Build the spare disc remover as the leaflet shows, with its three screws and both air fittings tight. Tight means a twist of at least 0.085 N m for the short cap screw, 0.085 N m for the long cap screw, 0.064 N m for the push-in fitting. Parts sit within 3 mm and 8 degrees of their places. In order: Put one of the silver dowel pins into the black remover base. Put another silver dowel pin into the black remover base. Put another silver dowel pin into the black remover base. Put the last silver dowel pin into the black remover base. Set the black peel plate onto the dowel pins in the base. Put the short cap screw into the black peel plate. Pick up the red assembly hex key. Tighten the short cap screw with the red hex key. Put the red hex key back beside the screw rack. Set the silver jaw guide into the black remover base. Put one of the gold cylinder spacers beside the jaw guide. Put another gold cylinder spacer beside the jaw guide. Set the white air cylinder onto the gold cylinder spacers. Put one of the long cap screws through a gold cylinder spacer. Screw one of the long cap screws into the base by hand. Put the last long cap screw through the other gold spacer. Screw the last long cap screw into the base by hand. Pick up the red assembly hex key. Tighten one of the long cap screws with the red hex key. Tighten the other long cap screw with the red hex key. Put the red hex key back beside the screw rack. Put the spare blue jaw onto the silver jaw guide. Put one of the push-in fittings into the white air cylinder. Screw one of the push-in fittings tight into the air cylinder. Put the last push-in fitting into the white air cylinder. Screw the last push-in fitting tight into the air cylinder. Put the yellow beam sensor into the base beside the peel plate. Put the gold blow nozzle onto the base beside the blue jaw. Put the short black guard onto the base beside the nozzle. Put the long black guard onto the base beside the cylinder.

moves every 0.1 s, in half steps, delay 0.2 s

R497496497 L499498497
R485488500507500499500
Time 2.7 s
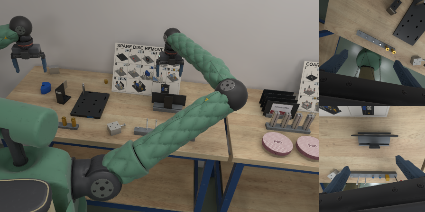C537 R519695574502600499598498517110e568638456 L360672541499600502598501518110e253677495

R467476508518500498500
R452468513522500498500
R445468513525500497500
R445468515527500498500
R445468513526500500500
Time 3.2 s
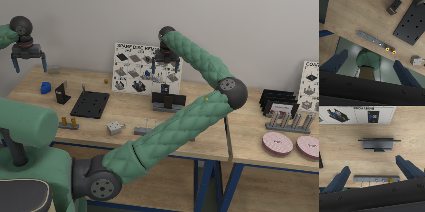C537 R511690577504599513598494517110e567635455 L360672541499600502598501518110e253677495

R447468513526500500500
R449468514527500498500
R448468512525500497500
R445464513525500497500
R447466513526498500500
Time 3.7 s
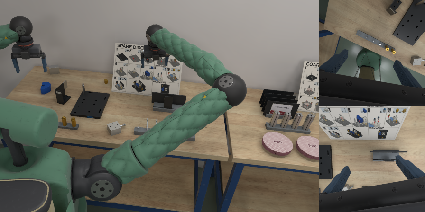C537 R497682581506593536598488514110e564630453 L360672541499600502598501518110e253677495

R447466513526498500500
R463476507520500499500
R480484503
hold
hold
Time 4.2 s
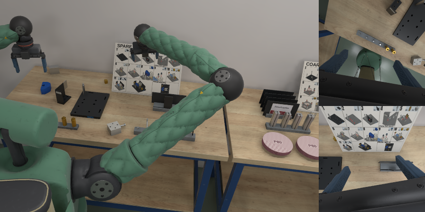C537 R487676585507585552598485512110e561626453 L360672541499600502598501518110e253677495

hold
hold
hold
R496494494
R496492494
hold
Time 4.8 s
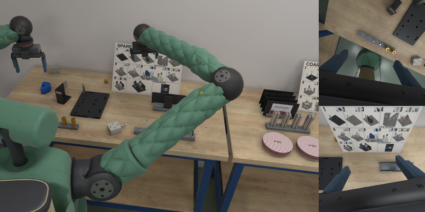C537 R486676585506585552598485512110e561626453 L360672541499600502598501518110e253677495

hold
hold
R483508495500486500500 L503514493500502500493e497496497
R464520492497474501500 L508530490500504500487e490484487
R456528491497468501500 L511538489500504500500e489478485
R455528493497468501500 L513536490501506498480e493478486
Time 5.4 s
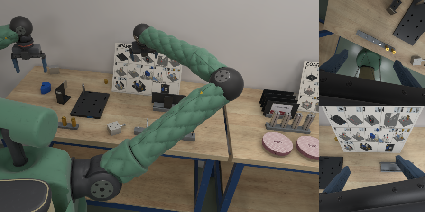C537 R484677584503585552597485519110e562628454 L361674541499600502599501517110e252674494

R455526493497468503500 L513538490501506498500e494478487
R456526491497468503500 L511538489500504500473e496478490
R456526491499466504500 L511536489500504500500e497476490
R457526489499466504500 L511536487501506498486e499480491
R457526489497468503500 L511536489501506498500
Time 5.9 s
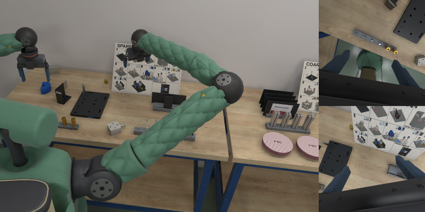C537 R473685582486587548587488547110e564634459 L365685538499600502599501512083e250667489

R454524490497468501500 L511536489500504500493
R454526490497468501500 L510538491500504500500e506518513
R457528489497468503500 L513540490500506500493
R457526489499468504500 L513538488501506498500
R457526489499468504500 L513536488501506498494
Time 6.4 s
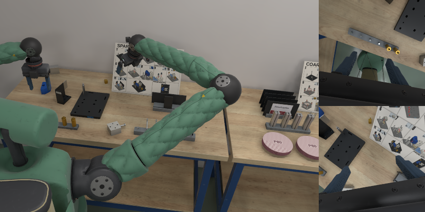C537 R461693580472587539570491571110e564640466 L368696536499600502600501507063e250668490

R455526489497466503500 L511538487
R457526489497466503500 L513538490500504500493
R457526489497468503500 L513538490500506500500
R458526487497468503500 L513538488500506500493e509520514
R458526487497468503500 L511538489500506500500
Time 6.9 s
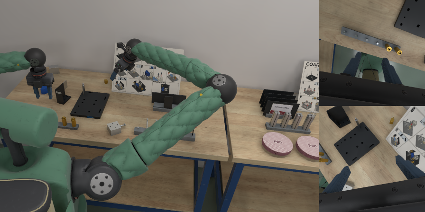C537 R451701578459587527546494589110e562644474 L372706534500600502600500503050e251674493

R461526489499468502500 L511536489500504500494
R474538490499470502500 L511538489500504500500
R488550493499474502500 L513538490500506500493
R498556495500476500500 L513538490501506498500
R500552494500478500500 L511536489501504498500
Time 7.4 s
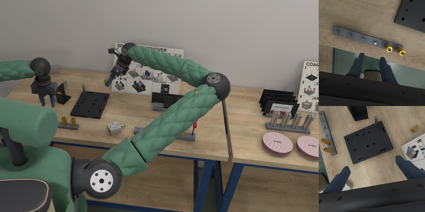C537 R442710576452587512519497598110e560650483 L376717532499600502600501498030e253678495

R499530493500488500500 L504520491500502500500
R498510495500496500500 L500506494
hold
hold
hold
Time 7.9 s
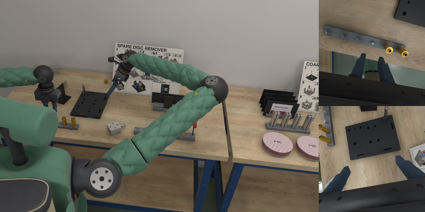C537 R442720575451587506507497600110e560654485 L378723530500600502600501495030e253681496

hold
L499496497
R500496500 L497494497
hold
hold
L499498497
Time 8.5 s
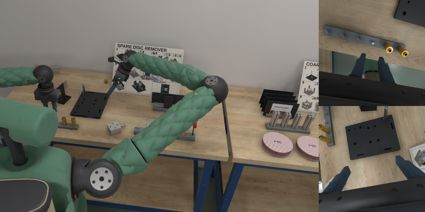C537 R443720575451587506507497600110e560654485 L378723530500600502600501495030e253681496

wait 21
L499514504500502500497e503508503
L499532508502502501495
L499542513503500499505
L499540513501500498497
R497498497 L500540511
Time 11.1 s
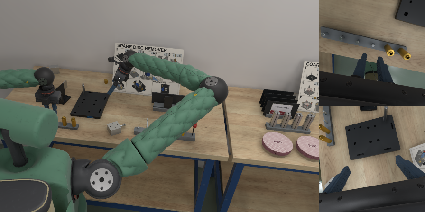C537 R443719575451587506507497600110e560654485 L378730532500600503600500495025e253684497

L501538509500502500500
L500532506
L499524502
L499520497
L499520497
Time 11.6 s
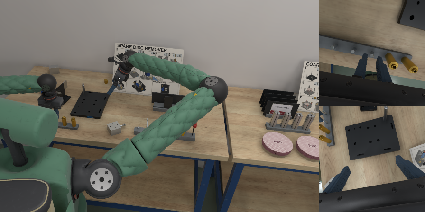C537 R442720575451587506507497600110e560654485 L378739534500600502600500494022e254689498

L498520499
L499520497
L499512497e503506503
hold
hold
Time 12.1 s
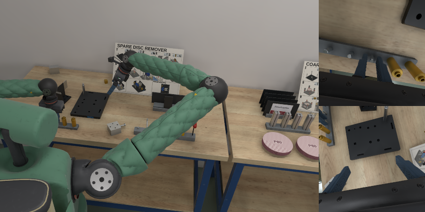C537 R442720575451587506507497600110e560654485 L378744534500600502600500494022e254692498

hold
L497498497500498500490
L497498497500498500478
hold
hold
hold
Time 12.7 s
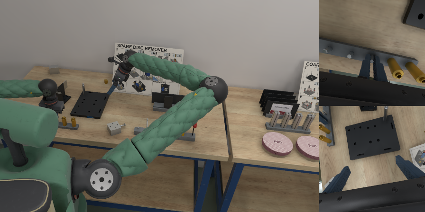C537 R442720575451587506507497600110e560654485 L378744534500600502600500494009e253692498

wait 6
L499490497
L499486497
L499482497
L498478499
L500460506
L503446519
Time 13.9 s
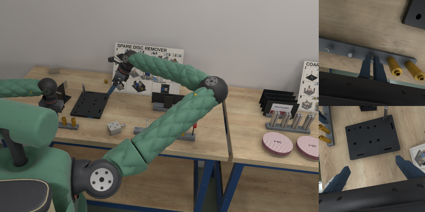C537 R442720575451587506507497600110e560654485 L378742534500600502600500494009e253690498

L516456541
L528476561
L534488572e550498537
L536490572
L535494570
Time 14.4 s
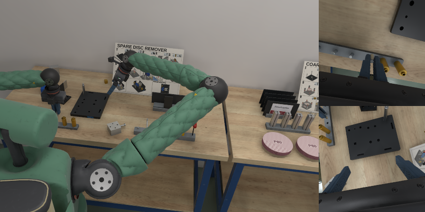C537 R443720575451587506507497600110e560654485 L382733545500600502600500494009e261686503

L535500570
L534504572
L535504570
L534504572
L532502571e561506531
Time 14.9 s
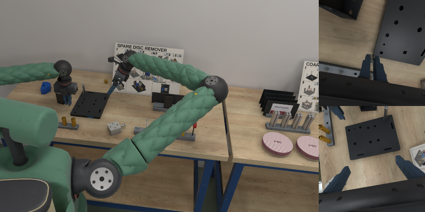C537 R442720575451587506507497600110e560654485 L392733564500600502600501494009e275687512

L534504572
L533502567
L524506553
L515508538
L510510530
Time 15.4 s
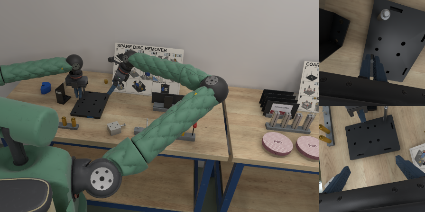C537 R443720575451587506507497600110e560653485 L401735583500600502600500494009e289688519

L508510523
L506508513
L501508503
R499496497 L498506499
L497506497
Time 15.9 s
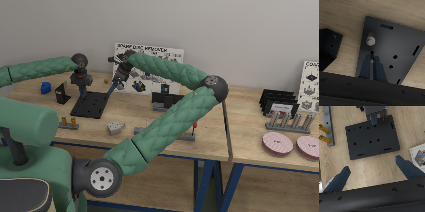C537 R442720575451587506507497600110e560653485 L404738590500600502600501494009e293690520

hold
hold
hold
hold
hold
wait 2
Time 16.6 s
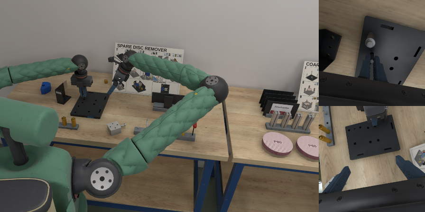C537 R443720575451587506507497600110e560653485 L403740590500600502600500494009e293690520

L499498497
L499502497
L499506497
L498506499
hold
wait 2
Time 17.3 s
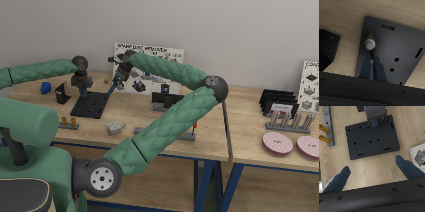C537 R442720575451587506507497600110e560653485 L404741590500600502600500494009e293691520

L499498497
L499500497
L499502497
L499502497
L499502497
L499502497
L499504497
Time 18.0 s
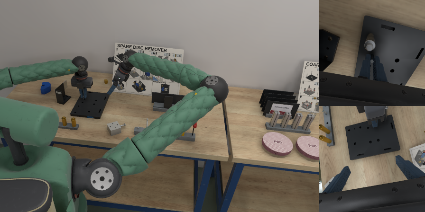C537 R442720575451587506507497600110e560653485 L404742590500600502600500494009e293692521

L499506497
L499506497
L499504497
hold
hold
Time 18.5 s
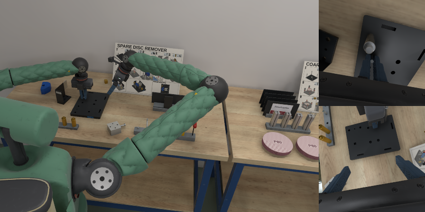C537 R442720575451587506507497600110e560653485 L404744590500600502600501494009e293693521

hold
L499500497
hold
L499502497
L499504497
hold
hold
L498502499500500500514
L498498499
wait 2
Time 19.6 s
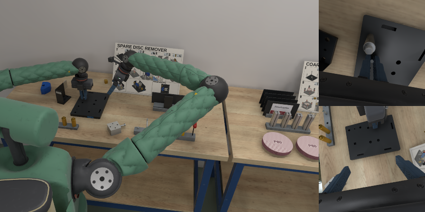C537 R442720575451587506507497600110e560653485 L404744590499600502600501494009e293693521

hold
hold
hold
hold
L497488497
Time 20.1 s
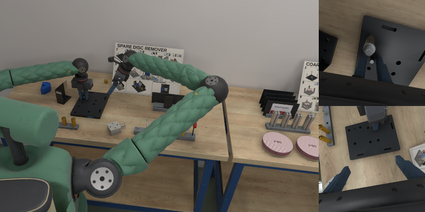C537 R442720575451587506507497600110e560653485 L404745590500600502600501494023e293693521

L498476495
L497458490
L494450483
L485456457
L474474429
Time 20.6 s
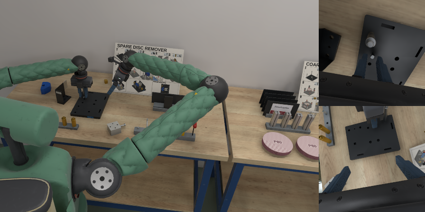C537 R442720575451587506507497600110e560653485 L403738588500600503600501494023e292689520

L466484413e447496477
L459488408
L451492412
L443496415498500499500
L437498421
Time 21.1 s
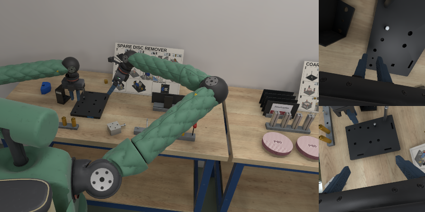C537 R442719575451587506507497600110e560654485 L394733567500600503600501494023e276687512

L432498421e429504457
L430498422
L431498425
L436498429
L442498436
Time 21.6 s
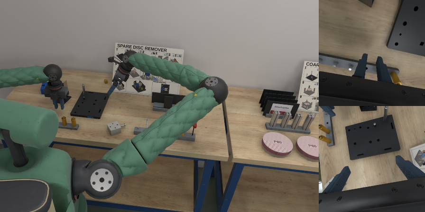C537 R442719575451587506507497600110e560654485 L377734547500600503600500494023e256687500

L454502449
L465508463
L477518476e482510486
L486526486
L494528493
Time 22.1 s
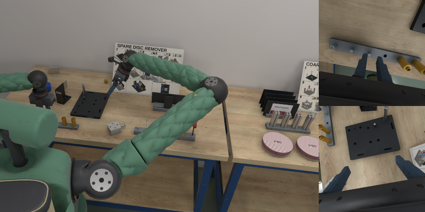C537 R443720575451587506507497600110e560654485 L366736536500600503600500494023e245689490

L498530495
L499524497
L497520497
L497510497
L499502497
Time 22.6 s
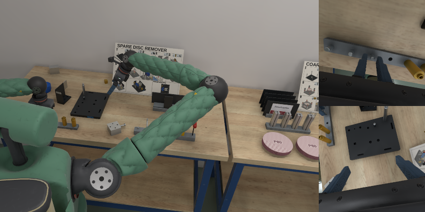C537 R442720575451587506507497600110e560654485 L365744535500600502600500494023e244693490

hold
hold
L500498500500500500491
L501500503500500500477
hold
hold
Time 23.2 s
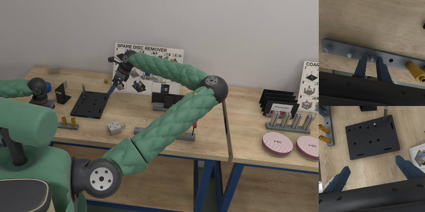C537 R442720575451587506507497600110e560654485 L366744535500600502600500494017e244693490

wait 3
L499490497
L499484497
L498480499
L498478499
L499470497
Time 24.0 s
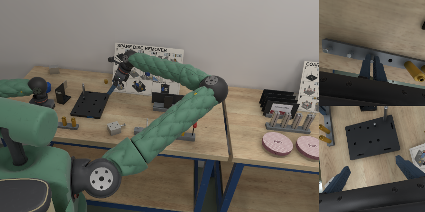C537 R442720575451587506507497600110e560654485 L366742535500600502600500494009e244692490

L501462498
L511456511e518480514
L526458527
L544472547
L558486564
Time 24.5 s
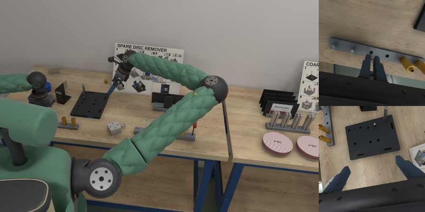C537 R442720575451587506507497600110e560654485 L367734537500600502600500494009e247687492

L565496569
L567496570e577498556
L565496569
L564494571
L564498573
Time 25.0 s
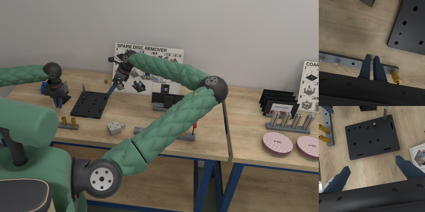C537 R442720576451587506507497600110e560653485 L384731555500600501600501494009e266685506

L561500574
L551506572
L538510567
L527512552
L517514537
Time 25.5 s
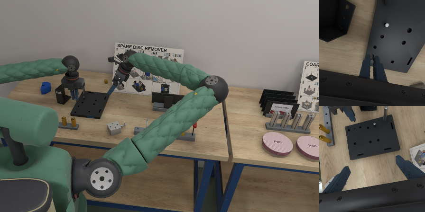C537 R443720575451587506507497600110e560653485 L399732574499600501600501495009e284687517

L509520521
L501526509
L497526501
L498522499
L499510497
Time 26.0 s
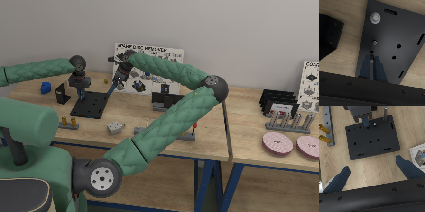C537 R442720575451587506507497600110e560653485 L403738582500600502600500494009e289690519

L499502497
hold
hold
L499498497
L498500499
L498502499e509504504
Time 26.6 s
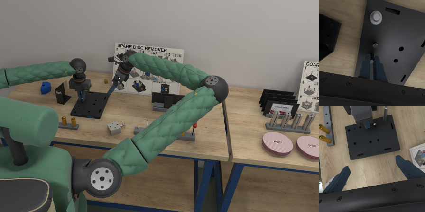C537 R443720575451587506507497600110e560653485 L403741582500600502600500494009e289691519

L499504497
L499504497
L499508497
L499508497
L499508497
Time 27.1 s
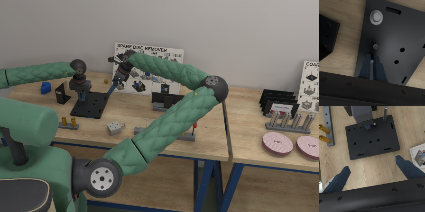C537 R443720575451587506507497600110e560653485 L403743582500600502600500494009e289691519

L498508499
L497508497
hold
hold
hold
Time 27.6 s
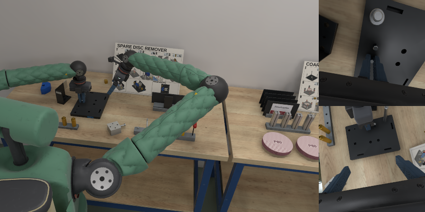C537 R443720575451587506507497600110e560653485 L403744582500600503600500494009e288692519

L499502497500500500514
L499498497
hold
hold
hold
hold
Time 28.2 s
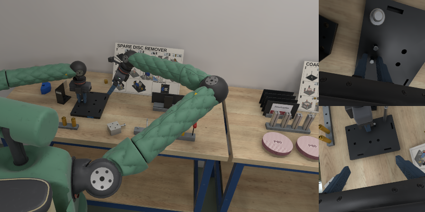C537 R442720575451587506507497600110e560653485 L403745582500600502600500494023e289693519

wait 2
L498486499
L498474499
L497460492
L491452479
L481460451
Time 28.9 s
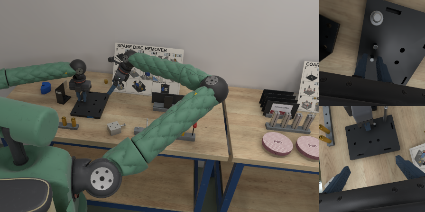C537 R443720575451587506507497600110e560653485 L402739581500600503600500495023e288690519

L469474425
L461484409
L455488409
L441492421e436500466
L428496432
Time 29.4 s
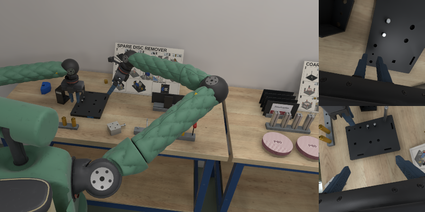C537 R442719575451587506507497600110e560653485 L395734563500600503600500494023e275687512

L418498441
L410500445
L409500447e423508444
L411500447
L415498449
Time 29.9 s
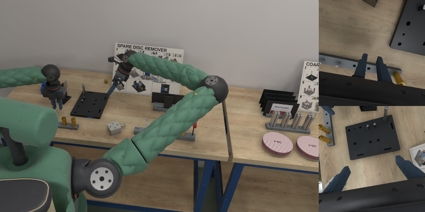C537 R442720575451587506507497600110e560654485 L374734548500600503600500494023e254687498

L423498456
L435502463
L449508471
L467516480e478510478
Re492504514 L485524490
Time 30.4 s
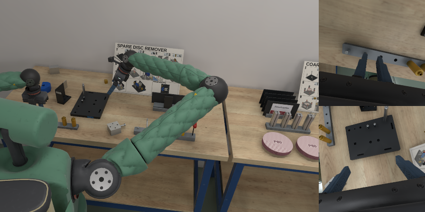C537 R442720575451587506507497600110e560654485 L355735538500600503600500494023e238690483

L493528495
L497530497
L498522499
L497520497
L499512497
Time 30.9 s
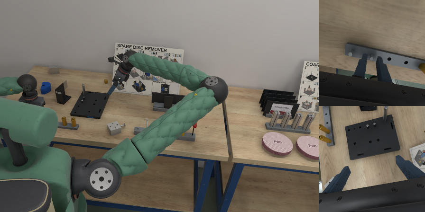C537 R443720575451587506507497600110e560654485 L353742537500600502600500494023e236693481

hold
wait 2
L497496497500500500491
L497496497500500500477
hold
hold
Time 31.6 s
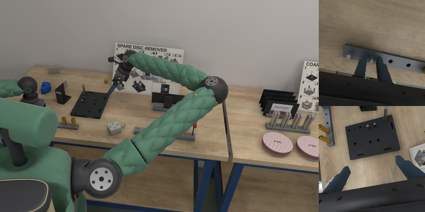C537 R443720575451587506507497600110e560654485 L353744537500600502600500494023e236694481

hold
hold
hold
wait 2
L499490497
L499484497
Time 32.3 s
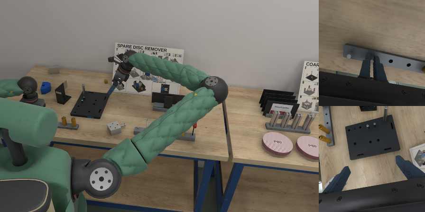C537 R442720575451587506507497600110e560654485 L353744537500600502600500494009e236694481

L499480497
L499480497
L498470499e505486504
L500462500
L514456508
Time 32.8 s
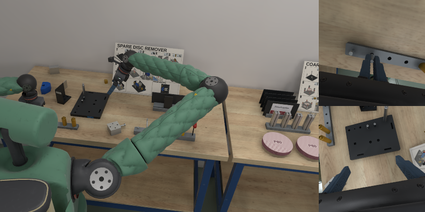C537 R442720575451587506507497600110e560654485 L353739537500600502600500494009e236692481

L532460517
L556472531
L577488544e571492569
L585496551
L581496552
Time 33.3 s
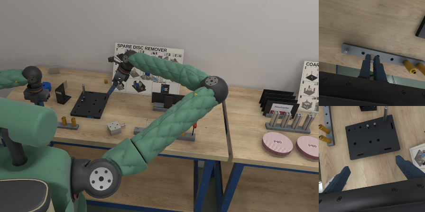C537 R443720575451587506507497600110e560654485 L365732543500600502600500494009e246687492

L581494550
L583494550e585498562
L583496552
L579498555
L561506559
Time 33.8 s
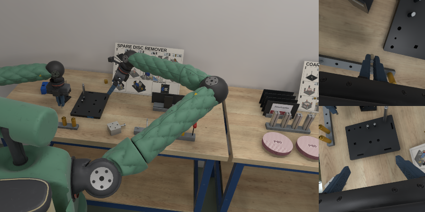C537 R442719575451587506507497600110e560654485 L387731558500600502600501495009e267685508

L545510561
L527514552
L516516536
L505520519
L501526507
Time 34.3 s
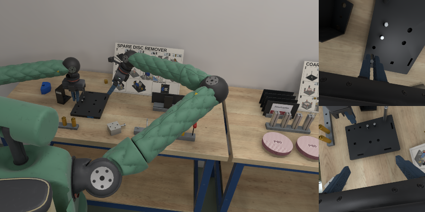C537 R442720575451587506507497600110e560654486 L399735572500600502600500494009e281687515

L500526500
L499520497
L499512497
hold
hold
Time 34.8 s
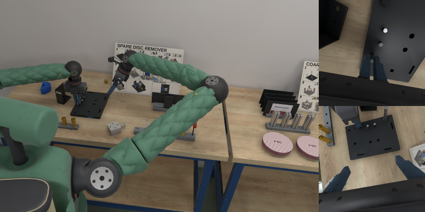C537 R443720575451587506507497600110e560654485 L399741573500600502600500494009e282691516

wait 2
L497498497
L497500497
L499502497
L499504497
L499508497e509506504
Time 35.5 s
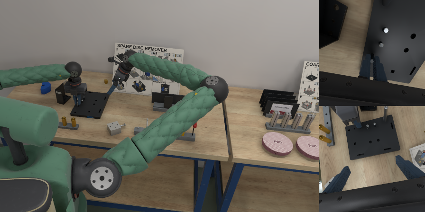C537 R442720575451587506507497600110e560654485 L399742573500600502600500494009e282691516

L499510497
L499508497
L499506497
L499508497
hold
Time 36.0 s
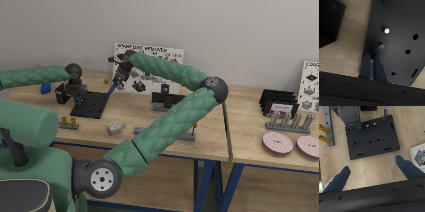C537 R442720575451587506507497600110e560655485 L399744573500600502600500494009e282692516

hold
hold
L499500497500500500515
L499498497500500500513
L499496497
hold
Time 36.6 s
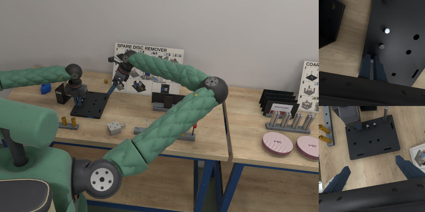C537 R443720575451587506507497600110e560655485 L399745573500600502600501494022e282692516

hold
hold
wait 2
L498488499
L497478497
L497462492
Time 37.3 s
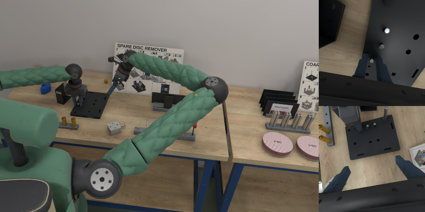C537 R443720575451587506507497600110e560655485 L399744573500600502600500494022e282691516

L493454484
L483460461
L475474434
L466484418
L459486413
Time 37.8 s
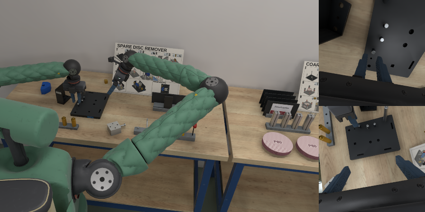C537 R443720575451587506507497600110e560655485 L396735565500600503600500495022e277687513

L443490426e441500466
L427494441
L414498457
L409500468
L405498473e427510445
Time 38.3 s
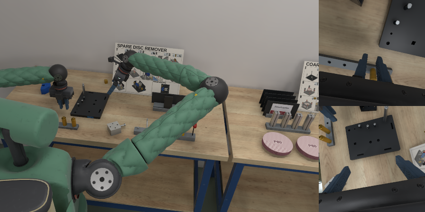C537 R442720575451587506507497600110e560655485 L383733549500600503600500494022e259687502

L407498474
L407498474
L407500474
L413498474e443508438
L423500476
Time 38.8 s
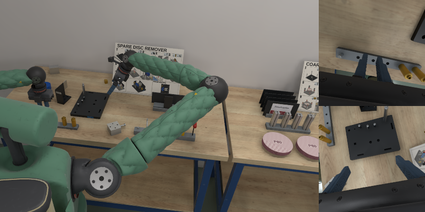C537 R442720575451587506507497600110e560654485 L358734542500600503600500494022e239689485

L438502482
L456508487
L473518491
L484524496
L493528497
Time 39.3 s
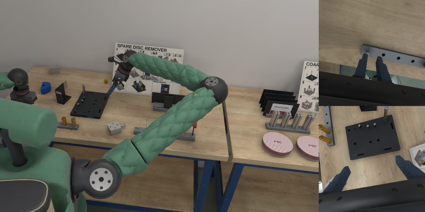C537 R443719575451587506507497600110e560655485 L342735538500600503600500494022e229691473

L497528497
L497524497
L497520497
L499510497
hold
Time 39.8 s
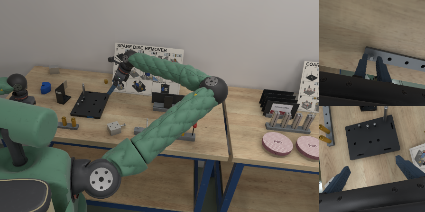C537 R442720575451587506507497600110e560655485 L341743538500600502600501495022e229695472

hold
hold
L498498499500500500492
L498498499500502500478
hold
L499498497501500498500
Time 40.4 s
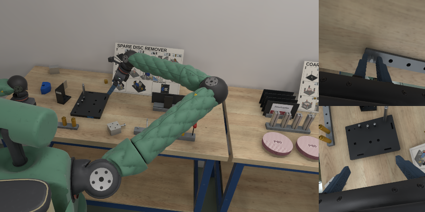C537 R442720575451587506507497600110e560655485 L341744538500600502600501494016e229695473

Le503498503
hold
hold
hold
hold
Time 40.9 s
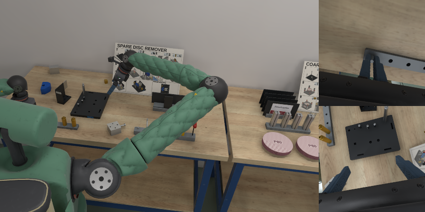C537 R442720575451587506507497600110e560654485 L341744538500600502600500494009e228694472

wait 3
L498500499
hold
hold
L499494497
L499486497
L497480497
L497478497
L499474497
L503466499
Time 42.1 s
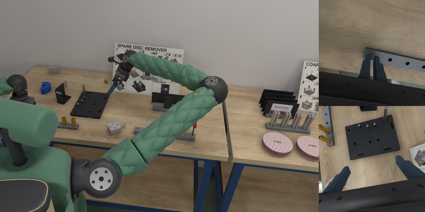C537 R442720575451587506507497600110e560654485 L341742538500600502600500494009e228693472

L511456500
L525454503
L553468508e542482551
L578488514
L590496517
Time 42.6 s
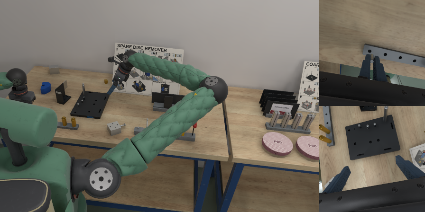C537 R442719575451587506507497600110e560654485 L347732539500600502600500494009e233689477

L594500514e574496575
L594496514500500500500
L594494514
L592492513
L594496514e581498562
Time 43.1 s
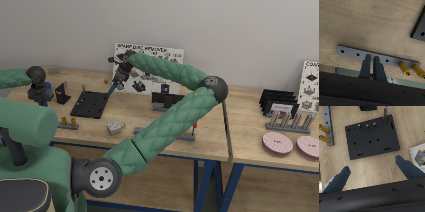C537 R443720575451587506507497600110e560654485 L369732543499600502600501494009e251686496

L590498523
L582500533
L560504543
L542508551
L523514544
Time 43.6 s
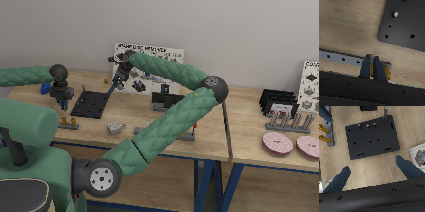C537 R443720575451587506507497600110e560654485 L392732550499600502600501494009e271685510

L513518531e528514516
L507522516
L504524506
L499522502
L498520499
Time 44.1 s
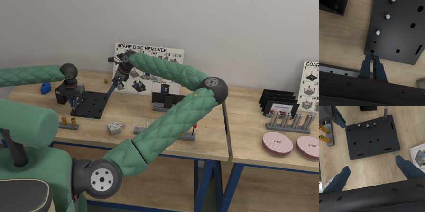C537 R442720575451587506507497600110e560655485 L398737559500600502600500494009e276688513

L497510497
hold
hold
hold
hold
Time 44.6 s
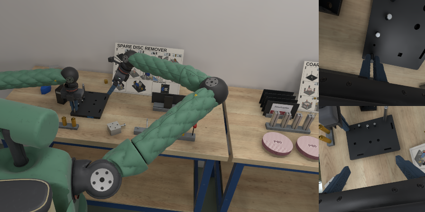C537 R443720575451587506507497600110e560655485 L398741559500600502600500494009e276690513

L498498499
L497498501
L498500499
L499502497
L499504497
L498506499
L498510499
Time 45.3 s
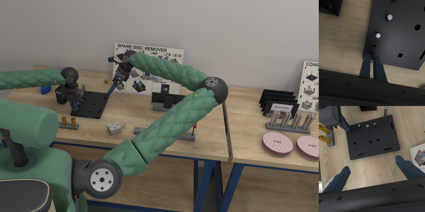C537 R442720575451587506507497600110e560655485 L398742559500600502600500494009e276690513

L498512499
L498510499
L498510499
hold
hold
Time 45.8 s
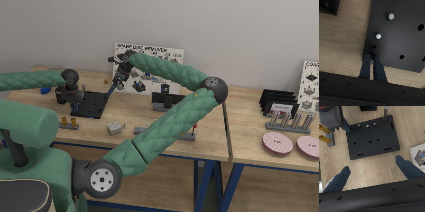C537 R442720575451587506507497600110e560655485 L398744559500600502600500494009e276692513

hold
L498502499500500500515
L498498499
hold
L500494496
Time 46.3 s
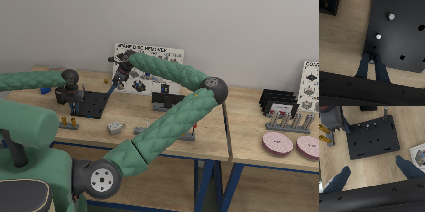C537 R442720575451587506507497600110e560655485 L398745560500600502600500494024e276692513

hold
hold
hold
hold
L498488499500500500504
L499476497500500500503
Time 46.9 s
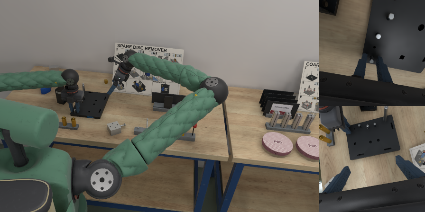C537 R442720575451587506507497600110e560655485 L398744559500600502600500494024e276692513

L497460497
L496448499
L486434509503502499500
L475430520501506498503
L461430534500508500500
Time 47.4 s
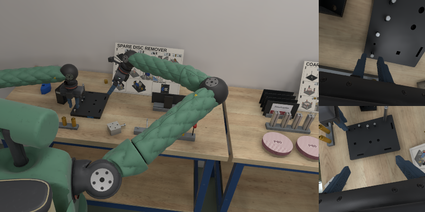C537 R443720575451587506507497600110e560655485 L397734560500600502600500493027e276687512

L452436545500512500500e492476493
L444450559500514500500
L440468564500512500500
L440486569500512500500
L441494573502512501500
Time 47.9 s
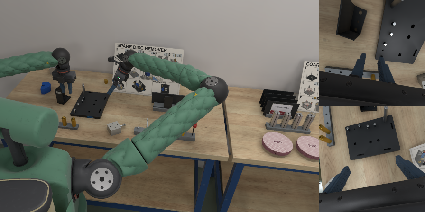C537 R443720575451587506507497600110e560654485 L383720575501600502598499482030e271681509

L446502565502512501500
L452506556502512501500
L463518539502508501500
L474532526502504501500
L487540512
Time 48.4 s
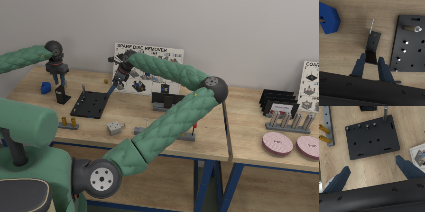C537 R442720575451587506507497600110e560655485 L371722589501600502596500473030e270684509

L495542502
L497544497500500500500
L497544497e508524507
L496532499
L499522497
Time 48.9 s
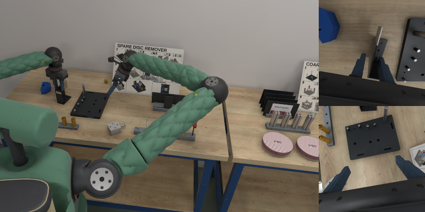C537 R442720575451587506507497600110e560655485 L369735591500600502596500472030e269690509

hold
L499502497
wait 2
L499498497500500500482
L499498497500500500470
hold
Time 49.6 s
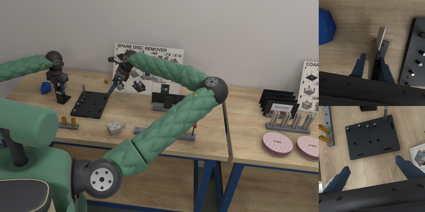C537 R442720575451587506507497600110e560655485 L370737591501600502596500472030e269691509

L499496497
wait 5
L499494497
hold
hold
L499484497
L499472497
L499456497
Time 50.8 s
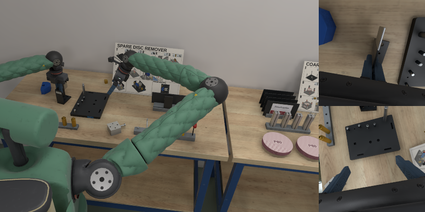C537 R442720575451587506507497600110e560655485 L370737591500600502596500472003e269691509

L500446496
L503442493
L510450485500498500500
L525468469500492500500
L539482455501488498500
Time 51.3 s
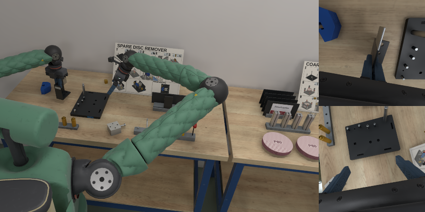C537 R442720575451587506507497600110e560655485 L370726590500600502596500473003e270686509

L547492446501486498500
L552496441500486500500e520498510
L552496441500486500500
L552496441498486499500
L545496447498488499500
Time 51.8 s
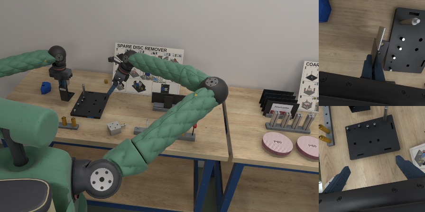C537 R442720575451587506507497600110e560655485 L382724578500600503599501484003e272684510

L541498452500488500500
L527500465501492498500
L515504478499496497500
L504510489
L502512494
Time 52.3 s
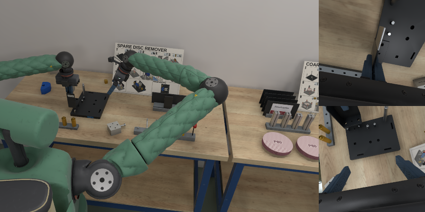C537 R443720575451587506507497600110e560655485 L392725567500600503600500493003e275684511

L499506497
hold
hold
L499496497
L499500497
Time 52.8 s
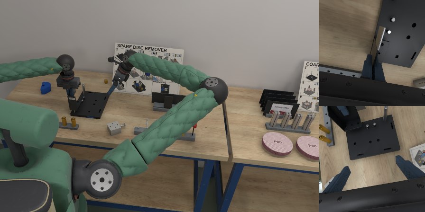C537 R443720575451587506507497600110e560655485 L393728567500600502600500494003e275685511

L499504497
L499504497
L499504497e509504506
L499504497
L499504497
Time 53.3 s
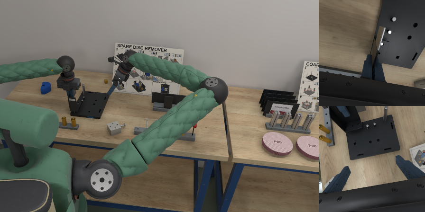C537 R442720575451587506507497600110e560655485 L393730567500600502600500494003e275686512

L499504497
L499504497
L499504497
L497506497
L497504497
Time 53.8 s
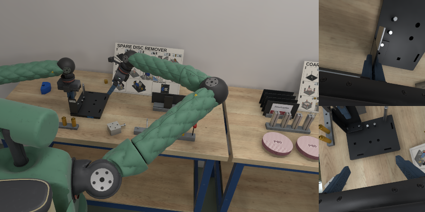C537 R442720575451587506507497600110e560655485 L393733567500600502600500494003e275687512

L499500497
L499500497
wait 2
L499500497500500500521
L499498497
hold
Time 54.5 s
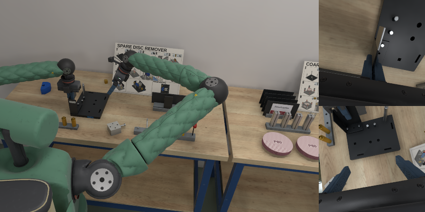C537 R442720575451587506507497600110e560655485 L393734567500600502600500494003e275687512

hold
hold
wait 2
R504498491501500498497 L499488497
R509500482500500496489 L499474497500500500505
R521502470499500491500 L499456497
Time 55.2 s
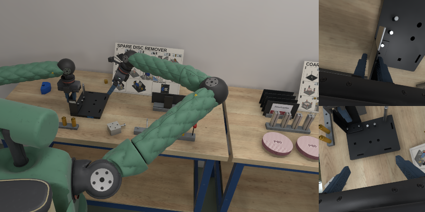C537 R443720575451587506507497600110e560655485 L393733567500600502600500494024e275687512

R532506459499500487487 L497444497502500501504
R541508445498500484500 L496436500
R547510437499500480487 L492434510500498500506
R553512431498500478500 L478452534504494500500
R557514426498500478486 L463472561511490500513e501488498
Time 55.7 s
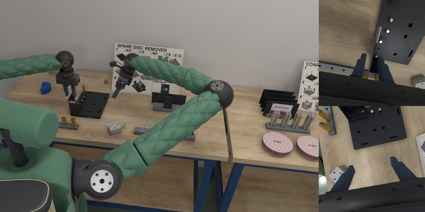C537 R452722564462592506507497600073e566655477 L392720567500600502600500494028e275680511

R557512426498500478500 L453490576513488501500
R558512424497500475486 L447496584514488501506
R559512422497500475500e528526462 L444502587514486503500
R557510422497500475488 L444502587514486503507
R556510423496502477500 L446500588514486501500
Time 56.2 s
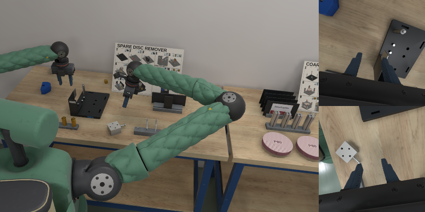C537 R468726544481598504506497600045e575660463 L380717587498599512600501505047e273678510

R552510430497500480492 L444498587516486502506
R545508442497500481500 L442502587516486502500
R537506450498500484497 L440502590516486502507
R525504465498500488500 L440504590514486501500
R516502476499500493500 L443502589514486501507e526506515
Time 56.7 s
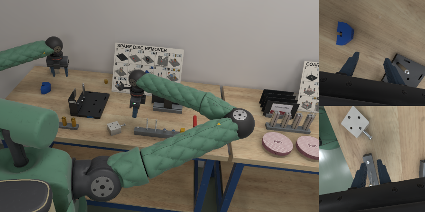C537 R481729528498600503506497600022e583670452 L366717611494597524598502518067e274680510

R508498486 L445500590516486502500
R503496493499500497500 L446498588516488502506
L447500584514488501500
L448502581514488501504
L457500571514488503500
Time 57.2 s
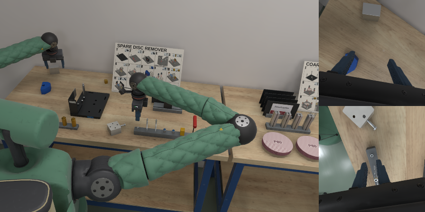C537 R483730525502600502506498600022e584673450 L352718634489593534596500530080e279681513

L465498555512490503500
L476496538508494501500
L483498526506496500500
L491498512
L495498502502500501504
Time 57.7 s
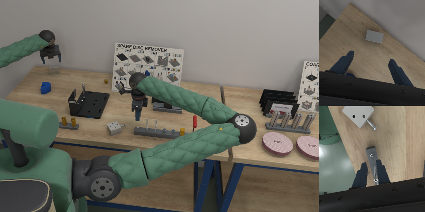C537 R483730525502600502506498600022e584673450 L344719648485590541593499537084e284682516

hold
L499496497500500500497
hold
hold
hold
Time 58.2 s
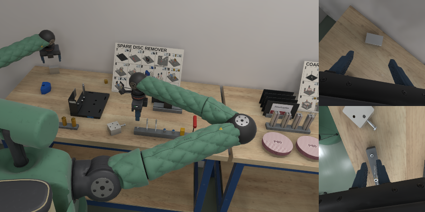C537 R483730525502600502506498600022e584673450 L343719649485590541593499537085e285682516

R499504497
R499514497
R499526497
R498534499e499508514
R498536499
R499538497
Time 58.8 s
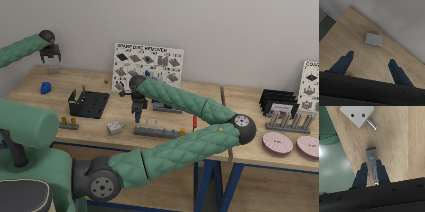C537 R483737525502600502506498600022e584675451 L343719649485590541593499537085e285682516

R499536497
R499534497
R499526497
R499520497
hold
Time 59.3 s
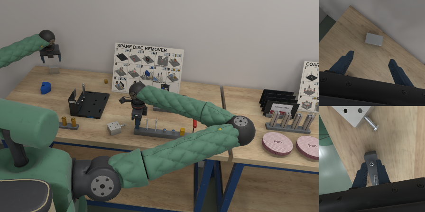C537 R483746526502600502506498600022e584677452 L343719649485590541593499537085e285682516

R499500497
hold
hold
R500496496502500501492
R500496494502500501478
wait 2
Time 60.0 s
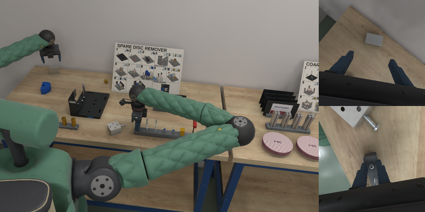C537 R483747525502600503506497600012e585678452 L343719649485590541593499537085e285682516

hold
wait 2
R499490497
R499482497
R499476497
R499472497
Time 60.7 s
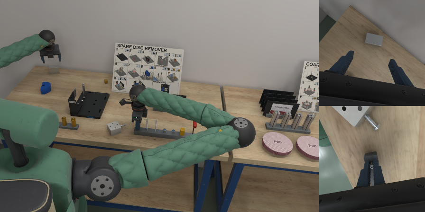C537 R483746525502600503506497600009e585678451 L343719649485590541593499537085e285682516

R494466498
R489462500
R479454504
R464452514e469432539
R441468528
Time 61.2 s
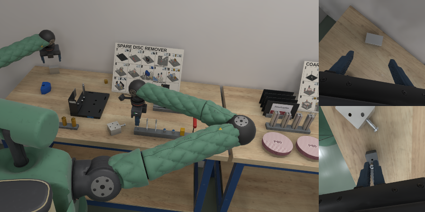C537 R481737526502600503506497600009e583672452 L343719648485590541593499537085e285682516

R422486540
R411498544e417406594
R411498546
R412500547
R414498548
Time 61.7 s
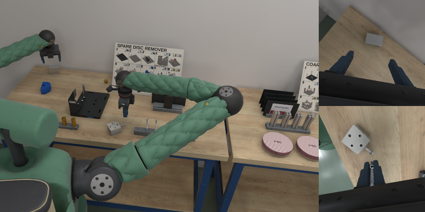C537 R460734537502600502506498600009e566649471 L343719649485590541593499537085e285682516

R415498546e413460588
R415498546
R415498546
R415498546
R412500547
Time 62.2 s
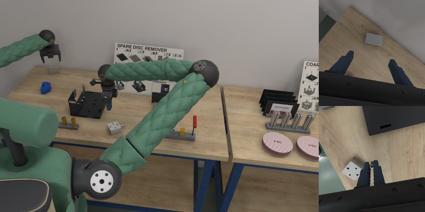C537 R440734549502600502506498600009e544636491 L343719649485590541593499537085e285682516

R413500545e409496571
R422500538
R425498532e424508560
R429500521e443530561
R430502513e448538561
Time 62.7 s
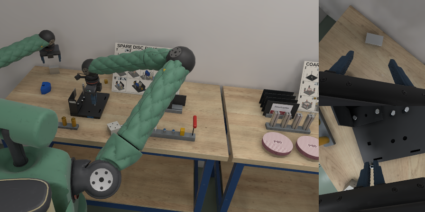C537 R418735560502600502506498600009e523632505 L343719649485590541593499537085e285682516

R437506507
R434504504e446534549
R432504503e461566560
R443506503e477590564
R460514503e483582553
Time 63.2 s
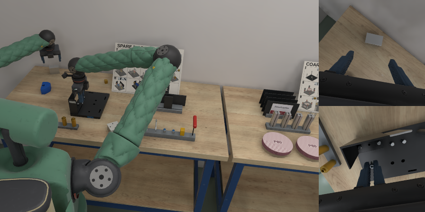C537 R401736563502600502506497600009e512641517 L343719648485590541593499537085e285682516

R478522500e487564538
R490522498 L500496496
R497516497e489528517
R500510496
R499502497
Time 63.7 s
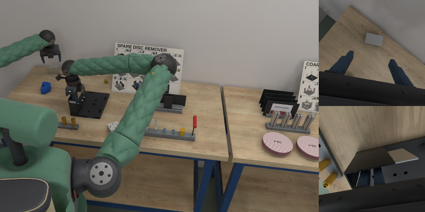C537 R395742564502600503506497600009e511653525 L343719648485590541593499537085e284681516

hold
hold
R499506497
R498514499e490524515
R498516499
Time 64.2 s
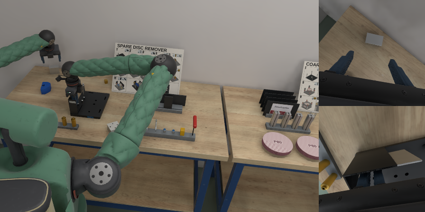C537 R395743564502600503506497600009e511653525 L343719648485590541593499537085e284682516

R498512499
hold
hold
hold
R499498497
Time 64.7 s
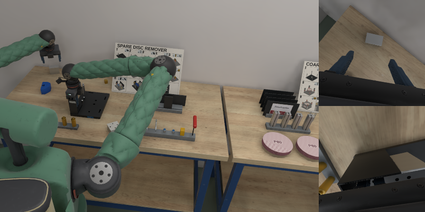C537 R395746564502600503506497600009e510655526 L343719648485590541593499537085e284682516

R499500497
R499502497
R499504497
R499504497e493522512
R499504497
R499506497
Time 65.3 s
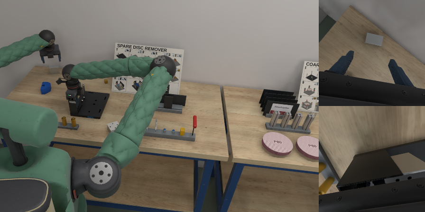C537 R395747564502600503506497600009e510656526 L343719648485590541593499537085e284682516

R499506497
R499504497
hold
hold
R499496497
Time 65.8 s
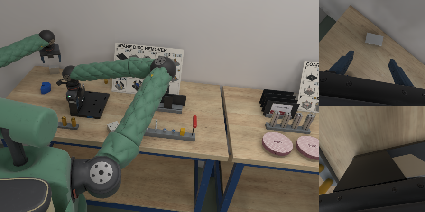C537 R395749564502600503506497600009e510657527 L343719648485590541593499537085e284682516

R499496497500500500514
R499496497500500500513
hold
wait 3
R501486498
R501474498
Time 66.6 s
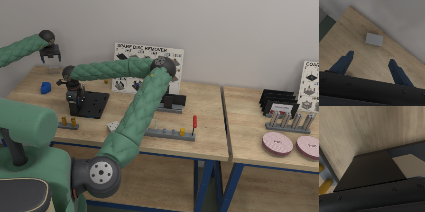C537 R395749564502600502506498600022e510657527 L343719648485590541593499537085e284682516

R503458497
R510448497498500499503e504496495
R526442495
R543444494500500500507
R563442493e545476464
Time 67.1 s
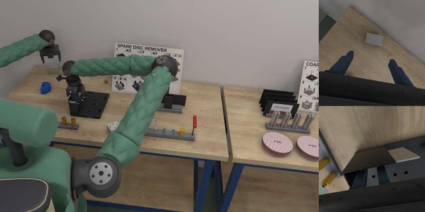C537 R398739564502600502506498600022e514654523 L343719648485590541593499537085e284682516

R577444490500502500503e548466455
R587450483500512500500
R589462475500522500500
R594474469499528497500
R596478465499532497504e575514448
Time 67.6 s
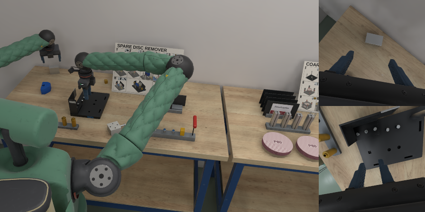C537 R421725559501600502517498599032e531646509 L343719648485590541593499537085e284682516

R594482464500534500500
R596480465500534500500
R597480463499534497500e569526439
R595480462499534497504
R596480465500534500500
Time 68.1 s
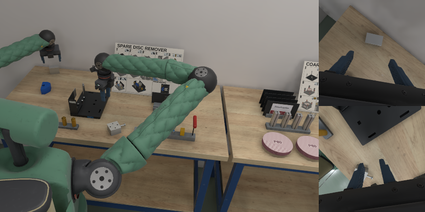C537 R444721552502600502543498590036e553650490 L343719648485590541593499537085e284682516

R595478467500536500500e566540436
R594480464499534497500
R594480464499534497504
R593480466499534497500e553556437
R596478465501534498500
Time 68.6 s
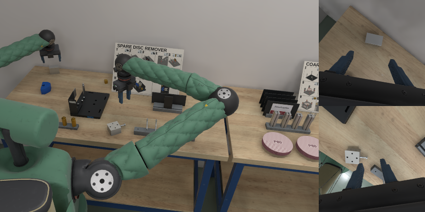C537 R469717543502600501569498572044e572661470 L343719648485590541593499537085e284682516

R593480466501534498500
R597478463498534499504
R596478465498534499500
R591480467499532497500
R556488479499520497500
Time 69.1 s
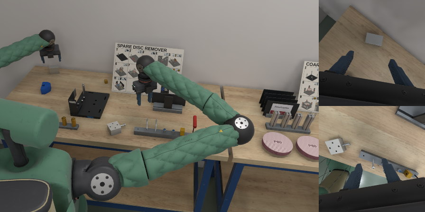C537 R495712534502600500588498547048e586682450 L343719648485590541593499537085e284682516

hold
R498494499e497480503
hold
Re496476499
Re496474499
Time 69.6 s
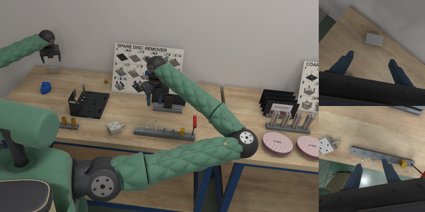C537 R502711532503600499592497539048e588686445 L343719649485590541593499537085e284683516

Re496472499
Re496470499
Re496468499
Re496468499
Re495466496
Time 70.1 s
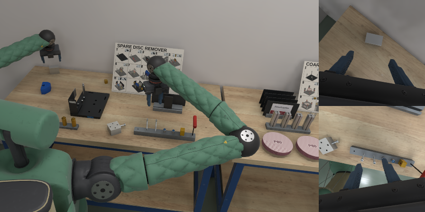C537 R502711532503600499592498539048e588681443 L343719648485590541593499537085e285683516

Re493462495
Re493460495
Re491454494
Re491452494
Re490448494
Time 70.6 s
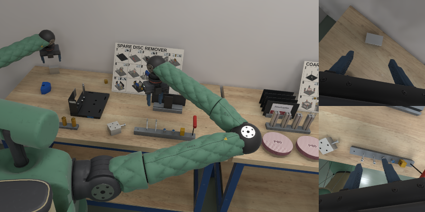C537 R502711532503600499592498539048e587675441 L343719648485590541593499537085e285682516

R499496497e486444492
Re484444491
Re482438491
Re480432492
Re478432491
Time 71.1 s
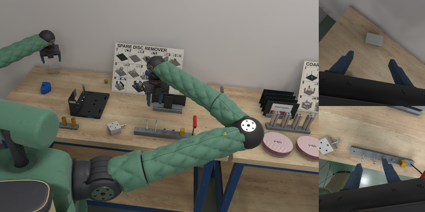C537 R502711532503600499592498539048e584663437 L343719648485590541593499537085e285682516

Re475432492
Re473432493
Re470432494
R514494491502506501505e482452486
R549490481502516501500
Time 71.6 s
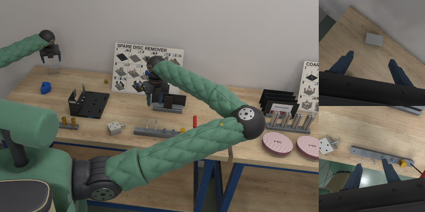C537 R502711532503600499592498539048e579646432 L343719648485590541593499537085e285682516

R578486471500526500500
R592492470500526500497e514522443
R594494471501524498500
R594498471499524497500
R595498471499524497500
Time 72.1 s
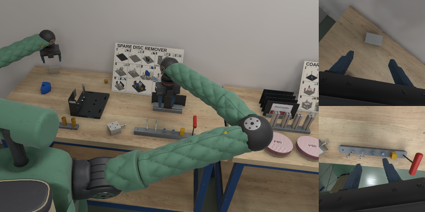C537 R521710526502600500598498521050e582649414 L344719648485590541593499537085e285682516

R597500474499524497500
R594500475501524498500e488482459
R582500479501520498500
R566498481501516498500
R546496486500512500500
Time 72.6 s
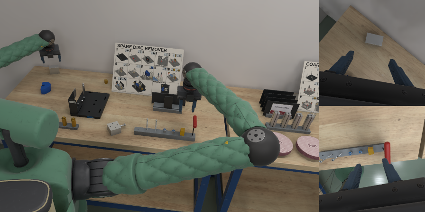C537 R545711521502600499600498500050e579644398 L343719648485590541593499537085e285682516

R530496490498508499500
R514496493
R502496494501502498500
R499496497
hold
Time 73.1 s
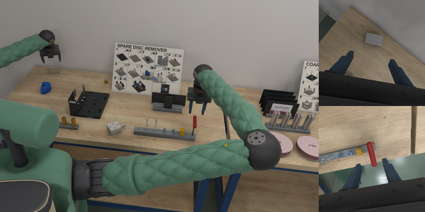C537 R553711519502600498600498493050e578643394 L343719649485590541593499537085e285682516

R499498497500500500503 L499496497500498500504
R498504499 L502496494500492500500
R498512499500500500493 L504494491501486498500
R498524499 L507492488499476497500
R500534500500498500486 L510490485499468497500
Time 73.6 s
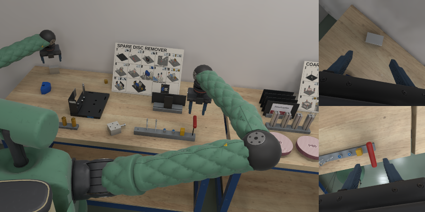C537 R553713519502600499600498493053e578644395 L344718648482590540590498544089e285682516

R500540500 L516490483499464497500
R500540500502500501497 L516490483497464497500
R498536499 L514490482497464497504
R498530499 L512492481499464497503
R499524497 L514492480499462497500
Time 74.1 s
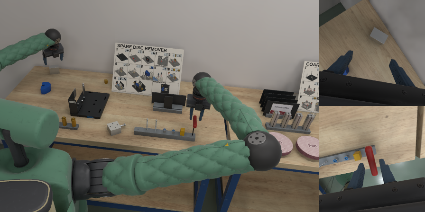C537 R553723520502600499600498494036e580646396 L347717645474591532573497568089e292680518

R499516497 L512492481497464497500
R499506497 L514490482497464497500
R499500497500500500503 L514490480499464497503
L514490480499464497500
L514490482497464497505
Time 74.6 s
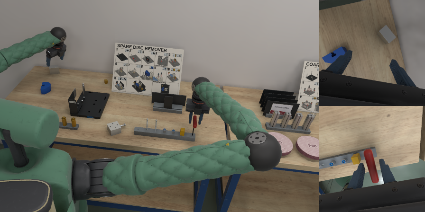C537 R553728520502600499600498494036e580647397 L350715642467592520547497588092e298678520

R499496497500500500495 L514490482498464495500
R499496497 L514490480499464497500
L514492480499464497500
R496496499500500500505 L518492481497464497503
L514492482497464497500
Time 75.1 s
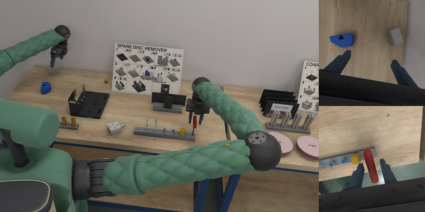C537 R553728520502600499600498494039e580647397 L353714638466594507515498599097e305678522

R499496497 L516494481497464497500
L519494480498464499500
L520494476497464501500e546498510
L524494473497464501500e547488506
L524494473499464502503e548482504
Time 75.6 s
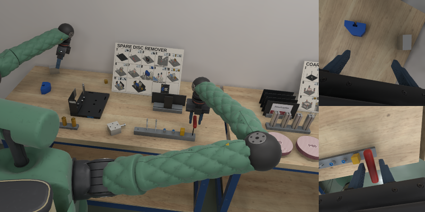C537 R553727520502600499600498494034e580647397 L358713633467594492478500597100e311677523

Re504510517 L526496474499464502500e552486506
L525492475497464501504e552486506
L526494474497464501500e550488505
L526496474497464503500e550490505
L526496474497464503500e548490504
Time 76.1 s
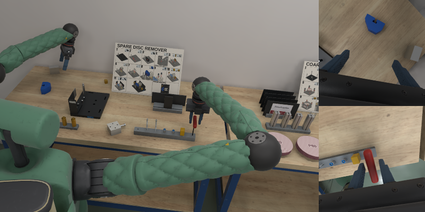C537 R553728520502600499600498494034e580647397 L364712627469593481450501586104e318671523

L527496474497464501500e546492503
L526498474497464501500
L526494474497462503503e539504505
L525496475497464503500
L527494476499464502500
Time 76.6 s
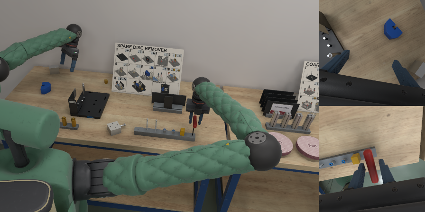C537 R553727520502600499600498494034e580647397 L371712620476592468422501562107e323666522

L527498474497464501500
L527496474497464501500
L527496474497464503500
L527496474497464503503
L527496474497464501500
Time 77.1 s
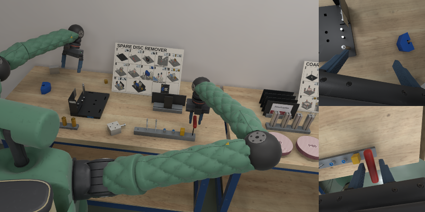C537 R553728520502600499600498494034e580646397 L377712614485591460407501536107e323666523

L527496476497464501500
L520496482497472501500
L514498486499480502500
L506498491500490500500
L500496494
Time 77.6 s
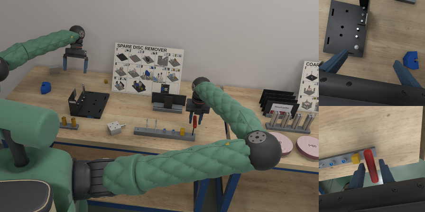C537 R553728520502600499600498494034e580646397 L384712609495590456400499509110e322667522

hold
hold
R497496497501498498497
hold
R496496499500500500497
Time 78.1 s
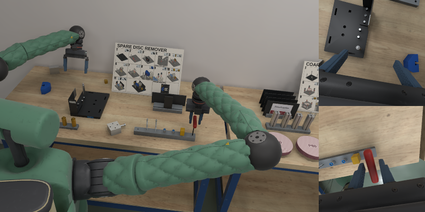C537 R553728520502600499600498494031e580646397 L384712608496590456400499508110e321667522

hold
R499496497500500500497
hold
R499496497500500500497
hold
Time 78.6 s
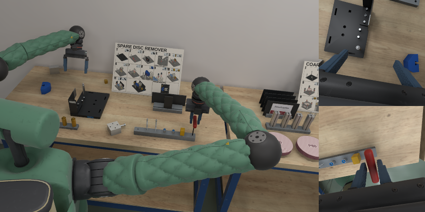C537 R553727520502600499600498494025e580646397 L384712608496590456400499508110e321667522

R497496497500500500497
hold
R499496497500500500497
hold
R499496497500500500497
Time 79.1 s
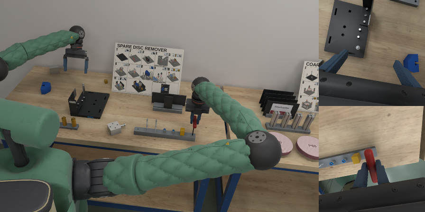C537 R553727520502600498600498494018e580646397 L384712608496590456400500508110e321667522

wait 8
R497486497
R499476497
R499468497
R499464497
R497460497
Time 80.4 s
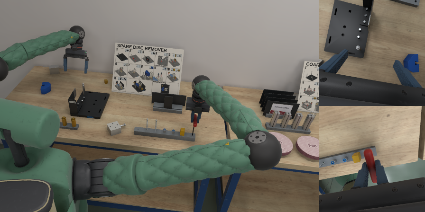C537 R553723519502600498600498494017e580646397 L384712608496590456400500508110e321667522

R496460499
R493456501500496500500
R489454506500490500500
R479466515500480500500
R469482524500470500500
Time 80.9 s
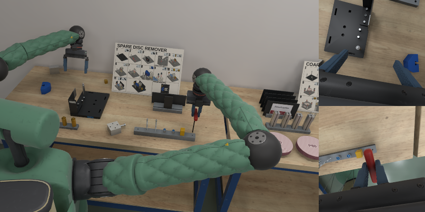C537 R552714520502600498600498497017e579645397 L384712608496590456400500508110e321667522

R463492528500464500500
R462496530502462501500
R462496530502462501500
R460496529500462500500
R460494529500464500500
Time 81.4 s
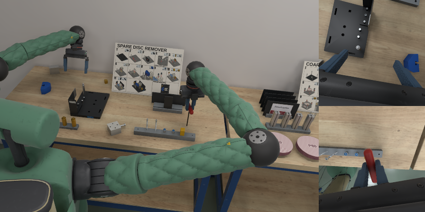C537 R543712528502600499596498529017e583653407 L384712608496590456400499508110e321667522

R462496530500464500500e514544568
R462496530500464500500
R462496530500462500500
R461496532502462501500 L499496497
R462496530502464501500
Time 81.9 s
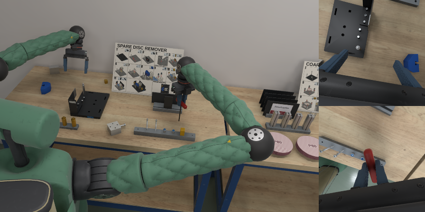C537 R534711537502600499581498559017e587663422 L384712608496590456400499508110e321667522

R461496528500464500500
R461494528500462500500
R460494525502462501500
R458494524502462501500
R459496522502464501500
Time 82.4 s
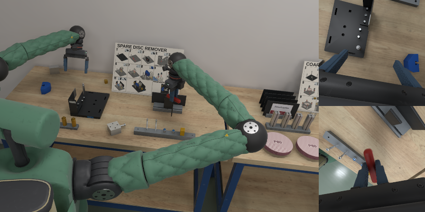C537 R524711545502600501556498583017e585663435 L384712609496590456400499508110e321666522

R453496520500466500500
R446498517500466500500
R434498515502464501500
R431498511502464501500
R429496506500462500500
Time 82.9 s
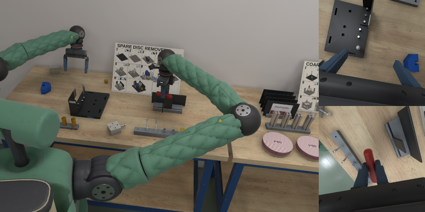C537 R511711551502600501526498597017e579652444 L384712609496590456400499508110e321666522

R428496503500462500500
R427496505502462501500
R425496505501464503500
R425496505499464502500
R425498505500462500500
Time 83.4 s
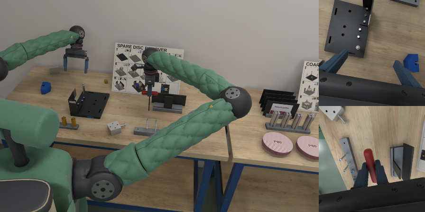C537 R492712553501600502492498600017e570642455 L384712608496590456400499508110e321666522

R427498505500462500500
R429498506501464503500
R429496506501464503500
R427496505500462500500
R428498508500464500500
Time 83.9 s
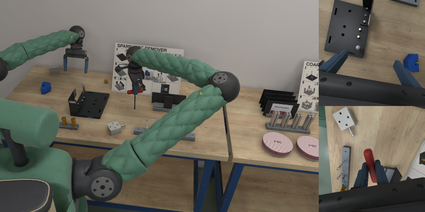C537 R473712555500600502458498591017e560634466 L384712609496590456400499508110e321666522

R428500508502464501500
R429500506502464501500
R429498504500462500500
R427496505499462502500
R426496507499464502500
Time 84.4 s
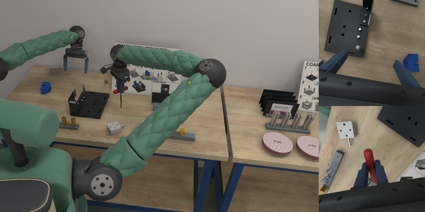C537 R455713558500600502430499572017e548629478 L384712609496590456400499508110e321666522

R426498507500464500500
R427498505502464501500
R428498503502462501500
R428498503500464500500
R425500505500464500500e453524565
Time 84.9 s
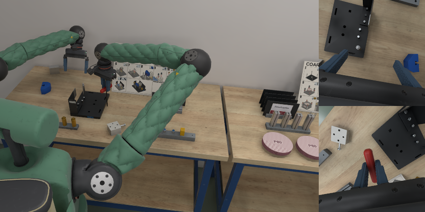C537 R436713560499600502410498544017e536626490 L384712609496590456400499508110e321666522

R421504505499466502500e456540573 Le526510506
R418510506499468502500
R421508505502472501500
R430506502502476501500
R452502500500482500500
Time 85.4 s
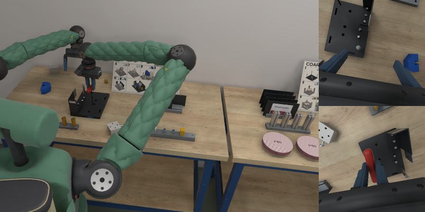C537 R415715563499600501401498515017e522629503 L384712609496590456400499508110e322665522

R468500500499488502500
R486498499
hold
hold
hold
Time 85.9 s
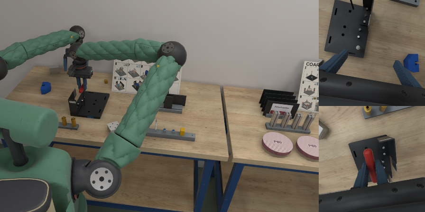C537 R408716563498600501400498506017e517629507 L384712608496590456400499508110e322665522

R494496498501492498500
R492498499501484498500
R487498499500476500500
R486498499500468500500
R483498500500464500500
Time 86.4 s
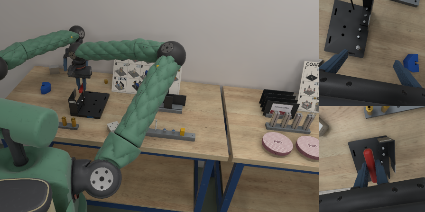C537 R407716564498600501400498496017e516630508 L384712608496590456400500508110e322665522

R483498500502466501500
R483498500502466501500e490528526
R486498499500464500500
R485500500500464500500
R483500500501464498500
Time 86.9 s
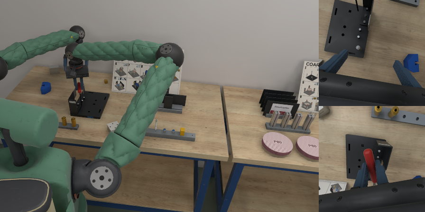C537 R403716564498600500407498464017e515634512 L384711608496590456400500508110e322665522

R483500500501464498500
R484498498500466500500
R484500498500464500500
R484502498500464500500
R486506499500464500500e488534525
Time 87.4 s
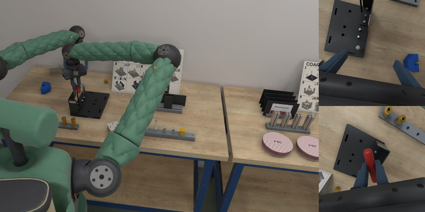C537 R398717565499600500426499433017e512637515 L384711608496590456400499508110e322665522

R486506499500466500500
R488508497500472500500e490534524
R492502499502482501500
R494500498502490501500
R497498497500496500500
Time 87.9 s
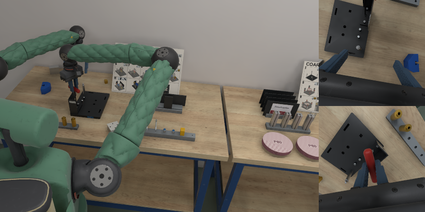C537 R396719565498600500444499417017e511642518 L384712609496590456400500508110e322665522

hold
hold
hold
R499498497
R497500497
R496500499
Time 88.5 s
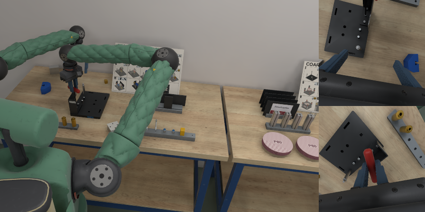C537 R396720565498600499445499416017e511642519 L384712609496590456400500508110e322665522

R498502499
R499504497
R499504497e494520515
hold
hold
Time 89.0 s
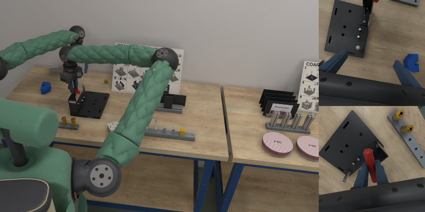C537 R395721565498600499445499416017e511643519 L384711608496590456400500508110e322665522

hold
R499500497500524500500e492512510
R499500497500552500500e492512510
R499500497500576500500e492512510
R499500497502592501500e491512512
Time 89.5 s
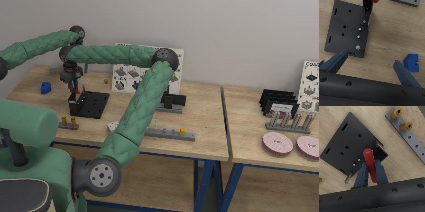C537 R396721565498600500431498427017e511643519 L384712608496590456400500508110e322665522

R499500497503600499500e491512512
R498500499500600500500e491510512
R498500499500600500500e492512510
R499500497502602501500e492512510
R499500497502602501500e492512510
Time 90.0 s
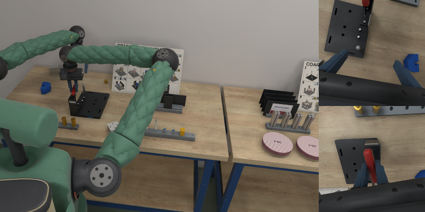C537 R396721565498600501400498506017e511643520 L384712608496590456400499508110e322665522

R499500497500600500500e492510510
R497500497500598500500e491512512
R497500497502600501500e492512510
R499500497502600501500e492512510
R499500497500602500500e492512510
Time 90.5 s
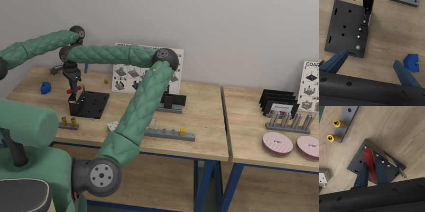C537 R395721564500600503452497588017e511643519 L384712608496590456400499508110e322665522

R499500497500602500500e491512512
R499500497500600500500e494512510
R499500497502602501500e494512510
R499500497502602501500e494512510
R499500497502600501500e492512510
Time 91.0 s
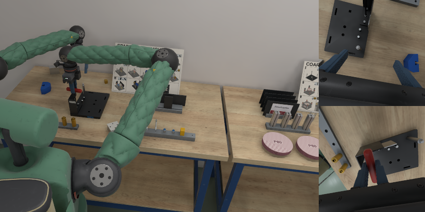C537 R395721564502600502533497595017e511643519 L384712608496590456400500508110e322665522

R499500497500600500500e492512510
R498500499500600500500e492512510
R498500499502602501500e494512510
R499500497502600501500e494512510
R499498497502600501500e494512510
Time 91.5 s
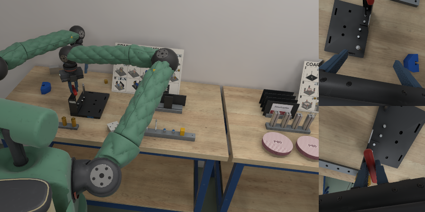C537 R394721564503600500595497531018e511643520 L384712609496590456400500508110e322665522

R499498497500598500500e492512510
R499498497500600500500e492512510
R499498497502600501500e492510510
R499498497502600501500e494510510
R499498497502602501500e492512510
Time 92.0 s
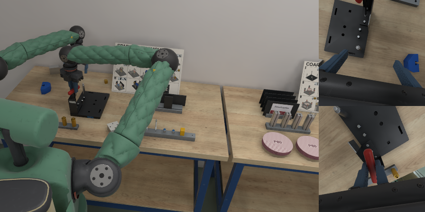C537 R394721565502600498583498444017e511643520 L384712609496590456400500508110e322665522

R497498497502598501500e492512510
R497498497500582500500e492512510
R497498497500564500500e492510510
R499498497500536500500
hold
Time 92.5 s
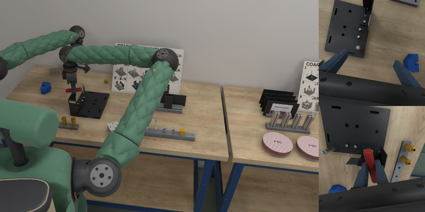C537 R395721565500600498518498402017e511643520 L384712609496590456400500508110e322665522

hold
R499496497
R498492499
R496488499
R497488497502496501500
R497490497502476501500e497520512
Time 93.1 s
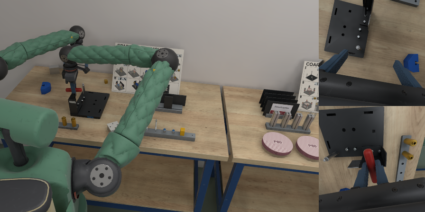C537 R395721566500600498512498401017e511643519 L384712609496590456400499508110e322665522

R499494497500450500500
R498498499501424498500e498538521
R498498499501408498500
R499498497498398499500e502546522
R499496497498398499500e497524514
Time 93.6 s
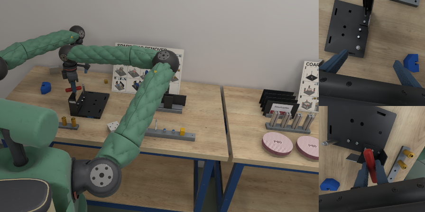C537 R394720565501600499559498419017e512647521 L384712609496590456400500508110e322665522

R499498497498398499500e493506508
R498496495501396498500
R498496495501396498500e493512508
R497496497500398500500e493508508
R498496499498398499500
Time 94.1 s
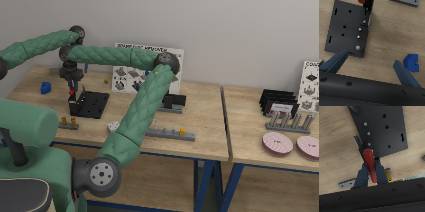C537 R394720564503600500600497501017e513649522 L384711608496590456400500508110e322665522

R499496497498398499500
R499498497501396498500e493510508
R499498497500396500500
R497496497500398500500
R499498497499396497500e491504507
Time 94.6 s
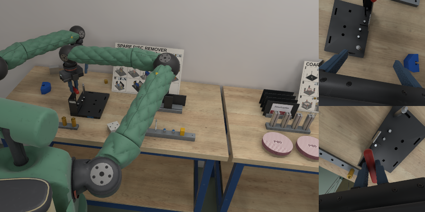C537 R395720564503600502559497581017e513650522 L384712609496590456400499508110e322665522

R499496497501398498500
R497494497500398500500
R499498497498398499500e491506505
R498498499499396497500
R497496497501400498500
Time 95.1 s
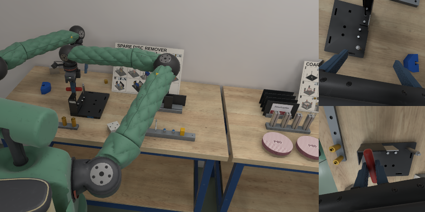C537 R396720564501600503459498591017e513650522 L384712609496590456400499508110e322665522

R497496497500400500500e493506506
R499496497500398500500
R497494497500398500500
R499498497500396500500e493504508
R498498499500398500500
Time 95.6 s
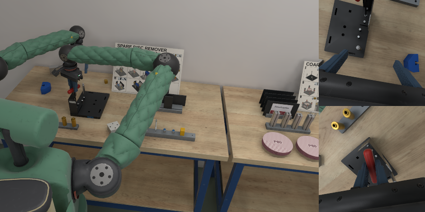C537 R396720564499600502405498530017e513651522 L384711608496590456400500508110e322665522

R497496497501398498500
R499498497499400497500e489506506
R499496497498414499500
R497494497500434500500
R499496497500462500500
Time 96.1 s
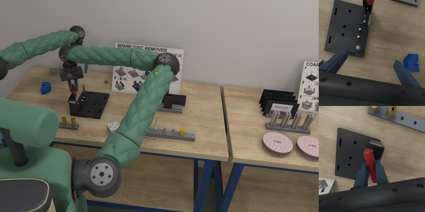C537 R396720565498600500417499444017e513649522 L384712609496590456400500508110e322665522

hold
hold
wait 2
R499500497
R499502497
R499502497
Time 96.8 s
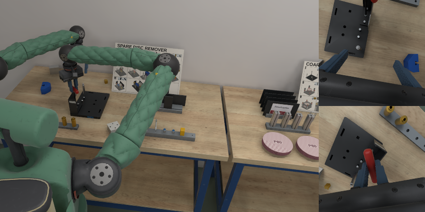C537 R395720565498600500427499431017e513650522 L384712608496590456400500508110e322665522

R499502497
R497504497
hold
hold
hold
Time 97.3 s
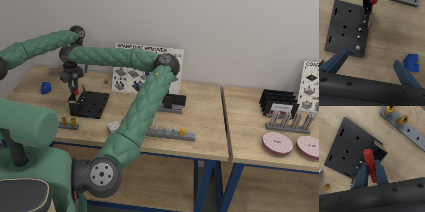C537 R395721565498600500427499431017e513651522 L384712608496590456400499508110e322665522

R499498497502524501500
R499498497502552501500
R499498497500578500500e488490502
R499498497500592500500
R499500497502602501500
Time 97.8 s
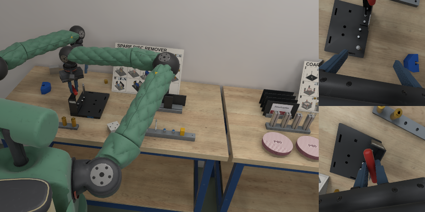C537 R396721565498600501409499459017e512648521 L384711608496590456400500508110e322665522

R499498497502604501500e487488499
R499498497500602500500e491506507
R500498500500604500500e492512510
R498498499500604500500e492510510
R499498497502604501500e492512510
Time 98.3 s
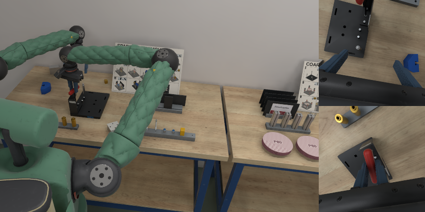C537 R396721564499600502413498548017e511643519 L384712609496590456400500508110e322665522

R497498497502600501500e492512510
R499498497500602500500e492512510
R499498497500602500500e491510512
R499498497500604500500e494510510
R499498497502602501500e492512510
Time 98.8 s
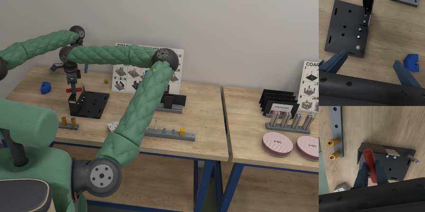C537 R395722564501600503489497599017e511643519 L384711608496590456400500508110e322665522

R499498497502604501500e492512510
R499498497500602500500e492512510
R499498497500604500500e491512512
R499498497502604501500e492512510
R499498497502602501500e494512510
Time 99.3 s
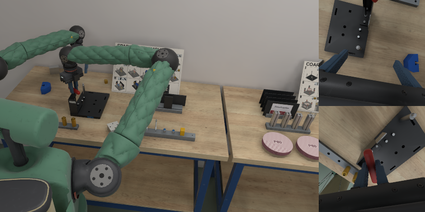C537 R395722564503600501574497568017e511643519 L384712608496590456400500508110e322665522

R499498497500602500500e491512512
R499498497500604500500e491512512
R497498497502602501500e492512510
R499498497502602501500e492512510
R499498497500602500500e492510510
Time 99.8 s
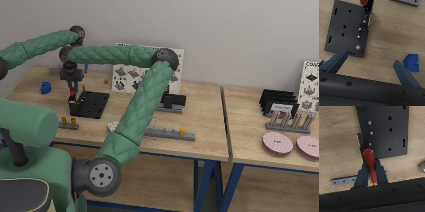C537 R394722565502600499596498471017e511643519 L384712608496590456400499508110e322665522

R499498497500602500500e492510510
R499498497502602501500e492510510
R499498497502600501500e492512510
R499498497500588500500e492512510
R499498497500566500500e491512512
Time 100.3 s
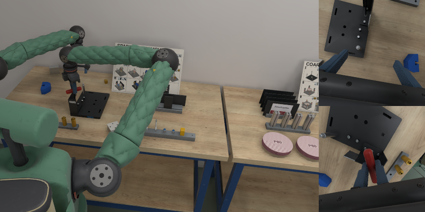C537 R395722565500600498534498406017e511643519 L384712608496590456400499508110e322665522

R499498497500536500500
hold
R497498497501502498500
hold
hold
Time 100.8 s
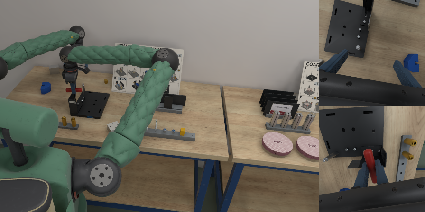C537 R395722565500600498512498401017e511643519 L384712608496590456400499508110e322665522

R499494497
R499492497
R499488497
R499488497500496500500
R497490497500476500500e497524514
R496496499500450500500
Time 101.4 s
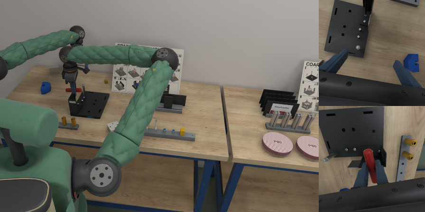C537 R395721565500600498512498401017e511642519 L384712609496590456400499508110e322665522

R498498499500424500500e501538520
R501498498500406500500
R499496497498400499500e502544522
R497496497499398497500
R497498497501398498500e491508507
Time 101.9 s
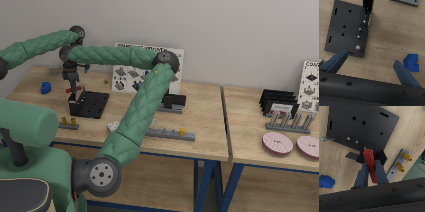C537 R395720565501600498567498426017e513649522 L384712609496590456400499508110e322665522

R497498497500396500500
R497494497500398500500
R499496497498398499500e493506508
R499498497498398499500
R498496499501396498500
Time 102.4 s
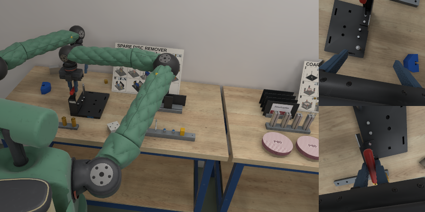C537 R394720564503600500600497509017e513650522 L384711608496590456400500508110e322665522

R498498499501398498500e491504505
R499498497500396500500
R497496497500396500500
R499496497499396497500e491506507
R499496497499398497500
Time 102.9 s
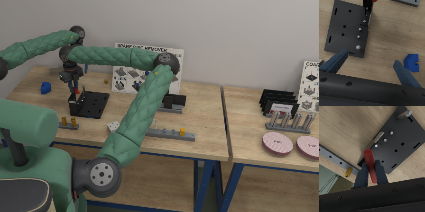C537 R395721564502600502550497587017e513651522 L384712608496590456400500508110e322665522

R497494497500396500500
R499496497500400500500e493504506
R499498497500398500500
R497496497501398498500
R499498497501398498500e493508508
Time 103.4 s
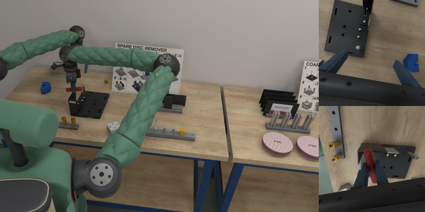C537 R396720564501600503459498591017e513650522 L384712609496590456400499508110e322665522

R499496497498398499500
R499496497498398499500
R499498497500396500500e491506507
R496498499500398500500
R497494497500396500500
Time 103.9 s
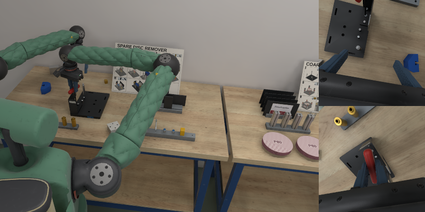C537 R396721564499600502402498522017e513651522 L384712608496590456400500508110e322665522

R499498497501400498500e491504505
R499496497500414500500
R497494497500434500500
R499496497500460500500
R499498497
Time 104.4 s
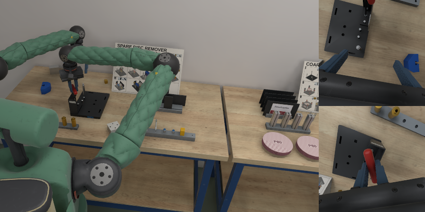C537 R396720565498600500420499440017e513650522 L384712608496590456400500508110e322665522

hold
hold
R497498497
hold
R499500497
R499502497
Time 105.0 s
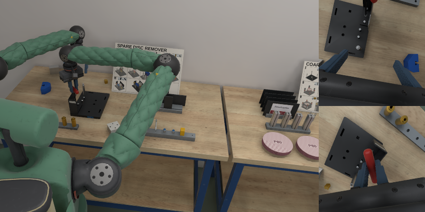C537 R396721565498600500427499431017e513651522 L384712608496590456400500508110e322665522

R499502497
R497502497
hold
R499498497500504500500
R499498497500524500500
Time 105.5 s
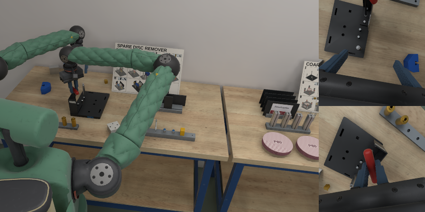C537 R396722565498600500427499431017e513651522 L384712609496590456400499508110e322665522

R499498497500550500500
R499498497500576500500
R499498497500594500500e484480498
R499498497500602500500
R499498497503602499500e486490503
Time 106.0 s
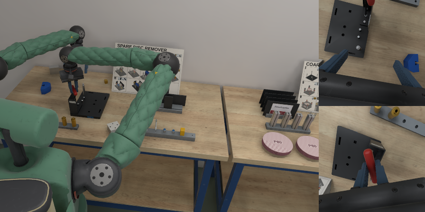C537 R396722565498600501406498467017e512646520 L384712608496590456400500508110e322665522

R498498499503602499500e490506509
R498498499500602500500e492512510
R499496497500602500500e492510510
R499496497500602500500e492510510
R499496497502604501500e492510510
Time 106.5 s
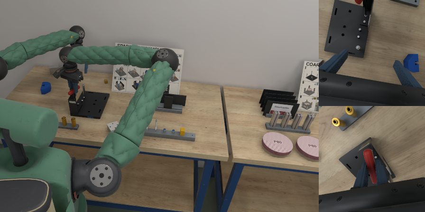C537 R396722564499600502418498557017e511643519 L384712609496590456400499508110e322665522

R499496497502602501500e492510510
R499496497500602500500e492510510
R499498497500602500500e490512509
R497498497500602500500e492512510
R497496497500604500500e491512512
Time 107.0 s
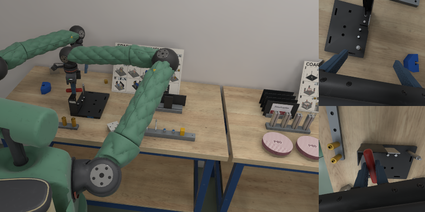C537 R395722564501600503498497600017e511643519 L384712608496590456400499508110e322665522

R499498497500604500500e491510512
R499498497500602500500e492512510
R499498497500602500500e492512510
R499498497502602501500e494512510
R499498497502604501500e494512510
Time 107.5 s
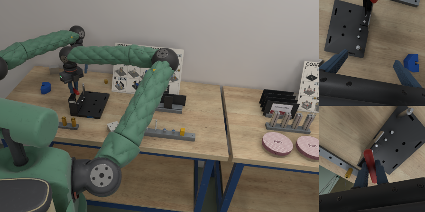C537 R394722564503600501579497561017e511643519 L384712608496590456400499508110e322665522

R499498497500602500500e491512512
R499498497500602500500e491512512
R497498497500604500500e492512510
R497498497500602500500e492512510
R499498497502602501500e492512510
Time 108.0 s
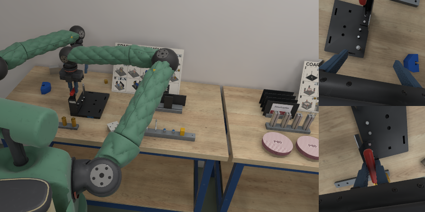C537 R394722565502600499596498471017e511643520 L384712609496590456400500508110e322665522

R499496497502602501500e494512510
R499496497500598500500e492512510
R499496497500586500500e492510510
R499496497500566500500e492510510
R499496497500538500500
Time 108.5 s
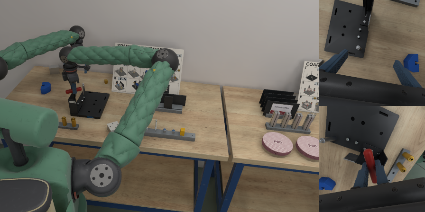C537 R395722565500600498535498406017e511644520 L384712609496590456400499508110e322665522

hold
R497496497501502498500
hold
hold
R499494497
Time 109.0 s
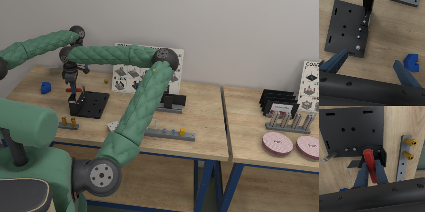C537 R395722565500600498511498401017e511643519 L384712608496590456400499508110e322665522

R499490497
R499488497
R499488497500496500500
R499494497500474500500e499524514
R499496497500448500500
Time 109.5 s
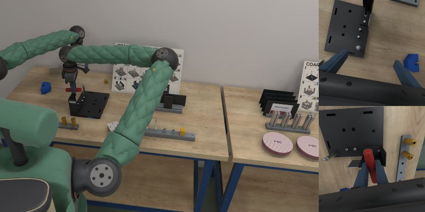C537 R395721565500600498512498401017e511642519 L384711608496590456400499508110e322665522

R499498497500424500500e501540520
R499498497500408500500
R499498497498400499500e500544522
R497496497499396497500e494522515
R497496497501400498500e491506507
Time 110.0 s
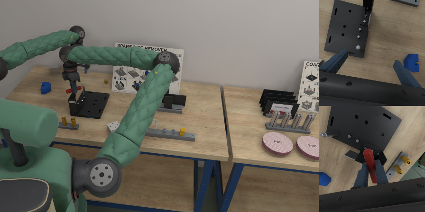C537 R394721565501600498574498433017e513649522 L384712609496590456400499508110e322665522

R497496497500398500500
R499496497498398499500
R498496499498396499500e493508508
R498498499500398500500
R497496497500398500500
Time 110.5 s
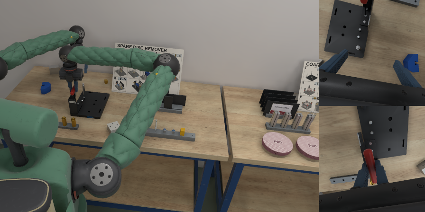C537 R394721564503600499598497519017e513650522 L384712609496590456400500508110e322665522

R499496497501396498500e491504507
R499496497501396498500
R497496497500398500500
R499498497498396499500e491506507
R498498499499398497500
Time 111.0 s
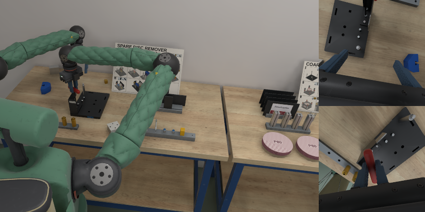C537 R395721564502600502533497594017e513651522 L384711608496590456400500508110e322665522

R497496497501398498500
R497498497500396500500e493508506
R499496497500400500500
R499494497501398498500
R499496497501396498500e493506508
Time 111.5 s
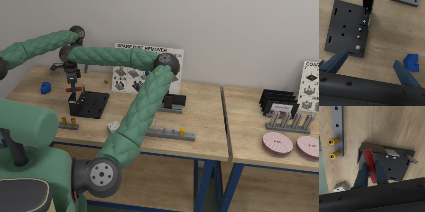C537 R395721564500600503452498588017e513650522 L384712608496590456400500508110e322665522

R499498497498398499500
R497496497498396499500
R499498497500396500500e493508508
R499498497500396500500
R499494497500398500500
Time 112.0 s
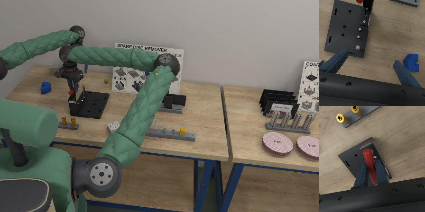C537 R396721565498600502400498502017e513650522 L384712609496590456400499508110e322665522

R499498497501400498500e491506507
R498498499500412500500e488496504
R497496497500432500500
R498496495500464500500
R499496497500486500500
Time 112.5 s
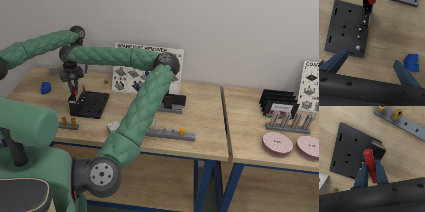C537 R396721565498600500426499433017e513649522 L384711608496590456400500508110e322665522

hold
hold
hold
R497498497
R497500497
R499502497
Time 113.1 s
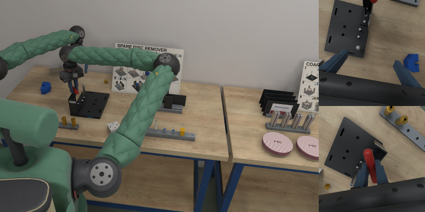C537 R396721565498600500427498431017e513650522 L384712608496590456400500508110e322665522

R499502497
R499502497
hold
R497498497501504498500
R497498497501524498500
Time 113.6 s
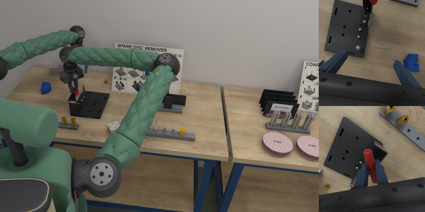C537 R396722565498600500427498431017e513650522 L384712609496590456400499508110e322665522

R499498497500550500500e490500504
R499498497500576500500
R499498497502594501500e488484497
R499498497502600501500
R501498498500602500500e488490502
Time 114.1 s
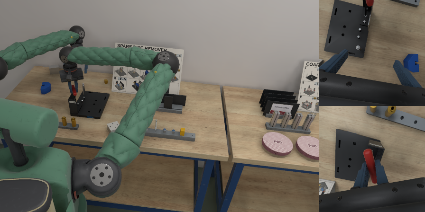C537 R396722565498600501403499477017e512646521 L384712608496590456400500508110e322665522

R499498497500604500500e489502506
R499498497500602500500e492510510
R499498497500604500500e492512510
R499496497500604500500e492510510
R499496497501604498500e492510510
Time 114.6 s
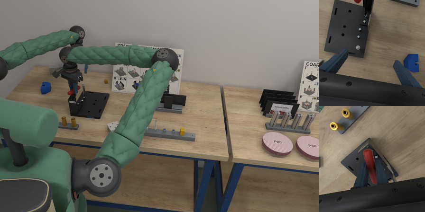C537 R396722564499600502423498564017e511643519 L384712609496590456400500508110e322665522

R499496497501602498500e492510510
R499498497503600499500e492510510
R499498497502604501500e492510510
R499498497500602500500e492512510
R499498497500604500500e492512510
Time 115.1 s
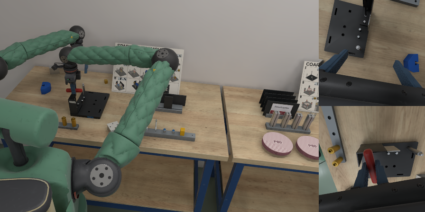C537 R395722563502600503507497600017e511643519 L384711608496590456400500508110e322665522

R499498497500604500500e492512510
R499498497500602500500e492512510
R499498497500600500500e492512510
R499498497502602501500e492510510
R499498497503602499500e493510512
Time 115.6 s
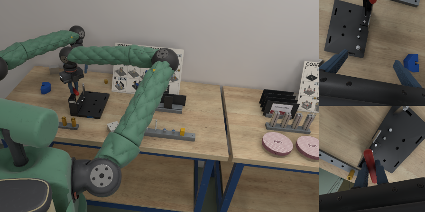C537 R394722564503600500585497553017e511643519 L384712608496590456400500508110e322665522

R499496497500604500500e491512512
R498496499500602500500e492512510
R499498497502604501500e492512510
R499496497503604499500e492510510
R499496497500604500500e492510510
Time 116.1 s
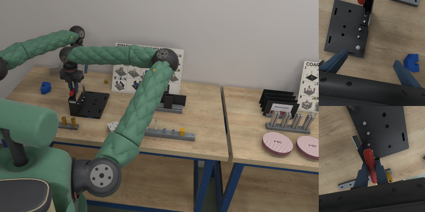C537 R394722565502600499593498463017e511643519 L384712609496590456400500508110e322665522

R499496497500602500500e492512510
R497496497502602501500e492512510
R497496497503586499500e492510510
R499496497500566500500e491510512
R499496497500536500500
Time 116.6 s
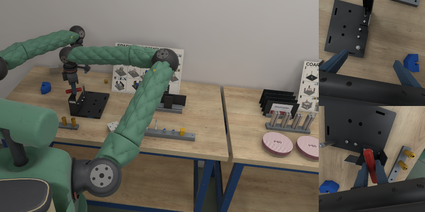C537 R395722565500600499528499404017e511644520 L384712609496590456400499508110e322665522

R499496497500514500500
hold
hold
R497494497
R499490497
R499488497
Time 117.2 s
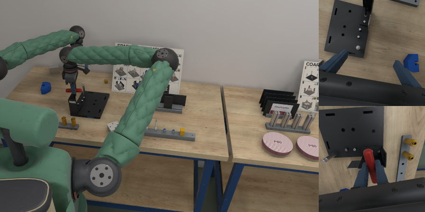C537 R395722565500600498512498401017e511643519 L384712609496590456400499508110e322665522

R499488497500496500500
R499492497500474500500e497522514
R499496497500450500500
R498498499500424500500e499538519
R497498497501406498500e500544522
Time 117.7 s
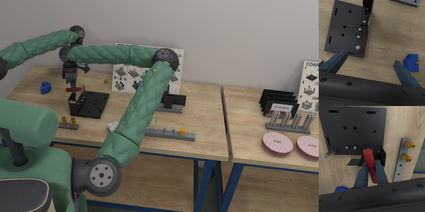C537 R395721565500600498529498404017e512644520 L384711608496590456400500508110e322665522

R499498497499400497500
R497498497498396499500e495520513
R497496497500398500500e493508508
R497496497500396500500
R499496497500398500500
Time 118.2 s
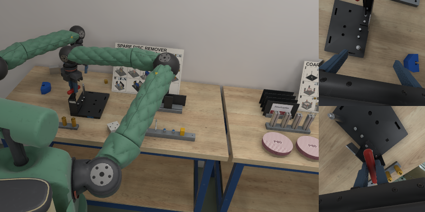C537 R394721565502600499596498472017e513649522 L384711608496590456400500508110e322665522

R499498497498396499500e493508508
R499498497499396497500
R497496497501396498500
R497496497500398500500e493506506
R498496499500396500500
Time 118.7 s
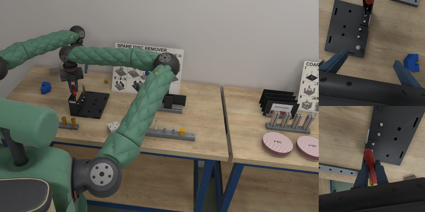C537 R394721564503600501584497554017e513650522 L384712608496590456400500508110e322665522

R499496497501398498500
R499498497499396497500e491506507
R499498497499396497500
R497494497500396500500
R497496497500398500500e493506506
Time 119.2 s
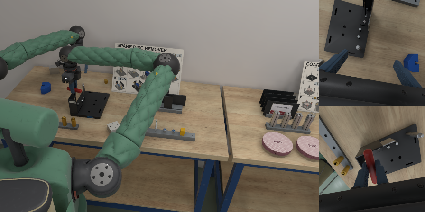C537 R395721564502600503497497600017e513650522 L384712608496590456400500508110e322665522

R499498497500396500500
R497496497501398498500
R499496497499396497500e493508508
R499496497498396499500
R499496497500396500500
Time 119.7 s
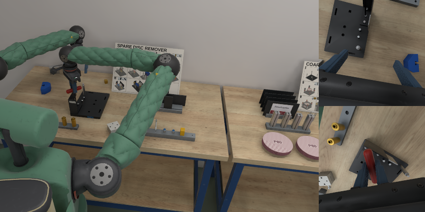C537 R396721564500600503423498563017e513650522 L384712609496590456400499508110e322665522

R499498497500398500500e493504506
R499498497500398500500
R497494497501398498500
R499498497501402498500e491504507
R498496499500414500500
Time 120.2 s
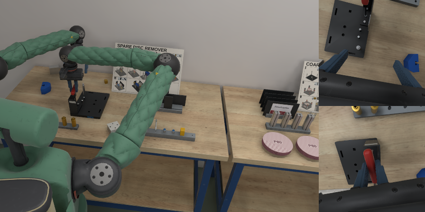C537 R396721564498600501403499475017e513651522 L384711608496590456400499508110e322665522

R498494499500434500500
R499496497498462499500
R499498497500486500500
hold
hold
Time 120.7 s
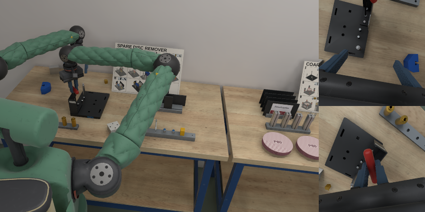C537 R396721565498600500428499431017e513651522 L384712609496590456400499508110e322665522

R497498497
R495498496
R497500497
R497502497
R499504497
R499504497
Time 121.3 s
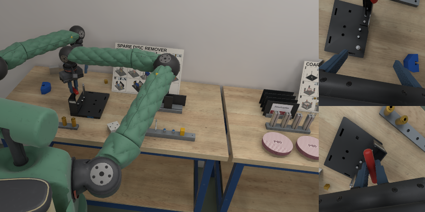C537 R395722565498600500427499431017e513651522 L384712608496590456400500508110e322665522

hold
R497498497500504500500
R497498497500524500500
R499498497500548500500
R499498497500572500500
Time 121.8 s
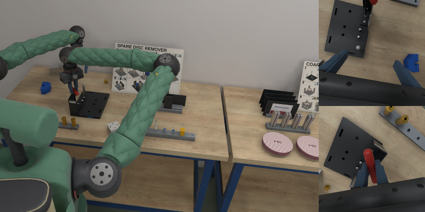C537 R395722565498600500423499436017e513650522 L384712608496590456400499508110e322665522

R497498497500592500500
R499498497500600500500e483484500
R498498499500598500500e490498504
R498498499500596500500e491508507
R499498497500598500500e493510508
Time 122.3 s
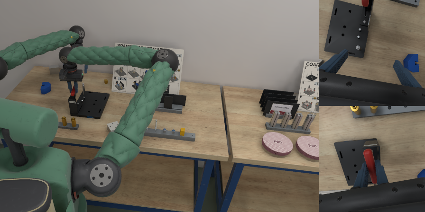C537 R396722564499600502401498511017e511644520 L384711608496590456400500508110e322665522

R499498497502600501500e494510509
R499498497502600501500e494510510
R499498497500598500500e492512510
R499498497500598500500e492512510
R499498497500598500500e492512510
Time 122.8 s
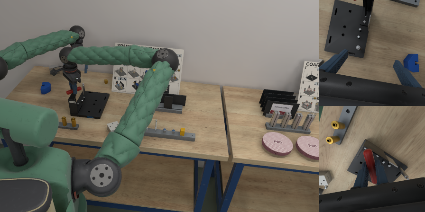C537 R395722564500600503447497585017e511644520 L384712608496590456400499508110e322665522

R499498497500598500500e491512512
R499498497500582500500e491512512
R499498497500562500500e491510512
R499498497500538500500
hold
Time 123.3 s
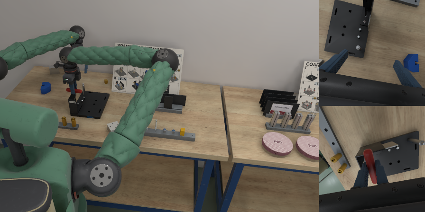C537 R395722564502600502523497597017e511644520 L384712608496590456400499508110e322665522

hold
hold
R497498497501542498500e491516512
R497498497501578498500e491516512
R499498497500562500500
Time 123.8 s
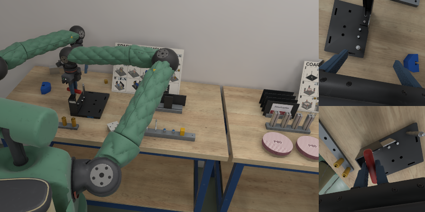C537 R394722564503600502546497589017e511644520 L384712608496590456400499508110e322665522

R499498497500524500500
hold
hold
R499498497500542500500e494514510
R499498497500578500500e494516510
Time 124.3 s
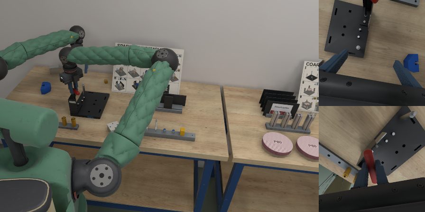C537 R394722564503600502562497578017e511643520 L384711608496590456400500508110e322665522

R499498497500562500500
R497498497500522500500
R497498497500504500500
hold
R499498497
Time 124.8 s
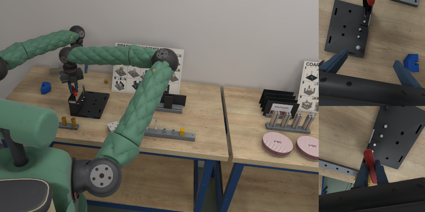C537 R394722564503600501587497549017e511643520 L384711608496590456400500508110e322665522

R499498497500506500500
R499498497500542500500e495516513
R499498497500574500500e495518513
R499498497500560500500
hold
R497498497500504500500
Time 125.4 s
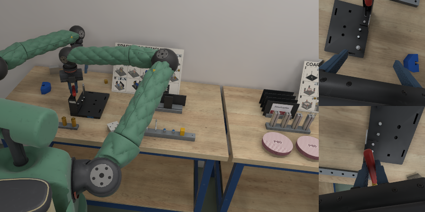C537 R394722564503600500598497518017e511644520 L384712609496590456400499508110e322665522

hold
R499498497500506500500e495516513
R499498497500542500500e496516511
R499498497500574500500e494514510
R497498497500558500500
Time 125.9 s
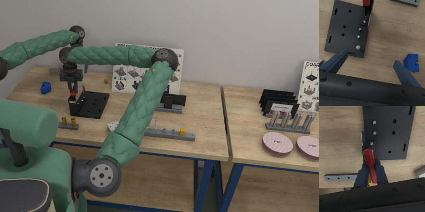C537 R394723564503600500600497508017e511644520 L384711608496590456400500508110e322665522

R497498497500524500500
hold
hold
R499498497500542500500e496516511
R499498497502578501500e496516511
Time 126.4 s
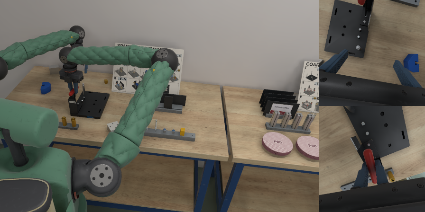C537 R394723564502600499597497475017e511644520 L384712608496590456400500508110e322665522

R499498497502560501500
R499498497500524500500
hold
hold
R497498497500544500500e494514510
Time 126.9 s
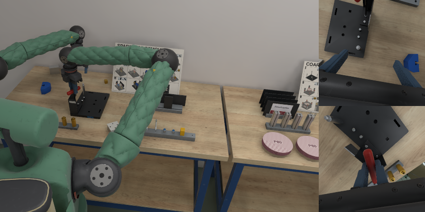C537 R394723565502600499581498441017e511644520 L384712608496590456400499508110e322665522

R499498497500580500500e494514510
R499498497500562500500
R499498497500524500500
hold
hold
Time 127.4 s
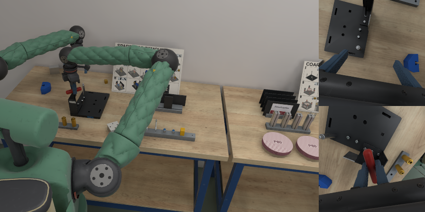C537 R394723565501600498553498415018e511644520 L384712609496590456400499508110e322665522

R497498497500544500500e494514510
R497498497502580501500e494514510
R497498497502564501500
hold
hold
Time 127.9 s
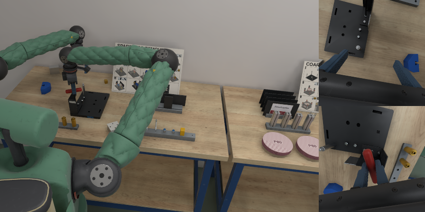C537 R395723565500600499521499402018e511644520 L384712609496590456400500508110e322665522

hold
R499498497500518500500e493514512
R499498497500534500500e493516512
R499498497500528500500
hold
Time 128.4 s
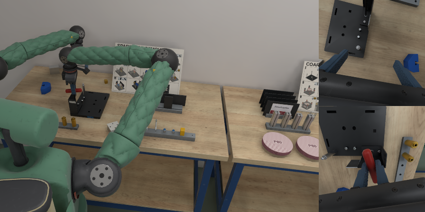C537 R395723565500600499509499400018e511644520 L384711608496590456400500508110e322665522

hold
R497498497500484500500
R497496497500468500500
R499492497500476500500
R499484497e496514511
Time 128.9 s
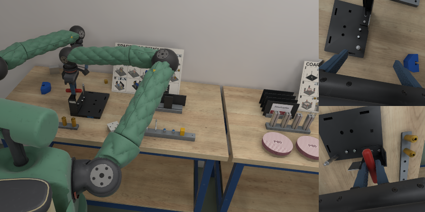C537 R395723565499600499510499400018e511644520 L384712608496590456400500508110e322665522

R497472497
R497466497
R497474497
R499488497
hold
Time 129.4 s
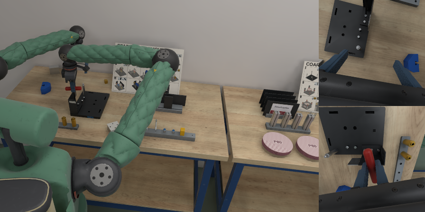C537 R394717565499600499516499401017e512643519 L384712608496590456400499508110e322665522

hold
hold
R501496498500492500500
R505494498500484500500
R510494497500474500500e504524510
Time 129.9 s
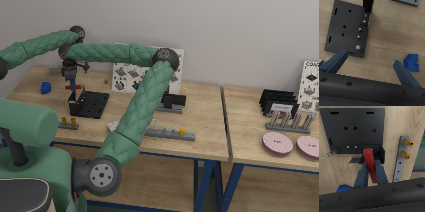C537 R395717565499600499517499401017e512643519 L384712609496590456400499508110e322665522

R514496497500468500500
R515496495500464500500
R515494495499464497500e508526507
R514494497499464497500
R514496497500464500500e506506500
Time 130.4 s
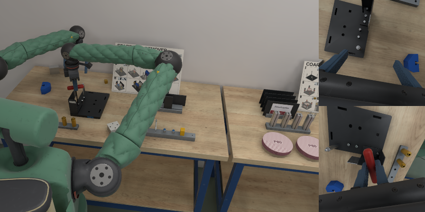C537 R398717565500600498543499410017e516646519 L384712609496590456400499508110e322665522

R514494497500464500500e505488493
R515494495500464500500
R515494495500464500500
R516494498500464500500
R516494498500464500500
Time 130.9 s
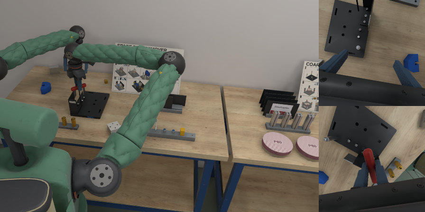C537 R403716564501600498572498431017e520646516 L384711608496590456400500508110e322665522

R515494495500464500500e504506500
R515494495500462500500e502492494
R515494495500464500500
R515494495501464498500
R516496498499464497500
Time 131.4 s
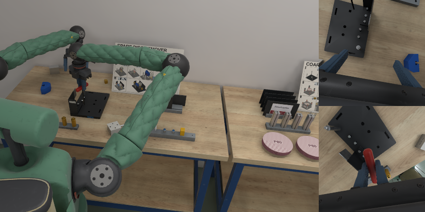C537 R407715564501600498590498456017e523645514 L384712608496590456400499508110e322665522

R516496498498464499500
R514496497500466500500e506508500
R512494496500472500500e501496496
R506494496500480500500e496492499
R501494496500488500500
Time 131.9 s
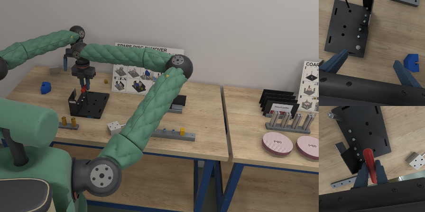C537 R411715563502600499599498487017e527645511 L384712609496590456400499508110e322665522

hold
hold
hold
R510496497 L493496501500506500500
R521496496 L485496505503514499500
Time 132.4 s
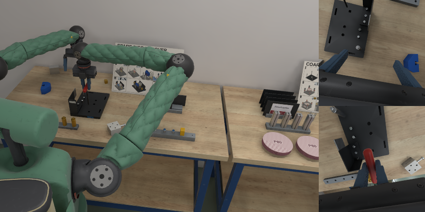C537 R412715563502600499600498495017e527644511 L384712609496590456400500508110e322665522

R540496492 L478498511503526499500
R554496489 L471498514503532499500
R571494490e553526474 L470498516503536497500
R584494488 L468498520503536497497
R594494486e561508449 L468498520503538497507
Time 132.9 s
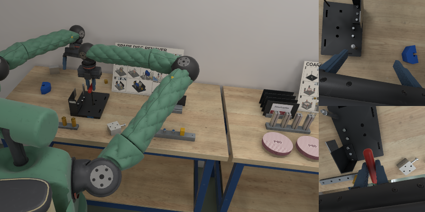C537 R424715562502600499600498495017e537646505 L379712613487591459405501531110e323665522

R597494485 L469500518503536499500
R598490487 L467498519503536499500
R600494488 L468498520503536497500
R597494489 L468498520503538497500
R598496487e558548452 L468498520503538497497
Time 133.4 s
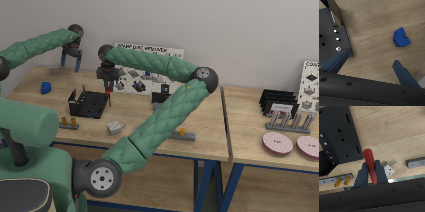C537 R447714559502600499600498495017e556651488 L372712619478592466418502558107e323665522

R600494488 L468498520503536497507
R600494486 L468498520503536499500
R597492485e548550450 L468498520503536499500
R598494485 L469500518503536497500
R598494487 L471498519503536497500
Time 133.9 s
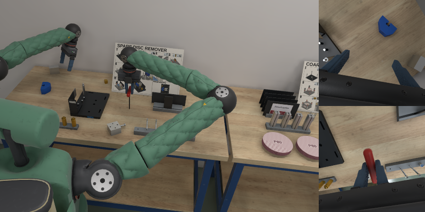C537 R474713556502600499600498495017e572664472 L366712626470593477443502582104e321665522

R598492487 L470498520503536497497
R600494486 L470500520503538497507
R600496486e532558457 L470500520503536497500
R599496484 L472500521503536499500
R595498478 L474502522503536499496
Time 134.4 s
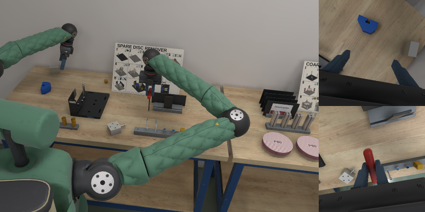C537 R501713553502600499600498495017e583679456 L359713632467594490473501596101e315664521

R594500469 L477506521504538501500
R591502461 L477504521504536501494
R591504456 L477506521503536503504
R591506456 L477506521503536503490
R589506460 L478508522503536503500
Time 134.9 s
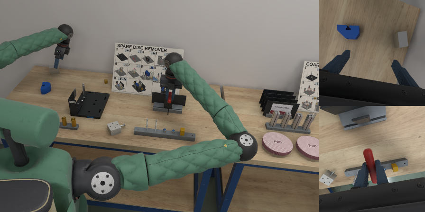C537 R526714546502600499600498495017e590697441 L354714639466594504507498600101e311665520

R585504461 L478508522501536503500
R572502464 L478508522501536503500
R555502470 L479508520504536501500
R539500477e502512479 L479508520504538501500
R526496484 L479508520503538503496
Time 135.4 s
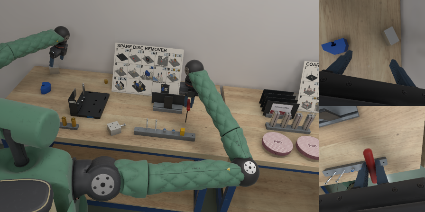C537 R548717537502600499600498495017e592715430 L350717645466593517539498592091e305666519

R513494490 L478506522503536503500
R504496495 L480510522503536503494
L480510522503536503500
L481510520503536503500
L481508520501538503500
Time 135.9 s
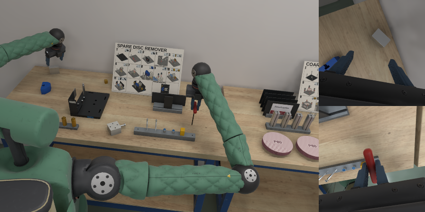C537 R553717534502600499600498495017e592716427 L346720650472591530568497574085e300669518

L482508519501538503496
L484510519504536501500
L484512517504534501500
L484520517501526503500
L486526518502514501500
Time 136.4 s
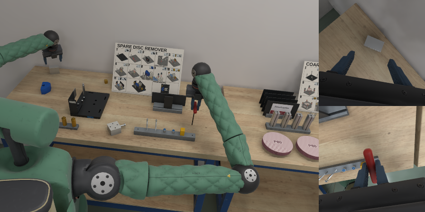C537 R553717534502600499600498495017e592716427 L342723655481590539588498547081e294673518

L490532520502506501500
L489536517502502501497
L492538514500500500500
L490536515501498498496
L491538516
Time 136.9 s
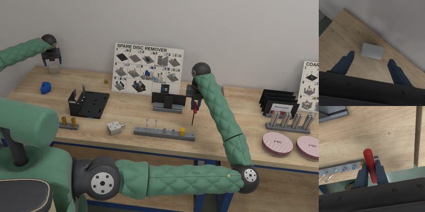C537 R553717534502600498600498494017e592716427 L340732660484590541593499538078e296680520

L490538513
L494528510
L495520507
L497508503
hold
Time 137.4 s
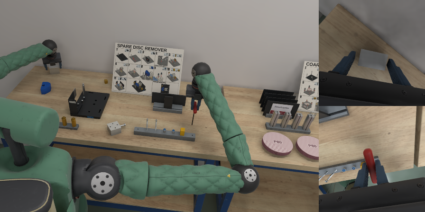C537 R553717534502600498600498495017e592716427 L338742665484590541592498538077e300687522

hold
R498496488500500500491e502484494 L499498497499502502489
R499498476500500500491e503486482 L499498497499502502460
R498500461500502500491e504494469 L501496496500500500460
R499500448e503498460 L499496497502500501490
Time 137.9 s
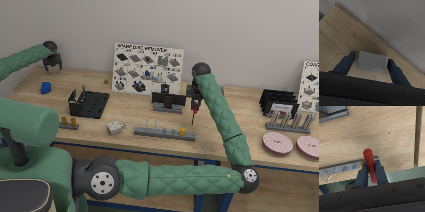C537 R553717533502600499600498494017e592716425 L338743665484590541593499538061e301687523

R498500445499500502500e504498457 L500496496502500501490
R498500450e503498460 L497496497500500500490
R497506464 L497496497
R497506480
R498512488
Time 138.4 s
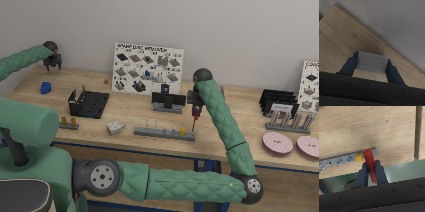C537 R553718521501600499600498494017e593717413 L338743665484590541593499538060e301687523

R498510495
R499506497e499504508
hold
hold
hold
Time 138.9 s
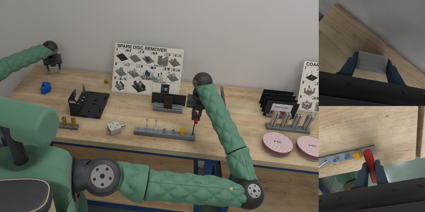C537 R554721519501600498600499494017e593720412 L338743665484590541593499538060e301686523

hold
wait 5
R496496499
hold
R498498499
R499500497
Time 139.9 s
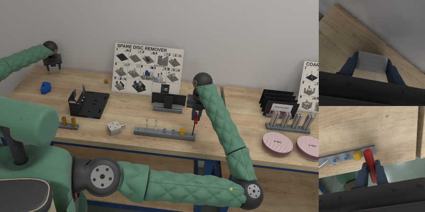C537 R553722519501600498600499494017e593720412 L338743665484590541593499538060e301687523

hold
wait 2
R498498499
R499500497
R499502497
hold
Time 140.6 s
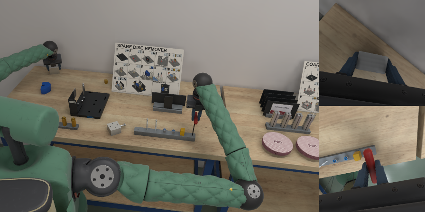C537 R553722519501600498600499494017e592720412 L338743665484590541593499538060e301686523

R497498497
hold
hold
hold
R499504497
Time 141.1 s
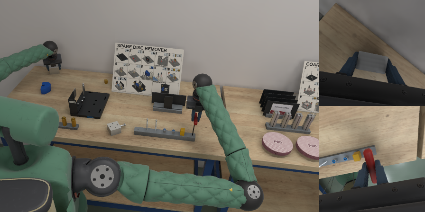C537 R553723519501600498600498494017e592720411 L338743665484590541593499538060e301687523

R499512497
R499516497
R499516497
R499510497
R499504497
hold
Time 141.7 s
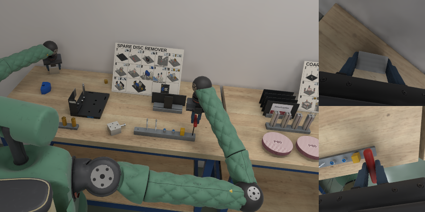C537 R553727519501600498600499494017e592722410 L338743665484590541593499538060e301686523

hold
hold
R497496497500500500523
hold
hold
R499496497
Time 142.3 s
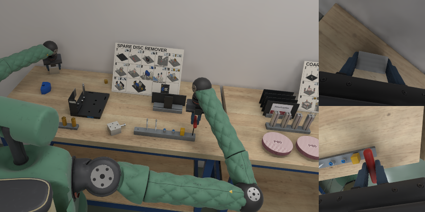C537 R553728519501600498600499494027e592722409 L338743665484590541593499538060e301686523

hold
hold
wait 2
R498486499501500498503 L498486495
R498472499501500498510 L499474493
R496456499 L499464493
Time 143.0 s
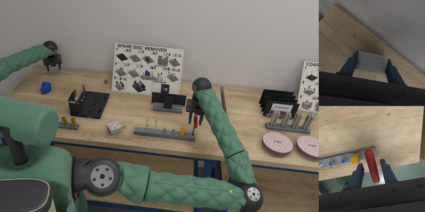C537 R553728519501600498600499494040e592722410 L338743665484590541593499538060e301686523

R497446497500500500517e504466521 L501460492
R496442499e505448515 L503456488500496500500
R496442499500500500503e506442513 L507456481500494500500
R496450499e504450512 L516454470501488498500
R499466497e504466512 L526458457500482500500
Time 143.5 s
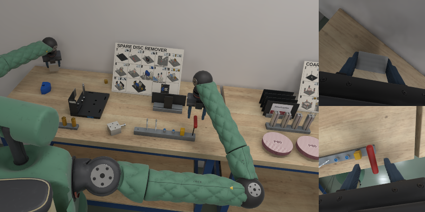C537 R553716520502600499600498494060e593713412 L339734664483590541592500539060e300680521

R498474499 L538440448500478500500
L546444439500474500500
L549434436500472500500
L551438432500470500500
L552452430500470500500
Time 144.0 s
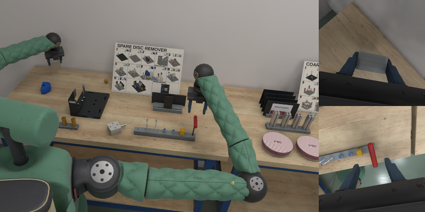C537 R553710520502600499600498494060e593709413 L349721650475589537581499558060e297668518

L558464424498470499500
L563476422498468499500
L566482421500468500500e535476503
R499496497 L564486420500468500500
L562486419498468499500
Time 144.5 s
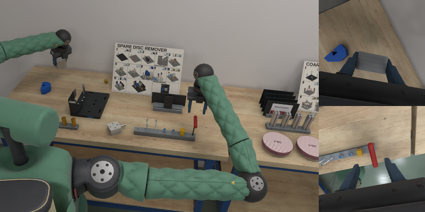C537 R553711520502600498600498494060e593709413 L362713634466590529564499577060e300658515

L564488420498468499500
L567488419500468500500
L569488420500468500500e549484507
L566484421500468500500
L567482419498468499500
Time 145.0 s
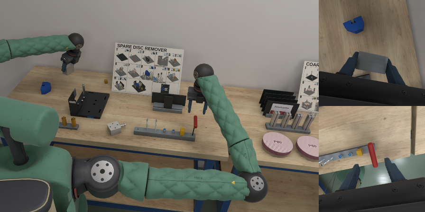C537 R553711520502600498600498494060e593709413 L379711614459589519540499592060e306651515

L565488418498468499500
L562496419500470500500
L553508426500474500500
L539524440500482500500
L523540459499488497500
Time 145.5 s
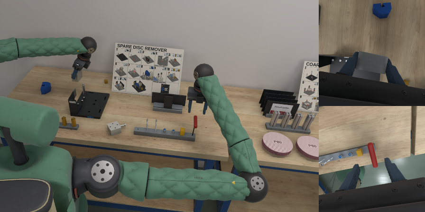C537 R553711520502600499600498494060e593709413 L395709594456589507513499599060e314648515

L511548478e518526514
L502548490
L500546494
L500546496
L499544497
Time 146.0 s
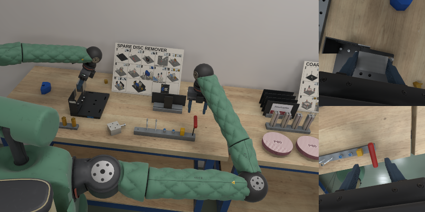C537 R553711520502600498600498494060e593709413 L399721587456590503506499600060e314652517

L499542497
L499534497
L499524497
L499510497
hold
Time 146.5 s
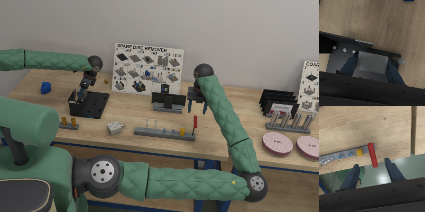C537 R553711520502600498600498494060e593709413 L399733587456590503506500600060e315658519

hold
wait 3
L498498499
hold
hold
hold
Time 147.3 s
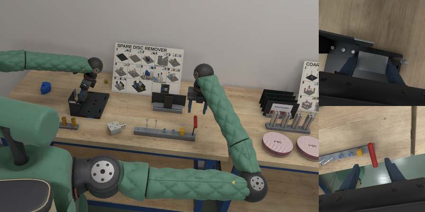C537 R553711520502600499600498494060e593709413 L399734587456590503506499600060e315658519

L499498497
L499502497
L499504497
L499504497
hold
hold
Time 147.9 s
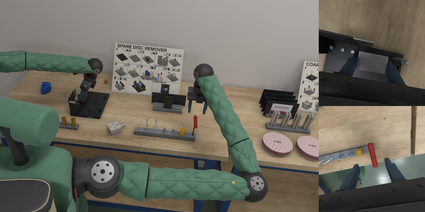C537 R553711520502600499600498494060e593709413 L399736588456590503506499600060e315659520

hold
L499502497
L499508497
L499512497
L498510499
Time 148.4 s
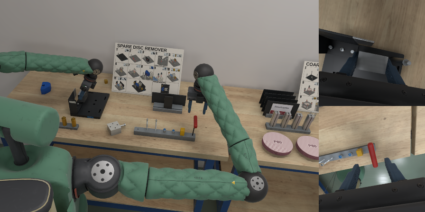C537 R553710520502600499600498494060e593709413 L399737587456590503506499600060e315660520

L499508497
L499504497
hold
L499502497500500500500
hold
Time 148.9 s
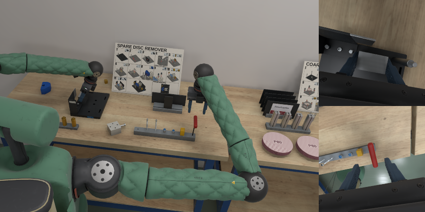C537 R553710520502600499600498494060e593709413 L399740588456590503506499600060e315661520

hold
L499500497500500500514
L499498497500500500512
hold
hold
hold
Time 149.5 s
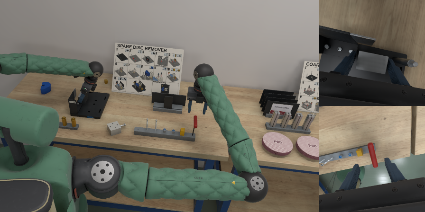C537 R553711520502600498600498494060e593709413 L400740588456590503506499600074e315661520

hold
hold
hold
L503488499
L507476499
L514458497
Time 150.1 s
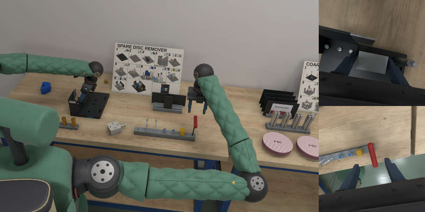C537 R553711520502600499600498494060e593709413 L400739588456590503506499600072e316661520

L517446496
L520438493
L520440488500502500503
L518450481499512497500e515480495
L513466477497522492494
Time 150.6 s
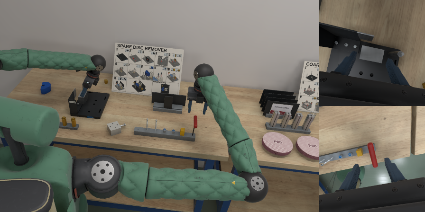C537 R553711520502600499600498494060e593709413 L405726587456590504507499600072e319655519

L507478473495530491500
L504482467495534491491
L508486464496536490500
L509486462494536489497
L509486462493536491500
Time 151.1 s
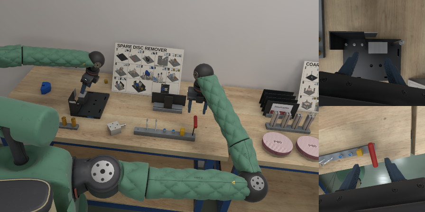C537 R553710520502600499600498494060e593709413 L408721579464593511533501594062e312652516

L507488462493536491497
L507488462494536489500
L507488462494536489496e477510497
L507488462495534491500
L507490460495536491497
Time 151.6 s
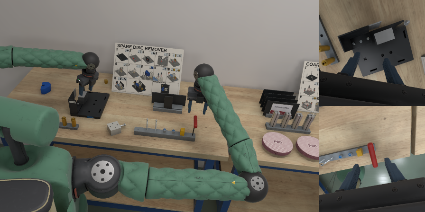C537 R553710520502600499600498494060e594709413 L411718569479596516565502576052e302653514

L503492460493536491500
L497496460493534491497
L491504453492536493500
L486508449491536496500
L481512445490536498500
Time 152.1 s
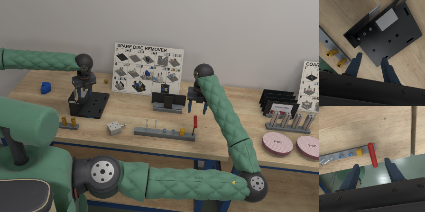C537 R553710520502600499600498494060e593709413 L412717559490598515584500554046e293657513

L478514446490536498495
L477516445491536496500e469526496
L477516444491536496497
L477516444490536498500
L477518445490536498500
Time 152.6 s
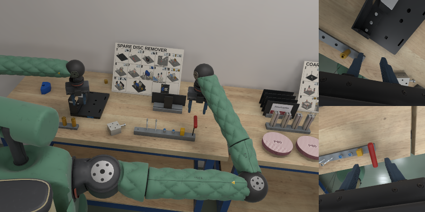C537 R553710520502600499600498494060e593709413 L407722545497599509597501523038e283662510

L479518455490534498500
L482524458492532499500
L487534469494520498500
L492540482498508499503e498524506
L497542490
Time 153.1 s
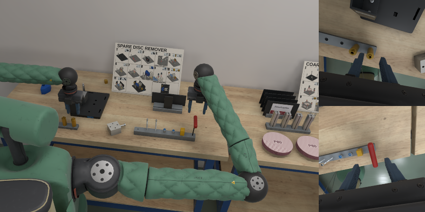C537 R553711520502600499600498494060e593709413 L403729533500600503600500495038e276670509

L500542496
L499534497500498500495
L496526499
hold
L499502497
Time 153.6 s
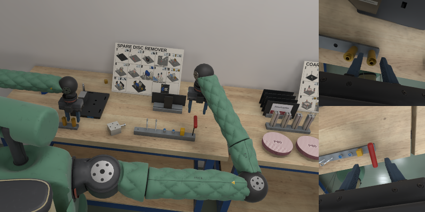C537 R553711520502600498600498494060e593709413 L403739532499600502600501494036e276675510

hold
hold
hold
hold
L497496497500502500490
L497496497500502500464
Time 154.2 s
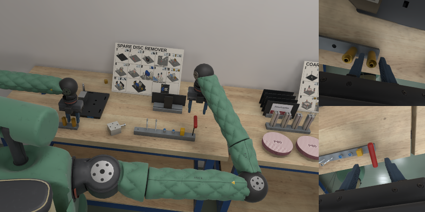C537 R553711520502600499600498494060e593709413 L403740532500600502600501494036e276675511

L497496497
hold
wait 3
L499488497
L499480497
L498472499
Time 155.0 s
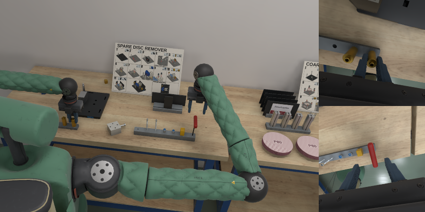C537 R553711520502600499600498494060e593709413 L403739532500600502600501494021e276675510

L498470499
L502464505
L512460513e523482507
L533466535
L551478557
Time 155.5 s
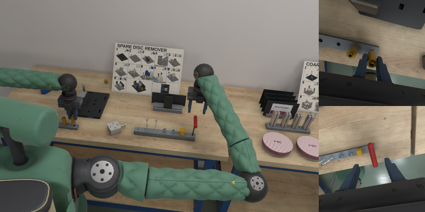C537 R553710520502600499600498494060e593709413 L403732533500600502600501494021e277671510

L559488573
L555490582e575506532
L537492590
L518494595
L508498598
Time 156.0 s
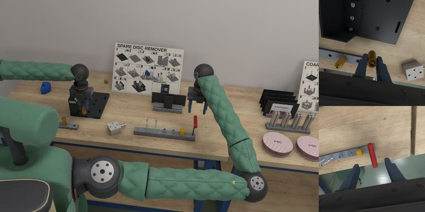C537 R553711520502600498600498494060e593709413 L417728553499600502600501494021e292671517

L505500601e550516520
L506500599
L507498591
L506500578
L504504560
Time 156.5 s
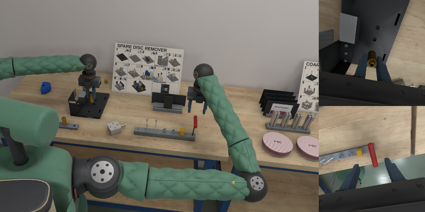C537 R553711520502600499600498494060e593709413 L420729577499600501600501494021e303674521

L500514537
L497524518
L498528506
L498524499
L499512497
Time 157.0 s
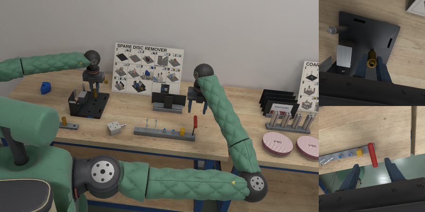C537 R553711520502600499600498494060e593709413 L421733589499600502600501494021e308678523

hold
hold
L499502497
L499508497
L499508497
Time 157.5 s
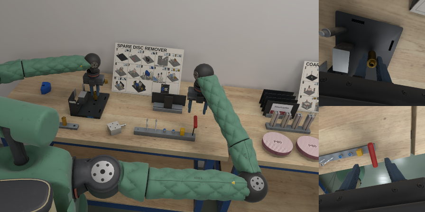C537 R553710520502600499600498494060e593709413 L421736589499600502600501494021e308680523

L499504497
L499504497
L499504497e514506503
L499504497
L499502497
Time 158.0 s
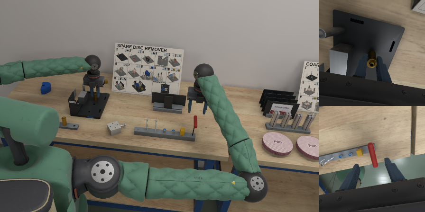C537 R553711520502600499600498494060e593709413 L421739589499600502600501494021e308681524

hold
hold
L499498497500500500515
L499496497
hold
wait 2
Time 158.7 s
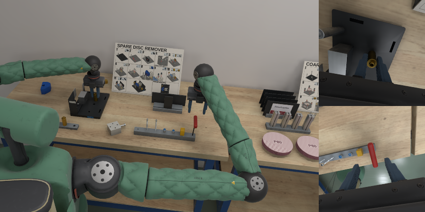C537 R553711520502600498600498494060e593709413 L421739589499600502600501494036e308680524

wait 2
L497486497
L497474497
L498458495
L498448488
L495454464
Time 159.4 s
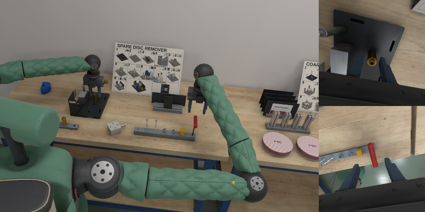C537 R553711520502600498600498494060e593709413 L421736589499600502600501494036e308678523

L492470439
L490480416
L489486403e466486489
L489490399499500497500
L487490398
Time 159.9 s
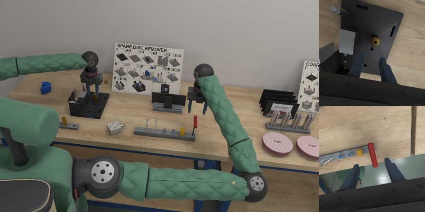C537 R553710520502600499600498494060e593709413 L419728575499600503600501494036e300673520

L484492399
L480492399e471488486
L457496414
L434498428
L417500443
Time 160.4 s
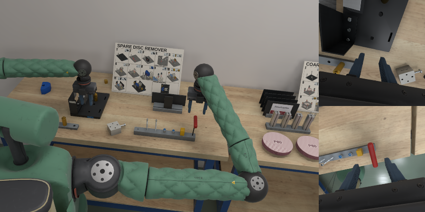C537 R553711520502600498600498494060e593708413 L415726549500600503600500494036e287669514

L411502447
L421506456e434506465
L436510466
L458520477
L475532486
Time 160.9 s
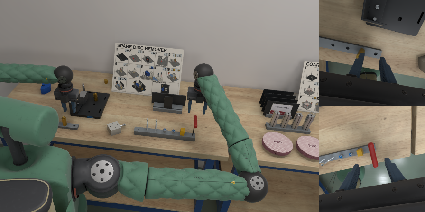C537 R553710520502600499600498494060e593708413 L395727535501600503600499494036e267670504

L488540493
L494542498
L497534497
L497526497
L499510497
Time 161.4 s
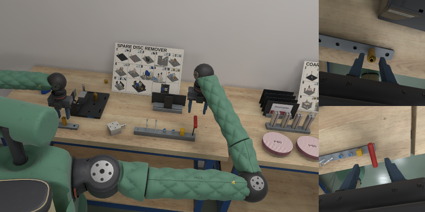C537 R553711520502600498600498494060e593708413 L390738533500600502600500494036e264676504

L499502497
hold
hold
L499496497499498502490
L499496497501498503464
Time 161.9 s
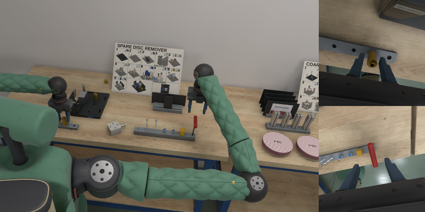C537 R553711520502600499600498494060e593708413 L390740533500600502600500494036e264677504

hold
L499498497
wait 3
L499490497
L501482498
L501476498e510486502
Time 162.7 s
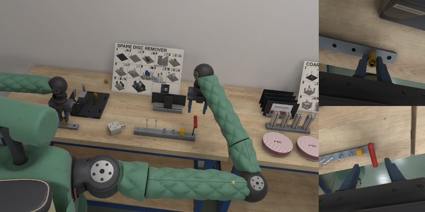C537 R553711520502600499600498494060e593708413 L391739533499600502600501495021e265677504

L499472497
L500464500
L507458505
L531468514
L555480529
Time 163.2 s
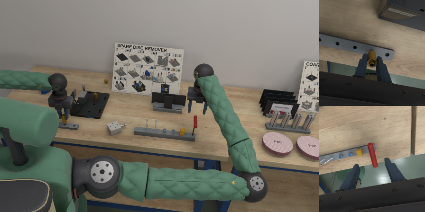C537 R553710520502600499600498494060e594709413 L391732533499600503600501494021e266672504

L575488539e583494546
L584488544
L581490545
L574492551
L549494567
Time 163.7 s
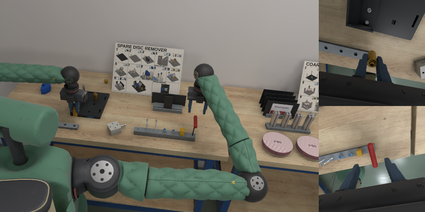C537 R553711520502600498600498494060e593709413 L408729543499600502600501495021e285670514

L525496583e556510522
L509500592
L505498595
L507498585
L506498576
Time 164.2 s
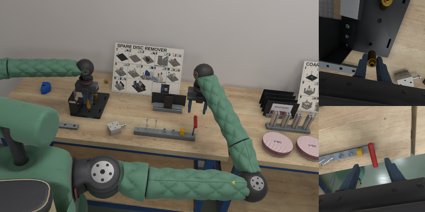C537 R553711520502600499600498494060e593709413 L418729563499600502600501495021e297673519

L505504553502500501500
L500512537
L499522519e522514509
L498528506
L498526499
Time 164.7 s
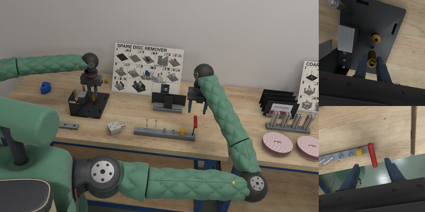C537 R553711520502600499600498494060e593709413 L420731579499600502600501495021e303676522

L499520497
L499508497
hold
hold
L497498497
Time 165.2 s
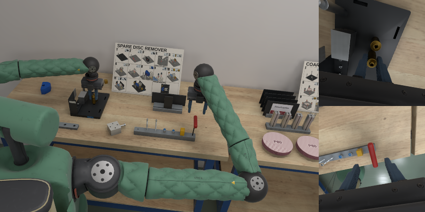C537 R553711520502600499600498494060e593709413 L420737580499600502600501495021e304678522

L497502497
L497504497
L499502497
L499502497
L499504497
L497506497
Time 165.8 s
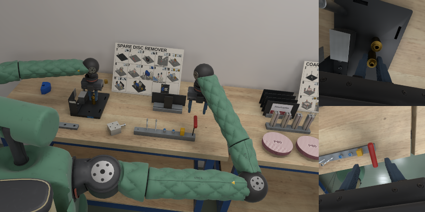C537 R553711520502600499600498494060e593709413 L420738580499600502600501495021e303679522

L497504497
hold
hold
L499500497500500500515
L499498497
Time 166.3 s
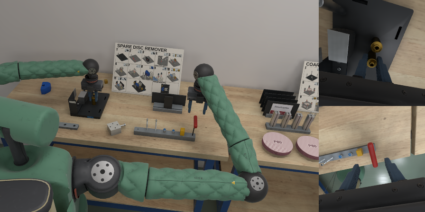C537 R553711520502600499600498494060e593709413 L420739580499600503600501495021e303679522

hold
hold
hold
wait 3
L498486499
L499474497
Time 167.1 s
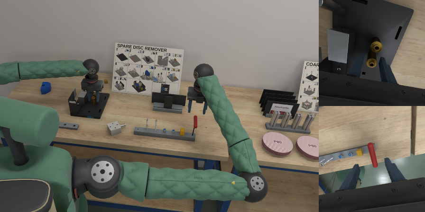C537 R553711520502600499600498494060e593709413 L420739580499600503600501495036e303679522

L497456497
L496442499500500500506
L493440501500492500500
L489444506499482497507
L483450510501472498500
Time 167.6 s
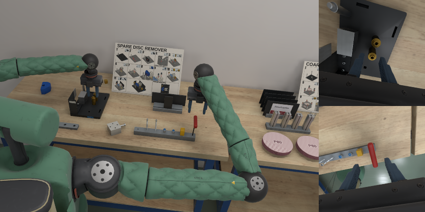C537 R553710520502600499600498494060e593709413 L419727580499600503600501499043e303674521

L478454513500466500504
L476458512500462500500e506476496
L473458513500462500505
L473464513500462500500
L474474511499462502503
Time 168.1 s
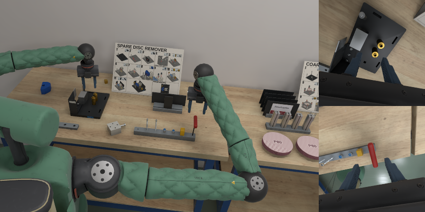C537 R553711520502600499600498494060e593709413 L413716585499600502595500530052e301667519

L477482508501462503500
L483488504503464503503
L483490504500464504500
L481492503500462504504
L481492503501462503500
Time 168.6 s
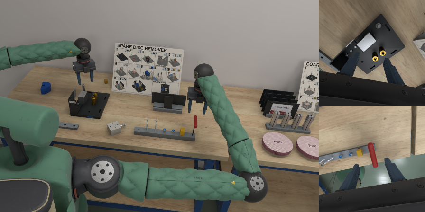C537 R553711520502600499600498494060e593709413 L408713588496600502582502558058e299663517

L480492503503462503503
L479492504500462504500e513488501
L479494504500462504504
L481494503501462503500
L481494503501464503503
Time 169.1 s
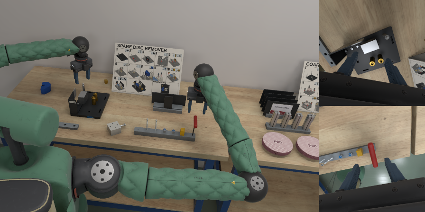C537 R553710520502600499600498494060e593709413 L402712590492600500556504583069e299659516

L479492504500464504500
L480494503502462505504
L481494503502462505500
R497496497 L481492503501464503503
R488496497500502500500 L480492503501462503500
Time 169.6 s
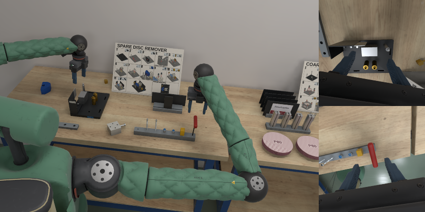C537 R553711520502600499600498494060e593709413 L396711592488599498525505597076e298657515

R477498499500506500505 L477494504500462504504e513492501
R459498501500512500500e500504528 L479494504500462504500
R443500503500518500503 L481492503501464503503
R425502505500522500500e496506548 L480494503501464503500e511496504
R410500505500526500500e496500554 L480490503502462505504
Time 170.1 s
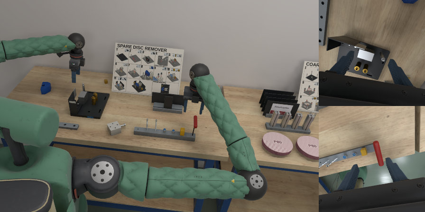C537 R545711520502600498599498486065e593709417 L390710593487599494491505599086e298655513

R391504504502532501500 L480492501502462505500
R380508504500536500504 L481496503500462504503
R388502505500532500500 L479494504501462503500
R394504507500530500506 L480494503501462503504
R395504505500530500500 L480494501501464503500
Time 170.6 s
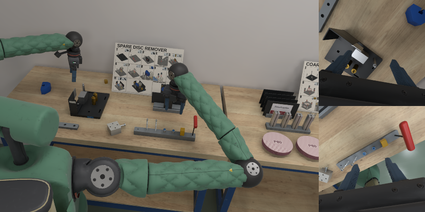C537 R520712522502600498592497461067e592705430 L384709594486598490457503590093e297651512

R397504504499532502500 L480494501500464504503
R399510505501530503500 L480494501500462504500
R401518506501528503503e479438563 L482492502500462504500
R403528505499524502500 L486494499497464501500
R405536505500522500500 L491496496496464500500
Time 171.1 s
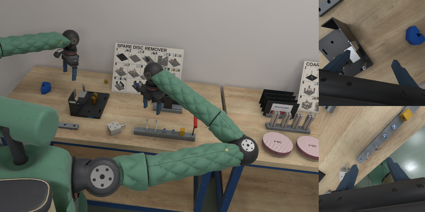C537 R494716525501600498578497437072e588691446 L379708594486598485429501570100e296649511

R408544504500522500500 L491498494492462499500
R407542506501522503500 L495496496492462499505
R408542504501520503500e456440573 L493496495492464499500e515510506
R410542505502520501503 L494496493492464499500
R412540504502520501500 L493494495492464499500
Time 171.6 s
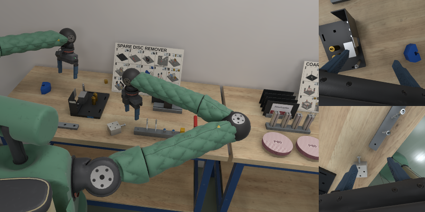C537 R470727526501600497563497423072e580675464 L377708593493597476409504542105e296650511

R419536502501518503500 L493494497492462499500
R439538502499514502500 L495496496492464499500
R459540501499510502500e463472545 L495496496492464499500
R476542501 L495496496492462499500
R487542499e480486522 L493496495494462498500
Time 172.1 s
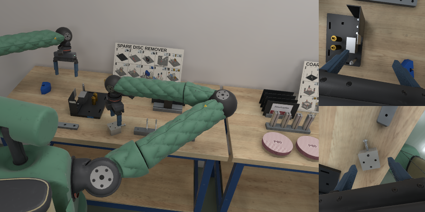C537 R453738528501600497551497414075e568663479 L375708592504595468401507510105e295650511

R494542498 L493494495494464498500
R497540497 L493494495492464499500
R498534499 L494496498492464499500
R500526500e489496517 L496498499492464499504
R498512499 L494496498492462499500
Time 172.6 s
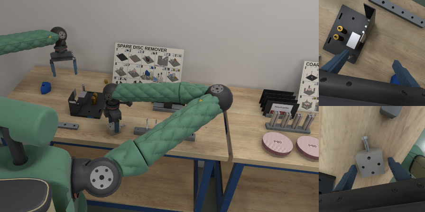C537 R451750528500600497551497414075e565662483 L374708590516592465403508475105e290651509

L493496497493464497500
L493496497493464497500
L494496498492464499500
R501496498 L494496498492464499500e498502499
L494494498492462499500
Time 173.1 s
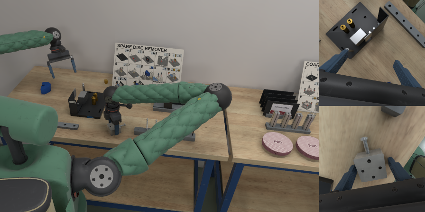C537 R451752528500600497551498414075e565661484 L373707590529589466417506444109e285651507

L494494498492462499500
L494496500492464499500
L494498500493464497500
L494496500494464498500
L494496500494472500500
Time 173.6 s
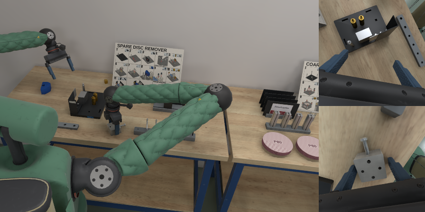C537 R451752528500600497551498414075e565661483 L373707589541586471442501419109e280648503

L496494499496480500500
L498496499498488499500
hold
L497498497
hold
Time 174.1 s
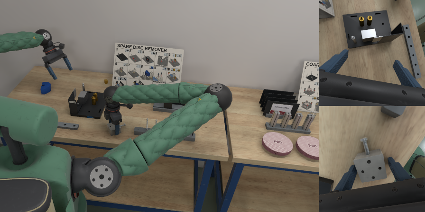C537 R452752528500600497551498414075e565661483 L373707590546585476456498410109e278647501

hold
hold
R498496499503500499489
R499496502503500499460
R500498500500500500460
R500498500500500500460
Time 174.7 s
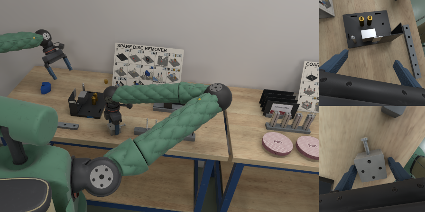C537 R451752528500600498551498414058e565661483 L373707589546585476456499410109e277647501

R499498497500500500490
R499498497500500500490
R499498497500500500490
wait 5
R499488497
R499476497
R497462497
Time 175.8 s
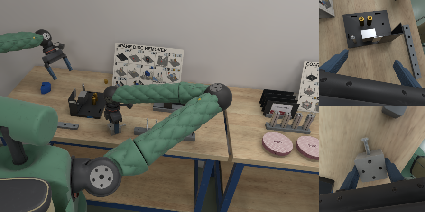C537 R452751528500600498551498414058e565661483 L373707590546585476455499410109e277647501

R496456499501500498500
R496454505501494498500
R494462509500488500500
R495470513500478500500
R494478515500468500500e487498516
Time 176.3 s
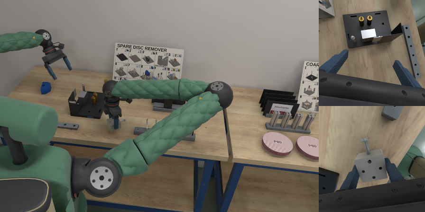C537 R451742529501600498555498416058e565657481 L372707589546585476456499410109e277647501

R493482519500464500500
R491482522500462500500
R489482522501462498500e482498523
R489482522501464498500
R491484522500464500500
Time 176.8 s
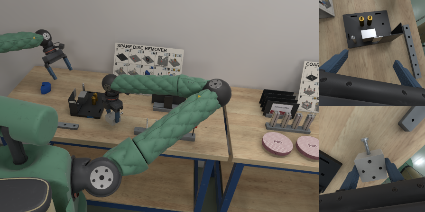C537 R449738535501600498578498438058e562656484 L373707589546585476455499410109e277647501

R491482522500462500500
R492482520500464500500
R489482522500464500500
R489484522500464500500e484504524
R491484522500462500500
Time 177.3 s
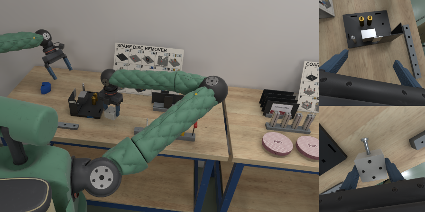C537 R447735541502600498594497467058e559654487 L373707589546585476455499410109e277647501

R492484520500462500500
R491482522502464501500e477484519
R491482522502464501500e472472517
R489480522501462498500
R489484522501464498500
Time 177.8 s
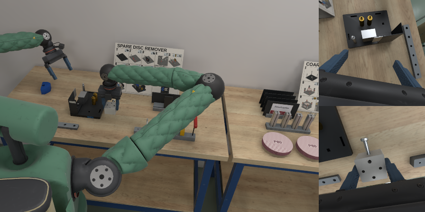C537 R445732547502600499600498501058e556651490 L373707590546585476455499410109e277647501

R487486521500464500500
R486488525500464500500
R483488526500464500500
R478490528500464500500
R473492530500462500500
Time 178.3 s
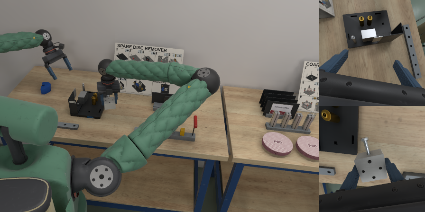C537 R441729554503600500593498537058e551649494 L373707590546585476455499410109e277647501

R470496531500462500500e459494538
R471498529502464501500e455482532
R473494530502464501500
R474492528500464500500
R473494530500464500500
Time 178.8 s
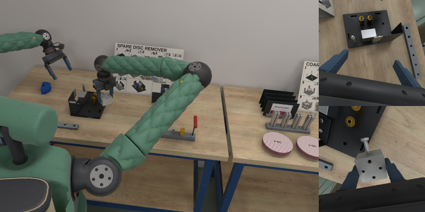C537 R435729562502600501577498564058e543645500 L373707590546585476455499410109e277647501

R471494529500464500500
R471494529502462501500
R471494529502464501500
R471494529500462500500
R473494530501462498500e461518538
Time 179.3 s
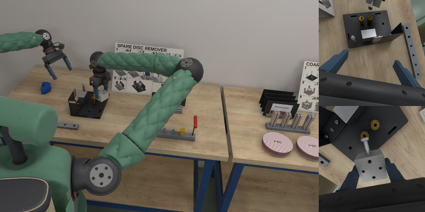C537 R428729570502600501551498586058e535646507 L373707590546585476455499410109e277647501

R473496530501464498500
R470494531500464500500
R471496529500464500500
R473498526502466501500
R474506516502474501500
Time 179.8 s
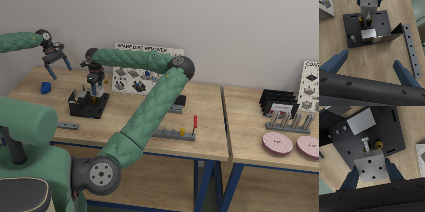C537 R421729580502600502516498599058e527648514 L373707590546585476455499410109e277647501

R478516506500486500500
R487518501500494500500
R496514500
R499506497
hold
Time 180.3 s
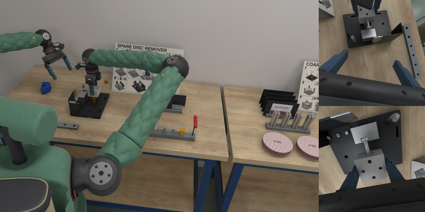C537 R417734582501600502506498600058e523650518 L373707590546585476455499410109e277647501

hold
R499494497
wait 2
R497496497
R497498497
R499500497
R499502497
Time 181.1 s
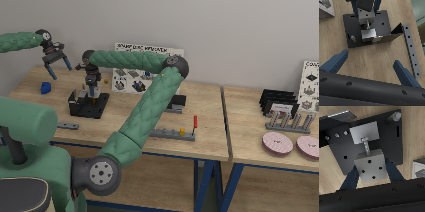C537 R417734582501600502506498600058e523650518 L373707589546585476455499410109e277647501

R499502497e491520516
R497502497
R499502497
hold
hold
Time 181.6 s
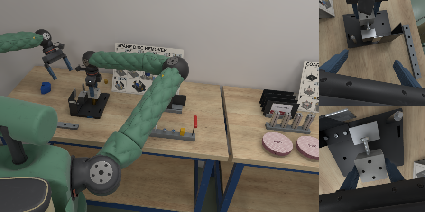C537 R417736582501600502506498600058e523652518 L373707590546585476455499410109e277647501

R499498497500500500514
R499496497
hold
hold
hold
hold
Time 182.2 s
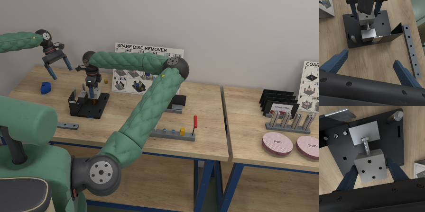C537 R417736582501600502506498600072e524652518 L373707590546585476455499410109e277647501

hold
R499486497
R499474497
R500456496
R503446493501498498497
R518450481501492498507
R537462465500484500490
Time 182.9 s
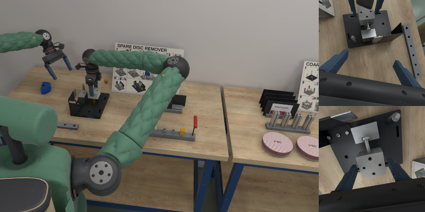C537 R418730581501600502506498600072e524649516 L373707590546585476455499410109e277647501

R560474451500476500495
R572484443500472500489e560496453
R578488440500470500500
R578488439498468499489
R578492439498468499500e566520449
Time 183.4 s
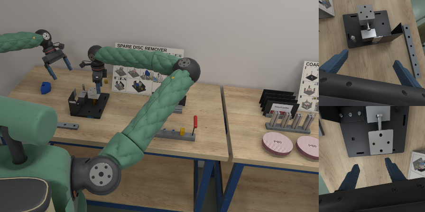C537 R432723571501600503487497599058e540647503 L373707589546585476455499410109e278647501

R578494440498470499495e558502441
R578492440501470498500
R578490439501470498495
R578490440498470499500
R580490439498470499495
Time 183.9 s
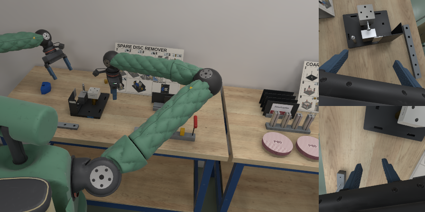C537 R453722556500600503460497591043e560651485 L373707589546585476456499410109e277647501

R578492440498470499500
R578490440498470499494
R576490440501468498500
R574490439501470498496e550576434
R574490439498470499500
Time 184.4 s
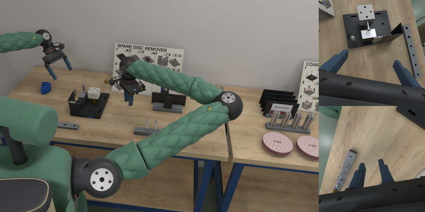C537 R474720540499600502436498577032e578667464 L373707589546585476455499410109e277647501

R572492445498472499496
R559498455499476497500
R545508462499480497500
R527518476498488499500
R516528487
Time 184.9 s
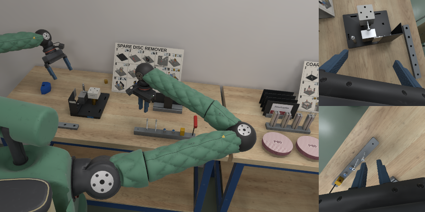C537 R492719527499600502419498558024e588687447 L373707589546585476456499410109e277648501

R507534494501500498500
R500536496501500498503
R497528497
R499522497
R499512497500500500496
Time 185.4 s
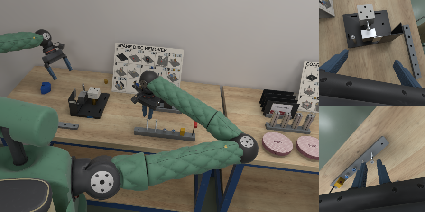C537 R496728524499600502416498555026e589693444 L373707590546585476455499410109e277648501

hold
hold
hold
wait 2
R498498499502500501491
R498498499502500501477
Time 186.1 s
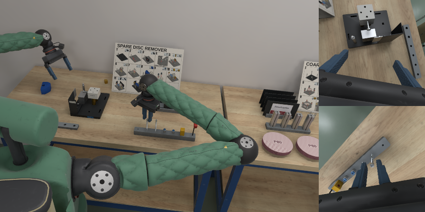C537 R496731524499600502416499555023e589693444 L373707589546585476455499410109e277648501

hold
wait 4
R497488497
R497478497
R498468499
R498464499
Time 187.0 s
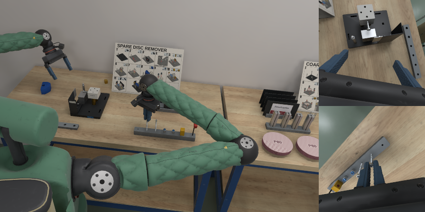C537 R495730525499600502416498555009e589693444 L373707589546585476455499410109e277648501

R499460497
R498456499
R496448500
R489442506500496500500
R471452523500484500500e481444542
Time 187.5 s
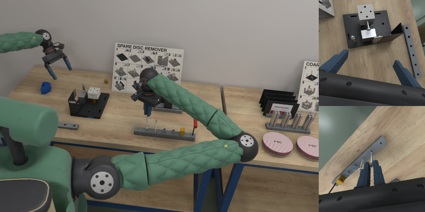C537 R495720525499600502417498555009e588689445 L373707589546585476455499410109e277648501

R454468540500472500500
R441480550500464500500
R441484552500462500500
R438484553502462501500
R438484553502462501500e452440571
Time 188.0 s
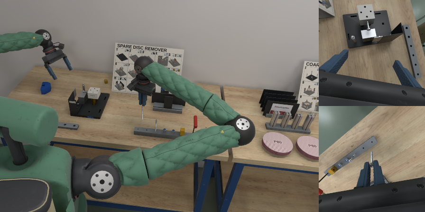C537 R486711534499600502407498536009e581671458 L372707590546585476455499410109e277648501

R438482553502462501500
R441486552500464500500
R441486552502464501500
R438486553502462501500
R438484553502462501500e439468572
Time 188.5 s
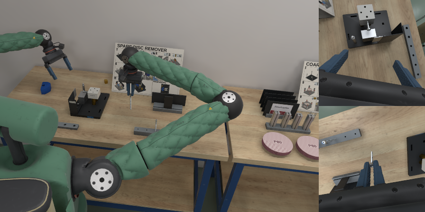C537 R470708549498600501400498502009e568656475 L373707590546585476455499410109e277647501

R437482555502462501500
R440484554500462500500
R438484553500462500500
R439484551502464501500
R439484551502462501500e435492565
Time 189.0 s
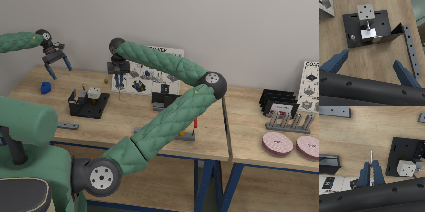C537 R454705565498600500406498467009e553647490 L373707590546585476455499410109e277647501

R441482552502462501500
R440484554501462498500
R440486554501464498500
R437486550502464501500
R433492538502466501500
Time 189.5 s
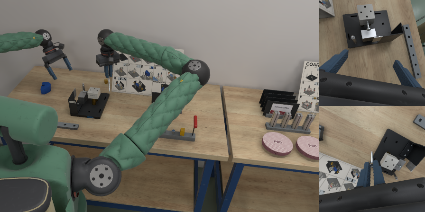C537 R438701580498600499422498437009e537643504 L373707590546585476455499410109e277647501

R431496522502470501500e435516554
R434500510500476500500e451554562
R447504505500482500500e467590567
R469512503500490500500e477578551
R485516500
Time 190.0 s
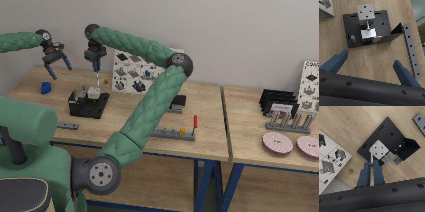C537 R420701588498600499442498418009e525651517 L372707589546585476456499410109e278647501

R495516496
R496514494
hold
R499500497
hold
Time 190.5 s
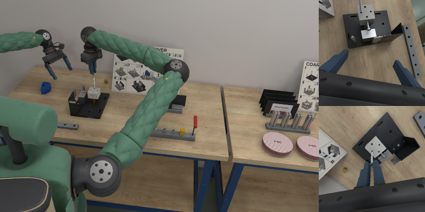C537 R418705588498600499444498417009e524656520 L373707589546585476456499410109e277647501

R499498497
hold
R499498497
R500500496
R500502496
hold
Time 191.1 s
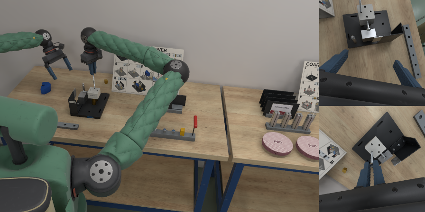C537 R418706588498600499444498417009e525656520 L373707589546585476455499410109e277647501

R499500497
R499502497
R499506497
R499508497e490504509
hold
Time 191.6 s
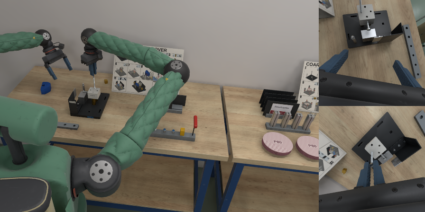C537 R418707588498600499444498417009e525657520 L373707589546585476455499410109e277647501

hold
hold
hold
R497506497
R497516497
R497520497e488508508
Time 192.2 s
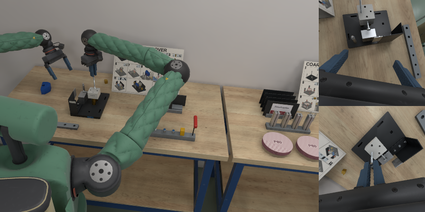C537 R418709588498600499444498417009e525656519 L373707589546585476455499410109e277647501

R498516499
R498514499e488500508
R499514497
R497520497
R499528497
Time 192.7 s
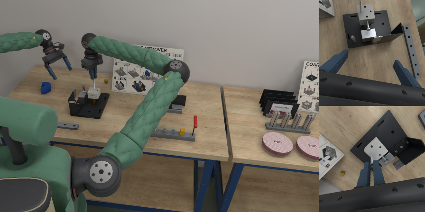C537 R418714588498600499444498417009e525656519 L373707590546585476455499410109e277647501

R499530497e487506510
R499530497
R497528497
R497526497
R497520497e486504509
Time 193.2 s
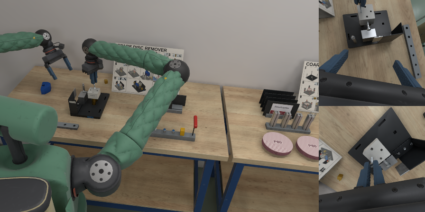C537 R418722588498600499444498417009e525657520 L373707589546585476455499410109e277647501

R499514497e484494507
hold
hold
hold
hold
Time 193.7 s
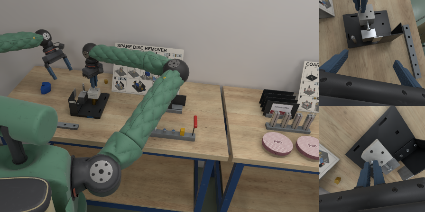C537 R418727588498600499444498417009e524655520 L373707589546585476455499410109e277647501

R498504499
R499508497
R499510497
R499506497
R499504497
hold
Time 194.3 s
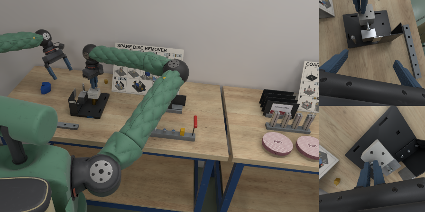C537 R418729588498600499444498417009e524656520 L373707589546585476455499410109e277647501

R497500497
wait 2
R499500497500524500500
R499500497500550500500
R499500497500576500500
R499500497502592501500e483492506
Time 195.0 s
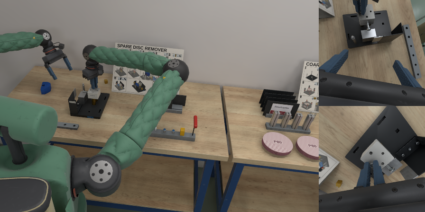C537 R418729588498600500427498432009e524655520 L373707589546585476455499410109e277647501

R499500497502600501500
R499500497500600500500
R497500497500600500500
R497500497500600500500e479486504
R497500497500600500500
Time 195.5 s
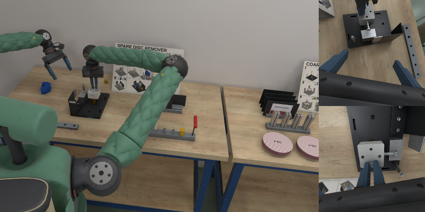C537 R418729587498600502400498507009e521648518 L373707589546585476455499410109e278647501

R499500497500600500500
R497500497500600500500
R497500497500600500500e476484506
R497500497500602500500
R497500497499600502500
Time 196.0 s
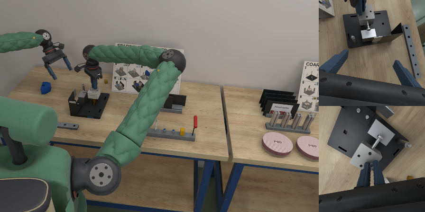C537 R418729587500600503446498584009e518641516 L373707589546585476455499410109e278647501

R497500497502600501500
R497498497500600500500
R497498497500598500500e475492507
R497498497500598500500e487508512
R497498497499600502500e490514513
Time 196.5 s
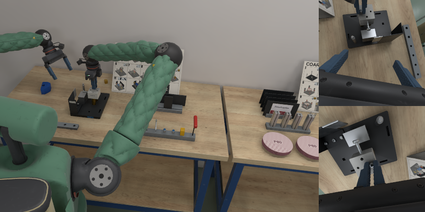C537 R417729586502600502533497594009e513633513 L372707589546585476455499410109e278647501

R497498497501600503500e490512513
R497498497502602501500e490512515
R497498497500600500500e490514515
R497498497499598502500e490514515
R499498497499598502500e490514513
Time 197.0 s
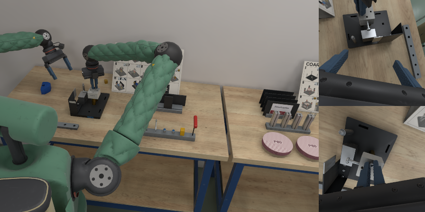C537 R417729587503600500595497530009e513633513 L373707589546585476455499410109e277647501

R499498497500600500500e490512515
R499498497500602500500e490514515
R497498497502600501500e490512513
R499498497502600501500e489514513
R499498497500602500500e489512513
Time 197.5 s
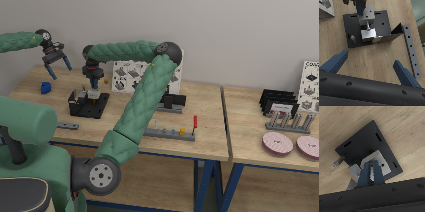C537 R417730587501600498582498444009e514633513 L373707589546585476456499410109e277647501

R499498497499596502500e490514515
R497498497500584500500e490512515
R499498497500564500500e488512514
R499498497500536500500
hold
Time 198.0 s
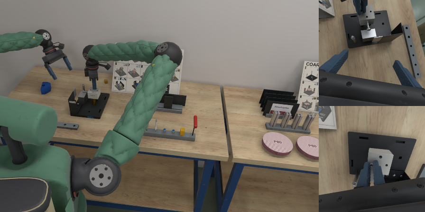C537 R417730588499600498517498401009e514633513 L373707589546585476455499410109e278647501

hold
hold
R499498497500500500514
R499498497500500500507
hold
hold
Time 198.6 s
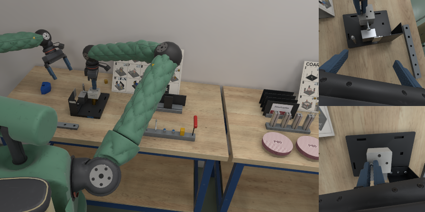C537 R417730588499600498511498401022e513633513 L373707589546585476455499410109e278647501

hold
hold
R497496497502486501500
R497496497502464501500
R499498497501438498500e502536522
R501498498501416498500
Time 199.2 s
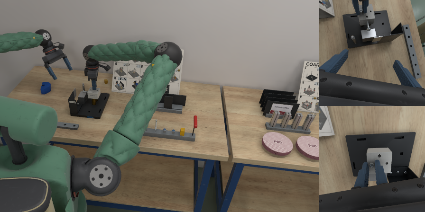C537 R417730588499600498518499402016e514634513 L373707589546585476455499410109e278647501

R498498499500402500500
R499496497498400499500e506546524
R499496497501402498500
R499498497500402500500
R497496497500398500500e502542522
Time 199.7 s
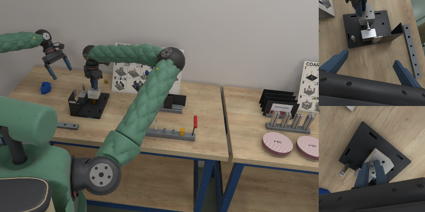C537 R417730587502600499588498452016e519643516 L373707590546585476456499410109e278647501

R499496497500400500500
R499498497501400498500e501540520
R499498497501400498500
R497496497500400500500
R496496499500402500500e485506511
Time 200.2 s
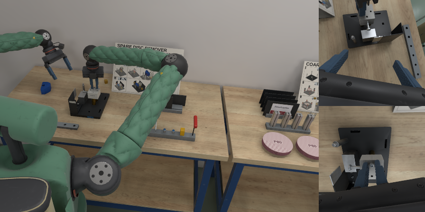C537 R417730587503600500594498533016e522650518 L373707589546585476456499410109e277647501

R499496497501400498500
R499494497501400498500
R499498497500400500500e487506512
R501498498500400500500
R499496497501398498500
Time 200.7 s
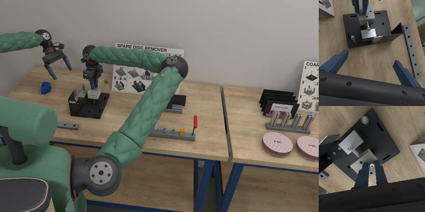C537 R417730586502600502532497595016e522651518 L372707589546585476456499410109e277647501

R499498497501402498500
R498496499500402500500e484500509
R499496497500400500500
R497494497501398498500
R497498497501398498500e485506511
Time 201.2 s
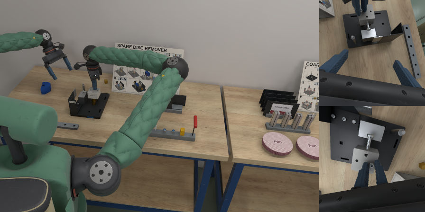C537 R418730587499600503444498583016e522651518 L373707590546585476455499410109e277647501

R499498497500400500500e484500509
R499496497500400500500
R499496497500402500500e490514513
R499496497500402500500e485500511
R499496497501402498500
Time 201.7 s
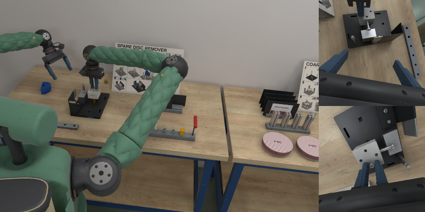C537 R418730587498600502400498505016e522651518 L373707589546585476455499410109e277647501

R499496497501398498500
R499498497500408500500
R498498499500424500500e498534516
R499498497500448500500
R499498497500476500500
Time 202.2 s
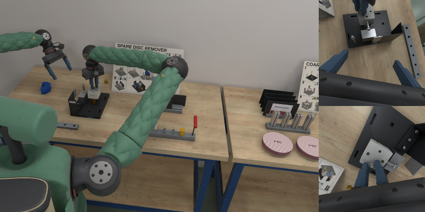C537 R418730588498600500432498427016e523654519 L373707589546585476455499410109e277647501

hold
hold
R499496497500502500484
hold
R499496497500500500500
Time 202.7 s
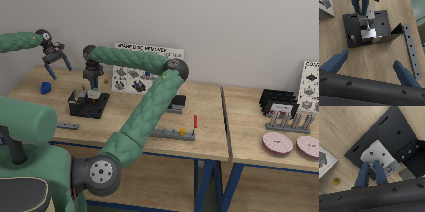C537 R418730588498600499445498417016e524655520 L372707589546585476456499410109e277647501

hold
hold
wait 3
R499496497500524500500e487510510
R499496497500552500500
R498496499500576500500
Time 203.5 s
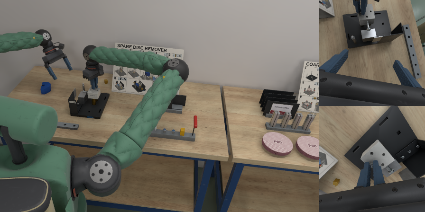C537 R418730588498600499443498418008e524655519 L373707589546585476455499410109e277647501

R498496499500590500500e480488507
R498496499500598500500
R498496499500598500500
R499496497502602501500e479482504
R499496497503602499500
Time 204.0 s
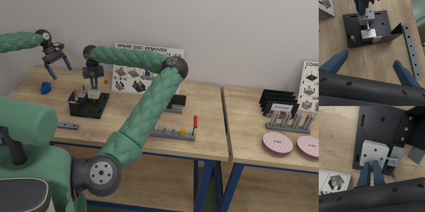C537 R418730587498600501402498479008e522649518 L373707589546585476455499410109e278647501

R499496497500600500500
R498496499500598500500
R498496499500600500500e474484505
R498496499500598500500
R498496499500600500500
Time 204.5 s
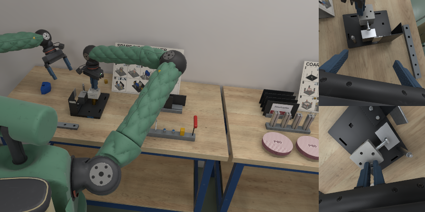C537 R418730587499600503431498572008e518642516 L373707589546585476455499410109e278647501

R498496499500602500500
R498496499500602500500
R498496499501600498500e474488507
R499496497501602498500e483502510
R499496497502600501500e489510513
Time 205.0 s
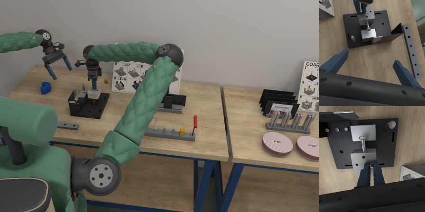C537 R417730586502600502516498599008e514634514 L373707589546585476455499410109e278647501

R499496497502600501500e490510513
R497496497502600501500e490512515
R497496497500600500500e488512514
R497496497499600502500e489512513
R497496497499600502500e489512513
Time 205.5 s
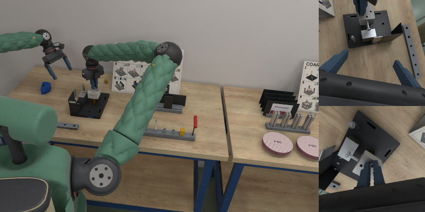C537 R417730587503600501588497548008e514633514 L373707589546585476455499410109e277647501

R497496497500600500500e490512513
R497496497500600500500e490514515
R497496497502602501500e490514513
R497496497502602501500e490512513
R497496497500600500500e490512513
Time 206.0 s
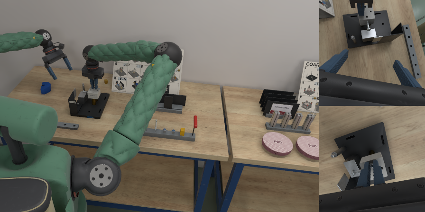C537 R417730587502600498595498468008e514633513 L373707590546585476455499410109e277647501

R497496497499598502500e490512513
R497496497501598503500e490514513
R497496497502584501500e490512513
R499496497500564500500e488512514
R497496497500536500500
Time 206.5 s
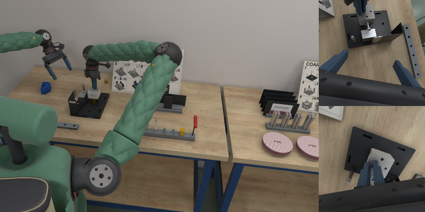C537 R417730588500600498533498406008e514633513 L373707589546585476455499410109e277647501

hold
hold
hold
R497496497500500500515
R497496497500500500507
hold
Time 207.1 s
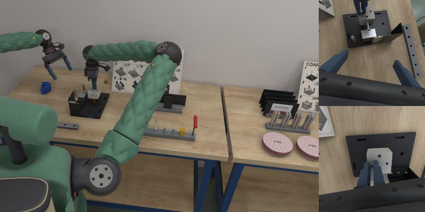C537 R417730588500600498511498401008e513633513 L373707589546585476455499410109e277647501

hold
hold
R500498500
R500498500500486500500
R499498497500464500500
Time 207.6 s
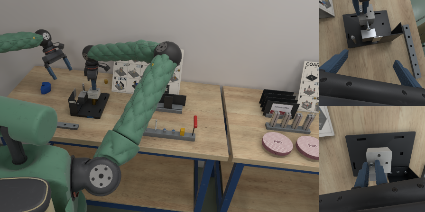C537 R417730588500600498511498401015e513633513 L372707589546585476455499410109e278647501

R499496497500438500500e507538520
R499496497500416500500
R499496497500404500500
R499496497500402500500e506544522
R499496497500398500500
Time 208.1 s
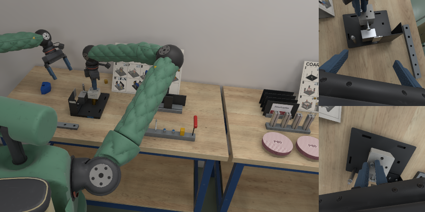C537 R417730588500600498558498418015e517639515 L373707589546585476456499410109e278647501

R499498497500400500500
R497496497501400498500e502540522
R499498497501400498500
R499498497500400500500
R499498497500402500500e497538518
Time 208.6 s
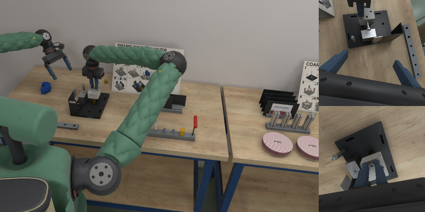C537 R416730587502600500600498497015e521647518 L373707589546585476456499410109e277647501

R497496497501400498500
R498498499501400498500e485508511
R498494499500402500500
R497494497500402500500
R499498497501400498500e487506512
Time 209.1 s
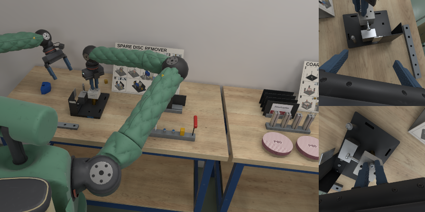C537 R417730587502600502563497578015e522651518 L373707590546585476455499410109e277647501

R499498497501398498500e483498510
R499496497501400498500
R497496497500400500500
R499496497500400500500e487504510
R501498498500400500500
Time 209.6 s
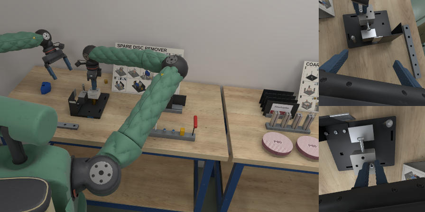C537 R418730586500600503468497595015e523652519 L372707589546585476455499410109e277647501

R499496497501400498500
R497498497501400498500e485508511
R499496497501398498500e484500509
R499496497500400500500
R499496497500400500500e491514512
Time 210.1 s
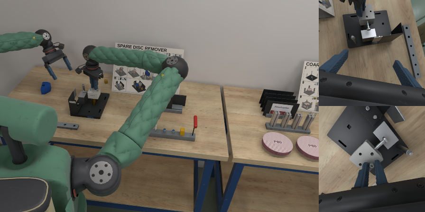C537 R418730587499600502409498541015e522650518 L373707589546585476455499410109e277647501

R499498497500402500500e486500509
R499496497500400500500
R497496497501398498500
R499498497501408498500
R499496497500424500500e496532516
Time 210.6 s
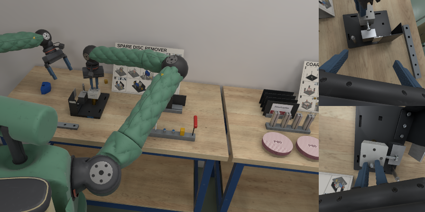C537 R418730588497600500412498452015e523652519 L373707589546585476455499410109e277647501

R499496497500450500500
R501498498500478500500
hold
R497496497500500500500
R497496497500500500484
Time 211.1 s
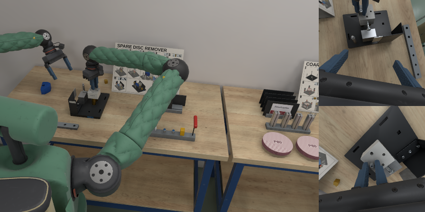C537 R418730588498600499445498417015e524655519 L373707590546585476455499410109e277647501

hold
hold
hold
hold
hold
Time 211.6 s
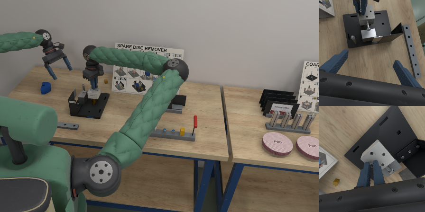C537 R418730588498600499445498417008e524655519 L373707589546585476455499410109e277647501

R499496497500524500500e489510513
R499496497500552500500
R499498497500576500500
R499498497500590500500
R499498497500598500500e479488504
R499498497500600500500
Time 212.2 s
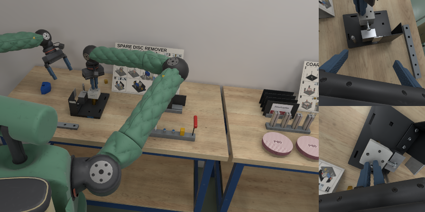C537 R418730588497600500411498454008e523651519 L373707589546585476455499410109e277647501

R499498497500598500500
R499498497500600500500e476482506
R499498497500600500500
R499498497500602500500
R497498497500602500500e473482504
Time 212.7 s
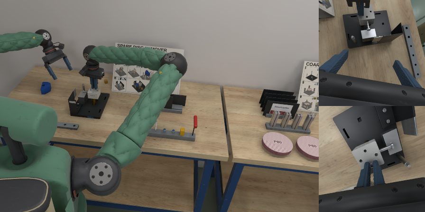C537 R418730587498600502409497542008e520645517 L373707589546585476455499410109e278647501

R497498497500600500500
R497498497500598500500
R499498497500600500500
R499498497500600500500
R499498497500602500500e475490509
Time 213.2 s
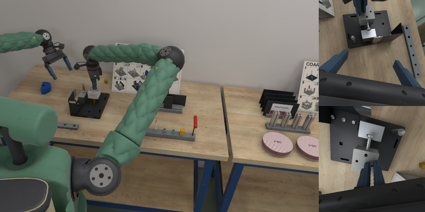C537 R418730586500600503478497598008e515636514 L373707589546585476455499410109e278647501

R499498497500602500500e484504513
R499498497500600500500e488512514
R499498497500602500500e488514514
R499498497500600500500e490514515
R499498497499598502500e490512515
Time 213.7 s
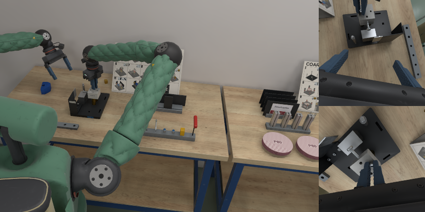C537 R417730586503600501566497575008e513633513 L373707589546585476455499410109e278647501

R498498499499600502500e490512515
R499498497500600500500e490514513
R499498497502602501500e490514513
R499498497502598501500e490512513
R499498497500598500500e488512514
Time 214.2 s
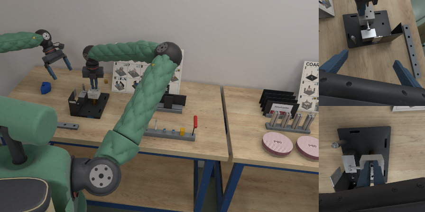C537 R417730587502600499600498494008e514633513 L372707589546585476455499410109e278647501

R499498497500602500500e488514514
R499498497500602500500e488514514
R499498497500600500500e490512515
R499498497500596500500e490512515
R499498497502584501500e489512513
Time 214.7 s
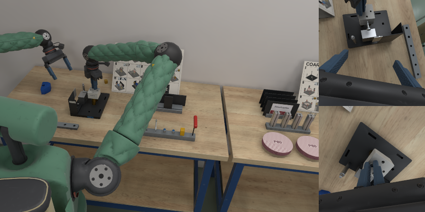C537 R417730588501600498556498417008e514633514 L373707589546585476455499410109e278647501

R499498497502564501500e489512513
R499498497500538500500
hold
hold
hold
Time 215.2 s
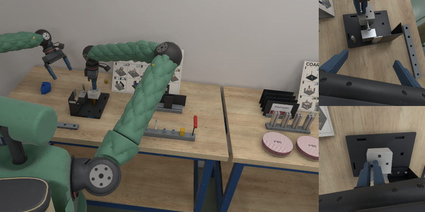C537 R417730588499600498511498401008e513633513 L373707589546585476455499410109e278647501

R499498497500500500514
R499498497500500500507
hold
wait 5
R497494497500496500500
R497494497500476500500
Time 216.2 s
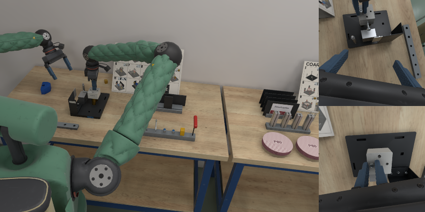C537 R417730588499600498511498401015e513633513 L373707589546585476455499410109e278647501

R499496497500450500500
R499498497500426500500e506542522
R498498499500410500500
R500498500501402498500
R499496497500402500500e506542522
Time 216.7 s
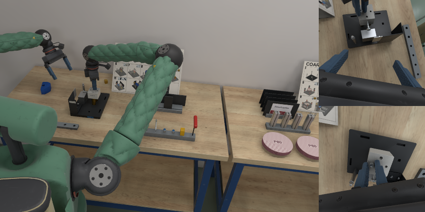C537 R417730588500600498551498414015e516639515 L372707589546585476455499410109e278647501

R498496495500400500500
R499498497500400500500e504544521
R498498499501398498500
R499498497500402500500e501540520
R497496497500400500500
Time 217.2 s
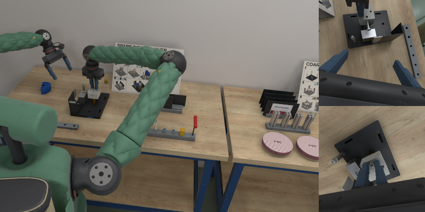C537 R417730587502600499599498487015e520647517 L373707589546585476455499410109e277647501

R499498497500398500500e499538519
R499496497501402498500e490516513
R499496497501398498500e486504509
R497496497501402498500
R497496497500400500500
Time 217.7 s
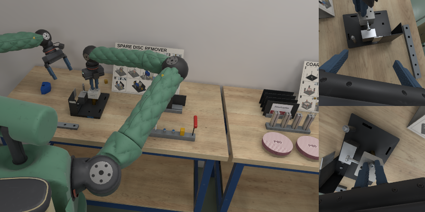C537 R417730586502600501563497577015e522650518 L373707589546585476455499410109e277647501

R499496497500400500500e487502510
R501498498500402500500
R499496497501398498500
R499498497501400498500e487512512
R498496499500398500500e484500509
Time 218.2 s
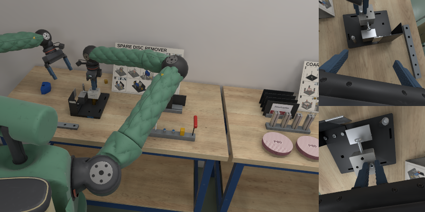C537 R418730586501600503487497599015e523651519 L373707589546585476455499410109e277647501

R497496497500398500500
R497496497500400500500
R499498497501402498500e485504511
R501496498501400498500
R499494497500400500500
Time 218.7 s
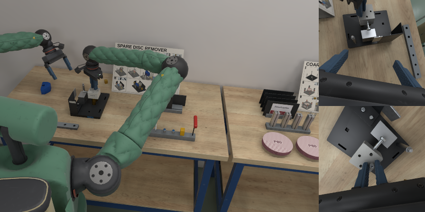C537 R418730587499600502413498549015e522651519 L373707589546585476456499410109e277647501

R499498497500400500500e487504510
R499498497500400500500
R497494497500400500500
R499498497500402500500
R500498500501418498500
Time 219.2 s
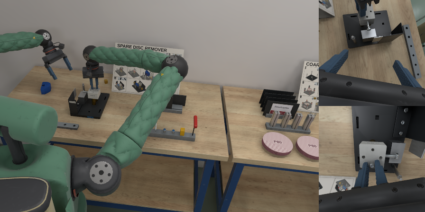C537 R418730587498600500408498460015e523652519 L373707589546585476455499410109e277647501

R499498497500434500500
R497496497500464500500e492524514
R499496497500488500500
hold
R499496497500500500484
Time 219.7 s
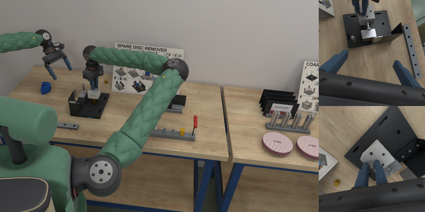C537 R418730588498600499445498417015e524655520 L373707589546585476455499410109e277647501

hold
hold
hold
hold
hold
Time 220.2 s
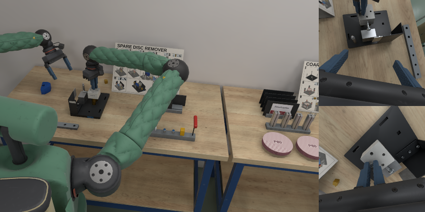C537 R418730588498600499445498417009e524655520 L373707589546585476455499410109e277647501

R497498497500524500500
R499498497500552500500
R499498497500576500500
R499496497500590500500e483490506
R499498497500598500500
R499498497500602500500
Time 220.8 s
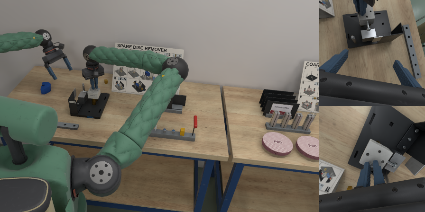C537 R418730588498600500411498454009e523652519 L372707589546585476455499410109e277647501

R499498497500602500500e476484506
R497498497500602500500
R497498497500600500500
R497498497500600500500
R499498497500600500500e474482505
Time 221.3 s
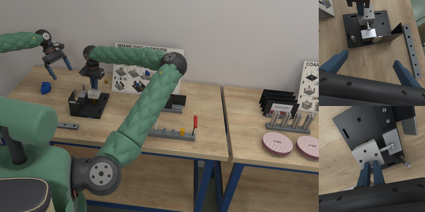C537 R418730587498600502410497543009e520644517 L373707589546585476455499410109e278647501

R499498497500602500500
R499498497500598500500
R496498499500600500500
R496498499500602500500e468480504
R496498499500602500500e477494510
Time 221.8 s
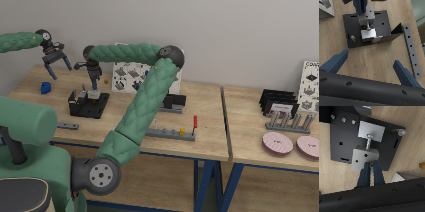C537 R418730586500600503478497598009e515636514 L373707589546585476455499410109e278647501

R499498497500600500500e485506511
R499498497500600500500e489512513
R499496497500600500500e490514513
R497496497500598500500e490512513
R497496497502600501500e490512513
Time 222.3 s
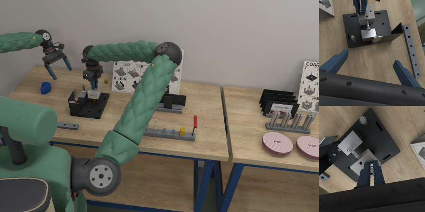C537 R417730586503600501565497576009e513633513 L373707590546585476455499410109e278647501

R497496497502602501500e490512513
R497496497499600502500e490512513
R499496497499598502500e490512515
R499496497500602500500e490512513
R499496497502600501500e490514513
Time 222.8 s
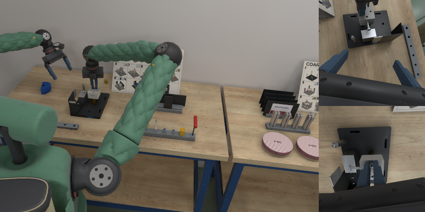C537 R417730587502600499600498494009e513633514 L373707590546585476455499410109e277647501

R499496497502600501500e489512513
R499496497500600500500e489512513
R499496497500602500500e488512514
R499496497500598500500e490512515
R499496497502584501500e490512515
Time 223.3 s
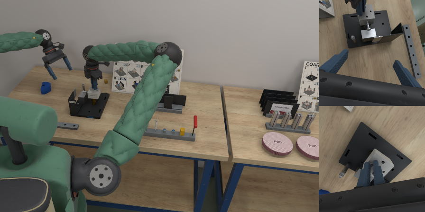C537 R417730588501600498556498417009e513633513 L372707589546585476456499410109e277647501

R499496497502566501500e489512513
R499496497500538500500
R499496497500514500500
hold
hold
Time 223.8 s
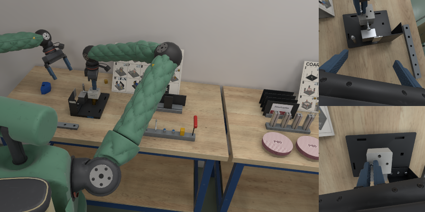C537 R417730588499600498511498401009e513633513 L373707589546585476455499410109e277647501

R499496497500500500515
R499496497500500500507
hold
hold
R498498499500496500500
R498498499500476500500
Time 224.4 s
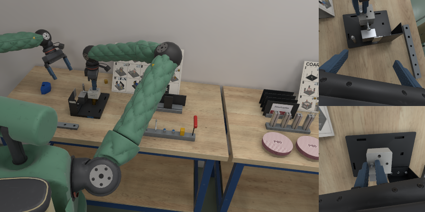C537 R417730588499600498511498401016e513633513 L373707589546585476455499410109e278647501

R499498497500450500500
R499496497500424500500e506540522
R499496497500410500500
R499498497501402498500
R497496497501400498500e506544522
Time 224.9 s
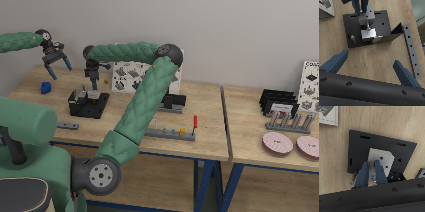C537 R417730588500600498551498414016e517639515 L372707589546585476455499410109e278647501

R497496497500398500500
R499498497500400500500
R499498497500400500500e501540520
R499496497500398500500
R499496497500400500500e501540520
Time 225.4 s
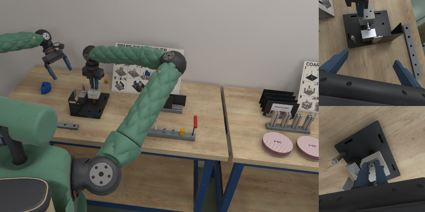C537 R417730587502600499600498496016e521647517 L373707589546585476455499410109e278647501

R499496497501400498500
R497498497501400498500e490514515
R497496497501400498500e485502511
R497496497500400500500
R499498497500402500500
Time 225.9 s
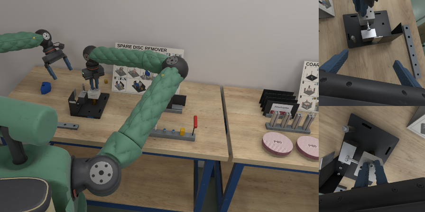C537 R417730587502600501570498572016e522650518 L373707590546585476455499410109e277647501

R500498500501400498500e484502509
R499498497501400498500
R497496497500400500500
R499498497500400500500e489512513
R500496500501400498500e486498509
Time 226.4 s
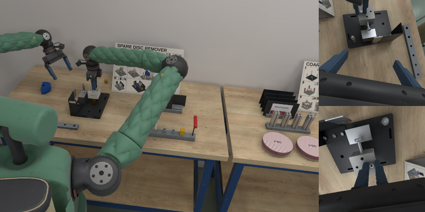C537 R418730586501600503486497599016e523652519 L373707589546585476455499410109e277647501

R499496497501400498500
R497496497500402500500
R499498497500400500500e486504509
R499498497500400500500
R497496497501402498500
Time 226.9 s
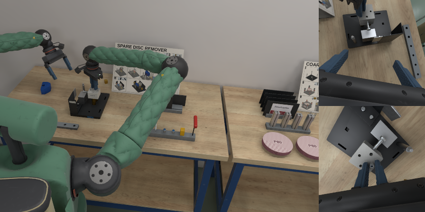C537 R418730587499600502413498549016e522651519 L372707589546585476456499410109e277647501

R499498497500398500500e486504509
R501496498500400500500
R499496497500402500500
R499498497500404500500
R498496499501416498500
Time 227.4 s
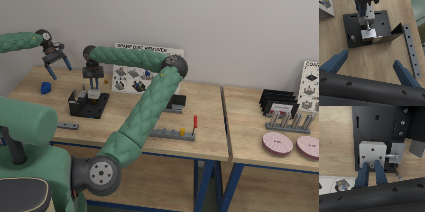C537 R418730588498600500412498452016e522652519 L372707589546585476455499410109e277647501

R499496497500434500500e496528516
R497496497500462500500
hold
hold
R499496497500500500484
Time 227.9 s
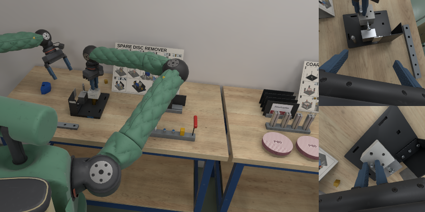C537 R418730588498600499445498417016e523655520 L373707589546585476455499410109e277647501

hold
hold
hold
hold
hold
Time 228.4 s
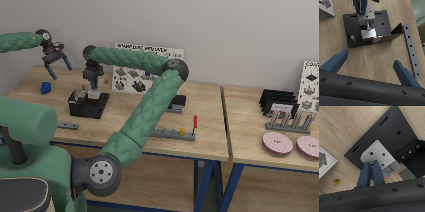C537 R418730588498600499445498417009e524655520 L373707589546585476455499410109e277647501

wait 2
R499498497500522500500
R499498497500548500500
R498498499500570500500e484496509
R498498499500584500500
R498498499502592501500
R499498497502594501500e481488505
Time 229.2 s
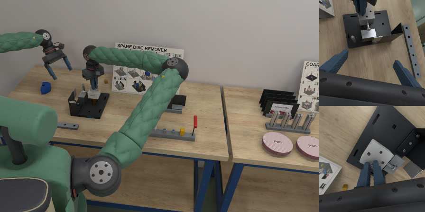C537 R418730588498600500418498443009e523652519 L373707589546585476455499410109e277647501

R499498497501592498500
R499498497500592500500
R497498497500590500500
R499496497500590500500e478486506
R499496497500592500500
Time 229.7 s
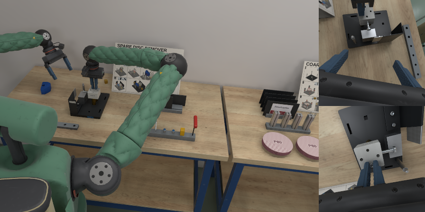C537 R418730587498600502403497524009e520645517 L373707590546585476455499410109e278647501

R499496497500590500500
R497496497500578500500
R497496497500558500500
R497496497500534500500
hold
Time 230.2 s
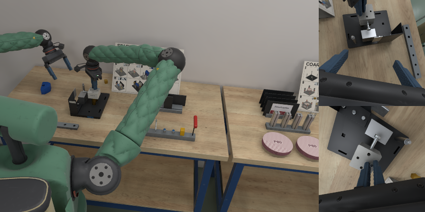C537 R418730587500600503447497585009e517639515 L373707589546585476455499410109e277647501

hold
hold
R497496497500538500500
R497496497500578500500e474490507
R497496497500594500500
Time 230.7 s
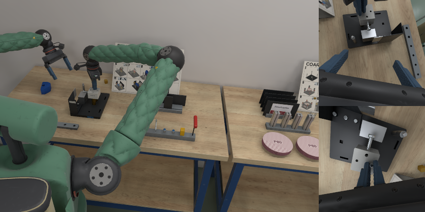C537 R418730586500600503458497591009e516637515 L373707590546585476455499410109e277647501

R499496497500588500500e477494508
R499496497500556500500
hold
R499496497500504500500
hold
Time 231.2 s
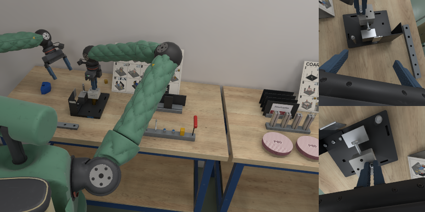C537 R417730586502600502523497597009e513633513 L372707589546585476455499410109e277647501

R497496497500506500500
R497496497500538500500e490516515
R499496497500574500500e490516515
R499496497500594500500e490514515
R499496497500590500500e488512514
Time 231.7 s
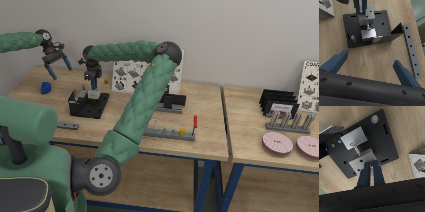C537 R417730586502600502540497591009e514633513 L373707589546585476455499410109e278647501

R499496497500556500500
hold
R498496499502504501500
hold
hold
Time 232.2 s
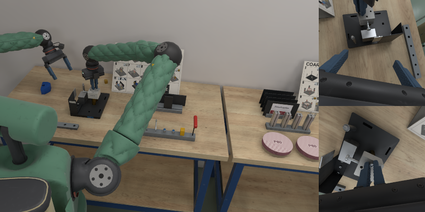C537 R417730587503600500580498560009e513633513 L373707589546585476455499410109e278647501

R499496497500538500500e490516515
R499496497500578500500e490516515
R499496497500592500500e490514515
R499496497500588500500e488512514
R497496497500558500500
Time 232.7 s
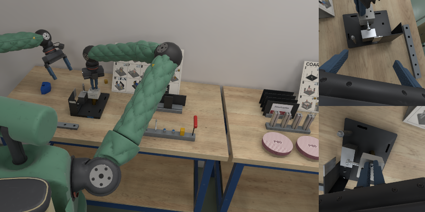C537 R417730587502600500596498527008e514634514 L373707590546585476455499410109e278647501

hold
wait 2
R499500497
R499502497
R497506497
R497508497
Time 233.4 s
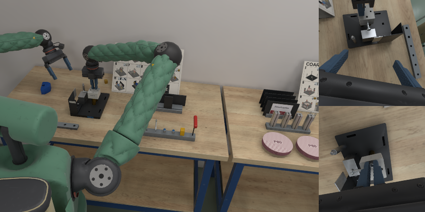C537 R417730587502600499600498494009e513633513 L373707589546585476455499410109e278647501

R497510497
R499512497
R499514497
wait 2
R497506497
R499500497500500500515
R499498497500500500513
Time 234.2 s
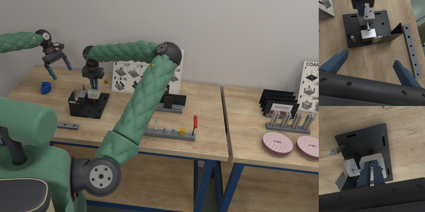C537 R417730587502600499600498494009e513633514 L373707589546585476455499410109e278647501

hold
R497498497
hold
hold
hold
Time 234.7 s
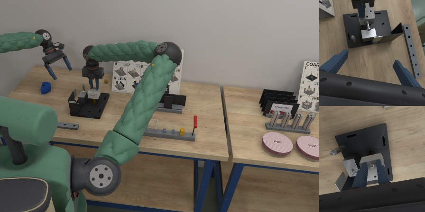C537 R417730587502600499600498494021e513633513 L373707590546585476456499410109e278647501

R499486497
R499474497
R500462494500498500500
R506456490500494500500e504504500
R520464482500484500500
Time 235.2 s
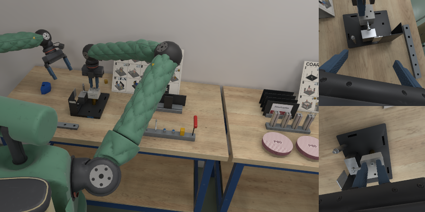C537 R417726587502600499600498494022e514632512 L373707589546585476455499410109e277647501

R534480475500472500500
R540490469500464500500
R543494468500462500500
R541496467501462498500
R541496467501462498500
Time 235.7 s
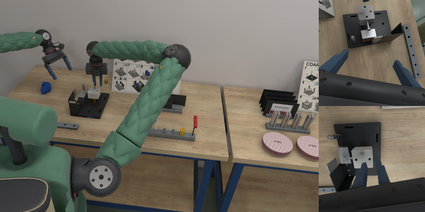C537 R425721580502600500598498520022e525633506 L373707589546585476455499410109e278647501

R543494468498462499500
R543494468498464499500e543530489
R544496466500464500500
R541496467500464500500
R539496466500464500500
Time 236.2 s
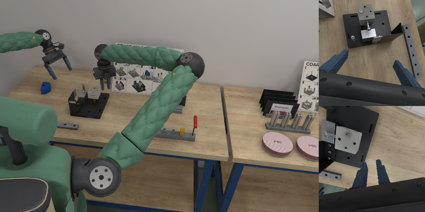C537 R437721572502600501586498552022e539638499 L373707589546585476456499410109e277647501

R539494466501462498500
R539494466499464497500
R541494467498462499500
R544496466500462500500e539536479
R543496468500464500500
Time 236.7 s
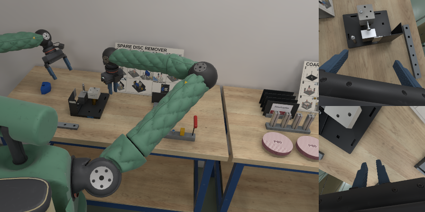C537 R449721564502600501563498577022e551644491 L372707589546585476455499410109e277647501

R541496467500464500500
R541494467501464498500
R541494467501464498500
R546494467498462499500
R544496466498462499500e534540475
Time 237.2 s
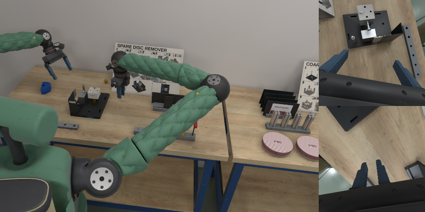C537 R461720556502600503534497594022e563652481 L373707589546585476455499410109e277647501

R543496468501464498500
R541496467501464498500
R541494467500464500500
R539494466498464499500
R542496465498464499500
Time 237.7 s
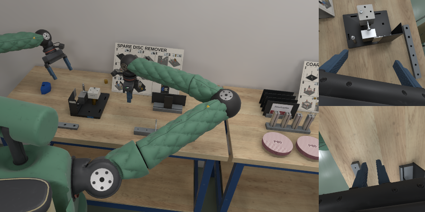C537 R473720547501600503500497600022e573662470 L373707589546585476455499410109e277647501

R542494465500462500500
R541494467500462500500
R541494467501462498500
R540494469501464498500
R541496467499464497500
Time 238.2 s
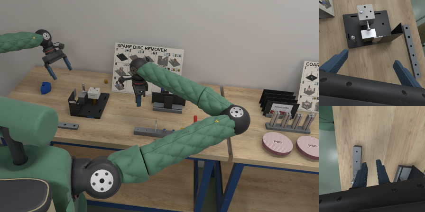C537 R486719538500600503463497593022e581673459 L373707589546585476455499410109e277648501

R541496467498464499500
R544494466500464500500
R544494466500464500500
R542494465500462500500
R541496467501462498500
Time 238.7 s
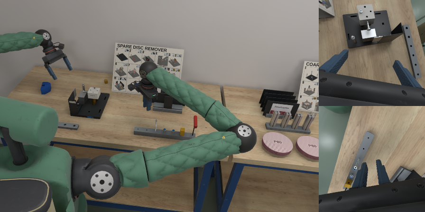C537 R497719531499600503437497578022e588686447 L373707589546585476455499410109e277648501

R538502470501464498500
R529508475498468499500
R520520482498480499500
R511530487
R506536491500498500500
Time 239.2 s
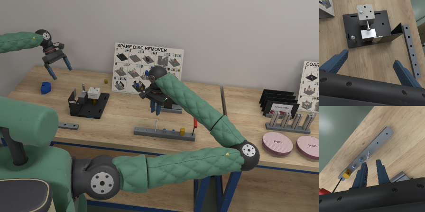C537 R506721524499600502417498556022e591699439 L373707589546585476456499410109e277648501

R501538496
R501532498
R499524497
R499512497
hold
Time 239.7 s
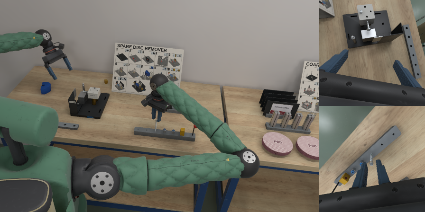C537 R507731524499600502417498555022e591705436 L373707589546585476455499410109e277648501

R497496497
hold
R497496497501500498492
hold
R498494495
R498494495500500500486
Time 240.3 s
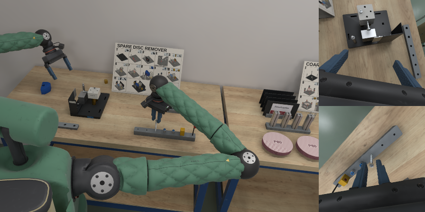C537 R507731524499600502417498555014e591705436 L373707589546585476455499410109e277648501

hold
hold
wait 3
R499486497
R499476497
R498468499
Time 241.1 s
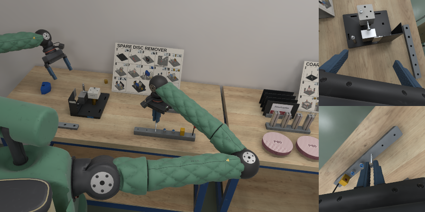C537 R507731523499600502417498555009e591704436 L373707589546585476455499410109e277648501

R498466499
R499462497
R499456497
R496444500
R485440505500496500500
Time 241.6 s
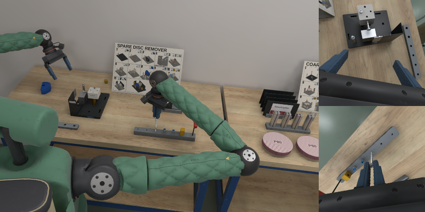C537 R507723523499600502417498555009e591701438 L373707589546585476455499410109e277648501

R464454520501482498500e487432544
R445470536501470498500
R433484544498464499500
R430484545499462502500
R430484545502464501500
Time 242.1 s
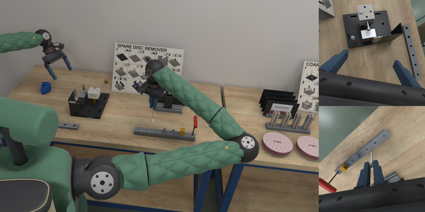C537 R499712529500600502409499542009e587683449 L373707589546585476455499410109e277648501

R428482547502462501500e456426573
R428484545502462501500
R428486545499462502500
R426484546500462500500
R428484547502464501500e444450575
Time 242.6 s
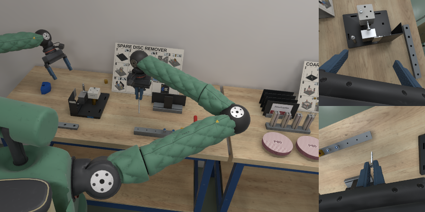C537 R480709542499600501400499508009e576664466 L373707589546585476455499410109e277648501

R428484545502464501500
R432484542500462500500
R431484544500462500500
R429484547502462501500
R428484547502464501500e434478568
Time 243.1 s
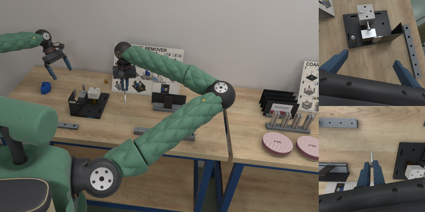C537 R459705557499600500405499470009e561651483 L373707589546585476455499410109e277647501

R427484548500462500500
R428484545500464500500
R428482545502464501500
R428484545502462501500
R427486544500462500500
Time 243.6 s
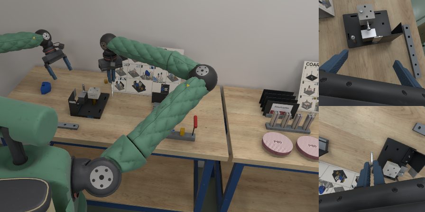C537 R443702569499600500418499443009e544644498 L373707590546585476455499410109e277647501

R427492533500468500500e431502561
R425498522500470500500
R436502509502476501500
R447502503502482501500
R468508500499490502500
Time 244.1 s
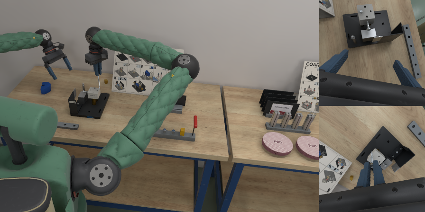C537 R423701578499600499439499421009e528642510 L373707590546585476455499410109e278647501

R484514498
R494518498500498500500
R499514497
R499508497
hold
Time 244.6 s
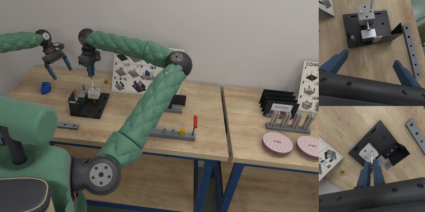C537 R417705579499600499445498417009e525643512 L373707589546585476455499410109e278647501

R497496497
hold
hold
R499498497
R499498497501500503500
R497498497
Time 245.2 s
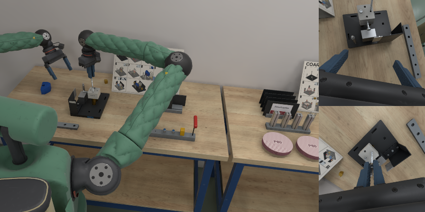C537 R417706579499600499445498417009e525643513 L373707589546585476455499410109e277647501

R497498497
hold
hold
hold
R499500497
R499502497
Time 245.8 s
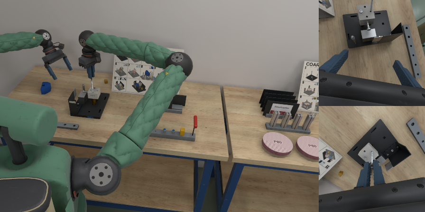C537 R417706579498600499445498417009e526643512 L373707589546585476455499410109e277647501

R497504497
R497504497
R497506497
R499508497
hold
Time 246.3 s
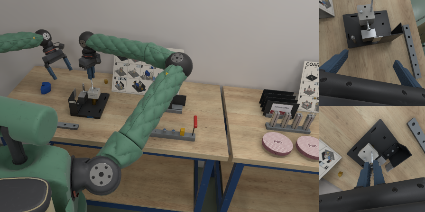C537 R417708579498600499445498417009e526644513 L373707589546585476455499410109e278647501

R499500497
hold
hold
R499506497
R499514497
R499518497
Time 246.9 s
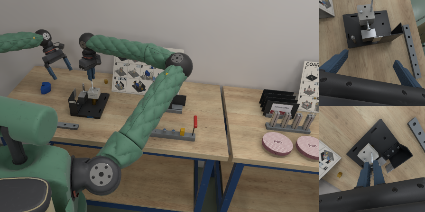C537 R417709579497600499445498417009e526644513 L373707589546585476455499410109e277647501

R499516497e494522515
R499516497
R499516497
R499520497
R497526497
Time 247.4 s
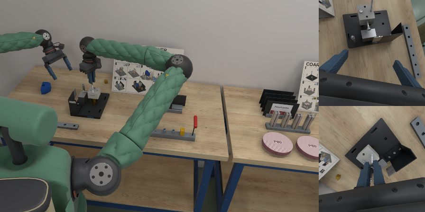C537 R417715579498600499445498416009e526647514 L373707590546585476455499410109e278647501

R499528497
R499528497
R500528496
R497526497
R499520497
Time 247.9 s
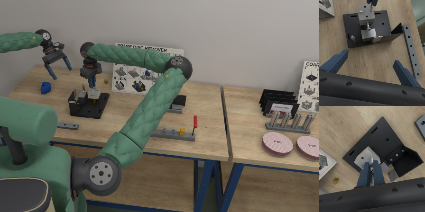C537 R417723579498600499445498417009e526650515 L373707590546585476455499410109e278647501

R499514497
hold
hold
hold
R499500497
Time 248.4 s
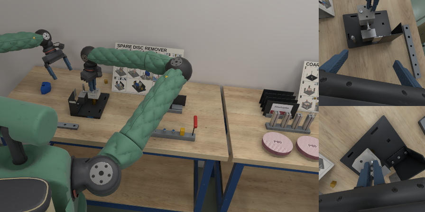C537 R417727579498600499445498417009e526651516 L373707589546585476455499410109e277647501

R498506499
R498508499
R498506499
R498504499
R499502497
R499500497
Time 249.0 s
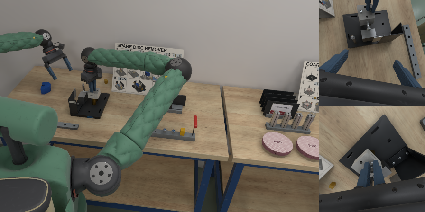C537 R417729579498600499445498417009e526652516 L373707589546585476455499410109e278647501

R498500499
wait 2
R498500499500524500500e489508511
R499500497500552500500
R499500497500576500500
R499500497501592498500e483488506
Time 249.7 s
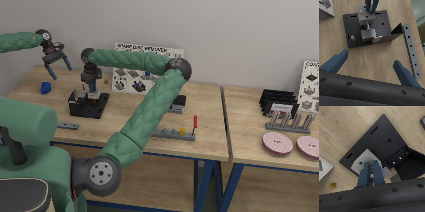C537 R417729579497600499435498424009e526651516 L373707589546585476455499410109e278647501

R501500498501600498500
R500500500500602500500
R501500498500602500500
R501500498500604500500
R501500498501600498500e477482504
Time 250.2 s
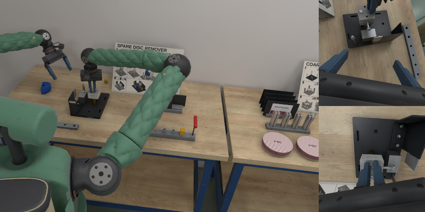C537 R417729578497600501400497498009e523644514 L372707589546585476455499410109e278647501

R501500498501600498500
R501500498500600500500
R501500498500602500500
R501500498498600499500
R501500498498600499500
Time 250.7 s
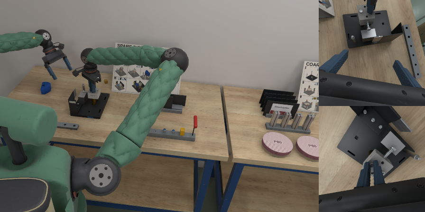C537 R417729577499600503445497583009e520636512 L372707589546585476455499410109e278647501

R501500498501602498500
R503500497501602498500e469478503
R503500497500602500500e479496509
R503500497500602500500e489508513
R501500496498602499500e488512514
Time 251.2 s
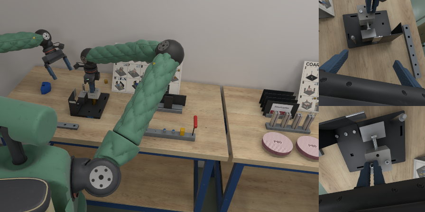C537 R416729577501600503523497597009e514628509 L372707589546585476455499410109e278647501

R501500496498600499500e490512515
R501500496500602500500e490512515
R501500496500602500500e490512513
R501500496500600500500e490512515
R501500496500600500500e490512515
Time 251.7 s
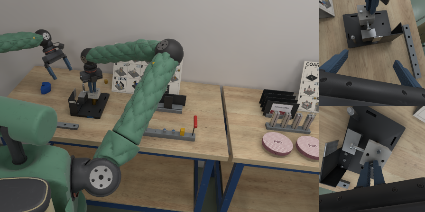C537 R416730578502600501592498539009e514628509 L372707589546585476455499410109e278647501

R501500496500602500500e490512515
R500500496499600502500e490514515
R500500496499600502500e490512515
R500500496500602500500e490512515
R500500496500602500500e490512515
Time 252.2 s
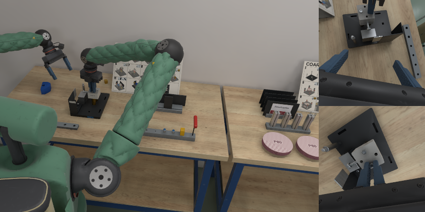C537 R416730579501600499588499452009e514628509 L372707589546585476455499410109e278647501

R500500496500598500500e490514515
R500500496500584500500e490512515
R499500497500564500500e490512515
R499500497499538502500
hold
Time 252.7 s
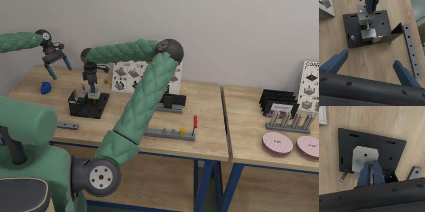C537 R417730579499600499518499402009e514628509 L373707589546585476455499410109e278647501

R499500497500502500500
hold
R499500497500500500514
R499500497500500500507e495522517
R499498497e499528519
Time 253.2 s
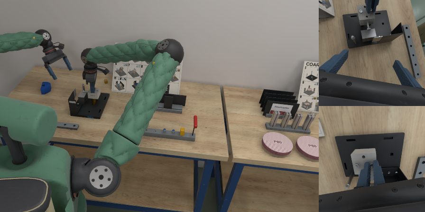C537 R417730579499600498511499401009e514628509 L372707589546585476455499410109e278647501

hold
hold
hold
R497496497500496500500e495520517
R497498497501476498500e506538524
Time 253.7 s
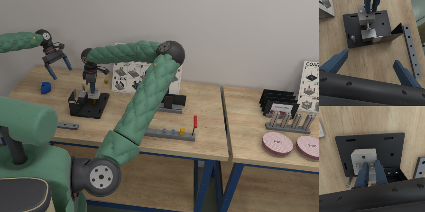C537 R417730579499600498512498401016e516630510 L373707589546585476455499410109e278647501

R499498497501450498500
R501498498500426500500
R501496498500408500500e510544523
R499496497500400500500
R497498497500400500500
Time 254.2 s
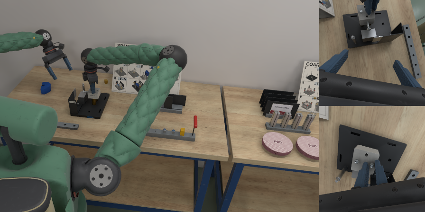C537 R416730579500600498558499418016e520638512 L373707590546585476455499410109e278647501

R499498497501400498500
R499498497501402498500
R497496497500400500500
R499496497500400500500
R499498497501398498500e499536519
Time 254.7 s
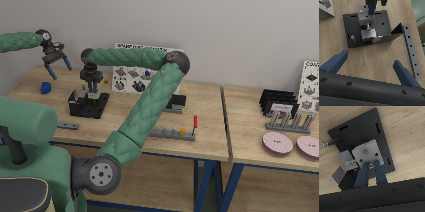C537 R416730578502600499600498496016e523644514 L373707589546585476455499410109e277647501

R498498499501400498500
R498498499500400500500
R499496497500400500500
R497496497501400498500e490512513
R497496497501400498500e482492508
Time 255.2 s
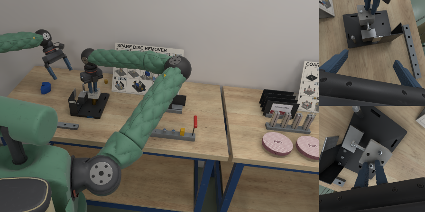C537 R417730578502600501563498578016e526650516 L373707590546585476455499410109e278647501

R497496497500400500500
R499496497500400500500
R501498498501400498500e487504510
R499498497501400498500
R497496497500400500500
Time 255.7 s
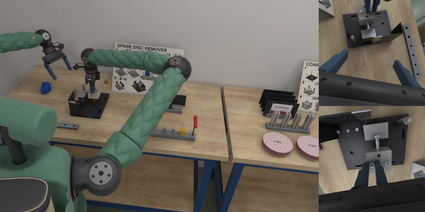C537 R417730577500600503477498597016e525649516 L373707590546585476456499410109e277647501

R499496497500400500500e490508509
R499498497500400500500e484496507
R497496497501398498500
R499496497501400498500
R501496498500400500500e490502509
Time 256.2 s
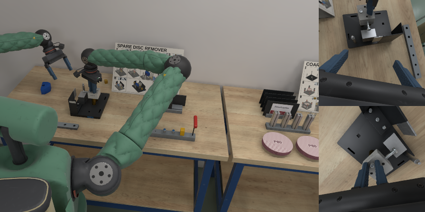C537 R418730578499600502408498540016e525649516 L373707589546585476455499410109e277647501

R499498497500398500500
R496496499502398501500
R499498497500402500500
R499496497500404500500
R499498497500416500500e496532516
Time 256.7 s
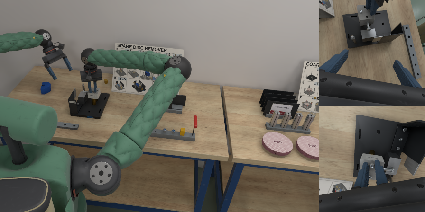C537 R418730579497600501412498452016e526651516 L373707589546585476456499410109e277647501

R499496497500434500500
R499496497500464500500
hold
R499498497500498500500
R499498497500500500484
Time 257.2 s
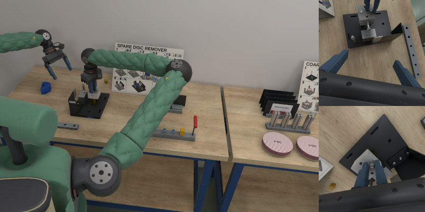C537 R417730579497600499445498417016e527654517 L373707589546585476455499410109e277647501

hold
hold
hold
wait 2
R498496499501524498500
R498496499501552498500e486498509
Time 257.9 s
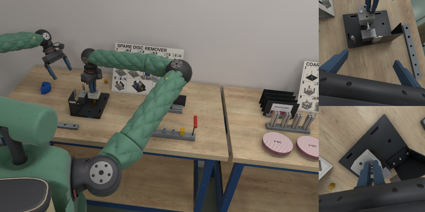C537 R417730579497600499445498417008e527654517 L373707589546585476455499410109e277647501

R498496499500576500500
R498496499502592501500
R498496499502598501500e481482503
R498496499500602500500
R500496500500602500500
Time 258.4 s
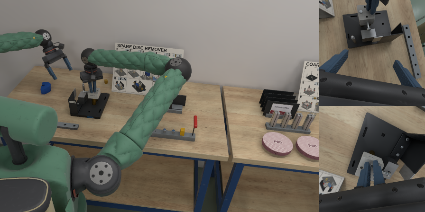C537 R417730578497600500408498462008e525650516 L373707589546585476455499410109e278647501

R500496500501600498500e477482504
R500496500501600498500
R500496500500600500500
R500496500500604500500
R502496501501602498500
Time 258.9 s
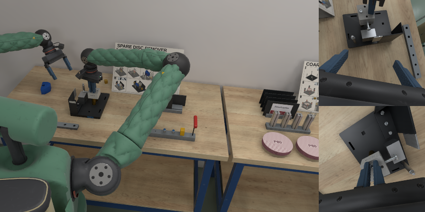C537 R417730578498600502413497550008e522642514 L372707589546585476455499410109e278647501

R503496499501600498500e473476502
R503496499501602498500
R503496499501600498500
R501496498501600498500
R501496496501602498500e465474501
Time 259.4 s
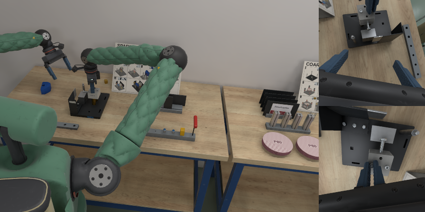C537 R417730577500600502487498599008e518633511 L372707590546585476456499410109e278647501

R501496496500602500500e474488505
R503496497500602500500e485500511
R501496496498600499500e489508513
R501496496498600499500e488510514
R502496494500602500500e490512513
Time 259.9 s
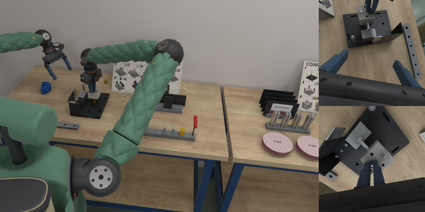C537 R416730578502600502571498570008e514628509 L372707590546585476456499410109e277647501

R500496494500602500500e490510513
R500496494500600500500e490512513
R500496496498602499500e490512515
R500496496497600501500e490512515
R500496496499602502500e490512513
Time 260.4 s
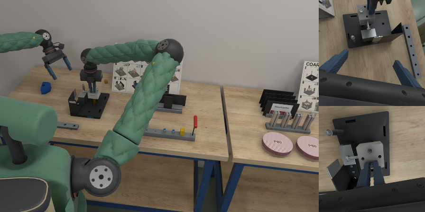C537 R416730578502600500599498486008e514628509 L373707590546585476455499410109e277647501

R500496496500602500500e490512513
R498496495500600500500e490512515
R498496495500598500500e491514516
R498496495500584500500e503530520
R500496496500568500500
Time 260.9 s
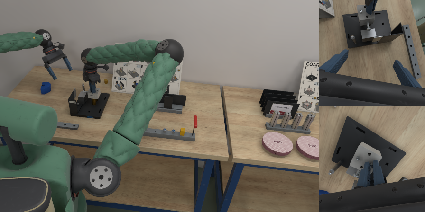C537 R416730579500600498549498413008e515628510 L373707589546585476455499410109e278647501

R500496496500538500500e494516515
R497496497500514500500
hold
hold
R497496497500500500515
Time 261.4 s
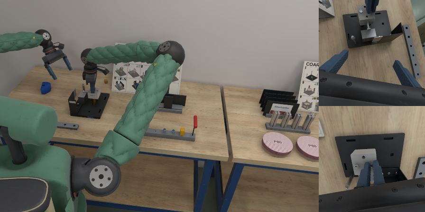C537 R417730579499600498511498401008e516630510 L373707589546585476456499410109e277647501

R499494497500496500507
R499494497500474500500
R499496497500450500500
R499498497500426500500
R499498497500410500500
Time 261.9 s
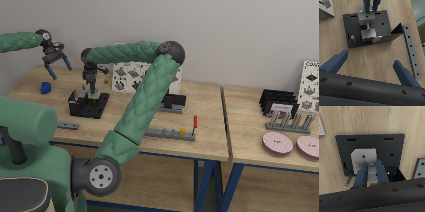C537 R417730579499600498524498403015e517632511 L372707589546585476455499410109e278647501

R499498497500402500500e511548526
R499498497500402500500
R499496497501400498500e506546522
R499496497501398498500
R499498497500402500500
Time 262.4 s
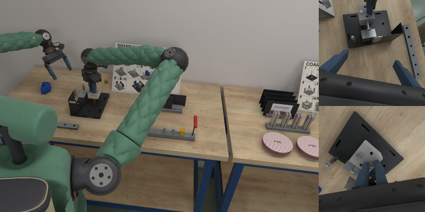C537 R416730578501600498588498453015e522641514 L373707590546585476455499410109e278647501

R498496499500400500500e503538520
R499498497501400498500
R499498497501400498500e501538520
R499496497500402500500
R499498497500400500500e487504510
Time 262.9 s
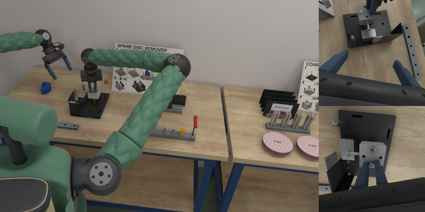C537 R416730578502600501591498541015e525649516 L373707589546585476456499410109e278647501

R496496499501400498500
R497494497501400498500
R499498497500398500500e489508511
R498498499500400500500
R496496499501398498500
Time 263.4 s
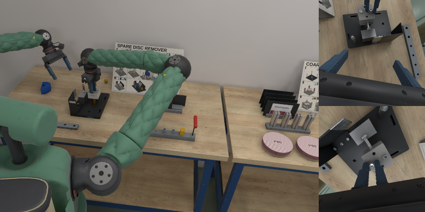C537 R417730577502600502523498597015e525649516 L372707589546585476456499410109e277647501

R499496497501402498500
R499496497500400500500e489500506
R500498496500400500500
R497496497500400500500
R499496497500402500500e487504510
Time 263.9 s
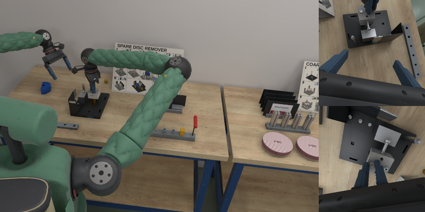C537 R418730578499600503429498570015e525649516 L373707589546585476455499410109e278647501

R500498500500402500500
R498496499503400499500
R499498497502400501500e489508511
R500496496500400500500e484496507
R497496497501398498500
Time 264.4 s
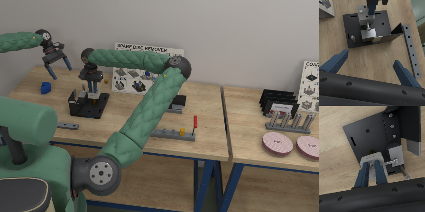C537 R418730578498600502400498496015e526650516 L373707589546585476455499410109e277647501

R497496497501404498500
R499496497500416500500
R501498498500436500500
R499498497500464500500
R497496497500486500500
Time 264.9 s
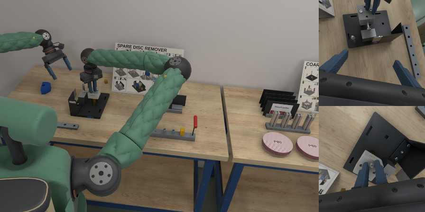C537 R417730579498600500436498423015e526652516 L373707589546585476455499410109e278647501

hold
R499496497500500500484
hold
hold
hold
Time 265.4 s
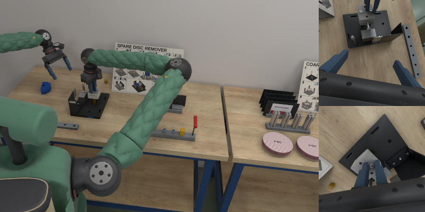C537 R417730579498600499445498416009e526652517 L372707589546585476455499410109e277647501

hold
hold
R498498499500524500500e489508511
R498498499500552500500
R498498499500576500500
R498498499500592500500e483486506
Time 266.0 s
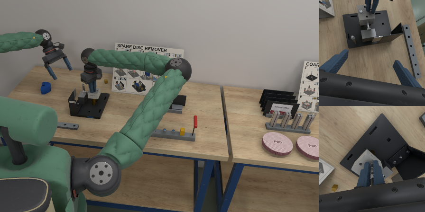C537 R417730579497600499431498427008e526651516 L373707589546585476455499410109e278647501

R498498499501598498500
R500498500501600498500
R500498500500600500500e480482503
R500498500502602501500
R501498498501602498500
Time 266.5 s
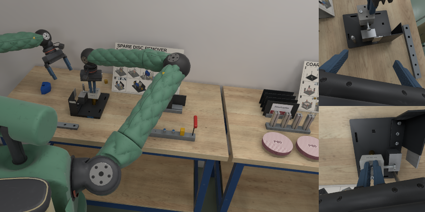C537 R417730578497600501400497506008e523645515 L372707589546585476455499410109e278647501

R501498498501602498500
R501498498501600498500e473480502
R501496498500602500500
R501498498500600500500
R501498498501602498500
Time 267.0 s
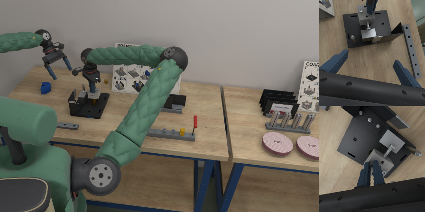C537 R417730577499600503445497583008e520637512 L372707589546585476455499410109e278647501

R503498499501602498500
R501498496500600500500e471478503
R503498497500600500500e479494509
R503498497498602499500e487506512
R501498496498602499500e488512514
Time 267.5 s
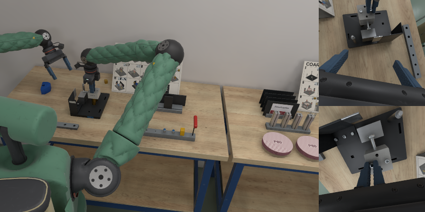C537 R416730577501600503533497595008e515628509 L372707590546585476455499410109e278647501

R501498496500600500500e490512515
R501498496500600500500e490510515
R501498496500602500500e490512515
R501498496498602499500e488512514
R501498496498602499500e488512514
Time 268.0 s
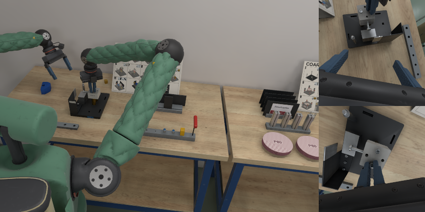C537 R416730578502600501595498532008e514628509 L372707589546585476455499410109e277647501

R500498496500600500500e490512515
R500498496500602500500e490512515
R500498496500602500500e490512515
R500498496500602500500e490512513
R500498496500602500500e490512513
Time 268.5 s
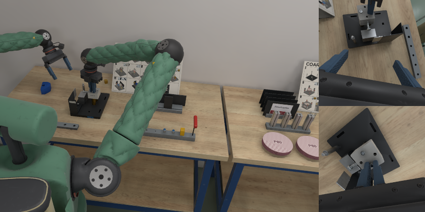C537 R416730579501600499577498436008e514628509 L373707589546585476455499410109e278647501

R500498496500600500500e490512513
R500498496499586502500e490512513
R499498497499564502500e490512513
R499498497500538500500
hold
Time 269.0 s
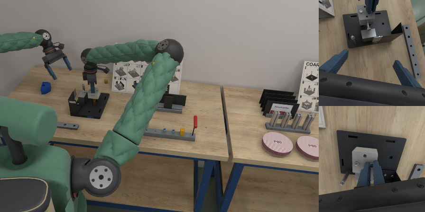C537 R417730579499600498514498401008e514628509 L373707589546585476455499410109e278647501

hold
hold
R499498497500500500514e495518517
R499498497500500500508e501528520
hold
hold
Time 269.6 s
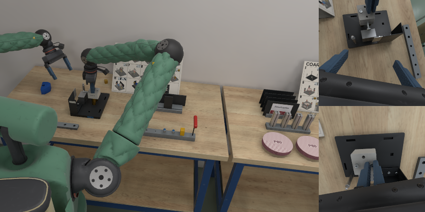C537 R417730579499600498511498401009e515629510 L373707589546585476455499410109e278647501

hold
hold
R499496497500486500500e504532523
R499496497500464500500e511546526
R499498497500438500500
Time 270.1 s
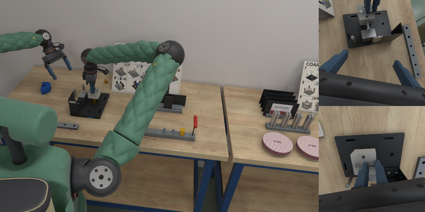C537 R416730579499600498515498401016e517631510 L372707589546585476455499410109e278647501

R499498497501416498500e506544522
R499496497501404498500
R499496497500402500500
R497496497500400500500
R499498497500402500500
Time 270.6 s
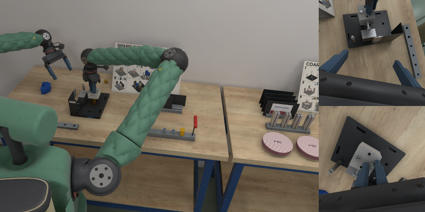C537 R416730579501600498579498438016e521640513 L373707589546585476455499410109e278647501

R499498497501400498500
R498496499500398500500
R499496497500400500500
R499498497500402500500e501536520
R499498497501402498500
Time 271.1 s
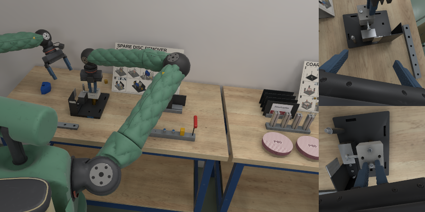C537 R416730578502600500597498525016e524646515 L373707589546585476455499410109e278647501

R499498497501398498500
R497496497500398500500
R497496497500400500500e486498509
R499498497501402498500
R497494497503402499500
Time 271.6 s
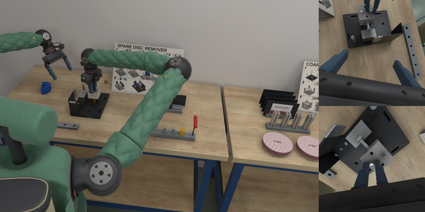C537 R417730577502600501539498592016e525650516 L373707590546585476456499410109e277647501

R499496497500400500500e491512512
R500498500500398500500e484496507
R498498499500400500500
R497496497501400498500
R499496497501402498500e487502510
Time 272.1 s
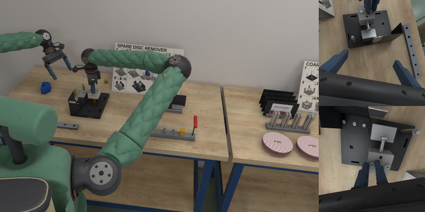C537 R417730578499600503451497587016e525649516 L373707589546585476455499410109e278647501

R499496497500400500500
R497496497500400500500
R499498497500402500500e488506508
R499496497500398500500e486498507
R499496497502398501500
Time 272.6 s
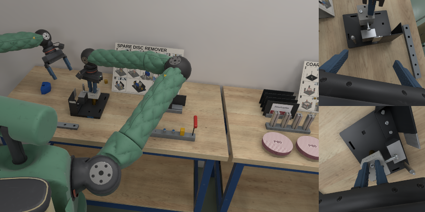C537 R418730578498600501401498515016e525649516 L373707589546585476456499410109e277647501

R499496497502398501500
R499498497501400498500
R498498499501408498500e494532519
R496498499500424500500
R499496497500450500500
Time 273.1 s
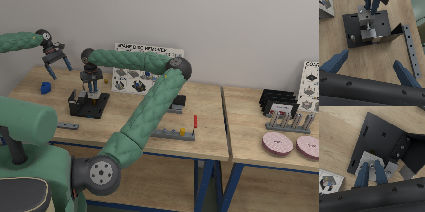C537 R417730579498600500427498431016e526653517 L373707589546585476455499410109e278647501

R499496497500476500500
hold
hold
R499496497500500500484
hold
hold
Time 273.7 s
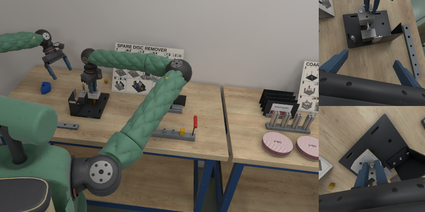C537 R417730579498600499445498416016e527654517 L373707589546585476456499410109e277647501

hold
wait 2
R499498497501526498500
R499498497501552498500e486500507
R499498497500576500500
R499498497500590500500
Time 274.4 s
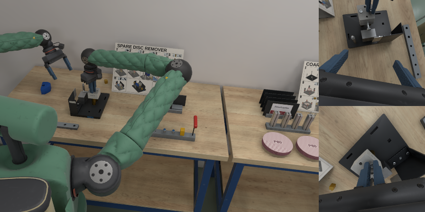C537 R417730579498600499435498424009e526653517 L373707589546585476455499410109e277647501

R499498497500600500500
R499498497500600500500e481484505
R501498498501602498500
R501498498501602498500
R501498498500598500500e477482504
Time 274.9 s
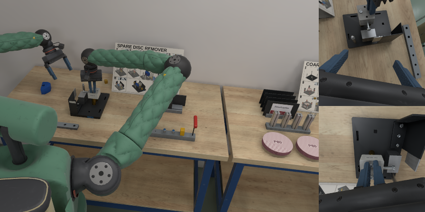C537 R417730578497600501400497498009e524647515 L372707589546585476455499410109e278647501

R501496498500600500500
R501496498500602500500
R501496498500602500500
R501498498501600498500e471478503
R501498498501600498500
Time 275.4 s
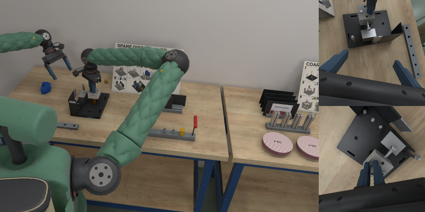C537 R417730578499600503438497578009e521638513 L372707589546585476455499410109e278647501

R501498498498598499500
R501498498500600500500
R501498496500600500500
R501498496500598500500e474486505
R501498496498602499500e483502510
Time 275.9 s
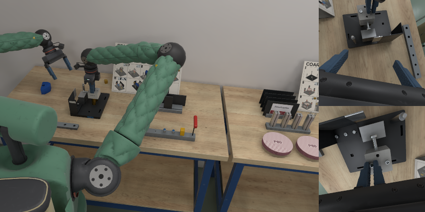C537 R416730577501600503524497597009e515629510 L373707589546585476455499410109e278647501

R501498496498600499500e488510514
R501498496500598500500e490512515
R501498496500598500500e490512513
R501498496500600500500e490512515
R501498496500600500500e488512514
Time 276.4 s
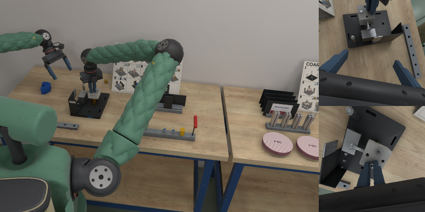C537 R416730578502600501592498539009e514628509 L372707589546585476455499410109e278647501

R501498496500600500500e488510514
R501496496500600500500e488512514
R501498496498602499500e490512515
R501498496500600500500e490512515
R501498498500600500500e490512515
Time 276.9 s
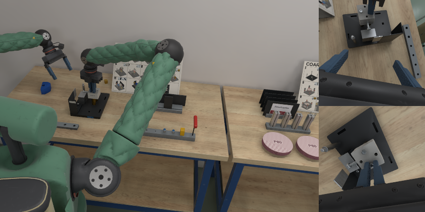C537 R416730579501600499587498451009e514628509 L372707589546585476456499410109e278647501

R499496497500596500500e490512515
R499496497500582500500e490512513
R501496498500566500500e489510513
R501496498500536500500
hold
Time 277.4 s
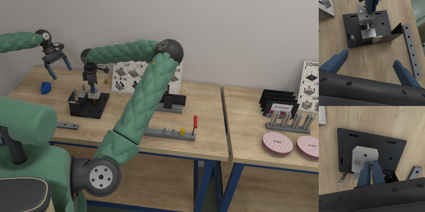C537 R416730579499600498522498402009e514628509 L373707589546585476455499410109e278647501

hold
R499496497500500500514
R499496497500500500509
hold
hold
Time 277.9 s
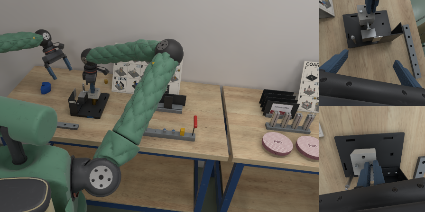C537 R417730579499600498511498401017e514628509 L373707589546585476455499410109e278647501

R499496497
R499486497e499518514
R499474497e504520512
R504462495500498500506
R512454492501496498500
R533456481500486500500e529506488
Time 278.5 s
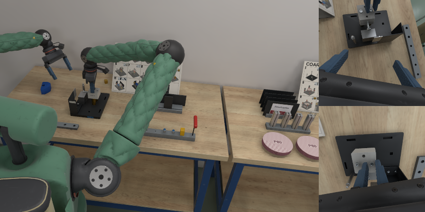C537 R417727579499600498511498401018e516629509 L373707590546585476455499410109e278647501

R559466472500476500510
R581472465500470500500
R588472462500466500504e578530462
R592474459500466500500
R591474461498466499500
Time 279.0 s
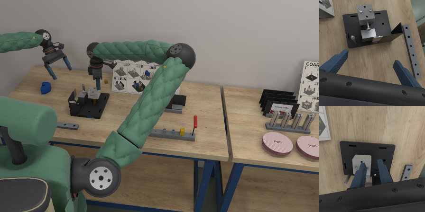C537 R430718573499600498529499404032e533631498 L373707589546585476455499410109e278647501

R591478461499468497500e573538456
R594482460499468497500
R592488457499472497500
R595494456500474500505e573556447
R591496456500474500500
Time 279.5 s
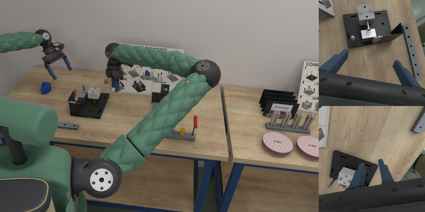C537 R455713563500600498557498418032e556641481 L372707589546585476455499410109e277647501

R592498457498474499500
R593496455499474497500e562568443
R593496455501476498497
R594496453501476498500
R593496455499476497500
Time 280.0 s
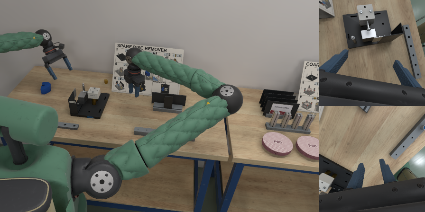C537 R480713552500600498574498433037e576660463 L373707589546585476455499410109e277647501

R593496455498474499500
R593496455498474499500
R592496457499476497500
R595498456499476497500
R595498456501474498500
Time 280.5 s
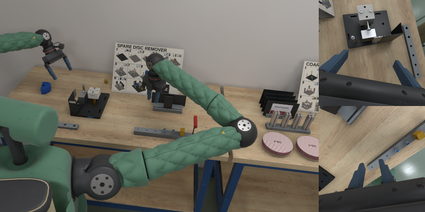C537 R505713540501600498588499452034e588685445 L373707589546585476455499410109e277647501

R589498460501476498500
R566496470498484499500
R540494480498490499500
R525494486499492497500 L496498499
R522496487499494497500e502506490
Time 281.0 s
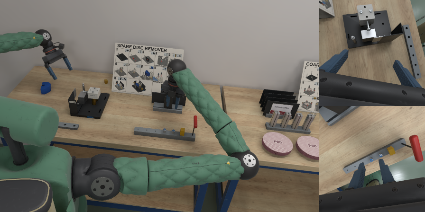C537 R526713531500600498595499470034e591709435 L373707589546585476456499410109e277648501

R525496486501494498500
R525496486500494500500e502498484
R525494486500492500500e503490482
R527496487500492500500e504486480
R527498485501492498500e504490478
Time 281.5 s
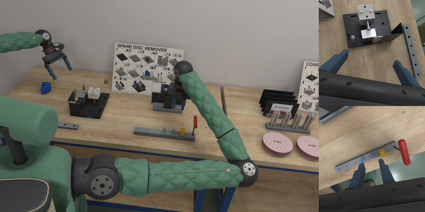C537 R533713528501600498597498476034e592712430 L373707590546585476455499410109e277647502

R529494486501492498500e504490478
R530494484500492500500e503490477
R530496484500492500500e502492479
R530496484500492500500e502492479
R540502480500488500500e503498471
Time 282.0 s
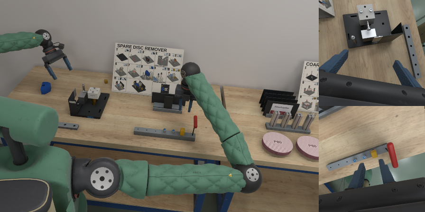C537 R541713525501600499599498483034e593711422 L373707590546585476456499410109e277647502

R551508475500484500500
R546522477501486498500
R527532485
R510544491e498522488
R501546496e497528497 Le513506511
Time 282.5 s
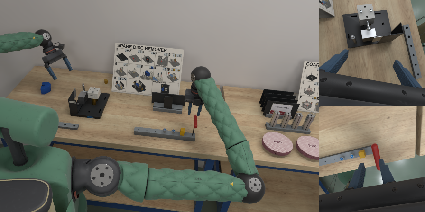C537 R552718520502600499600498494034e593715413 L373706589546585476456499410109e277648501

R498538499
R499528497500500500500
R500518496
hold
hold
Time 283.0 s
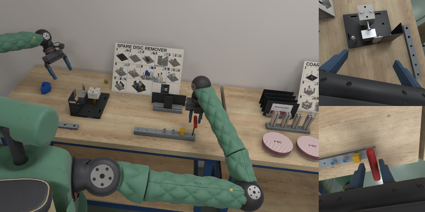C537 R553727519502600499600498494034e592721410 L373707590546585476455499410109e278648501

hold
R499496497500500500497
hold
R499494497
R499494497500500500497
hold
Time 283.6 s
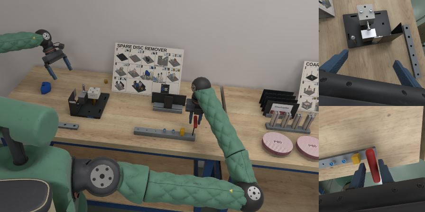C537 R553728520502600499600498494031e592721410 L373707589546585476455499410109e278647501

hold
R499496497500500500497
hold
R499496497500500500497
hold
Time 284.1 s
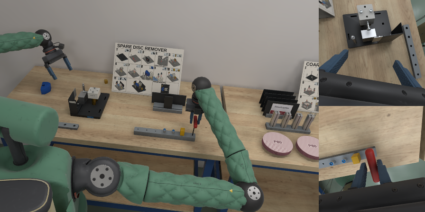C537 R553727520502600498600498494025e592721410 L373707589546585476455499410109e278647501

R496496499500500500497
hold
R499496497501500498497
hold
R499498497500500500497
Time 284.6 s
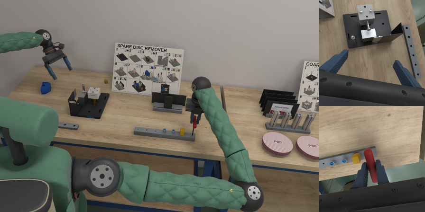C537 R553727520502600498600498494018e592720410 L373707590546585476455499410109e278647501

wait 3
R499488497
R499478497
R499468497
R497464497
R497460497e502478516
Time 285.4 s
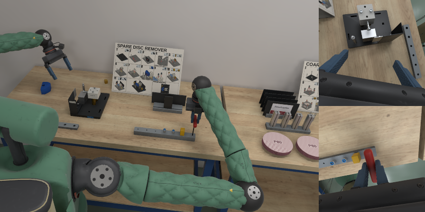C537 R553725520502600498600498494017e593720411 L373707590546585476455499410109e278648501

R496458499e504466512
R496454500e504454512
R491448501e505448515 Le513512510
R475448514500496500500
R450456534500490500500
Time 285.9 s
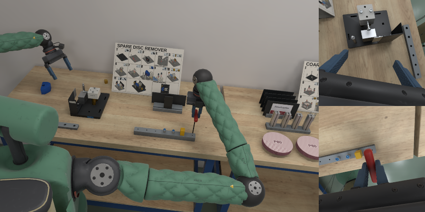C537 R553715520502600498600498494017e593712413 L373707590546585476455499410109e277647502

R425458552500486500500
R418474554500484500500
R418476554502484501500
R418476554502484501500
R419476552500486500500e482442583
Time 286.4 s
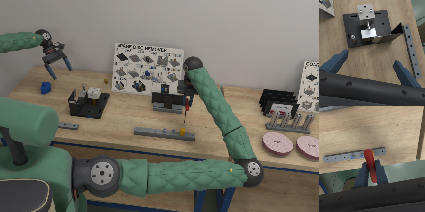C537 R537706531502600498600498505017e592702432 L372707590546585476455498410109e278647501

R418476555500486500500e478428582 Le513510511
R418478555502484501500
R405472561502482501500
R387462567503478499500e457380593
R393480552501478498500
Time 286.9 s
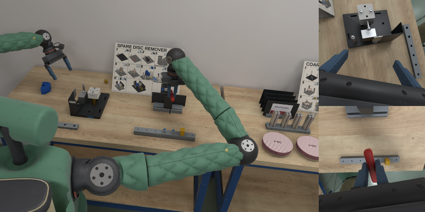C537 R519703544502600499599499517017e587687451 L373707589546585476456498410109e277647501

R407492538500480500500
R411494535501480503500
R408494536501480503500e447428567
R407494538500480500500
R403492539500478500500
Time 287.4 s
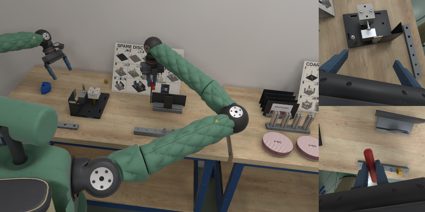C537 R493699557502600499594498535017e576666467 L373707590546585476455499410109e278647501

R403492537502478501500
R407494538502480501500e435462575
R407494538502480501500
R406494540500480500500
R407492538502480501500e425474574
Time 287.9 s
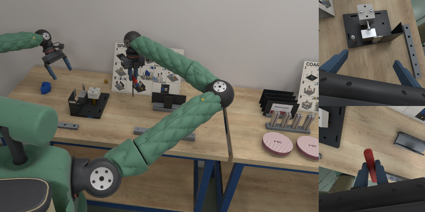C537 R468698568503600500585498553017e560652485 L372707589546585476456499410109e278647501

R405492538502480501500
R411492535502480501500
R419492530500482500500
R429496526499484502500e437496557
R438500520501486503500
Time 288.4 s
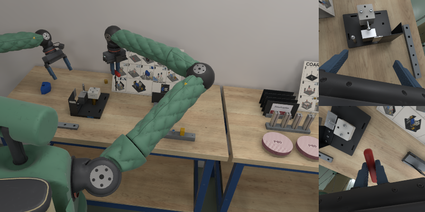C537 R444697579503600500574498567017e541644500 L372707590546585476455499410109e278647501

R446502517502488501500
R447500513500490500500
R445502513500490500500
R451502510502490501500e455508538
R465500507502492501500
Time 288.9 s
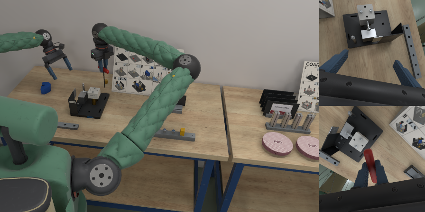C537 R429698584502600500566499575017e529642509 L373707589546585476455499410109e278647501

R480500503
R491498501500498500500
R496496499
hold
hold
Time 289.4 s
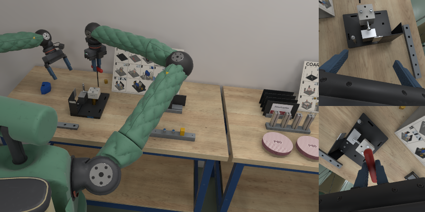C537 R423699586502600501562498578017e526642512 L373707590546585476455499410109e278646501

R497496497500492500500
R494496498500484500500
R494496498500476500500
R494496498503468499500
R493496497503464499500
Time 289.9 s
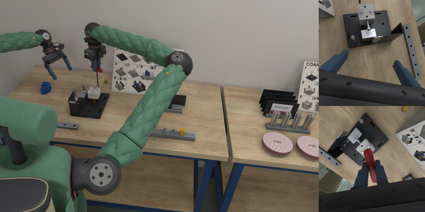C537 R422699586502600501553499584017e525642512 L372707590546585476456499410109e278647501

R493498497500464500500e487522521
R493498497500464500500
R494498498500462500500
R493496497500462500500e482500512
R493498497500464500500e477488508
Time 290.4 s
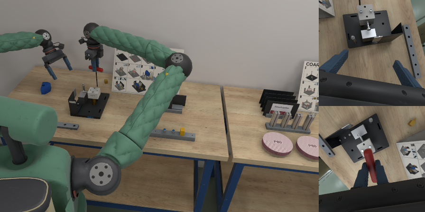C537 R421699586501600502523498597017e525645514 L373707590546585476455499410109e278647501

R493496497500464500500
R493496497500464500500
R494498500500464500500
R494498500500464500500
R494496498500464500500
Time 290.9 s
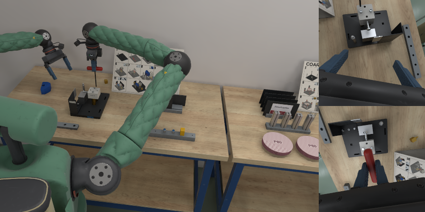C537 R420699586501600502489498599017e524643514 L372707589546585476456499410109e278646501

R493496497501464498500
R493496497501464498500
R493498497500464500500e484506513
R494500498500466500500e482494508
R494502498500466500500
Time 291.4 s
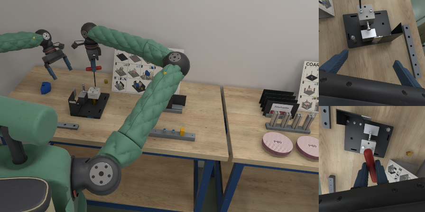C537 R419700586500600502457498590017e523644515 L372707589546585476455499410109e278646501

R493502497502472501500
R494504498500480500500
R496500499500488500500
hold
hold
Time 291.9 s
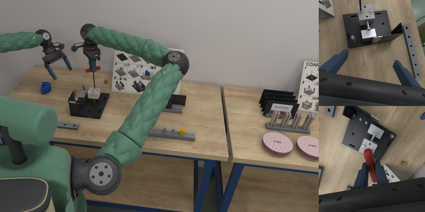C537 R418701587500600502438498579017e522644515 L373707590546585476455499410109e278646501

R498496495
R498498495
R497500497
R497502497
R497502497
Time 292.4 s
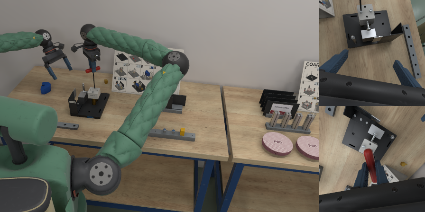C537 R418701586500600502438498578017e522644515 L373707589546585476456499410109e278646501

R499502497
hold
hold
hold
R497496497500542500500
R499496497500578500500
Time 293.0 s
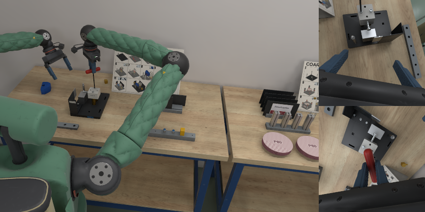C537 R418702586500600502438498578017e522644515 L373707590546585476455499410109e278646501

R499496497500560500500
hold
R499496497500504500500
hold
R499496497501508498500
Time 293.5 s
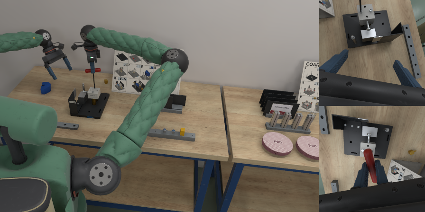C537 R418702586500600502471498596017e521640514 L372707589546585476456499410109e278646501

R499496497501544498500e483500510
R497496497500576500500
R499496497500560500500
R499496497500524500500
hold
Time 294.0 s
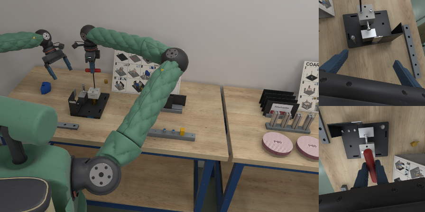C537 R417703586501600502505498600018e520637512 L373707590546585476455499410109e278646501

hold
R499496497500544500500
R497496497501580498500e477484504
R497496497501562498500
R497496497500524500500
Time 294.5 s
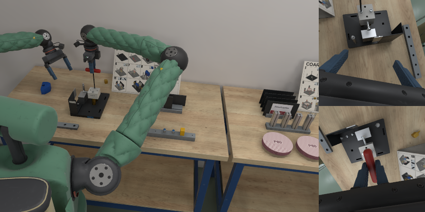C537 R417703586501600502530498596018e519635511 L373707590546585476455499410109e278646501

hold
hold
R499496497500544500500
R500498496500580500500
R498498495501560498500
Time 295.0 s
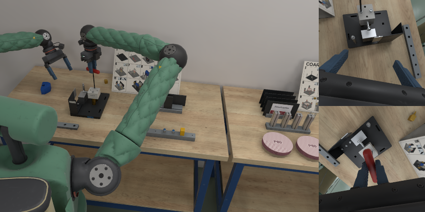C537 R417703586502600501549498587018e518633511 L373707590546585476455499410109e278646501

R498496495501524498507
R499496497
hold
hold
hold
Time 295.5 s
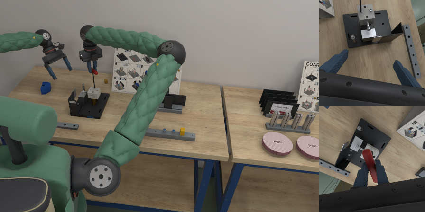C537 R417703587503600501576497565019e517629509 L373707590546585476455499410109e278646501

R500496496500486500500
R499496497500472500500
R499492497500478500500
R497488497500492500507
R497482497
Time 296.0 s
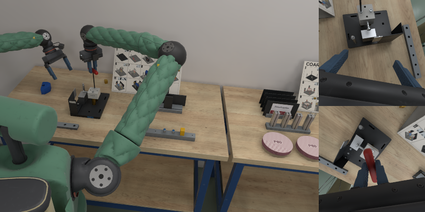C537 R417702586503600501567497574018e517631510 L373707590546585476455499410109e278646501

R497480497500498500500
R500486496500492500500
R500494496500484500500e493522517
R500498496500474500500
R500498496500468500500
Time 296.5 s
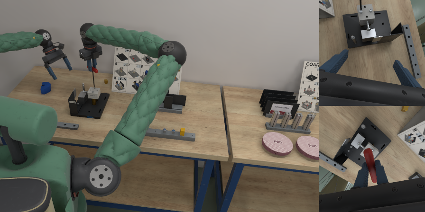C537 R417700586502600501564498577017e518631509 L372707589546585476455499410109e278647501

R499496493500464500500
R497496492500462500500
R497496492500462500500
R497496492500460500500
R499498493500462500500
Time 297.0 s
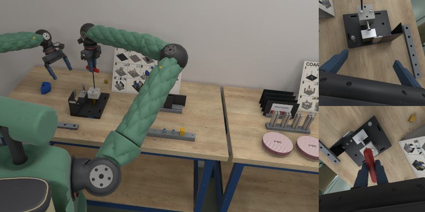C537 R417700585502600502537498593017e520634510 L373707589546585476455499410109e278647501

R499496493500464500500e496524520
R497496492500464500500
R497496492500462500500
R497498492500462500500
R499496493500462500500
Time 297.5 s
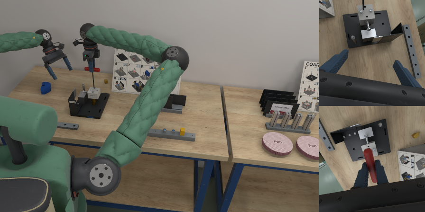C537 R417700584501600502503498600017e521637512 L373707590546585476455499410109e278646501

R499496493500462500500
R499494493500462500500
R497496492500462500500e493524517
R497496492500462500500
R499498493500462500500
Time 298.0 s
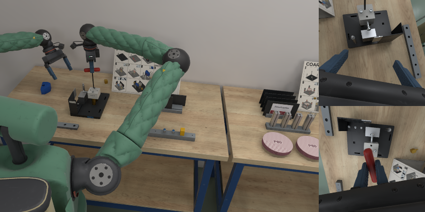C537 R417700583500600502468498595017e523640512 L373707590546585476455499410109e278647501

R499496493502462501500
R499496493502462501500
R499496493500462500500
R499496493500462500500e493522519
R498498495500462500500
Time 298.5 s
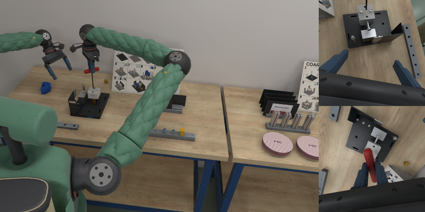C537 R417700582499600502437497578017e524643513 L373707589546585476455499410109e278647501

R498498495500464500500
R497496492500462500500e484488502
R497494490500462500500
R497494490501462498500
R499498493500464500500
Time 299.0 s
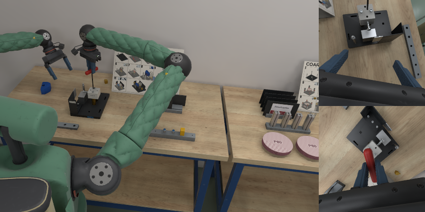C537 R417700581498600501412498548017e524642513 L373707590546585476455499410109e278647501

R498498495500464500500
R498498495500462500500
R499496493500460500500
R499496491500462500500e490494504
R497496490502462501500e487486501
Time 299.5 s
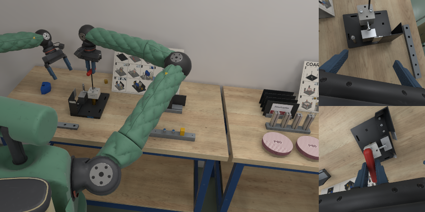C537 R417700580498600501402498518017e525644513 L373707590546585476455499410109e278647501

R497494492502464501500
R498496495500464500500
R498500495500462500500
R499504493500462500500
R499502491500470500500
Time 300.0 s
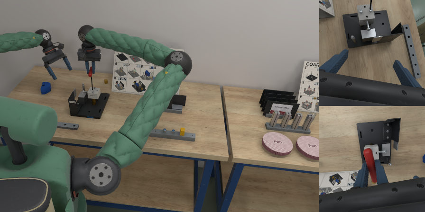C537 R417700579497600500401497484017e525643513 L372707589546585476456499410109e278647501

R499502493500480500500
R498500495500490500500
hold
R497496497
hold
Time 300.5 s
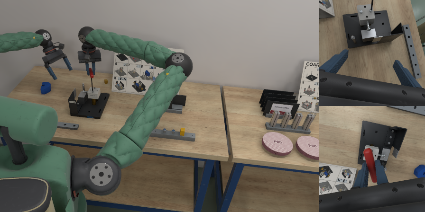C537 R417701578497600500407497464017e526644513 L373707589546585476455499410109e278647501

hold
R499498497
R500498500
R500498500
hold
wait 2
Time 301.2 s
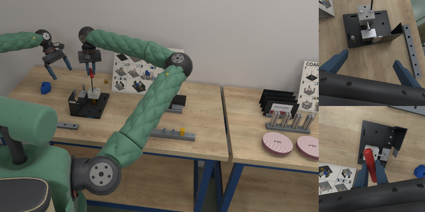C537 R418701579497600500407497465017e526644513 L373707590546585476455499410109e278647501

hold
R499498497
R499500497
R499502497
hold
R499500497
hold
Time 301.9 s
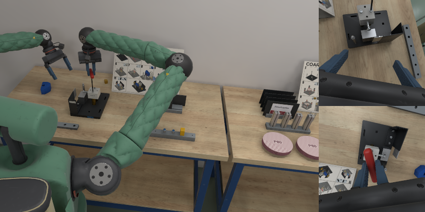C537 R418702579497600500407497465017e526645513 L373707590546585476455499410109e278647501

R499498497
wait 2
R499498497500524500500e489506511
R499498497501550498500
R499498497501574498500
R497498497501590498500e482482502
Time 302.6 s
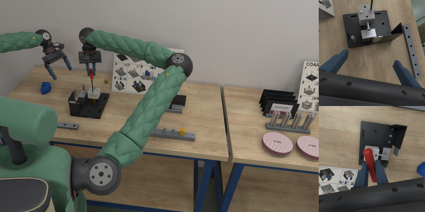C537 R418702579497600500402497481017e526644513 L373707590546585476455499410109e278647501

R497498497501598498500
R499498497500598500500
R501498498500598500500e479480498
R501498498498600499500
R499498497499598497500
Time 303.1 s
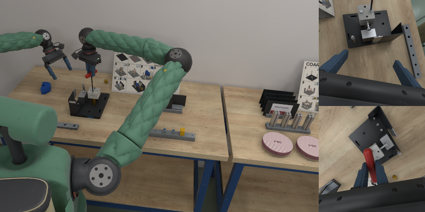C537 R418703578498600502423497563018e524636509 L372707589546585476455499410109e278647501

R498498499499598497500
R497498497501598498500e472474500
R499498497501598498500
R499498497501598498500
R499498497498596499500e476488506
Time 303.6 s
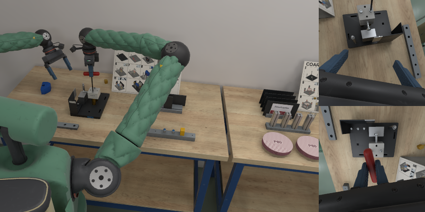C537 R417703577501600501511498599018e520627505 L373707589546585476455499410109e278647501

R499498497500584500500e493514519
R499498497500566500500e504538527
R499498497500536500500e502536527
hold
hold
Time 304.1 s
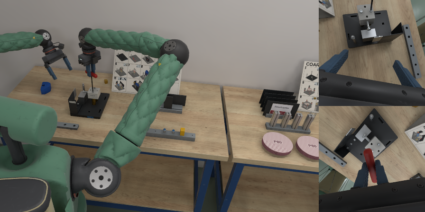C537 R417703578502600500563499578018e520628506 L373707590546585476456499410109e278647501

hold
R497496497501542498500
R499496497500578500500
R499496497500560500500
hold
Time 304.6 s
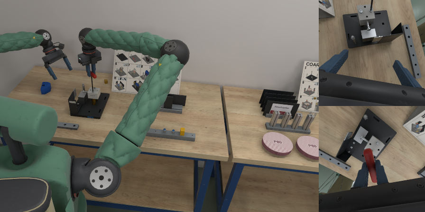C537 R416703578502600500582499557017e518625504 L373707590546585476455499410109e278647501

hold
hold
R499496497501544498500
R499496497501580498500e471482503
R497496497501560498500
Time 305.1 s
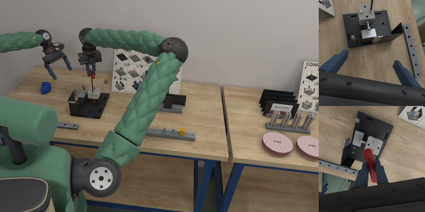C537 R416703578502600499596499530018e517622503 L373707590546585476455499410109e278647501

R499496497500522500500
hold
hold
R499496497500544500500e488508514
R499496497501578498500e488508514
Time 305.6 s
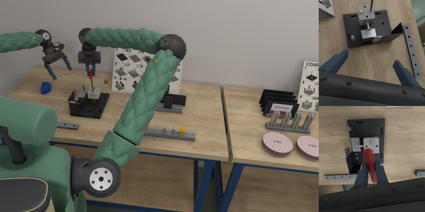C537 R416703578502600498599499512017e515620502 L373707590546585476455499410109e278647501

R499496497501562498500
hold
R499496497500504500500
hold
R499496497500508500500
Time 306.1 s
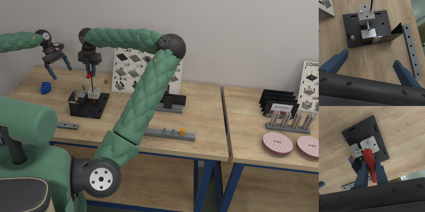C537 R416703578501600498597498475017e515619502 L372707590546585476455499410109e278647501

R499496497500544500500e490512515
R499496497501576498500e491512518
R499496497501558498500
R499496497500522500500
hold
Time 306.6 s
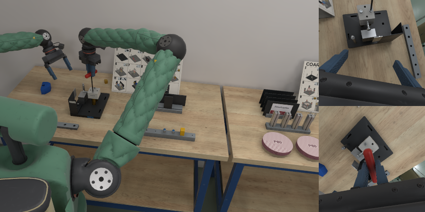C537 R416703579501600497581498441018e515619502 L373707590546585476456499410109e278646501

hold
R499496497500544500500e490512515
R499496497501580498500e490512515
R499498497501562498500
R499498497500526500500
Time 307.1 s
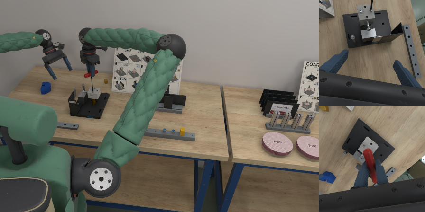C537 R416703579500600497561498420018e515620502 L372707589546585476455499410109e278647501

hold
hold
R499498497500544500500e489512517
R501498498498578499500e489512517
R501498498498564499500
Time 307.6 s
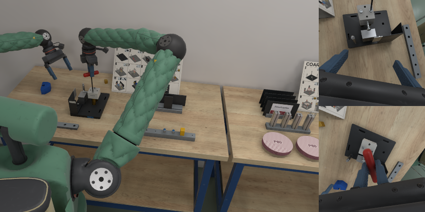C537 R416703579499600497542498409018e515619502 L373707589546585476455499410109e278647501

hold
R499498497501506498507
Re491512518
hold
hold
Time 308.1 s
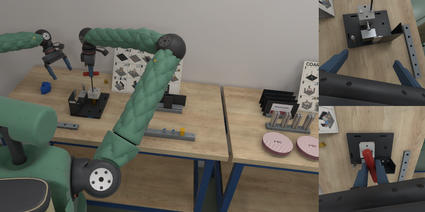C537 R417703579499600497516497401019e515619502 L372707589546585476455499410109e278647501

hold
R499498497500484500500e508540529
R499496497502468501500e516554535
R501492498500476500500
R497484497500492500507
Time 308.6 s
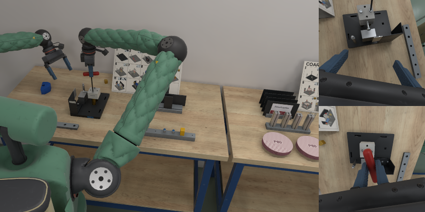C537 R417703579499600497527497404018e518625504 L372707590546585476456499410109e278647501

R497476497
R498470495
R497480497
hold
R498498499500498500500
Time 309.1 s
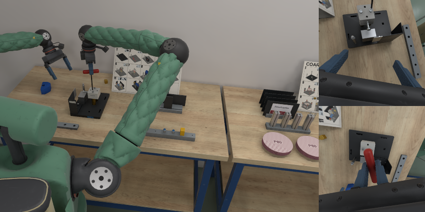C537 R417698579499600497530497405017e518624503 L372707589546585476456499410109e278647501

hold
hold
hold
R509494495500498500490 L488498502501496503500
R521494491500494500500 L475502507503490508500
R539494488500490500500 L460506514504484512500
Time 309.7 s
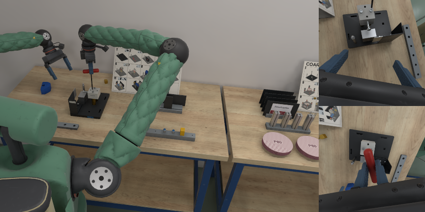C537 R417699579499600497531497405017e519624503 L372707590546585476456499410109e278646501

R556492484501486498500e540524492 L446508522506478517500
R574490478500482500500 L436510526506474522500
R586490474500478500500 L436510526506472524496
R594492471500476500500e571538468 L433512527507470525500
R594494469501474498500 L433514527508470523495e509498504
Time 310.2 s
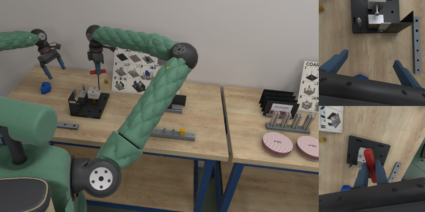C537 R431697575499600497543498410017e534629496 L361710595536592487473497404109e277640497

R595498467501472498500 L434518525506472522500e497522512
R594502464498470499500 L434530525506472524500e497532518
R595504462498470499500 L438544525504472523500e502542527
R590504463500472500500 L445548523500474522500e512540530
R557500475501482498500e530514469 L464534514499482514503
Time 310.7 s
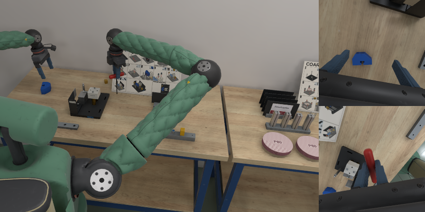C537 R456698567500600497564498424017e556641482 L346716602518598500500500400104e275641497

R517496490e490468487
R495494496e471448497 L494496498
Re470446494 L494496498502500501495
Re468448494
Re468448494
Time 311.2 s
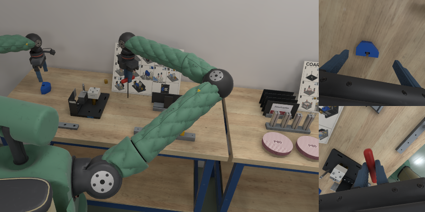C537 R466698563501600498572498431017e558636474 L340722605510600501511500401107e275643498

Re464446494 L501496496
Re459444494
Re457444496
Re455446495
Re452446496
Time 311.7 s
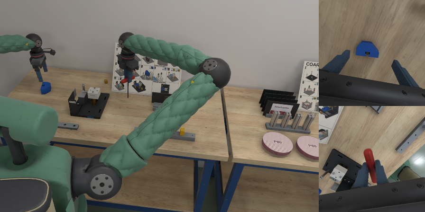C537 R467698563501600497572498431017e550621469 L341722605509600501511500401102e276643498

Re449448497
Re447448498
R501496496e447452498 L499498497500500500503
R529498486500490500500e487482489 L488516504500494504500e504538523
R568500471500478500500 L475540509499484513500e505550530
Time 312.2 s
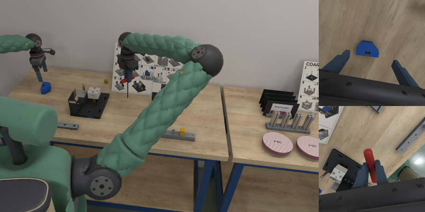C537 R467698563501600497572498431017e539607463 L341722605509600501511500401102e276643498

R592504464500472500500 L475554509499484513496
R597504461500472500500 L484546507500492506500
R594504458500472500500 L490542503
R592502457501470498500 L492544499
R594500458499468497500 L494546498
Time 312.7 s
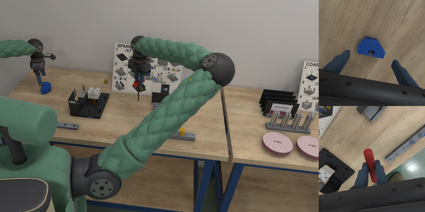C537 R486700556500600498585499447017e558618449 L337733607502600501520500402101e275651502

R594502458499470497500 L494546498
R594504460499472497500 L498538499
R594506458499472497500e553576452 L499528497
R587506455498478499500 L499512497
R579504452501486498500e533552451
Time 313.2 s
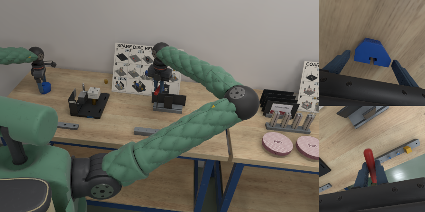C537 R511702545501600499596499472017e577640433 L337745608502600501520500402101e275656504

R576502451501490498500e505494439 L499496497
R582502445499490497500e488464426
R586502440499490497500e493478426
R586504442499488497500
R582506445499488497500
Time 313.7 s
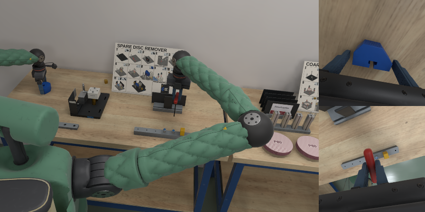C537 R533704533501600499599499485017e580643411 L336746607503600501520500402101e275657504

R576510451500490500500
R556518462500494500500e504516467
R532534474499496497500e512526492 L496498499
R511542487499498497500
R503542497
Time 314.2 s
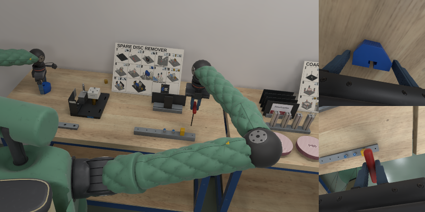C537 R552709520501600499600499493017e581646396 L337746607502600501520500402101e275657504

R501534498
R499522497
R499514497
R499510497
R497508497
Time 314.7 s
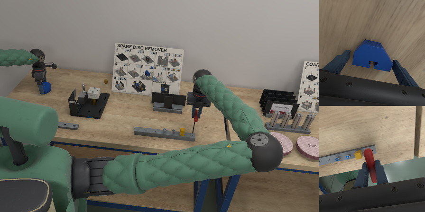C537 R553719520502600498600498494017e582648397 L337746608502600501519500402101e275657504

hold
hold
hold
R499496497 L500496496500500500488
L501496496500500500460
R501500498 L501496498500500500460
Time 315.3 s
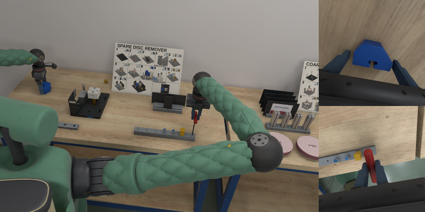C537 R553721520502600498600498494017e582648397 L337746607502600501520500402101e275657504

L499498497500500500460
R498500499 L499498497500500500490
R497500497 L499498497500500500490
R497500497 L499498497500500500490
R499500497
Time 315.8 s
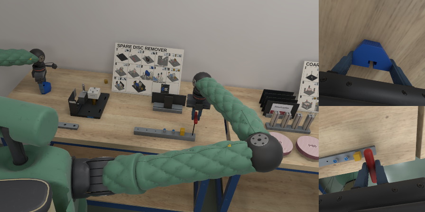C537 R553722520502600498600498494017e582648397 L337746607502600501520500402080e275657504

hold
hold
hold
R499504497
R499512497
R499516497
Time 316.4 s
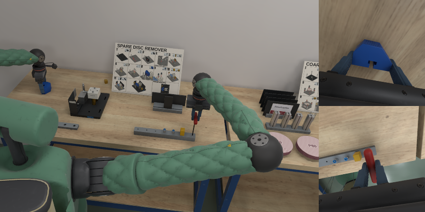C537 R553722520502600498600498494017e582648397 L337746607502600501520500402080e275657504

R498516499
R496512499
R499508497
R499504497
hold
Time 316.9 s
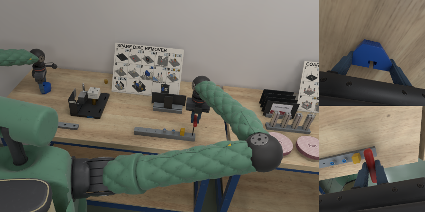C537 R553727520502600498600498494017e582649398 L337746607502600501520500402080e275657504

hold
R498496499500500500519 L499486497
R498494499500500500520 L499474497
R499486497 L499462497
R498476495 L502456494500502500500
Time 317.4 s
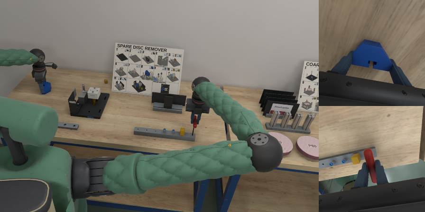C537 R553728520502600498600498494035e582649398 L337745607502600501520500402080e275656504

R496460494 L508454490501516498500
R495452496503498499503 L514456486501530498500
R488456497503490499500 L519460486500538500500
R482470497500480500500 L523464485500538500500
R480484501500470500500 L523464485500540500500
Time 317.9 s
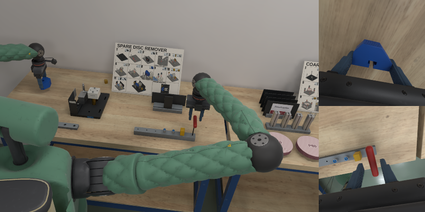C537 R553720520502600499600498495040e582648396 L339734605503600500505500400080e274652502

R480494501500464500500 L523464485500540500500e514494503
R479498498500462500500 L521464485500538500500
R477500499500462500503 L522464483500538500500
R477500499500462500500 L524466484500538500500
R474502500500462500500 L526472484500540500500
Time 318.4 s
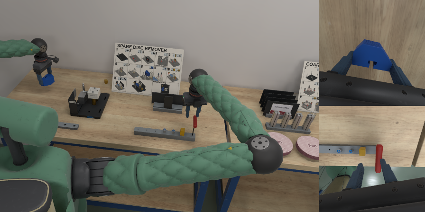C537 R548717520502600500597498525040e584652398 L344726602502600499469500405080e275649501

R476502501500464500500 L523480485500538500500
R474502500500462500497 L520482487501538498500
R477500499500462500500 L520484488501538498500
R475500499500462500500 L518486488500540500500
R475500499500462500500 L520488487500540500500
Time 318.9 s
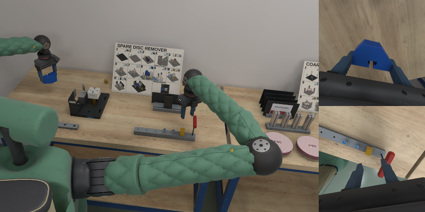C537 R542719520502600500583498556038e586657402 L349721598502600499438500421080e275649501

R477502499500462500500 L523490485500538500500
R477502499500462500500 L523490485500538500500
R477500499500464500500 L522490487500538500500e516506513
R477500499500464500503 L522490487500540500500
R474502500500462500500 L522488487500540500500
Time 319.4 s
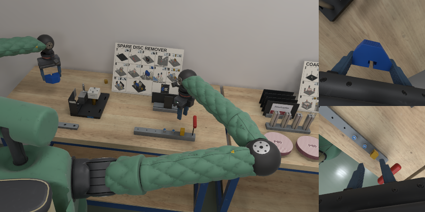C537 R536720521502600501558498581037e588662406 L354719596501600498414500449080e276650502

R474502500500462500500 L520490487500538500500
R475502499500462500494 L520490487499538497500
R477504499502462501500 L523490485499540497500
R478504500502462501500 L522488487500540500500
R481506499500462500500 L522488487500540500500
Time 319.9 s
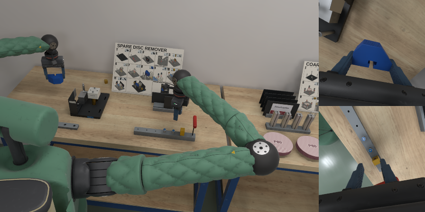C537 R530721521502600501527498596038e589667410 L359717594501600497402500482080e277651503

R481508499500462500500 L522488487500538500500
R481510499500462500500 L520492487500538500500e519506512
R484510498500462500500 L520492487500538500500
R486510499500462500503 L523490485500540500500
R486512499500464500497 L522490487500538500500
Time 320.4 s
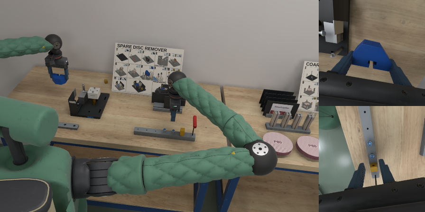C537 R526724522501600502492498600034e590672414 L365715592499600497402500519080e279652504

R486514499501462498500 L524494488500538500500
R488514497501462498500 L524496488500538500500
R488516497500462500500 L524496488501540498500
R488516497500462500500 L524494488501540498500
R488516497502464501500 L523496490500538500500
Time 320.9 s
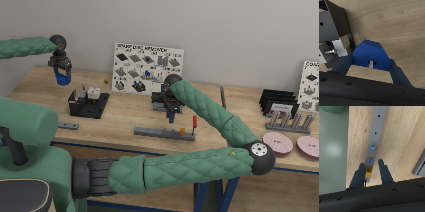C537 R523728522501600502458498591031e591675416 L372714591498600498415500552080e281654506

R487516499502462501500 L524498488500540500500
R487514499500462500500 L523500490500540500500e526512517
R488514497500462500497 L523500490500538500500
R491516496500464500500 L525500491500538500500
R491516496500466500496 L526500489500538500500
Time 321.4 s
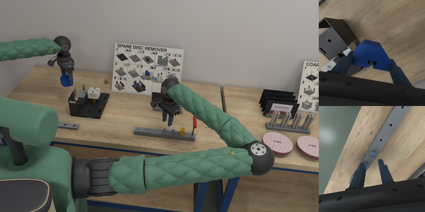C537 R520734522499600502430498571031e591678419 L379715590498600499439500579080e284656508

R490522498500478500500 L525498491500538500500
R493526497500490500500 L525498491500538500500
R494530498 L525500491500538500500
R497530497 L526500489500538500500
R499528497502500501503 L526498489500540500500
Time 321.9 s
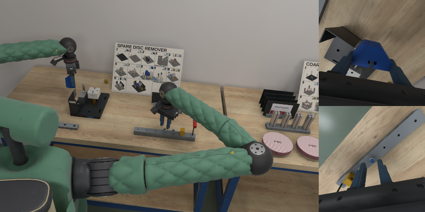C537 R518741522499600502416498555027e591679420 L387716589497600499474500597080e288659511

R499520497 L522498489500538500500e525510514
R499510497 L516498491500530500500
R499502497501500498496 L514496493500522500500
hold
R498496499500500500500
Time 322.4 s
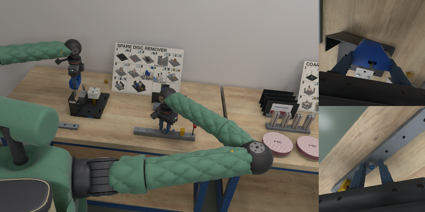C537 R518747522498600502416497555030e591679420 L394716588497600500503500600080e291660513

hold
hold
L499496497
hold
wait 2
R499496497500500500494 L508496497500502500500
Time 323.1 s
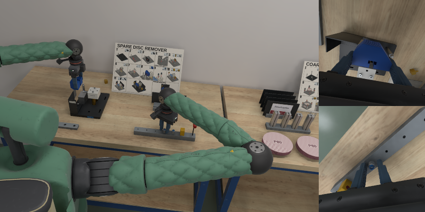C537 R518747522499600502416498555026e591679420 L395716588497600500505500600080e291660513

R499496497500500500474 L519498495
L531502493
L533506494
R499496497 L524512494
L510518496
L499518497
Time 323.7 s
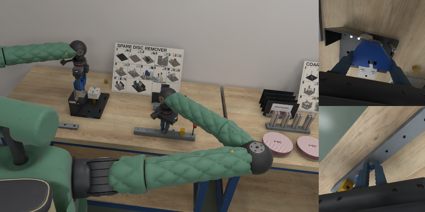C537 R518747522499600502416498555013e591679420 L402718587497600500506500600080e296661515

L496516499
hold
hold
hold
hold
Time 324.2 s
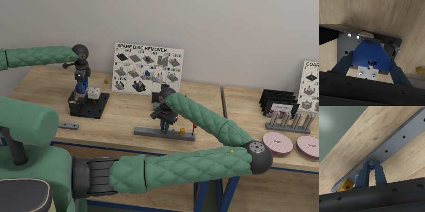C537 R518746522499600502416498555013e591679420 L402722587497600500506500600080e296663516

L499498497
hold
L499502497
L499504497
L499506497
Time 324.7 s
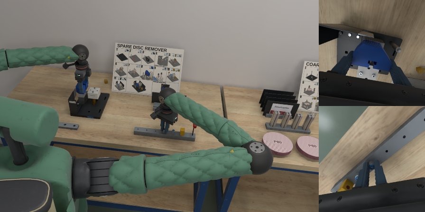C537 R518746522499600502416498555013e591679420 L402723587497600500506500600080e296663516

L499506497
L499506497
hold
hold
hold
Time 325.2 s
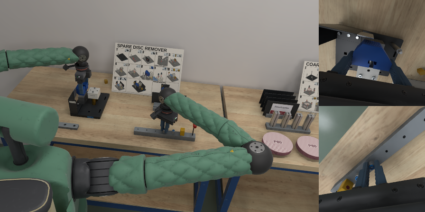C537 R518746522499600502416498555013e591679420 L402725587497600500506500600080e296664517

L499502497
L499510497
L499514497
L499516497
L499514497
L499512497
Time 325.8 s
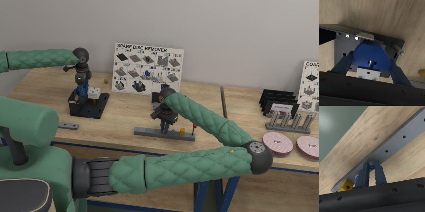C537 R518746522499600502416498555013e591679420 L402728587497600500506500600080e296666517

L499506497
L499502497
hold
hold
R498488499 L501500498500500500514
R498478499 L501496498500500500510
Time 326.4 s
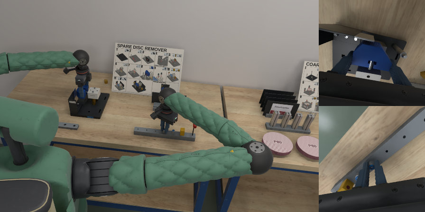C537 R518746522499600502416498555013e591679420 L402730587497600500506500600080e296667517

R498472499 L499488497e512496503
R496470500500498500500 L497474497
R485462505500492500500 L497458497
R476454512500486500500 L498450499
R465444518501480498500 L492448503
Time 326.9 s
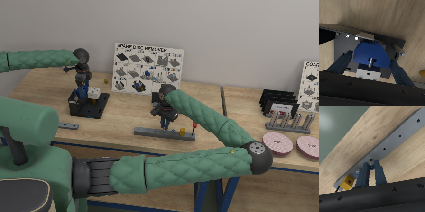C537 R517739524498600502414498552013e592681422 L402724587497600500506500600090e296664517

R452440524501476498500 L484452509500502500503
R441452530500472500500 L468464515501508498500
R434466536500470500500 L456474523500516500500
R428476540498470499500 L446482532500520500500
R424480541498470499500e443618643 L437484539500522500500
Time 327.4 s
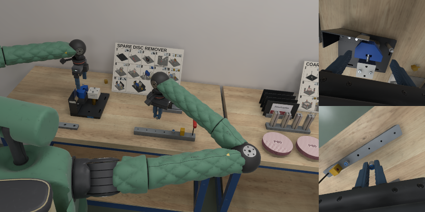C537 R505728531498600502405498533013e589705444 L397716591497600500512500599093e294661515

R423484542500468500500e440580629 L429486543500522500500
R426484539501470498500e448534604 L436486537500522500500e491514501
R429486538501472498500e453508591 L442488533500522500505
R425484541502470501500e453494585 L445492534502524501500
R419486545501466503500e447492591 L443502540502532501500
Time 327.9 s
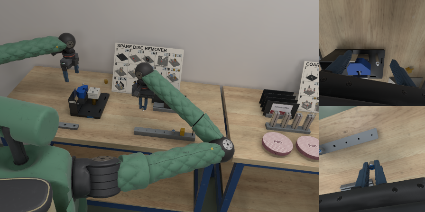C537 R484724543499600501400499503013e576721475 L380713603497600500534501594098e287663513

R414482549502464501500e439488594 L442504544500536500497
R411480551500464500500e436484591 L440506543500538500500
R409482550499464502500e439466583 L442504544500538500500
R505502504500500500500 L514498491500492500500 B500500500
L537484472500476500500
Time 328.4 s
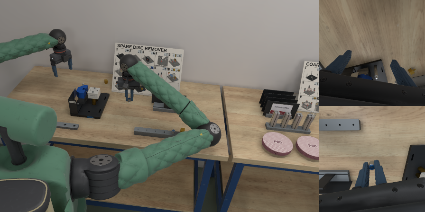C537 R471721551498600501401499485013e567718490 L367715613498600501560501580095e285668513

hold
hold
hold
R498498499
Re499490502
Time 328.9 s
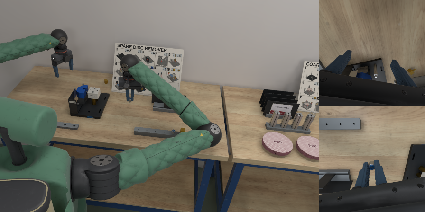C537 R471721551499600501401499484013e567718490 L372714610498600500552501586095e286667513

Re503482499
Re503480499
hold
hold
hold
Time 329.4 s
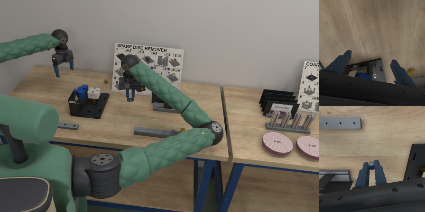C537 R472721551499600501401499484013e568714489 L372714610497600500552501586095e285666513

hold
hold
Re502486501
Re506470496
Re507466494
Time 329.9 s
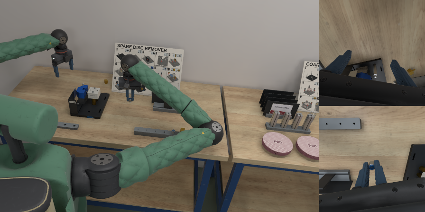C537 R472721551499600501401499484013e568713488 L372714610497600500552501586095e285666513

Re507464494
Re506468496
Re504470495 Le515510510
Re503470497
Re501466496
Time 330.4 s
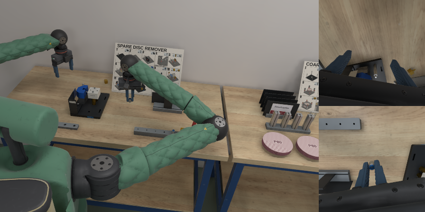C537 R472721551499600501401499484013e571703486 L372714610498600500552501586095e285667513

Re501472496 Le513516510
Re501468498
Re501474498 Le516520509
Re499468497
Re499474497
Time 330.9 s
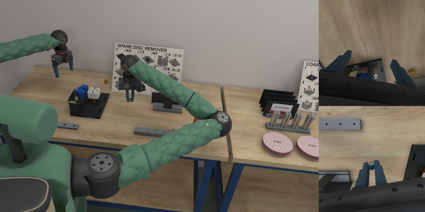C537 R472721551499600501401499484013e573694483 L372713610498600501552501586095e285665513

Re498470499
Re498468499
Re496472499
Re496472500
Re496472500
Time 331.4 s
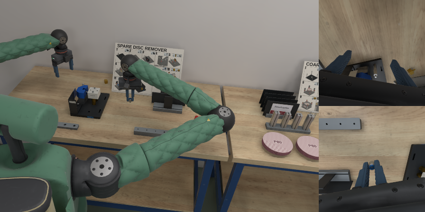C537 R472721551499600501401499484013e573685481 L372713610498600501552501586095e285666513

Re496468500
Re496470500
Re494468500
Re494468500
Re492468499
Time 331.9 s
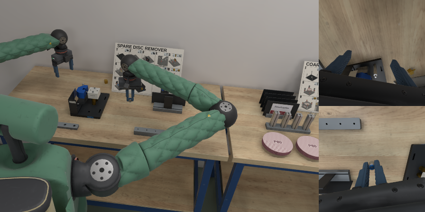C537 R472721551499600501401499484013e573677478 L372713610498600501552501586095e285666513

Re491466501
Re491466501
Re490464503
R497496497e488462502
Re487462501
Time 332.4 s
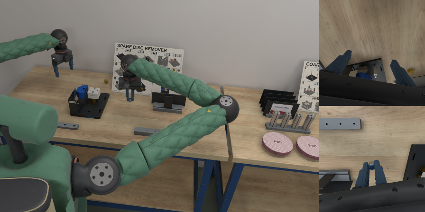C537 R472721551498600501401499484013e572668476 L372713610498600500552501586095e285666513

Re487462499
Re485458500
Re485456500
Re483456500
Re480454501
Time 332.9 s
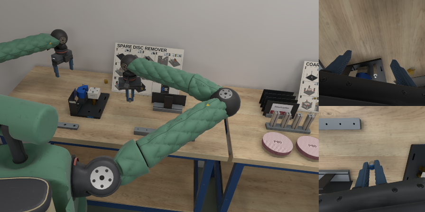C537 R472721551499600501401499484013e570657473 L372713610498600500552501586095e285666513

Re478450500
Re477448499
Re474448500
Re471448502
Re471450502
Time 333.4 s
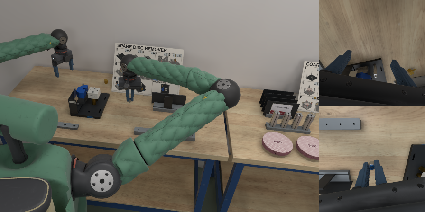C537 R472721551498600501401499484013e566645470 L372714610498600500552501586095e285666513

hold
hold
hold
R490496503500496500500 L492498503500504500500
R479494509500492500500e482504534 L484500509500510500500
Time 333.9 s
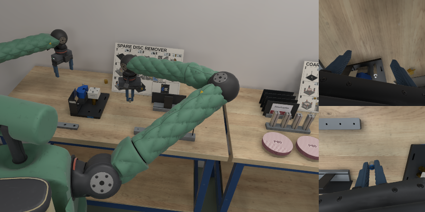C537 R472721551499600501401499484013e564639469 L372713610498600500552501586095e285666513

R462492519500486500500e479518552 L469502518500516500500
R448490527500480500500e476532570 L460504525501522498500
R434488536500474500500e469540584 L452504533501528498500
R423486542500470500500e458548595 L449504536502532501500
R415486546502466501500e448548598 L452506533502530501500
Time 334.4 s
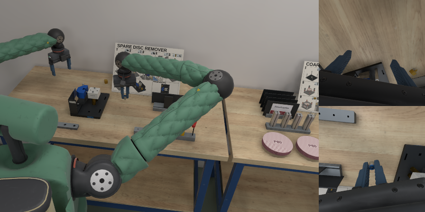C537 R461719558499600501405499470013e559643481 L365715616498600501565500576095e284668513

R412486549501464503500 L457502528500526500500
R412490547501464503500 L468498520500520500500
R409494544502464501500 L478498511502514501500
R410500542502464501500e414494575 L488498504
R412504542500464500500
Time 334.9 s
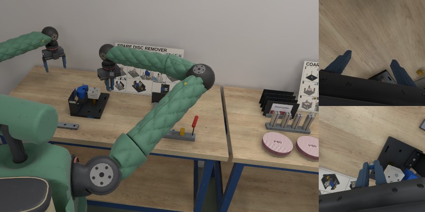C537 R438717571498600500419498441013e543647501 L356716623498600502580500560095e283671514

R415504539500464500500e415502567
R421506535502468501500
R437506529502474501500 L499496497
R453508520500480500500e448512539
R470514512500488500500
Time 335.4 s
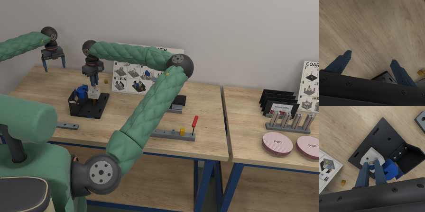C537 R417720581498600499440498420013e525647515 L356716623498600502580500560095e283671514

R481520503
R494524500
R496522499
hold
hold
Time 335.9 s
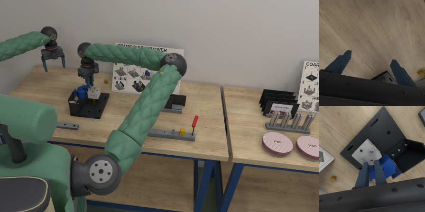C537 R413725583498600499445498417013e521649519 L356716623498600502580500560095e283671514

hold
hold
R499500497
R500502500
R498502499e487506510
R499502497
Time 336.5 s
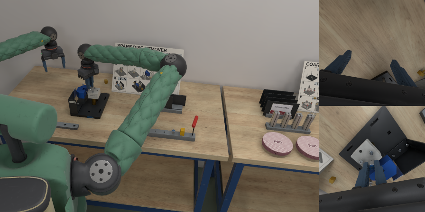C537 R413726584498600499445498417013e521649519 L355716623498600502580500560095e283671514

R499502497
R499502497
R499500497
hold
R499498497
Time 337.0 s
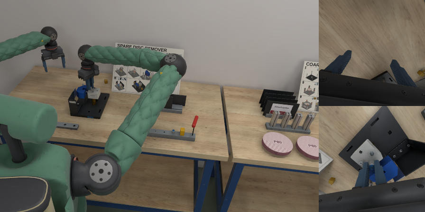C537 R413728584498600499445498417013e520649519 L356716623498600502580500560095e283671514

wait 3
R499500497
hold
R499502497
hold
hold
R499502497500524500500
R499502497500552500500e484496507
R499502497500576500500e480486503
R499502497500594500500
R499502497501600498500e477482504
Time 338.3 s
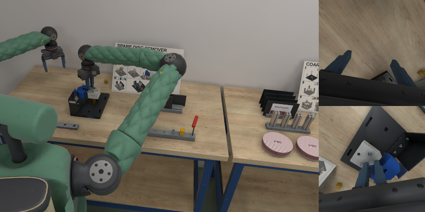C537 R413728583497600500416498446013e520647519 L355716623498600502580500560095e283671514

R499502497501602498500e473474502
R501502498501602498500e473474502
R501500498500602500500e473478502
R501500498500602500500
R501500498501604498500e467476502
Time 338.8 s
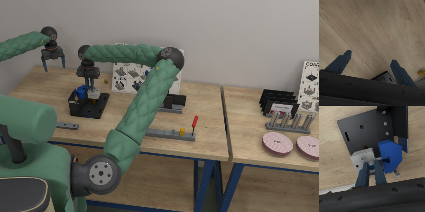C537 R413728583498600502406498535013e516639516 L355716623498600502580500560095e283671514

R501500498501604498500e463470500
R501500498501604498500e463470500
R501500496500604500500e463472500
R501500496500602500500e461472500
R501500496499602497500e457470500
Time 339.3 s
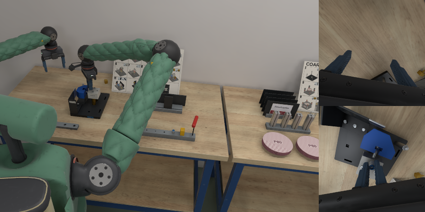C537 R412728582500600503464498593013e511629513 L355716623498600502580500560095e283671514

R501500496499602497500
R502500494498604499500e477498510
R502500494500600500500
R502500494500596500500e490514515
R502500494498596499500e493520519
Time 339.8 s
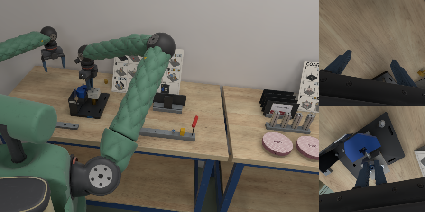C537 R412728582502600501553498585013e505622510 L355716623498600502580500560095e283671514

R502500494498598499500e494522519
R502500494498598499500e486512514
R500500494500598500500e490514515
R500500494500598500500
R500500494498598499500e485510516
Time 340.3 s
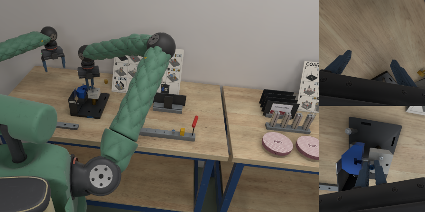C537 R412728583502600500600498505013e506622510 L355716623498600502580500560095e283671514

R500500494498600499500e483510515
R500500494498600499500e493518519
R500498494500596500500
R500498494500598500500e490514515
R500500496500598500500e490516515
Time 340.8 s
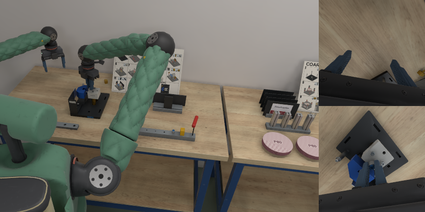C537 R412728584500600498567499426013e505621510 L356716623498600502580500560095e283671514

R500498496499594502500e506536524
R500498496500578500500e522556532
R500498496500558500500e525562534
R500498496499532502500
hold
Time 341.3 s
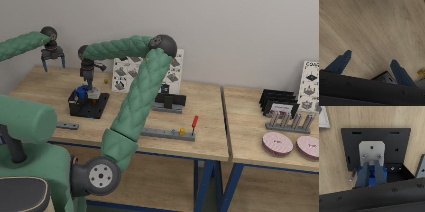C537 R412728584499600499507499400013e509627512 L355716623498600502580500560095e283671514

hold
hold
R500498496500500500515e493522519
R498496495501496498507e501536524
R500496496501474498500e510550528
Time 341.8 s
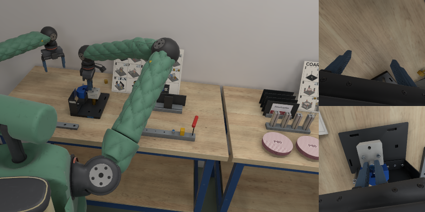C537 R412728584498600498502498400013e511629513 L355716623498600502580500560095e283671514

R500496496500450500500
R499498497500424500500
R497498497498406499500e503546525
R498498499498400499500
R499496497500400500500e503542520
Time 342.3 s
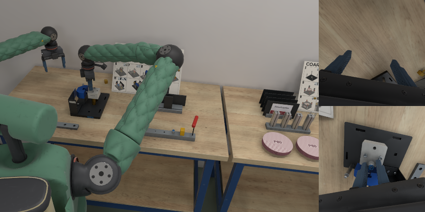C537 R412728583500600498552498415020e516639516 L356716623498600502580500560095e283671514

R499496497500400500500
R499496497500398500500e501538520
R499498497500398500500
R499496497500400500500e497536518
R497498497500398500500
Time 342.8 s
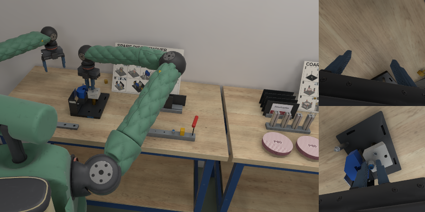C537 R412728583502600499600498490020e520647519 L356716623498600502580500560095e283671514

R496498499500398500500e494534519
R499498497500398500500
R499496497500398500500e495530517
R499498497501400498500
R496496499500398500500e491530516
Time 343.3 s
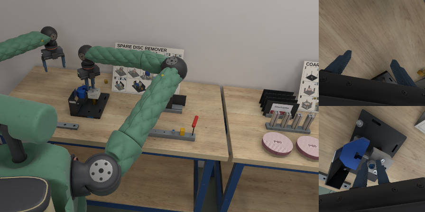C537 R412728582502600500567499574020e522654521 L356716623498600502580500560095e283671514

R499498497500398500500
R499496497500398500500e494530515
R499496497500400500500
R499496497500398500500e492526514
R499500497500400500500
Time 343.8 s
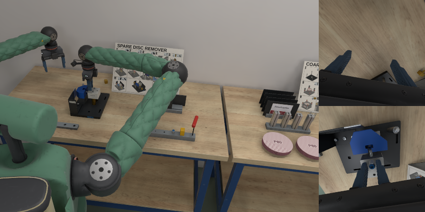C537 R413728582501600502480498598020e523660522 L356716623498600502580500560095e283671514

R496496499502398501500e490524513
R499498497500398500500
R499496497501400498500e493524512
R499498497500398500500
R497496497500398500500e491524512
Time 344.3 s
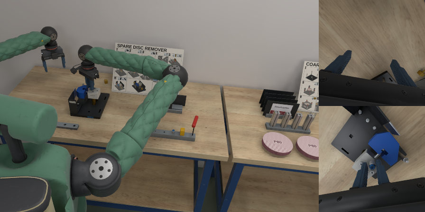C537 R414728583499600502410499543020e524665523 L356716623498600502580500560095e283671513

R499498497500400500500
R498494499502400501500e491522512
R499496497500400500500
R497498497500400500500e491520512
R497498497500414500500
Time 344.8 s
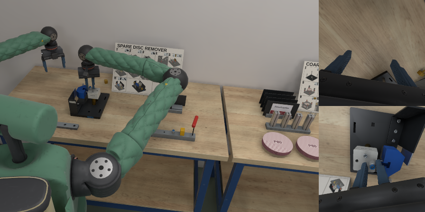C537 R413728583498600500412498453020e525670524 L356716623498600502580500560095e283671513

R499496497500434500500
R499498497500464500500
R498498499500488500500
hold
R497496497500500500479
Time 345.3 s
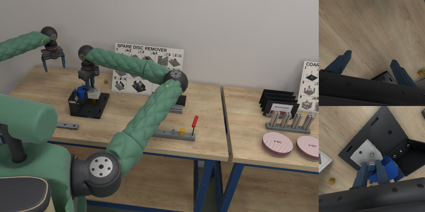C537 R413728584498600499445498417020e525672525 L356716623498600502580500560095e283671514

hold
R499496497
hold
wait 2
R499496497501526498500e489498506
R499496497501552498500
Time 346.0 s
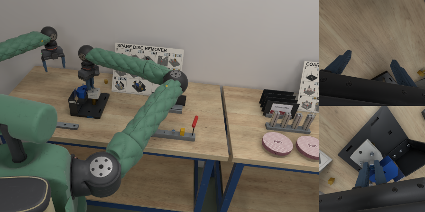C537 R413728584498600499445498417013e525672525 L355716623498600502580500560095e283671513

R499496497500576500500e488492504
R499496497500594500500
R499496497501602498500e487490506
R501496498501600498500
R501496498501600498500e487490506
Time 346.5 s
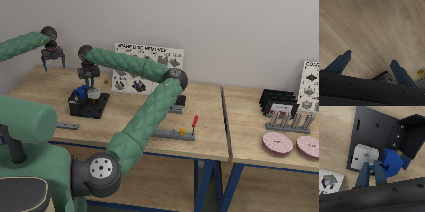C537 R413728583498600500404498472013e525669524 L355716623498600502580500560095e283671513

R501496498501602498500
R501496498501600498500e485488505
R501496498500602500500
R501496498501602498500e484486502
R501496496501602498500
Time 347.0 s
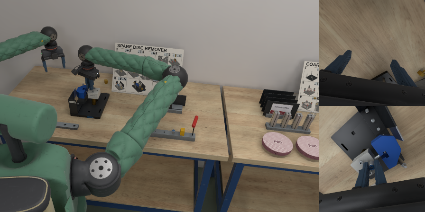C537 R413728582499600502420498560013e524665523 L355716623498600502580500560095e283671514

R501496496501602498500e485484505
R501496496500602500500
R501496496500602500500e483484504
R503496497498602499500
R501496496498600499500e481484503
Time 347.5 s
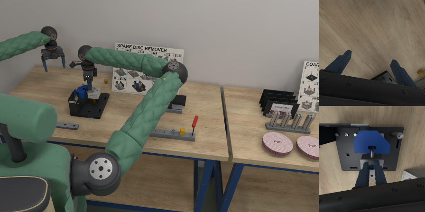C537 R412728582501600502501498600013e523659522 L356716623498600502580500560095e283671514

R501496496499600497500
R501496496501602498500e481484505
R502496494500602500500e481484503
R502496494498600499500
R502496494498600499500e479484504
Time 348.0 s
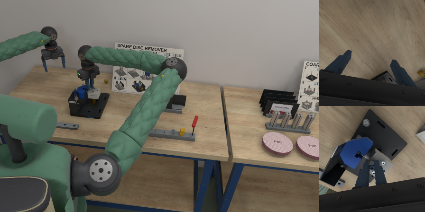C537 R412728583502600501581498559013e522653520 L356716623498600502580500560095e283671514

R502496494498604499500
R500496494498602499500e477480504
R500496494498602499500
R500496494500602500500e475476503
R500496494498602499500
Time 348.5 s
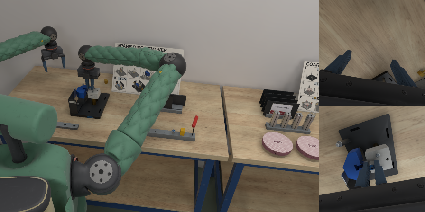C537 R412728583501600498595499470013e519646518 L356716623498600502580500560095e283671513

R500496494498602499500e473478504
R500496496498600499500
R500496496501598498500e469476503
R500496496501586498500
R500496496500566500500e473484504
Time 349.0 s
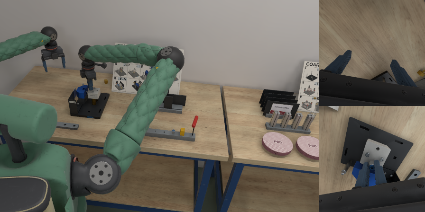C537 R412728584499600498526499403013e516638516 L356716623498600502580500560095e283671513

R500496496500538500500
hold
hold
hold
R500496496498498499515
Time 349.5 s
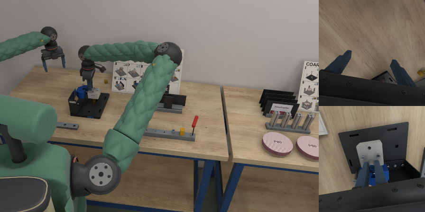C537 R412728584498600499502499400013e514634514 L356716623498600502580500560095e283671514

R500496496498498499507
hold
R499496497
hold
hold
R498498499501488498500
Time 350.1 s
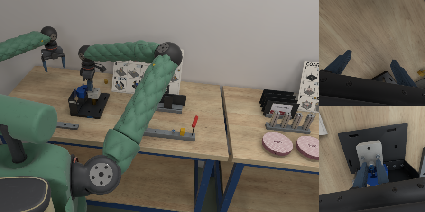C537 R413728584499600498503498400020e514634515 L356716623498600502580500560095e283671514

R499496497502464501500
R499496497500436500500e503534520
R499496497500414500500
R498498499500402500500e502542522
R499498497500400500500
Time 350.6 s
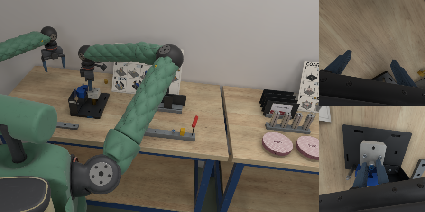C537 R412728584500600498544498410020e516639516 L356716623498600502580500560095e283671514

R497496497500398500500e500540522
R497496497500398500500
R499498497500398500500e498538521
R499498497500398500500
R497496497500398500500e497536518
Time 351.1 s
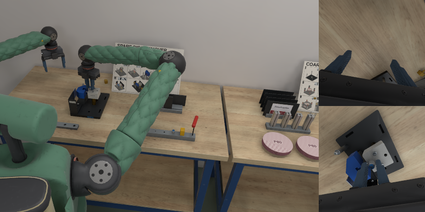C537 R412728583502600498599498490020e520647519 L356716623498600502580500560095e283671514

R499498497500398500500
R499498497501398498500e495534517
R499498497500398500500
R497496497500396500500e493530517
R499498497500398500500
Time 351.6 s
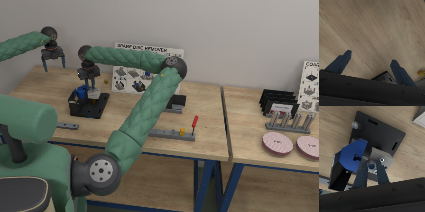C537 R412728582502600500567498574020e522654521 L355716623498600502580500560095e283671514

R497496497500398500500e492528514
R499498497500398500500
R498496499500396500500e492528514
R499496497500396500500
R499496497501398498500e492526514
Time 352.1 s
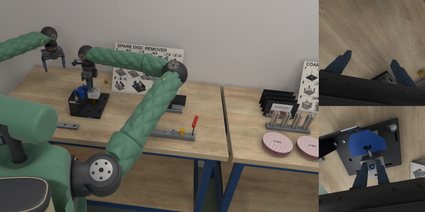C537 R413728582501600502479499598020e523660522 L356716623498600502580500560095e283671513

R499496497502400501500
R499496497500398500500e493524512
R499498497500400500500
R497496497500400500500e491522512
R499498497500398500500
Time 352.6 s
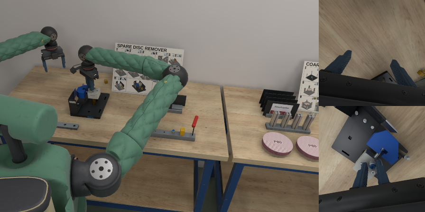C537 R413728583499600502414498551020e524665523 L356716623498600502580500560095e283671514

R499498497500400500500e493524512
R499498497500398500500
R499494497500396500500e491520512
R497498497500398500500
R496496499502406501500e492520510
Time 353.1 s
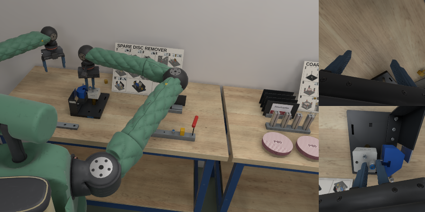C537 R414728583498600500408498462020e525670524 L356716623498600502580500560095e283671514

R499498497500422500500
R499496497500448500500
R499498497500476500500
hold
hold
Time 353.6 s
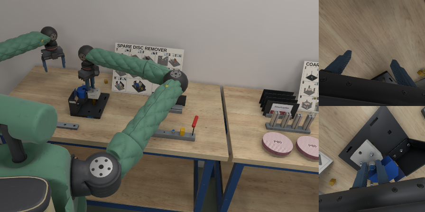C537 R413728584498600499445498417020e525672525 L356716623498600502580500560095e283671513

R497496497500500500479
hold
hold
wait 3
R498496499500526500500e489500506
R498496499500554500500
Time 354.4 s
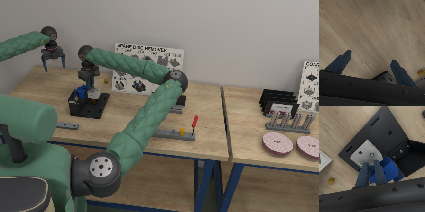C537 R413728584498600499445498416013e525672525 L356716623498600502580500560095e283671513

R498496499500578500500e487494506
R498496499500592500500
R498496499501602498500e487490506
R498496499501602498500
R500496500503604499500e488488504
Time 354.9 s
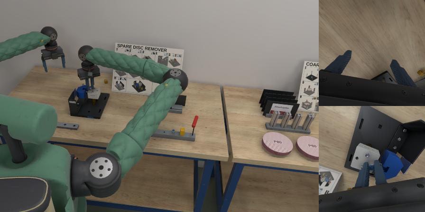C537 R413728583498600500407498462013e525669524 L355716623498600502580500560095e283671514

R500496500502602501500
R500496500500602500500e486488503
R503496499501602498500
R503496499501602498500e485488505
R503496499501604498500
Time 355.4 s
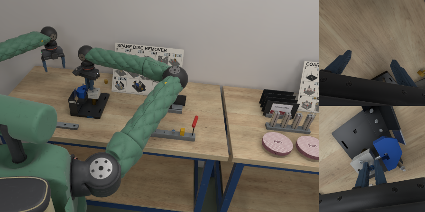C537 R413728582499600502414498552013e524665523 L355716623498600502580500560095e283671514

R503496499501604498500e485486505
R503496499500602500500
R503496497500602500500e483484504
R503496497501602498500
R503496497499604497500e483484504
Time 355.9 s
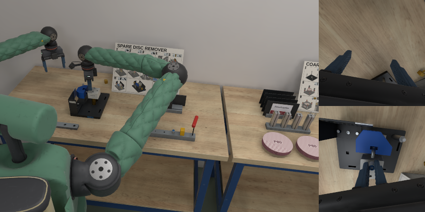C537 R412728582500600502491498600013e523660522 L355716623498600502580500560095e283671513

R504496495498604499500
R504496495498604499500e481484503
R502496494498602499500
R502496494499604497500e479482504
R502496494499604497500
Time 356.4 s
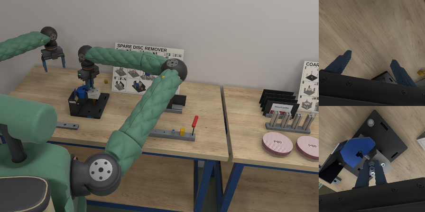C537 R412728583502600501575498566013e522654520 L355716623498600502580500560095e283671513

R502496494498604499500e480480503
R500496494500602500500
R500496494498602499500e477480504
R500496494498602499500
R500496494498602499500e475478503
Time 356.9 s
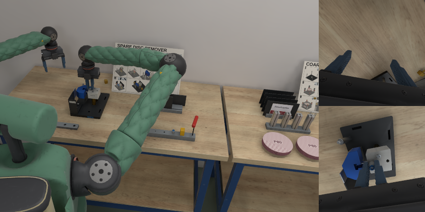C537 R412729584501600499598498479013e520646518 L356716623498600502580500560095e283671513

R499496493500602500500
R498496495500602500500e471476502
R498496495500600500500
R498496495500586500500
R498496495500566500500e476488506
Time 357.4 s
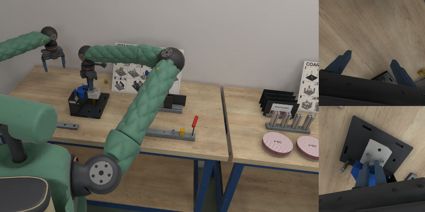C537 R412729584500600498542499409013e516638516 L356716623498600502580500560095e283671513

R497494497500538500500
hold
hold
hold
R497494497500500500514
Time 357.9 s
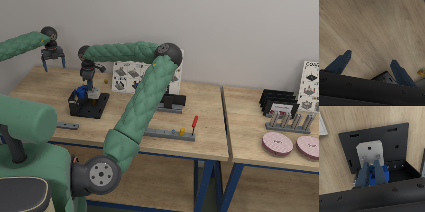C537 R413729584499600499502499400013e514635515 L356716623498600502580500560095e283671514

R497494497500496500507
R497492497500474500500
R497492497500448500500e497528518
R495492496499424502500
R495492496499406502500e504542523
R497494497500400500500
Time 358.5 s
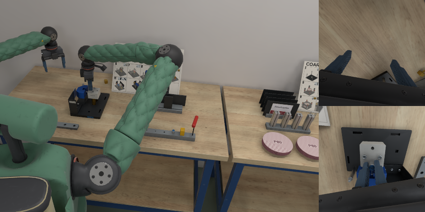C537 R412729584500600498535498406015e516638516 L356716623498600502580500560095e283671513

R499498497500398500500e502542522
R499500497498398499500
R498498499500400500500e498540521
R498498499500400500500
R499496497500396500500e497536518
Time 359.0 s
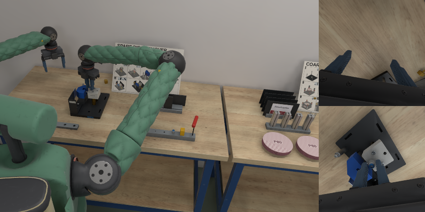C537 R412728583501600499598498481020e519647519 L356716623498600502580500560095e283671514

R500498496500398500500
R500496496500396500500e495534517
R499498497500400500500
R498496499501400498500e493530517
R499498497501400498500
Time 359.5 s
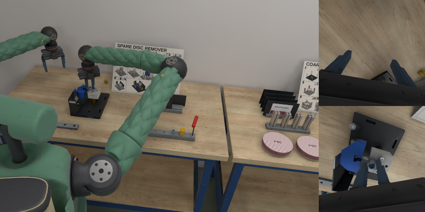C537 R412728582502600500579498561020e522654521 L356716623498600502580500560095e283671514

R497496497500398500500e494528515
R499498497500398500500
R499496497500398500500e492528514
R499496497500400500500
R499498497500398500500e492528514
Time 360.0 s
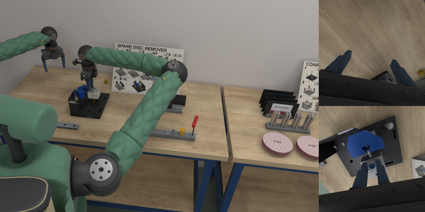C537 R413728582501600502499498600020e523660522 L356716623498600502580500560095e283671514

R499498497500398500500
R497496497500398500500e492524514
R499498497500398500500
R498496499500398500500e491524512
R499498497500400500500
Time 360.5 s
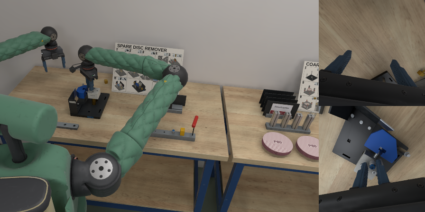C537 R413728582499600502419498558020e524665523 L356716623498600502580500560095e283670514

R497496497502400501500e491524512
R499496497502398501500
R499496497500398500500e491520512
R499498497501396498500
R496496499500400500500e489520511
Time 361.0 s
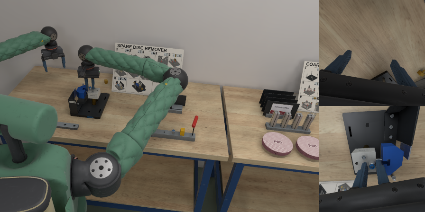C537 R413728583498600500408498461020e525669524 L356716623498600502580500560095e283671513

R497498497500416500500
R499496497500434500500
R499496497500462500500
hold
hold
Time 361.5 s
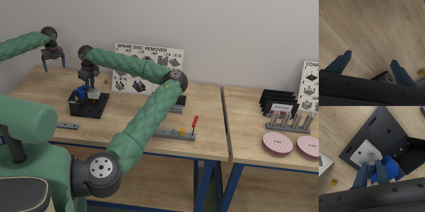C537 R413728584498600499445498417020e525673525 L356716623498600502580500560095e283671513

R499496497500502500479
hold
hold
hold
hold
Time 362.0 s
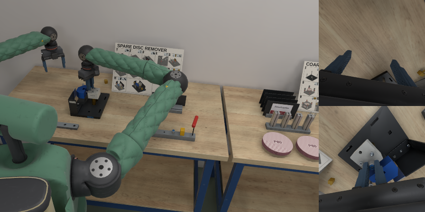C537 R413728584498600499445498417013e525673525 L356716623498600502580500560095e283671513

hold
R499496497500524500500e488498508
R499496497500552500500
R499496497501576498500e486494507
R499498497501592498500
R499498497500600500500e485492505
R499498497500602500500
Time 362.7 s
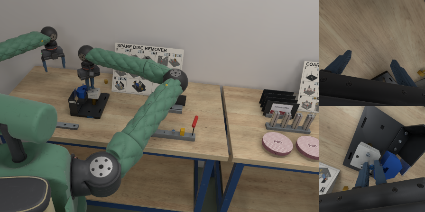C537 R413728583498600500411498454013e525670525 L355716623498600502580500560095e283670514

R498496499501602498500e485488505
R498496499501602498500
R500496500501602498500e485488505
R501496498500602500500
R501496498501602498500e486486503
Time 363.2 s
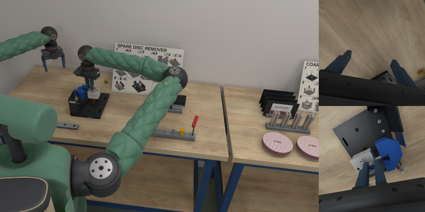C537 R413728582499600502410498544013e524666524 L356716623498600502580500560095e283671514

R501496498501602498500
R501496498501602498500e485486505
R501496498500604500500
R499496497500604500500e485486505
R499496497500602500500
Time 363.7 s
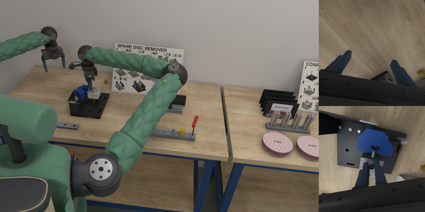C537 R413728582501600502492498600014e524661523 L356716623498600502580500560095e283671514

R499496497500602500500e481484503
R499496497500600500500
R497496497500600500500e481484503
R499496497500604500500
R499496497500604500500e481482505
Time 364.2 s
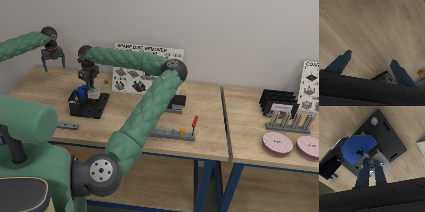C537 R412728582502600500568498574014e522655521 L355716623498600502580500560095e283671513

R499496497500602500500
R499496497500602500500e479482504
R498496499500604500500
R498496499501602498500e477480504
R499496497501602498500
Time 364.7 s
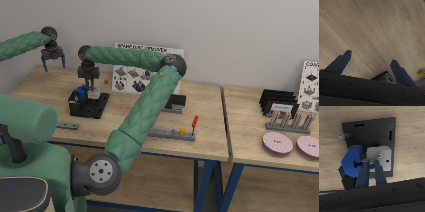C537 R411728583501600498599498488014e520649519 L355716623498600502580500560095e283671514

R499496497502604501500e476478501
R499496497502602501500
R499496497500604500500e473476502
R499496497500600500500
R499496497500586500500e473480504
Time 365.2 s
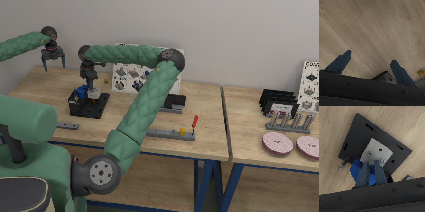C537 R412728584500600498550498413014e517641517 L356716623498600502580500560095e283671514

R499496497500566500500
R499496497500538500500
hold
hold
hold
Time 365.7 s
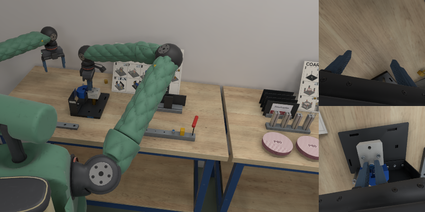C537 R412728584498600498503498400013e515636515 L355716623498600502580500560095e283671514

R499496497501500498514
R499496497501500498508
hold
hold
R497496497500486500500
R497496497500462500500
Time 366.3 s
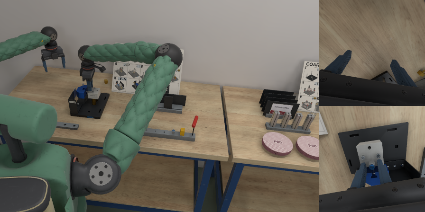C537 R412728584499600498503498400021e514636515 L356716623498600502580500560095e283671514

R499498497500438500500e499530519
R499498497500416500500
R499496497500402500500e503540520
R499498497500398500500
R499498497500396500500e501542520
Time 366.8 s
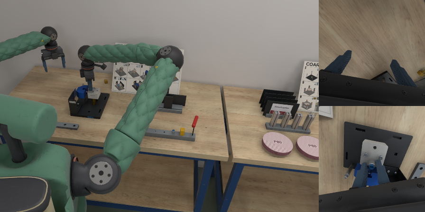C537 R412728584500600498551498414021e517641517 L356716623498600502580500560095e283671514

R499498497500398500500
R499496497500398500500e499536519
R499496497500398500500
R497496497500398500500e495534517
R499498497500398500500
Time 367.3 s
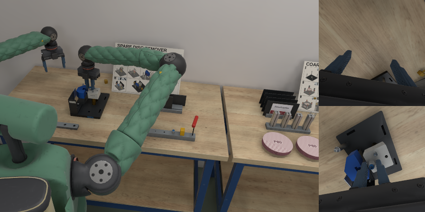C537 R412728583502600498600498490021e521649519 L356716623498600502580500560095e283670514

R499498497500400500500e495532517
R499496497500398500500
R499496497501398498500e491530516
R499498497501400498500
R496496499500396500500e491530516
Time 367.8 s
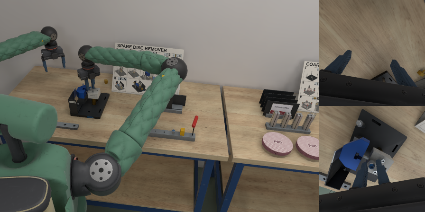C537 R412728582502600500567498574021e523656521 L356716623498600502580500560095e283671514

R496498499500400500500
R497496497500398500500e492526514
R500500496500400500500
R499496497500398500500e493526512
R499498497500398500500
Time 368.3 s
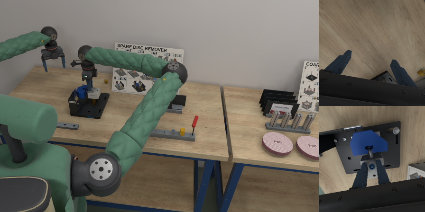C537 R413728582501600502480498598021e524662523 L356716623498600502580500560095e283671514

R498496499500400500500e492524514
R501498498500398500500
R499496497502398501500e491522512
R499498497500398500500
R496494499500398500500e489522511
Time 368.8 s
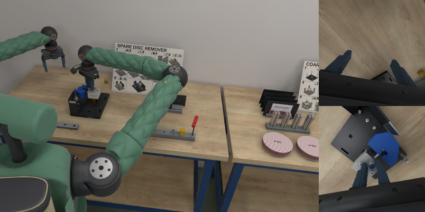C537 R413728583499600502409498542021e525667524 L356716623498600502580500560095e283671514

R497496497500398500500
R497498497502398501500e491522512
R499498497500398500500
R499496497500408500500e491520512
R499498497500422500500
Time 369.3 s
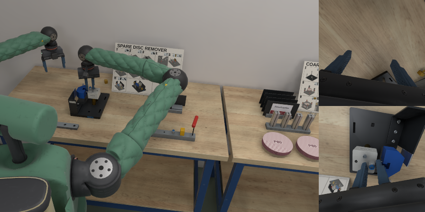C537 R413728583498600500412498453021e525671525 L356716623498600502580500560095e283671514

R499496497500448500500
R499498497500476500500
hold
hold
R497496497500500500479
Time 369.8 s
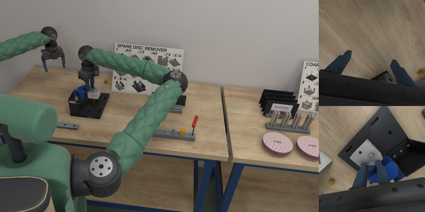C537 R413729584498600499445498417021e525673525 L356716623498600502580500560095e283671514

hold
hold
hold
hold
hold
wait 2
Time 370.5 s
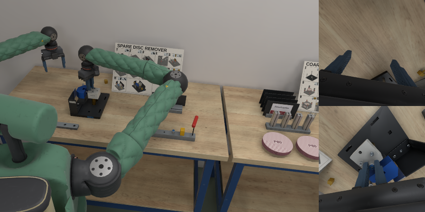C537 R413728584498600499445498417013e525673525 L356716623498600502580500560095e283671514

hold
hold
R499496497501544498500e487496506
R499496497501580498500
R499496497500562500500
R499496497502524501500
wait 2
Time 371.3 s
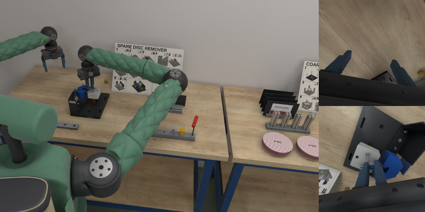C537 R413728583498600500417498444013e525672525 L355716623498600502580500560095e283671513

R499496497500542500500e486496507
R499496497500580500500
R499496497500564500500
hold
R498496499500504500500
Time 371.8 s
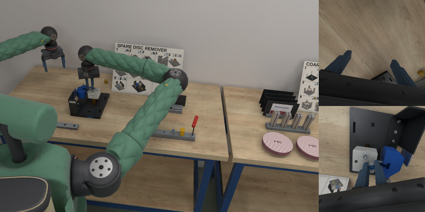C537 R413728583498600501402498478013e525670524 L355716623498600502580500560095e283671513

hold
R498496499501508498500
R498496499501544498500e486494507
R498496499500574500500
R499496497500560500500
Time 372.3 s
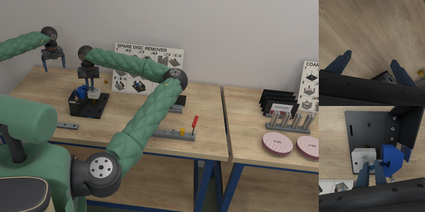C537 R413728583498600501400498493014e525669524 L356716623498600502580500560095e283671514

hold
hold
hold
R499496497500544500500e487494506
R499496497500580500500
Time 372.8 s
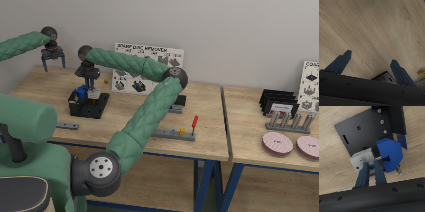C537 R413728583498600502403498522014e525668524 L356716623498600502580500560095e283670514

R501496498501562498500
R501496498
hold
hold
R501496498500544500500e487496506
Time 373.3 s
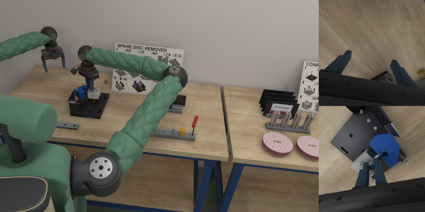C537 R413728583499600502417498555013e524666524 L355716623498600502580500560095e283670514

R501496498500580500500
R499496497501562498500
R499496497501524498500
hold
hold
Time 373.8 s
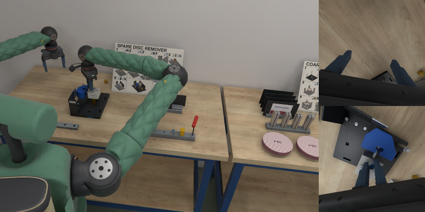C537 R413728582500600503444498583013e524664523 L356716623498600502580500560095e283671514

R500496496500544500500e487496506
R500496496500580500500
R500496496500564500500
R500496496500524500500
hold
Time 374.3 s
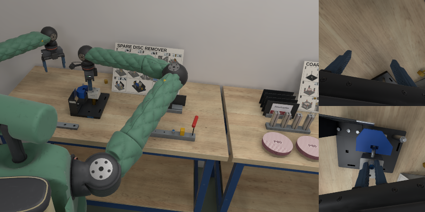C537 R413728582501600502479498598013e524662523 L355716623498600502580500560095e283671513

hold
R497496497500544500500e484494507
R497496497500580500500
R499496497500562500500
hold
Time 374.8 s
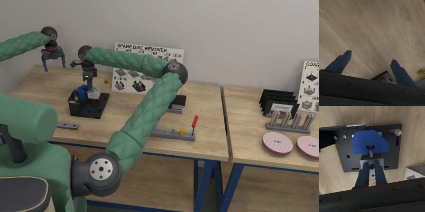C537 R412728582502600502509498600014e523660522 L356716623498600502580500560095e283671513

R499496497500504500500
hold
hold
R497496497500544500500e484494507
R497496497500580500500
R497496497500564500500
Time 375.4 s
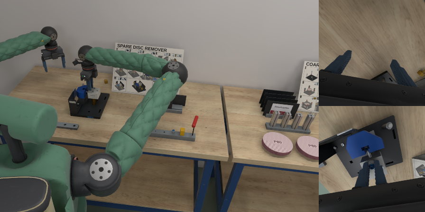C537 R412728582502600502521498598014e523659522 L356716623498600502580500560095e283671513

hold
R500496496500504500500
hold
hold
R499496497500544500500e482492508
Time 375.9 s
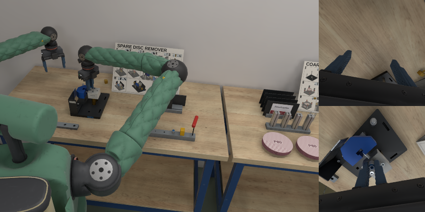C537 R412728582502600501555498583013e523657521 L356716623498600502580500560095e283671513

R499496497500580500500
R499496497500562500500
R499496497500524500500
hold
hold
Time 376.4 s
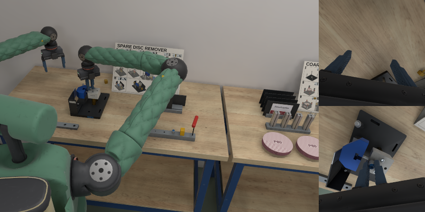C537 R412728582502600500583498556013e522655521 L355716623498600502580500560095e283671514

R498496499500544500500e482494508
R498496499500580500500
R499496497500562500500
R499496497500524500500
hold
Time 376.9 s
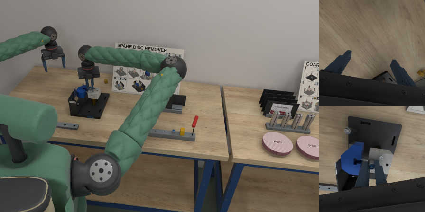C537 R412728583502600499598498522013e521652520 L355716623498600502580500560095e283671514

hold
R499496497500516500500
R499496497500528500500e484496507
R499496497500522500500
hold
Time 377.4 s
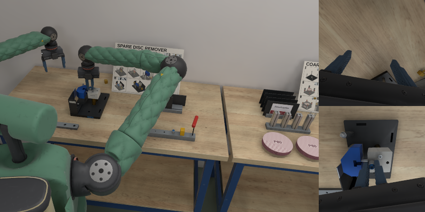C537 R412728583502600499600499508014e521651520 L356716623498600502580500560095e283671514

hold
R499496497501516498500
R499496497501528498500
R498496499500524500500
hold
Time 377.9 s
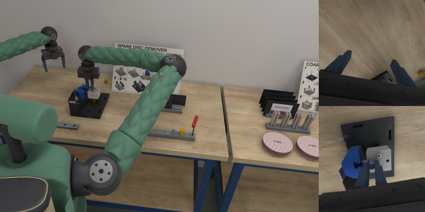C537 R412728583502600498600498497013e520650520 L356716623498600502580500560095e283671514

hold
R499496497501516498500
R499496497501528498500
R499496497502522501500
hold
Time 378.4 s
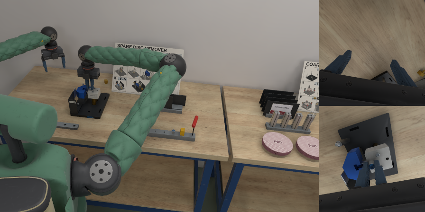C537 R412728583502600498598498482013e520649519 L356716623498600502580500560095e283671514

R499496497500502500500
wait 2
R499498497
R499502497
R499506497e485506511
R499508497
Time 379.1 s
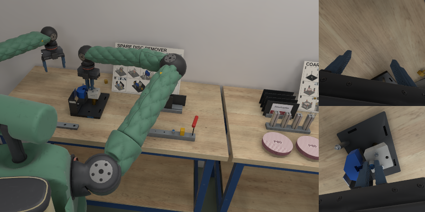C537 R412728583501600498598498478013e520649519 L356716623498600502580500560095e283671514

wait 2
R499506497
R499502497
R499500497
R499496497
hold
R499496497501502498500
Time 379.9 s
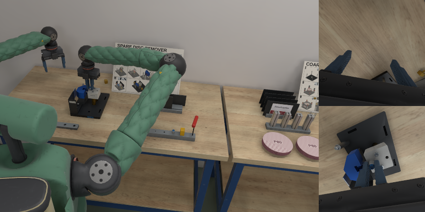C537 R411728583501600498598498478013e520648519 L356716623498600502580500560095e283671514

R499496497501504498500
R499496497500504500500
R499496497500504500500
R499496497500506500500
hold
hold
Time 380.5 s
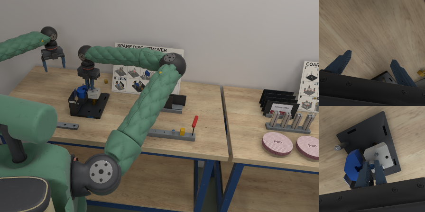C537 R412728583502600498597498475013e520648519 L356716623498600502580500560095e283671514

R499496497500502500500
hold
hold
R499496497501500498515
R499496497501500498507
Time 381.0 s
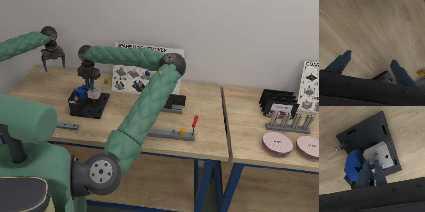C537 R412728583501600498596498474013e520648519 L356716623498600502580500560095e283671514

hold
hold
R499492497
R497482497
R498470495
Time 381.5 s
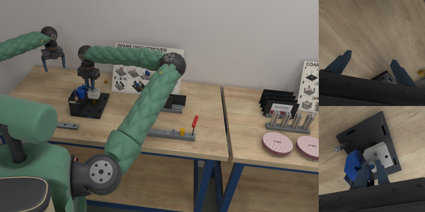C537 R412728583502600498596498474020e520648519 L356716623498600502580500560095e283671514

R498458495500500500504
R506454491500498500500e497492497
R518454488500490500500
R533464481500480500500
R549478474500470500500
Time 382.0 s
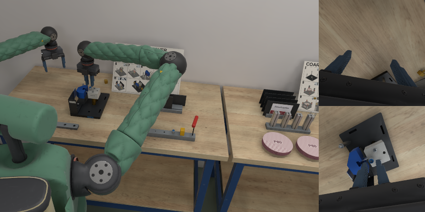C537 R413720582502600498597498475024e522644516 L356716623498600502580500560095e283671514

R559488470500464500500e547518480
R564490469500464500500
R562490469500464500500
R563490467500464500500
R563490467498462499500e548524472
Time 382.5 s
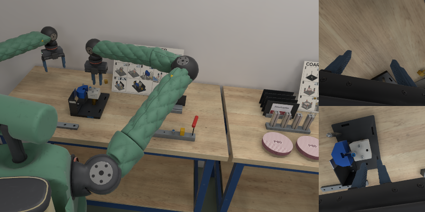C537 R427715575502600499600498504024e537648508 L356716623498600502580500560095e283671514

R560490468499462497500
R559490470501462498504
R561490471500464500500
R562492469498464499500e543526468
R563496465498462499497
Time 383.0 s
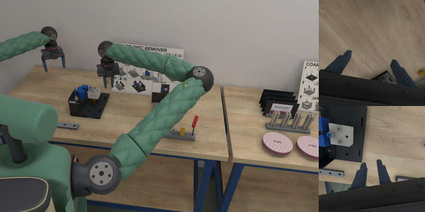C537 R444714567502600500593498538025e552655497 L355716623498600502580500560095e283671514

R562498464501462498500
R562502464501464498500
R562502462500464500500e542532459
R563502461498464499500
R566502459498462499500
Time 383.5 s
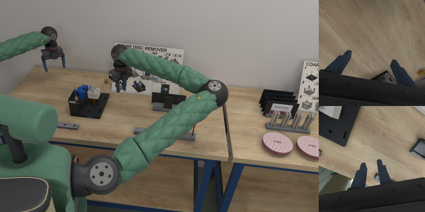C537 R461714559502600501575498567025e566663484 L356716623498600502580500560095e283671514

R562502462500464500500
R564502463500464500500
R564502463501462498500
R560504462499462497500
R563504461498462499500
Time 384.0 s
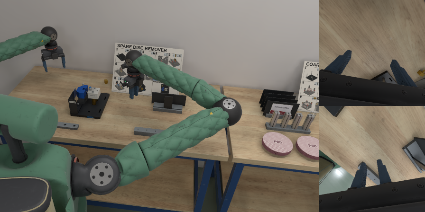C537 R479715549502600501548498588025e578674469 L356716623498600502580500560095e283671514

R563504461500464500500
R562502462500464500500
R560502464501466498500
R553502469501468498500
R543500474500474500500
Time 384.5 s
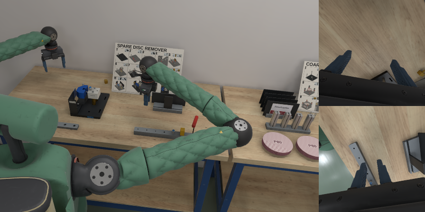C537 R498717538501600502512498599025e586687452 L356716623498600502580500560095e283671514

R529498481498482499500
R515498489498490499500
hold
hold
R499496497501500498500
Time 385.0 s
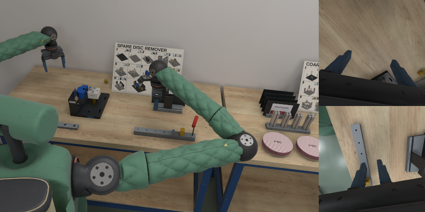C537 R505718534501600502498498600025e589692446 L355716623498600502580500560095e283671514

hold
hold
R507502492500496500500
R518508488500490500500
R532518480500482500500
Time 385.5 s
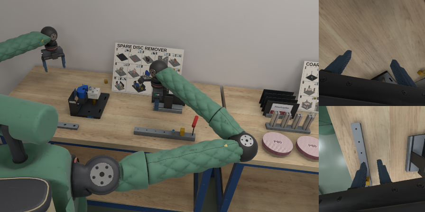C537 R506718534502600502497498600025e589692445 L356716623498600502580500560095e283671514

R543526472500474500500
R553534465500468500500
R561538460500464500500e512556438
R561538460500464500500
R557538465500466500500e505552444
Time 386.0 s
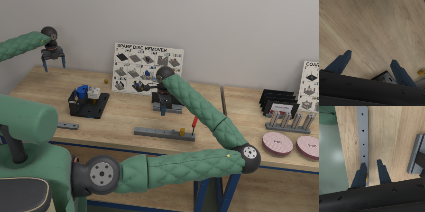C537 R517725528501600502476498597025e592703431 L356716623498600502580500560095e283671514

R543536472501472498500
R527534481501480498500
R513532490500488500500
R507534494500492500500
R501534496500494500500e499508497
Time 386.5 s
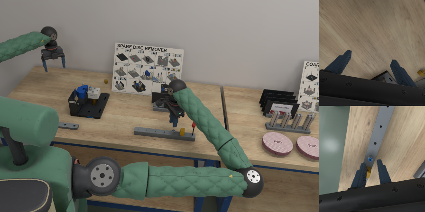C537 R529737521500600502451498587025e593713418 L355716623498600502580500560095e283672514

R499532497
R499528497501496498500
R498524495
R497510497
hold
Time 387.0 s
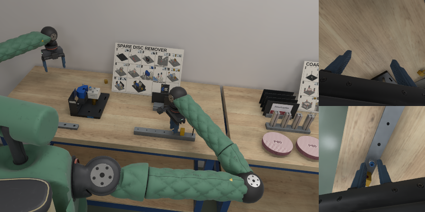C537 R530745521501600502448499585025e593715416 L356716623498600502580500560095e283672514

hold
R498498499500500500494
R498498499500500500474
R498498499
hold
hold
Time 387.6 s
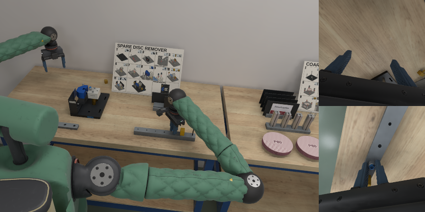C537 R530747521501600502448499585014e593715416 L356716623498600502580500560095e283672514

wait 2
R499488497
R499478497
R496472499
R494468500500498500500
R488464504500494500500
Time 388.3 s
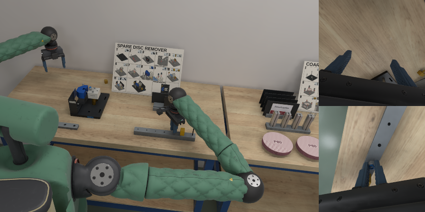C537 R530744521501600502448499585013e593715416 L356716623498600502580500560095e283672514

R477458508500488500500
R464450516500482500500
R452442522499476502500
R446448528500472500500
R439456534502468501500
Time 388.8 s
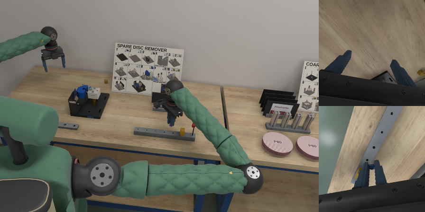C537 R523733525500600502437499578013e593708426 L356716623498600502580500560095e283672514

R431470537502466501500
R429480538500464500500e483436579
R426484539500464500500
R426484539500464500500e474434580
R426486539502464501500
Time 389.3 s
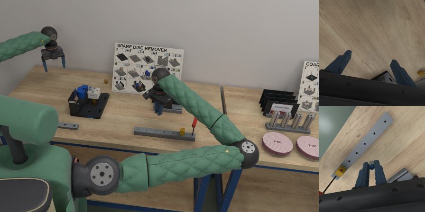C537 R506725535500600502416499555013e589693445 L356716623498600502580500560095e283671514

R426480539502462501500
R426482539500462500500
R427486538499464502500
R427486538501464503500
R426484539502462501500e451450580
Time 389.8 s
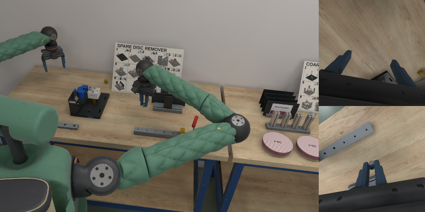C537 R485722548498600501402498521013e581679464 L356716623498600502580500560095e283671514

R427484538500464500500
R426484539500464500500
R425486541502464501500
R427486542502464501500e441466571
R428484540502464501500
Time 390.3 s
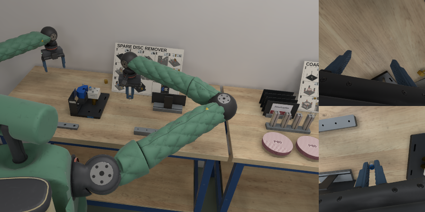C537 R467719558498600501400498490013e568668483 L355716623498600502580500560095e283671514

R427484538500464500500
R428490536500464500500
R433494533502464501500e439484562
R435498532502464501500
R436498531502464501500
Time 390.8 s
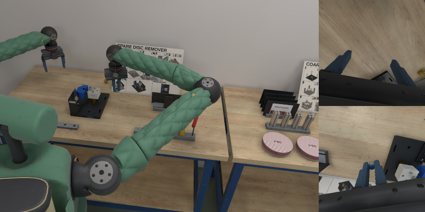C537 R449717569498600500409498458013e554661498 L355716623498600502580500560095e283671514

R438502531500464500500
R438500531500464500500e440496554
R438502531500464500500
R437502529502464501500
R445506523502468501500
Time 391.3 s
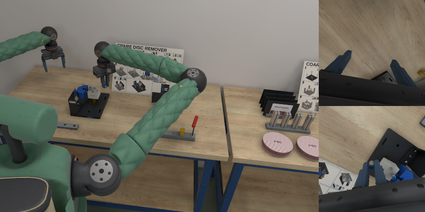C537 R432718578498600499428498431013e539658510 L356716623498600502580500560095e283671514

R458508520502474501500e454508535
R474516511500486500500
R486522503
R494524500
R496520499502500501500
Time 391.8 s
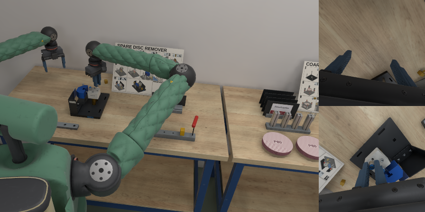C537 R423723583498600499442498419013e531660517 L356716623498600502580500560095e283671514

R497510497
hold
hold
hold
R498498499
R499500497
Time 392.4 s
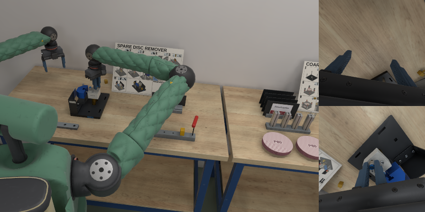C537 R422726583498600500442498418013e531661517 L355716623498600502580500560095e283671513

R497502497
R497504497
R499506497
R499504497
hold
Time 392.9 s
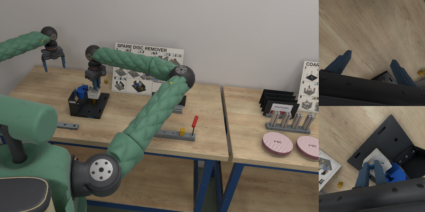C537 R423728583498600500442498419013e531662518 L356716623498600502580500560095e283671513

R499498497
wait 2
R499498497500524500500e486496509
R499498497500552500500
R497498497500578500500e484490509
R497498497500594500500
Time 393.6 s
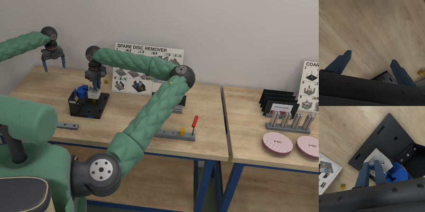C537 R423728583497600500424498435013e531661518 L356716623498600502580500560095e283671514

R499498497500600500500e483488506
R499498497500600500500
R499498497500602500500e483484506
R499498497500602500500
R499498497500602500500e481484505
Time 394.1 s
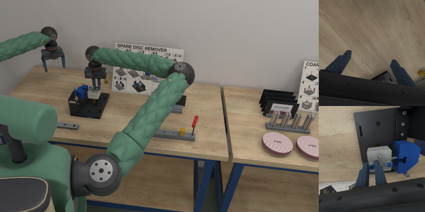C537 R423728582498600502402498521013e530656516 L356716623498600502580500560095e283671514

R499498497500602500500
R499498497500602500500e479482504
R499498497500600500500
R499498497500604500500e479480504
R499498497500604500500
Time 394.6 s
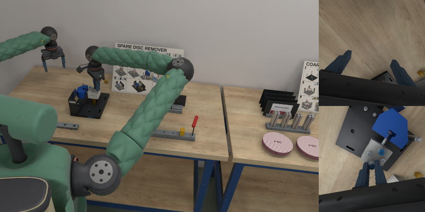C537 R423728581500600503450498586013e528650515 L356716623498600502580500560095e283671514

R499498497500602500500e476480506
R497498497500602500500e474478505
R497498497500602500500e474476505
R497498497500602500500
R497498497500604500500e473478502
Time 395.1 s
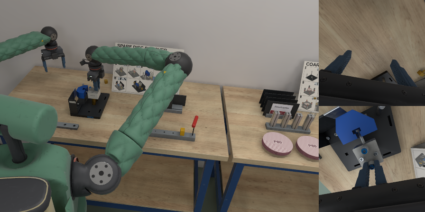C537 R422728581502600502540498592013e525642513 L356716623498600502580500560095e283671514

R497498497500602500500e471476502
R499498497500600500500e471476503
R499498497500602500500e471474503
R499498497500604500500e467472502
R497498497500602500500
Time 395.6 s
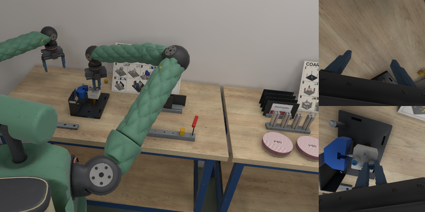C537 R421728582502600499599498513013e520633510 L355716623498600502580500560095e283671514

R497498497500600500500e487506512
R499498497500600500500
R499498497499596502500e487504512
R499498497502596501500e489508513
R499498497502596501500e490512513
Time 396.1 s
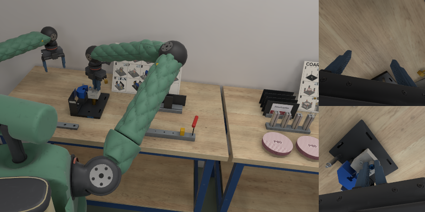C537 R421728583501600498577498436013e518629509 L356716623498600502580500560095e283671514

R499498497500598500500e493518517
R497498497500586500500e504534523
R497498497500572500500e517556528
R499498497500544500500e514552525
R499498497499520502500
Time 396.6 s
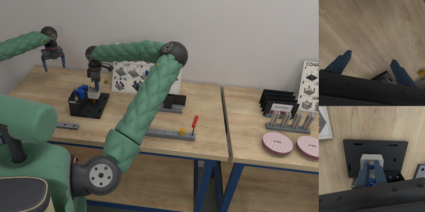C537 R422728583499600498508498400013e520633510 L356716623498600502580500560095e283671514

hold
hold
R499496497500498500515
R499496497500494500507
R497494497501474498500
R497494497501450498500
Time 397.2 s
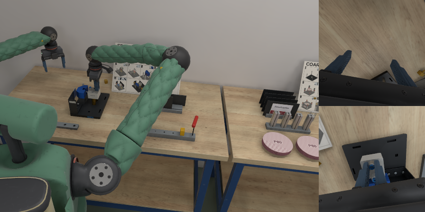C537 R422728583498600498500498400013e522636511 L355716623498600502580500560095e283671514

R497496497500424500500e503534520
R499498497500408500500
R499498497500400500500e503540520
R499498497500398500500
R499496497500398500500e501536520
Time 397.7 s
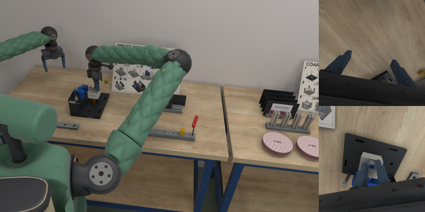C537 R421728583500600498556498417020e525643513 L356716623498600502580500560095e283671514

R499496497500398500500
R497496497500400500500e497534518
R498498499500398500500
R498496499500396500500e495532517
R499498497500398500500
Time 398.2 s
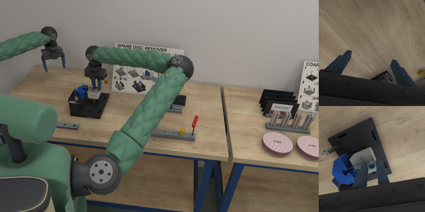C537 R421728582502600499600498496020e528650515 L356716623498600502580500560095e283671514

R497496497500398500500e495528517
R499498497501398498500
R499496497503398499500e494528515
R499498497500398500500
R499496497500398500500e492528514
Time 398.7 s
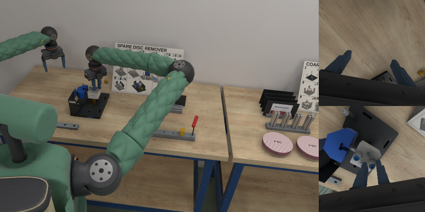C537 R422728581502600501555498584020e530656517 L356716623498600502580500560095e283671514

R498496499500398500500
R499498497501398498500e492524514
R499498497501398498500
R497496497500398500500e492522514
R499498497500400500500
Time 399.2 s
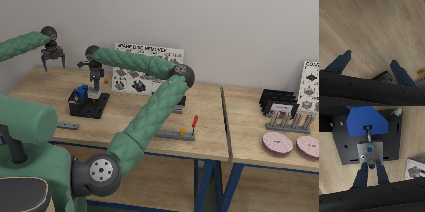C537 R422728581501600502474498596020e531662518 L356716623498600502580500560095e283671513

R499496497500398500500e493524512
R499498497500398500500
R497496497500398500500e493522512
R499498497500400500500
R499494497502398501500e493520512
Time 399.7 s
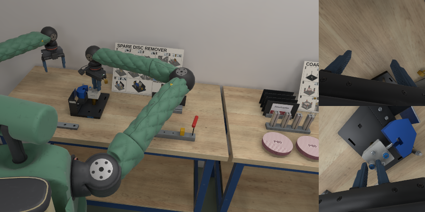C537 R423728582499600502407498537020e532667519 L356716623498600502580500560095e283671513

R499498497500398500500
R496496499500398500500e489520513
R496498499500402500500
R497496497502414501500e492518510
R499498497500432500500
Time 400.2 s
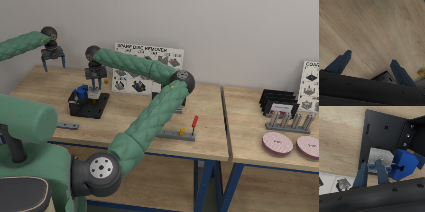C537 R423728583498600500419498441020e532671520 L356716623498600502580500560095e283671513

R499496497501462498500
R499498497500486500500
hold
R499496497500500500479
hold
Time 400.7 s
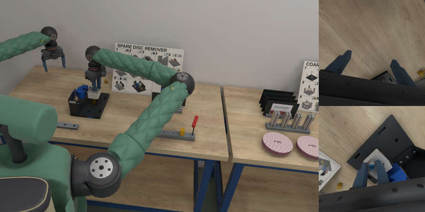C537 R422728583497600499442498418020e533672520 L356716623498600502580500560095e283671513

hold
hold
hold
hold
R497498497500526500500
R497498497500554500500e489496506
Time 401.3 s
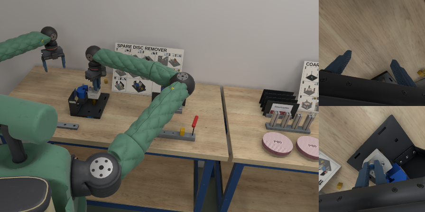C537 R422728583498600499442498418013e533672520 L356716623498600502580500560095e283671513

R497498497500578500500
R499498497500592500500e489492506
R499498497500600500500
R499498497500602500500e487492506
R499498497500602500500
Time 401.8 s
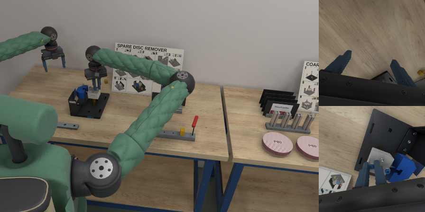C537 R423728583497600501406498466013e532669519 L356716623498600502580500560095e283670514

R499498497500602500500e486490507
R499498497500602500500
R499498497500600500500e484490507
R499498497500604500500
R499498497500602500500e485490505
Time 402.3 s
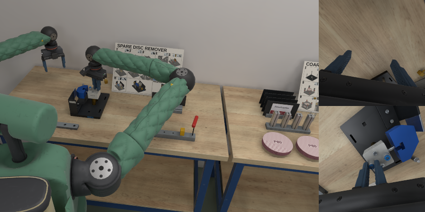C537 R423728582499600502417498555013e532664519 L356716623498600502580500560095e283671514

R499498497500602500500
R499498497500600500500e484488507
R499498497500602500500
R499498497500602500500e484486507
R499498497500602500500
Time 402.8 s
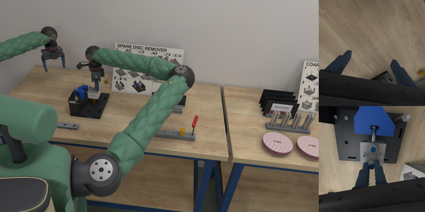C537 R422728581501600502494498600013e531660517 L356716623498600502580500560095e283671514

R499498497500604500500e483484504
R499496497500600500500
R497496497500602500500e483486506
R497496497500602500500
R497496497500600500500e481482505
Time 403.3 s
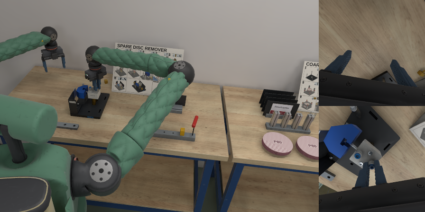C537 R422728582502600500577498563013e529654516 L355716623498600502580500560095e283671514

R499496497500602500500
R499496497500600500500e481482503
R499496497500600500500
R497496497500602500500e479480504
R497496497500604500500
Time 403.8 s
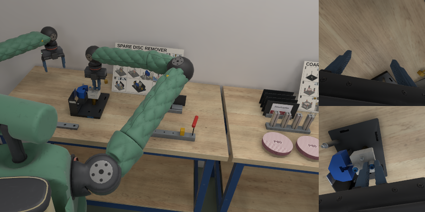C537 R421728582502600498595498467013e527648515 L355716623498600502580500560095e283671514

R497496497500602500500e475478503
R499496497500602500500
R499496497500600500500e475478503
R499496497502586501500
R499496497500566500500
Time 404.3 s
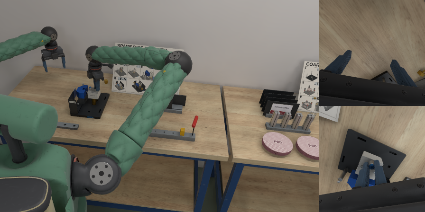C537 R422728583499600498538498408013e524640512 L355716623498600502580500560095e283671513

R499496497500536500500
hold
hold
R497496497500500500514
R499496497500500500507
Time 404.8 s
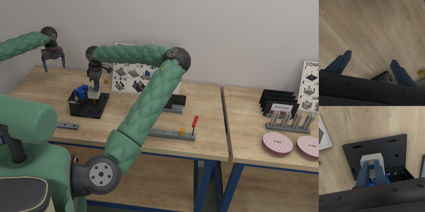C537 R422728583498600498500498400013e523638512 L356716623498600502580500560095e283671514

hold
hold
hold
hold
R497498497500496500500e485504511
R497498497500476500500
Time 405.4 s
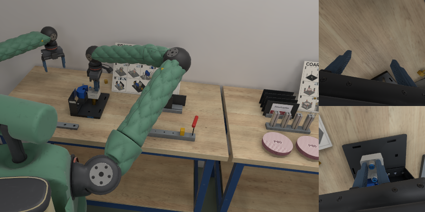C537 R422728583498600498500498400020e523638512 L356716623498600502580500560095e283671514

R498496499501450498500
R500498500501424498500e500534522
R499496497500408500500
R497496497500400500500e503538520
R499498497500398500500
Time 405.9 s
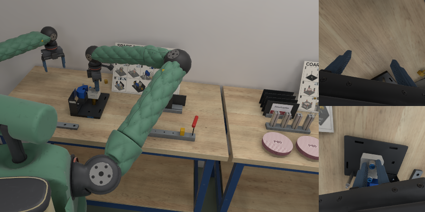C537 R421728583500600498549498413020e525642513 L356716623498600502580500560095e283671514

R499498497500400500500e499536519
R499498497500398500500
R497496497500398500500e497532518
R499496497500398500500
R499496497500396500500e495530517
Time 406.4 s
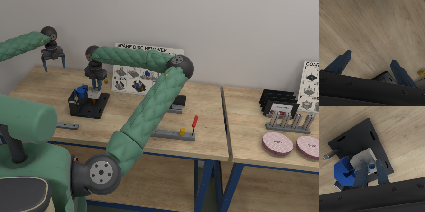C537 R421728582501600498599498486020e528650515 L356716623498600502580500560095e283671513

R499498497500400500500
R497496497501398498500e495530517
R499498497501398498500
R499496497500398500500e494528515
R499498497500398500500
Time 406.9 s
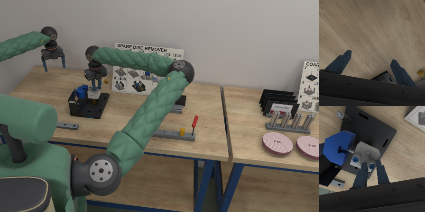C537 R422728581502600501562498578020e530656517 L356716623498600502580500560095e283670514

R497496497500400500500e492524514
R497496497500398500500
R499496497500398500500e492524514
R499498497500398500500
R498498499502398501500e492524514
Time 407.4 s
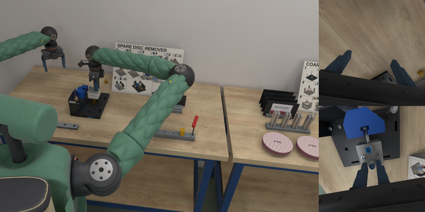C537 R422728581501600502483498599020e531661518 L356716623498600502580500560095e283671513

R498498499502398501500
R499496497501400498500e491522512
R499498497501398498500
R497496497500400500500e493522512
R499496497500398500500
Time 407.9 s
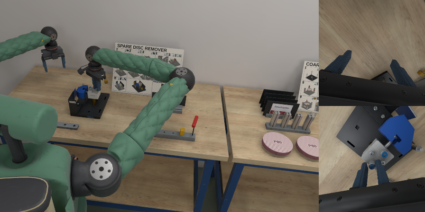C537 R423728582499600502407498537020e532666519 L355716623498600502580500560095e283671513

R499496497500396500500e493520512
R499500497500400500500
R496496499500400500500e491520512
R497496497500400500500
R499496497500412500500e492518510
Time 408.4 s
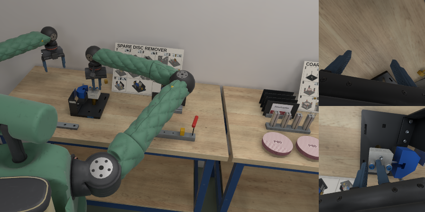C537 R423728583498600500415498448020e532670520 L356716623498600502580500560095e283671514

R499498497500434500500
R499496497502462501500
hold
hold
R497498497501500498479
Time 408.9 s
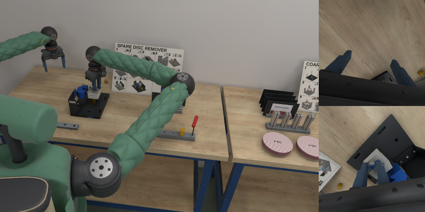C537 R422728583497600500442498418020e533672520 L356716623498600502580500560095e283671513

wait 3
R499496497
hold
hold
R497496497500526500500
R497496497500554500500e488498508
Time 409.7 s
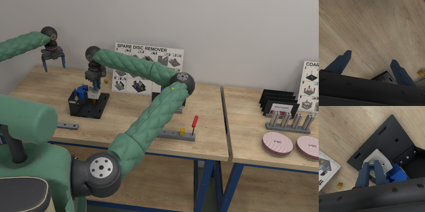C537 R422728583498600500442499418013e533672520 L355716623498600502580500560095e283671513

R499496497500576500500
R499496497499592502500e487492506
R499496497499600502500
R499496497500602500500e486490507
R499496497500600500500
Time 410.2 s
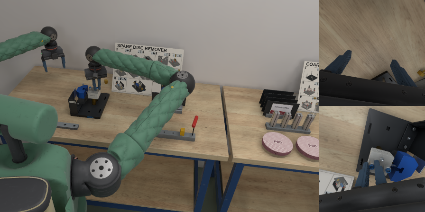C537 R423728582498600501403498475013e533669519 L355716623498600502580500560095e283671513

R499496497500600500500e484490507
R499496497500602500500
R499496497500602500500e484490507
R499496497500602500500
R499496497500600500500e484488507
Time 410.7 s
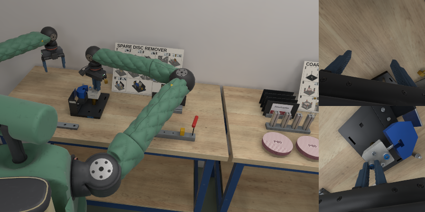C537 R423728582499600503423498563013e532665519 L355716623498600502580500560095e283671513

R499496497500600500500
R499496497500602500500e484486507
R499496497500604500500
R499496497500604500500e483486506
R499496497500602500500
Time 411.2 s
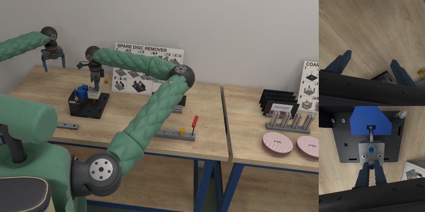C537 R422728581501600502504498600013e531660518 L356716623498600502580500560095e283670514

R499496497500602500500e483486504
R499496497500600500500
R499496497500600500500e483484506
R499496497500600500500
R499496497500604500500e481482505
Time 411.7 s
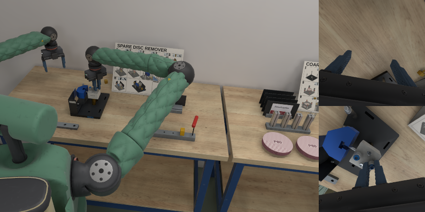C537 R421728582502600500582498557013e529655516 L356716623498600502580500560095e283671514

R499496497500604500500
R499494497500604500500e481482503
R499494497500602500500
R497494497500600500500e479480504
R497496497500602500500
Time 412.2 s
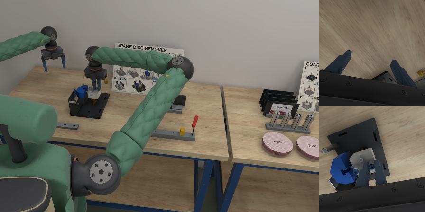C537 R421728582501600498594498467013e527649515 L356716623498600502580500560095e283671514

R497496497500602500500e475476503
R499496497500602500500
R499496497500598500500e475478503
R499496497500586500500
R499496497500566500500
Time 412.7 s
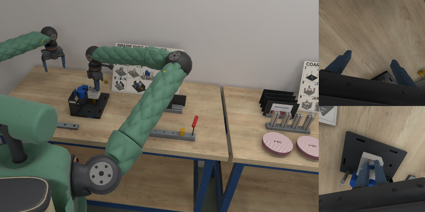C537 R422728583499600498530498405013e524641512 L355716623498600502580500560095e283671513

R499496497500540500500
hold
hold
hold
R499496497500500500515
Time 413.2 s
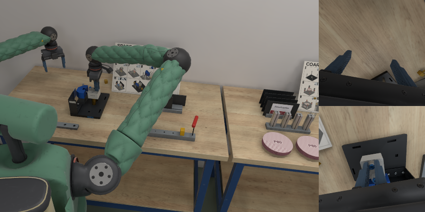C537 R422728583498600498499498400013e523638512 L356716623498600502580500560095e283671514

R499494497500500500507
hold
hold
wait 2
R497498497501486498500
R497498497501462498500e491516516
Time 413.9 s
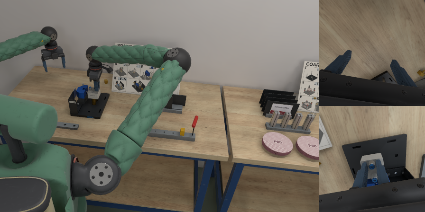C537 R422728583498600498500498400020e523638512 L356716623498600502580500560095e283671514

R499498497500436500500
R499496497500416500500e502534518
R499498497500404500500
R497496497500398500500e501536520
R498498499500398500500
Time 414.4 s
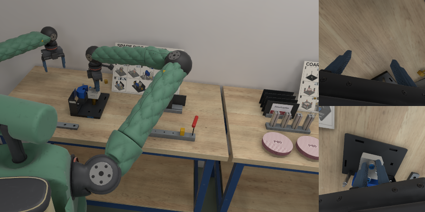C537 R421728583500600498557498418020e526644513 L356716623498600502580500560095e283671514

R498496499500398500500e499534519
R499498497500400500500
R497496497500398500500e498532516
R499498497500400500500
R499496497500400500500e495530517
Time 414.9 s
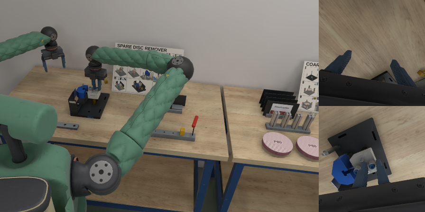C537 R421728582502600499600498497020e528651515 L356716623498600502580500560095e283671514

R499496497500400500500
R499496497501398498500e494528515
R499498497502398501500
R497498497500398500500e494526515
R499498497500398500500
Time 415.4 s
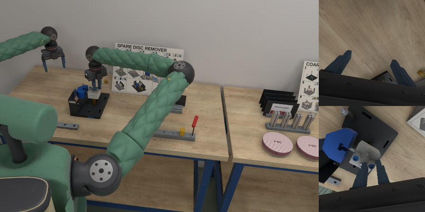C537 R422728581502600501563498578020e530657517 L356716623498600502580500560095e283671514

R496494499501400498500e491524516
R499498497501400498500e492526514
R499496497500400500500
R499498497500396500500e495526513
R499498497500398500500
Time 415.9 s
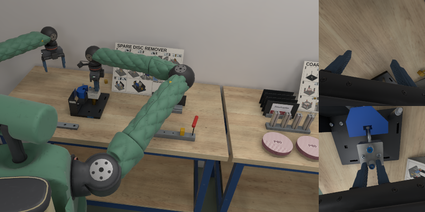C537 R422728581501600502475498597020e531662518 L355716623498600502580500560095e283671514

R499496497500400500500e493520512
R499496497500400500500
R497496497502398501500e493522512
R497498497500396500500
R498496499500398500500e491520512
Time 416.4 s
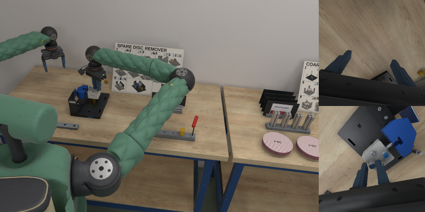C537 R423728582498600502404498528020e532667519 L356716623498600502580500560095e283671514

R499498497500400500500
R499496497502400501500e492520510
R497496497502398501500
R497496497501406498500e490520513
R499498497501424498500
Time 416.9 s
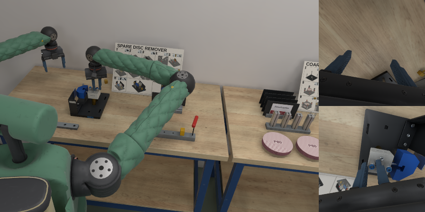C537 R423728583497600500415498447020e533671519 L356716623498600502580500560095e283671513

R498496499500448500500
R499498497500476500500
R499496497500494500500
hold
R497496497500500500479
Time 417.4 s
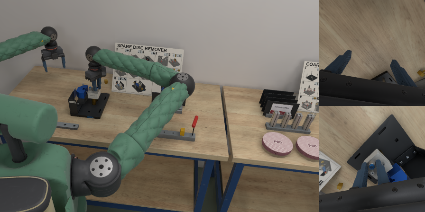C537 R423728583498600499442498418020e533673520 L356716623498600502580500560095e283670514

hold
hold
hold
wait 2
R499498497500526500500e489498506
R499498497500552500500
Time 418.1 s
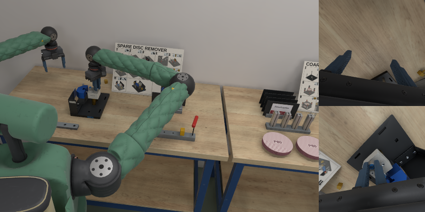C537 R423728583498600499442498418013e533673520 L356716623498600502580500560095e283670514

R499498497500576500500e487494506
R499498497500592500500
R499498497500602500500e486492507
R499498497500604500500
R499498497500600500500e486490507
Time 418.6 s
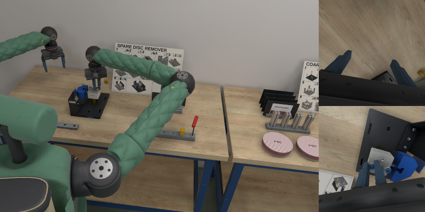C537 R423728582498600501403498475013e532669519 L355716623498600502580500560095e283671513

R499498497500600500500
R499498497500602500500e484490507
R499498497500600500500
R499498497500602500500e485490505
R499498497500602500500
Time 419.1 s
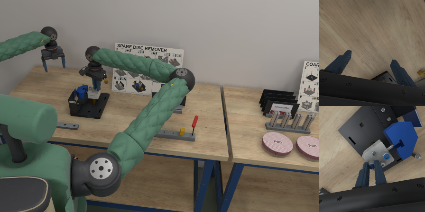C537 R423728582499600503422498563013e532665519 L356716623498600502580500560095e283671514

R499496497500602500500e484490507
R499496497500604500500
R499496497500602500500e484486507
R499496497500602500500
R499496497500602500500e485486505
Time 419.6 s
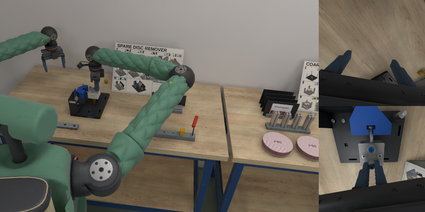C537 R422728581501600502504498600014e531661518 L356716623498600502580500560095e283671514

R497496497500604500500
R497496497500604500500e483484506
R497496497500602500500
R499496497500604500500e483484504
R499496497500602500500
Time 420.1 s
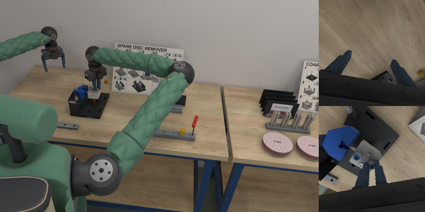C537 R421728582503600500583498556014e529655516 L356716623498600502580500560095e283670514

R499496497500604500500e481484503
R498496499500602500500
R498496499502604501500e481480503
R499496497502602501500
R497496497500600500500e479480504
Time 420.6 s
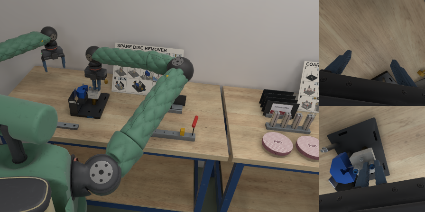C537 R421728582501600498594498466014e528649515 L356716623498600502580500560095e283671513

R497496497500602500500
R497496497500602500500e475478503
R499496497500600500500
R499496497500586500500e476480506
R499496497500566500500
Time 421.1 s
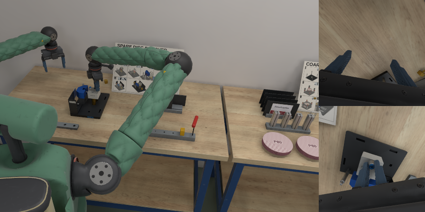C537 R422728583499600498530498405014e524641513 L355716623498600502580500560095e283671514

R499496497500538500500
R501496498500516500500
hold
R499496497
R499496497501502498500
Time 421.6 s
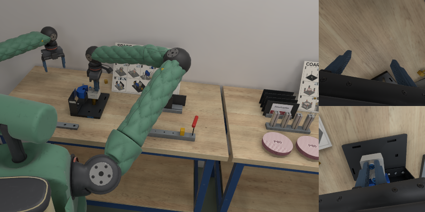C537 R422728583498600498499498400013e523639512 L355716623498600502580500560095e283671514

R499496497501514498500
R499496497500526500500
R499496497500522500500
hold
hold
R499496497502500501515
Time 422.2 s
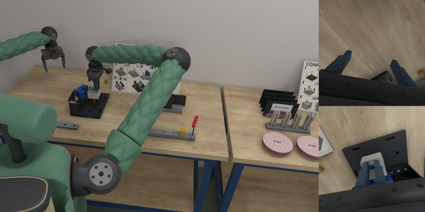C537 R422728583498600498485498401013e523637512 L356716623498600502580500560095e283671514

R499496497502500501508
hold
hold
R497496497
R497486497e484502509
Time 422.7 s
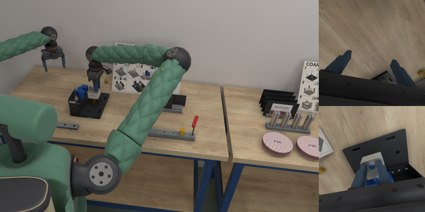C537 R422728583498600499485499401021e523637512 L356716623498600502580500560095e283671514

R499474497
R501462498
R504454495500498500505
R513458490500488500500
R522468487500476500503e512506496
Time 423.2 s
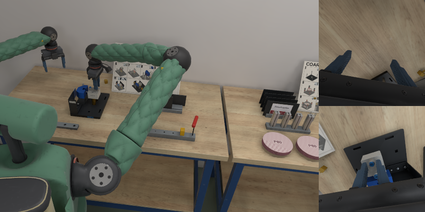C537 R422723583498600499485499401021e524635509 L355716623498600502580500560095e283671514

R533480483498468499500
R538488481498464499500
R543492478500460500500
R541490478501462498500
R540490480501462498500e528518490
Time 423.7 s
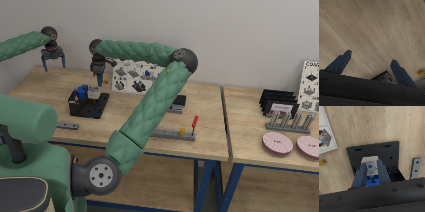C537 R430717579498600498511498401024e533638504 L356716623498600502580500560095e283671514

R539490479500462500504
R540490480500462500500
R540492480500462500505
R540492480500462500500
R539492477500462500506e527520487
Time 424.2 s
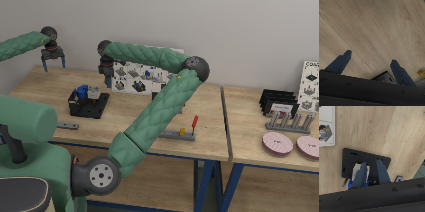C537 R441715574499600498545499411024e544643498 L355716623498600502580500560095e283671514

R539490477501462498500
R539490477501462498507
R539492477498462499500
R541492478498462499500
R544494477500462500500e527524481
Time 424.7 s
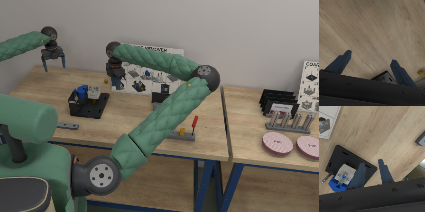C537 R452714569500600499573499432031e555648490 L355716623498600502580500560095e283671514

R546494475500462500500
R546496471501462498505
R549498468501462498500
R549500470500462500500
R550502471498460499500 L501498498
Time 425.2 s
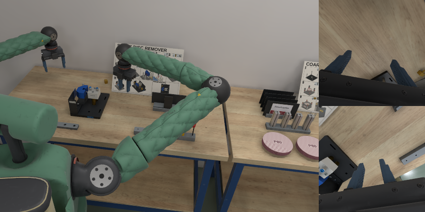C537 R464714562501600499592499461036e565656481 L356716623498600502580500560095e283671514

R549502470498462499500e527528470 L508498501
R547500469500462500500 L517500505500502500500
R547498469500462500503 L531502508500504500500
R549498470501462498500 L546504514500506500503
R549500470501462498497 L565508520500508500500
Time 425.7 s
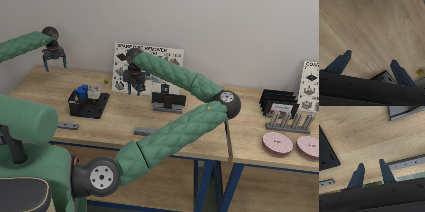C537 R477715555501600499600499496036e575666470 L359716624498600502581500559095e287672515

R549502470500462500500 L578510525500508500497
R549502470500462500500 L586512528501510498500
R549502468498462499500e520532465 L588514528501510498496
R548500467499462497500 L588514528500510500500e621522531
R548498467501462498500 L588516527502510501500
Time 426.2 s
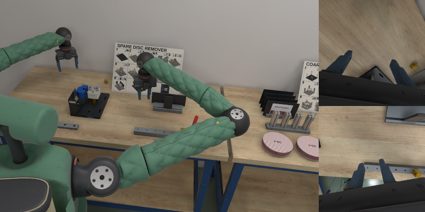C537 R491716547501600500595499531035e583677458 L378720631499600501585500553090e307675523

R549498468500462500500 L590522523502508501500
R549502468500462500505 L586536517502506501500
R549500470500462500500 L587538515
R547500469500462500503 L579540512501504498503
R546500471501462498500 L570536508501504498500
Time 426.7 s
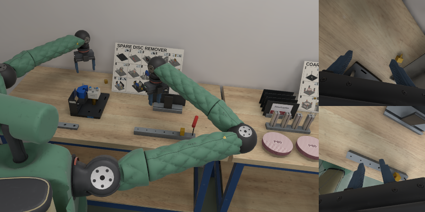C537 R505717539502600500578498562036e588688446 L402727638498600501589501546090e334680527

R546500471501462498500 L558534506502504501500
R547498469500462500500 L539530500502502501497
R548500467500462500500 L524530499
R545502468499462497500 L509530499
R546508471499464497500e504544469 L506534496
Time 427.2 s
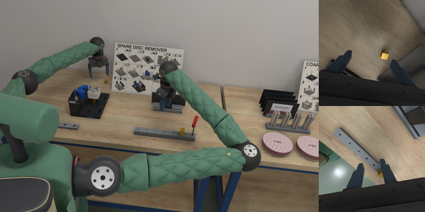C537 R519718531501600501552498586038e592700435 L418737640499600501590501544089e351687528

R548518472500466500500 L499534497
R550528472500468500500 L501532496
R550538471500470500500 L501524496
R550548471501472498500e501534444 L500520494
R540548475501476498500 L498510495
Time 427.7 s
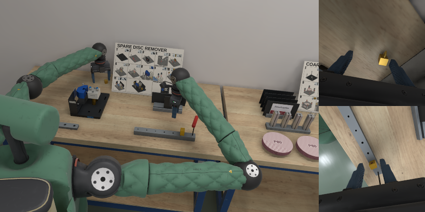C537 R532723524501600502522498597038e593714423 L420746641499600502590500544088e353693528

R526542483501480498503 L496500494
R514538491e500504478
R508534497500496500495
R501532496
R501532498
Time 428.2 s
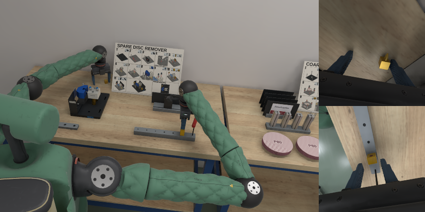C537 R540735520501600502505498600041e592719412 L420749641499600502590500544088e353693528

R499528497
R499522497
R497510497
hold
hold
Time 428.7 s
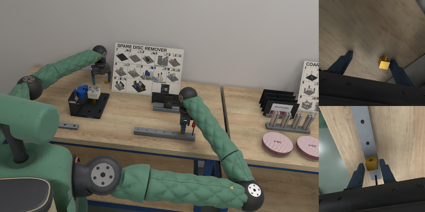C537 R541743520501600502505498600036e592720410 L420749641499600502590500544088e353693528

R498496499
hold
hold
hold
R498496499
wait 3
R499496497500500500494 L498496495500502500490
R497496497
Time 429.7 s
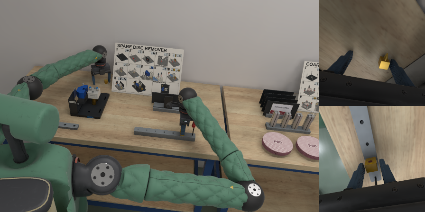C537 R541744520501600502505498600036e592720410 L420749641499600502590500544088e353693528

hold
hold
L498498495500500500494
hold
hold
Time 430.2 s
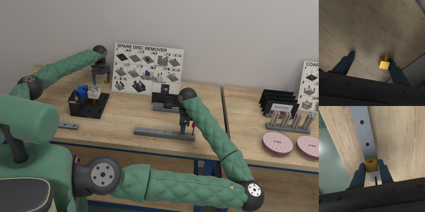C537 R541744520501600502505498600030e592719410 L420749641499600501590501543072e353693528

R499496497500500500470 L497496497501500498490
hold
hold
hold
L498496495502500501488
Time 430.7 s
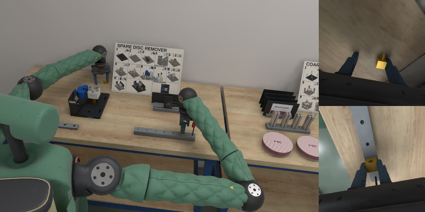C537 R541744520501600502505498600025e592719410 L420749641499600502590500543063e353694528

hold
hold
hold
L498496495500498500488
hold
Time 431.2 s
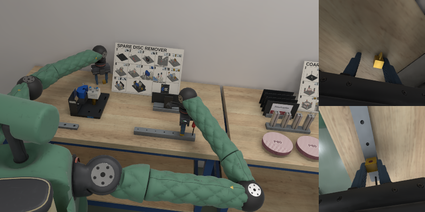C537 R541744520501600502505498600025e592719410 L420749641499600502590500543051e353693528

L498496495500500500500
hold
L498496495500500500489
hold
hold
hold
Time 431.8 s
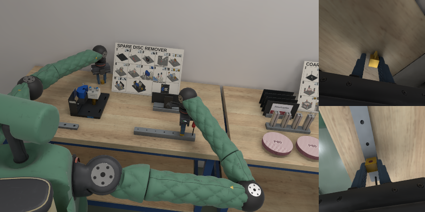C537 R541744520501600502505498600025e592719410 L420749641499600502590500544028e353693528

L496498494500500500491
hold
L498496495500500500497
hold
L498496495500500500490
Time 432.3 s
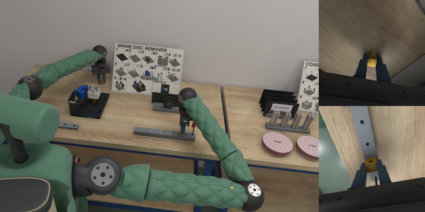C537 R541744520501600502505498600025e592719410 L420749641499600502590501544020e353693528

L498496495500500500490
L498496495501500498490
hold
hold
hold
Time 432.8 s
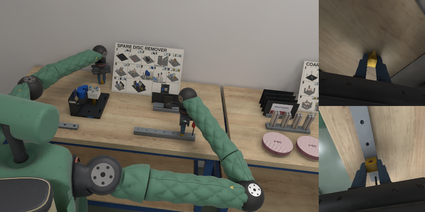C537 R541744520501600502505498600025e592719410 L420749641499600502590500544020e353693528

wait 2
R499488497 L494488493
R497480497e501498513 L492478493
R497474497 L488466493
R496474499 L485462490500498500500
R496470500 L478456485501492498500
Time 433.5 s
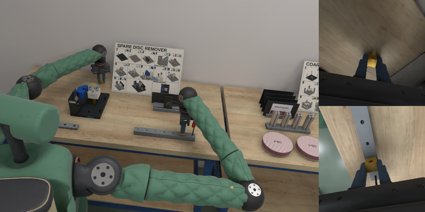C537 R541742520501600502505498600025e592720411 L420746641499600502590500544020e351692528

R491468501 L477454478501484498500
R484456502 L466446471498476499500
R475450507 L463438464498472499500
R451456515 L460434460500470500500
R426472522 L464442460500470500500e460466493
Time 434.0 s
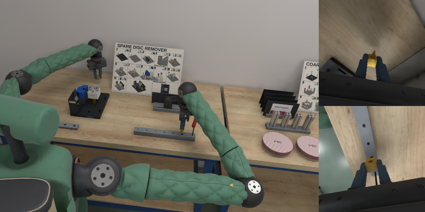C537 R538733521501600502505498600025e593716416 L413734636499600502583500556020e335683528

R412488527 L471454460498470499500
R406498529 L477468461498470499500
R402500530 L483478457498468499500
R400498529 L486482454500464500500
R402498530e480432589 L485484451500464500500
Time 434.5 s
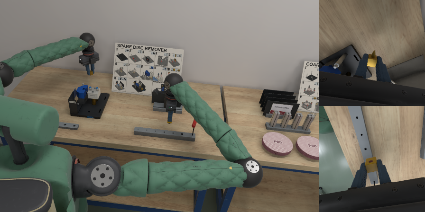C537 R518729528502600502505498600025e592702433 L405723627499600502565499576020e320674525

R402500530 L485484451500466500500
R402500530e468432591 L487484452498466499500
R403502528 L486488454498464499500
R404494531 L488486454500464500500
R399496531 L487482456501466498500
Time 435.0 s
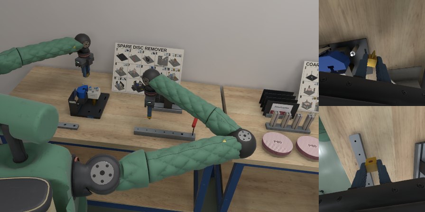C537 R493731536501600502505498600025e585686455 L400720615498600501537500593020e308670521

R406500529 L488496459500468500500
R405498529e443448594 L491504464500470500500
R406500529 L495512474500482500500
R406500529 L496516488498492499500
R407500528e432462585 L498520495
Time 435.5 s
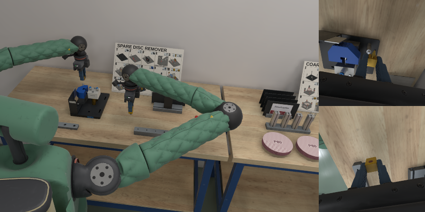C537 R468730544501600502505498600025e572671479 L397720605498600501509499600020e300666519

R412498527 L499514497
R422498523 L500506496
R438498516e446484554
R457498511 L500496496
R472498506
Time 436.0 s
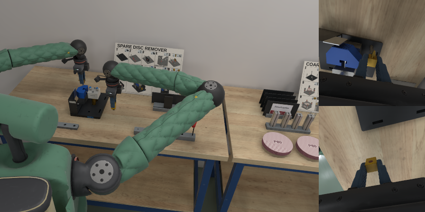C537 R444732552501600502505498600025e556662496 L396724604498600500507500600020e300668519

R486498503
hold
hold
hold
hold
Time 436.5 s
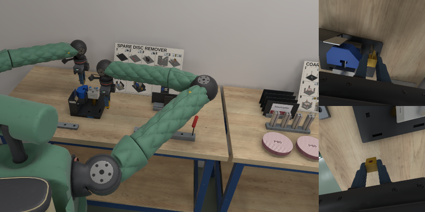C537 R441732554501600502505498600025e553661499 L396724604498600500507500600020e299668519

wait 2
L496498499
L496500499
R497496497 L499502497
L500504496
L499504497
hold
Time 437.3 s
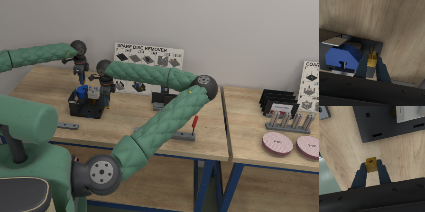C537 R440732554501600502505498600025e553661499 L396725604498600500507500600020e299668519

hold
hold
L499506497
L499510497
L499512497
L499512497
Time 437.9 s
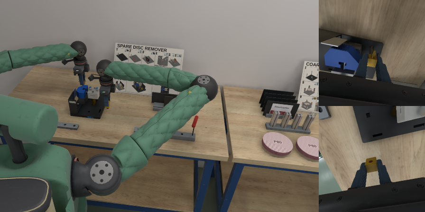C537 R440732553501600502505498600025e553661499 L396726604498600500507500600020e299669519

L499512497
hold
R499496497
hold
L499504497503500499515
L499502497503500499508
L499496497500500500500
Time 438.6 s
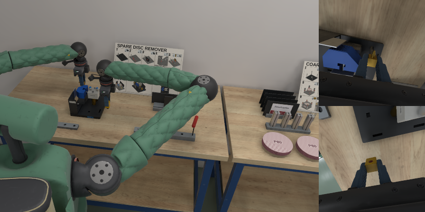C537 R441732553501600502505498600025e553662499 L396727604498600500507500600020e299670519

L499484497
L499470497
L497460497
R497496497 L493456497500500500503
R489498500 L481458499
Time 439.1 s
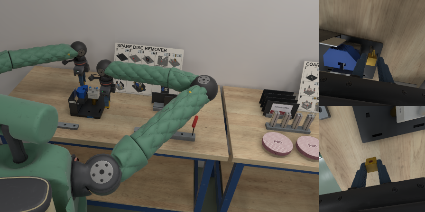C537 R441732554501600502505498600025e553661499 L396724604498600501507500600028e299668519

R477502504 L467464502500500500505
R463504507 L442468505e478494491
R449506510 L421472509500500500503
R431510511500502500500e438490553 L408474511
R421516514 L404478509
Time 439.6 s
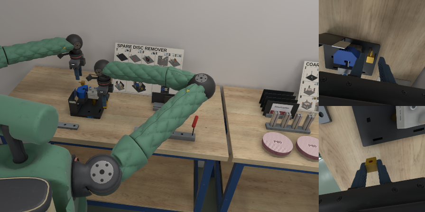C537 R435733555501600502505498600025e547660504 L387715605498600501507500600036e292663515

R423514515 L406474510
R435512513e438500546 L412474510500500500504
R452512507 L424476506
R468514504 L438480503
R480518501 L456484502e491502496
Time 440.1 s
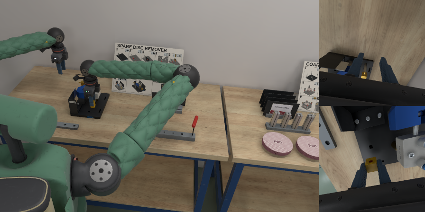C537 R417737559501600501506499600025e532657515 L364709608499600500507500600040e279663509

R487520499 L470492501
R493520497 L485494500
R494518498 L494498498
R497510497 L499498497
hold
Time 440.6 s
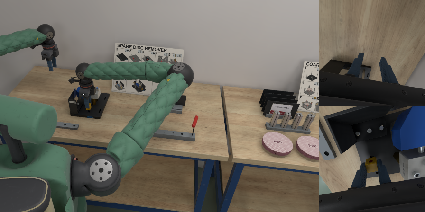C537 R413743559501600502506498600025e529660519 L355707609498600500507500600040e275662507

R499496497
hold
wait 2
R500498500
hold
hold
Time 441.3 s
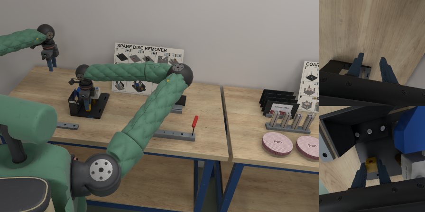C537 R413744560501600502506498600025e529660519 L355707609498600500507500600040e275662507

hold
hold
hold
R497498497
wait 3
R499498497
hold
R499502497
R499504497
hold
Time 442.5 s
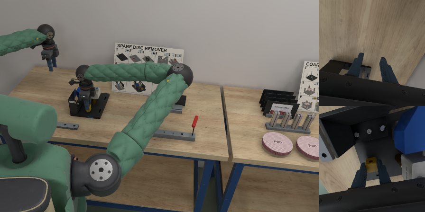C537 R413745559501600502506498600025e529660519 L355707609498600500507500600040e275662507

hold
hold
R497500497
R497506497
R499508497
R499508497
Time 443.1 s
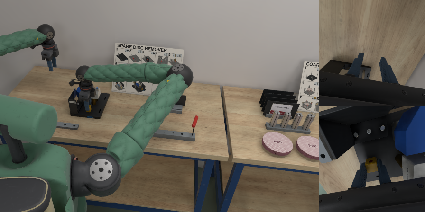C537 R413746560501600502506498600025e529661519 L355707609498600500507500600040e275662507

R499508497
R497508497
hold
hold
R497504497500500500514e491504507
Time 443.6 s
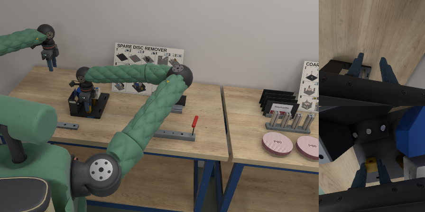C537 R413747560501600502506498600025e529662519 L355707609498600500507500600040e275662507

R499498497500500500509
R500488496
R500476496
R499460497
R501452498
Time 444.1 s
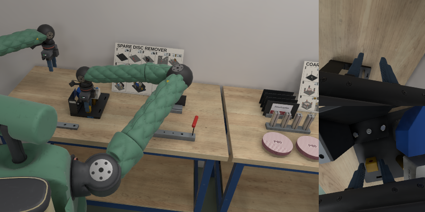C537 R413745559501600502506498600034e529661519 L355707609498600500507500600040e275662507

R507450499e500484496
R516454498
R536458501
R554462504
R574466508e548508465
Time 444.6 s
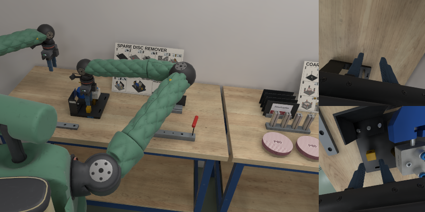C537 R417734560501600502506498600034e533657514 L355707609498600500507500600040e275662507

R585466508
R591464508
R590464508501500498503e550514460
R591464510
R589466510e544514459
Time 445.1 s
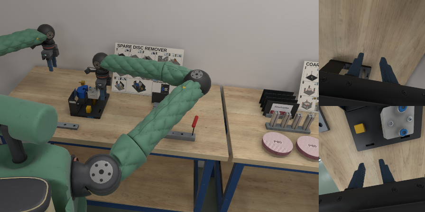C537 R442724563501600502506498600036e550659501 L355707609498600500507500600040e275662507

R591470510498502499496
R593470509501502498495
R595480510501500498500e537522461
R594488512
R594496512
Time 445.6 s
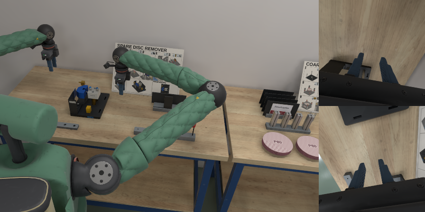C537 R464718566501600502506498600032e564664487 L355707609498600500507500600040e275662507

R596500513e530526467
R598500513
R596496513
R594496512
R592496511501500498503e519520475
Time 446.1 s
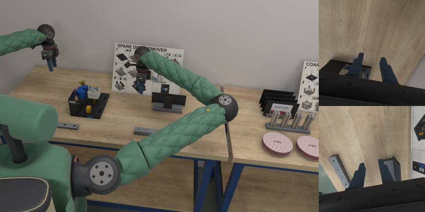C537 R490718570501600502506498600032e574672475 L355707609498600500507500600040e275662507

R592498511
R592498511
R582500509500500500496
R571502507e506510490
R552512504
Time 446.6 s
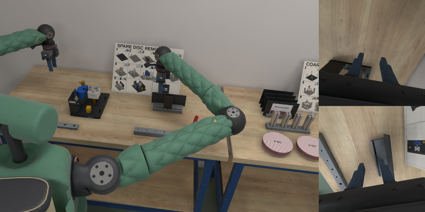C537 R515719573501600502506498600035e580679466 L355707609498600500507500600040e275662507

R533522503
R514530501
R504534500
R499536497
R499534497
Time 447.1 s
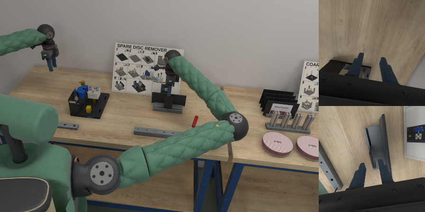C537 R523727574501600502506498600031e582682463 L355707609498600500507500600040e275662507

R499530497
R499522497
R497510497
hold
hold
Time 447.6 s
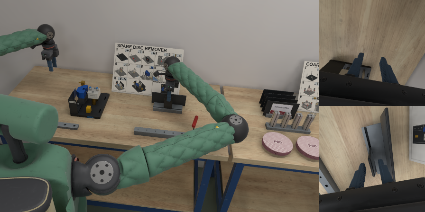C537 R523734574501600502506498600031e582684463 L355707609498600500507500600040e275662507

hold
R499496497500500500487
hold
R496496499
hold
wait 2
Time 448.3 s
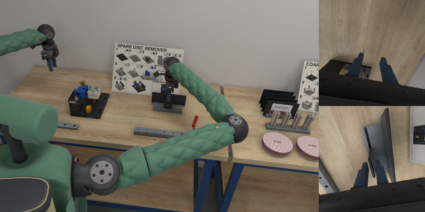C537 R523734574501600502506498600018e582684463 L355707609498600500507500600040e275662507

R499496497500500500482
hold
hold
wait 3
R499488497
R499478497
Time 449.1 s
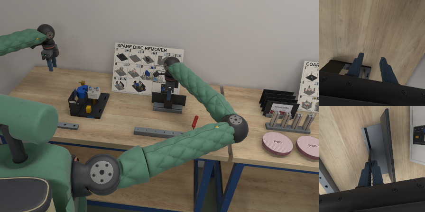C537 R523734575501600502506498600005e582684463 L355707609498600500507500600040e275662507

R497472497e492484514
R496470499
R492468499
R484472498
R470478501
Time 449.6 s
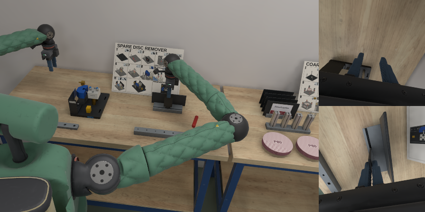C537 R523728575501600502506498600005e582682463 L355707609498600500507500600040e275662507

R453482505
R434482508e471470546
R418480510
R409476513
R404476513
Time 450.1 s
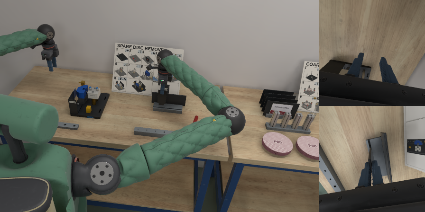C537 R509724577501600502506498600005e577676471 L355707609498600500507500600040e275663507

R401482516e451462569
R404486520
R407488528
R409494535e435472575
R405496538
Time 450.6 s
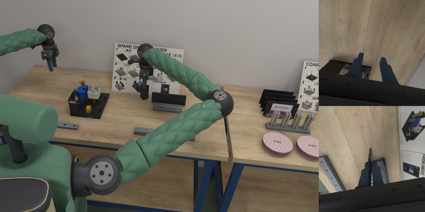C537 R484720582501600501506498600005e566668486 L355707609498600500507500600040e275662507

R407494538
R409494539e425478574
R409496539
R412496538
R414496539e419490567
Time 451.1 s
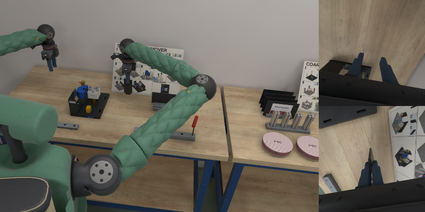C537 R460720593501600501506499600005e548660503 L355707609498600500507500600040e275662507

R411496535
R406496529
R406500521e415496557
R402500513
R402498508
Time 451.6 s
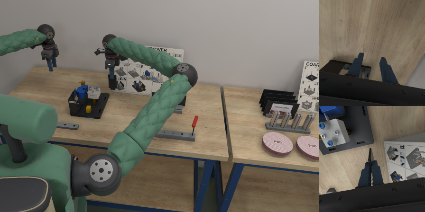C537 R436721603501600501506499600005e529657517 L355707609498600500507500600040e275662507

R403500506e416502548
R414502505
R425500505
R443506503e441512530
R461512502
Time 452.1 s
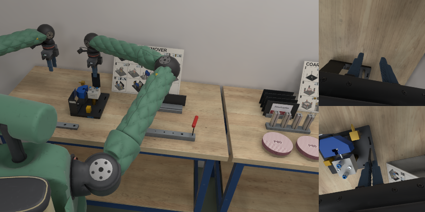C537 R412722605501600501506499600005e512655527 L355707609498600500507500600040e275662507

R479520498
R491522496
R495522496
R496520499
R498510499
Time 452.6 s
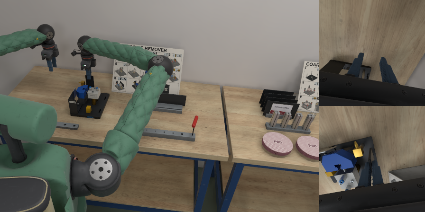C537 R406728605501600501506498600005e507658529 L355707609498600500507500600040e275662507

hold
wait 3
R499498497
R500500496
R500502496
R499504497e484508509
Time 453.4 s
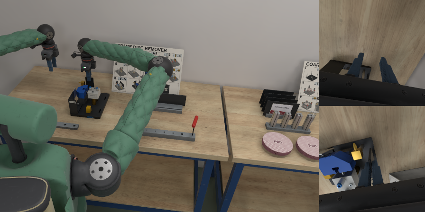C537 R406730605501600502506498600005e507659530 L355707609498600500507500600040e275662507

R499506497
R499504497
R499502497
hold
hold
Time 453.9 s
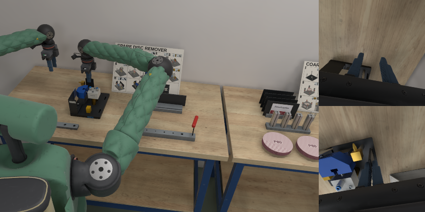C537 R406731605501600502506498600005e507659530 L355707609498600500507500600040e275662507

hold
R499498497
hold
R499500497
R499500497
R499500497
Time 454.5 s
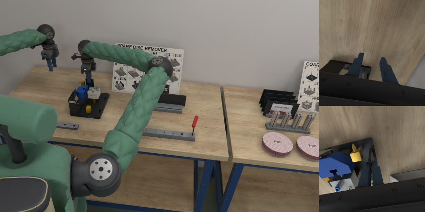C537 R406732605501600502506498600005e507659530 L355707609498600500507500600040e275662507

hold
hold
hold
R499500497
R499504497
R499504497
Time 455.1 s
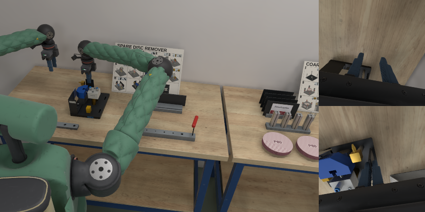C537 R406733605501600502506498600005e507659530 L355707609498600500507500600040e275662507

R499502497
R499504497
R499506497
R499508497
hold
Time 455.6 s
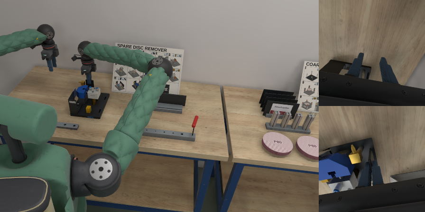C537 R406734605501600502506498600005e507660530 L355707609498600500507500600040e275662507

hold
R499504497500500500514
R499498497500500500510
R499486497
R500470496
R498460495e485492505
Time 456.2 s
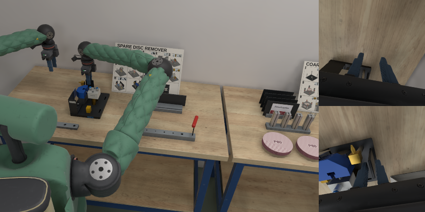C537 R406734606501600502506498600019e507660530 L355708610498600500507500600040e275662507

R500454496
R507452494
R520460493
R540472490e518500492
R563484488500500500504
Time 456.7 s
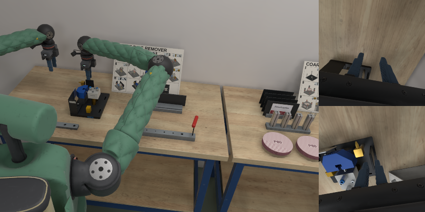C537 R407724605501600502506498600015e509656528 L355707609498600500507500600040e275662507

R583492486
R594494481500500500505e558514474
R597496483
R595496482
R597498483e557518471
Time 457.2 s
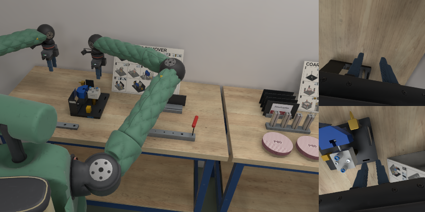C537 R427721602501600502506498600020e526656519 L355707609498600500507500600040e275662507

R599500484
R597498483e552518467
R598500481499500497505
R598498481
R595500482e549522464
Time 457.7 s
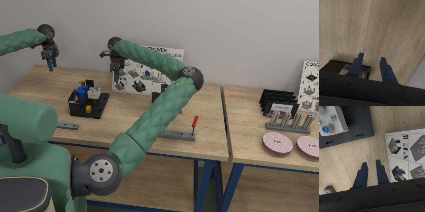C537 R453722598501600502506498600020e545660507 L355707609498600500507500600040e275662507

R600500482500502500497
R595498482e543520461
R600500482
R595498482
R598498481e536524463
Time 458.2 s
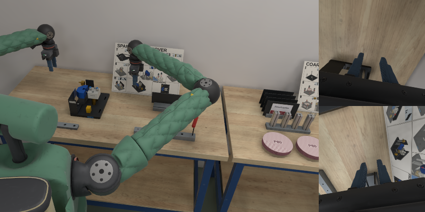C537 R480723594501600502507498600022e560666493 L355707609498600500507500600040e275662507

R598498481
R598500481
R595502482e529524464
R593500483
R588500485
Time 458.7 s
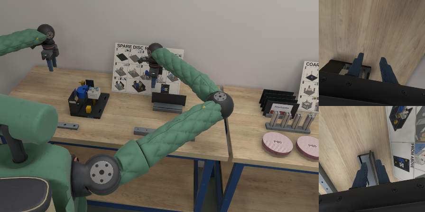C537 R506724589501600502507498600022e572673479 L355707609498600500507500600040e275662507

R570506487
R551514490501500498503
R531524493e503506499
R513532494
R501534496500500500495
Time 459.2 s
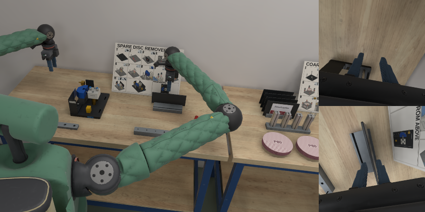C537 R525727587501600502507498600025e577678471 L355707609498600500507500600040e275662507

R499536497
R499530497
R499520497500500500505
R499508497
hold
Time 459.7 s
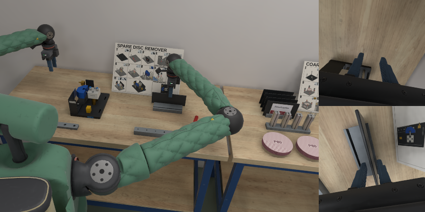C537 R526736586501600502507498600025e578681471 L355707609498600500507500600040e275662507

R497496497
hold
hold
hold
R499496497500500500480
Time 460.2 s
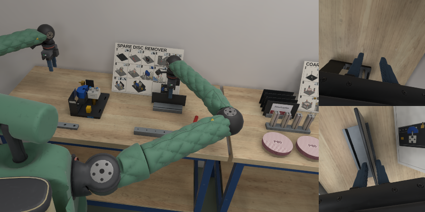C537 R526737586501600502507498600020e578681471 L355707609498600500507500600040e275662507

hold
hold
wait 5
R499486497
R499478497
R499470497
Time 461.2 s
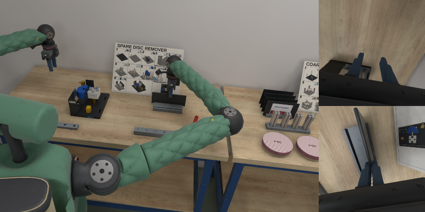C537 R526736586501600502506498600005e578681471 L355707609498600500507500600040e275662507

R497466497
R493464497
R484468496501504498500e486482518
R470474494500514500500
R456478491500524500500
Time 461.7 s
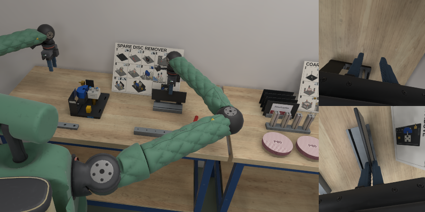C537 R525730586502600502507498600005e578679471 L355707609498600500507500600040e275662507

R442480490500530500500
R432480486500534500500
R429480484500536500500e478478532
R427480484501536503500
R430484487501534503500
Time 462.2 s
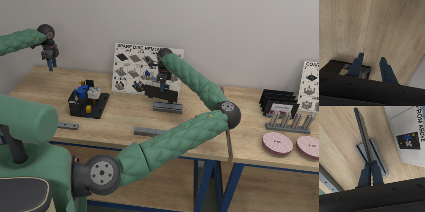C537 R510726584502600501535498594005e575675475 L355707609498600500507500600040e275662507

R432488488500534500500e473480536
R432490488500536500500
R432492488500536500500
R434494489499536502500e470480538
R434492489499536502500
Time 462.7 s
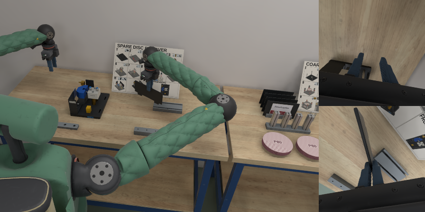C537 R492724581502600501563498577005e570670481 L355707609498600500507500600040e275662507

R434492489500536500500
R434494489500536500500
R435496489500536500500e466480538
R436496487500536500500
R435494489500536500500
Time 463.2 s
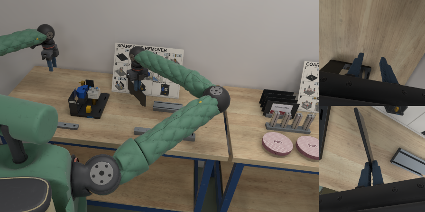C537 R474724579502600500585498552005e563665488 L355707609498600500507500600040e275662507

R435492489502536501500e460478540
R434492489502536501500
R432492488500536500500
R434496489500536500500
R435496489500534500500e454480540
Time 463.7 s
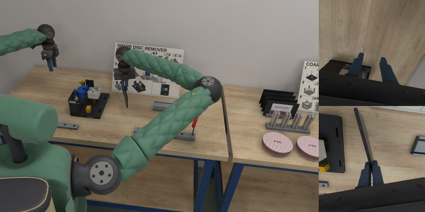C537 R457724577502600499598498521005e555659496 L355707609498600500507500600040e275662507

R429498493499526502500
R423500497500518500500e442482548
R421502499502514501500
R425502498502510501500e438486546
R442506499500508500500
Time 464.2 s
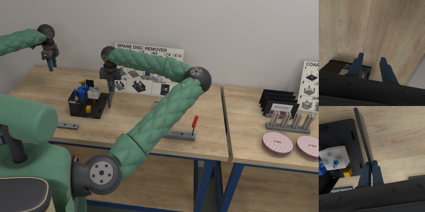C537 R438725576502600499600498498005e543653505 L355707609498600500507500600040e275662507

R458510498500506500500
R477518499
R488522497
R494522498
R494518498
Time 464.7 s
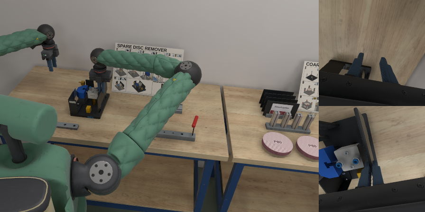C537 R428730576502600499600498494005e536653511 L355707609498600500507500600040e275662507

hold
R499498497
hold
hold
R499496497
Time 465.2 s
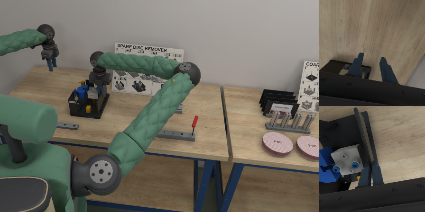C537 R428733576502600499600498494005e536654511 L355707609498600500507500600040e275662507

R500498500
R500500500
R498500499
R499498497
hold
hold
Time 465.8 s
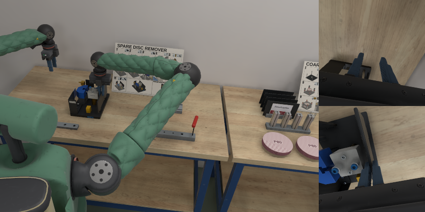C537 R428733577502600499600498494005e536655512 L355707609498600500507500600040e275662507

hold
R497496497
R497498497
hold
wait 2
R497496497
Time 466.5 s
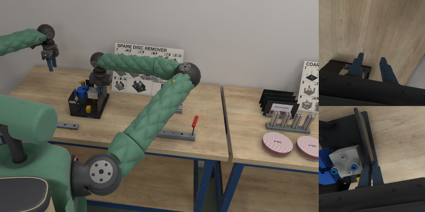C537 R428734576502600499600498494005e536655512 L355707609498600500507500600040e275662507

hold
R496496499
Re487500510
hold
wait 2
R499496497
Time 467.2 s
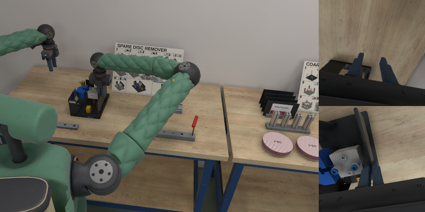C537 R428734577502600499600498494005e535654512 L355707609498600500507500600040e275662507

R499500497
R499502497
R499500497
hold
hold
R499500497
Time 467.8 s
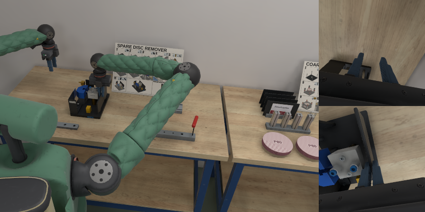C537 R428735577502600499600498494005e535655512 L355707609498600500507500600040e275662507

R499504497
R499506497
R499504497
R499506497
R498506499
hold
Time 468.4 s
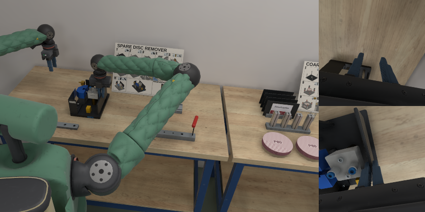C537 R428737577502600499600498494005e536656512 L355707609498600500507500600040e275662507

hold
R499506497
hold
R499506497500502500514
R499502497500502500506
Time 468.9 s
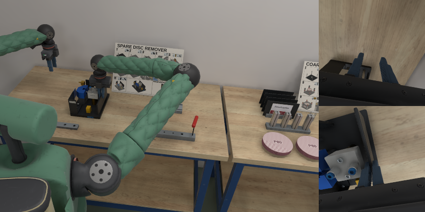C537 R428737577502600499600498494005e535656513 L355707609498600500507500600040e275662507

R499496497500500500500
R499484497
R498474495
R498462495e490488503
R499456497
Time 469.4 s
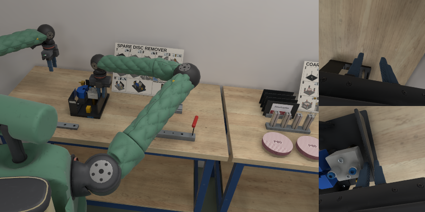C537 R428735577502600499600498493011e536655512 L355707609498600500507500600040e275662507

R499452497
R499452497500500500503
R500454496
R502450494500500500513e492484499
R506440491
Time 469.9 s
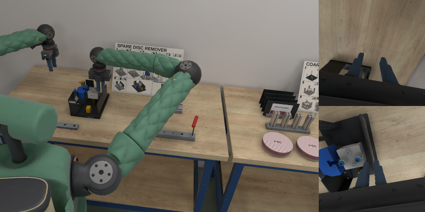C537 R428724576501600499600498493014e536651510 L355707609498600500507500600040e275662507

R510432487500498500517
R517438479501490498500
R524450473501482498521
R530458467500472500500e521502480
R534462462500468500519
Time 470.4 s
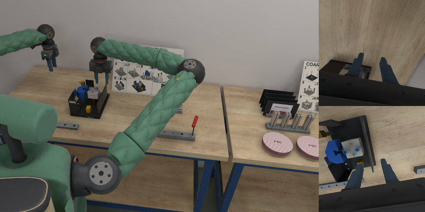C537 R432709572502600499600498500063e540647504 L355707609498600500507500600040e275662507

R535466460498466499500
R532468463498468499508
R522476472500476500500
R514482480500484500500
R507490488
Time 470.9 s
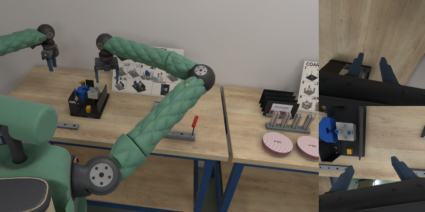C537 R441702564502600500596499528090e549649496 L355707609498600500507500600040e275662507

R502494494498496499500
hold
R499498497501500498500
hold
hold
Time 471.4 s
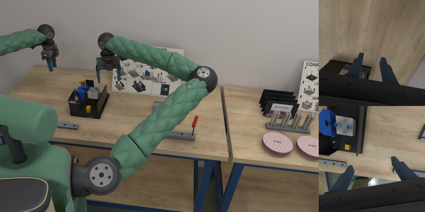C537 R442701562502600499595498532090e550649496 L355707609498600500507500600040e275662507

hold
hold
hold
hold
hold
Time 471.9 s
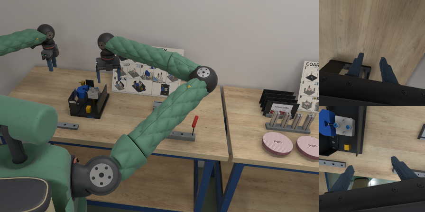C537 R442701562502600500595498532090e550649495 L355707609498600500507500600040e275662507

R497496497
hold
hold
hold
hold
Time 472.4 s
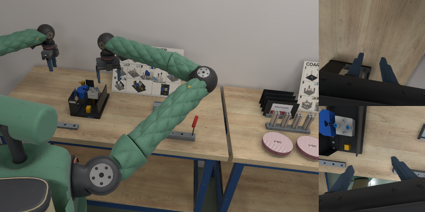C537 R442701562502600500595498532090e550649496 L355707609498600500507500600040e275662507

done
